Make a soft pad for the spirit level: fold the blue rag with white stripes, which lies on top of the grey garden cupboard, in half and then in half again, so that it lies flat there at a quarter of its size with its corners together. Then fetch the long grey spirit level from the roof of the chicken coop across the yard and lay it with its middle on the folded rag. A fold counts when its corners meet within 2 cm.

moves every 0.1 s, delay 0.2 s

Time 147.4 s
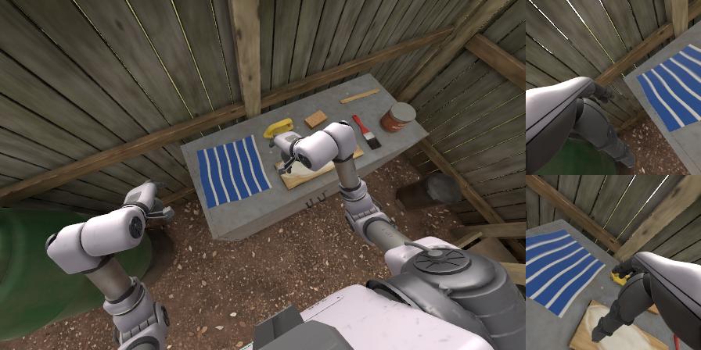C568 R518640324500600500455500589096t515488623i526605624m505606625r484606622l460602603e583644272 L424638281501600500544500410096t515512623i526395624m505394625r484394622l460398603e428643199 E474569

hold
B496501498
B484504494
B469508488
B456512482
B448515478
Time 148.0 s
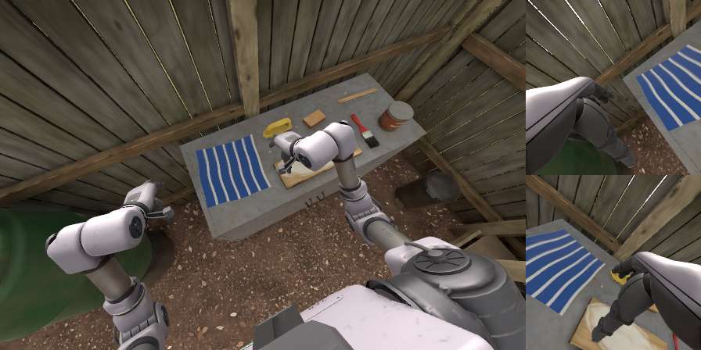C568 R518640325500600500455500589096t515488623i526605624m505606625r484606622l460602603e583644272 L424638282500600500544500410096t515512623i526395624m505394625r484394622l460398603e428643199 E474569

B444517477
B447516479
B453513481
B464510485
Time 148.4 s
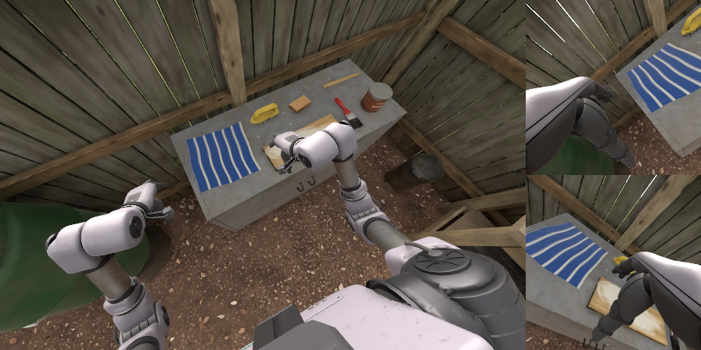C568 R518640324500600500455500589096t515488623i526605624m505606625r484606622l460602603e583643272 L425638281500600500544500410096t515512623i526395624m505394625r484394622l460398603e428643199 E474569

B478506491
hold
hold
hold
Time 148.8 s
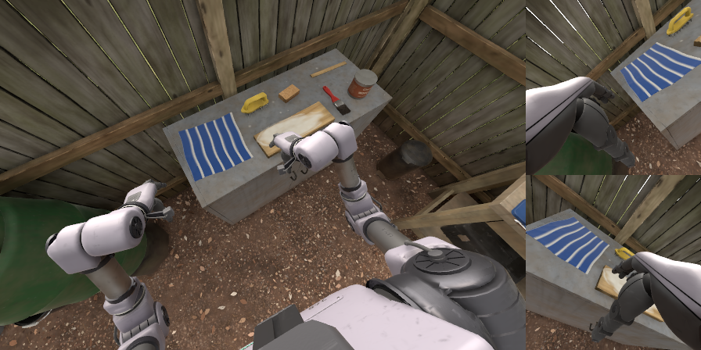C568 R518640324500600500455500589096t515488623i526605624m505606625r484606622l460602603e583643272 L425638281500600500544500410096t515512623i526395624m505394625r484394622l460398603e428643199 E474569

hold
hold
hold
hold
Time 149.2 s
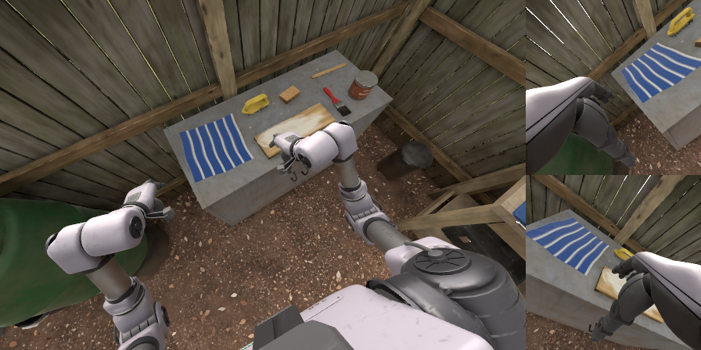C568 R518640324500600500455500589096t515488623i526605624m505606625r484606622l460602603e583644272 L424638281500600500544500410096t515512623i526395624m505394625r484394622l460398603e428643199 E474569

hold
L502500502501499498500
L505500504503499496500
L508500506504498493500
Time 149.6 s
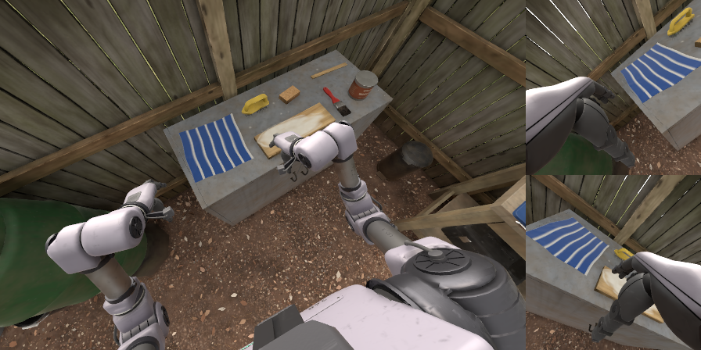C568 R518640324500600500455500589096t515488623i526605624m505606625r484606622l460602603e583644272 L425638282501600501545500411096t515512623i526395624m505394625r484394622l460398603e428643199 E474569

L511501507505497491500
L514500510506496488500
L518499512508495485500
L519497513509494482500
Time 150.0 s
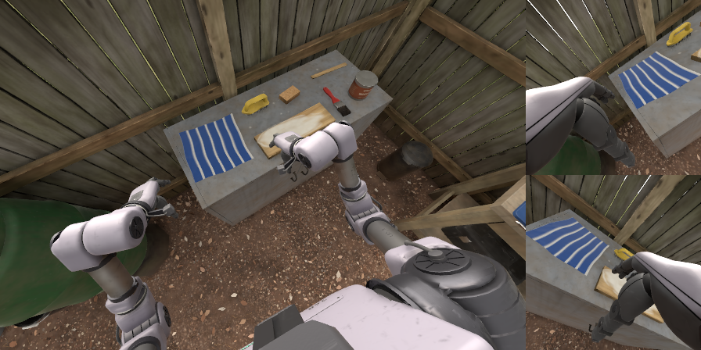C568 R518640324500600500455500589096t515488623i526605624m505606625r484606622l460602603e583644272 L430638285514599508549501413096t515512623i526395624m505394625r484394622l460398603e430644199 E474569

L521495514509493478500
L523493515509492475500
L525491516509491472500
L525488516509490468500
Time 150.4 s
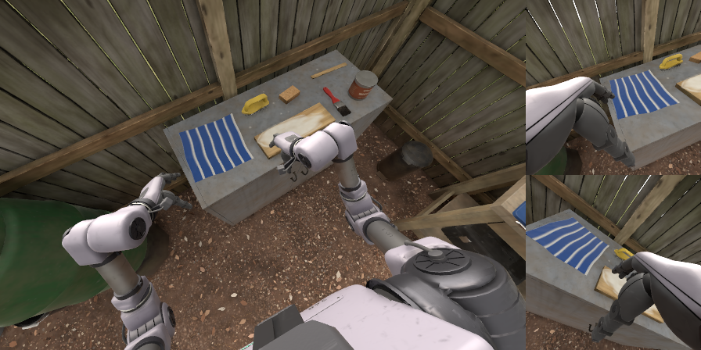C568 R518640324500600500455500589096t515488623i526605624m505606625r484606622l460602603e583644272 L440635292541588524557496418096t515512623i526395624m505394625r484394622l460398603e432645198 E474569

L524484516509488463500
L521479515508487459500
L517477514506487457500
L513474514505487452500
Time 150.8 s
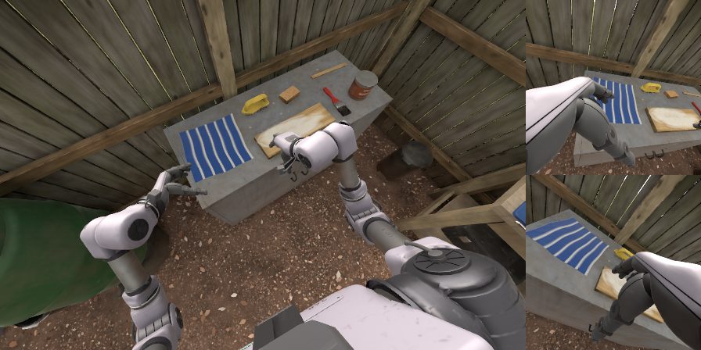C568 R518640324500600500455500589096t515488623i526605624m505606625r484606622l460602603e583644272 L452626301576546546562470427096t515512623i526395624m505394625r484394622l460398603e437647197 E474569

L507472513503487448500
L498472511501486445500
L489474510499487442500
L481478509498488438500
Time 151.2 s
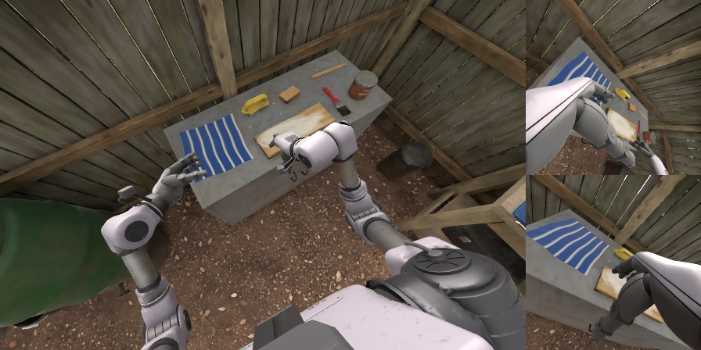C568 R518640324500600500455500589096t515488623i526605624m505606625r484606622l460602603e583644272 L454613306579490561543438434096t515512623i526395624m505394625r484394622l460398603e442649196 E474569

L473484508497489436500
L464490507495489432500
L458500505495490430500
L454511503496491430500
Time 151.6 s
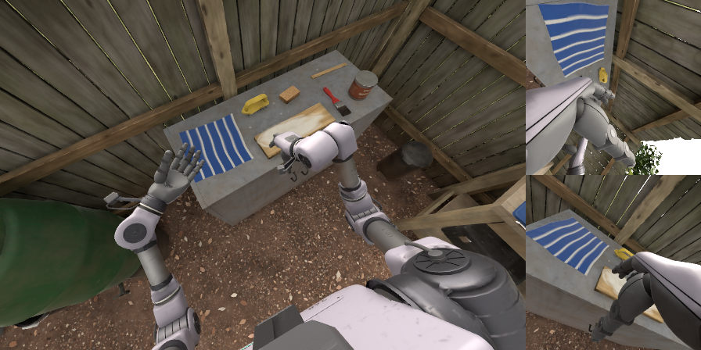C568 R518640324500600500455500589096t515488623i526605624m505606625r484606622l460602603e583644272 L441604310529437572482422440096t515512623i526395624m505394625r484394622l460398603e449651194 E474569

L452524501496492428500
L452535498497492428500
L453547495498491426500
L458556493500490425500
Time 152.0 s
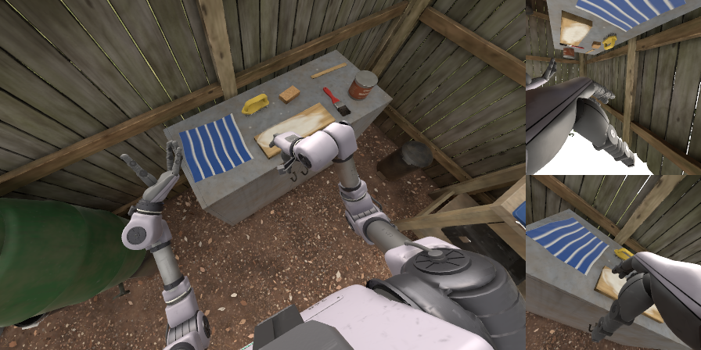C568 R518640324500600500455500589096t515488623i526605624m505606625r484606622l460602603e583644272 L418613310455450574428471437096t515512623i526395624m505394625r484394622l460398603e456652191 E474569

L459558491504488425500
L457551492509483426500
L458539496510479435500
L464534500508478443500
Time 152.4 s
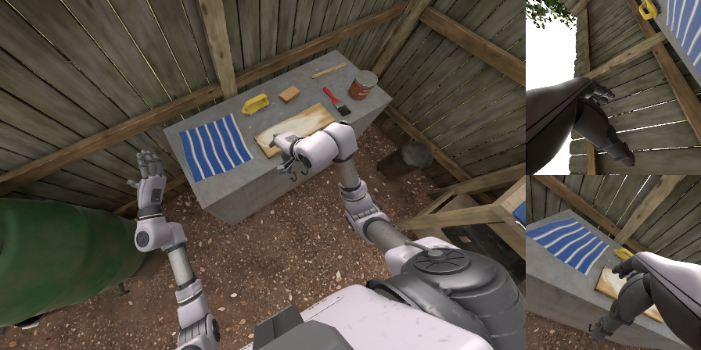C568 R518640324500600500455500589096t515488623i526605624m505606625r484606622l460602603e583644272 L398638306423518562453550427096t515512623i526395624m505394625r484394622l460398603e462653191 E474569

L476532503505480450500
L489535506502484453500
L502535509499488457500
L511530511495492464500
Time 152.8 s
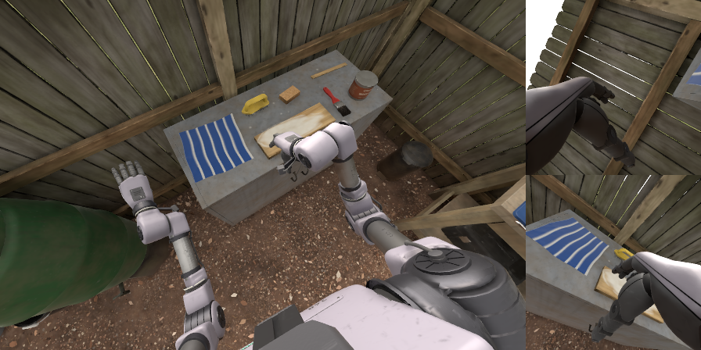C568 R518640324500600500455500589096t515488623i526605624m505606625r484606622l460602603e583644272 L388656306443568546523567430096t515512623i526395624m505394625r484394622l460398603e464652201 E474569

L516522513491497471500
L518514514488503479500
L520507514487508485500
L523503512488511488500
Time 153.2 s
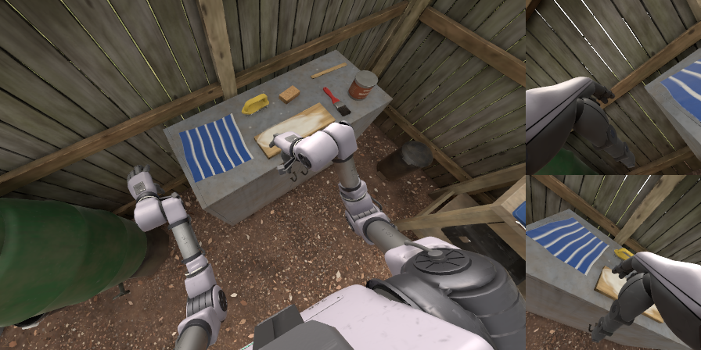C568 R518640324500600500455500589096t515488623i526605624m505606625r484606622l460602603e583644272 L395667311477591535552542426096t515512623i526395624m505394625r484394622l460398603e464649211 E474569

L526500511489513489500
L526497510491513491500
L524495509492513492500
L523495507493514493500
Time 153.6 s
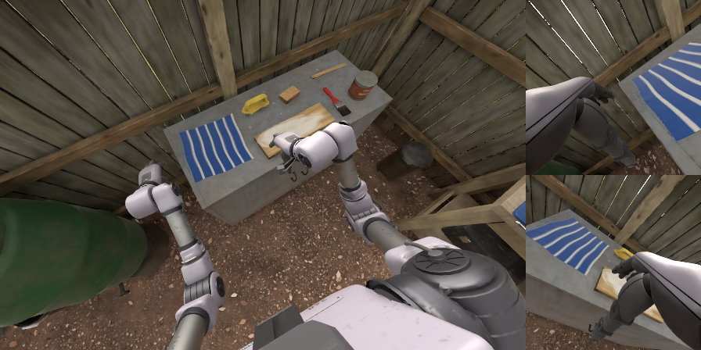C568 R518640324500600500455500589096t515488623i526605624m505606625r484606622l460602603e583644272 L406668316497597522543521412096t515512623i526395624m505394625r484394622l460398603e463646220 E474569

L521494505494513494500
L519494504496511495500
L515494503497510495500
L512495502498508496500
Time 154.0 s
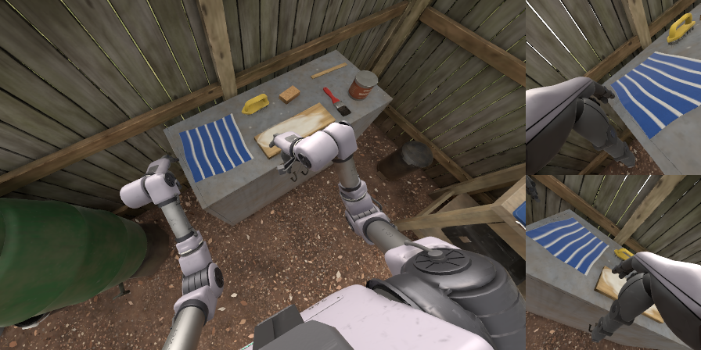C568 R518640324500600500455500589096t515488623i526605624m505606625r484606622l460602603e583644272 L416666318509599513527511404096t515512623i526395624m505394625r484394622l460398603e461644225 E474569

L508495501498506498500
L506497500
hold
L500501500500500499500
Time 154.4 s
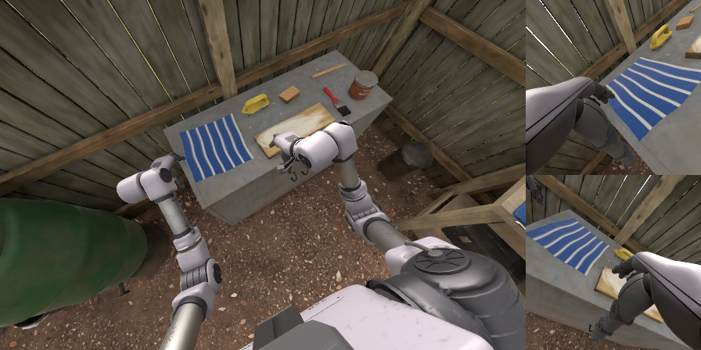C568 R518640324500600500455500589096t515488623i526605624m505606625r484606622l460602603e583644272 L420664318514599510518507402096t515512623i526395624m505394625r484394622l460398603e461643228 E474569

hold
hold
hold
hold
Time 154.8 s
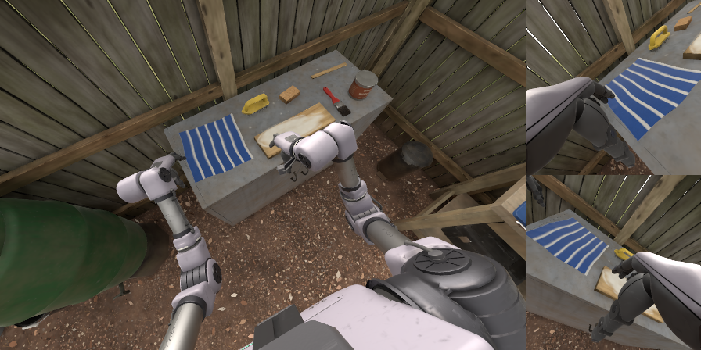C568 R518640324500600500455500589096t515488623i526605624m505606625r484606622l460602603e583644272 L420664318515598510518507402096t515512623i526395624m505394625r484394622l460398603e460643228 E474569

hold
R498500499500499501500
R494501498499498503500
R489501496498497506500
R484501494497497509500
R480500491496496511500
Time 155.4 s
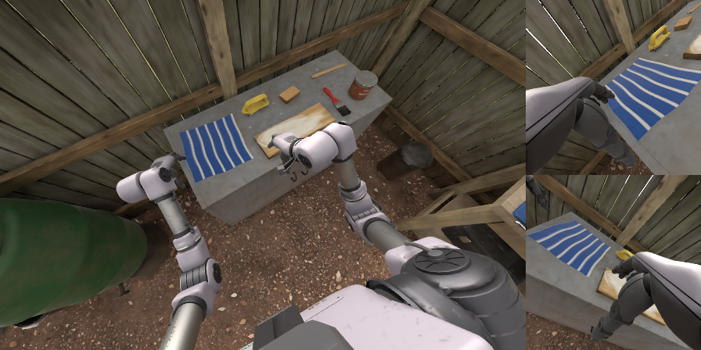C568 R515640323496600499453499588096t515488623i526605624m505606625r484606622l460602603e583644271 L420664318515598510519507402096t515512623i526395624m505394625r484394622l460398603e460643228 E474569

R475499488494494515500
R471497485493494518500
R469494484491494521500
R467489482489495525500
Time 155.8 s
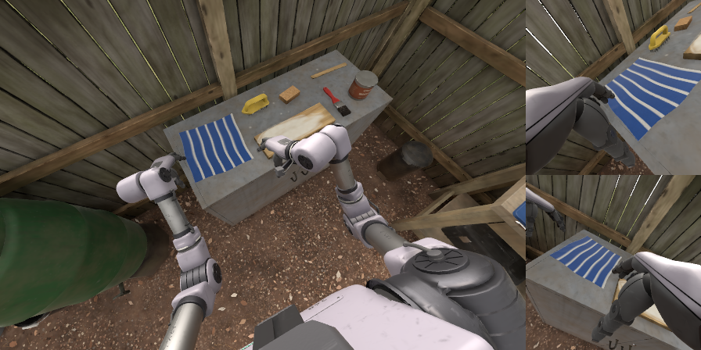C568 R504640318476597489447496585096t515488623i526605624m505606625r484606622l460602603e582646268 L420664318515598510519507402096t515512623i526395624m505394625r484394622l460398603e460643227 E474569

R468484482487496528500
R469477482484497531500
R473471486481499533500
R478465491477502536500
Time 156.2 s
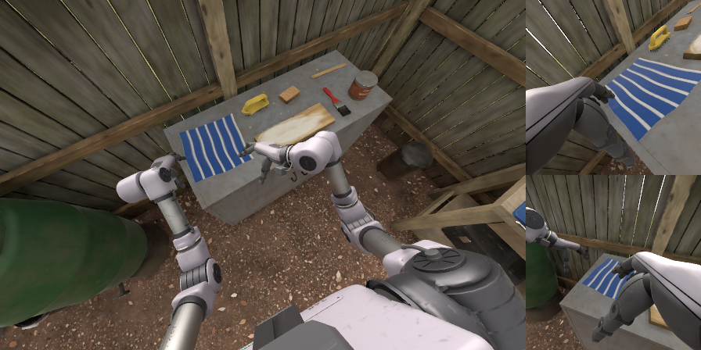C568 R490632309443577470444491582096t515488623i526605624m505606625r484606622l460602603e580648263 L420664318515598510519507402096t515512623i526395624m505394625r484394622l460398603e460643228 E474569

R485461498474505539500
R494460508470507540500
R505463520467509540500 L500500500
R517468533462512541500
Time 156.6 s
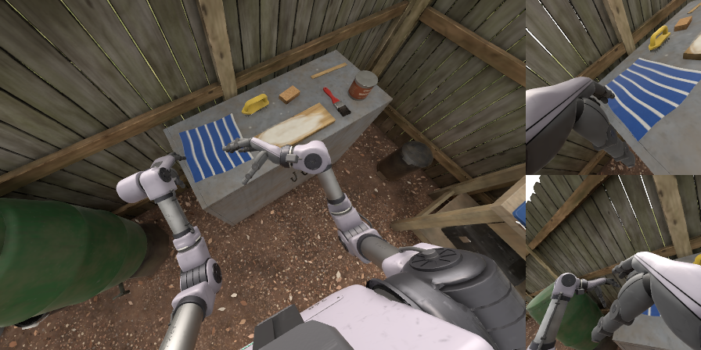C568 R482614308414522455453495588096t515488623i526605624m505606625r484606622l460602603e577650256 L420664318515598510519507402096t515512623i526395624m505394625r484394622l460398603e460643228 E474569

R528479544459514541500
R539492552455515541500
R547509558450516542500
R554526560446515544500
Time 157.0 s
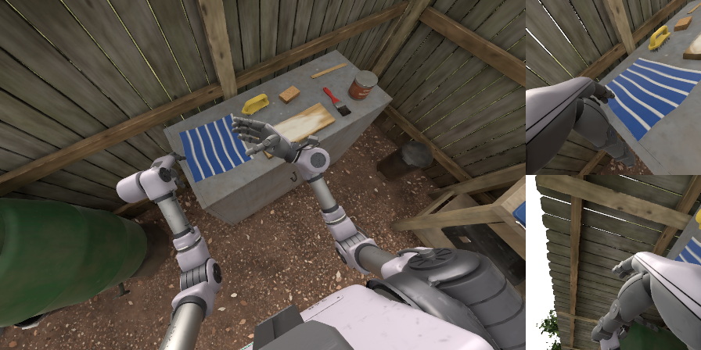C568 R493602326416449481464526590096t515488623i526605624m505606625r484606622l460602603e575652247 L420664318515598510519507402096t515512623i526395624m505394625r484394622l460398603e460643228 E474569

R557543557443514547500
R556557551442513550500
R552570546440513555500
R539574537442513558500
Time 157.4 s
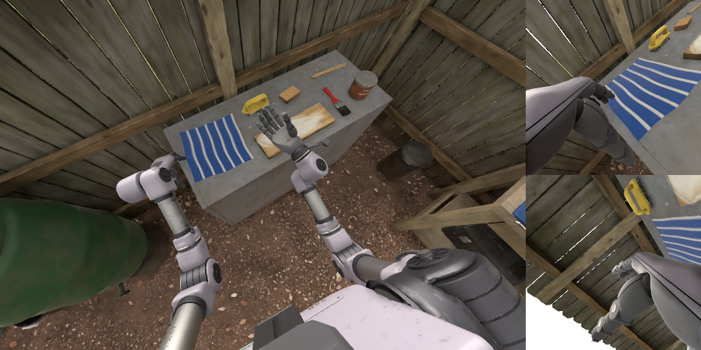C568 R518617354466422553448562559096t515488623i526605624m505606625r484606622l460602603e571653238 L420664318515598510519507402096t515512623i526395624m505394625r484394622l460398603e460643228 E474569

R524572529445513559500
R507564521450513556500
R492553514455513551500
R481544509458513547500
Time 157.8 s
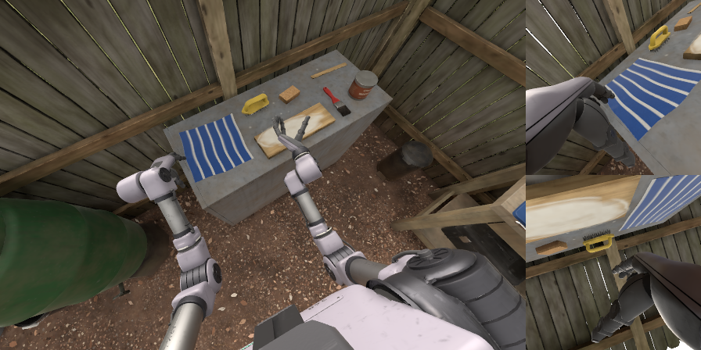C568 R531649368523484596411537527096t515488623i526605624m505606625r484606622l460602603e563653239 L420664318514598510519507402096t515512623i526395624m505394625r484394622l460398603e460643228 E474569

R472535504459513544500
R466525499461512539500
R462516495464511535500
R461509491466510531500
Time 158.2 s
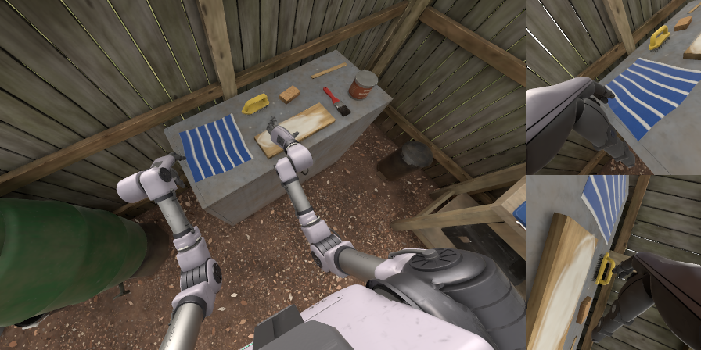C568 R521667369527557578407495536096t515488623i526605624m505606625r484606622l460602603e553651249 L420664318514598510519507402096t515512623i526395624m505394625r484394622l460398603e460643228 E474569

R462503488468509526500
R463498486469508523500
R465494485471507519500
R470491486475505515500
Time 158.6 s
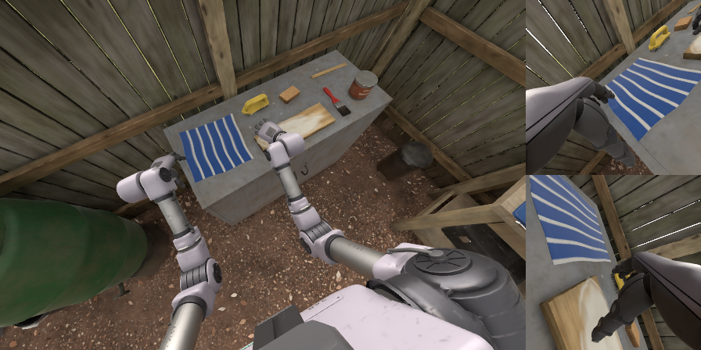C568 R503671363504593537418482555096t515488623i526605624m505606625r484606622l460602603e544647259 L420664318514598510519507402096t515512623i526395624m505394625r484394622l460398603e460643228 E474569

R473490486478504513500
R478490487481504510500
R483490488484503508500
R487491491487502506500
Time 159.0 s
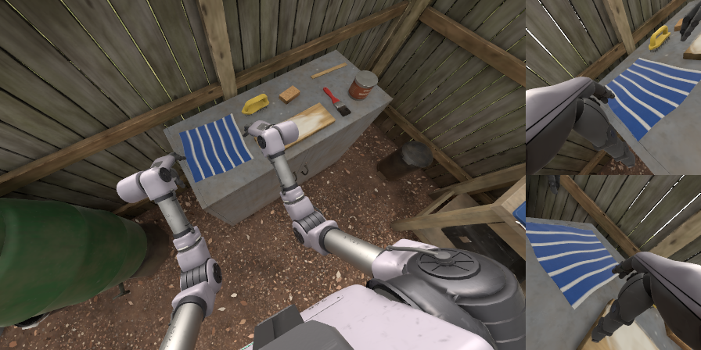C568 R491667355488599505426487566096t515488623i526605624m505606625r484606622l460602603e539644265 L420664318515598510519507402096t515512623i526395624m505394625r484394622l460398603e460643228 E474569

R490493493491501504500
R494496496495501502500
R497498498497500501500
hold
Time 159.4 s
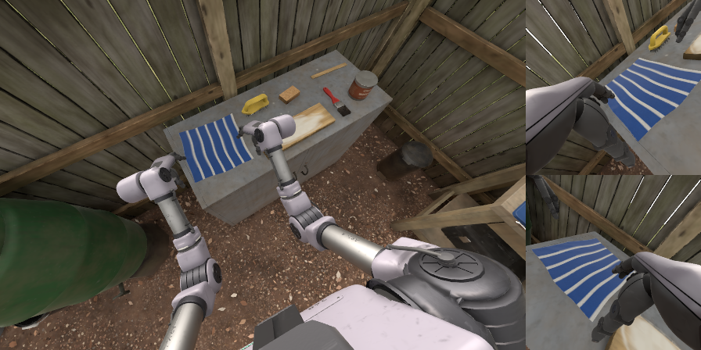C568 R486664351482598492428492569096t515488623i526605624m505606625r484606622l460602603e537642267 L420664318515598510519507402096t515512623i526395624m505394625r484394622l460398603e460643228 E474569

R501500501500500500500
R501501500
hold
R499503499500498500500t500503501i500497501m500496500r500496500l501497501 L501502501500502500500t500497501i500503501m500504500r500504500l501503501
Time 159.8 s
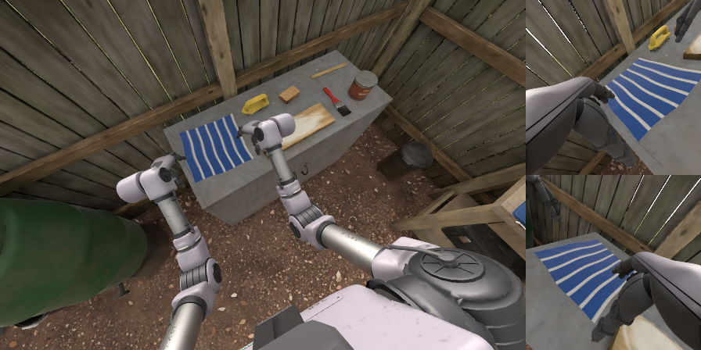C568 R486664351481598490428493569096t515488623i526605624m505606625r484606622l460602603e537642268 L420664318515598510519507402096t515512623i526395624m505394625r484394622l460398603e460643228 E474569

R496506499500496499500t500507501i499493501m500493500r501493500l501495503 L503506502499504501500t500493501i499507501m500507500r501507500l501505503
R494511498500493498500t500510501i499490501m500490500r501490500l502493503 L505510503499506501500t500490501i499510501m500510500r501510500l502507503
R492514497500490497500t500511500i499490500m500489500r501490500l501494503 L508514504498508501500t500489500i499510500m500511500r501510500l501506503
R491516496501488497500t500510500i499490500m500489500r501489500l501495502 L509516504498509501500t500490500i499510500m500511500r501511500l501505502
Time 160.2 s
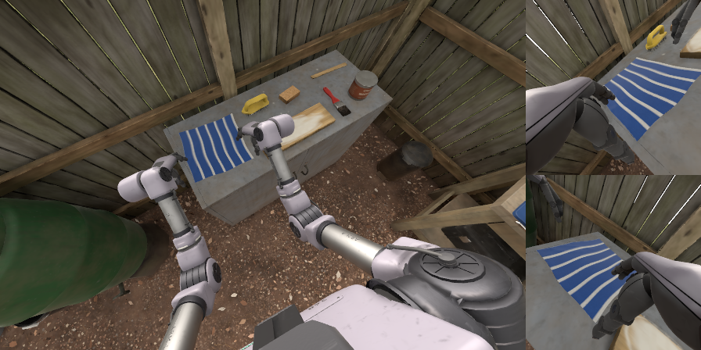C568 R485667351483598489424494564089t515495624i525598626m505599625r485599622l461597606e537641268 L421667319514599508513506401089t515505624i525402626m505401625r485401622l461403606e460642228 E474569

R490517496501487497500t500511500i499490500m500489500r501489500l501494502 L509517505498509501500t500490500i499510500m500511500r501511500l501506502
R492516497500489497500t500511500i499490500m500489500r501489500l502492502 L507515504498508501500t500489500i499510500m500511500r501511500l502508502
R494512497500492498500t500511500i499490500m500489500r501490500l502491502 L506512503498506500500t500488500i499510500m500511500r501511500l502509502
R496507498500495499500t500511500i499489500m500489500r501490500l502490501 L504507502499504500500t500489500i499511500m500511500r501511500l502510501
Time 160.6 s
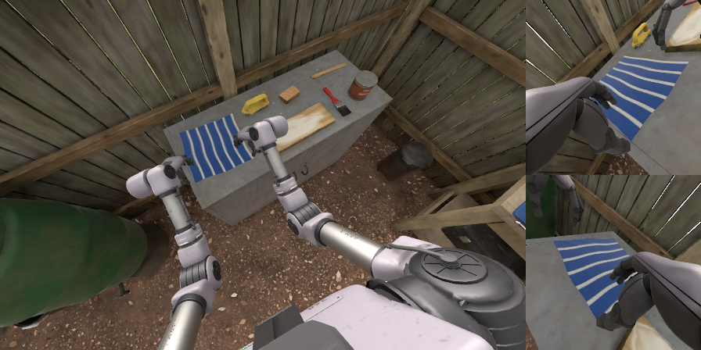C568 R481674349490599488414498550062t515508624i524585626m505585625r486585622l463589609e535640270 L425673321513599503501503400063t515492624i524415626m505415625r486415622l463411609e460641230 E474569

R498503499t500510500i499489500m500489500r501489500l502490500 L502503501t500490500i499511500m500511500r501511500l502510500
Rt500509500i500495500m500495500r500495500l502490500 Lt500492500i500505500m500505500r500505500l502510500
Rt500502500i500495500m500495500r500495500l501496500 Lt500498500i500505500m500504500r500504500l501504500
Rt500502500m500498500l501496500 Lt500497500m500502500l501504500
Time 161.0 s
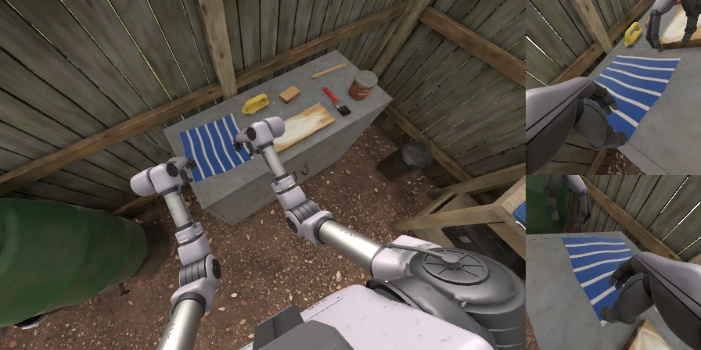C568 R480676349492599487411498546037t515520624i523573626m505573625r487573622l466576609e534639271 L426675321514599502497502400037t515480624i523427626m505427625r487427622l466424609e460641231 E474569

Rt500502499i500496499l501497500 Li500504499l501503500
R500507502500502500500t500501500i500499500l500499500 L500507502t500499500i500501500l500501500
R499519506501506500500t500502500i500499500m500499500l500499500 L500519506500499500500t500497500i500501500m500501500l500501500
R499528509501510499500t499500500i500501500 L499528508500498500500t500499500i500499500
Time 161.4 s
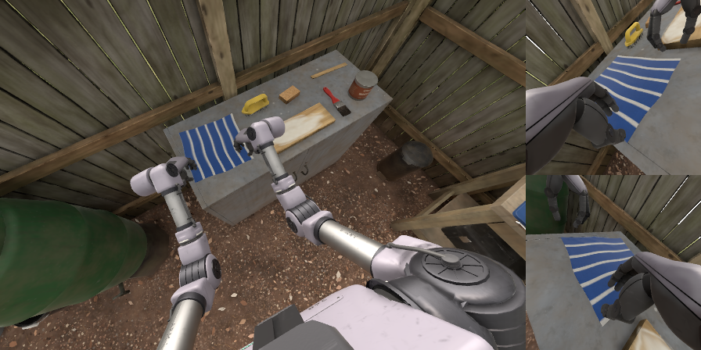C568 R480676349491599487412498547032t515523624i522569625m505571625r487571622l467572610e535639271 L426676322514599502497502400032t515477624i522431625m505429625r487429622l467428610e460641231 E474569

R499532511501512499500 L499532510500498500500
R498529510502511499500 L499529509500498501500
R499522508502508500500 L500522507
R499514504501505500500m500501500 L500513504
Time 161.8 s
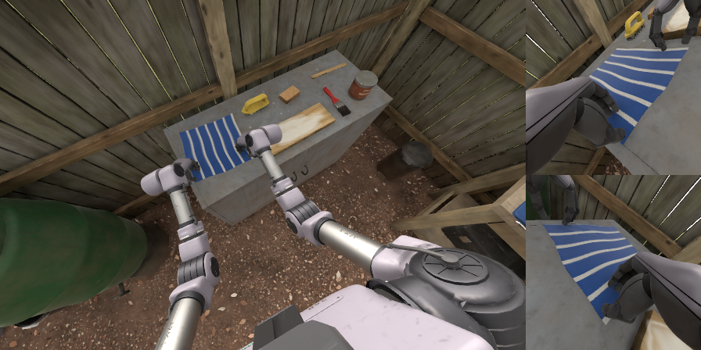C568 R480689353491599490420499560032t515523624i523570625m505570625r487571622l467572610e534639271 L425688326513599501500501400031t515476624i523430625m505430625r487429622l467428610e459640232 E474569

L500505502
R500502500 Lm500499500
Lt499500500
Rt500501501
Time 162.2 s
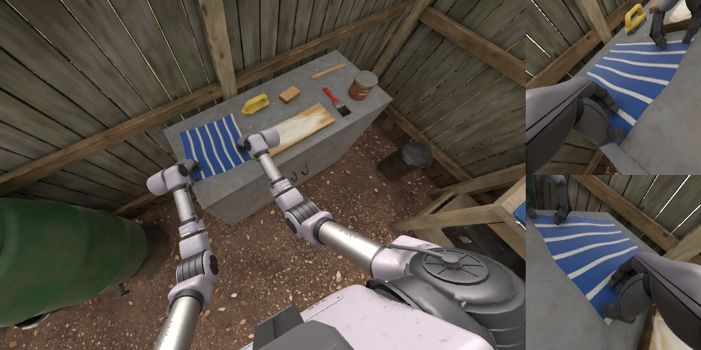C568 R479692355490599491423498564032t515523624i523570625m505570625r487571622l467572610e534639271 L425692327513599502500502400031t515476624i523430625m505430625r487429622l467428610e458639233 E474569

R500503499 L500502499
R500504499t501501501 L500504499
R501505499 Lt500501500
R501506498
L501504498t499500500
Rt499502499
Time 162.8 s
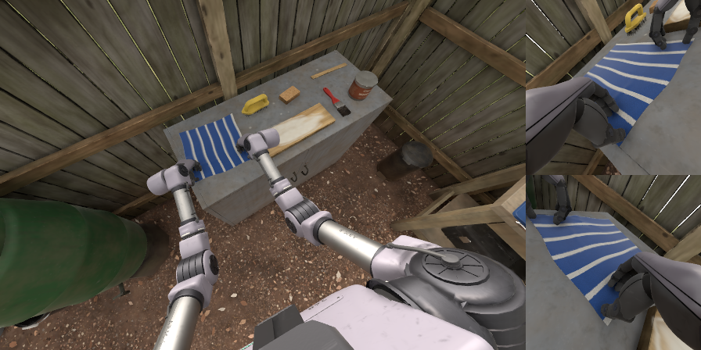C568 R479692355491599491423498564033t516522625i523570625m505570625r487571622l467572610e534639271 L425692327513599502500502400032t516477624i523430625m505430625r487429622l467428610e458639233 E474569

Rt499504499r500499500 Lt499500500m500499501
Rt499507499i500497500m500497500r500496500l501497500 Lt499497500i500503500m500503500r500504500l501503500
Rt499505500i500496500m500496500r500495500l501495500 Lt499495500i500504500m500504500r500505500l501505500
Rt499504500i500496500r500495500 Li500504500m500504500r500505500
Rt499504500i500495500m500496500r500495500l501495500 Lt500496500i500505500m500504500r500505500l501505500
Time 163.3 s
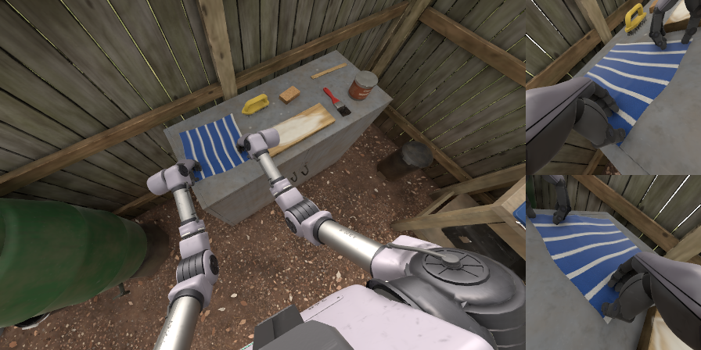C568 R479692355491599492423498564026t516526624i522568625m505568625r487567622l467569610e534639271 L425692327513599502500502400029t515476624i522432625m505432625r487432622l467431610e458639233 E474569

Ri500495500m500496500r500495500l501495500 Lt500496500i500505500m500504500r500505500l501505500
R501505497t500504500i500495500m500496500r500495500l501495500 Lt500496500i500505500m500504500r500505500l501505500
Rt500504500i500495500m500496500r500494500l501494500 Lt500496500i500505500m500504500r500505500l501506500
Rt500504500i500495500m500496500r500494500l501494500 Lt500496500i500505500m500505500r500505500l501506500
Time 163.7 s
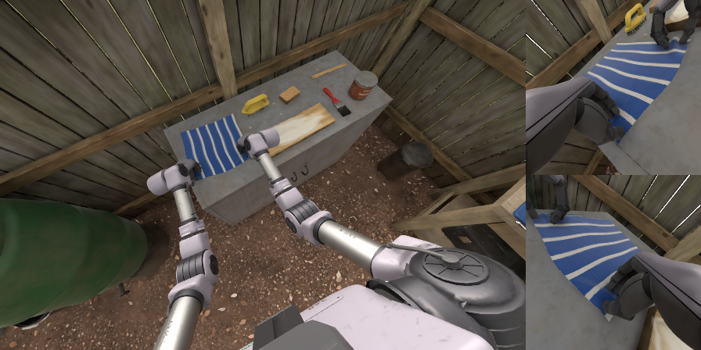C568 R479692355491599492423498564019t515529624i522562625m505564625r488561622l469563610e534639271 L425692327513599502500502400019t515472624i522438625m505436625r488438622l469437610e458639233 E474569

Rt500504500i500495500m500496500r501494500l501494500 Lt500496500i500505500r500505500l501506500
Rt500504500i500495500m500496500r501494500l501494500 Lt500495500i500505500m500505500r500506500l501506500
Rt500504500i500495500m500496500r501494500l501494500 Lt500495500i500505500m500505500r501506500l501506500
Rt500504500i499495500m500496500r501494500l501494500 Lt500495500i499506500m500505500r501506500l501506500
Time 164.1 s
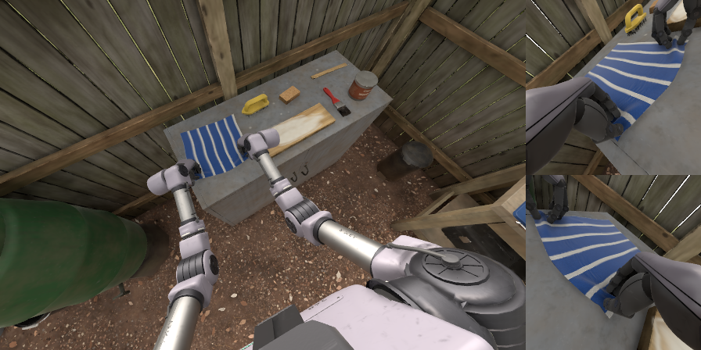C568 R479692355490599492423498563009t515534624i521556625m505560625r489554622l470556610e534639271 L425692327513599502500502400010t515467624i521444626m505441625r488444622l470444610e459639233 E474569

Rt499504500i499494499m500496500r500495499l501494499 Lt500495500i499506500m500505500r501506500l501506500
Rt499505500i499494499m500496501 Lt500495500i499506499m500505500r500505500
Rt499505500i500495499m500496501 Lt500495500m500505500
Rt500506500m500495500r500499500 Lt500493500i500504499m500505500
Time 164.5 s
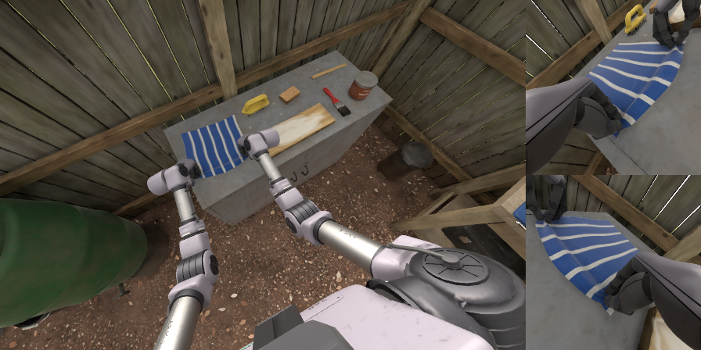C568 R479692355490599492423498563001t515537625i521552626m505556625r489548621l472549609e534639271 L425692327513599502500502400000t515463625i521449626m505446625r489452622l472451610e459639233 E474569

Rt500502500m500494500 Lt500497499m500505500
Rt501511497i499493498m500497499 Lm500506500
Rt502524490i499486494m500494496 Lt501487496i499507498m500504499
Rt504536483i498479491m500491495 Lt503473490i499513495m500506496
Rt505538480i498477489m500490495 Lt505461482i498519491m500508494
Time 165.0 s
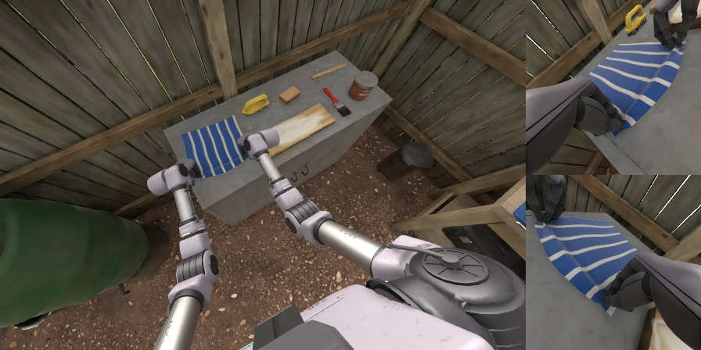C568 R479692355490599492423497563000t515538625i521551626m505552626r489547621l472548609e534639271 L425691328513599503500503400000t515463625i521451625m505450626r489453622l472452610e459639233 E474569

Lt505461480i498521490m500510494
R503504497 L500504496
R503501497 L500501497
R502493497 L500493497
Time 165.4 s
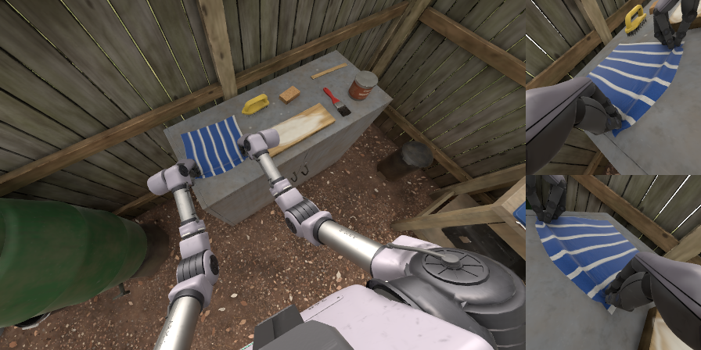C568 R479692355490599492423498563000t515540625i521552626m505552625r489547621l472548609e534639271 L425692327513599502500502400000t514459625i521450625m505448626r489453622l472452610e459639233 E474569

R502483498 L500482498
R500475501 L499475499
R500473502 L499473500
R501479501 L499480500
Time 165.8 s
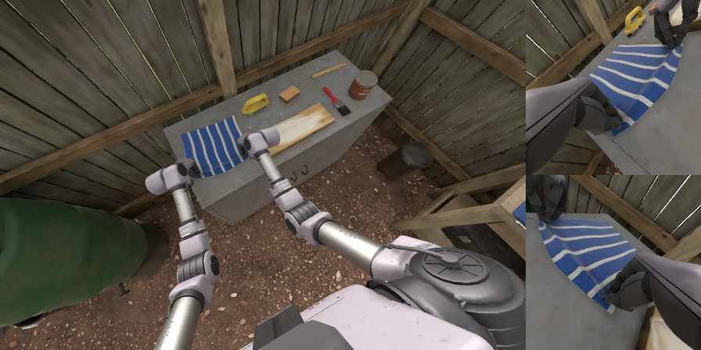C568 R479687354490599491423498563000t514540625i521552626m505552625r489547621l472548609e533639270 L425687327513599502500502400000t514459625i521451625m505449626r489453622l472452610e459639233 E474569

R501491500 L499491500
hold
hold
R501500500
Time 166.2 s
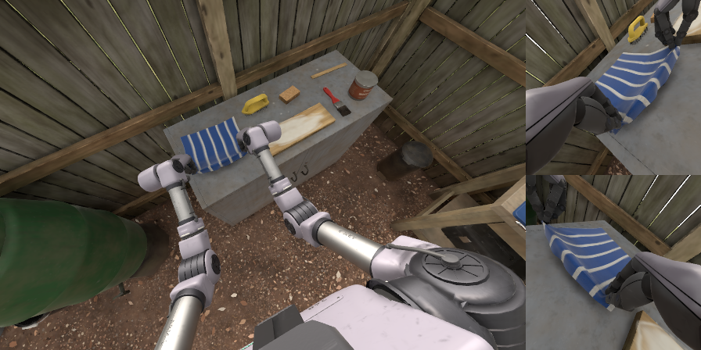C568 R479680354490599491423498563000t514540625i521552626m505552625r489547621l472548609e533639270 L425680327513599502500502400000t514459625i521451625m505449626r489453622l472452610e460639234 E474569

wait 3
R501499500 L500498499
R503491496500500501500 L502490495501500499500
R505480490499499503500 L504480490502500497500
R508468483498498504500 L507469483502501496500
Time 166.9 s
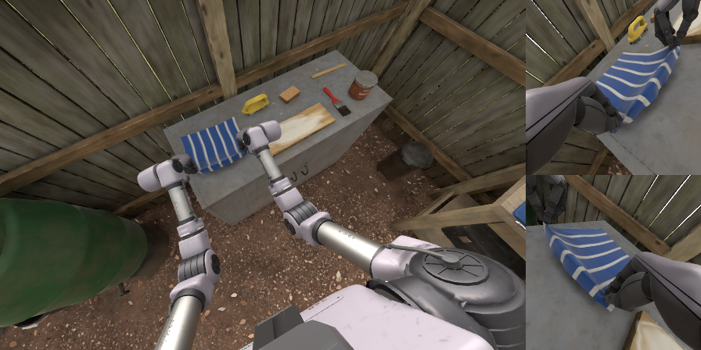C568 R480679354490599491423498563000t514540625i521552626m505552625r489547622l472548609e533639269 L425679326513599502500502400000t514459625i521451625m505449626r489453622l472452610e460639233 E474569

R511460480498497505500 L509460479502502495500
R512455478497497506500 L510454477503502494500
R513453477497497506500 L511453476503502494500
R512452478498497506500 L511452477503502494500
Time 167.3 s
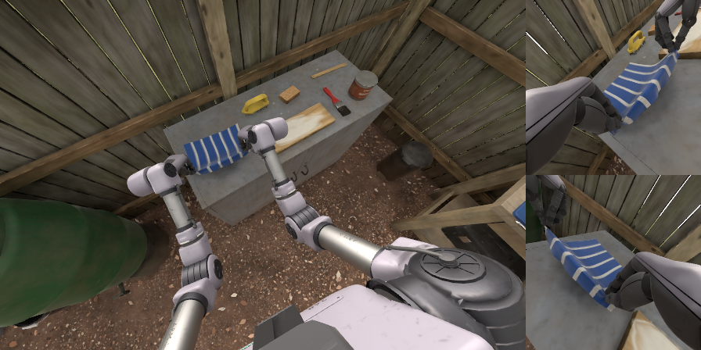C568 R483665347484598489421494561000t514541625i521552626m505552625r489547621l472548609e535642266 L429665319519598506499506400000t514458625i520452625m505448626r489453622l472452610e462642229 E474569

R511450479499497507500 L510451479504502495500
R508451483500498507500 L507451483506501496500
R506451487502499507500 L506451487508500498500
R504454490504500507500 L505454490508499499500
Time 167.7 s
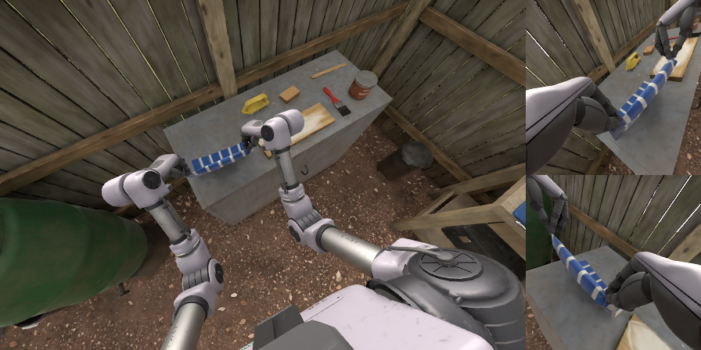C568 R488645338475596487420488559000t514541625i521552626m505552625r489547621l472548609e537643266 L433645310525596511498512401000t513457624i520453625m505448626r489453622l472452610e461643227 E474569

R504458493505501506500 L504458493508499499500
R503462495505501506500 L503462495508499500500
R501468497505501506500 L501468497507498500500t506468484i499516492m500511495
R498488504504502504500 L498487504505498500500t505474489i499512495m500509496
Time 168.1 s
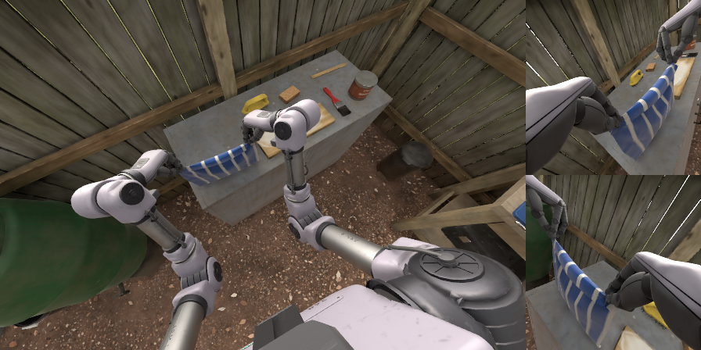C568 R489624334465594494423475558000t514541625i521551626m505552625r489547621l472548609e536641268 L435624307525594525499526403000t513457624i520453624m505447626r489453622l472452610e460641230 E474569

R494506511503502503500 L494506511504498500500t504482493i499508497m500507497
R492520515501502501500 L492520516502499501500
R493525517 L493525517500499501500t505480493i499510496m500509496
R492529518501502500500 L492528517500498501500t505477490i499512495m500510495
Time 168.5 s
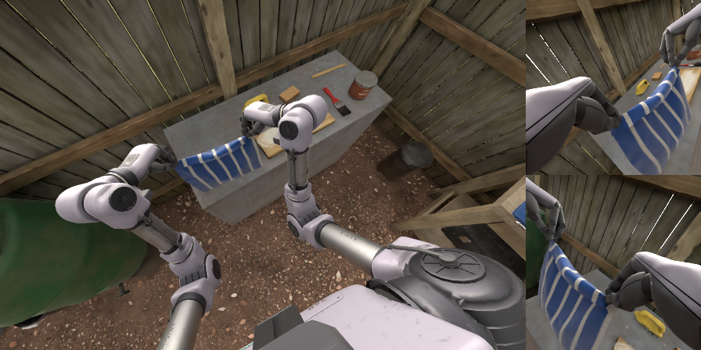C568 R488623337461592499425469559000t514541625i521551626m505552625r489547621l472548609e536641268 L434622310525592530502531405000t512457625i520452625m505446627r489453622l472452610e460641229 E474569

R491531518 L491531518t505480492i499510496m500509496
R490531519501503499500 L490531520501498501500t505476490i499512495m500510495
R489529522502504499500 L490529523501497502500t506473488i499514494m500511494
R488528524503504499500 L489529524501496502500t506470486i499515493m500512494
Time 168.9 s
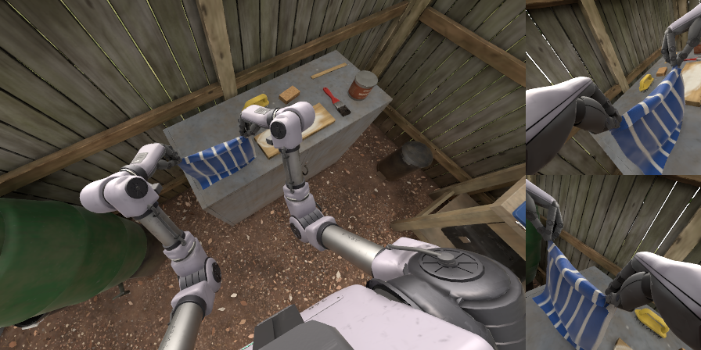C568 R484635345461592500426469560000t514541625i521551626m505552625r489547621l472548609e538642267 L430635317523592531503531405000t512457625i520453625m505446627r489453622l472452610e460642228 E474569

R488528525502505499500 L489528524501496502500t507467483i499517491m500513493
R487527525502505499500 L488527525501495502500t508464481i499518491m500514493
R487526525503506499500 L488526526501495502500
R488525525503506499500 L488526525501495502500m500515492
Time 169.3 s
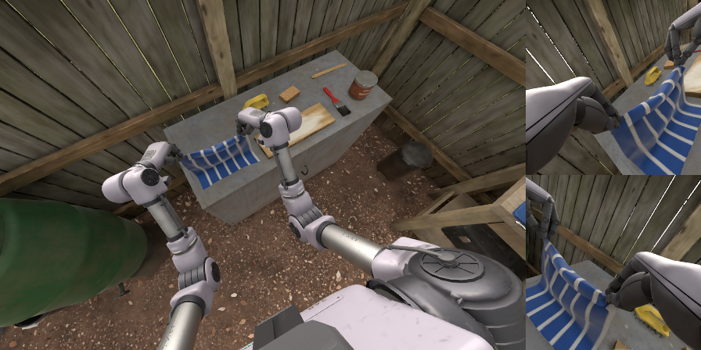C568 R479647355463593504430469564000t514541625i521551626m505552625r489547621l472548609e536641269 L425647327519593532507532405000t511456624i520454624m505445627r489453622l472452610e459641229 E474569

R488525524503505499500 L488525524501496503500t509468482
R488524523503505499500 L489524524501496503500m500517491
R488524522503505499500 L490523523501496502500
R489526520501505498500 L491526521499496502500
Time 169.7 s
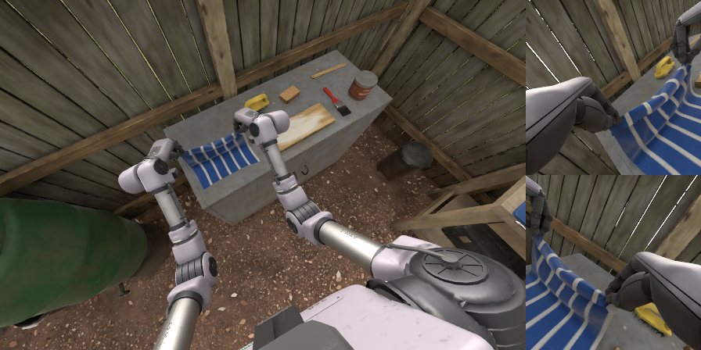C568 R474658366465593510434468568000t514541625i521551626m505552625r489547621l472548609e534638272 L420658338515593534512533406000t510451623i520456623m505443629r489453622l472452610e457638234 E474569

R492527516499504497500 L492527516497496501500t509471484
R497523504496501496500 L499523505494498500500
R504519491493499494500 L505519492490500499500
R508518483490498493500 L508517484488501498500t508474486i499513493m500517491
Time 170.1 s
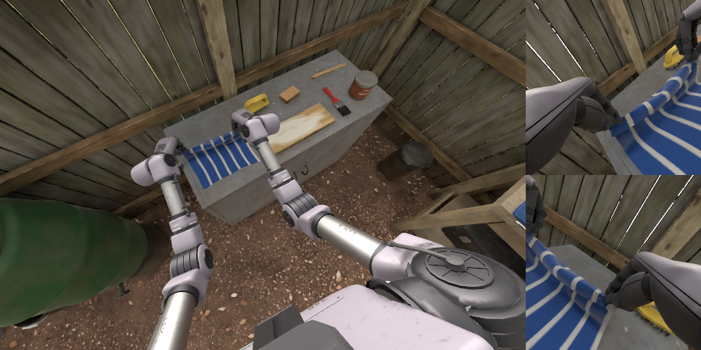C568 R470669373469594512437470571000t514541625i521552626m505552625r489547621l472548609e531635277 L416669345512594532516530406000t510451622i520456623m505443629r489453622l472452610e455635238 E474569

R508515482490497493500 L509515483488502498500t507481492i499509496m500514493
R507513484491497494500 L508513484489502498500t506488495i500505497m500512494
R506510487493497495500 L507510487491501498500
R503506492495498497500 L504506492t506488495
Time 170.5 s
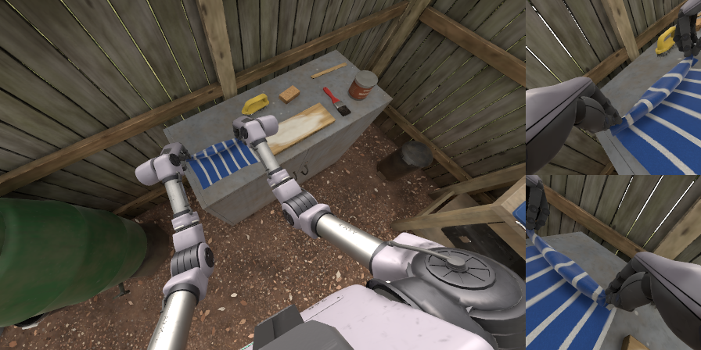C568 R473676366478598498432486572000t514541624i521552626m505552625r489547621l472548609e531635276 L420676339515598516515514402000t511451623i520456624m505443629r489453622l472452610e456635238 E474569

R501502498
L500500500499500500500
hold
L500500500
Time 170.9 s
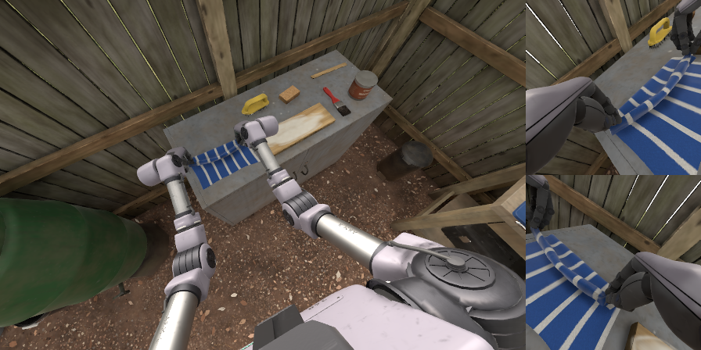C568 R475679363482598492430493571000t514541624i521552626m505552625r489547621l472548609e532635276 L421678336517598510515508401000t511451623i520455623m505443629r489453622l472452610e457635238 E474569

hold
hold
hold
B492495500
B480488500
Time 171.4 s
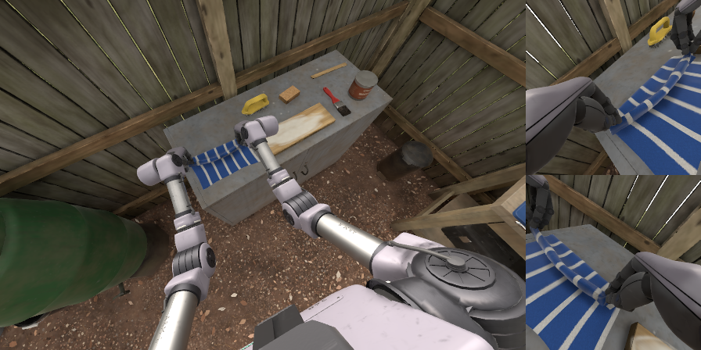C568 R475679363482598492430493571000t514541624i521552626m505552625r489547621l472548609e532635276 L421678336517598509515507401000t511451623i520455623m505443629r489453622l472452610e457635238 E474569

B471482500
B473483500
B483489501
hold
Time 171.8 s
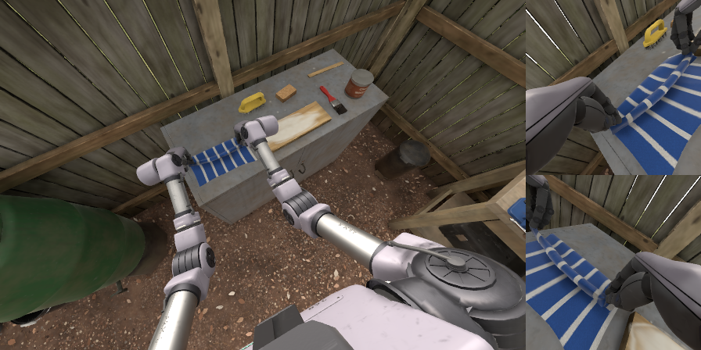C568 R475679363482598492430493571000t514541624i521552626m505552625r489547621l472548609e531635277 L421679335517598509515507401000t511451623i520455623m505443629r489453622l472452610e456635238 E474569

R496498502
hold
hold
hold
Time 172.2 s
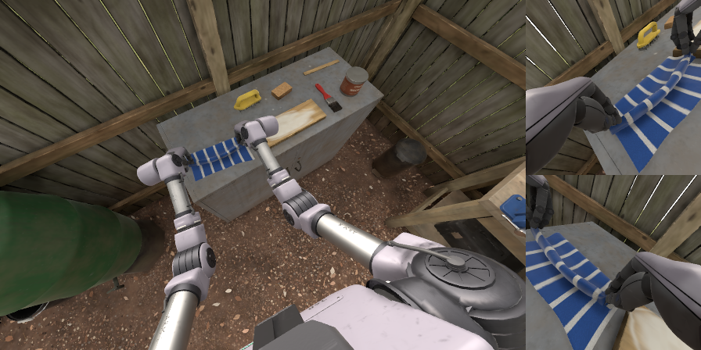C568 R475679363482598492430493571000t514541624i521552626m505552625r489547621l472548609e532635276 L421678336516598509515507401000t511451623i520455623m505443629r489453622l472452610e457635238 E474569

hold
hold
hold
hold
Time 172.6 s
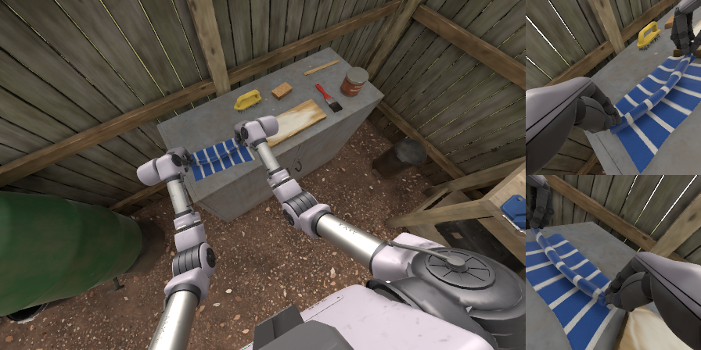C568 R475679363482598492430493571000t514541624i521552626m505552625r489547621l472548609e532635276 L421678336517598509515507401000t511451623i520455623m505443629r489453622l472452610e456635238 E474569

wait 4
R500501496500495498500 L502502494498503501500
R500503492500491496500 L504504488496506501500
R500504491500488495500 L505505485496508501500
R500505490500488495500 L504505485496508502500
R501506491500489495500 L504506487496508502500
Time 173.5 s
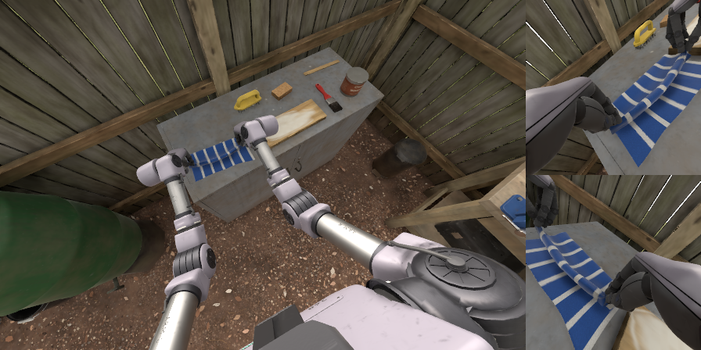C568 R475680361486599491424495565000t514541624i521552626m505552625r489547621l472548609e531634277 L422679332516599505509504400000t511451623i520455623m505443629r489453622l472452610e457636237 E474569

R500508492500490496500 L504508489496507501500
R499511497500494498500 L501511494
R499513501 L499513500499501500500
R498512505 L498513504
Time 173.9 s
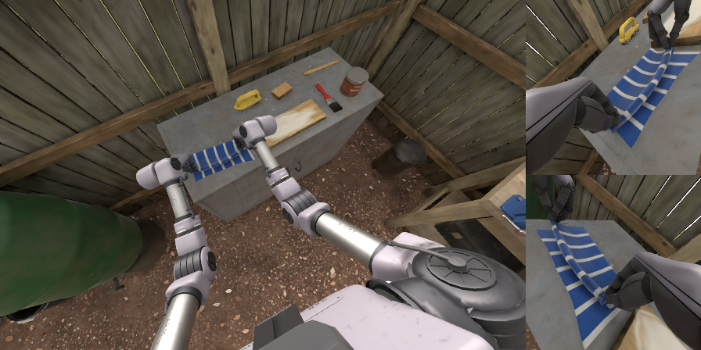C568 R475682358494599490415500552000t514541624i521552626m505552625r489547621l472548609e531633278 L424682327514599498498498400000t511451623i520455623m505443629r489453622l472452610e457637235 E474569

R496510507500500500500 L496510507
R495508509 L495508509
R495507509 L494506509
R495506509 L495506508
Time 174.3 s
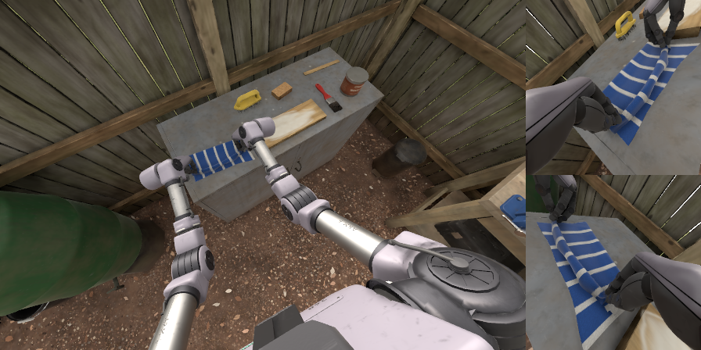C568 R474688360494599489414501552000t514541624i521552626m505552625r489547621l472548609e530631281 L422687329514599498498498400000t511451623i520455623m505443629r489453622l472452610e455635238 E474569

R496505508 L495505507
L497503505
hold
R500501500
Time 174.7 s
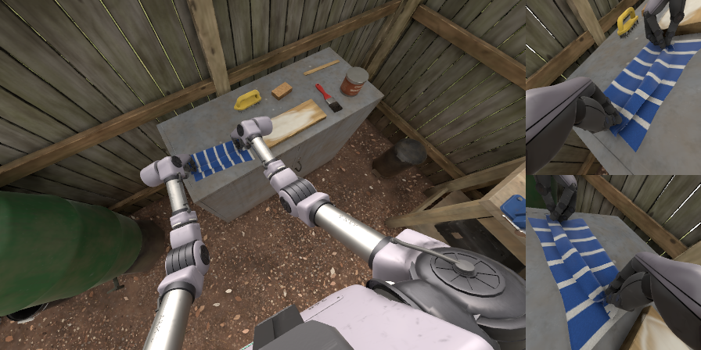C568 R472690363494599490414500552000t514541624i521552626m505552625r489547621l472548609e528627285 L420690332514599498498498400000t511451623i520455623m505443629r489453622l472452610e452633241 E474569

hold
hold
hold
hold
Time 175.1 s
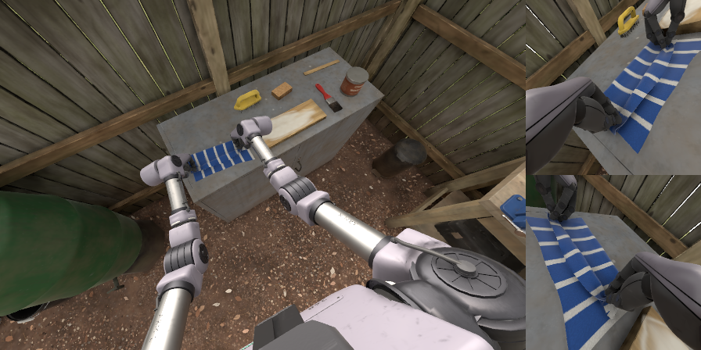C568 R472690363494599490414500552000t514541624i521552626m505552625r489547621l472548609e528627286 L420690332514599498498498400000t511451623i520455623m505443629r489453622l472452610e452633241 E474569

R503498496500501500500 L503498498500501500500
R507496492500502500500 L505496496500503500500
R509497489500503500500 L507497494500503500500
R510498489500503500500 L507498494500503500500
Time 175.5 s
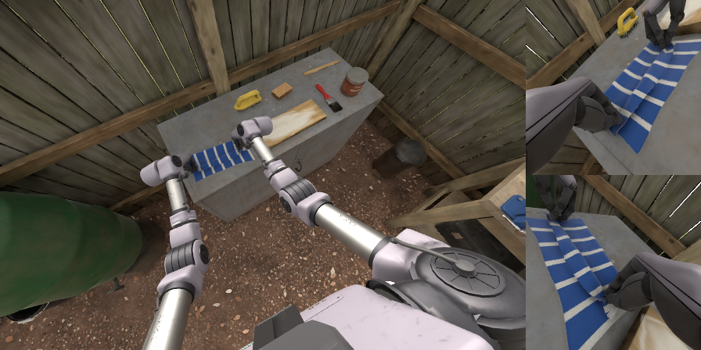C568 R473689362494599490415500553000t514541624i521552626m505552625r489547621l472548609e529630283 L421689331514599498496498400000t511451623i520455623m505443629r489453622l472452610e453633240 E474569

R509500490500503500500 L507500495500503500500
R509501491500503500500 L506501495500503500500
R508501491 L506502495500503500500
R508502491500502500500 L506502495
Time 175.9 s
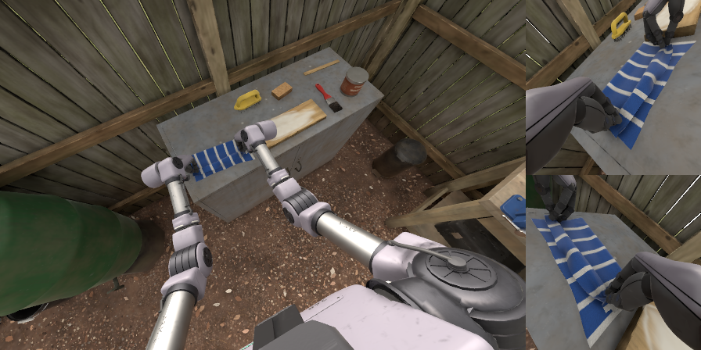C568 R478689357493599490418500557000t514541624i521552626m505552625r489547621l472548609e532635276 L425689329513599497492498400000t511451623i520455623m505443629r489453622l472452610e455635238 E474569

R507503492500503500500 L506503496499502500500
R506503492 L505503496499502500500
R504502496 L503501498500502500500
hold
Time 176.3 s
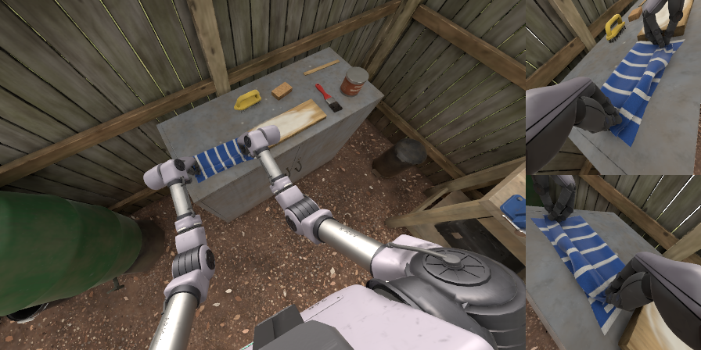C568 R481690354493599491420500559000t514541624i521552626m505552625r489547621l472548609e534639271 L427690327513599496489497401000t511451623i520455623m505443629r489453622l472452610e456636237 E474569

R500500500
hold
hold
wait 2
L501500497
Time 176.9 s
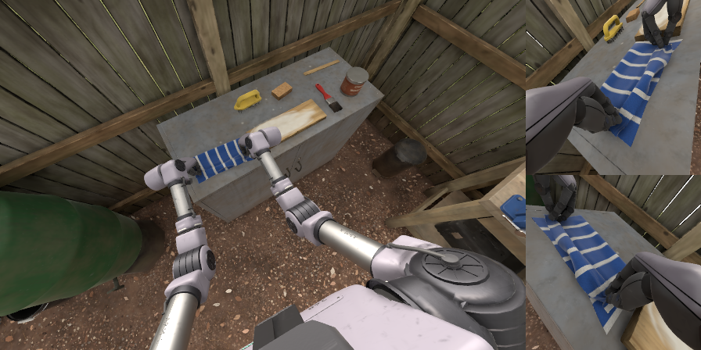C568 R481690354493599491420500559000t514541624i521552626m505552625r489547621l472548609e534639271 L427690327513599496488498401000t511451623i520455623m505443629r489453622l472452610e456637236 E474569

L503501493
R501502500 L504503492
R501504499 L503504494
R500506500 L501505497
R500507499t506535481 L501508498t506487495i499507498m500513494
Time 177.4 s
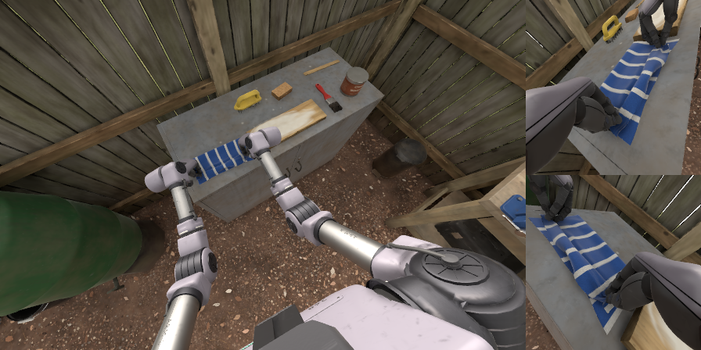C568 R481691354493599491420500559000t514541624i521552626m505552625r489547621l472548609e535639271 L428690325513599496488498401000t511451623i520455623m505443629r489453622l472452610e458638234 E474569

Rt505526488i499484493m500494497r500503500l499503501 Lt506492497i500502499m500510495r500498500l499497500
Rt502510496i500496498m500500499r499507500l499505500 Lt505503500i501494501m500504496r499493500l499493500
R501503499499501499500t501497499i501506500m500504500r499507500l498509501 Lt503511501i501489502m500500496r499490501l498490500
R501503499t501495500i501508500m500505500r499508500l499507500 Lt504513502i501489502m500500497r499493500
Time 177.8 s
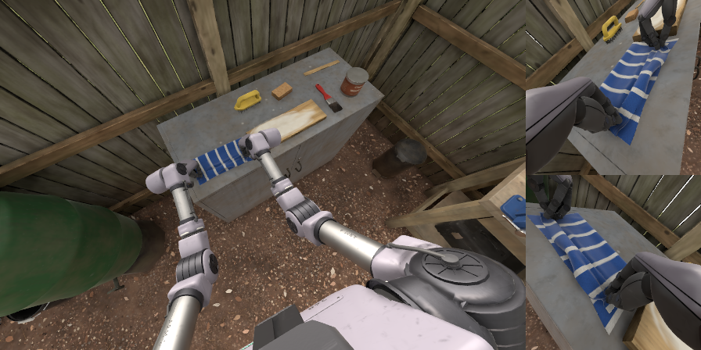C568 R481692354493599491420500559000t514541624i521552626m505552625r489548621l471550609e535639271 L428691325513599497488499401000t511451623i520455623m505443629r489452622l471451610e458639234 E474569

Rt501495501i501505499m500505502l499505500 Lt504515503m500501497r500496499
Rt501495501i500504499m500505502 Lt505515504i501490503m500501499r500498499
R501502498t501493501i501505499m500507502r500505501l499504500 L500504497t505512502i501493501m500497500r500495500l499497500
Ri500502500m500507502l499503500 Li501493501r500495500
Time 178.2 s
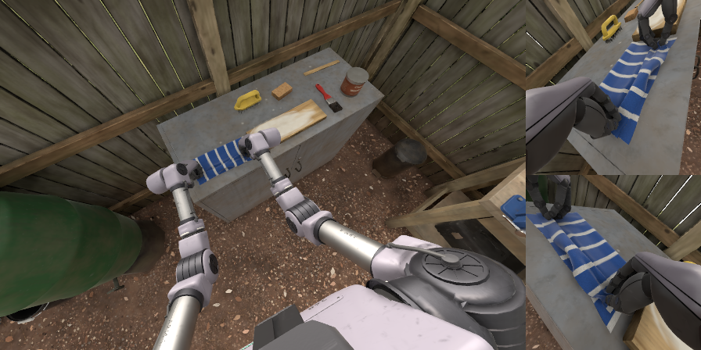C568 R481692354494599490420501560003t515538624i521558625m505555624r488556621l470557609e534639271 L428692325513599497488498401003t514462624i521446625m505443624r488444621l470442610e458639234 E474569

R501503497t500491500i500504501m500511502r499506500l499505500 L500503496t502510501i501490501m500493501r499492500l499495500
Ri500501501 Lt500507501l499498500
R502503497t499490500i500504500m500513502r499508500l499505500 Lt499509500i501489501m500491501r499491501l499495500
Ri500502500l499503500 L500503497l499497500
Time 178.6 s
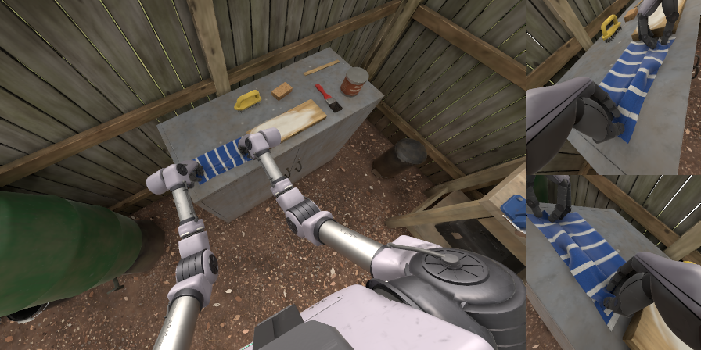C568 R481692354494599491420501560013t516532624i522562625m505560624r488561621l469562609e534639271 L428692324513599497488498401016t518471625i522440625m505440624r488438621l469438610e458639233 E474569

Rt500490500i500505500m500513502r499508500l499505500 Lt498506499i501490500m500490501r499492501l499495500
R501503498t500493500m500511502 L501503497t498499500
R502503498t500491500i501506500m500514502r499508500l499505500 Lt498499500i501492500m500490502r499492500l499495500
Rt500496500m500512502r500505500l499504500 L501504497t499500500i501494499m500491501r499492500l499495500
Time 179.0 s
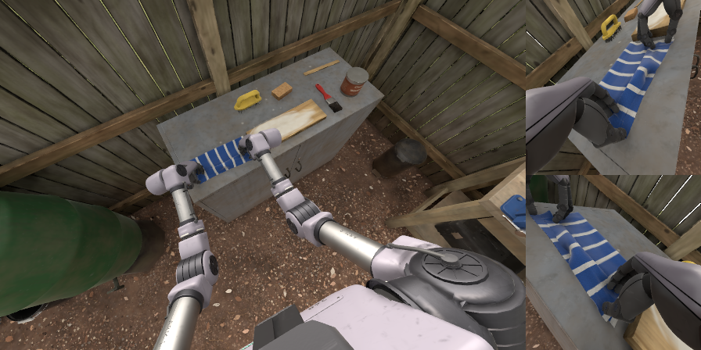C568 R482692353494599491420500560028t515523624i522566625m505568624r487569621l468567609e535640270 L428692324513599497488498401033t516478624i523429625m505432624r487431621l468433610e458639233 E474569

R502503498t500501501i500504500m500511502r500500501 Li500496500
Rt500504501m500507502 L501504497m500494502
R501503497t500504500r500497500l500501500 Li500503501r500498501
R501502497m500503502 L501502498i499505500r500500501
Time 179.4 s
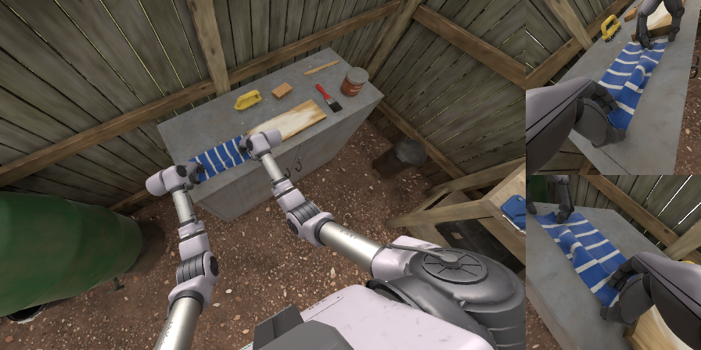C568 R482692353493599491420500560040t515519624i523571625m505576625r487574622l467572609e535640270 L428692323513599497488499401039t515478624i523423625m505426624r487424621l467428610e459640232 E474569

R501493498m500502502r500498499 L501494498i499505500m500497502r500501501
R502483498m500500502r500499500 L501483498m500499502r500502500
R506470497500500500500m500496500 L500471497500501500500i500502500m500503500r500504500
R512463494501500501500t500496500i500503500m500497498r500504500l499504500 L499465494500503500500t500503500i500497500m500501499r500500499l499497500
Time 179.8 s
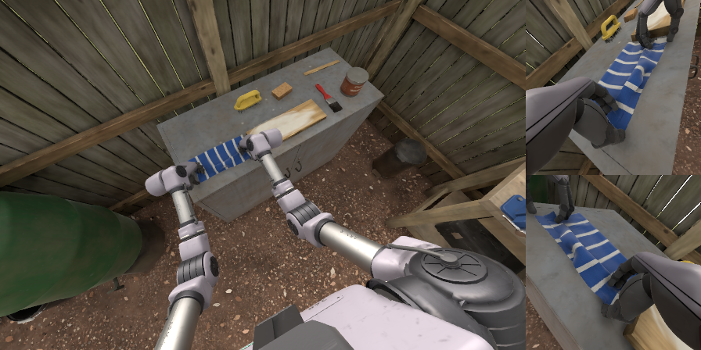C568 R483690352494599490420501560038t515522624i523572625m505579627r487571621l467572609e535640269 L428690322513599496488498401038t515478624i523427625m505423626r487424622l467428610e459640232 E474569

R523465489502500501500i500504500 L499470487500505500500t500504500m500500499r500499500l499496500
R533469484503500501500 L498476482500507501500m500500499
R539474481504501500500 L499482479500509501500
R541477481504501500500 L498485479501509500500
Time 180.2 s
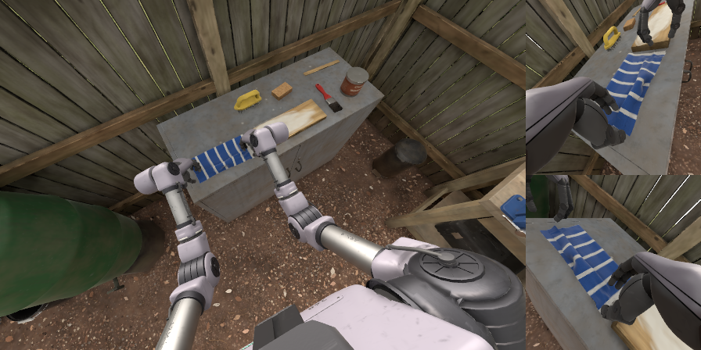C568 R490675349492599493420498560041t515519624i523575625m505576625r487575621l466576609e540644264 L428677319512599496483499401041t515481624i523425625m505424625r487425622l466425610e459641230 E474569

R541478482504501501500 L497486479501509500500
R542479481503501501500 L498487479500509501500
R542480481503501501500 L499488479500509501500
R542480481504501501500 L499488479500509501500
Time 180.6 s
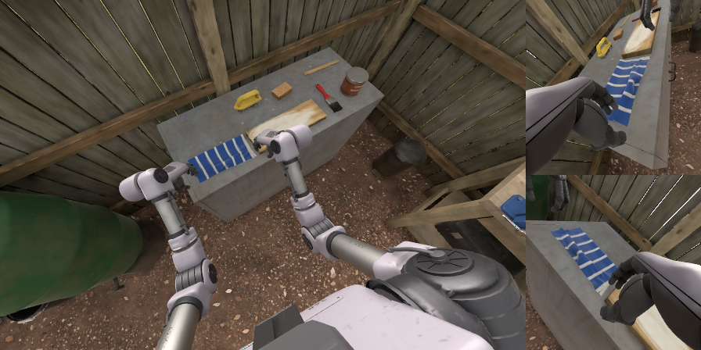C568 R507665342491600500421493561042t515518624i523575625m505576625r487575621l466576609e554650257 L427670310511599496470500405042t515482624i523425625m505425625r487424622l466424610e456643225 E474569

R541481481504500501500 L498488479500509501500
R538482482503500501500 L498489480501509500500
R531485486503501501500 L499491484501507500500
R521489490 L499494488500505500500
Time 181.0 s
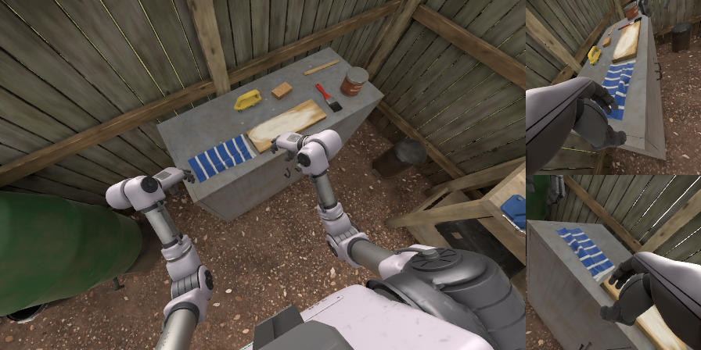C568 R524656334489599506422488561042t515518624i523575625m505576625r487575621l466576609e580650253 L427665301508600496458500409042t515482624i523425625m505425625r487424622l466424610e453645220 E474569

R512494495501500500500 L499496494
R504498499
hold
hold
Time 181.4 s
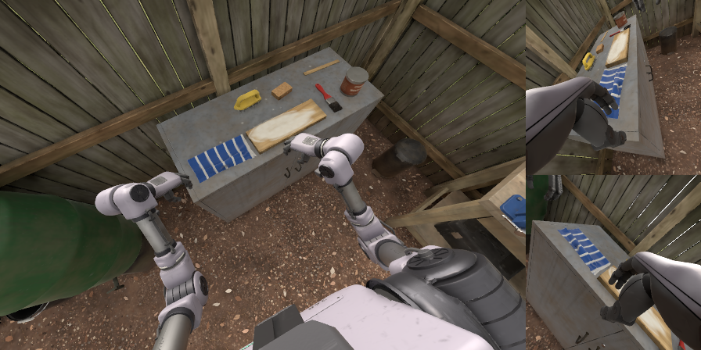C568 R532652331489599509423486562042t515518624i523575625m505576625r487575621l466576609e594647252 L426662296508600496452500412042t515482624i523425625m505425625r487424622l466424610e451646218 E474569

B500500499
R500500500 B503499491
B507498476
L500500501 B511497459
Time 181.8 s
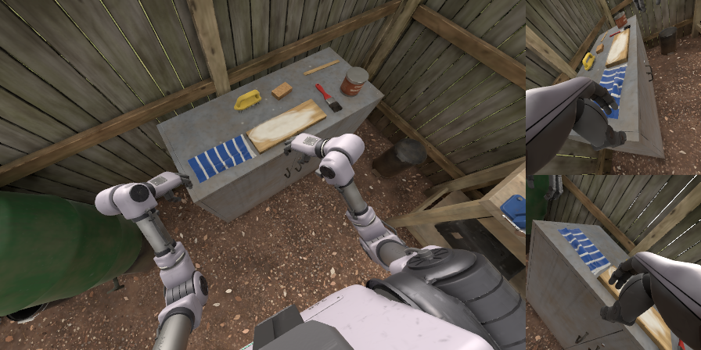C568 R532652331489599509423486562042t515518624i523575625m505576625r487575621l466576609e594647252 L426662296508600496452500412042t515482624i523425625m505425625r487424622l466424610e451646219 E474569

B514496446
B517495437
B518495432
B518495431
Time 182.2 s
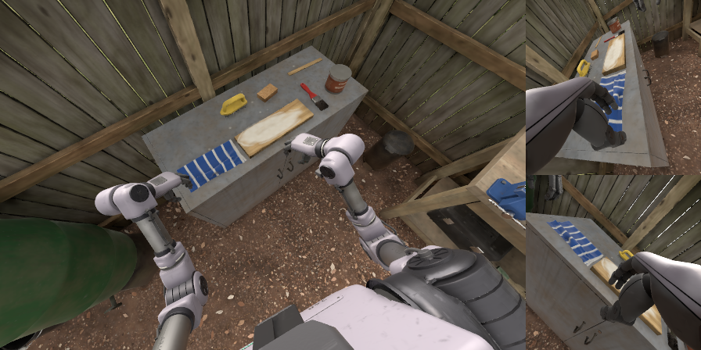C568 R532652331489599509423486562042t515518624i523575625m505576625r487575621l466576609e595647252 L426662296508600496452500412042t515482624i523425625m505425625r487424622l466424610e451646221 E474569

B516495437
B514495446
B511497460
B506499478
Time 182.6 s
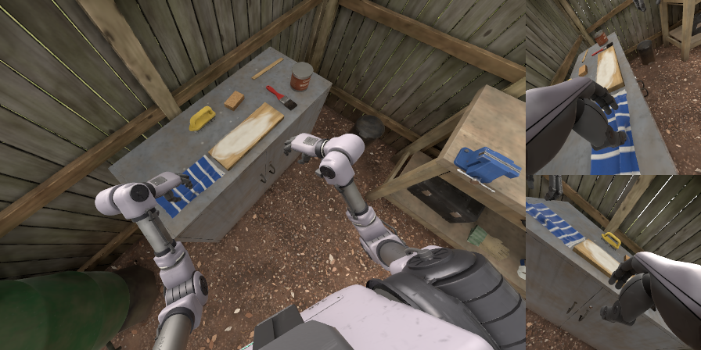C568 R532652331489599509423486562042t515518624i523575625m505576625r487575621l466576609e595647252 L426662296508600496452500412042t515482624i523425625m505425625r487424622l466424610e451646220 E474569

hold
hold
hold
hold
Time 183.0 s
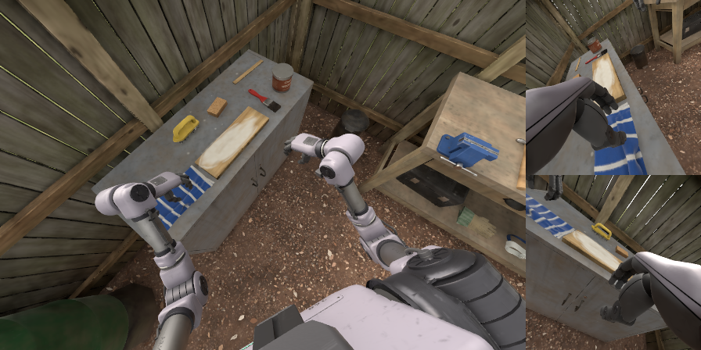C568 R532652331489599509422486562042t515518624i523575625m505576625r487575621l466576609e594647253 L426662296508600496452500412042t515482624i523425625m505425625r487424622l466424610e451646218 E474569

hold
hold
L498502499500496500500t500501500i500499500m500499500r500499500l500499500
L495504498500492500500
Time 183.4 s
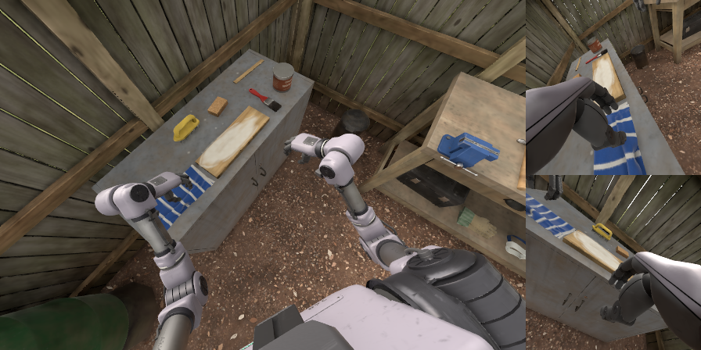C568 R532652331489599509422486562042t515518624i523575625m505576625r487575621l466576609e594647253 L426662296508600496452500412042t515482624i523425625m505425625r487424622l466424610e451646218 E474569

L492507497500487500500
L489508496501484500500
L488509496501482500500
L488510495500482500500
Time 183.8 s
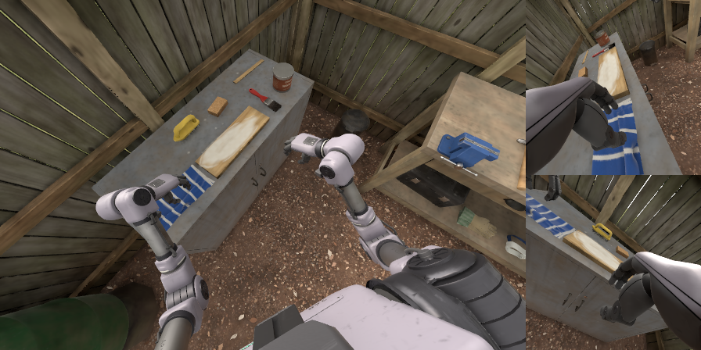C568 R532652331489599509422486562042t515518624i523575625m505576625r487575621l466576609e594647253 L423665295509600498471501404044t515483624i523424625m505424625r487424622l466423610e452647214 E474569

L489509496500481500500
L489509496501481500500
L489509496501482501500
L488510496500482501500
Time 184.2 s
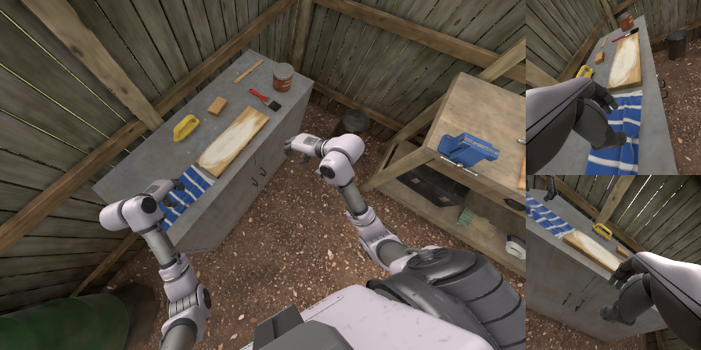C568 R532652331489599509422486562042t515518624i523575625m505576625r487575621l466576609e594647253 L418669294509600501495501400044t515483624i523424625m505424625r487424622l466423610e454649208 E474569

L488510496500482500500
L489510496501481500500
L489510495501481500500
L489511496501482500500
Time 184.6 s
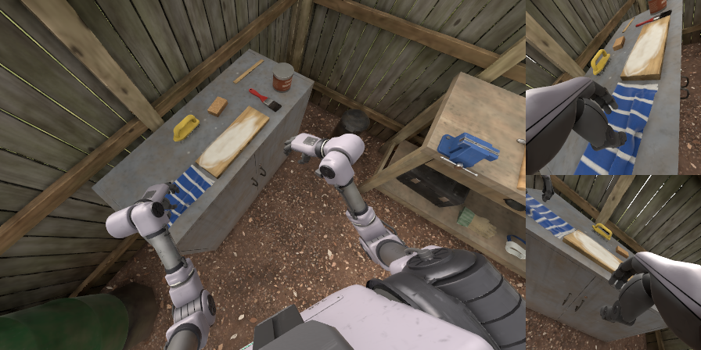C568 R532652331489599509423486562042t515518624i523575625m505576625r487575621l466576609e594647253 L413673292509600504522502403044t515483624i523424625m505424625r487424622l466423610e458651204 E474569

L488512496500482501500
L488513496500481501500
L490515497500482500500
L490519497501484500500
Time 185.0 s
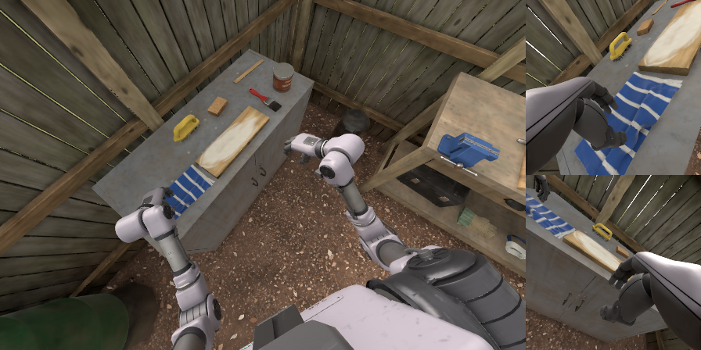C568 R532652331489599509422486562042t515518624i523575625m505576625r487575621l466576609e594647253 L408678290507600507548503412044t515483624i523424625m505424625r487424622l466423610e462652202 E474569

L493524497500489501500
L496527498500494501500
L499525499500497500500
L499518500
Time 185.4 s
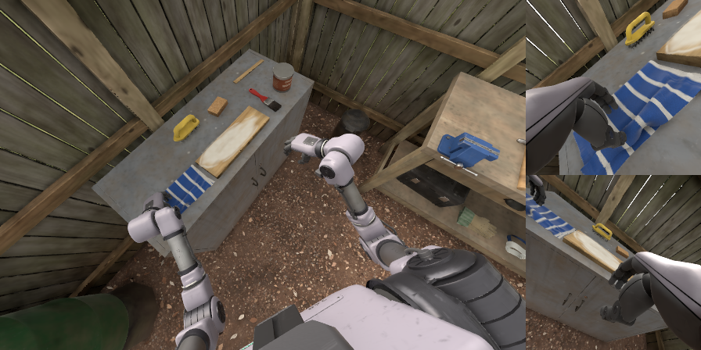C568 R532652331489599509422486562042t515518624i523575625m505576625r487575621l466576609e594647253 L405688289506599508562503422044t515483624i523424625m505424625r487424622l466423610e464652201 E474569

L500510500
hold
hold
Lt500498500
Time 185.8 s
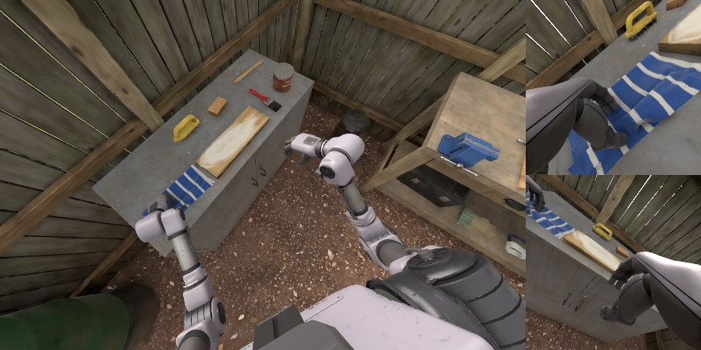C568 R532652331489599509423486562042t515518624i523575625m505576625r487575621l466576609e594647252 L405692289506599508563503422045t515484624i523424625m505424625r487424622l466423610e464652201 E474569

Lt500501500i500498500m500497500r500498500l500498500
Li500497500r500497500
Li500498500r500498500
Lt500504500i500496500m500496500r500496500l499496500
L501504499t500505500
Lt500505501
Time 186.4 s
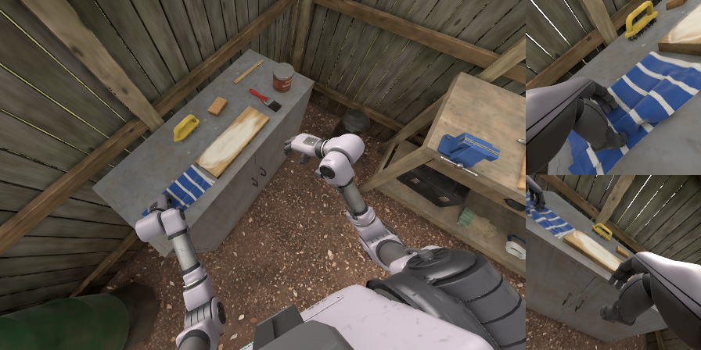C568 R532652331489599509423486562042t515518624i523575625m505576625r487575621l466576609e594647252 L405692289506599508563503422048t515484624i523422625m505421625r486421622l465421610e464652201 E474569

Lt500505501
Lt500505501
Lt500506500i500499500m500499500r500499500
Lt500509500i500497500m500497500r500497500l499498500
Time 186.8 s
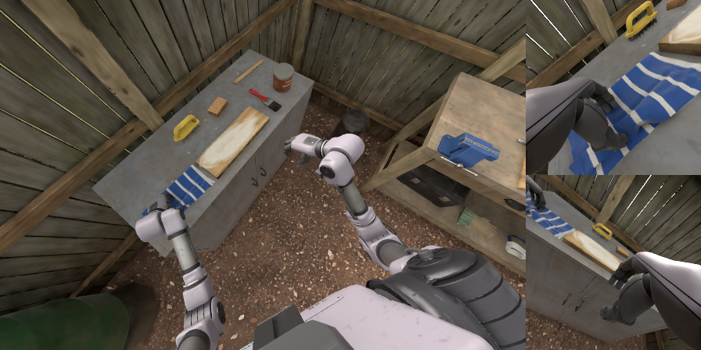C568 R532652331489599509423486562042t515518624i523575625m505576625r487575621l466576609e594647252 L405691290506599508563503422053t515487624i524419625m505418625r486418622l465418610e464652201 E474569

Lt500509500
Lt500508500
Lt499507500i500499500r500499500l500499500
Lt499508500i500497500m500497500r500497500l499497500
hold
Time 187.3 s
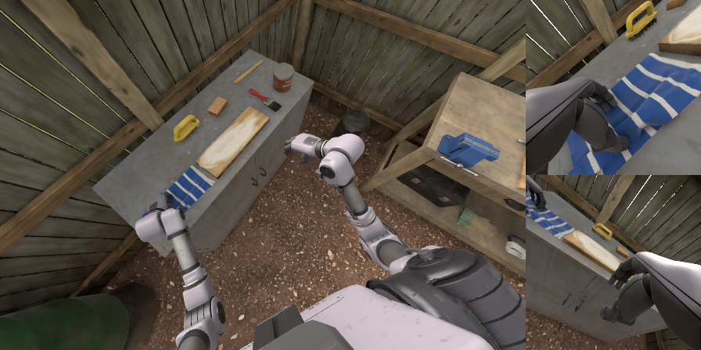C568 R532652331489599509423486562042t515518624i523575625m505576625r487575621l466576609e594647252 L405692290506599508563503422062t516492624i524416625m505416625r486416622l464416610e464652201 E474569

L501504498
Lt500505499i500497500m500497500r500497500l500498499
Lt500505499i500497500r500497500
Lt499505499i500496500m500496500r500496500l499497499
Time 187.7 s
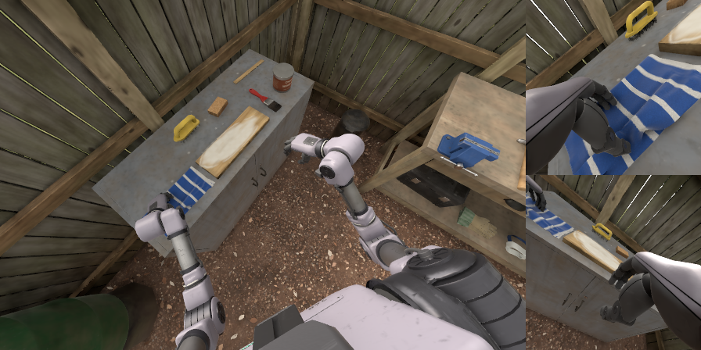C568 R532652331489599509423486562042t515518624i523575625m505576625r487575621l466576609e594647252 L404692290506599508563502422070t515498624i524413625m505413625r486412622l463412610e464652201 E474569

hold
Lt499503500m500497501
Lm500497501
L501502499t500501500
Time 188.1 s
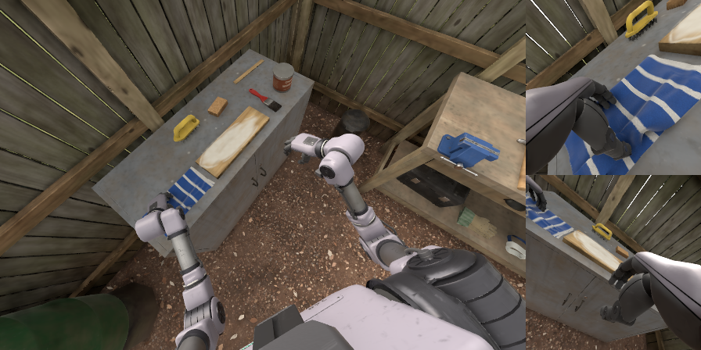C568 R532652331489599509423486562042t515518624i523575625m505576625r487575621l466576609e594647252 L404692289506599508563503422077t515501624i525409625m505409625r485409622l463410609e464652201 E474569

L502493499
L500481498t500498500i500502500m500501500r500501500l500502501
L493469494500497500500t500493501i499505500m500506500r500505500l501505501
L483467488500494500500t500489501i499509500m500510500r501508500l502508501
L473476479500490500500t500488500i499510500m500511500r501510500l502509500
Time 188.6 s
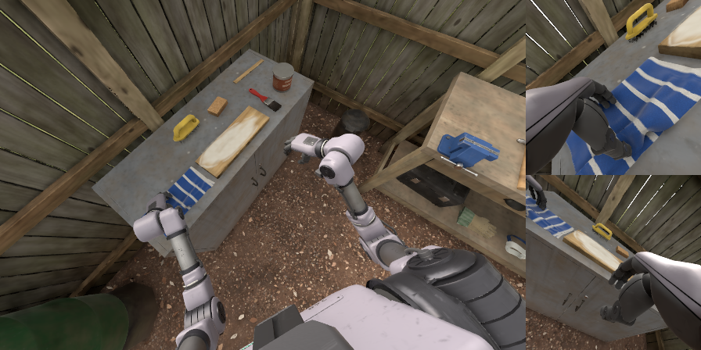C568 R532652331489599509422486562042t515518624i523575625m505576625r487575621l466576609e594647253 L404687289506599508563503423076t515500624i524410625m505409626r485409622l463411609e463652201 E474569

L467490473499488500500t500490500i499506500m500510500r501510500l501503500
L469498475499489499500t500491500i500505500m500505500r500505500l501503500
L477500482500492499500t500497500i500504500m500503500r500504500l501503500
L487500490500495500500t500497500
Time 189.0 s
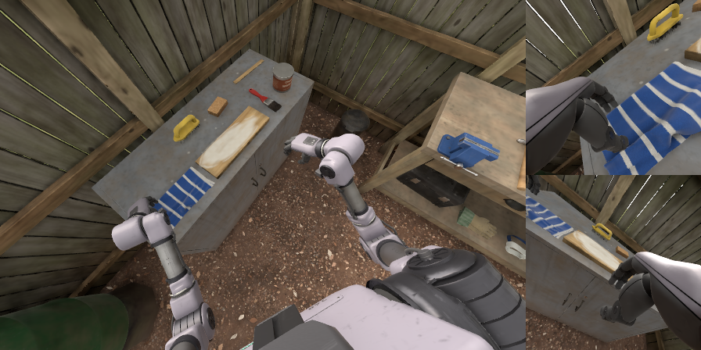C568 R532652331489599509423486562042t515518624i523575625m505576625r487575621l466576609e594647253 L393678280505600508574502433051t515487625i523420625m505422626r486421622l465419610e452652194 E474569

Lt501490498i500506499m500505499
Lt500499500i500501500m500501500l500499500
Ll500500499
L501501499m500498500
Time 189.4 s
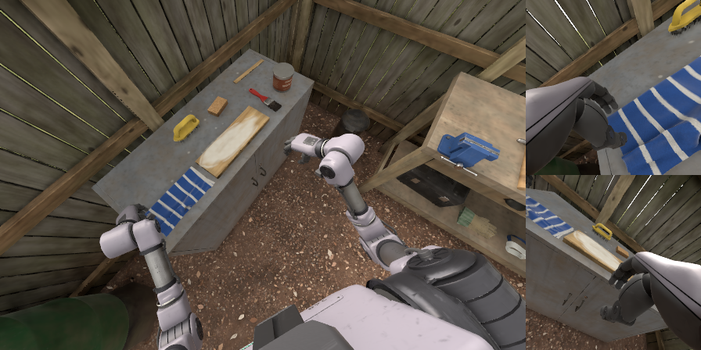C568 R532652331489599509422486562042t515518624i523575625m505576625r487575621l466576609e594647253 L388678276505599509578502438039t516479624i523426625m505425625r487423622l466423610e449651191 E474569

L506507492498498500500i500499500l500501500
L511514486497496500500
L511523486497497500500
L507529490498498500500
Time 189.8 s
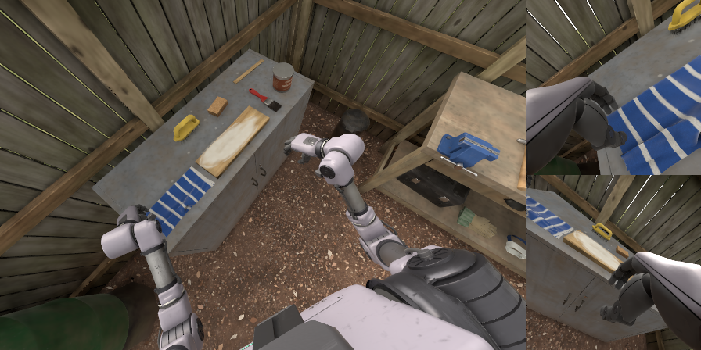C568 R532652331489599509423486562042t515518624i523575625m505576625r487575621l466576609e594647253 L390680274505600507579501439044t515483625i523424625m505424625r487423622l466423609e453652189 E474569

L502526495
L501520498
L500510500
L500504500
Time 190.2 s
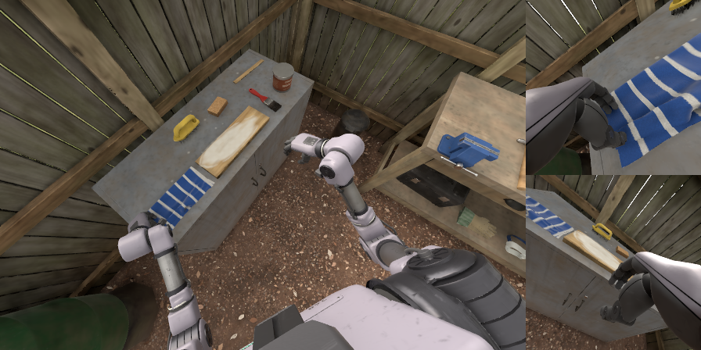C568 R532652331489599509422486562042t515518624i523575625m505576625r487575621l466576609e594647253 L392691270505600505581499441044t515483625i523424625m505424625r487423622l466423609e456652187 E474569

Lt500499500
hold
Lt500501500i500498500m500496501r500498500l500498500
Li500497500m500495501l499497500
Lm500494502
Lt500501500m500494502l500499500
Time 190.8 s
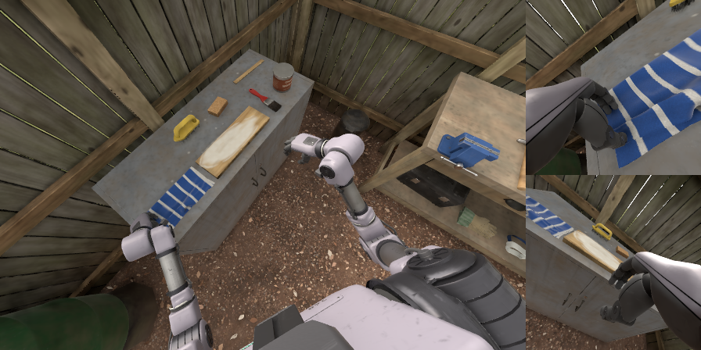C568 R532652331489599509423486562042t515518624i523575625m505576625r487575621l466576609e594647252 L392692270504600505581500441045t515484624i523423625m505424624r486423622l465422609e456653187 E474569

Lt500502500i500499500m500494502r500499500l500499500
L503504498t500505499i500497500m500491501r500497500l499498500
L504504498t500503500i500499500m500492502r500499500l500499500
L504504497t500507500i500496500m500488501r500496500l499497500
L504503497t500504500i500499500m500491502r500498500l500499500
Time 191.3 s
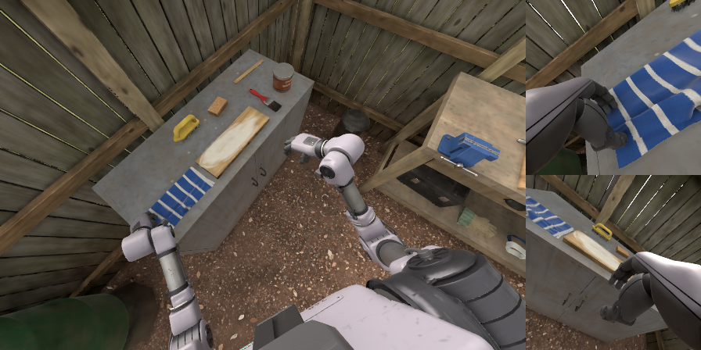C568 R532652331489599509423486562042t515518624i523575625m505576625r487575621l466576609e594647252 L393692270504600505581500441051t515486624i524420625m505421624r486420622l465419610e457653186 E474569

Lt500508500i500496500m500488501r500495500l499496500
L504504498t500505500i500499500m500491502r500499500l500499500
L504504498t500507500i500496500m500488501r500496500l499496500
L504504497t500507500i500495500m500488501r500496500l499496500
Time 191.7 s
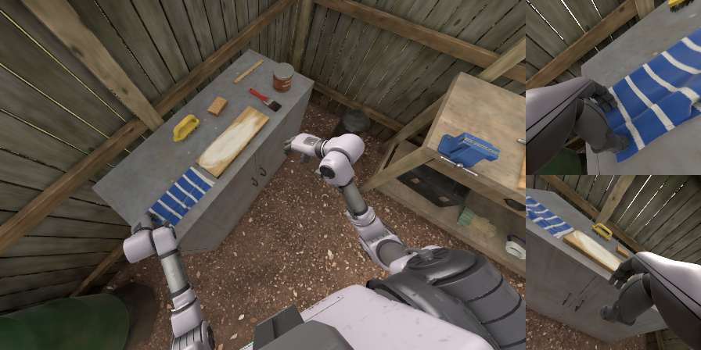C568 R532652331489599509423486562042t515518624i523575625m505576625r487575621l466576609e594647253 L394692269504600505581500441061t515492624i524417625m505415625r486416622l464416610e458653186 E474569

hold
L502504498
Lt501500500i500501500m500495501l500501500
Lt501490500i500505500m500503500r500504500l501504500
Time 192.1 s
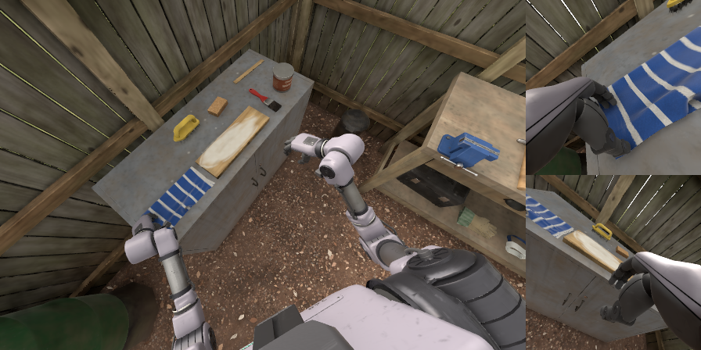C568 R532652331489599509423486562042t515518624i523575625m505576625r487575621l466576609e594647253 L394692269503600506581501441074t515499624i524412625m505407625r486412622l463411609e459653185 E474569

Lt501480500i499510500m500507500l501504500
Lt501472498i499513500m500510500
L502503499t500482498i499510499m500510500r500505500l501504500
Lt500492498i499508499m500511500r501507500l501507500
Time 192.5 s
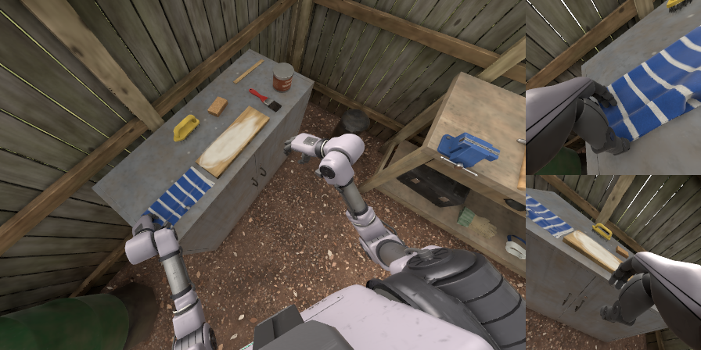C568 R532652331489599509423486562042t515518624i523575625m505576625r487575621l466576609e594647252 L394692269503600506581501441057t516486624i524419625m505408624r486416622l464416609e459653185 E474569

Lt499500500i500505499m500510500r501510500l502509500
Lt500503501i500503500m500507501r501509500l502509500
Lt500504501r501507500
Lm500503501r500505500l501504500
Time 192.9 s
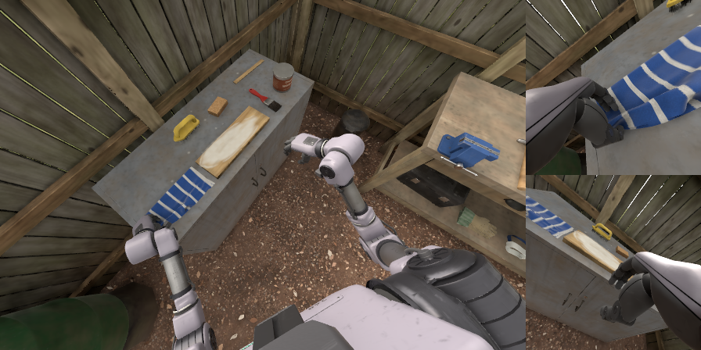C568 R532652331489599509423486562042t515518624i523575625m505576625r487575621l466576609e594647253 L395692269504600505581500441034t516473623i523429624m505420624r487424622l466424609e459653185 E474569

Lt499503501l501503500
Li500500501r500502500
Lt500502501
Lm500501501r500502500l500501500
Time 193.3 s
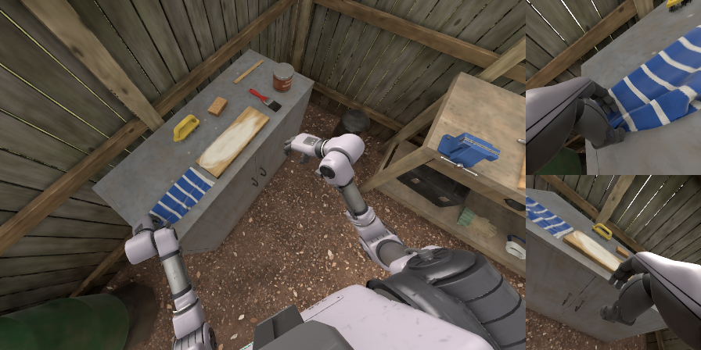C568 R532652331489599509423486562042t515518624i523575625m505576625r487575621l466576609e594647253 L395692269504600505581500441036t515478624i523430625m505424624r487431622l467430609e459653185 E474569

L501501499m500502501l500502500
L501492499i500501500r500502500
L500480500t500499500
L494469507m500501500r500502500l500501500
L488465515t500503500i501495500m500499500r499492500l498492500
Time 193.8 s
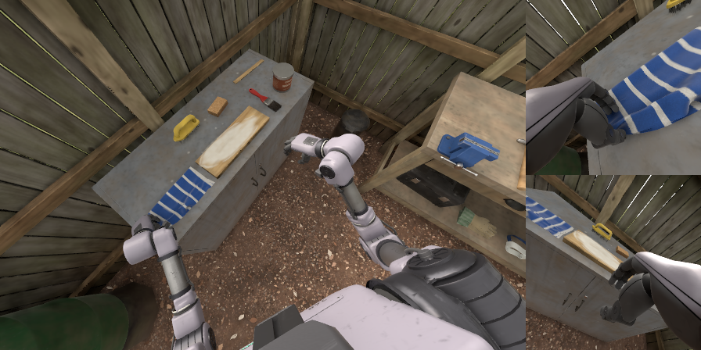C568 R532652331489599509422486562042t515518624i523575625m505576625r487575621l466576609e594647253 L395688268504600505581499441036t515479625i522431625m505426625r487433622l468432610e458653185 E474569

L484473520t500507500i501491500m500496500r499490500l498489500
L484486518t500510500i501488500m500492500r499486500l498488500
L490495511t500511500i501488500m500490500r499488500l498491500
Lt500511500i501490500m500490500r499488500l498490500
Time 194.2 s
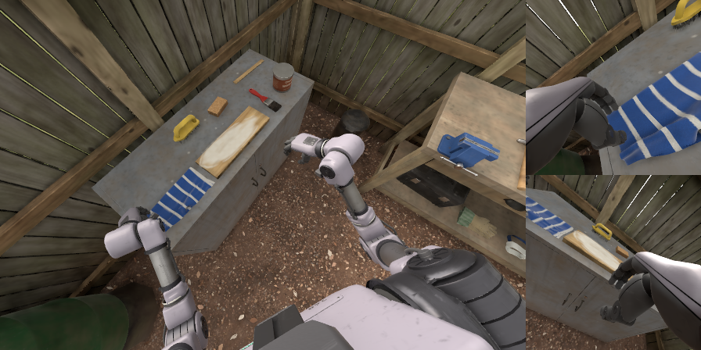C568 R532652331489599509423486562042t515518624i523575625m505576625r487575621l466576609e594647252 L389677275505600505581499441047t515484625i523422625m505422625r487423622l465422610e451651194 E474569

hold
hold
L499500500501503500500t500497500i500502500m500502500r500502500l500502500
L499500499502508500500t500492500i499506500m500507500r501506500l501505500
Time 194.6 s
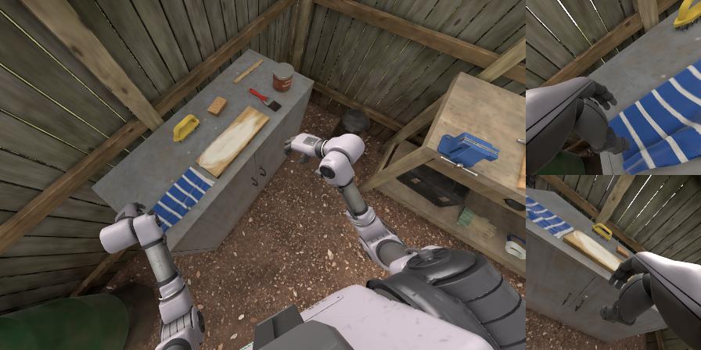C568 R532652331489599509423486562042t515518624i523575625m505576625r487575621l466576609e594647253 L388677276505600505581499441067t515495625i524413625m505412625r486412622l463412609e450651195 E474569

L498500497503513500500t500489500i499509500m500510500r501509500l502508500
L498500497504515500500t500495500i499506500m500503500l501504499
L498500497505517500500t500492499i500505499m500502499r501506500l501504498
L498500497505518500500t500501500i500501500m500502500r500501500l499494499
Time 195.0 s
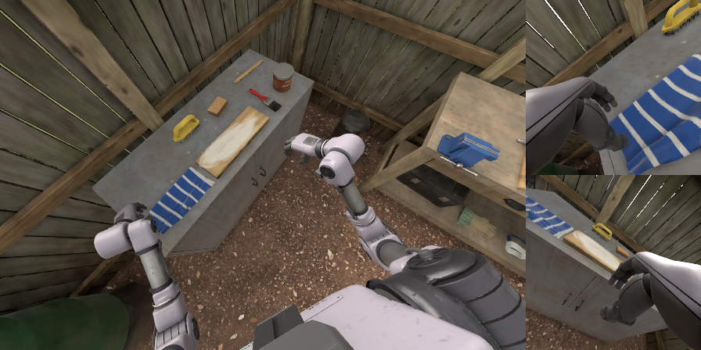C568 R532652331489599509422486562042t515518624i523575625m505576625r487575621l466576609e594647253 L388677276506600508570502429050t515486625i523421626m505420625r486420622l465422611e445650188 E474569

L497500497505518500500t500498500i500503500m500505500r500503499l499497500
L497499498505518500500t500499500i500501500m500500501l500501500
L497500497505518500500t501484497i499508499m500502499r500502500l501506500
L497500497505518500500t500499500i500501500m500501500l500499500
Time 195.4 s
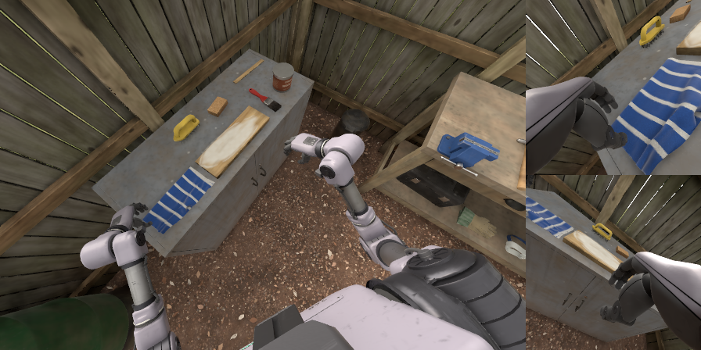C568 R532652331489599509422486562042t515518624i523575625m505576625r487575621l466576609e594647253 L387677275508599513549508413045t515483625i523423625m505423625r487423621l465419610e435647179 E474569

L497501497505519500500t500496500i500502500m500503500l500500499
L497501498504519500500t499507501i500497500l500502500
L497500498504518500500i500499500m500501500
L497499498505518500500
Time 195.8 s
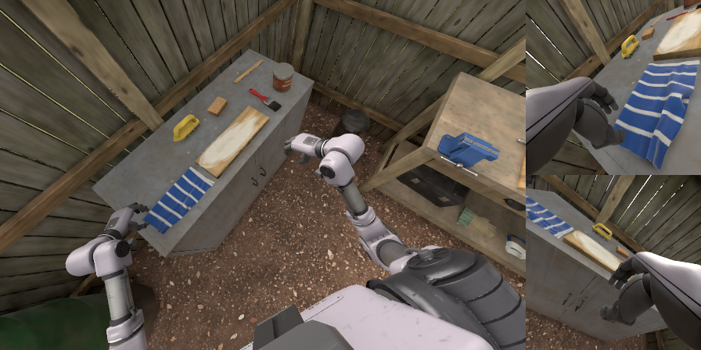C568 R532652331489599509422486562042t515518624i523575625m505576625r487575621l466576609e594647253 L386677274511598517523514404038t516478624i523426625m505425625r487424622l465422609e425641172 E474569

L497500497505518500500l500501500
L497500497505518500500
L498500498505518500500
L498500498504518500500
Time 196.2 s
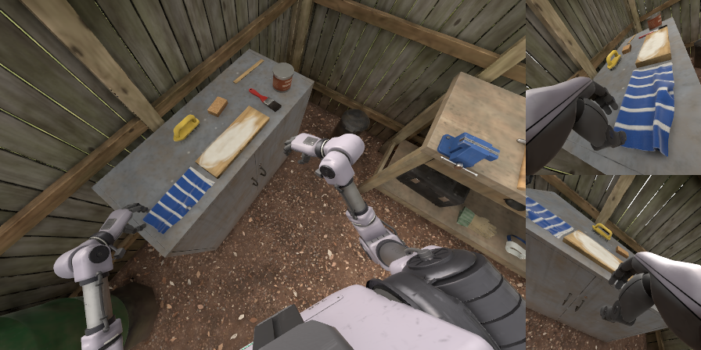C568 R532652331489599509422486562042t515518624i523575625m505576625r487575621l466576609e594647253 L385677273516597520497521402042t515482624i523425625m505425625r487424622l466424610e417635171 E474569

L498500498504518500500
L497500498504519500500
L497500498505519500500
L497500499505518500500
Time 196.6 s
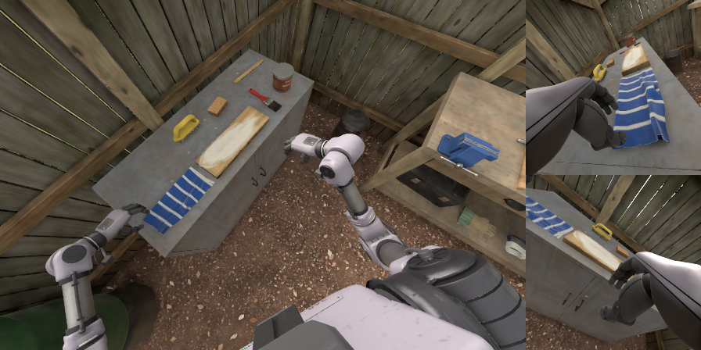C568 R532652331489599509422486562042t515518624i523575625m505576625r487575621l466576609e594647253 L384677272521596521471526408042t515482624i523425625m505425625r487424622l466424610e411632175 E474569

L497500498504518500500
L498500498504517500500
L498500499503514500500
L499500499502510500500
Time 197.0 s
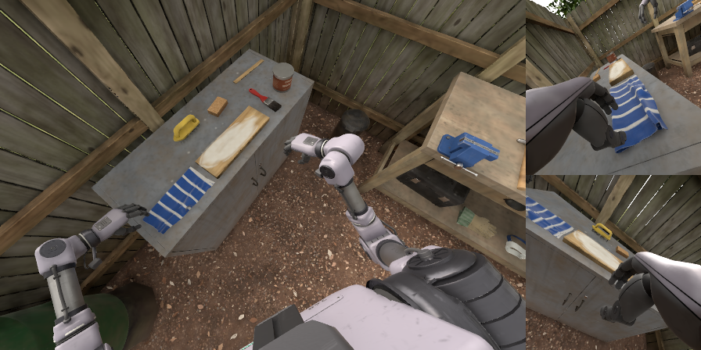C568 R532652331489599509423486562042t515518624i523575625m505576625r487575621l466576609e594647252 L383677271526594522448533421042t515482624i523425625m505425625r487424622l466424610e408630183 E474569

L500500499501506500500
hold
L500500500
hold
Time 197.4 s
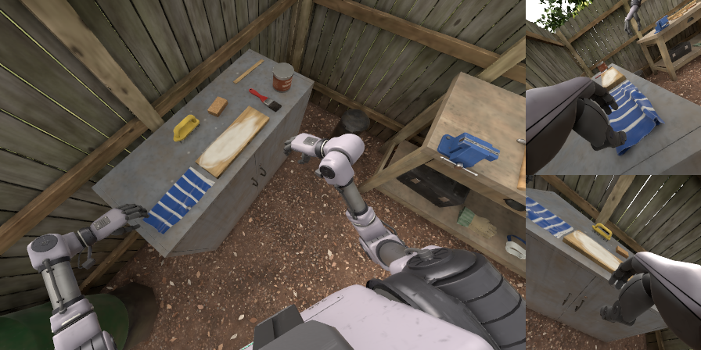C568 R532652331489599509423486562042t515518624i523575625m505576625r487575621l466576609e594647253 L383677271528594521441534427042t515482624i523425625m505425625r487424622l466424610e407629187 E474569

L501500500t500499500i500501500m500502500r500502500
L507502498497499503500t500495500i500504500m500505500r501506500l501504500
L513503495494498505500t500492500i499507500m500508500r501509500l502507500
L519505493491498507500t500489500i499510500m500510500r501510500l502510500
L521505493491497508500t500489500i499511500m500511500r501511500l502510500
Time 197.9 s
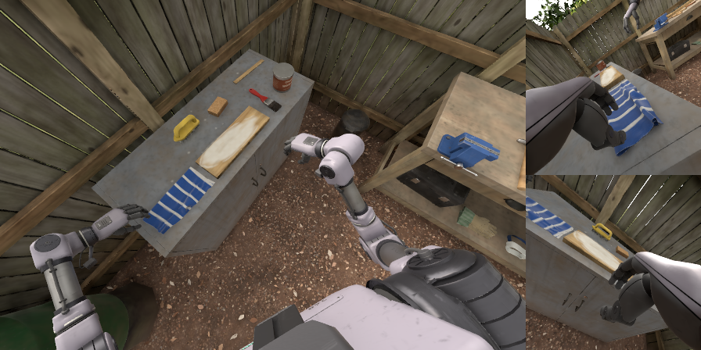C568 R532652331489599509422486562042t515518624i523575625m505576625r487575621l466576609e594647253 L385678270525595517441529425034t515478624i523429625m505430625r487430622l467428610e409631185 E474569

L520505494492497507500t500490500i499510500m500505500r501506500l501505500
L519505494492498507500t500497500i500504500m500505500r500505500l501505500
L517506495492498506500t500497500i500503500m500503500l501504500
L514507495493498505500t501494498i500503499m500503499
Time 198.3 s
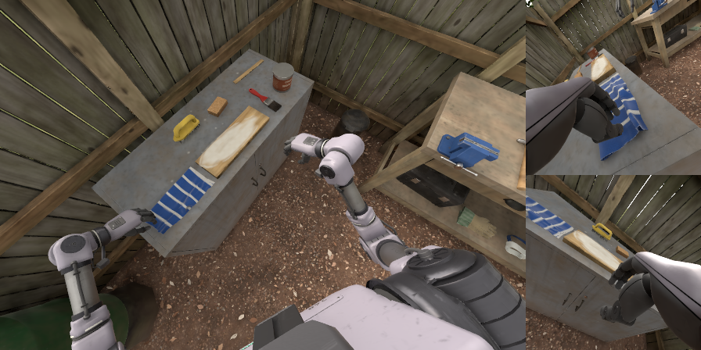C568 R532652331489599509422486562042t515518624i523575625m505576625r487575621l466576609e594647253 L394680267514599505441512420012t515466624i522440625m505439625r488439622l469437610e415636180 E474569

L512511496495499505500t500499500i500501500m500501500
L509515497496499504500t500498500i500501500m500501500
L506517498t500492498i500504499m500503500
L502517499t500501500i500499500m500501500
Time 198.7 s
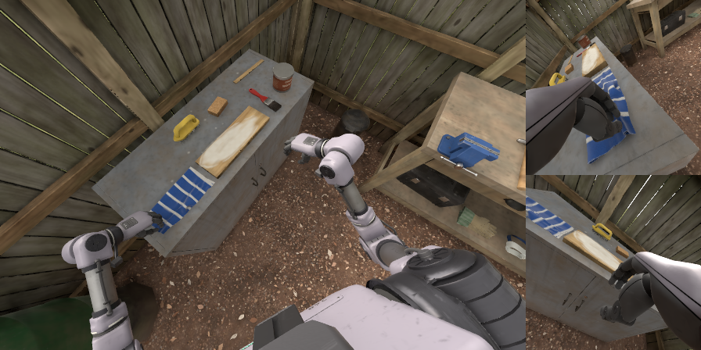C568 R532652331489599509422486562042t515518624i523575625m505576625r487575621l466576609e594647253 L398684265507600497443502418007t515464624i521442625m505442625r488441622l469440610e422640180 E474569

L500515500i500499501m500499500
L500513500
L500508500
hold
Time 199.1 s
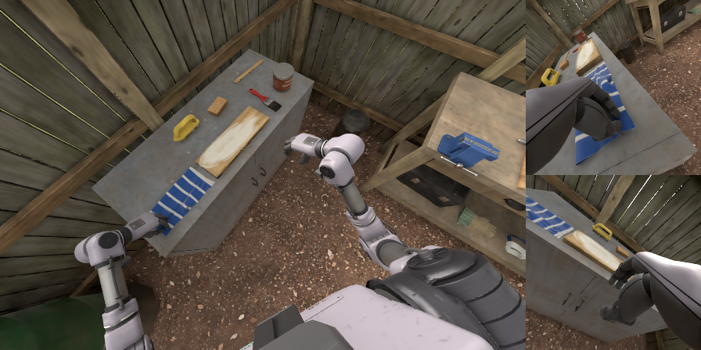C568 R532652331489599509423486562042t515518624i523575625m505576625r487575621l466576609e594647253 L399691265507600497443501418007t515464624i521442626m505442625r488441622l469440610e425642181 E474569

Lt499501501
Li500499499
L500500500t499502501m500498501
L500491500
L500480501
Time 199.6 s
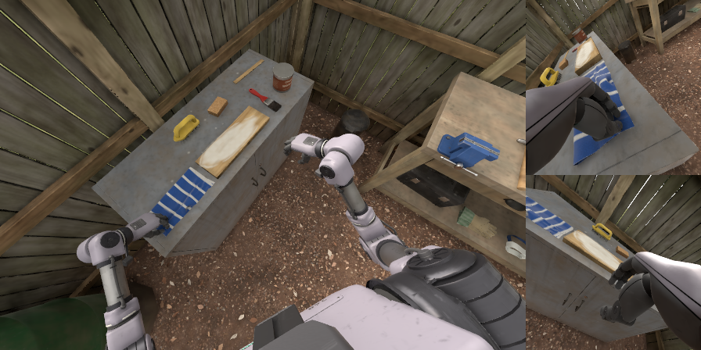C568 R532652331489599509423486562042t515518624i523575625m505576625r487575621l466576609e594647252 L399691265506600497443501418007t516463624i521442625m505442625r488441622l469440610e425642181 E474569

L498472507504500497500
L497470514508500494500i500500501m500501500
L497478516509500493500t500499500
L498487515508500494500
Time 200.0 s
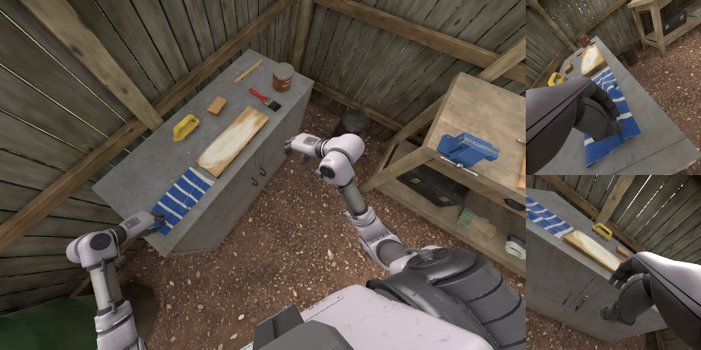C568 R532652331489599509423486562042t515518624i523575625m505576625r487575621l466576609e594647253 L398681268510599502443508418009t515465625i522441625m505441625r488441622l469440610e420639180 E474569

L499494508505500496500
hold
L500500500
hold
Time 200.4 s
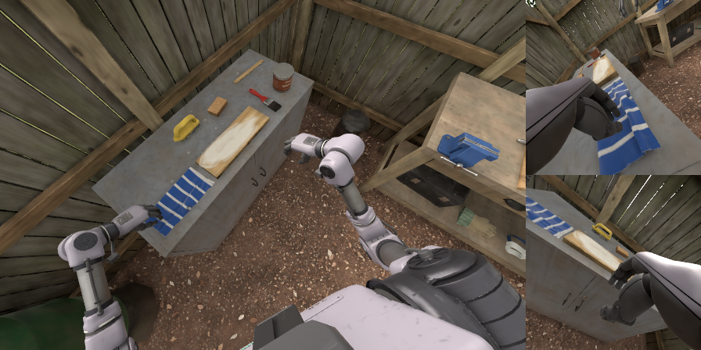C568 R532652331489599509423486562042t515518624i523575625m505576625r487575621l466576609e594647253 L398677272516598510444517419008t515464625i521441626m505442625r488441622l469440610e417637181 E474569

L500501500
L498502498503501498500
L496503497506501496500
L492505495508501493500
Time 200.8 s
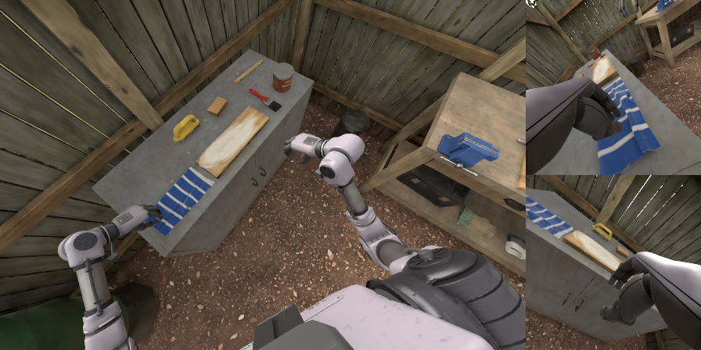C568 R532652331489599509422486562042t515518624i523575625m505576625r487575621l466576609e594647252 L398678272517598511444519420008t515464625i521441626m505442625r488441622l469440610e417637181 E474569

L490506493510502491500
L489507493512502490500
L489507493513502490500
L489507493513502490500
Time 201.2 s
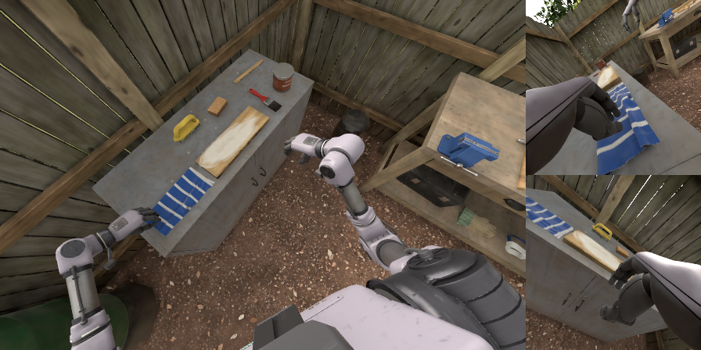C568 R532652331489599509423486562042t515518624i523575625m505576625r487575621l466576609e594647253 L395680270529592525445537425008t515464625i521441626m505442625r488441622l469440610e412633178 E474569

L488508493513502489500
L488508493512502489500
L490507494511502491500
L492506496510502493500
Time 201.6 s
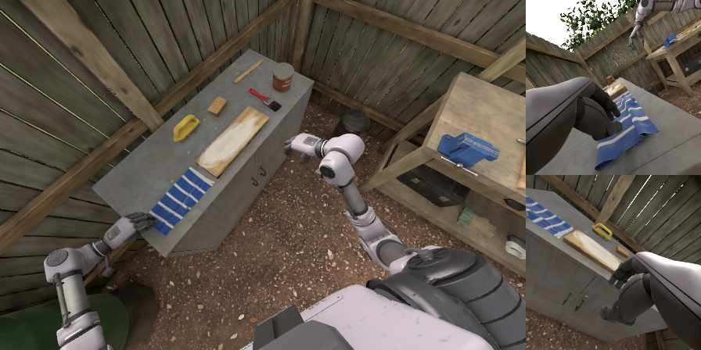C568 R532652331489599509423486562042t515518624i523575625m505576625r487575621l466576609e594647253 L390683267543581541450559436008t515464625i521441626m505442625r488441622l469440610e409631182 E474569

L495505497507501494500
L498502499503500496500
L499501499501500499500
hold
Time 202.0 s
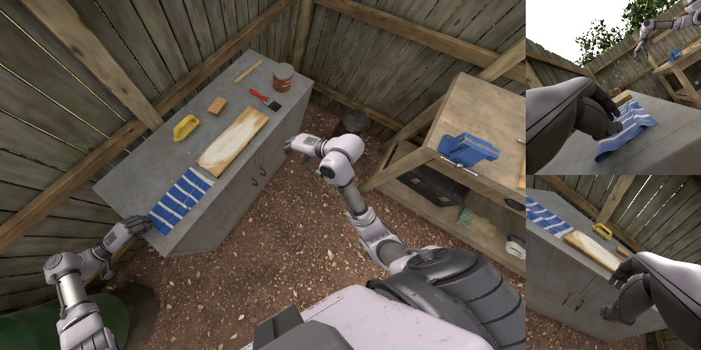C568 R532652331489599509423486562042t515518624i523575625m505576625r487575621l466576609e594647252 L388684266550572549455570444008t515464625i521441626m505442625r488441622l469440610e407629190 E474569

hold
L505500507502500498500
L509500514505500496500
L514500522507500494500
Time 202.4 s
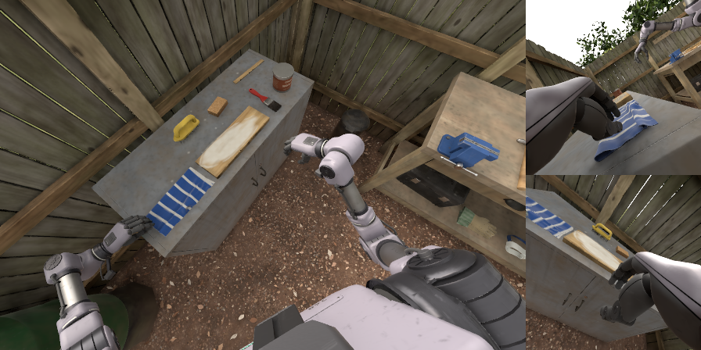C568 R532652331489599509423486562042t515518624i523575625m505576625r487575621l466576609e594647253 L389684267551571549456571445008t515464625i521441626m505442625r488441622l469440610e407629191 E474569

L516500525508500493500
L515500523508500493500
L512500519507500494500
L506500510
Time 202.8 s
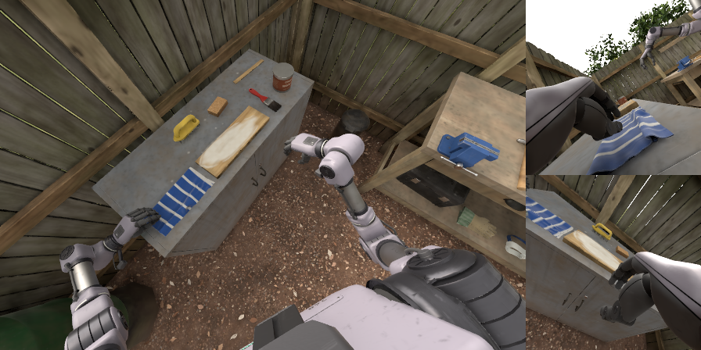C568 R532652331489599509423486562042t515518624i523575625m505576625r487575621l466576609e594647253 L395684277557559557463580454008t515464625i521441626m505442625r488441622l469440610e409629203 E474569

hold
hold
hold
L500500501
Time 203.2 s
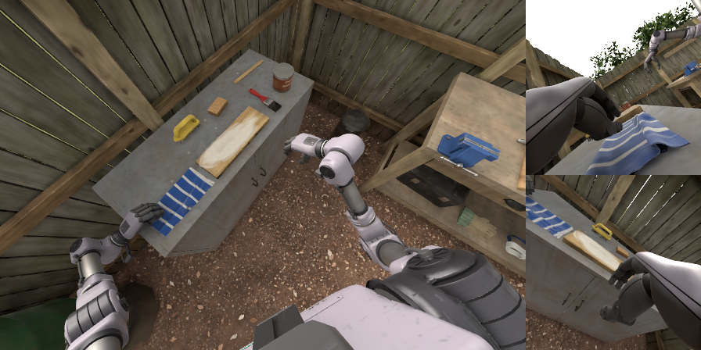C568 R532652331489599509423486562042t515518624i523575625m505576625r487575621l466576609e594647253 L397684280558556559465583456008t515464625i521441626m505442625r488441622l469440610e408626209 E474569

L499500501499500501500t500503500i500498500m500497500r500497500l499497500
L499499501497500503500t500507500i501494500m500494500r499494500l499494500
L501497502494500505500t500510500i501491500m500491500r499491500l498491500
L502496503491499507500t500511500i501489500m500489500r499491500l498490500
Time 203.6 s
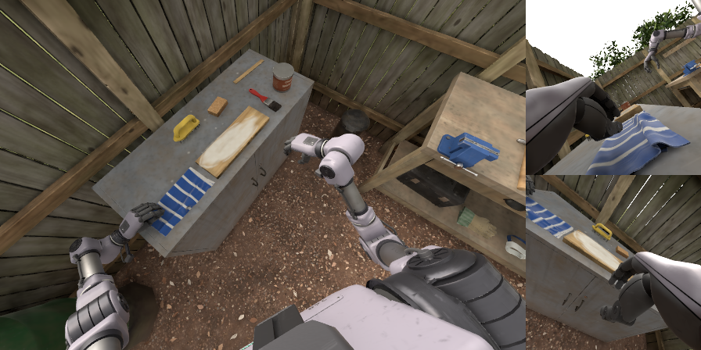C568 R532652331489599509422486562042t515518624i523575625m505576625r487575621l466576609e594647253 L396683280557560557462580453016t515469625i522438626m505438625r488437622l468436610e409628206 E474569

L501495504490499508500t500511500i501489500m500489500r499490500l498491500
L501494505489499509500t500511500i501489500m500489500r499490500l498490500
L501494505489499509500t500512500i501489500m500489500r499489500l498490500
L501495504489498509500t500512500i501489500m500489500r499488500l498490500
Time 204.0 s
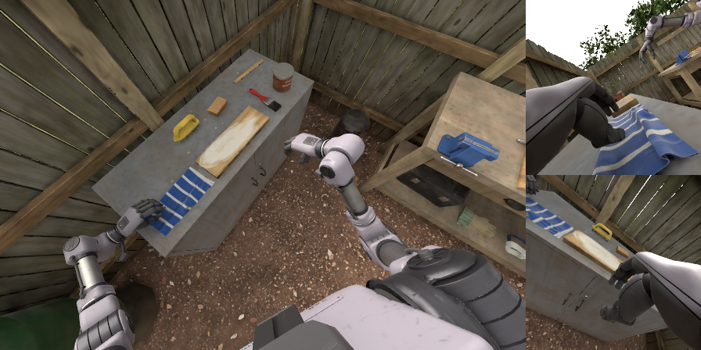C568 R532652331489599509422486562042t515518624i523575625m505576625r487575621l466576609e594647253 L397682281549572548455569443040t515480625i523425626m505426625r487426622l466425610e412633195 E474569

L501496504489498509500t500512500i501489500m500489500r499488500l498489499
L501497505489499510500m500492500
L502498505489499510500
L502498504489499509500
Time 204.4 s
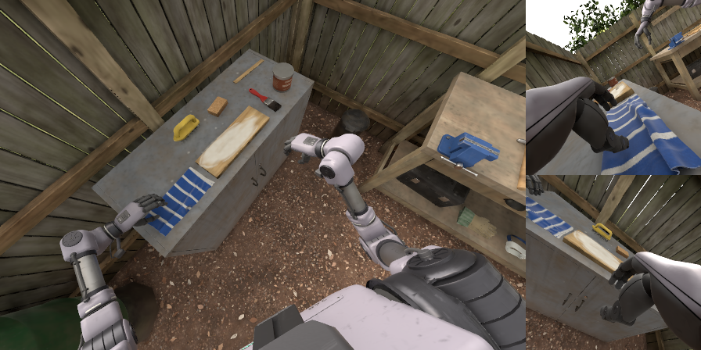C568 R532652331489599509422486562042t515518624i523575625m505576625r487575621l466576609e594647253 L396681283538585536448551432067t515494625i524412626m505412625r486412622l463411609e414635192 E474569

L502500503489499509500
L501501503489500509500
L501503503489500509500
L501504503489499509500
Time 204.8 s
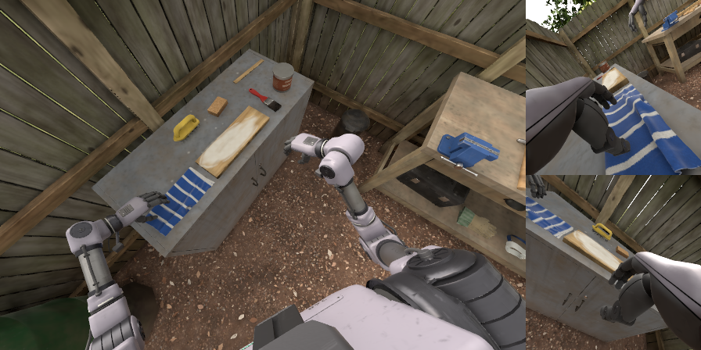C568 R532652331489599509422486562042t515518624i523575625m505576625r487575621l466576609e594647253 L397681284524595519443530423070t515496625i524411626m505411625r485411622l463411609e418637194 E474569

L502505502489499509500
L502505501489499509500
L501504502490500508500
L501504502492500506500
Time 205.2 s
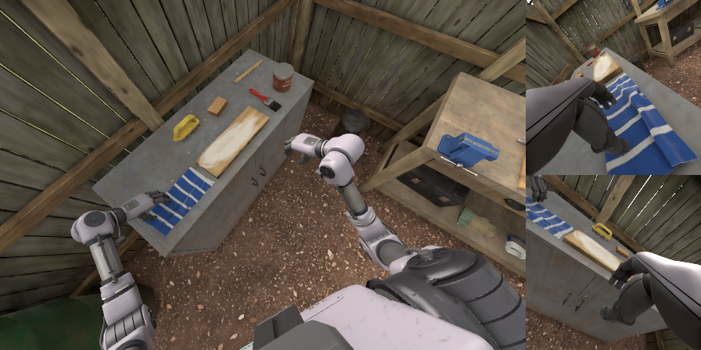C568 R532652331489599509422486562042t515518624i523575625m505576625r487575621l466576609e594647253 L397683284513599505442512420070t515496625i524411626m505411625r485411622l463411609e423640200 E474569

L501503501495500504500
hold
L500500500499500501500
hold
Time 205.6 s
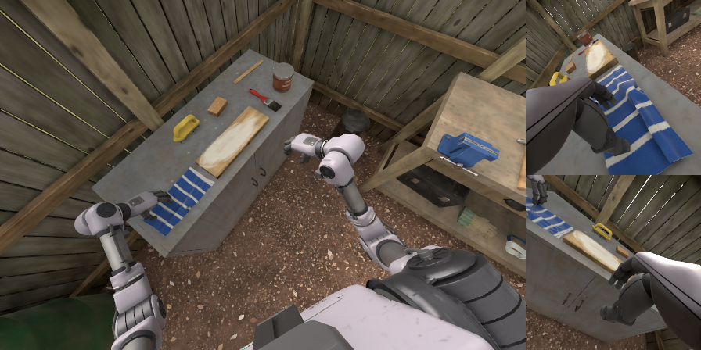C568 R532652331489599509422486562042t515518624i523575625m505576625r487575621l466576609e594647253 L397685284507600497442502419070t515496625i524411626m505411625r485411622l463411609e426641204 E474569

hold
hold
L500509499
L500517500
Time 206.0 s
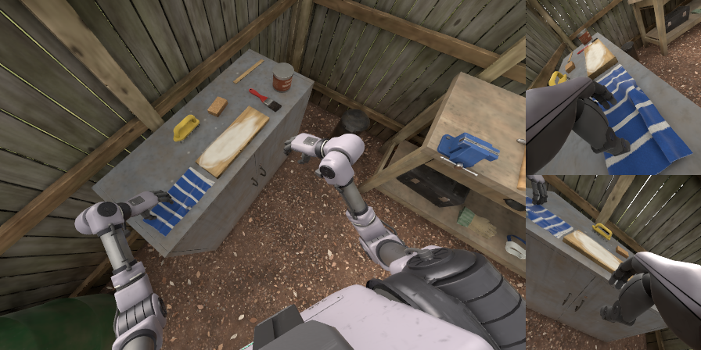C568 R532652331489599509423486562042t515518624i523575625m505576625r487575621l466576609e594647253 L397685284507600497442501419070t515496625i524411626m505411625r485411622l463411609e426641204 E474569

L500519500
L500515500
L500509500
hold
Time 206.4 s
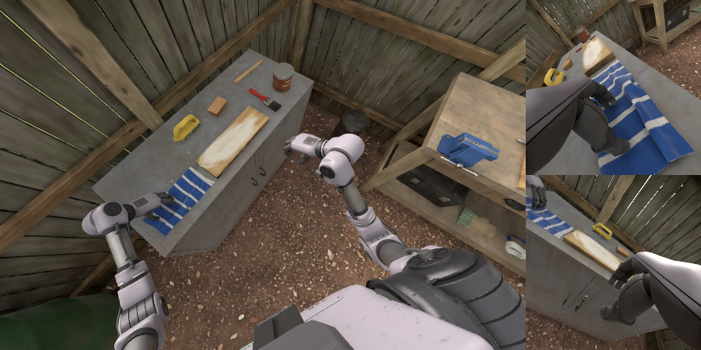C568 R532652331489599509422486562042t515518624i523575625m505576625r487575621l466576609e594647253 L397691284507600497442501419070t515496625i524411626m505411625r485411622l463411609e427641205 E474569

hold
L502503496500499500500
L504503493500497500500
L507503490500495499500
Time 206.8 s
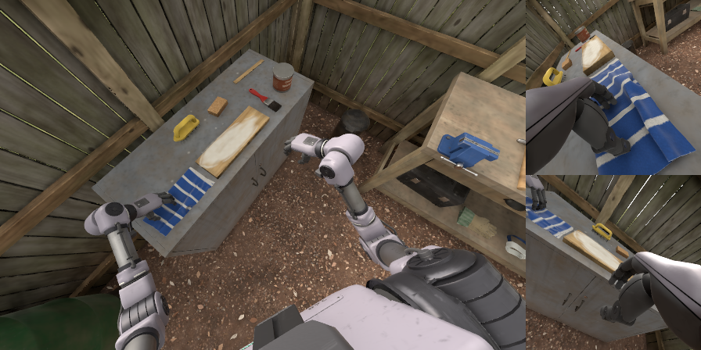C568 R532652331489599509423486562042t515518624i523575625m505576625r487575621l466576609e594647252 L397692284506600497442502419070t515496625i524411626m505411625r485411622l463411609e427642205 E474569

L509503487500493499500
L511503485499492499500
L512503484499492500500t501499500
L512503484500492500500t501497500m500501500r500502500l501503501
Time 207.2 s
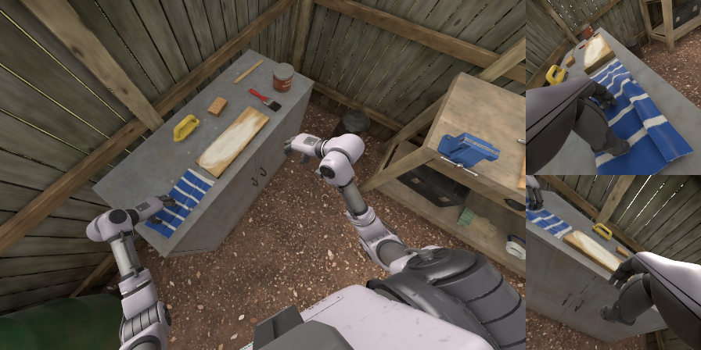C568 R532652331489599509423486562042t515518624i523575625m505576625r487575621l466576609e594647253 L400692280507600498449502414070t514496625i524411626m505410625r485411622l463411609e430644197 E474569

L513503485500492499500t501492500i500503500m500503500r500505500l501505501
L513503485500491499500t501491500i500504500
L514503486500491499500t501493500m500503500r500505500l501504500
L514503487500492499500i500503500m500504500r500505500l501504499
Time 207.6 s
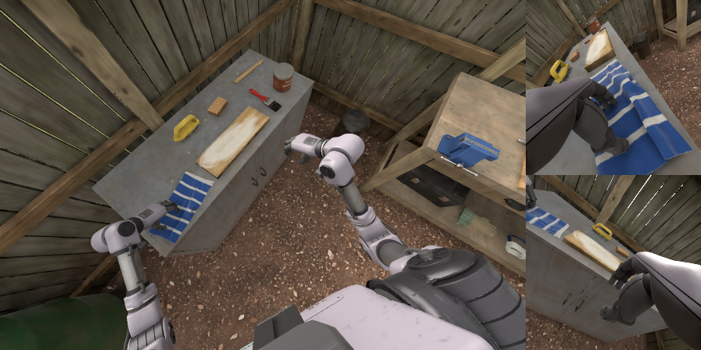C568 R532652331489599509423486562042t515518624i523575625m505576625r487575621l466576609e594647253 L405692274507600499460502408063t514491624i524413626m505412625r486415622l464415610e434647187 E474569

L514503488500493499500t501499500m500504500r500505500l501504500
L511503490500494499500i500502500m500504500r500504500l501503500
L508503493500496499500i500502500r500503500l501503500
L505502496m500502500r500503500
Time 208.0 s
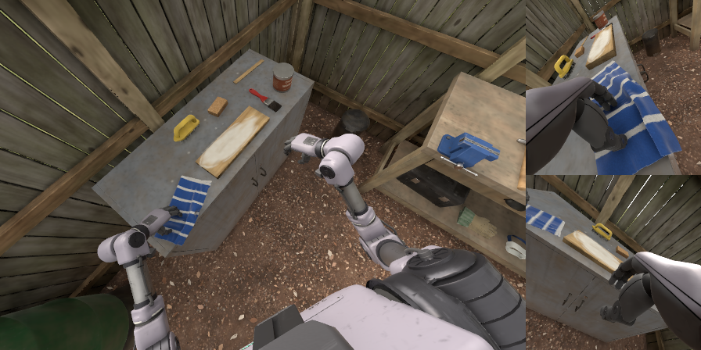C568 R532652331489599509422486562042t515518624i523575625m505576625r487575621l466576609e594647253 L409692270507600499470502405055t514487624i524416626m505416625r486420622l465420610e438648180 E474569

L503502497500499500500m500502500l500502500
hold
Lm500502500r500501500l500501500
Li500501499l500501500
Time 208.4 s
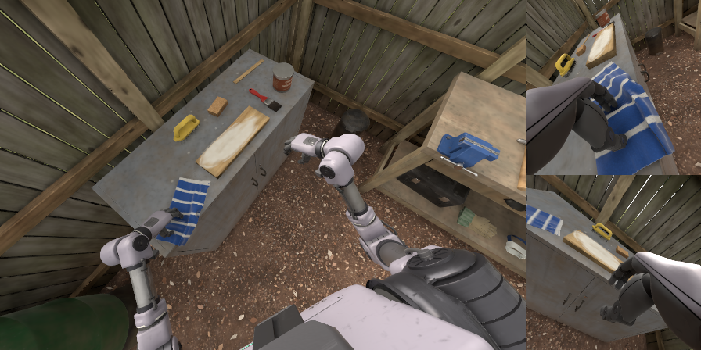C568 R532652331489599509423486562042t515518624i523575625m505576625r487575621l466576609e594647253 L410692269507600499472501404053t514487624i524418626m505419625r487423622l466423609e440648178 E474569

Lr500501500
L499503501500501499500i500501500r500501500l500501500
L496503503500502499500t501500500m500501500
L494502504500503500500l500501500
L492502505500505500500t499499500
L490502507500505500500r500501500
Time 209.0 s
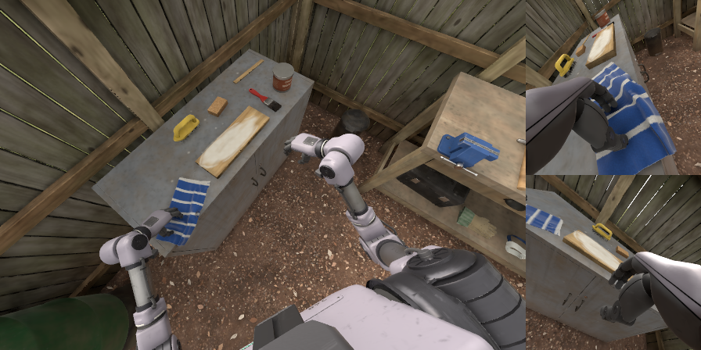C568 R532652331489599509423486562042t515518624i523575625m505576625r487575621l466576609e594647253 L409692270508600499470501405053t516487624i524419625m505420625r487424622l466424609e438648180 E474569

L490502508500505500500
L490503509500506500500
L490502509500506500500
L489502510500507500500
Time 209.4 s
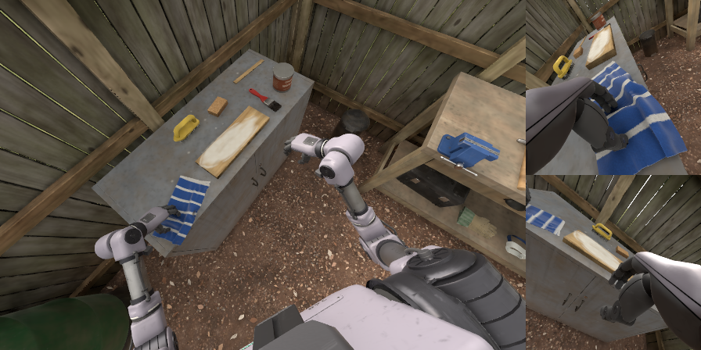C568 R532652331489599509423486562042t515518624i523575625m505576625r487575621l466576609e594647253 L405692273507600498463501407052t516487624i524419625m505421625r487425622l466424609e434647186 E474569

L488502511501507499500
L488502512501507499500
L489502512500507500500
L490502512500508500500
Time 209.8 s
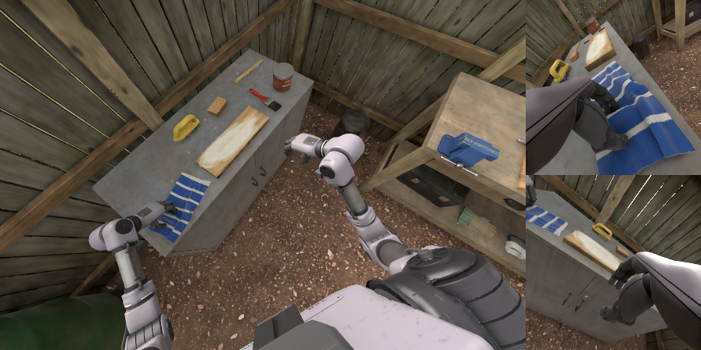C568 R532652331489599509423486562042t515518624i523575625m505576625r487575621l466576609e594647252 L400692278507600498454502411052t516487624i524419625m505420625r487425622l466424609e430644194 E474569

L490502513500507500500
L490503511500506500500
L492502510500506500500
L494502507
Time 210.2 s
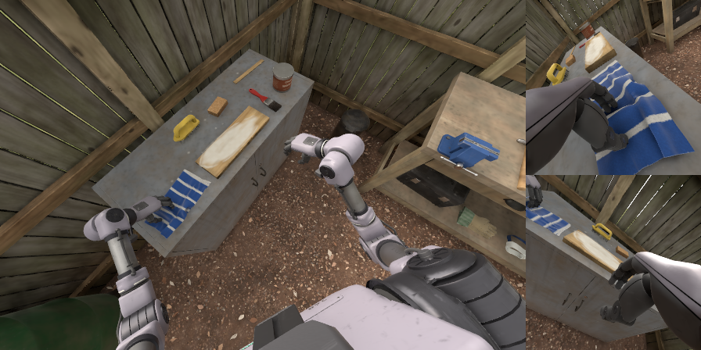C568 R532652331489599509423486562042t515518624i523575625m505576625r487575621l466576609e594647252 L396692283507600497445501416052t516487624i524419625m505421625r487425622l466424609e427641204 E474569

L497501504501503500500
L499492501
L499483499t499496500i500502500m500501500
L496477497504500496500t500485498i499508499m500504499l500501500
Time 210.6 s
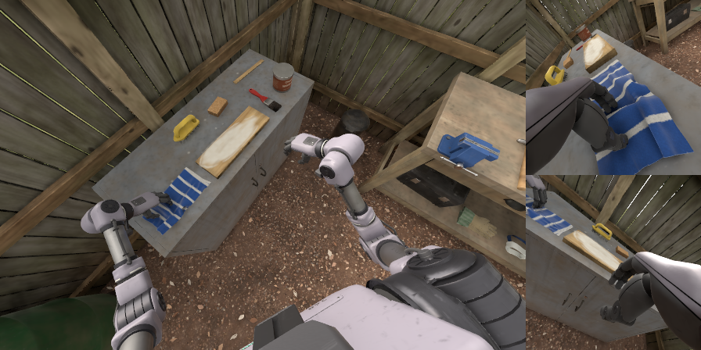C568 R532652331489599509423486562042t515518624i523575625m505576625r487575621l466576609e594647253 L393691285507600497441502420052t516487624i524419625m505420625r487425622l466424609e425639208 E474569

L492477493508501492500t502473495i499514498m500508499r500501500
L489483490511502490500t500500501i500501500m500501500r500499500l500499500
L489491490512502489500t500505502i500500501m500499501
L489495490512502489500t499514502i500496501m500499501
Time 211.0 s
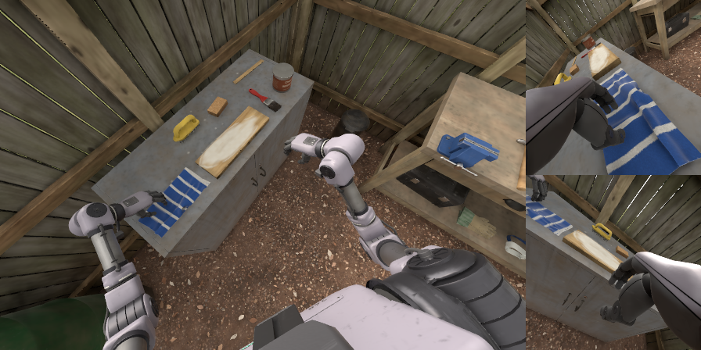C568 R532652331489599509423486562042t515518624i523575625m505576625r487575621l466576609e594647253 L391682284514599505440512421026t516468622i523429624m505426624r487426622l466425609e418637201 E474569

L489497490512502490500i500499500
L491498492510501492500
L493498494508500493500t500501500
hold
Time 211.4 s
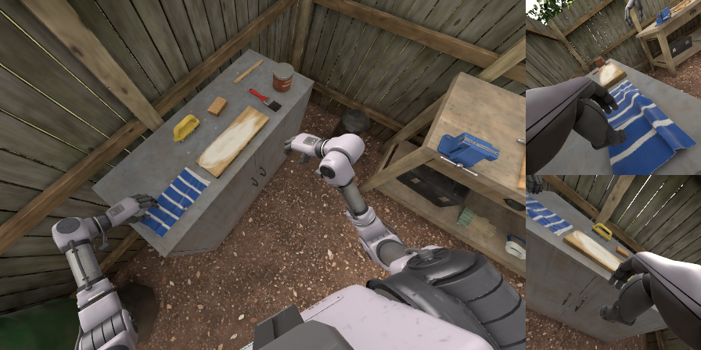C568 R532652331489599509423486562042t515518624i523575625m505576625r487575621l466576609e594647253 L388680280528594521441534427041t515481624i523425625m505425625r487424622l466424609e411632196 E474569

hold
hold
L502501499503500497500
L503502497507500495500
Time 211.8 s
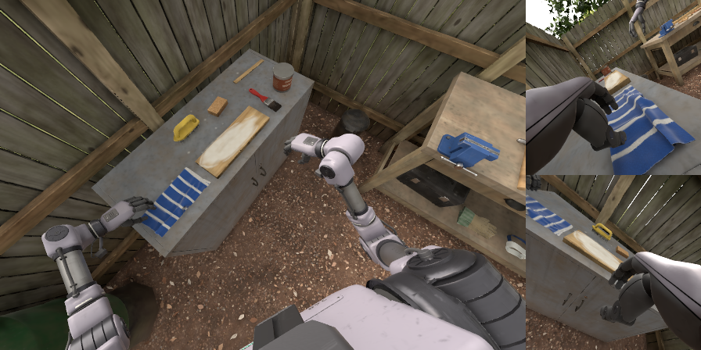C568 R532652331489599509422486562042t515518624i523575625m505576625r487575621l466576609e594647253 L386679279532591526443541429042t515482624i523425625m505425625r487424622l466424609e410631195 E474569

L504504496510501492500
L506504495512501489500
L507503496514500488500
L506504495515499488500
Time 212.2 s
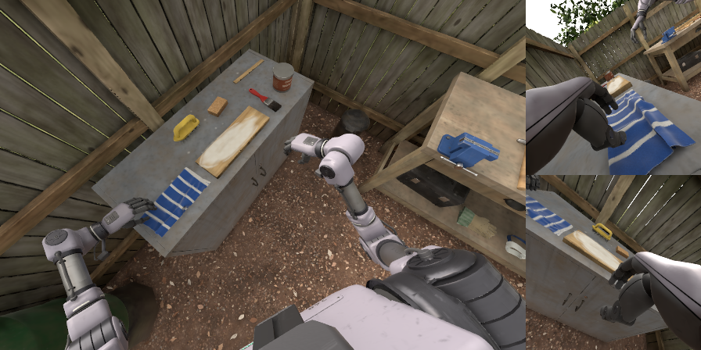C568 R532652331489599509422486562042t515518624i523575625m505576625r487575621l466576609e594647253 L388680279540584536447553434042t515482624i523425625m505425625r487424622l466424609e409631195 E474569

L507505495514500488500
L507505496514500488500
L506504498512500490500
L504503498508500493500
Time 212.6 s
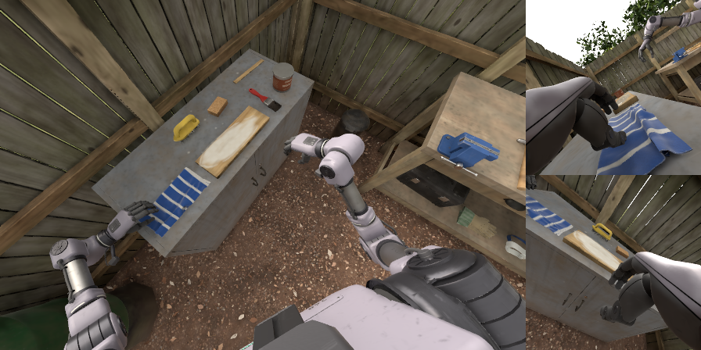C568 R532652331489599509423486562042t515518624i523575625m505576625r487575621l466576609e594647253 L392681277553567552458574448042t515482624i523425625m505425625r487424622l466424609e408629200 E474569

L503501499504501496500
hold
hold
hold
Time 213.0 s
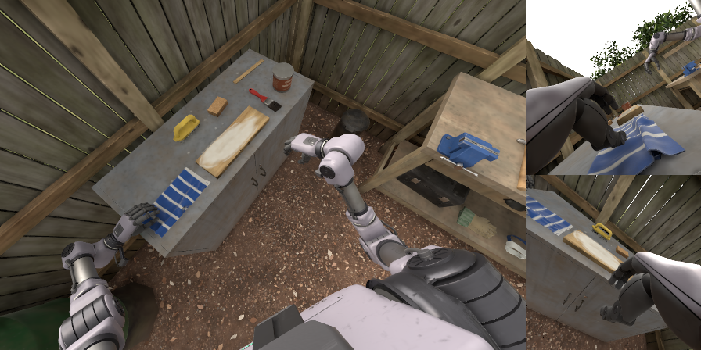C568 R532652331489599509423486562042t515518624i523575625m505576625r487575621l466576609e594647252 L393682277559556559465583457042t515482624i523425625m505425625r487424622l466424609e406624209 E474569

hold
hold
R496501502500498500500 L498495500498499502500
R492502504499496499500 L499488500496498503500
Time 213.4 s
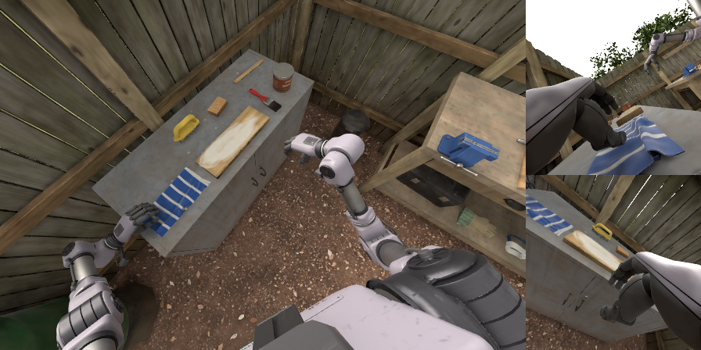C568 R532652331489599509423486562042t515518624i523575625m505576625r487575621l466576609e594647253 L394682277559556558465583456042t515482624i523425625m505425625r487424622l466424609e406624209 E474569

R489503504498494499500 L502484498494498503500
R483504508498491499500 L502478502492496505500
R477506513498488498500 L504472505489495507500
R472507514498487498500 L508472508487495508500
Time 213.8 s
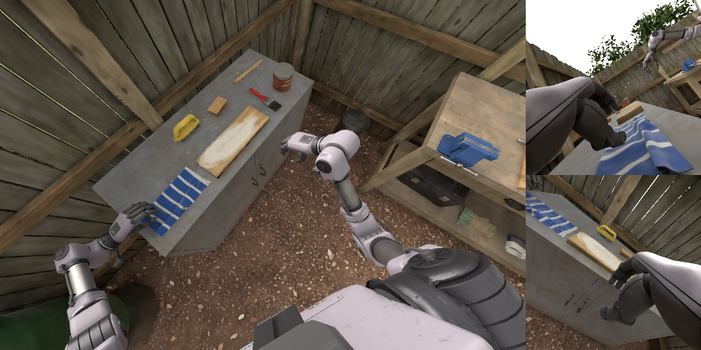C568 R527654333490599506417488555042t515518624i523575625m505576625r487575621l466576609e586648257 L393676277553564555462576448042t515482624i523425625m505425625r487424622l466424609e409631191 E474569

R470507515497485498500 L512477512485495509500
R471507515497485497500 L516483516486494509500
R471507515497485497500 L517486518486494509500
R469508514497484498500 L517488519485494510500
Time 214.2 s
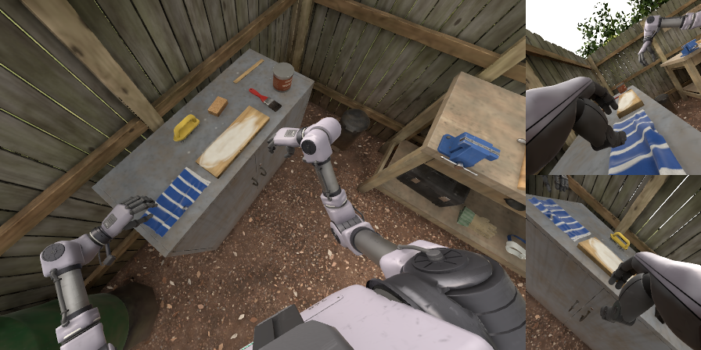C568 R515657339493600500407493536042t515518624i523575625m505576625r487575621l466576609e568648266 L398667281541581543458558430042t515482624i523425625m505425625r487424622l466424609e411632180 E474569

R470507515498484498500 L517489520485494510500
R470507515498484498500 L518490520485494510500
R471507514497485498500 L516491519485494510500
R474506512498488498500 L513492516487495508500
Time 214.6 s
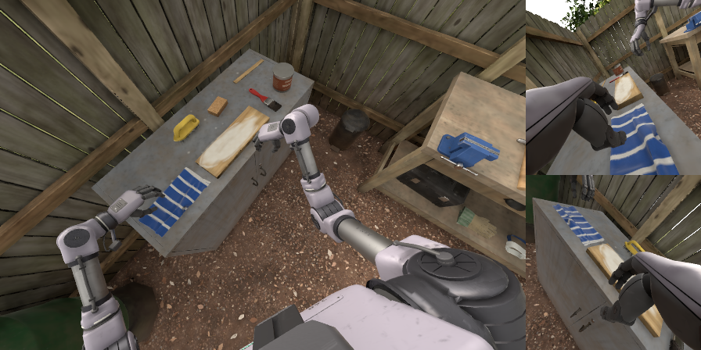C568 R502660345497600494401498514042t515518624i523575625m505576625r487575621l466576609e552642276 L404662289525593526458535416042t515482624i523425625m505425625r487424622l466424609e419639188 E474569

R481504510499491498500 L511493513490496506500
R489503505499494499500 L506497507494498504500
L503499502
R499501500 L500500500499500501500
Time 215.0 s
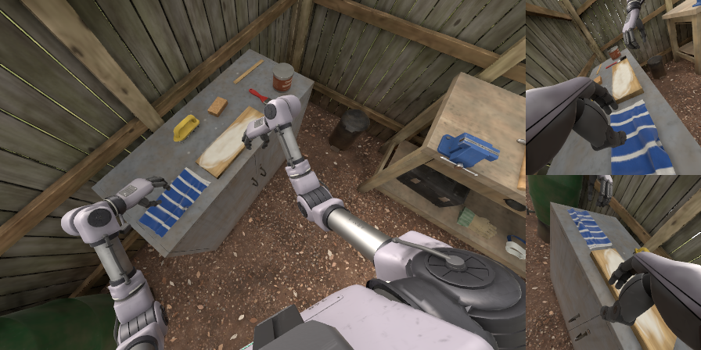C568 R494662348500600491400500499042t515518624i523575625m505576625r487575621l466576609e542635283 L408660294516598513461518410042t515482624i523425625m505425625r487424622l466424609e429643201 E474569

hold
R500500500
hold
B500500504
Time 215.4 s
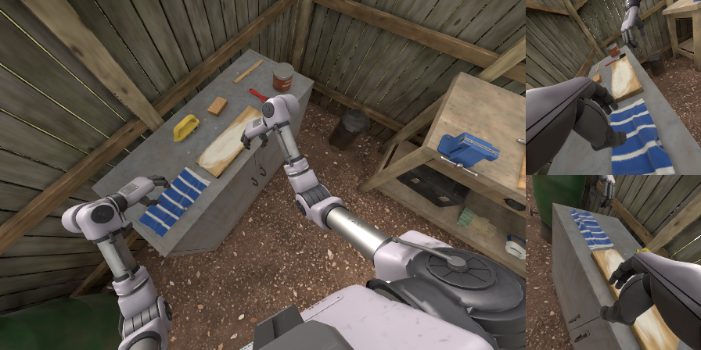C568 R494662348500600491400500498042t515518624i523575625m505576625r487575621l466576609e542635283 L408660294515598512461517410042t515482624i523425625m505425625r487424622l466424609e429643202 E474569

B500500512
B500500522
L500500499 B500500533
B500500544
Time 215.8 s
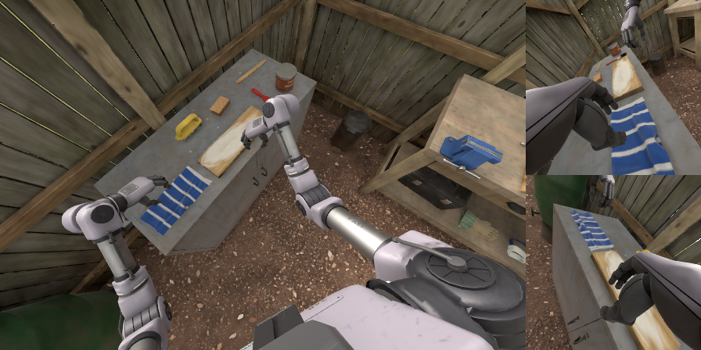C568 R494662348500600491400500499042t515518624i523575625m505576625r487575621l466576609e542635283 L408660294515598512461517410042t515482624i523425625m505425625r487424622l466424609e429643202 E474569

B500500554
B500500561
R500500500 B500500568
B500500574
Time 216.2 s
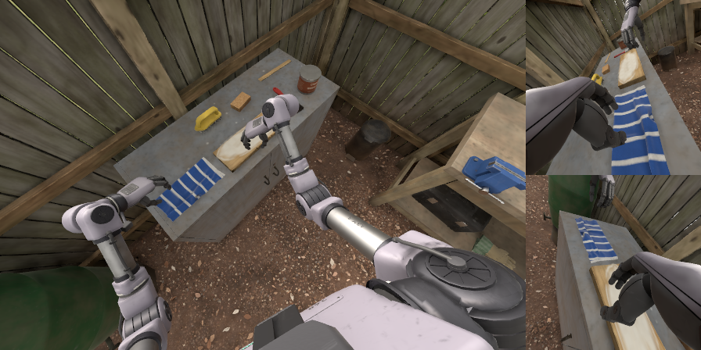C568 R494662348500600491400500498042t515518624i523575625m505576625r487575621l466576609e542635283 L408660294515598512461517410042t515482624i523425625m505425625r487424622l466424609e429643202 E474569

B500500579
B500500581
B500500582
B500500581
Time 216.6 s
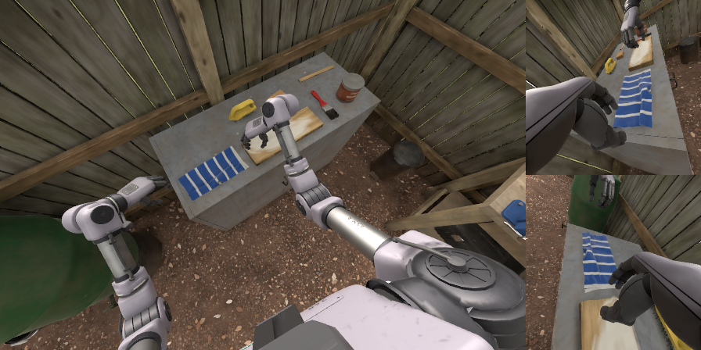C568 R494662348501600491400500498042t515518624i523575625m505576625r487575621l466576609e542635283 L408660294515598512461517410042t515482624i523425625m505425625r487424622l466424609e429643202 E474569

B500500581
B500500576
B500500569
B500500565
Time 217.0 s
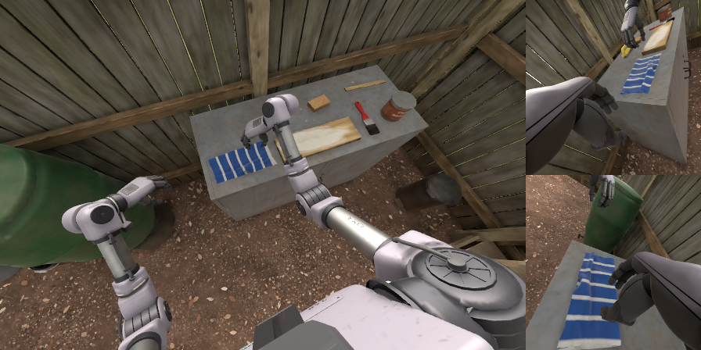C568 R494662348501600491400500498042t515518624i523575625m505576625r487575621l466576609e542635283 L408660294515598512461517410042t515482624i523425625m505425625r487424622l466424609e429643202 E474569

B500500556
B500500550
B500500540
B500500529
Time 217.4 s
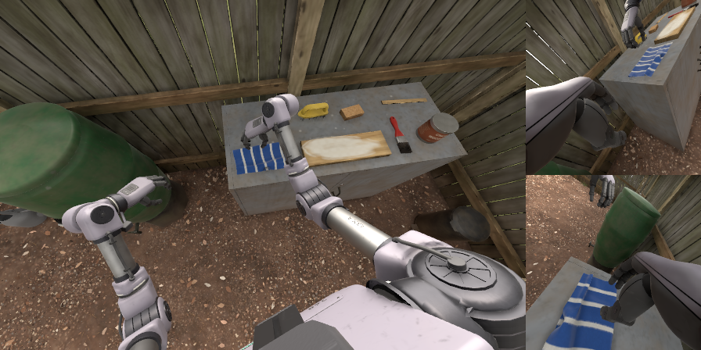C568 R494662348501600491400500498042t515518624i523575625m505576625r487575621l466576609e542635283 L408660294515598512461517410042t515482624i523425625m505425625r487424622l466424609e429643202 E474569

B500500518
hold
hold
hold
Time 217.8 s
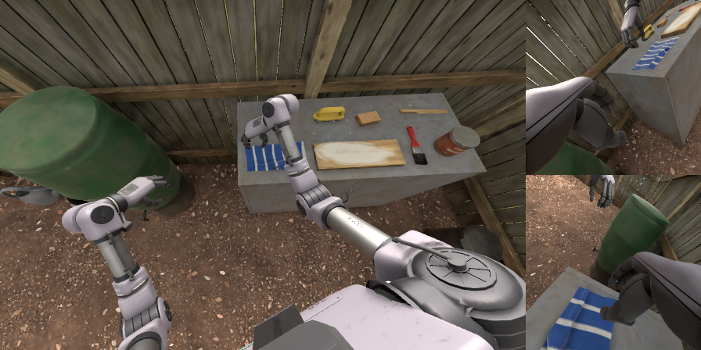C568 R494662348500600491400500498042t515518624i523575625m505576625r487575621l466576609e542635283 L408660294515598512461517410042t515482624i523425625m505425625r487424622l466424609e429643202 E474569

R497509501500499500500 B500500501
R493519501500497500500
R490530501500495500500
R489537502500495500500
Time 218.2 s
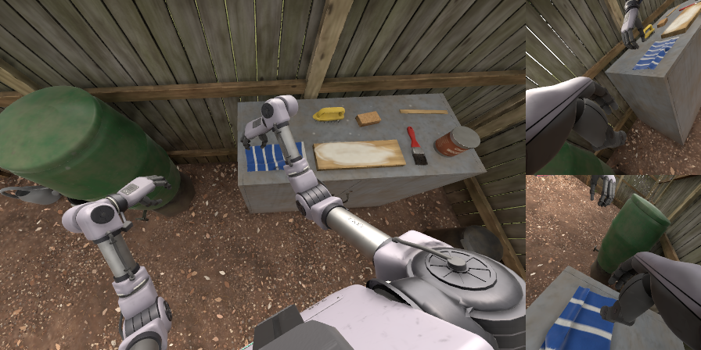C568 R492666349501600491400500496042t515518624i523575625m505576625r487575621l466576609e541635283 L408660294515598512461517410042t515482624i523425625m505425625r487424622l466424609e429643202 E474569

R490540502500495500500
R491539501501496501500
R495533501501498501500
R498529500501499500500
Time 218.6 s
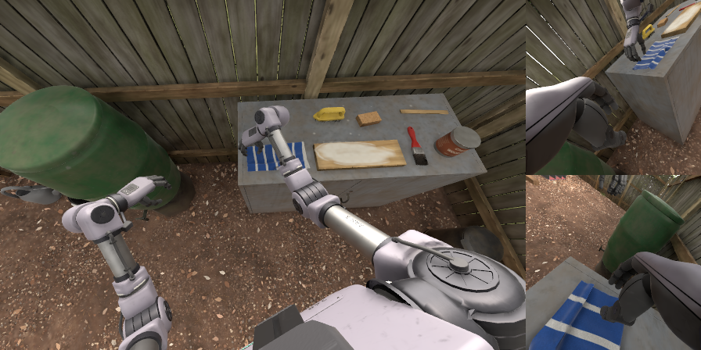C568 R488682349501600491401500489042t515518624i523575625m505576625r487575621l466576609e539633284 L408660294515598512461517410042t515482624i523425625m505425625r487424622l466424609e429643202 E474569

R499520501
R499514500
R500508500500500500500
Rm500500501
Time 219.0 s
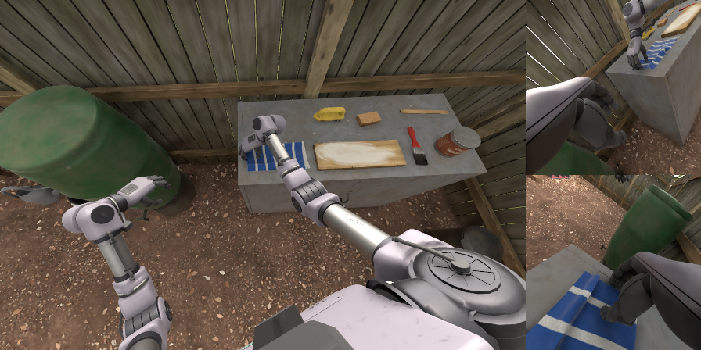C568 R487692350501600492401500489042t515518624i523575625m505575625r487575621l466576609e538632285 L408660294515598512461517410042t515482624i523425625m505425625r487424622l466424609e429643202 E474569

hold
Rt499501500
Ri500498500m500500501r500499500l500498500
Rt499505500i500495500m500496501r500496500l501495500
Rl501495500
Ri500495500m500496500r500496500l501495500
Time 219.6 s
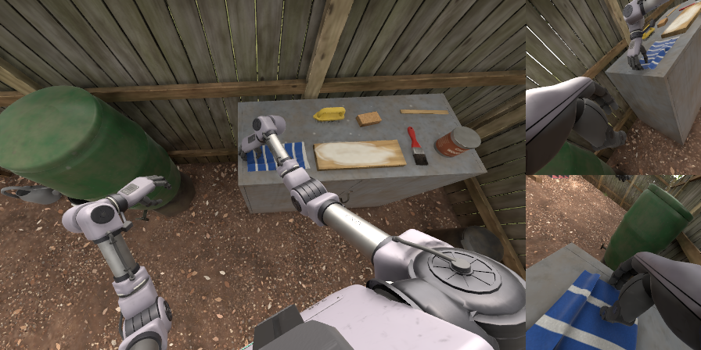C568 R487692350501600492401500488040t516518624i523573625m505574625r487574621l466574609e538632286 L408660294515598512461517410042t515482624i523425625m505425625r487424622l466424609e429643202 E474569

Rt500504500i500495500m500495500r500496500l501495500
Ri500495500m500495500r500496500l501495500
Rt500504500i500495500r500496500l501495500
Ri500495500m500496500r500496500l501495500
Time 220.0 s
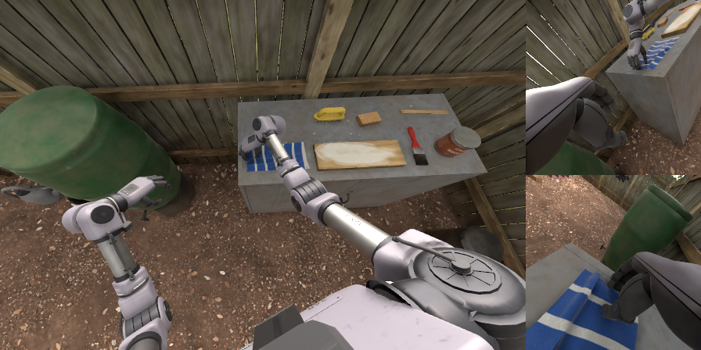C568 R487692350501600492401500488031t515523624i522567625m505570625r487569621l468568609e538632286 L408660294515598512461517410042t515482624i523425625m505425625r487424622l466424609e429643202 E474569

Rt500504500i500495500m500496500r500496500l501495500
Rt499504500i500495500m500496500r500496500l501495500
Rt499505500i500495500m500496500r500496500l501495500
Rt499505500i500495500m500496501r500496500l501495500
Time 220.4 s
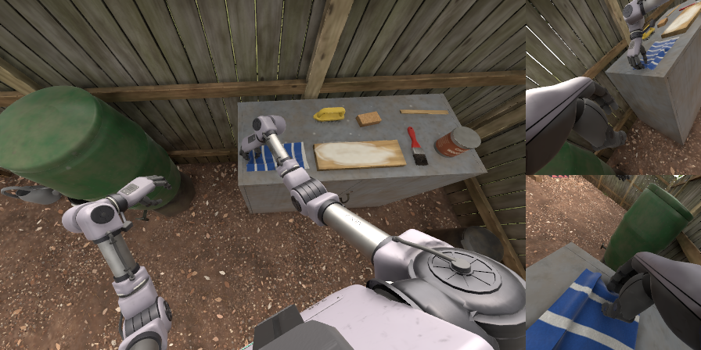C568 R487692350501600492401500488023t516525624i522561625m505565625r488564621l469561609e538632286 L408660294515598512461517410042t515482624i523425625m505425625r487424622l466424609e429643202 E474569

Rt500505500i499495500m500496501r500496500l501495500
Rt500505500i499494500m500496500r500496500l501495500
Rt500505500i499494500m500495500r500496500l501495500
Rt500506500i499494499m500495500r500496500l501495500
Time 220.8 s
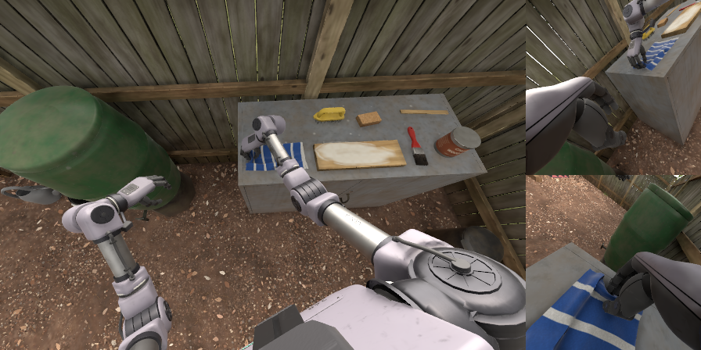C568 R487692350501600492401500488013t515530624i521555626m505561625r488559621l470555609e538632286 L408660294515598512461517410042t515482624i523425625m505425625r487424622l466424609e429643202 E474569

Rt500506500i499493499m500496501r500496500l501495500
Rt500504499m500495500r500496500l501496500
Rt500501499m500495500r500495500
Rm500495499r500495500
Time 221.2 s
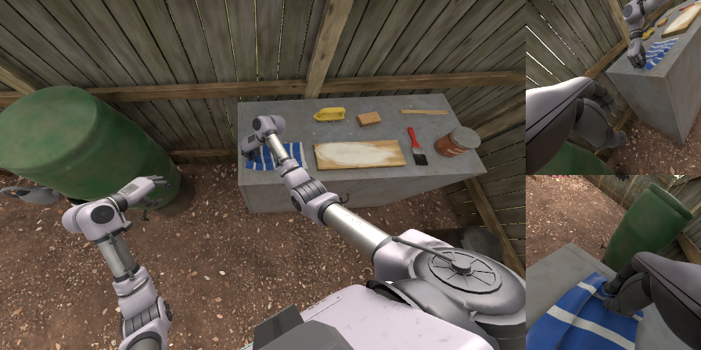C568 R487692350501600492401500488004t515533625i521550625m505555625r489554621l471549610e538632286 L408660294515598512461517410042t515482624i523425625m505425625r487424622l466424609e429643202 E474569

Rm500495500r500495500
Rm500495500r500496500
hold
Rt501514496i500495498m500498498
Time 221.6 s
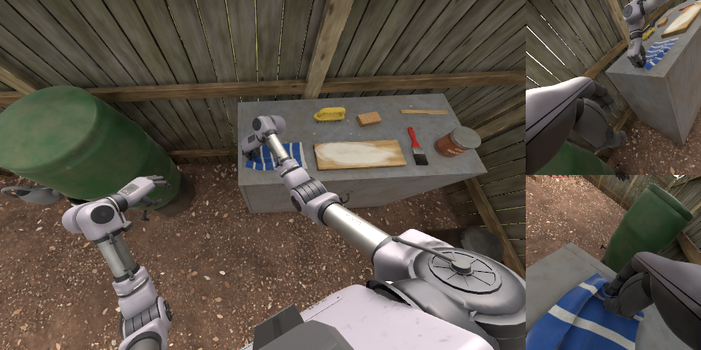C568 R487692350501600492401500488002t515531624i521548625m505550625r489548622l472548609e538632286 L408660294515598512461517410042t515482624i523425625m505425625r487424622l466424609e429643202 E474569

Rt503527490i499488495m500495497
Rt504537483i499482491m500493495
Rt504535484
R502502498m500491495
R501498498m500490495
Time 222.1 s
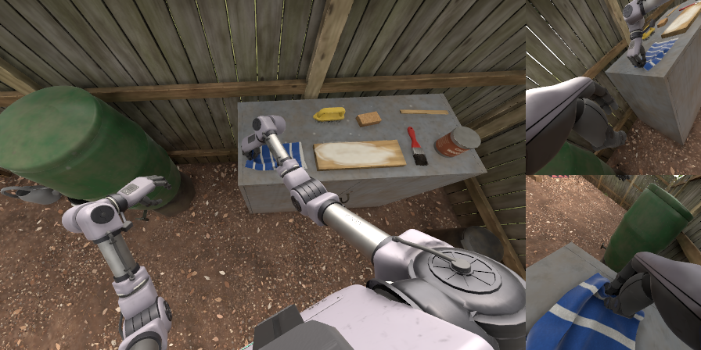C568 R487692350501600492401500488000t515535624i521549625m505550625r489547622l472548609e538632286 L408660294515598512461517410042t515482624i523425625m505425625r487424622l466424609e429643202 E474569

R502489498499500502500t504534483i498480490
R502478499499500505500t504534483m500489495
R503472500500500506500
R502473500500500506500i498479490
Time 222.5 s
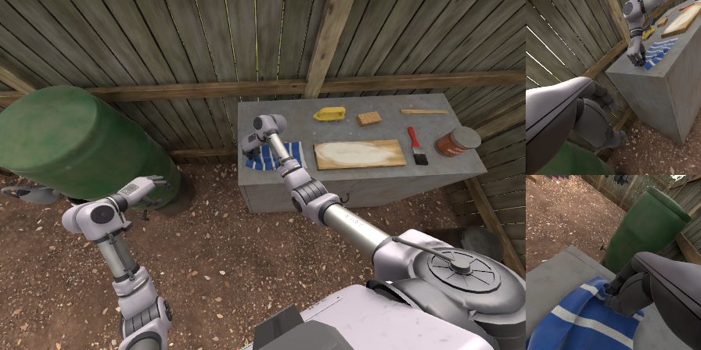C568 R488686350497600491401496489000t515536624i521550625m505550626r489547622l472548609e540633285 L409660294515598512461517410042t515482624i523425625m505425625r487424622l466424609e429643202 E474569

R501484500t504535483
Rm500489494
hold
Rm500488494
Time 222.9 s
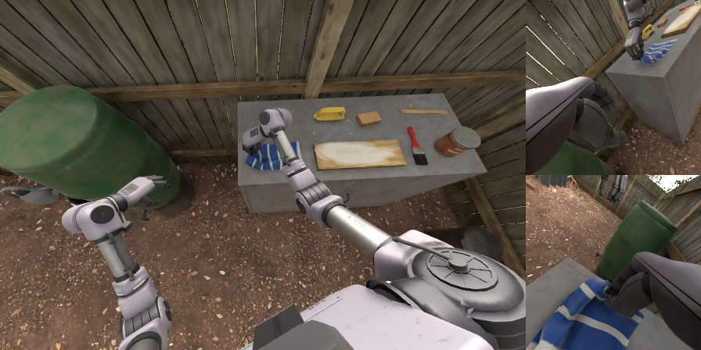C568 R488680350493599491401492489000t515535624i521549625m505550626r489547622l472548609e542634284 L408660294515598512461517410042t515482624i523425625m505425625r487424622l466424609e429643202 E474569

R500500500
hold
Rt505536483
hold
R500499500499500501500 L503501502501501499500
R501497500499500502500 L511504507503503498500
R504494501500500503500 L521507514506505496500
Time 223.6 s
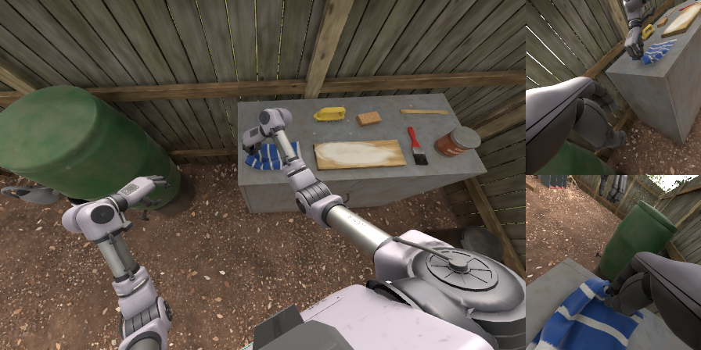C568 R488680349492599490401491489000t515535624i521549625m505550626r489547622l472548609e542634285 L409660294515598512460518410042t515482624i523425625m505425625r487424622l466424609e429643202 E474569

R505492501500500504500 L530511521508508493500
R506491501499500505500 L536513525510510492500
R506490502499500505500 L539514528511510491500
R508490502499500506500 L541514528511510491500
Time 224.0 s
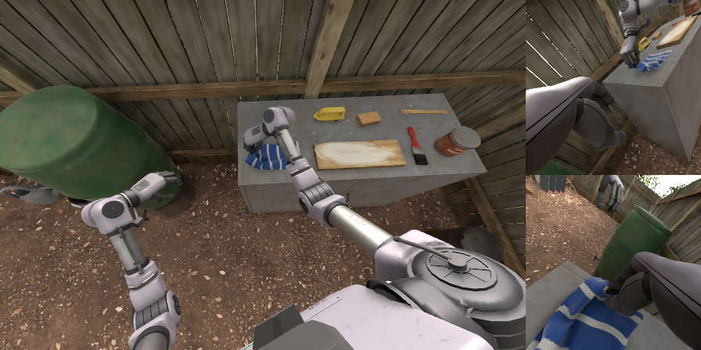C568 R490677350487599490402486489000t515536624i521549625m505550626r489547622l472548609e546635285 L421664303525594521453531417042t515482624i523425625m505425625r487424622l466424609e436645207 E474569

R509491501499500506500 L540514528511511491500
R510492501500500506500 L540514528512511492500
R511493502500500506500 L540514528512510492500
R512494501499500506500i498479489 L540515527511510491500
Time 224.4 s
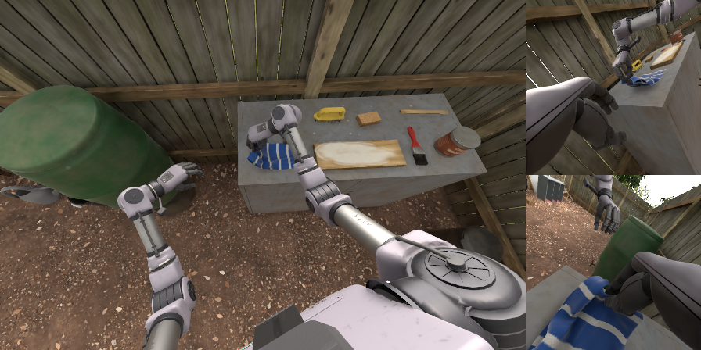C568 R493672351479597489403477489000t515536624i521549625m505550626r489547622l472548609e552636286 L439670315541586531446550432042t515482624i523425625m505425625r487424622l466424609e445644217 E474569

R513494501499500507500 L539515528511510491500
R511494502499500506500 L534513525510509492500
R509495501499500505500 L528510520508508494500
R506497501 L520507514505506496500
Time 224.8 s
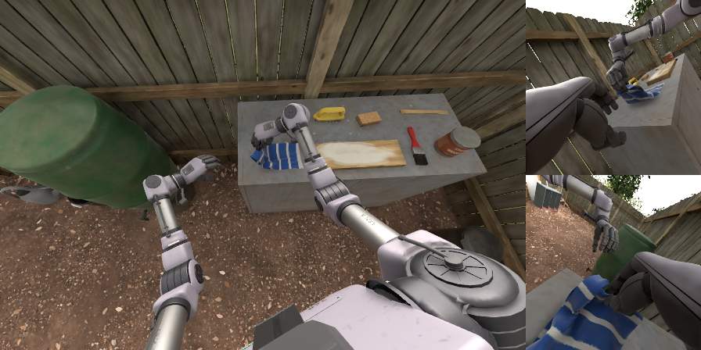C568 R498670351470595488406469489000t515536624i521550626m505550626r489547622l472548609e559637286 L455675327556574537445566450042t515482624i523425625m505425625r487424622l466424609e448639230 E474569

R503499500500499502500 L509504506
hold
hold
L500500500
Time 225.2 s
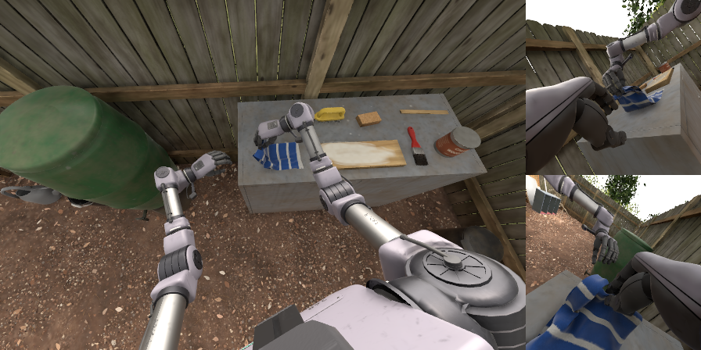C568 R499669351467594488407466489000t515536624i521550626m505550626r489547622l472548609e562637287 L461677331561571537445571456042t515482624i523425625m505425625r487424622l466424609e448635236 E474569

R500500500
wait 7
R510501501500500503500
R522502501499500507500
R534505502498500510500
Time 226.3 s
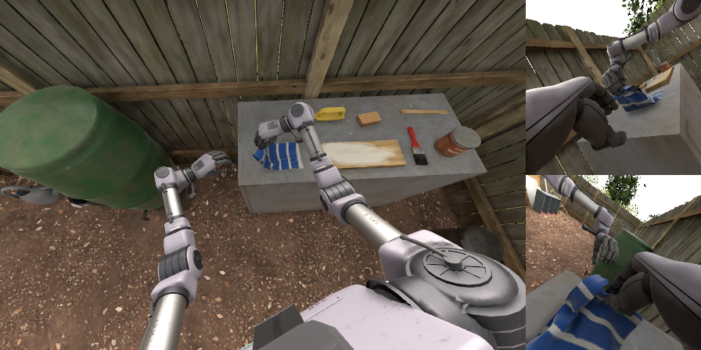C568 R502669351464593487408463489000t515536624i521551626m505550626r489547622l472548609e564637287 L460677331560571537444570456042t515482624i523425625m505425625r487424622l466424609e448635236 E474569

R539507503499500512500
R540511503499501512500
R539515502499501512500
R531516501499500509500
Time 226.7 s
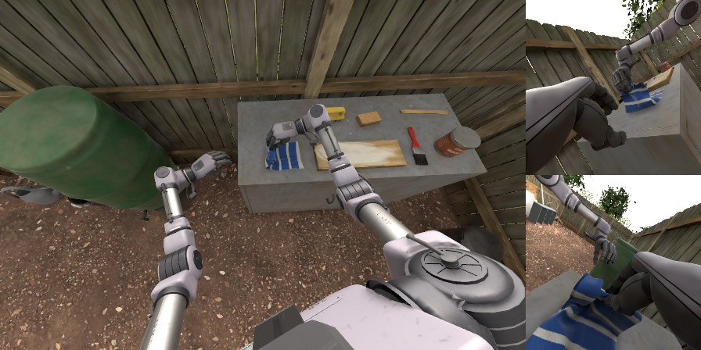C568 R515672353451586486414450490000t515536624i521551626m505551626r489547622l472548609e579635288 L461677331560571537445570456042t515482624i523425625m505425625r487424622l466424609e448635236 E474569

R523514501499500506500
R512508501
R504503500500500501500
R500500500
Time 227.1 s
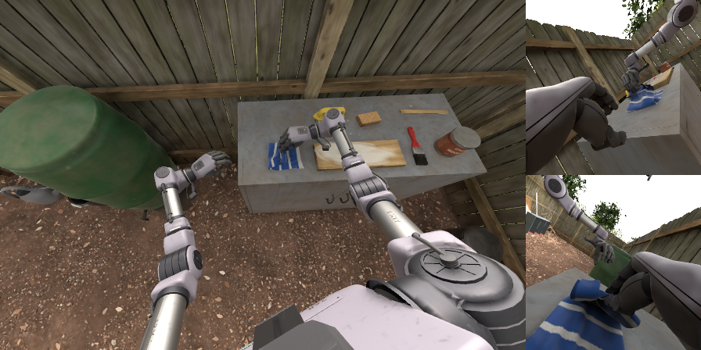C568 R525677353443581485419441491000t515537624i521551626m505551627r489547622l472548609e585632289 L461677331560571537445570456042t515482624i523425625m505425625r487424622l466424609e448635236 E474569

hold
hold
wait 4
R508509500500497500500
R516517500500494500500
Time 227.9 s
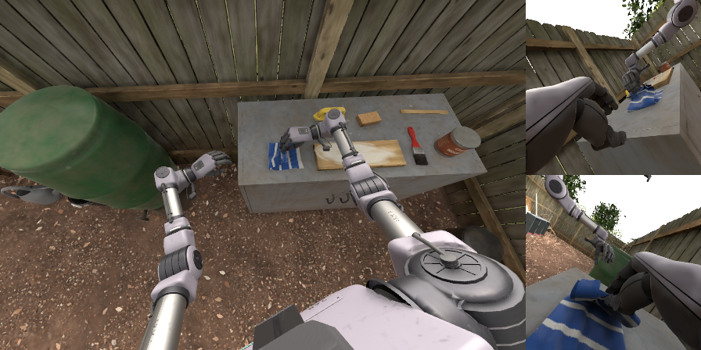C568 R525677353443581485420441491000t515537624i521551626m505551627r489547622l472548609e585632289 L461677331560571537445570456042t515482624i523425625m505425625r487424622l466424609e448635236 E474569

R521521500500494500500
R521522500500495499500
R518519500500496498500
R512512500500497498500e479468533
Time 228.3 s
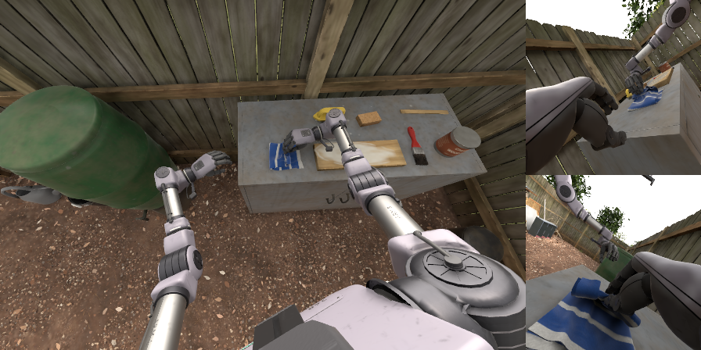C568 R532684353444581481420441485000t515537624i521551626m505551627r489547622l472548609e580626297 L461677331560571537445570456042t515482624i523425625m505425625r487424622l466424609e448635236 E474569

R506506499500498499500e483472525
hold
hold
hold
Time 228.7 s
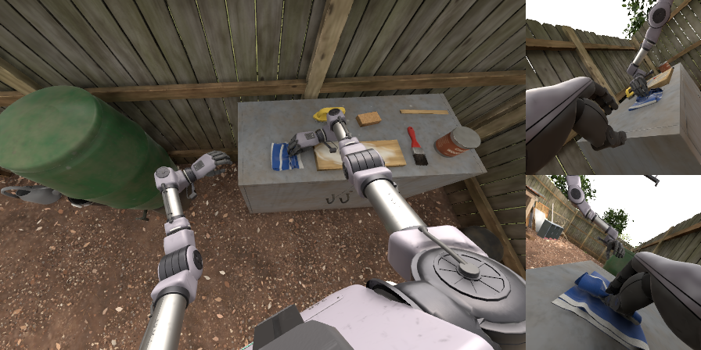C568 R536688353445581479420442482000t515537624i521551626m505551627r489547622l472548609e574616307 L461677331560571537445570456042t515482624i523425625m505425625r487424622l466424609e448635236 E474569

hold
hold
hold
R501498502501498497500e507513489
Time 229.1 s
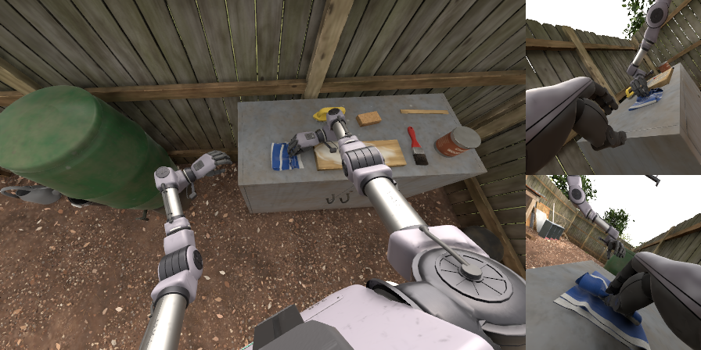C568 R536689353446581479420442482000t515537624i521551626m505551627r489547622l472548609e574616307 L461677331560571537445570456042t515482624i523425625m505425625r487424622l466424609e448635236 E474569

R501494501501496494500
R503495498502495492500
R504498499502494492500
R504501501502495492500
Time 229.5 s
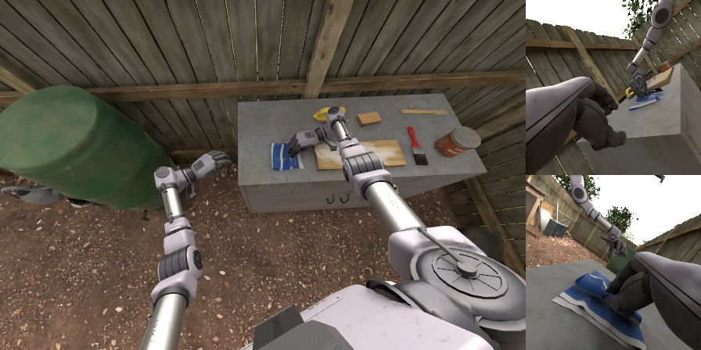C568 R537687353452585478418447478000t515537624i521551626m505551627r489547622l472548609e578623301 L461677331560571537445570456042t515482624i523425625m505425625r487424622l466424609e448635236 E474569

R502502502502496493500
R502503499
hold
hold
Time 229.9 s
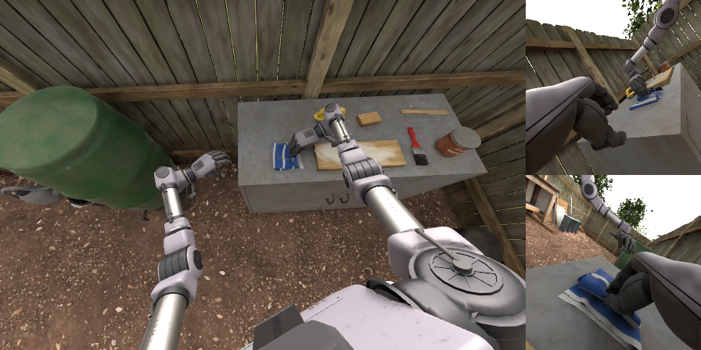C568 R539688353463590478414457471000t515536624i521551626m505551626r489547622l472548609e576624301 L461677331560571537445570456042t515482624i523425625m505425625r487424622l466424609e448635236 E474569

hold
R500499500t504534483i498478489
Rt503525489i499486493m500494495r500504501l499505500
R500499500t501507497i500504500m500507499r499513501l498510501
Rt500493500i501512500m500511500r499516500l497516500
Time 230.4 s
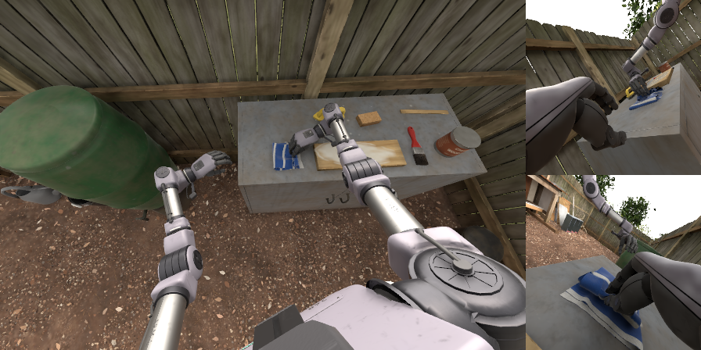C568 R539688353463590478414457471000t515536624i521551626m505551626r489547622l472548609e577624301 L461677331560571537445570456042t515482624i523425625m505425625r487424622l466424609e448635236 E474569

Rt500490500i501515500m500512499r499511500
Rt500488501i501513499m500510499r499508499
Rt500495501i501505500m500505500l499504500
hold
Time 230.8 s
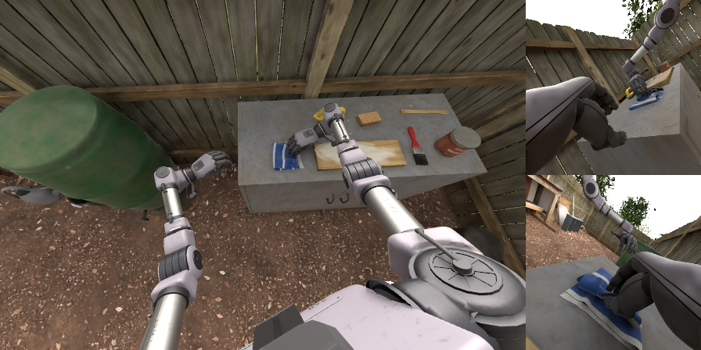C568 R539688353463590478414457471017t515531624i522563626m505562625r488562622l468564610e577624300 L461677331560571537445570456042t515482624i523425625m505425625r487424622l466424609e448635236 E474569

R500499500r500501500
R501491501501502499500i500499500
R502483500501503497500t500503500i500498500m500498500r500499500l501497500
R500476496501506496500t500506500i499494500m500494500r500496500l501494500
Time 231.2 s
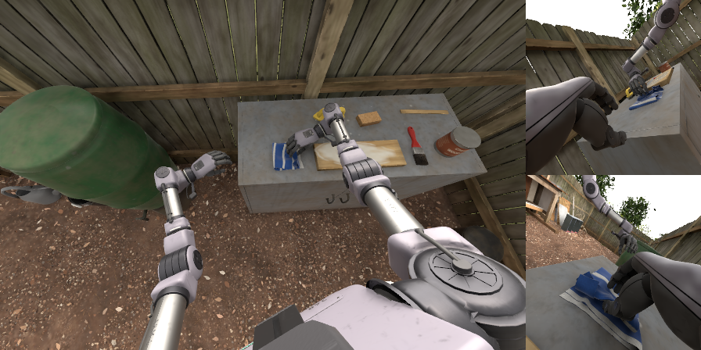C568 R539687353463590478414458472023t515528624i522566626m505566626r488566621l468566610e578625299 L461677331560571537445570456042t515482624i523425625m505425625r487424622l466424609e448635236 E474569

R493473493501508496500
R483478486501509497500t500504499i500497499m500498499r500495500l501496500
R475487482500510498500t501513496i499493497m500496498r501493500l501495500
R475494482500508499500t500502500i500498500m500499500r500498500l500499500
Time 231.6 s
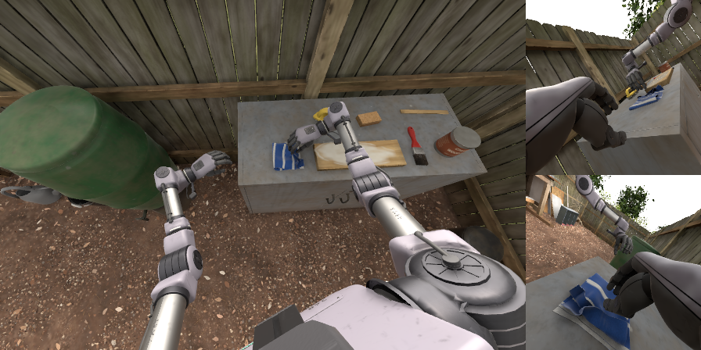C568 R538677351467593484409464479012t515533625i522561626m505561626r488562621l469561610e589632288 L461677331560571537445570456042t515482624i523425625m505425625r487424622l466424609e448635236 E474569

R481497486500506499500t500507498i500495499m500497499l500502500
R489498493500504500500t501510496i499494498m500496499
Rt499495501i500502500m500501500
Rt499492503i500505502m500502501
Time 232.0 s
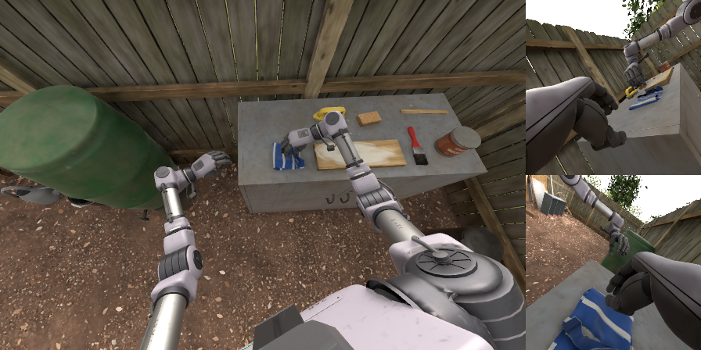C568 R529674345468594487407466489001t516540623i521556624m505558624r488559621l469560610e591637280 L461677331560571537445570456042t515482624i523425625m505425625r487424622l466424609e448635236 E474569

hold
hold
hold
R501500499502500497500t500499500i500501500m500501500r500501500
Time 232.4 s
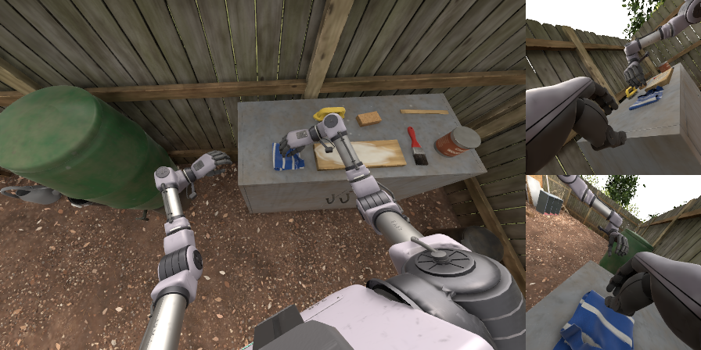C568 R528674345467594488407466490009t515535625i522560626m505559625r488560621l469561610e591637280 L461677331560571537445570456042t515482624i523425625m505425625r487424622l466424609e448635236 E474569

R502500498505500494500t500495500i500504500m500505501r500504500l499504500
R503501496508500492500t500492500i501508500m500508500r499508500l499506500
R505501495510500490500t500490500i501510500m500510500r499510500l498510500
R505501494510500488500t500489500i501511500m500511500r499511500l498511500
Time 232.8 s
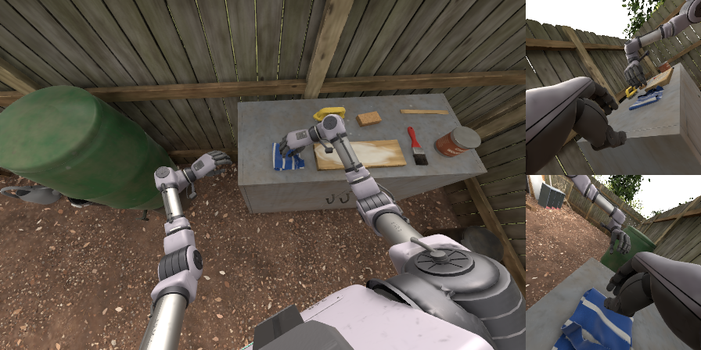C568 R529675344474596494404473487018t515531625i522563626m505564626r488563621l468564610e591639277 L461677331560571537445570456042t515482624i523425625m505425625r487424622l466424609e448635236 E474569

R505501494511500487500
R504500494512500487500
R505501494511501488500
R505501495511501488500
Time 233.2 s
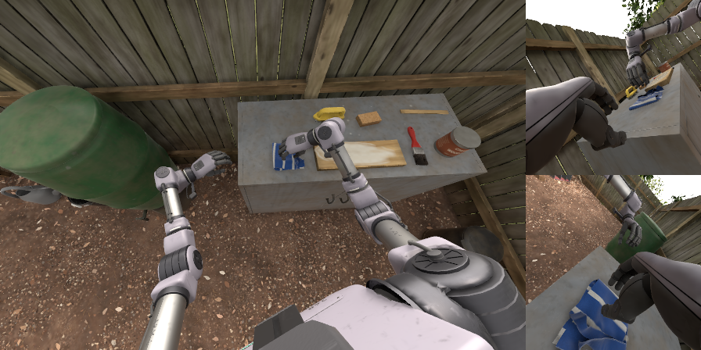C568 R532675342491599510401493485039t514520625i523574626m505574626r487574621l466575610e590642271 L461677331560571537445570456042t515482624i523425625m505425625r487424622l466424609e448635236 E474569

R505502495511500487500
R505503495511500487500
R505505494510500488500
R505506495509500490500
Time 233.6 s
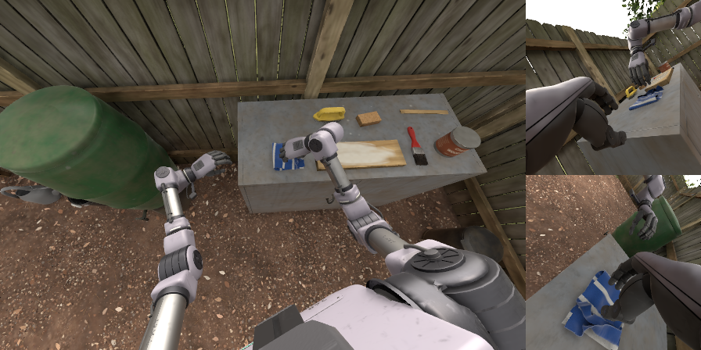C568 R535676341509596527402513486039t514520625i523574626m505575626r487574621l466575610e583647263 L461677331560571537444570456042t515482624i523425625m505425625r487424622l466424609e448635236 E474569

R505507496508500492500
R504511498505500495500
R503513499
R502509500
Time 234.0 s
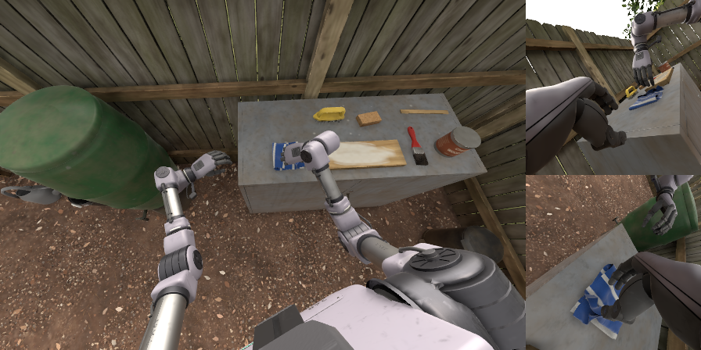C568 R538679340519591537404525488039t514520625i523574626m505575626r487574621l466575610e577650256 L461677331560571537444570456042t515482624i523425625m505425625r487424622l466424609e448635236 E474569

R501503500
hold
hold
R501506500
R502512500
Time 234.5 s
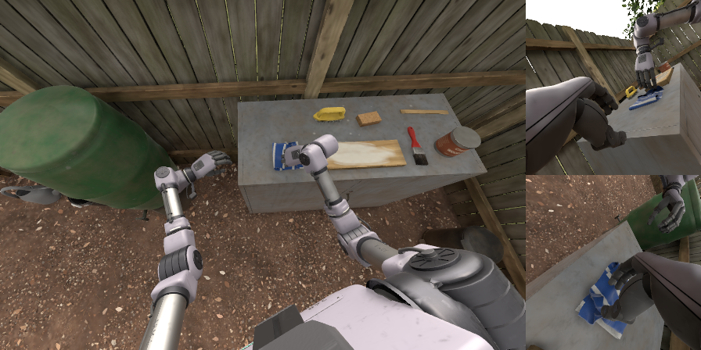C568 R538681339520591537404526488039t514520625i523574626m505575626r487574621l466575610e578650255 L461677331560571537445570456042t515482624i523425625m505425625r487424622l466424609e448635236 E474569

R505515499
R507512499
R509508500
R511503501
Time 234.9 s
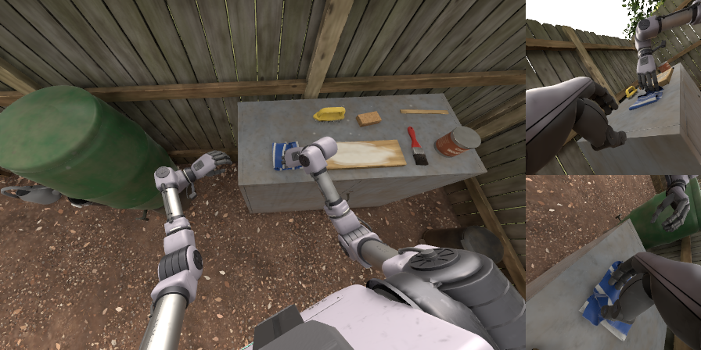C568 R539686339520591537404526488039t514520625i523574626m505575626r487574621l466575610e580650254 L461677331560571537445570456042t515482624i523425625m505425625r487424622l466424609e448635236 E474569

R513501501
R513501501
R512501501
R512500502
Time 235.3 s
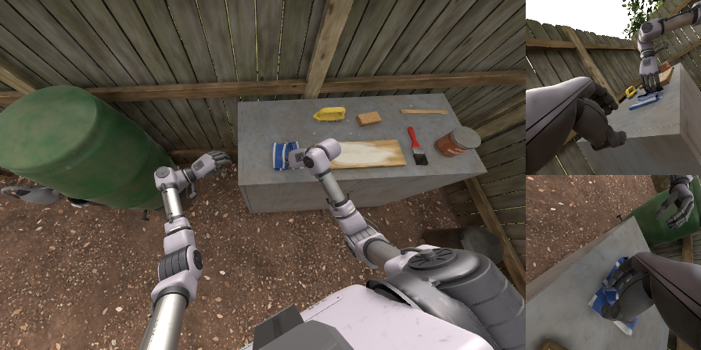C568 R544687340520591537404526488039t514520625i523574626m505575626r487574621l466575610e586649254 L461677331560571537445570456042t515482624i523425625m505425625r487424622l466424609e448635236 E474569

R512500501
R512501501
R510501500
R509499500
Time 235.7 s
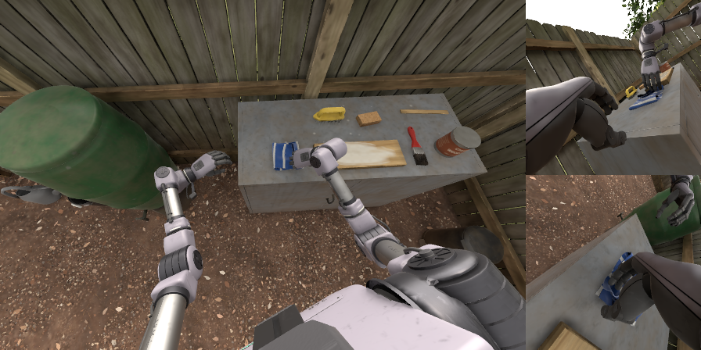C568 R549688340520591537404526488039t514520625i523574626m505575626r487574621l466575610e593647255 L461677331560571537445570456042t515482624i523425625m505425625r487424622l466424609e448635236 E474569

R506489500
R503478500
R501472500
R500472501
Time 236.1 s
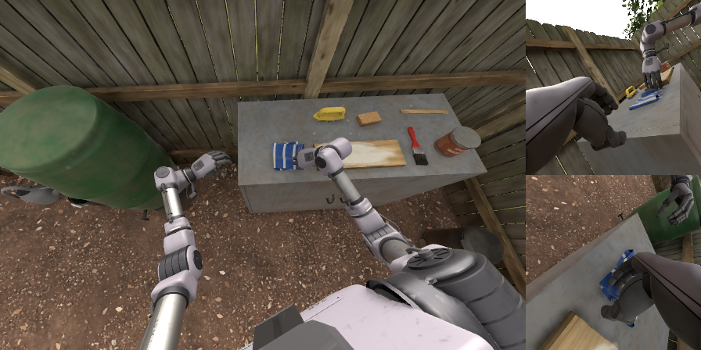C568 R553685340520591537404526488039t514520625i523574626m505575626r487574621l466575610e598645256 L461677331560571537445570456042t515482624i523425625m505425625r487424622l466424609e448635236 E474569

R500483501
hold
hold
hold
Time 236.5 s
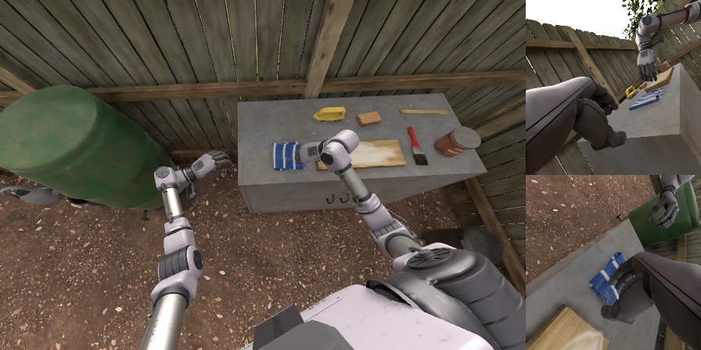C568 R553676341520591537404526488039t514520625i523574626m505575626r487574621l466575610e601643259 L461677331560571537445570456042t515482624i523425625m505425625r487424622l466424609e448635236 E474569

R498493499499503501500 L494496492499497501500
R495486498498507503500t501499500i500501500m500501500r500501500l500501500 L488492483496493503500
R491479496497510506500 L481489472493490505500
R489474496497511508500 L477484466492487505500
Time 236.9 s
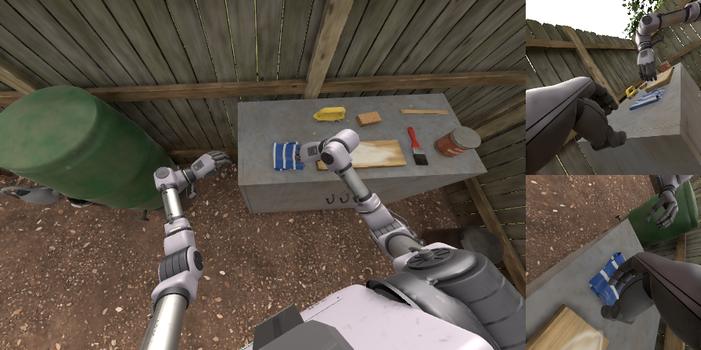C568 R552674340520591536403524491039t514520625i523574626m505575626r487574621l466575610e601642259 L459676329558572538445569453042t515482624i523425625m505425625r487424622l466424609e450640230 E474569

R488472496496512508500t500499500 L474482463492486506500
R488475495496513508500 L474481463491486506500
R488479495496514509500 L473481463491486507500
R488483496496514509500 L473481463491486507500
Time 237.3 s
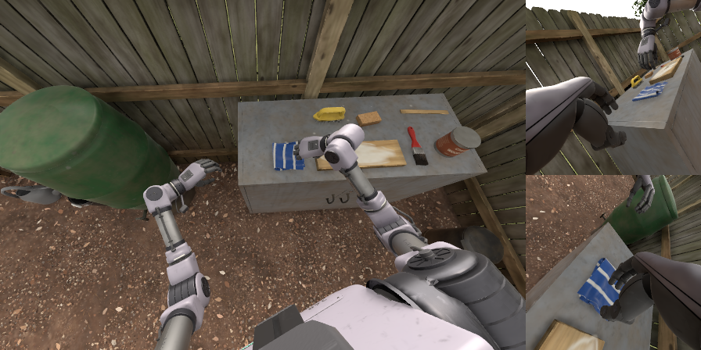C568 R547663338515595528401514507041t515519625i523575626m505575626r487575621l466576610e604640262 L449670314545581538450558435042t515482624i523425625m505425625r487424622l466424609e452649210 E474569

R488486496496514509500 L473481462491486506500
R488489495496513508500 L473482463491486506500
R488490495496513508500 L473482463490486507500
R489491495496513508500 L473482463490486507500
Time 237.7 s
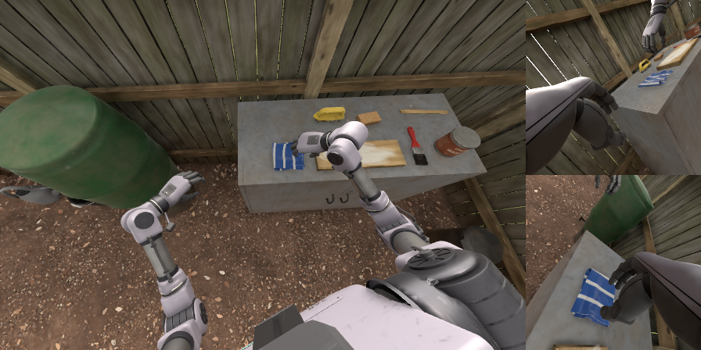C568 R542656336508598520404502526042t515518625i523575626m505575626r487575621l466576610e604641261 L437662298529589534461544419042t515482624i523425625m505425625r487424622l466424609e449651194 E474569

R488492495497513508500 L473482464491485506500
R488493495497513509500 L473482463491485506500
R488493495496513508500 L474483464490486507500
R490492496496513508500 L475484467491487507500
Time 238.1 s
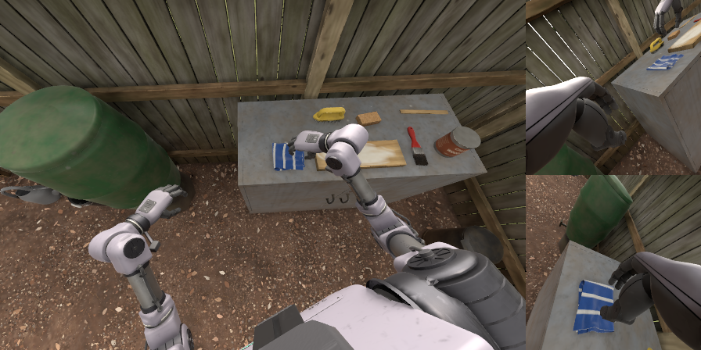C568 R537653333499599513411493545042t515518625i523575626m505575626r487575621l466576610e600643258 L425654282514595526477529407042t515482624i523425625m505425625r487424622l466424609e440649179 E474569

R490494497497511507500 L478486472492489505500
R493496497498507504500 L485490480494492503500
R497498499499504502500 L492495489497496502500
hold
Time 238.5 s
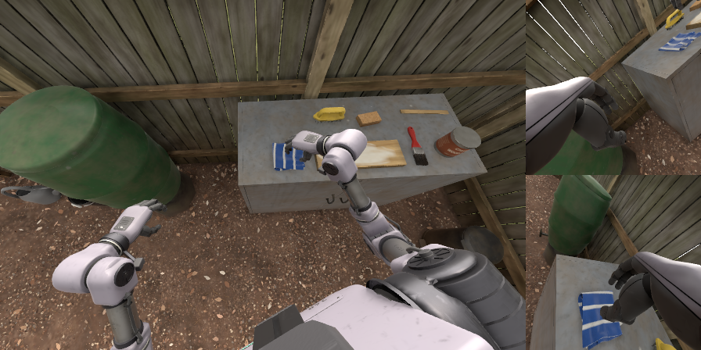C568 R532650331489599509422486560042t515518625i523575626m505575626r487575621l466576610e594647255 L414648267502599515494515401042t515482624i523425625m505425625r487424622l466424609e428641167 E474569

R501500500
hold
hold
R500497500e500497500 L500497500e501497501
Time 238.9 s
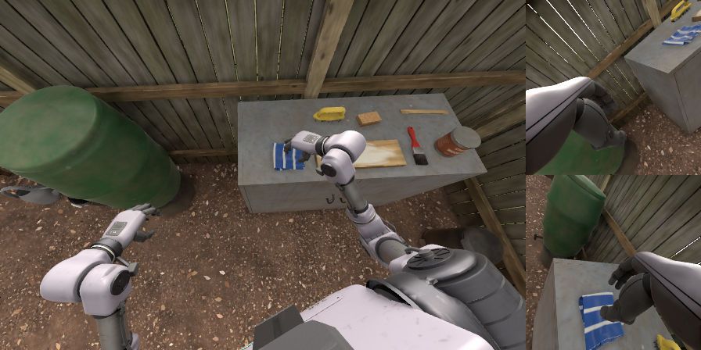C568 R532649331489599509423486562042t515518625i523575626m505575626r487575621l466576610e593647255 L414647266501599514494514401042t515482624i523425625m505425625r487424622l466424609e427640165 E474569

R500492500e500491500 L500492500e501492501
R500485500e500485499 L500485501e501485500
R500480500e500480500 L500480500e500480500
R500476500e501478502 L500476500e497477500
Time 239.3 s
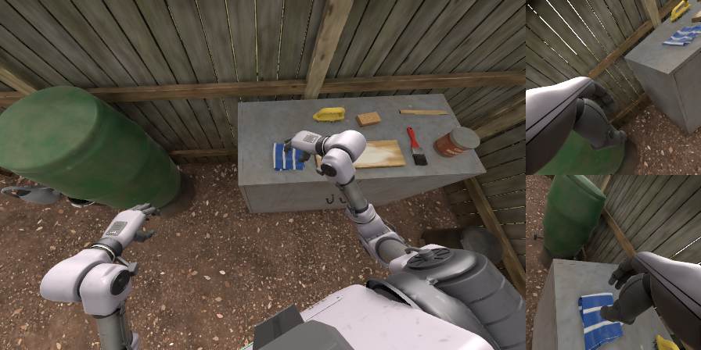C568 R532649331489599509422486562042t515518625i523575626m505575626r487575621l466576610e593646255 L414647266501599514494514401042t515482624i523425625m505425625r487424622l466424609e427639166 E474569

R500474500e501478503 L500474500e496477500
R500475500e501478503 L500475500e496477501
R500480500e500480500 L500479500e500480500
R500480500e500480499 L500480500e500480500
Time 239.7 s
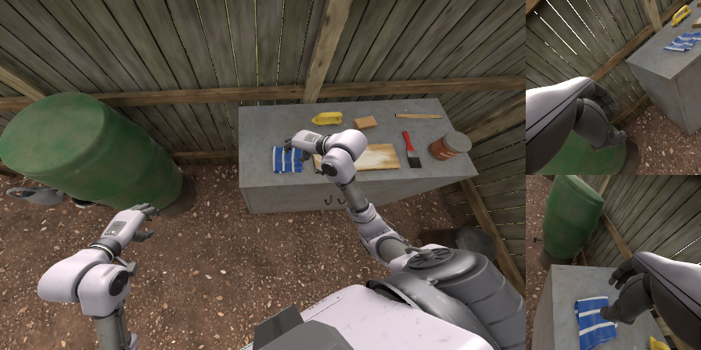C568 R532648331489599509422486562042t515518625i523575626m505575626r487575621l466576610e594645256 L414646266501599514494514401042t515482624i523425625m505425625r487424622l466424609e425639166 E474569

R500480500e500480500 L500480500e500480500
R500480500e500479500 L500480500e500480500
R500480500e500479500 L500480500e500480500
R500480500e500480500 L500480500e500480500
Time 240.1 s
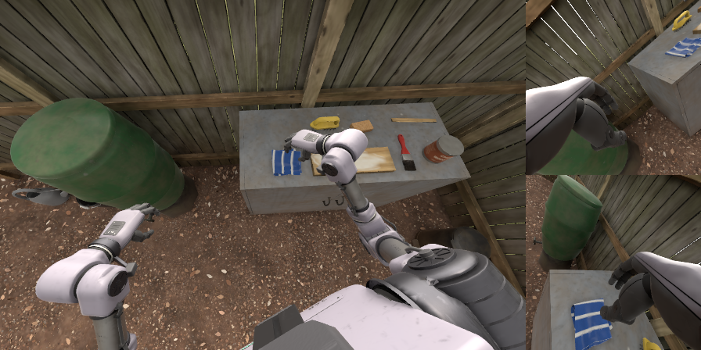C568 R532648331489599509422486562042t515518625i523575626m505575626r487575621l466576610e594645256 L414646266501599514494514401042t515482624i523425625m505425625r487424622l466424609e425638166 E474569

R500480500e500479499 L500480500e501480500
R500479500e500479499 L500479500e500479500
R500479500e500479500 L500479500e500479500
R500479500e500479500 L500479500e500479500
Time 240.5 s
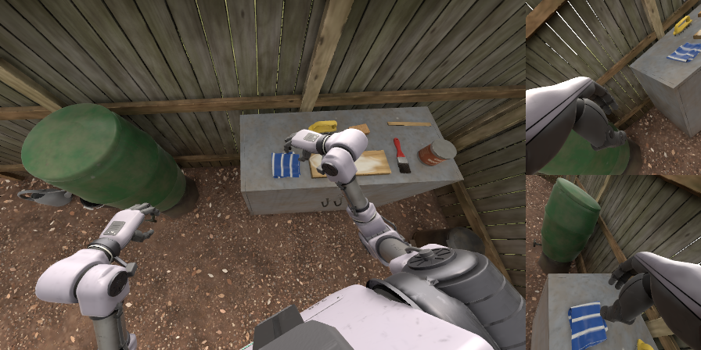C568 R532648331489599509422486562042t515518625i523575626m505575626r487575621l466576610e594645256 L414646266501599514494514401042t515482624i523425625m505425625r487424622l466424609e425638166 E474569

R500481500e500480499 L500481500e501480500
R500480500e500479499 L500480500e501479500
R500482500e499479498 L500482500e503480500
R500488500e499483496 L500488500e505484500
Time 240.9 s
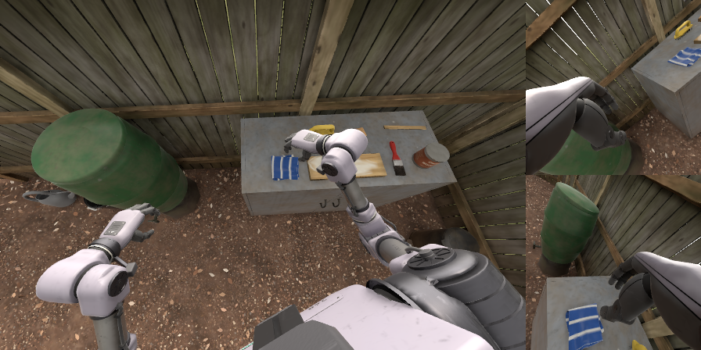C568 R532648331489599509422486562042t515518625i523575626m505575626r487575621l466576610e594645256 L414646266501599514494514401042t515482624i523425625m505425625r487424622l466424609e425638166 E474569

R500493499e499490497 L500494500e504491500
R500498500
hold
hold
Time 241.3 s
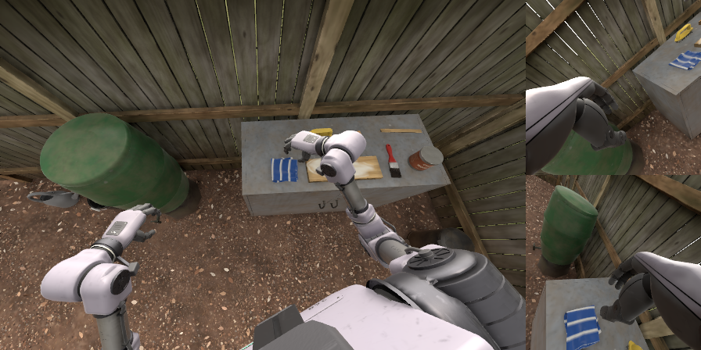C568 R532650331489599509422486562042t515518625i523575626m505575626r487575621l466576610e593647255 L414648266501599514494514401042t515482624i523425625m505425625r487424622l466424609e427641165 E474569

hold
L500499500
E505488
E515461
E528430
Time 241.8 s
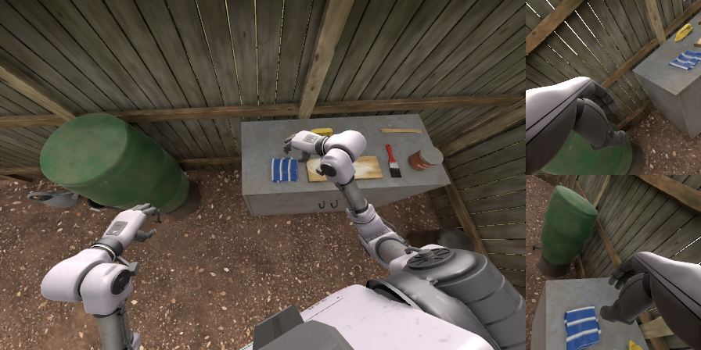C568 R532649331489599509422486562042t515518625i523575626m505575626r487575621l466576610e593647255 L414647266501599514494514401042t515482624i523425625m505425625r487424622l466424609e427640166 E474569

E536410
E536409
E527431
hold
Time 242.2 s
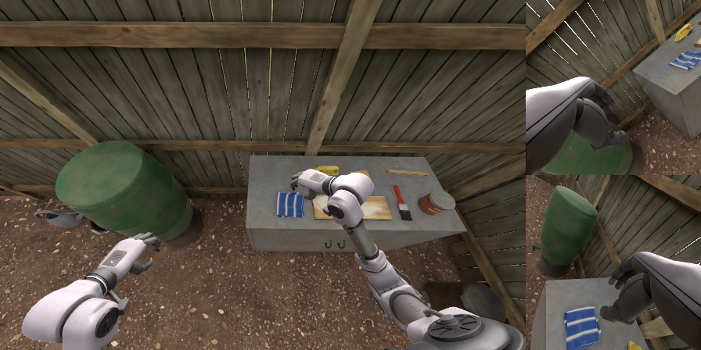C552 R542653323490599510430486570042t515518625i523575626m505575626r487575621l466576610e595651240 L417651271502599514483514402042t515482624i523425625m505425625r487424622l466424609e419644170 E481553

hold
hold
hold
hold
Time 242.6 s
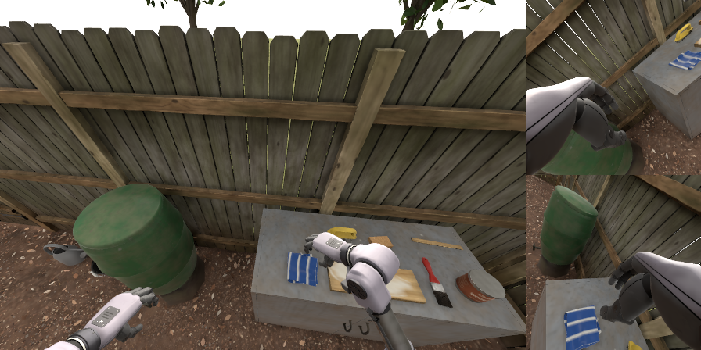C542 R548657318491599510435486575042t515518625i523575626m505575626r487575621l466576610e595654231 L420655275503599514476514404042t515482624i523425625m505425625r487424622l466424609e415648174 E485542

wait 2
B496501496
B487503485
B474507471
B461510458
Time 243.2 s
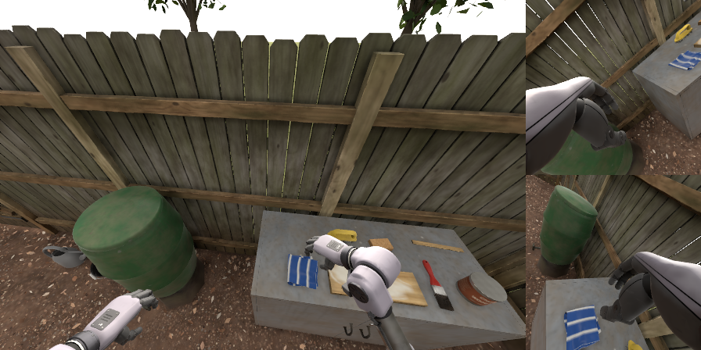C541 R548656318491599511435486575042t515518625i523575626m505575626r487575621l466576610e595654231 L420655275503599514476514404042t515482624i523425625m505425625r487424622l466424609e415648174 E485542

B450514447
B443516438
B440517434
B440518434
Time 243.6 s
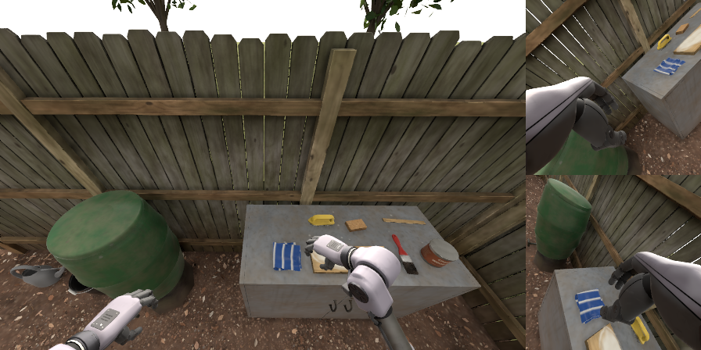C542 R548657317491599510435486575042t515518625i523575626m505575626r487575621l466576610e595654231 L421655275503599513476514404042t515482624i523425625m505425625r487424622l466424609e415648174 E485542

B442517436
B446516441
B455512451
B466509463
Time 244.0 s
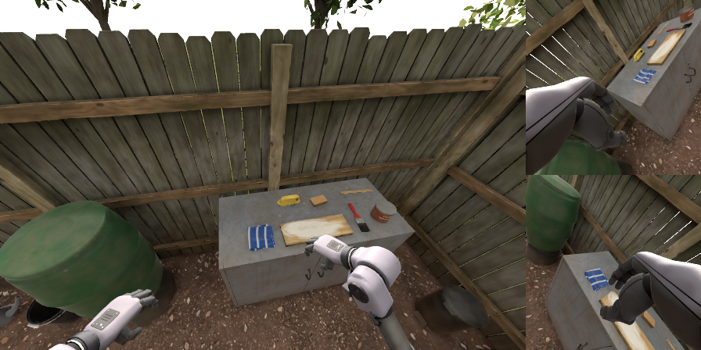C542 R548657317491599510435486575042t515518625i523575626m505575626r487575621l466576610e595654231 L421655275503599513476514404042t515482624i523425625m505425625r487424622l466424609e415648174 E485542

B479506476
B492502489
B496499492
B494497486
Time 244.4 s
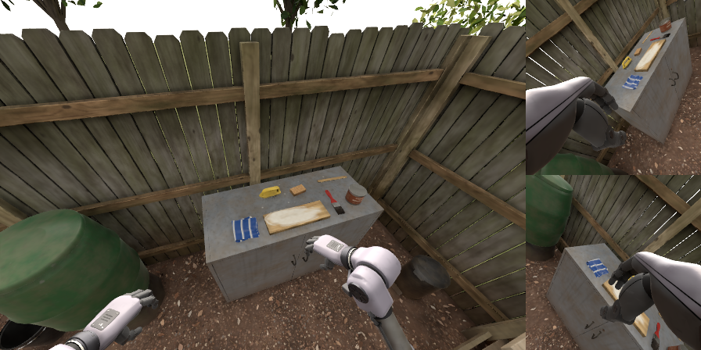C542 R548657317491599511435486575042t515518625i523575626m505575626r487575621l466576610e595654231 L420655275503599514476514404042t515482624i523425625m505425625r487424622l466424609e415648174 E485542

B488495474
B482492462
B476490451
B472489442
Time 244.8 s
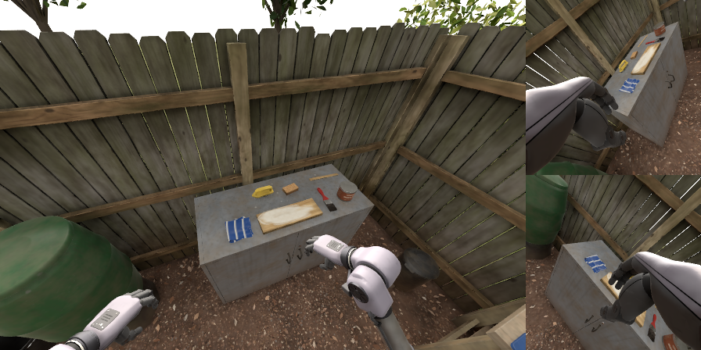C542 R548657318491599511435486575042t515518625i523575626m505575626r487575621l466576610e595654231 L420655275503599514476514404042t515482624i523425625m505425625r487424622l466424609e415648174 E485542

B469489435
B466488430
B464487426
B461486420
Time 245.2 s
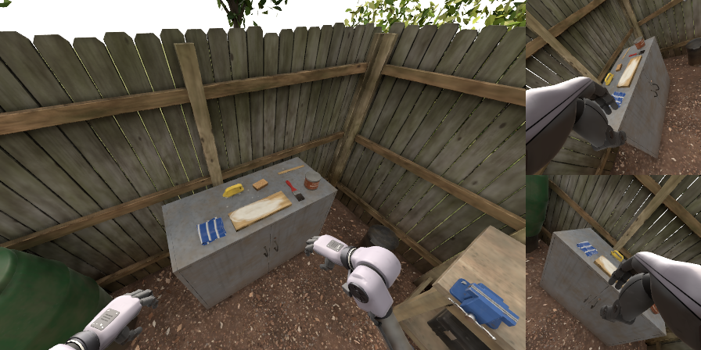C542 R548657318491599511435486575042t515518625i523575626m505575626r487575621l466576610e595654231 L420655275503599513476514404042t515482624i523425625m505425625r487424622l466424609e415648174 E485542

B461486418
B461486419
B462486420
B464487424
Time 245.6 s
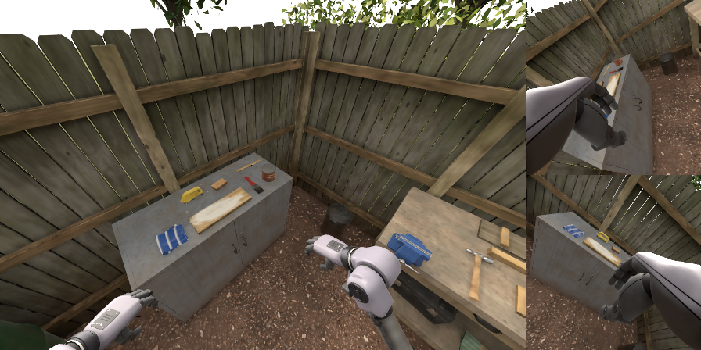C542 R548657318491599510435486575042t515518625i523575626m505575626r487575621l466576610e595654231 L420655275503599513476514404042t515482624i523425625m505425625r487424622l466424609e415648174 E485542

B466488428
B469489435
B473489444
B478491454
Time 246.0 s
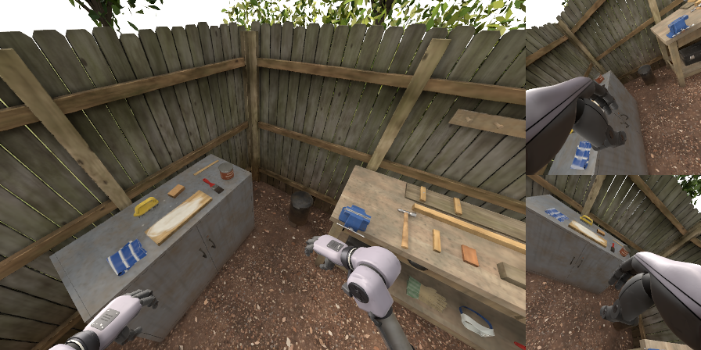C542 R548657318491599510435486575042t515518625i523575626m505575626r487575621l466576610e595654231 L421655275503599513476514404042t515482624i523425625m505425625r487424622l466424609e415648174 E485542

B483493463
B488495473
B493497484
B497498493
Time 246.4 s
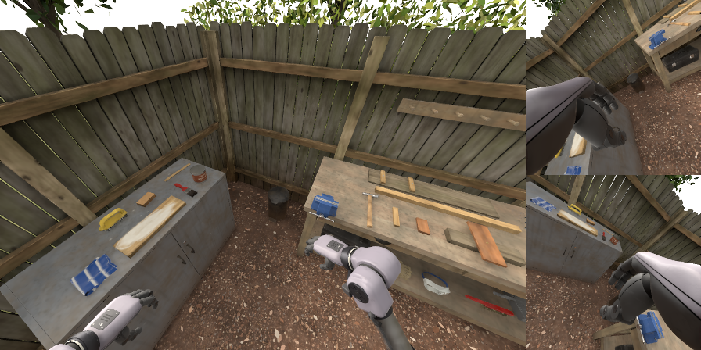C542 R548657317491599511435486575042t515518625i523575626m505575626r487575621l466576610e595654231 L421655275503599513476514404042t515482624i523425625m505425625r487424622l466424609e415648174 E485542

B499496492
B497491482
R501500500 B494485469
B492479458
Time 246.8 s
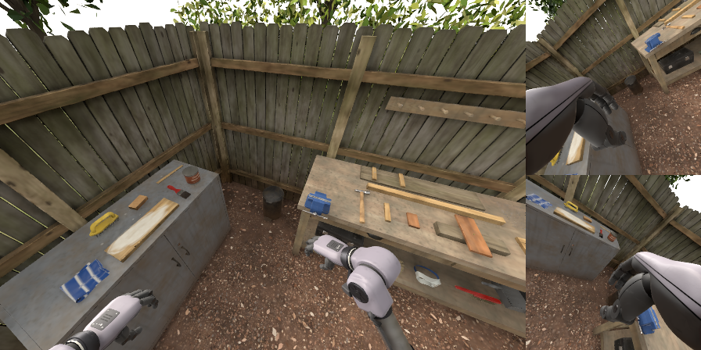C542 R548657318491599511435486575042t515518625i523575626m505575626r487575621l466576610e595654231 L420654275503599514476514404042t515482624i523425625m505425625r487424622l466424609e415648174 E485542

B490474448
B489471441
B487467433
B485464426
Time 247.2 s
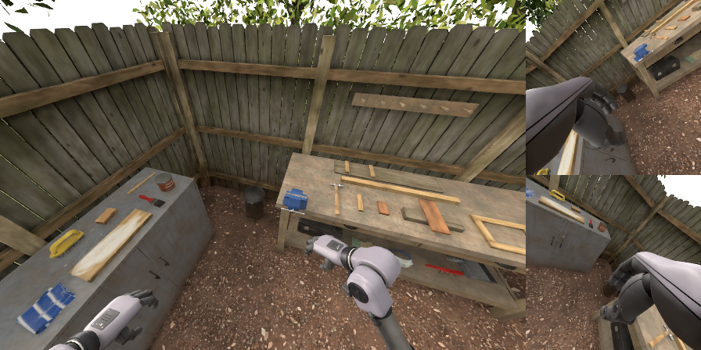C542 R548657318491599511435486575042t515518625i523575626m505575626r487575621l466576610e595654231 L420655275503599514476514404042t515482624i523425625m505425625r487424622l466424609e415648174 E485542

B484462422
B484462421
B484462421
B484462419
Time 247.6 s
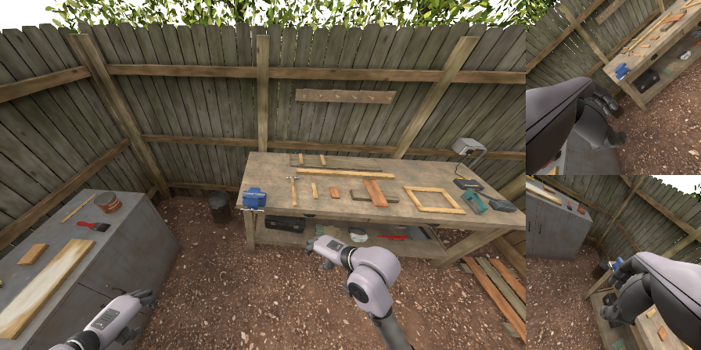C542 R548657318491599511435486575042t515518625i523575626m505575626r487575621l466576610e595654231 L421655275503599513476514404042t515482624i523425625m505425625r487424622l466424609e415648174 E485542

B484463422
B485464426
B487467433
B489471439
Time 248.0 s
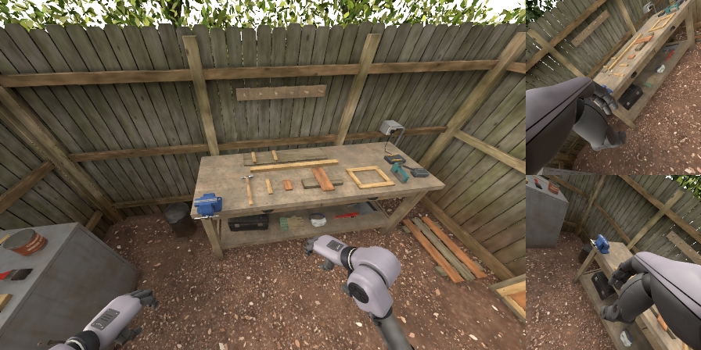C542 R548657318491599510435486575042t515518625i523575626m505575626r487575621l466576610e595654231 L421655275503599513476514404042t515482624i523425625m505425625r487424622l466424609e415648174 E485542

B491476450
B492480459
B494485470
B497491481
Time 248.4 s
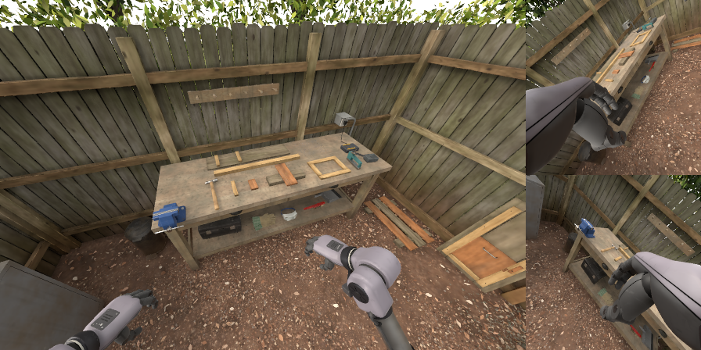C542 R548657318491599511435486575042t515518625i523575626m505575626r487575621l466576610e595654231 L421655275503599513476514404042t515482624i523425625m505425625r487424622l466424609e415648174 E485542

B499496491
B501497493
B504494486
B507489474
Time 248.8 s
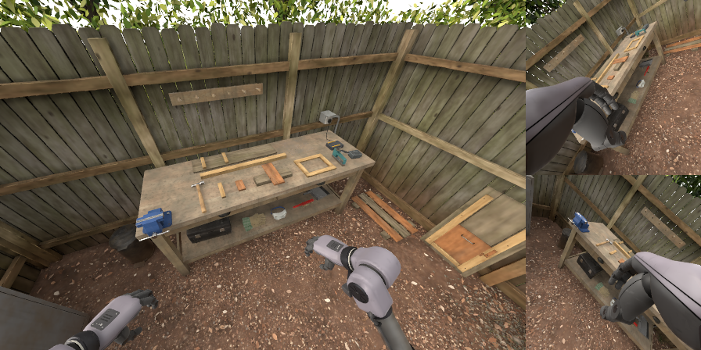C542 R548657317491599510435486575042t515518625i523575626m505575626r487575621l466576610e595654231 L420655275503599514476514404042t515482624i523425625m505425625r487424622l466424609e415648174 E485542

B509483462
B512478452
B514474443
B515471436
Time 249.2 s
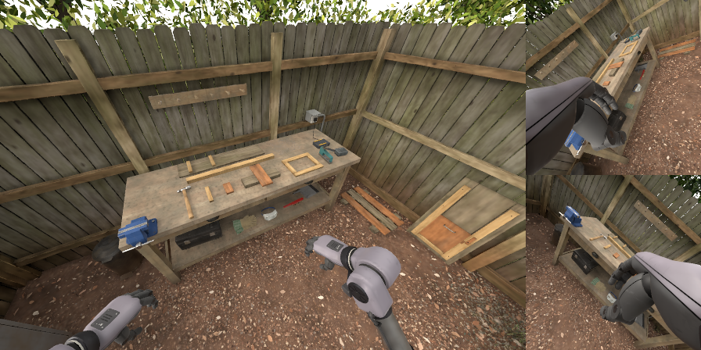C542 R548657317491599510435486575042t515518625i523575626m505575626r487575621l466576610e595654231 L420655275503599514476514404042t515482624i523425625m505425625r487424622l466424609e415648174 E485542

B516468429
B517465423
B518464420
B518464420
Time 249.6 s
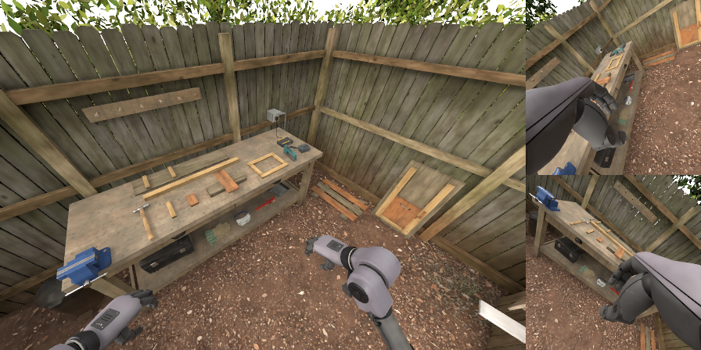C542 R548657318491599511435486575042t515518625i523575626m505575626r487575621l466576610e595654231 L420655275503599514476514404042t515482624i523425625m505425625r487424622l466424609e415648174 E485542

B518464418
B518464420
B517466424
B516468430
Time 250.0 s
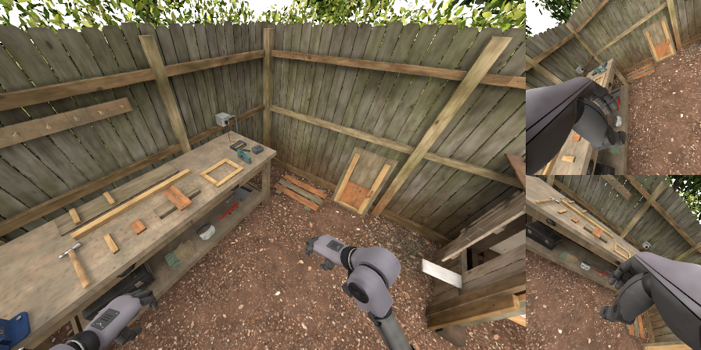C542 R548657318491599511435486575042t515518625i523575626m505575626r487575621l466576610e595654231 L420655275503599513476514404042t515482624i523425625m505425625r487424622l466424609e415648174 E485542

B515471434
B513474441
B511479452
B509483462
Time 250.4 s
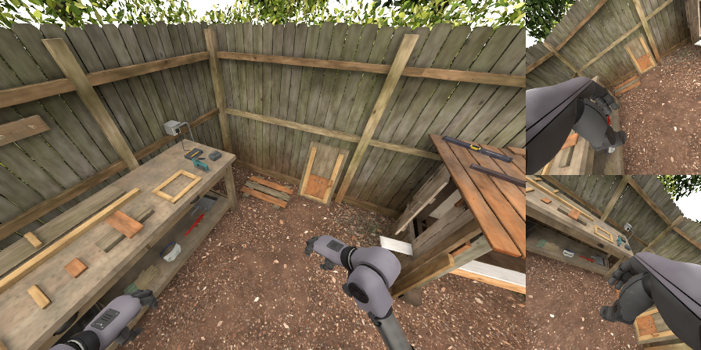C541 R548656318491599511435486575042t515518625i523575626m505575626r487575621l466576610e595654231 L421655275503599513476514404042t515482624i523425625m505425625r487424622l466424609e415648174 E485542

B507487471
B505492481
B503497492
B506498491
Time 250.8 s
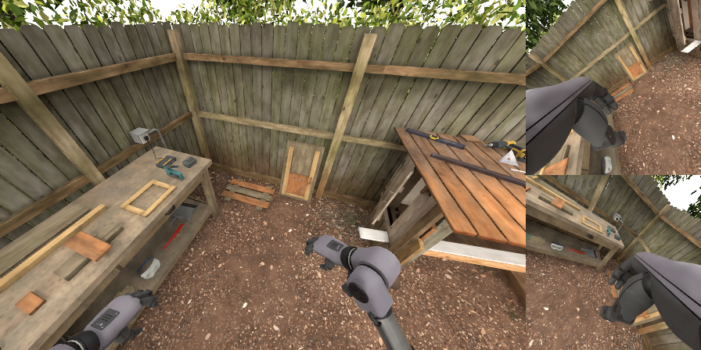C542 R548657318491599511435486575042t515518625i523575626m505575626r487575621l466576610e595654231 L421655275503599513476514404042t515482624i523425625m505425625r487424622l466424609e415648174 E485542

B514495480
B525490465
B536486451
B543482440
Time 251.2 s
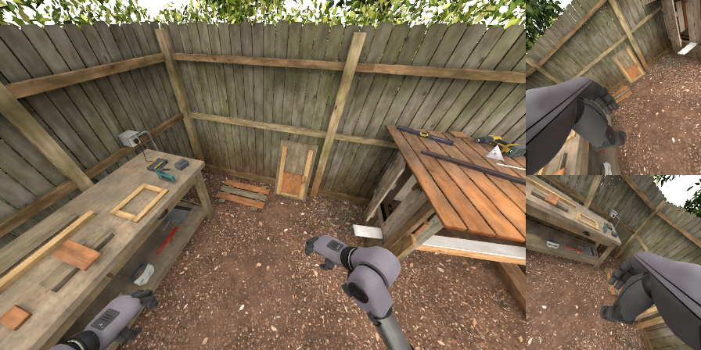C542 R548657317491599511435486575042t515518625i523575626m505575626r487575621l466576610e594654230 L420655275503599514476514404042t515482624i523425625m505425625r487424622l466424609e415648170 E485542

B548479431
B551478427
B554477424
B552478426
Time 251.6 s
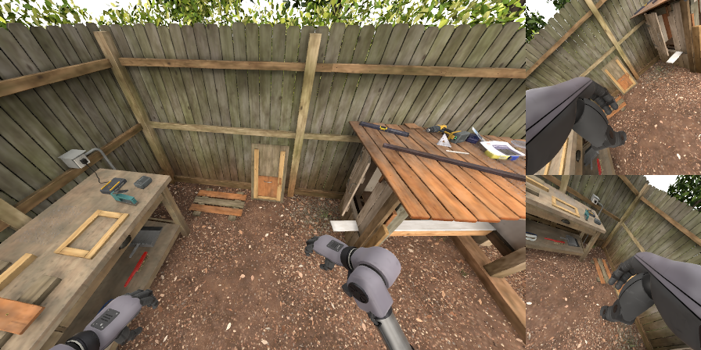C542 R548657317491599510435486575042t515518625i523575626m505575626r487575621l466576610e595654231 L420655275503599513476514404042t515482624i523425625m505425625r487424622l466424609e415648174 E485542

B550478429
B545480435
B539483444
B531488456
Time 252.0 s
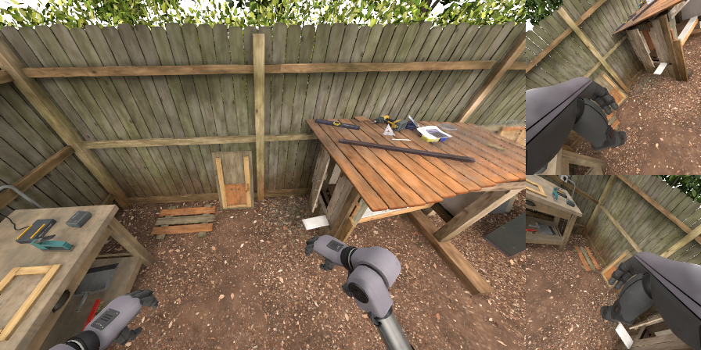C541 R548657318491599511435486575042t515518625i523575626m505575626r487575621l466576610e595654231 L420655275503599513476514404042t515482624i523425625m505425625r487424622l466424609e415648174 E485542

B521492469
B512496483
hold
hold
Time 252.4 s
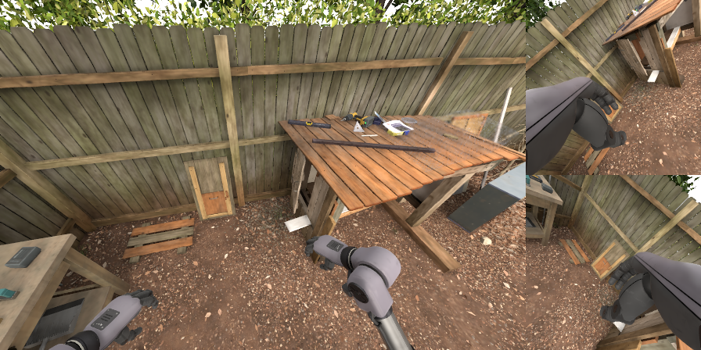C542 R548657318491599510435486575042t515518625i523575626m505575626r487575621l466576610e595654231 L421655275503599513476514404042t515482624i523425625m505425625r487424622l466424609e415648174 E485542

hold
hold
hold
R506500508500504500500t500499500i500501500m500501500r500501500l500501500
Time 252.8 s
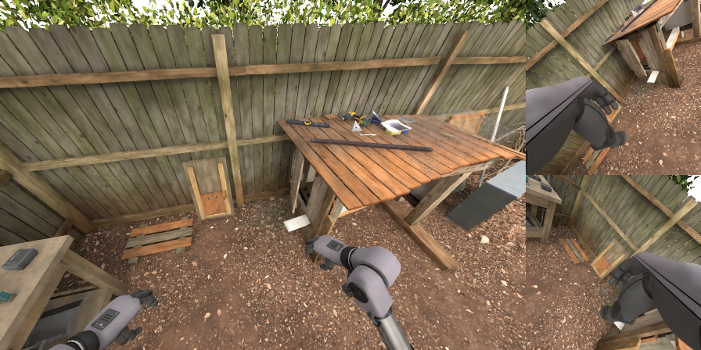C542 R548657318491599511435486575042t515518625i523575626m505575626r487575621l466576610e595654231 L421655275503599514476514404042t515482624i523425625m505425625r487424622l466424609e415648174 E485542

R512500518499508500500t500495500i500505500m500504500r500505500l499504500
R518500528498513499500t500492500i501508500m500508500r499508500l498507500
R522500534498516499500t500490500i501510500m500510500r499510500l498510500
R525500537498518500500t500489500i501511500m500511500r499511500l498509499
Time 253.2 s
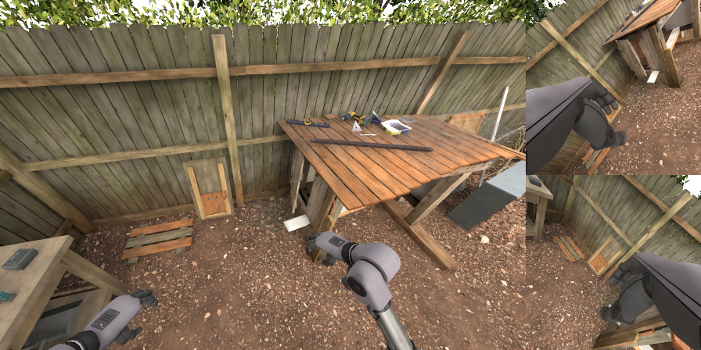C542 R553657324492599510443488581050t515514625i523580626m505579626r486580621l465580610e596653235 L421655275503599514476514404042t515482624i523425625m505425625r487424622l466424609e415648174 E485542

R527500538499519499500t500490500i501509500m500509500r499509500l498507498
R527500540499520499500l499504499
R526500540498519499500r500503500
R526500539498518499500
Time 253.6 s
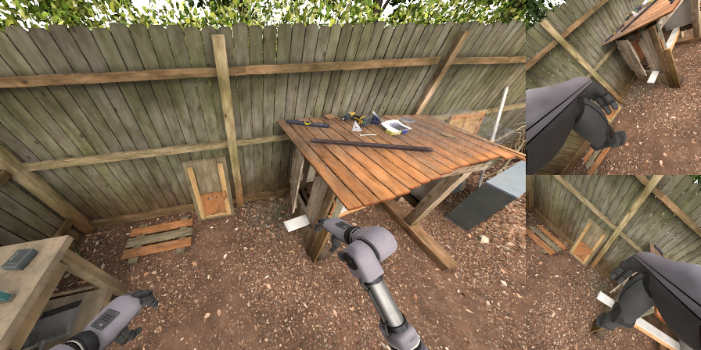C542 R563657341495600509468490594073t515502625i525591626m505591626r485591621l463588609e595650246 L420655275503599514476514404042t515482624i523425625m505425625r487424622l466424609e415648174 E485542

R527500539498519499500
R527500539499520499500
R526500539499519498500
R525500538498518498500
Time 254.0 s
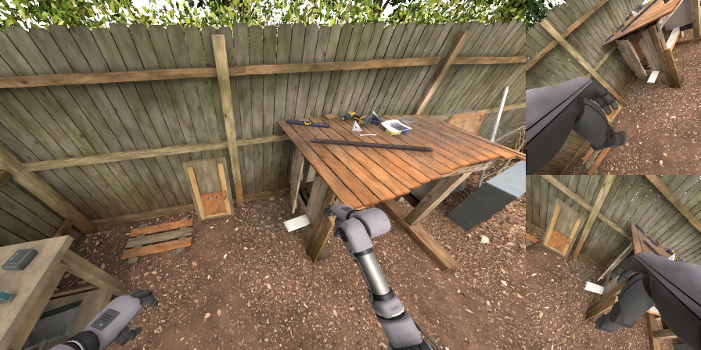C542 R575657357497600506495494600075t515501625i525592626m505592626r485592622l463591608e590646258 L420655275503599514476514404042t515482624i523425625m505425625r487424622l466424609e415648174 E485542

R524500538498518499500
R521500531499515499500
R515500522500511499500
R508501512500506499500
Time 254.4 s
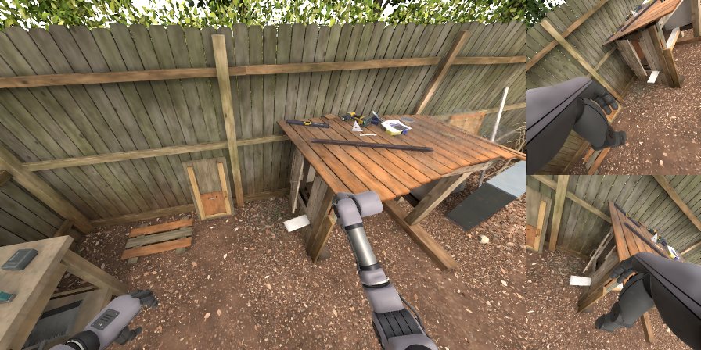C542 R584657372500600503519497598075t515501625i525592626m505592626r485593622l463591608e583640271 L420655275503599514476514404042t515482624i523425625m505425625r487424622l466424609e415648174 E485542

hold
hold
hold
R500500500
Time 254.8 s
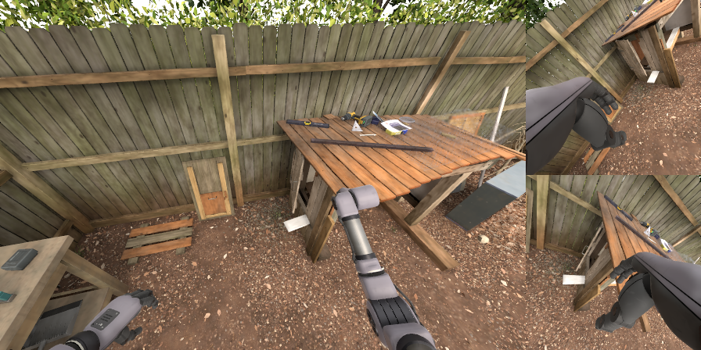C542 R586657375501600503524497597075t515501625i525592626m505592626r485593622l463591608e582638274 L420655275503599514476514404042t515482624i523425625m505425625r487424622l466424609e415648174 E485542

hold
B502499500
B506498500
B511496500
B517495500
B522493500
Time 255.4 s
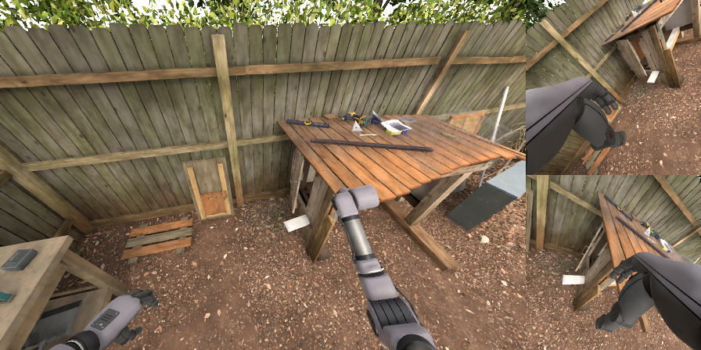C542 R587657375501600503524497597075t515501625i525592626m505592626r485593622l463591608e582638275 L421655275503599514476514404042t515482624i523425625m505425625r487424622l466424609e415648175 E485542

B526491500
B531490500
B536488500
B540487500
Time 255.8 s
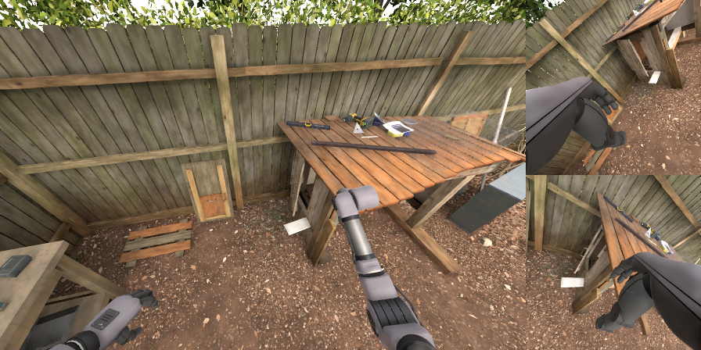C542 R587657375501600503524497597075t515501625i525592626m505592626r485593622l463591608e582638274 L421655275503599514476514404042t515482624i523425625m505425625r487424622l466424609e415648174 E485542

B543486500
B548484500
B551483500
B555482500
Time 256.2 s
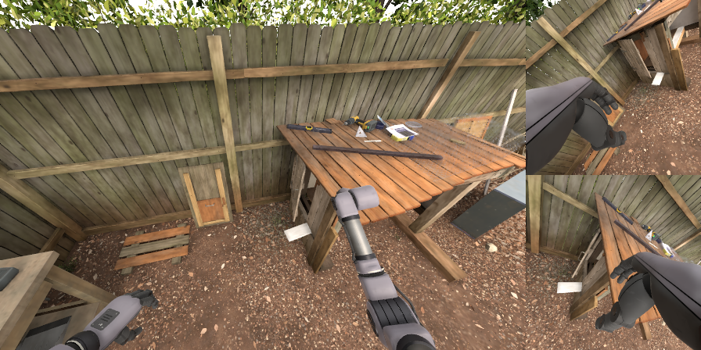C542 R586657375501600503524497597075t515501625i525592626m505592626r485593622l463591608e582638277 L420655275503599514476514404042t515482624i523425625m505425625r487424622l466424609e415648177 E485542

B557481500
B561480500
B564479499
B565478499
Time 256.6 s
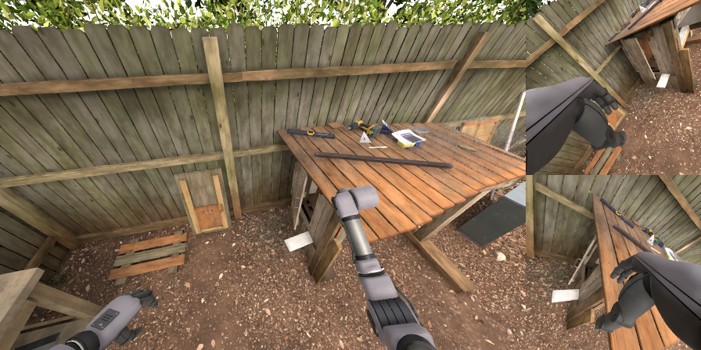C542 R586657375501600503524497597075t515501625i525592626m505592626r485593622l463591608e582638277 L420655275503599514476514404042t515482624i523425625m505425625r487424622l466424609e415648177 E485542

B568477500
B568477500
B571477500
R500499501 B571477500
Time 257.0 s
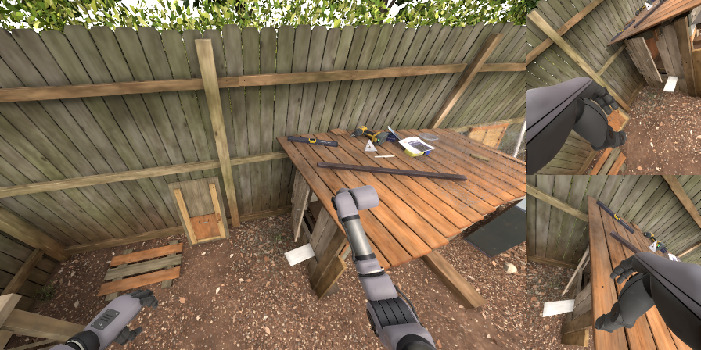C542 R587657375501600503524497597075t515501625i525592626m505592626r485593622l463591608e582638278 L421655275503599514476514404042t515482624i523425625m505425625r487424622l466424609e415648178 E485542

B573476500
B573476500
B572476500
B572476500
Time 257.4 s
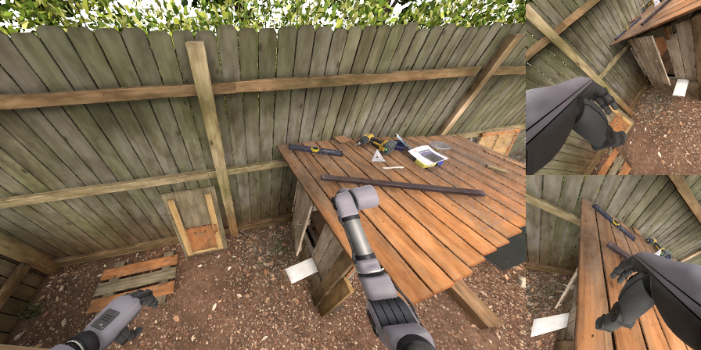C541 R586657376501600503524497597075t515501625i525592626m505592626r485593622l463591608e582638278 L421655275503599514476514404042t515482624i523425625m505425625r487424622l466424609e415648178 E485542

B573476499
B571477499
B569477500
B569477500
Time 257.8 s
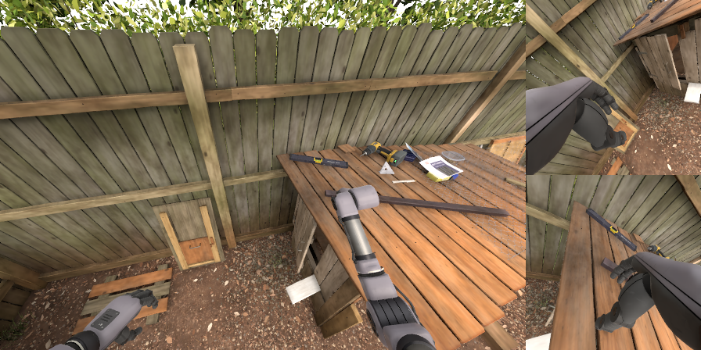C541 R586657376501600503524497597075t515501625i525592626m505592626r485593622l463591608e582638277 L421655275503599514476514404042t515482624i523425625m505425625r487424622l466424609e415648177 E485542

B566478500
B563480500
B562480500
B558481500
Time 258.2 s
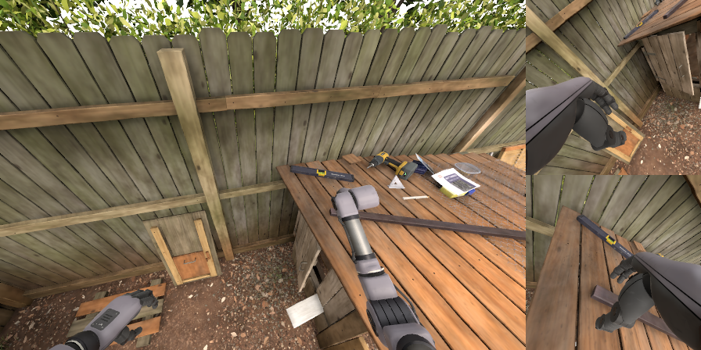C542 R586657375501600503524497597075t515501625i525592626m505592626r485593622l463591608e582638277 L420655275503599513476514404042t515482624i523425625m505425625r487424622l466424609e415648177 E485542

B554482500
B552482500
B549483499
B546485499
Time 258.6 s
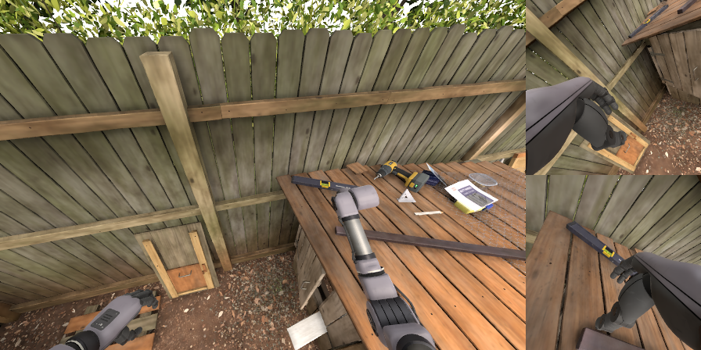C542 R586657375501600503524497597075t515501625i525592626m505592626r485593622l463591608e582638277 L420655275503599514476514404042t515482624i523425625m505425625r487424622l466424609e415648177 E485542

B541487500
B536488500
B533489500
B528491500
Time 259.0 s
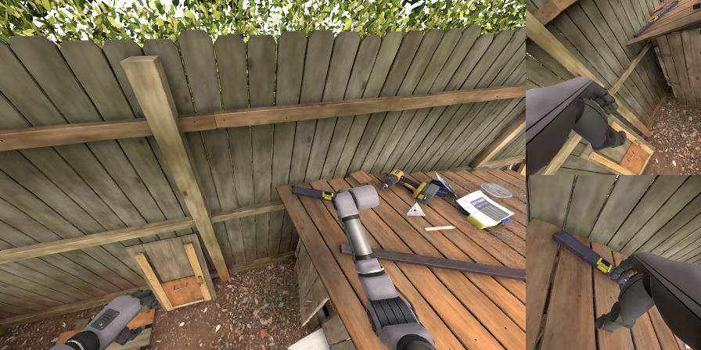C542 R586657375501600503524497597075t515501625i525592626m505592626r485593622l463591608e582638276 L420655275503599514476514404042t515482624i523425625m505425625r487424622l466424609e415648176 E485542

B524492500
B518494500
B513496500
B508497500
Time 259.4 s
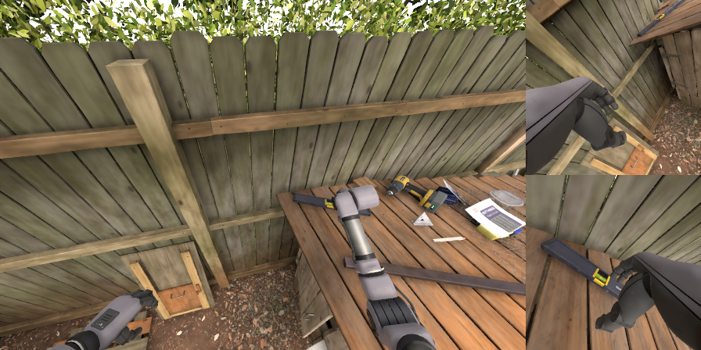C542 R586657376501600503524497597075t515501625i525592626m505592626r485593622l463591608e582638275 L420655275503599514476514404042t515482624i523425625m505425625r487424622l466424609e415648175 E485542

hold
hold
hold
hold
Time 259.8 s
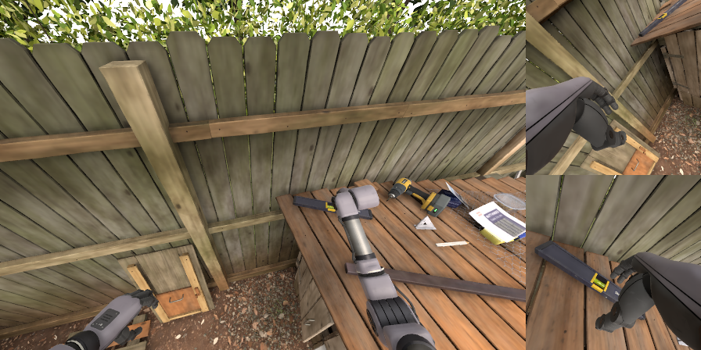C542 R587657376501600503524497597075t515501625i525592626m505592626r485593622l463591608e582638274 L421655275503599514476514404042t515482624i523425625m505425625r487424622l466424609e415648174 E485542

hold
R501505508
R503511518
R504517528500499500500
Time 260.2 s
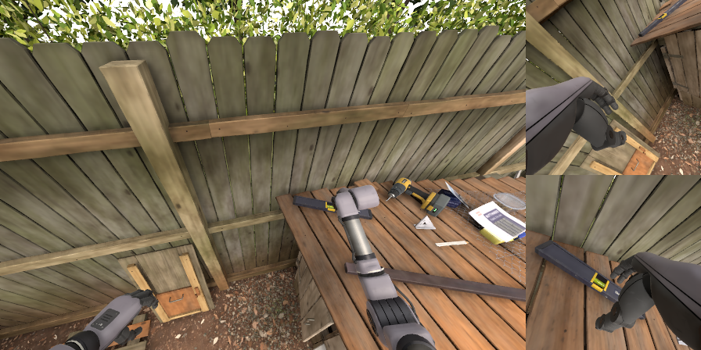C542 R587657376501600503524497597075t515501625i525592626m505592626r485593622l463591608e581637275 L420655275503599514476514404042t515482624i523425625m505425625r487424622l466424609e415648174 E485542

R505522534
R505526535
R505529531501499499500
R503530519
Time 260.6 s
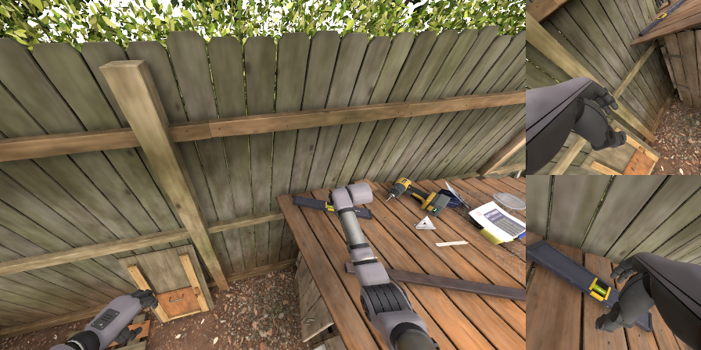C542 R588665388500600502523498597075t515501625i525592626m505592626r485593622l463591608e576628284 L420655275503599514476514404042t515482624i523425625m505425625r487424622l466424609e415648174 E485542

R502529509
R500524503
R500517501
R500509500
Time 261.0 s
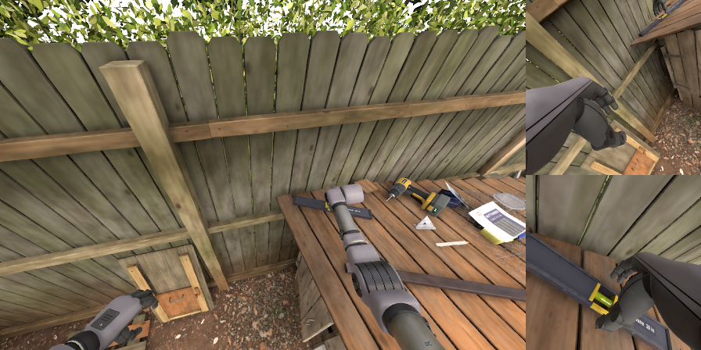C542 R589677395501600503522497598075t515501625i525592626m505592626r485593622l463591608e572620290 L421655275503599514476514404042t515482624i523425625m505425625r487424622l466424609e415648174 E485542

hold
hold
Ri500499500m500498500r500498500l501495501
Rt500504500i500496500m500495500r500495500l502492501
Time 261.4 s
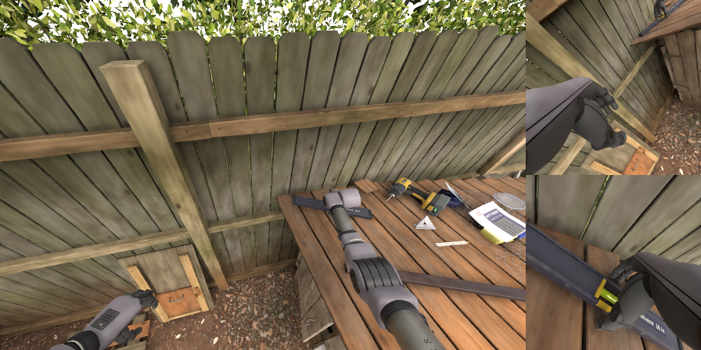C542 R589681395501600503522496597075t515501625i525592626m505592626r485593622l463591608e571620291 L420655275503599514476514404042t515482624i523425625m505425625r487424622l466424609e415648174 E485542

Rr500495500l502493501
Ri500496500m500495500r500495500l501495500
Rt500503500i500496500m500495500r500495500l501495500
Rt500503500i500496500m500495500r500495500l501495500
Rt500504500i500496500m500495500r500495500l501495500
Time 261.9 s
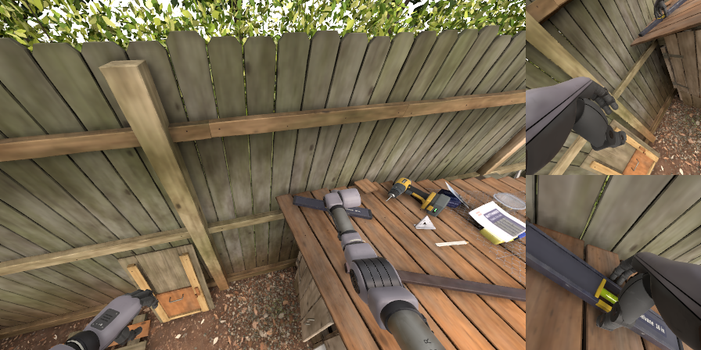C542 R589681395501600503522496597067t515505625i524587626m505586626r486587621l465582609e571620291 L420655275503599514476514404042t515482624i523425625m505425625r487424622l466424609e415648174 E485542

Rt500504500i500496500m500495500r500495500l501495500
Rt500504500i500496500m500494500r500495500l501495500
Rt500504500i500495500m500494500r500495500l501495500
Rt500504500i500495500m500494500r500495500l501495500
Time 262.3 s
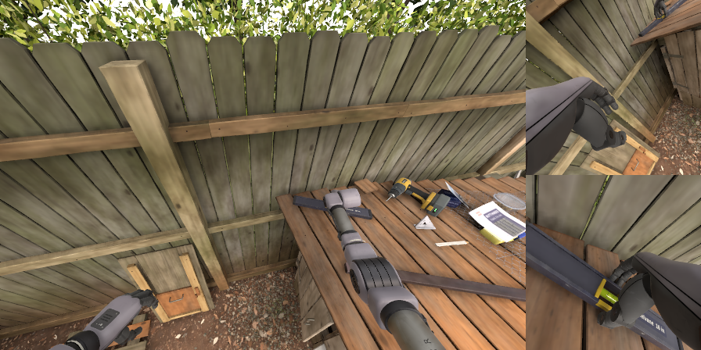C542 R589681395501600503522496597057t515509625i524582626m505580626r486580621l466575609e571620291 L420655275503599514476514404042t515482624i523425625m505425625r487424622l466424609e415648174 E485542

Rt500504500i500495500m500499500r500495500l501495500
Rt500499500i499494500r500495500l501495500
Ri499494500m500501499r500501500l501495500
Rt500507499i500497499m500497499r500499500l500502500
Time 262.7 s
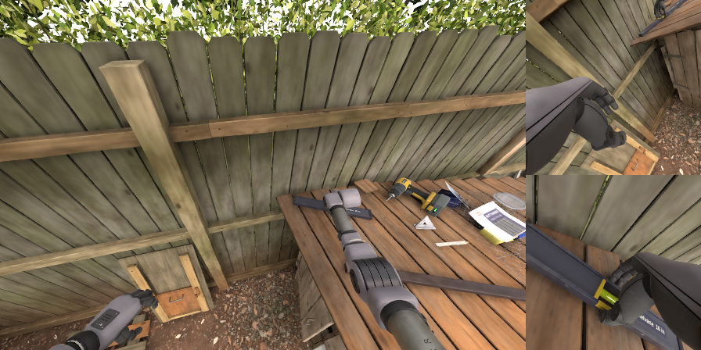C542 R589680395501600503522496597050t515511625i523576626m505576626r487575622l467568609e571620291 L420655275503599514476514404042t515482624i523425625m505425625r487424622l466424609e415648174 E485542

Rt501523497i499492498m500493498r500498500
Rt502536492i499486497m500490498r500496499
Rt503538491i499482496m500490498r500495499
Rt503538490i498480495m500488497r500494499l500499500
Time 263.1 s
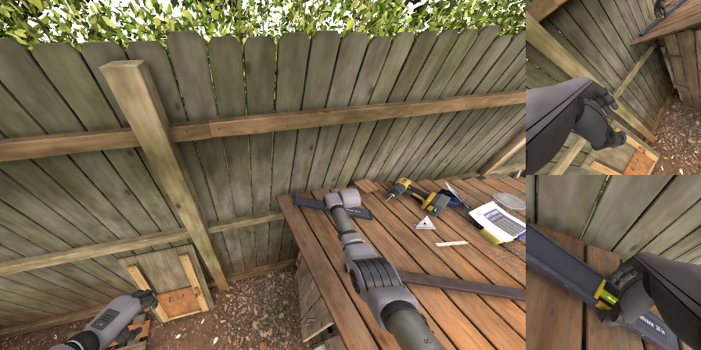C542 R589681395501600503522496597046t515514624i523575625m505575625r487575622l467570609e571620291 L420655275503599514476514404042t515482624i523425625m505425625r487424622l466424609e415648174 E485542

Rm500487497l500498500
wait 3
R500488500
R500475500
R499461500
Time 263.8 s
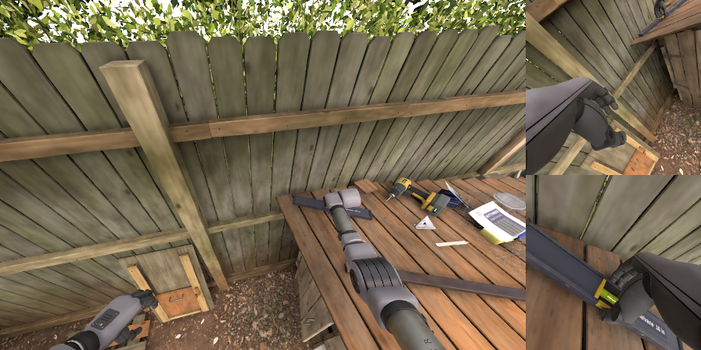C542 R589679395501600503522497597046t515514625i523575625m505575626r487575622l467568609e572621290 L420655275503599514476514404042t515482624i523425625m505425625r487424622l466424609e415648174 E485542

R496453497500499500500
R486458486500496500500
R476468474500493500500
R469480466499490501500
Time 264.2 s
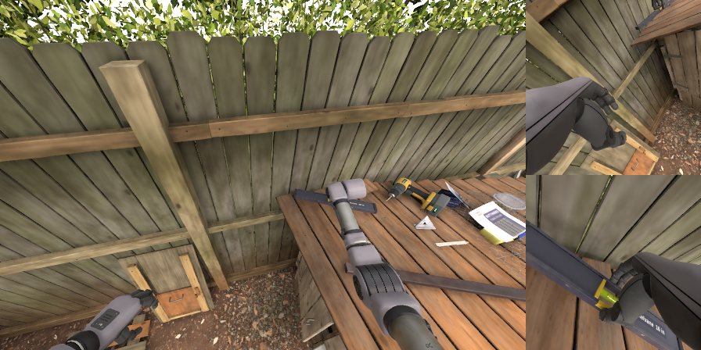C542 R587662393501600504520496598046t515514625i523575625m505575626r487575622l467568609e574626287 L421655275503599514476514404042t515482624i523425625m505425625r487424622l466424609e415648174 E485542

R466485464499489501500
R466490464500489500500
R464493462500489500500
R465496462499489501500
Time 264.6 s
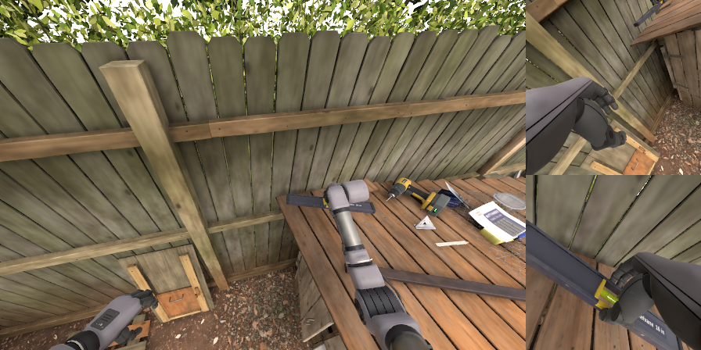C542 R573655377501600504505496600046t515514625i523575625m505575626r487575622l467568609e574638276 L420655275503599514476514404042t515482624i523425625m505425625r487424622l466424609e415648174 E485542

R465496463499489501500
R464496462499489500500
R464496462499489500500
R465496463499489501500
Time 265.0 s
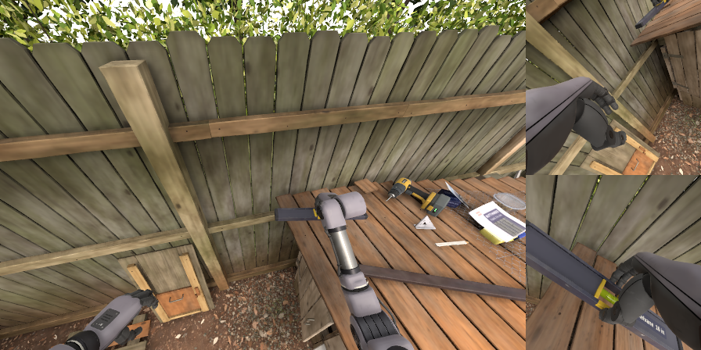C542 R559653361500600504490496599046t515514625i523575625m505575626r487575622l467568609e569646265 L420655275503599513476514404042t515482624i523425625m505425625r487424622l466424609e415648174 E485542

R467497465499490501500
R471497469499491500500
R477497476500493500500
R488498488
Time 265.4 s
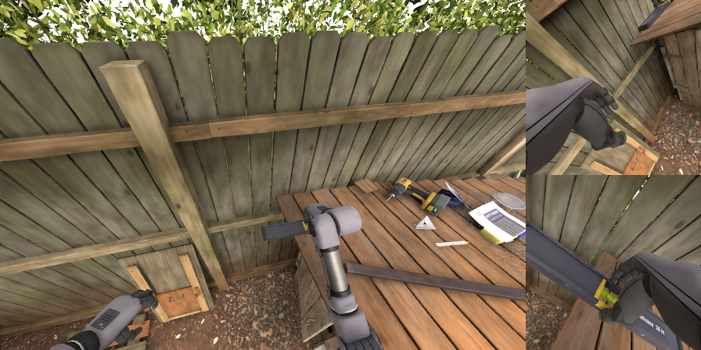C542 R546652346500600504476496597046t515514625i523575625m505575626r487575622l467568609e559651256 L420655275503599513476514404042t515482624i523425625m505425625r487424622l466424609e415648174 E485542

R495499496
hold
hold
hold
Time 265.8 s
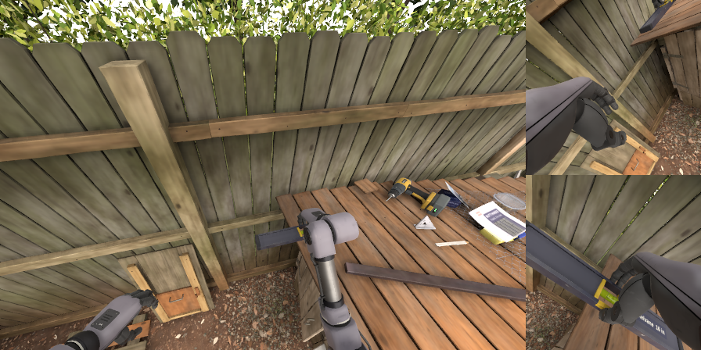C542 R542652343499600504473496596046t515514625i523575625m505575626r487575622l467568609e555652254 L420655275503599514476514404042t515482624i523425625m505425625r487424622l466424609e415648174 E485542

B496502504
B488506511
B479510519
B471514527
B463518535
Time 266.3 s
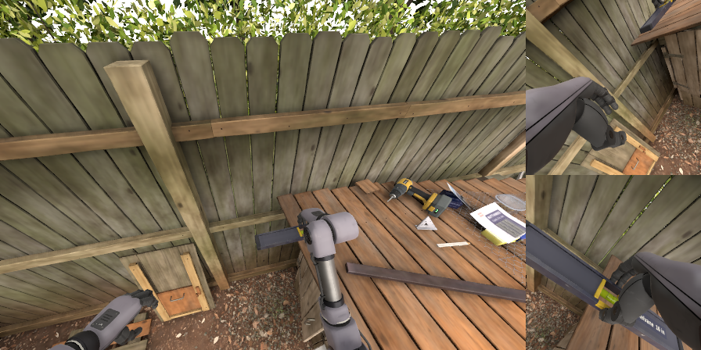C541 R542652343499600504473496596046t515514625i523575625m505575626r487575622l467568609e555652253 L421655275503599514476514404042t515482624i523425625m505425625r487424622l466424609e415648171 E485542

B457521541
B450523547
B445525551
B441526555
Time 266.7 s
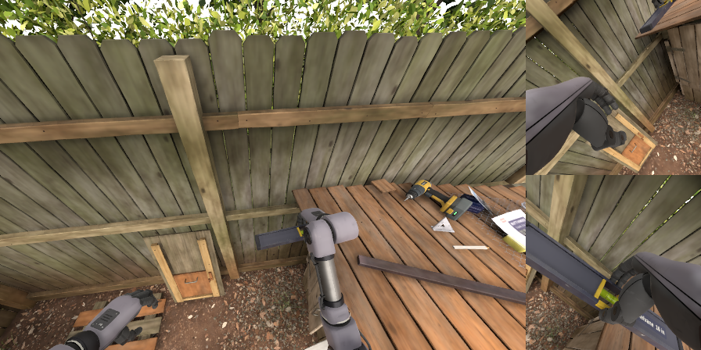C542 R542652343499600504473496596046t515514625i523575625m505575626r487575622l467568609e554652252 L420655275503599514476514404042t515482624i523425625m505425625r487424622l466424609e415648169 E485542

B437528559
B435529560
B434530561
B435529561
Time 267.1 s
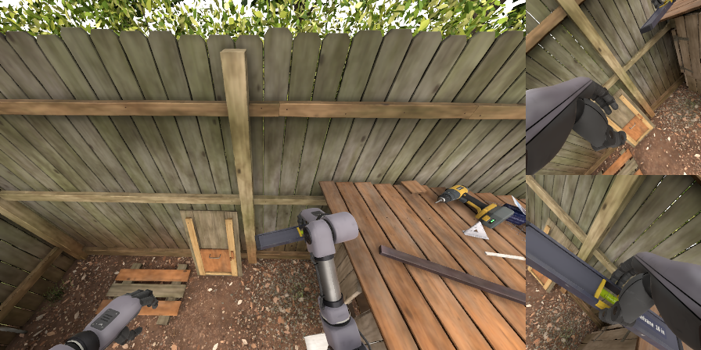C542 R542652343499600504473496596046t515514625i523575625m505575626r487575622l467568609e553652251 L420655275503599514476514404042t515482624i523425625m505425625r487424622l466424609e414648168 E485542

B438527559
B441526555
B445525551
B449523548
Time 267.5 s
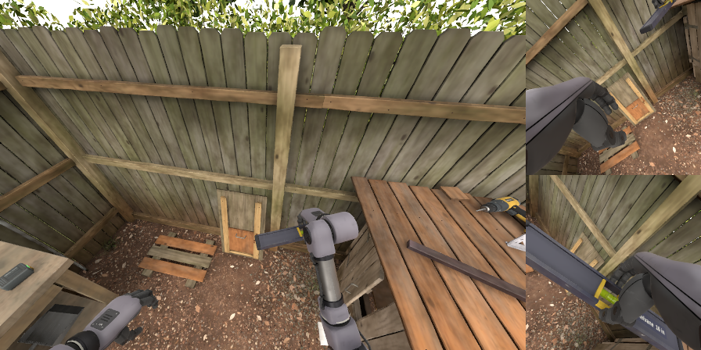C542 R542652343499600504473496596046t515514625i523575625m505575626r487575622l467568609e553652251 L420655275503599514476514404042t515482624i523425625m505425625r487424622l466424609e414647169 E485542

B456521542
B462518536
B469515529
B478511521
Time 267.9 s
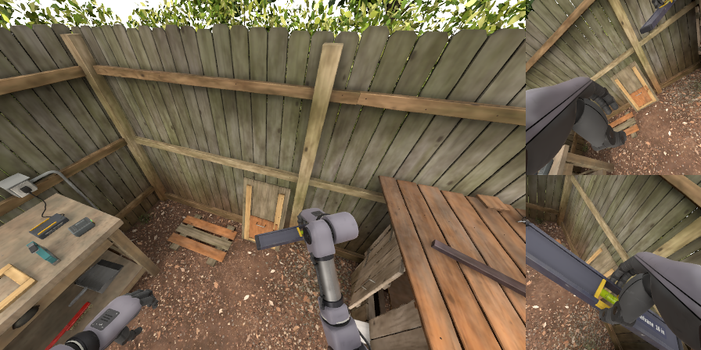C542 R542652343499600504473496596046t515514625i523575625m505575626r487575622l467568609e554652252 L421655275503599514476514404042t515482624i523425625m505425625r487424622l466424609e415647170 E485542

B487507513
B494503506
B497504506
Rt504537490m500487496 B496511513
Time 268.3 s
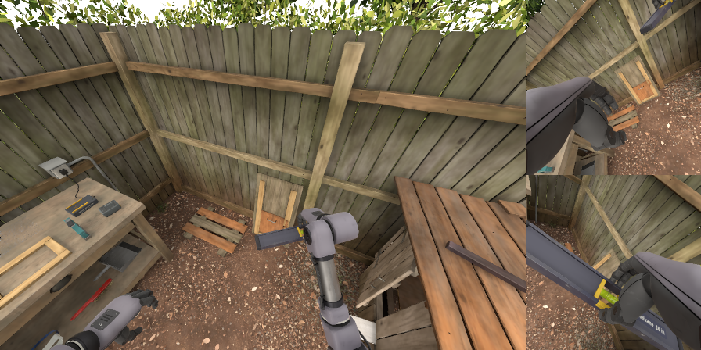C542 R542652343499600504473496596046t515514625i523575625m505575626r487575622l467568609e555652254 L420655275503599514476514404042t515482624i523425625m505425625r487424622l466424609e415648174 E485542

B492521523
B488530533
B484538542
B481544550
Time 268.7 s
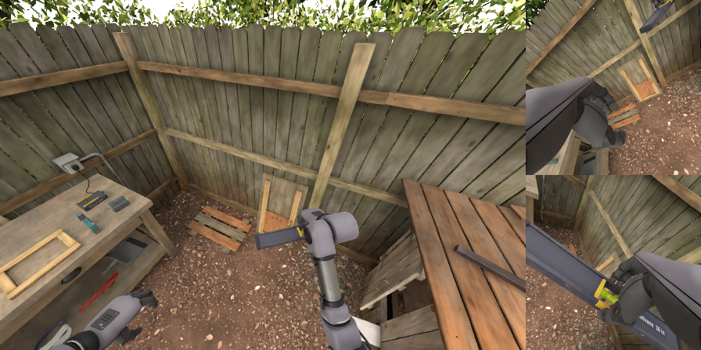C541 R542652343499600504473496596046t516514625i523575625m505574625r487574622l467568609e553652253 L421655275503599514476514404042t515482624i523425625m505425625r487424622l466424609e414648171 E485542

B478551558
B476555563
B474560568
B473562571
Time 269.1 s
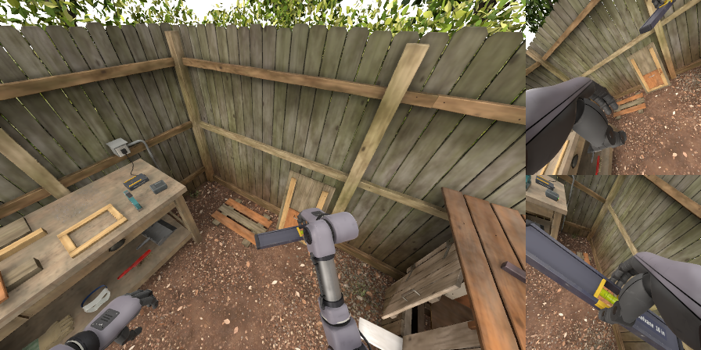C541 R542652343499600504473496596046t516514625i523575625m505574625r487574622l467568609e551652253 L421655275503599514476514404042t515482624i523425625m505425625r487424622l466424609e412648169 E485542

B471564574
B470565576
B470564575
B472562572
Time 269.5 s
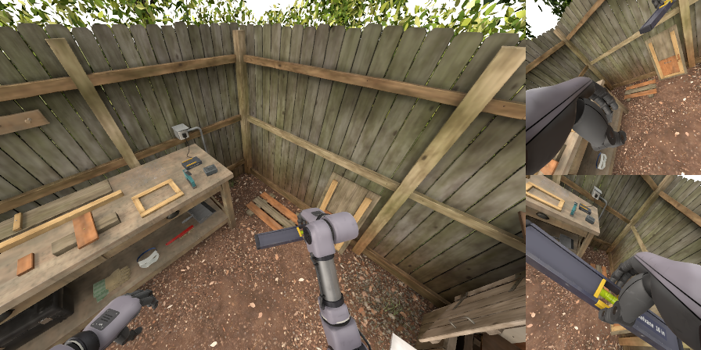C542 R542652343499600504473496596046t516514625i523575625m505574625r487574622l467568609e550652253 L420654275503599514476514404042t515482624i523425625m505425625r487424622l466424609e412648168 E485542

B473560569
B475558566
B478552559
Rt502537490 B480546553
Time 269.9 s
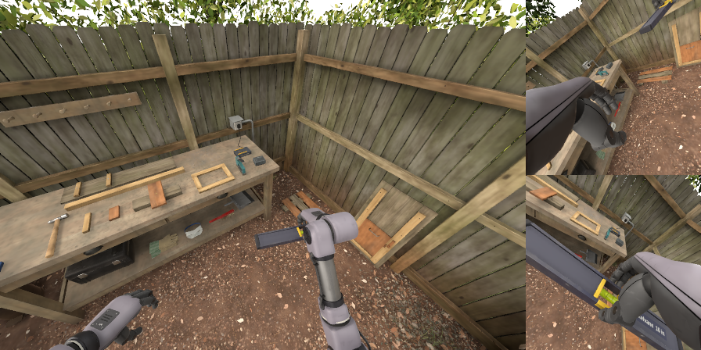C542 R542652343499600504473496596046t516514625i523575625m505574625r487574622l467568609e551652253 L420654275503599514476514404042t515482624i523425625m505425625r487424622l466424609e413647170 E485542

B483539546
B486533538
B490524527
B494516518
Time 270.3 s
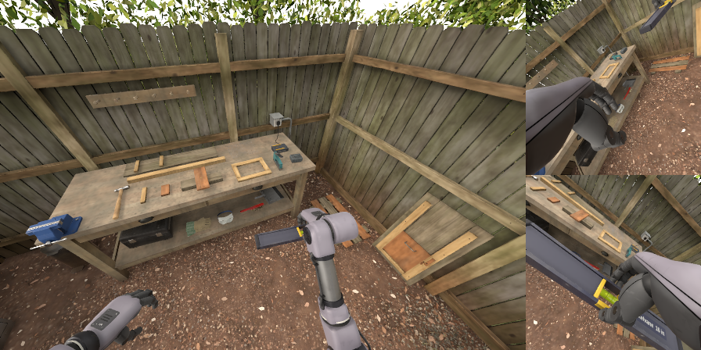C542 R542652343499600504473496596046t516514625i523575625m505574625r487574622l467568609e553652253 L420655275503599514476514404042t515482624i523425625m505425625r487424622l466424609e414647172 E485542

B498508509
B501505506
B505509511
B509518521
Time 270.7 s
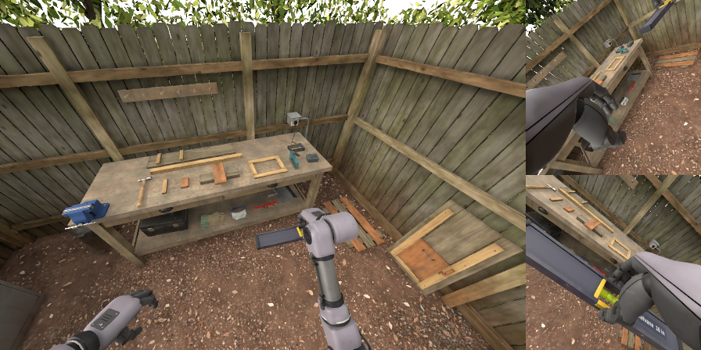C542 R542652343499600504473496596046t516514625i523575625m505574625r487574622l467568609e555652254 L420655275503599514476514404042t515482624i523425625m505425625r487424622l466424609e415648174 E485542

B513527531
B516535540
B519543549
B522549556
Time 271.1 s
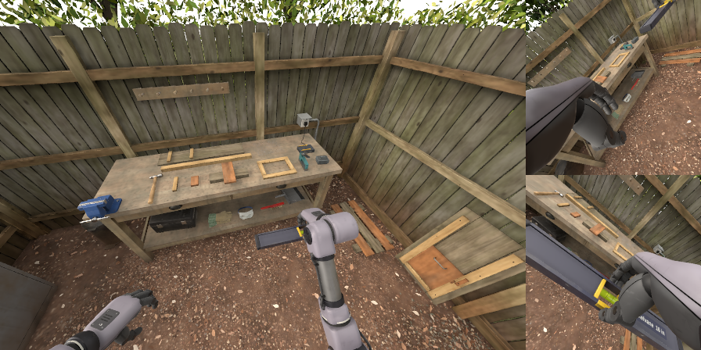C542 R542652343499600504473496596046t516514625i523575625m505574625r487574622l467568609e552652255 L421655275503599514476514404042t515482624i523425625m505425625r487424622l466424609e413648172 E485542

B523554561
B525558566
B526562570
B527564573
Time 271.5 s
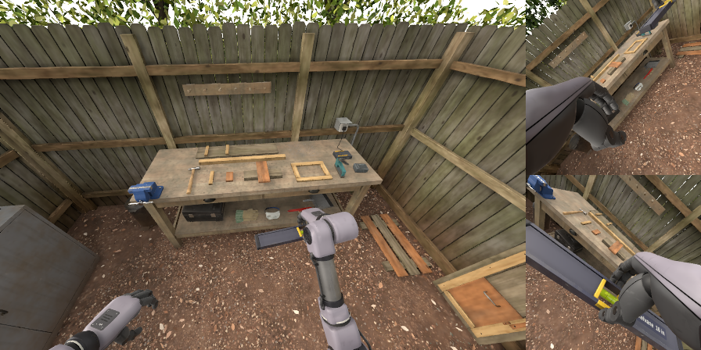C542 R542652343499600504473496596046t516514625i523575625m505574625r487574622l467568609e550652255 L421655275503599514476514404042t515482624i523425625m505425625r487424622l466424609e412648172 E485542

B527564573
B527564574
B527564574
B526561569
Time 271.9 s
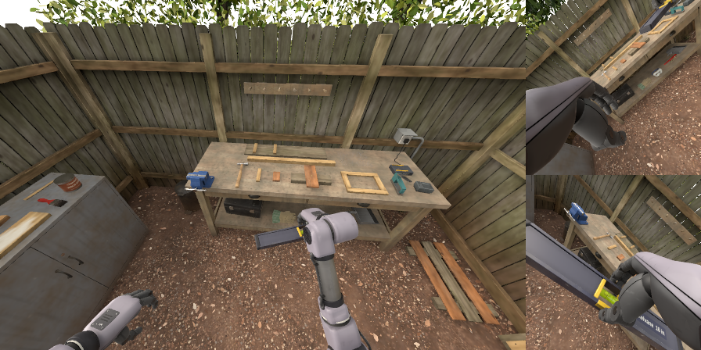C542 R543652343500600504473496596046t516514625i523575625m505574625r487574622l467568609e550652256 L421655275504599514476514404042t515482624i523425625m505425625r487424622l466424609e411648171 E485542

B525558566
B523553560
B520546553
B517539545
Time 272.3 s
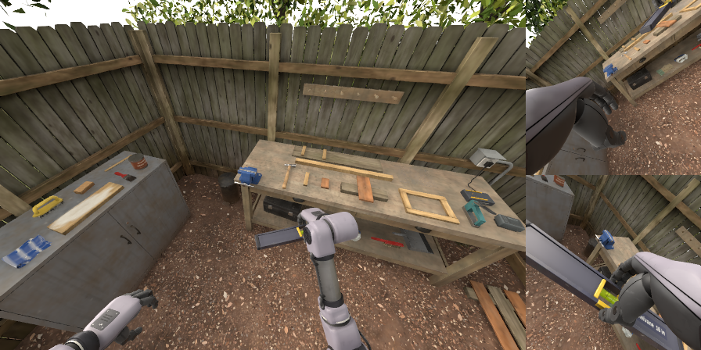C542 R542652343499600504473496596046t516514625i523575625m505574625r487574622l467568609e551652255 L420654275503599514476514404042t515482624i523425625m505425625r487424622l466424609e412647172 E485542

B514531537
B512524529
B508516519
B504507508
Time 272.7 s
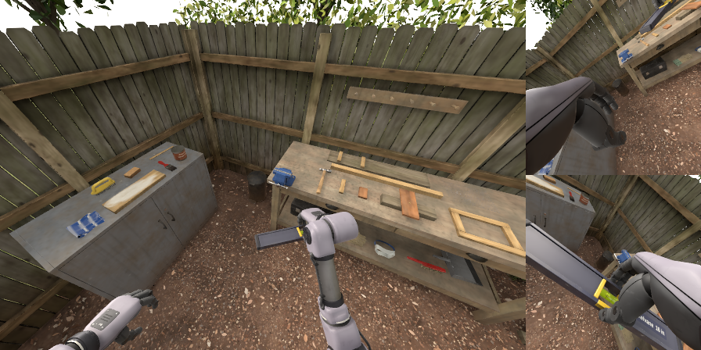C542 R542652343499600504473496596046t516514625i523575625m505574625r487574622l467568609e553652254 L420655275503599514476514404042t515482624i523425625m505425625r487424622l466424609e414648173 E485542

Rt501537490i499481496 B504503505
B510503509
B519506518
B528510527
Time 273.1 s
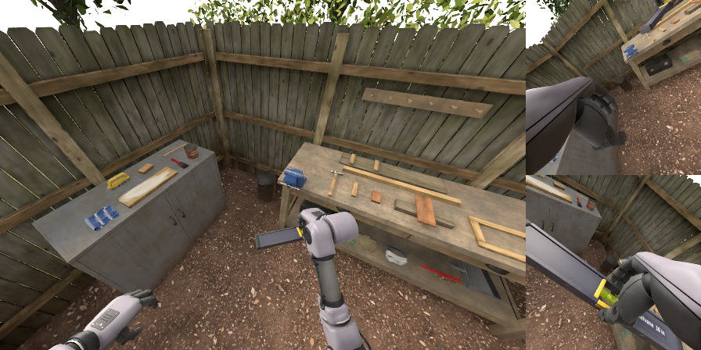C542 R543652343499600504473496596046t514514625i523574626m505574625r487575622l467568609e555652254 L421655275503599514476514404042t515482624i523425625m505425625r487424622l466424609e415648174 E485542

B537514536
B544517543
B550520549
B555522554
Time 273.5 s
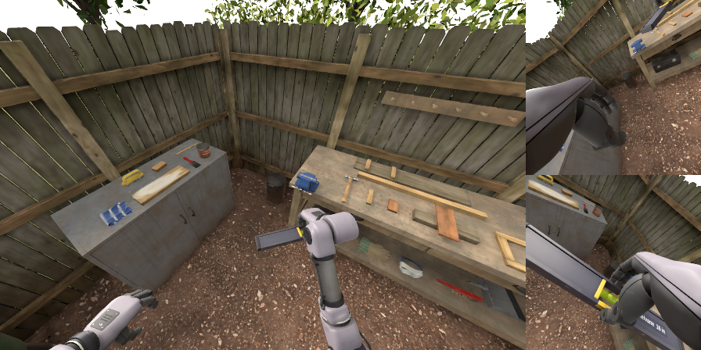C542 R542652343499600504473496596046t514514625i523574626m505574625r487575622l467568609e553652257 L421655275503599514476514404042t515482624i523425625m505425625r487424622l466424609e414648174 E485542

Rt504538489m500486495 B559524559
B562525562
B564526564
B566527566
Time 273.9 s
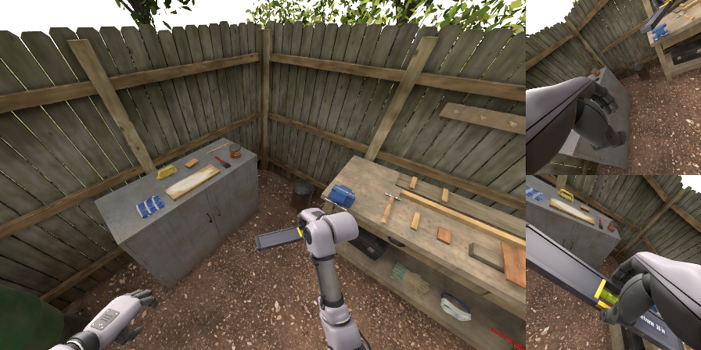C542 R542652343499600504473496596046t514514625i523574626m505574625r487575622l467568609e552652258 L421655275503599514476514404042t515482624i523425625m505425625r487424622l466424609e413648174 E485542

B566527566
B564526563
B563525562
B558523557
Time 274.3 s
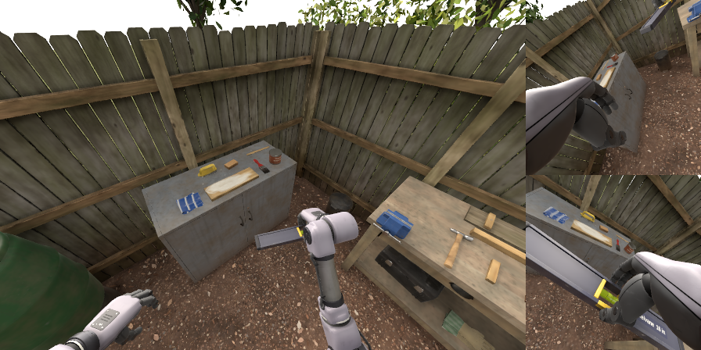C542 R542652343500600504473496596046t515514625i523574626m505574625r487575622l467568609e551652258 L421655275504599514476514404042t515482624i523425625m505425625r487424622l466424609e413647174 E485542

B554522553
B548519548
B542516543
B535513536
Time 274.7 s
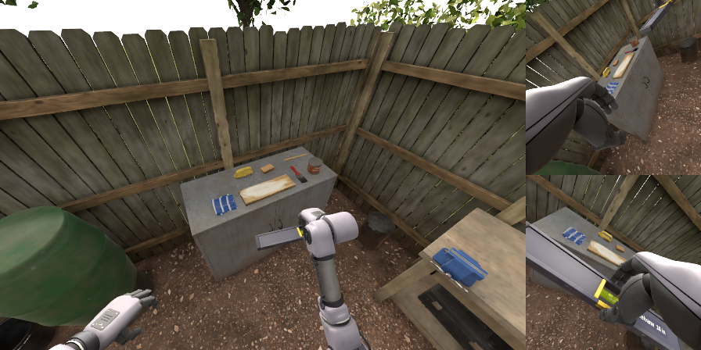C542 R542652343499600504473496596046t515514625i523574626m505574625r487575622l467568609e553652257 L420655275503599514476514404042t515482624i523425625m505425625r487424622l466424609e414648174 E485542

B528510527
B520507518
B511504510
B505501504
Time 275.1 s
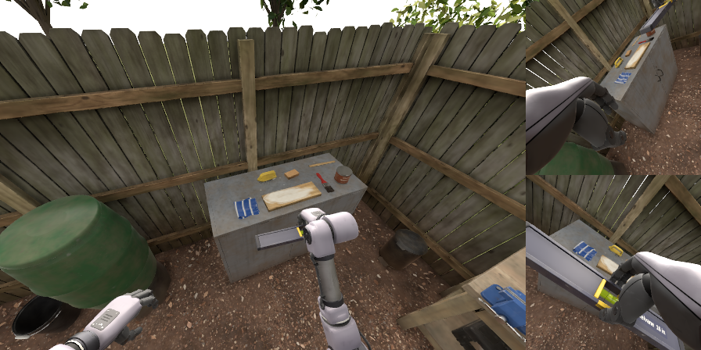C542 R542652343499600504473496596046t515514625i523574626m505574625r487575622l467568609e554652255 L420655275503599514476514404042t515482624i523425625m505425625r487424622l466424609e414648174 E485542

B507499503
B516497505
B527496509
B537495513
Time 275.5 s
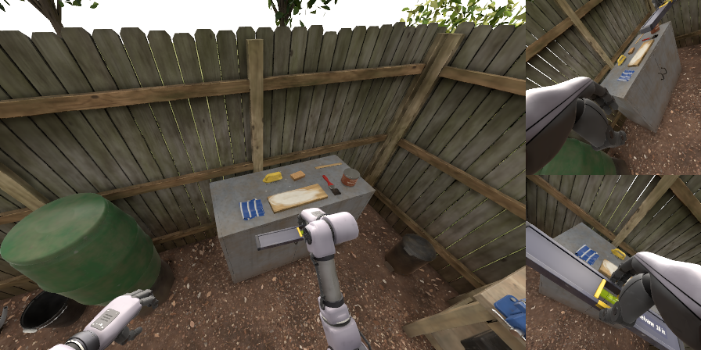C542 R542652343499600504473496596046t515514625i523574626m505574625r487575622l467568609e555652254 L421655275503599514476514404042t515482624i523425625m505425625r487424622l466424609e415648174 E485542

B545494516
B551493518
B558492520
B562492522
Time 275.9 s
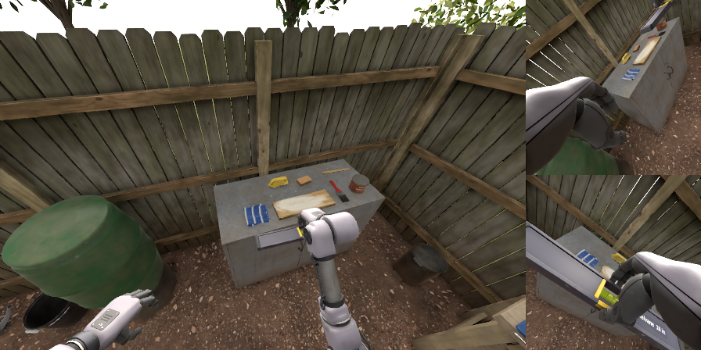C542 R542652343499600504473496596046t515514625i523574626m505574625r487575622l467568609e555652257 L421655275503599514476514404042t515482624i523425625m505425625r487424622l466424609e415648176 E485542

B566491523
B568491524
B569491524
B570491524
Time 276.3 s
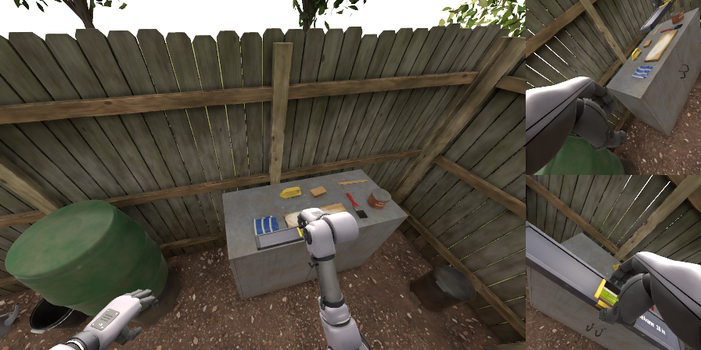C542 R542652343499600504473496596046t515514625i523574626m505574625r487575622l467568609e554652258 L420655275503599514476514404042t515482624i523425625m505425625r487424622l466424609e415648177 E485542

B569491524
B566492524
B563492522
B558492520
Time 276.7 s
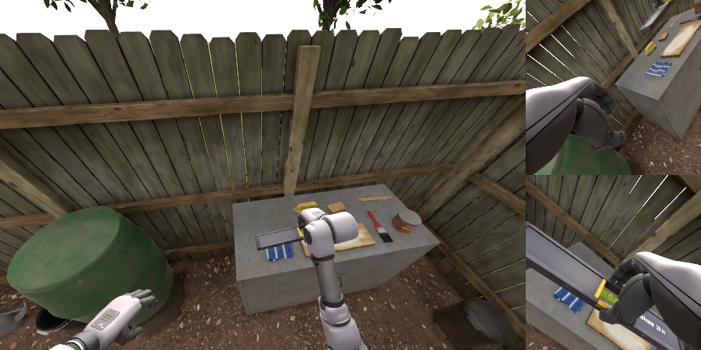C542 R542652343499600504473496596046t515514625i523574626m505574625r487575622l467568609e554652258 L421655275503599514476514404042t515482624i523425625m505425625r487424622l466424609e415648176 E485542

B553493519
B545494516
Rt504537490 B539495514
B530496510
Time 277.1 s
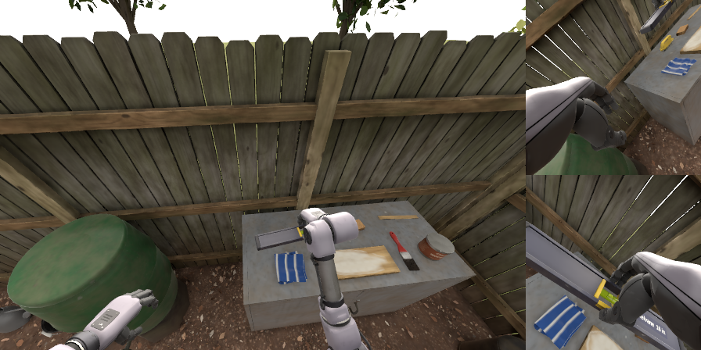C542 R542652343499600504473496596046t515514625i523574626m505574625r487575622l467568609e555652256 L421655275503599514476514404042t515482624i523425625m505425625r487424622l466424609e415648176 E485542

B521497508
B511498504
hold
hold
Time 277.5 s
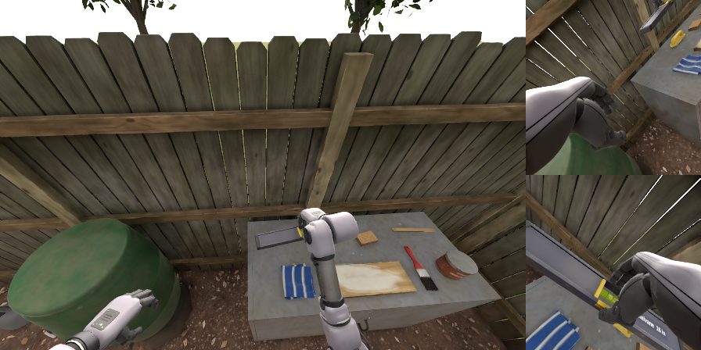C541 R542652343499600504473496596046t516514625i523574626m505574625r487574622l467568609e555652254 L420655275503599514476514404042t515482624i523425625m505425625r487424622l466424609e415648174 E485542

hold
hold
hold
R501511497500497500500
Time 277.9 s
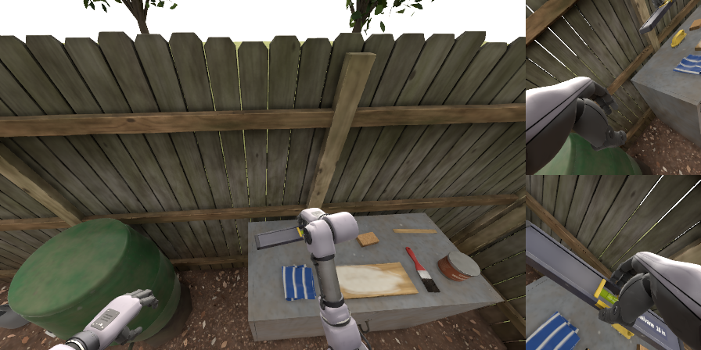C542 R542652343499600504473496596046t516514625i523574626m505574625r487574622l467568609e555652254 L420655275503599514476514404042t515482624i523425625m505425625r487424622l466424609e415648174 E485542

R501524494500493500500
R502538490500490500500
R502547488500488500500
R503552486500486500500
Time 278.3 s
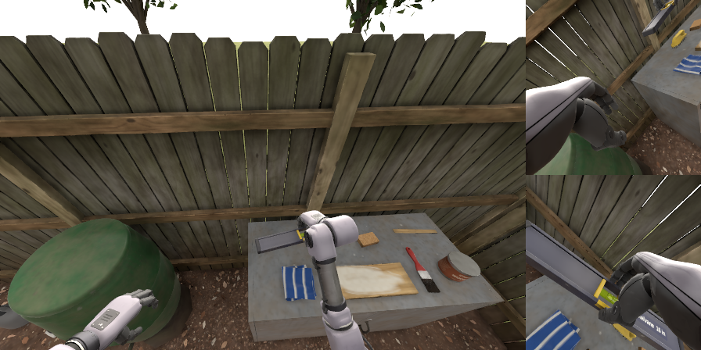C542 R543659341499600504467496594046t516514625i523574626m505574625r487574622l467568609e560655248 L421655275503599514476514404042t515482624i523425625m505425625r487424622l466424609e415648174 E485542

R503554486500485500500
R503554486500486500500
R502553487500486501500
R503555487500486501500
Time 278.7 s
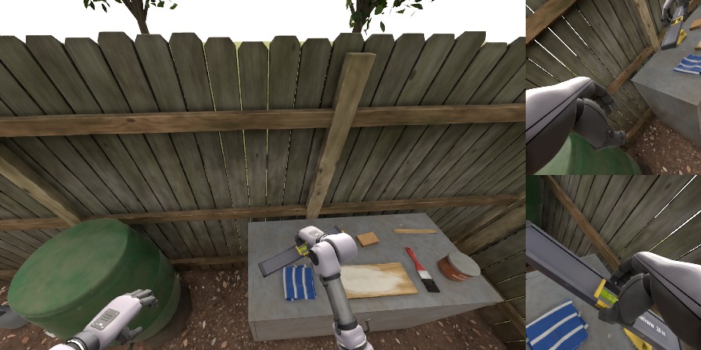C542 R544681336499600503448497585046t516514625i523574626m505574625r487574622l467568609e569658237 L421655275503599514476514404042t515482624i523425625m505425625r487424622l466424609e415648174 E485542

R502555487500487500500t502538490
R500553488500488500500
R499552490500490500500
R499546493500493500500
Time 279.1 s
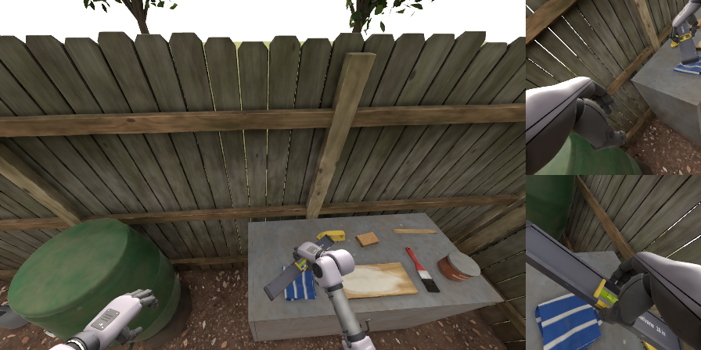C542 R544704330498600503432497574046t516514625i523574626m505574625r487574622l467568609e574659232 L421655275503599514476514404042t515482624i523425625m505425625r487424622l466424609e415648174 E485542

R497539495500495500500
R497530497500497500500
R498521498500498500500
R499512498
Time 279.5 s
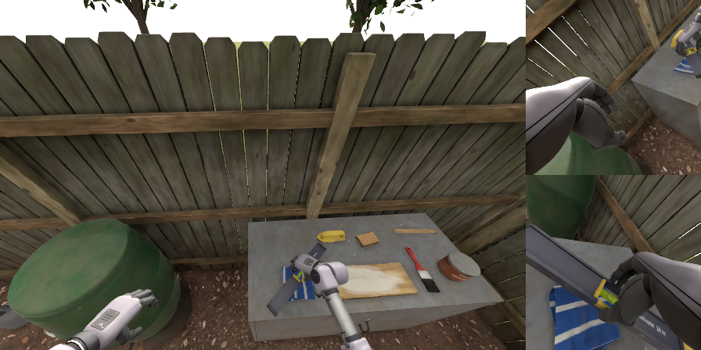C542 R544723327497600502425497566046t516514625i523574626m505574625r487574622l467568609e572659234 L420655275503599514476514404042t515482624i523425625m505425625r487424622l466424609e415648174 E485542

hold
hold
R501507500
R501516500
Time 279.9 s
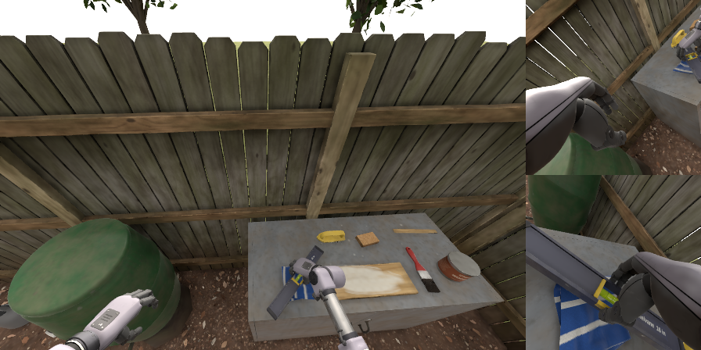C542 R543728326497600502424497565046t516514625i523574626m505574625r487574622l467568609e572659234 L420655275503599514476514404042t515482624i523425625m505425625r487424622l466424609e415648174 E485542

R501521500
R502521500
R502517499t501538490
R502512499
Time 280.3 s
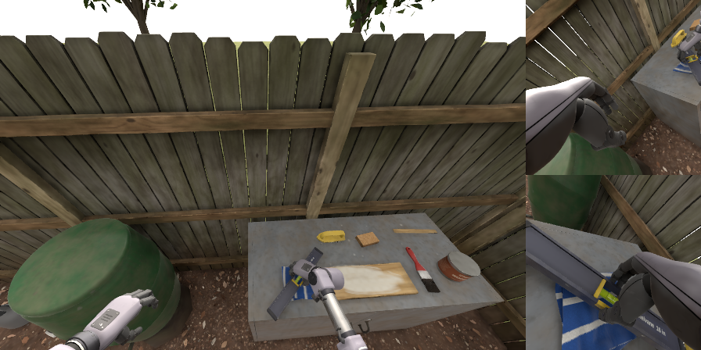C542 R544735326497600502424497565046t516514625i523574626m505574625r487574622l467568609e571658237 L420655275503599514476514404042t515482624i523425625m505425625r487424622l466424609e415648174 E485542

R501506500
hold
hold
hold
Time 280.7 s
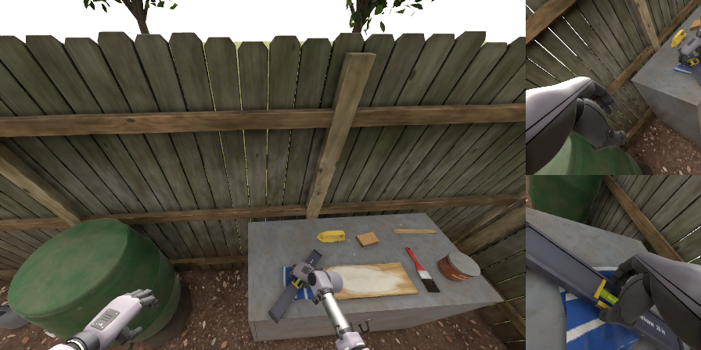C542 R545740326497600502424497565046t515513625i523574626m505574625r487574622l467568609e570658239 L420655275503599514476514404042t515482624i523425625m505425625r487424622l466424609e415648174 E485542

R500500500t501520497i500491498m500493498r500497499
Rt501500500i500499500m500499500r500499500
Rt500499500i500501500m500501500r500501500l500501500
hold
Rt499501500i500501500m500501500r500502500l500502500
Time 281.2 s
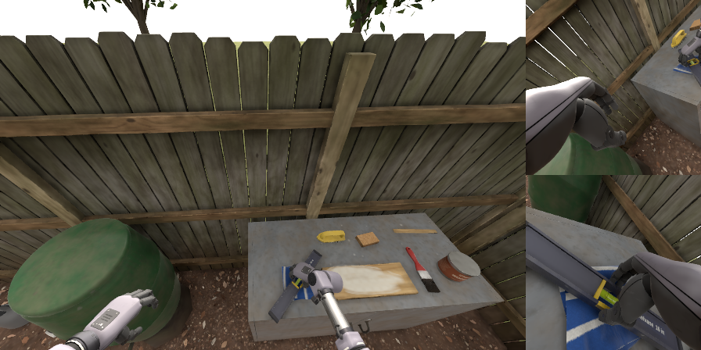C542 R545740326497600502424497565049t515511625i523575626m505575625r487575622l467568609e570658239 L420655275503599514476514404042t515482624i523425625m505425625r487424622l466424609e415648174 E485542

Rt499500500i500501500m500501500r500502500l500502500
Rt500497500i501505500m500505500r500505500l499505500
Rt500496500i501508500m500508500r499508500l498511500
Rt501495500i501509500m500510500r499509500l497515500
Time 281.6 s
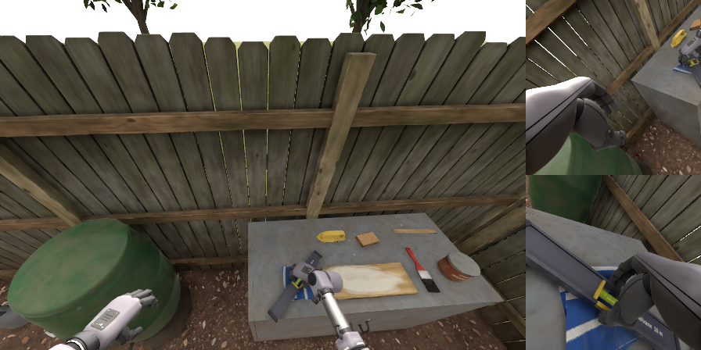C542 R545740326497600502424497565052t514510625i523577626m505577625r486577622l467571609e570658239 L420655275503599514476514404042t515482624i523425625m505425625r487424622l466424609e415648174 E485542

Rt501498500m500506500
hold
Rt500501500
R500495500
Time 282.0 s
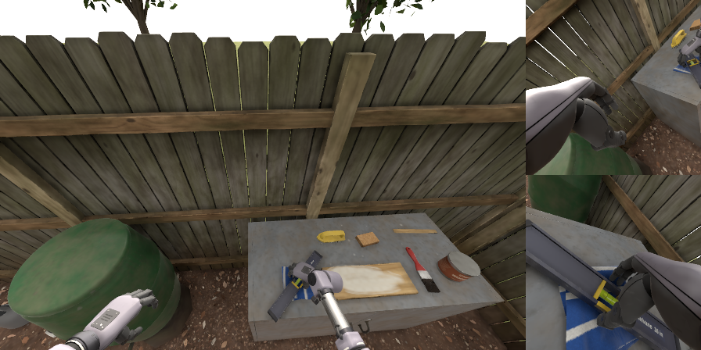C542 R545740326497600502424497565065t515506625i524586626m505586625r486586622l464586609e570658238 L420655275503599514476514404042t515482624i523425625m505425625r487424622l466424609e415648174 E485542

R500486500
R500474500
R501464500t500501500
R505459499500502500500
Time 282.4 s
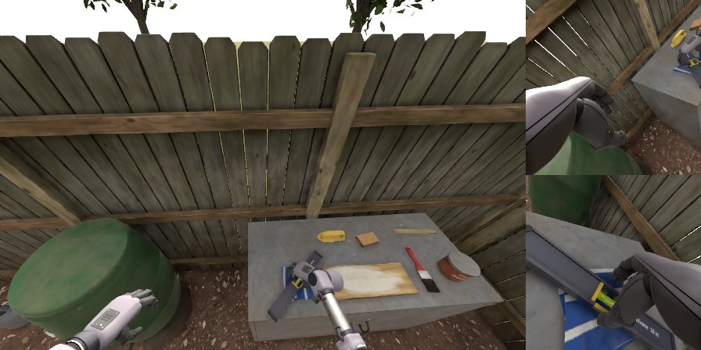C542 R544734326497600502424497565064t515507625i524586626m505586625r486586622l464586609e571658236 L420655275503599514476514404042t515482624i523425625m505425625r487424622l466424609e415648174 E485542

R512457497501504501500
R520457493502506501500
R526461491502508502500
R530465490502510502500
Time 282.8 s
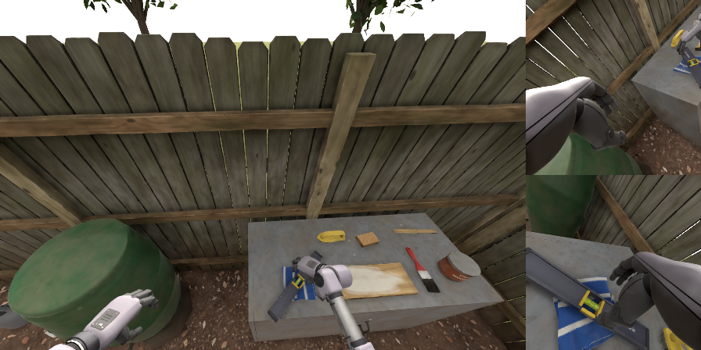C542 R550714324497600505429494570064t515507625i524586626m505586625r486586622l464586609e579659228 L420655275503599514476514404042t515482624i523425625m505425625r487424622l466424609e415648174 E485542

R531468490502510502500
R526472491501508502500
R521478493501506502500
R513487496501504501500
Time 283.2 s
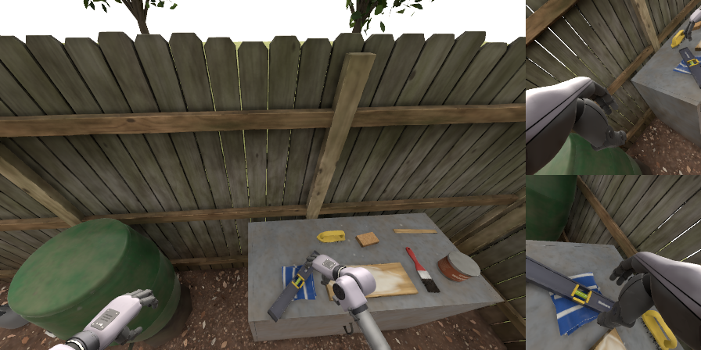C542 R561702321495600507438491578064t515507625i524586626m505586625r486586622l464586609e596655220 L421655275504599514476514404042t515482624i523425625m505425625r487424622l466424609e415648174 E485542

R506495498
R501499500500501500500
hold
hold
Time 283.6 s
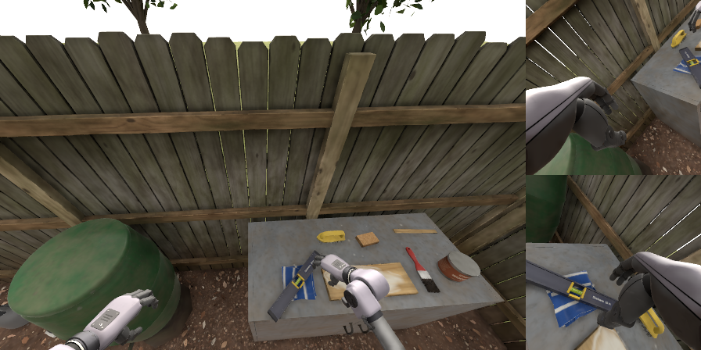C542 R565698320494599508441490580064t515507625i524586626m505586625r486586622l464586609e601653218 L420655275503599514476514404042t515482624i523425625m505425625r487424622l466424609e415648174 E485542

R500500500
hold
hold
hold
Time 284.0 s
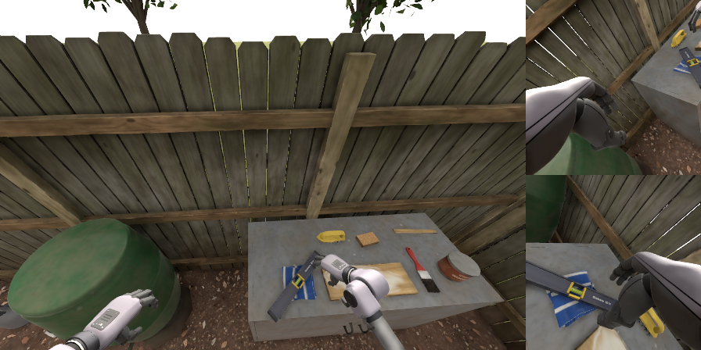C542 R565698320494599508442490581064t515507625i524586626m505586625r486586622l464586609e601653219 L420655275503599514476514404042t515482624i523425625m505425625r487424622l466424609e415648174 E485542

hold
hold
hold
hold
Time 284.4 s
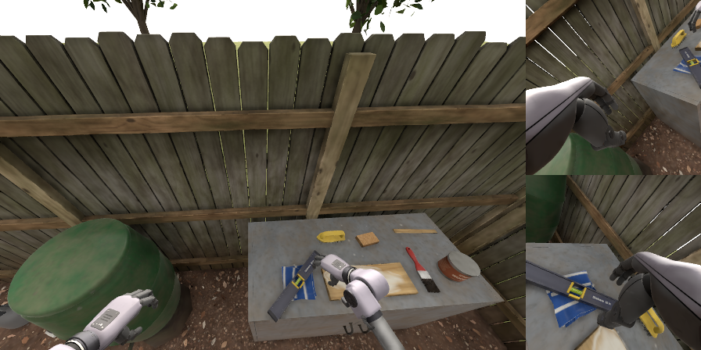C542 R565698320494599508442490581064t515507625i524586626m505586625r486586622l464586609e601653219 L420655275503599514476514404042t515482624i523425625m505425625r487424622l466424609e415648174 E485542

done
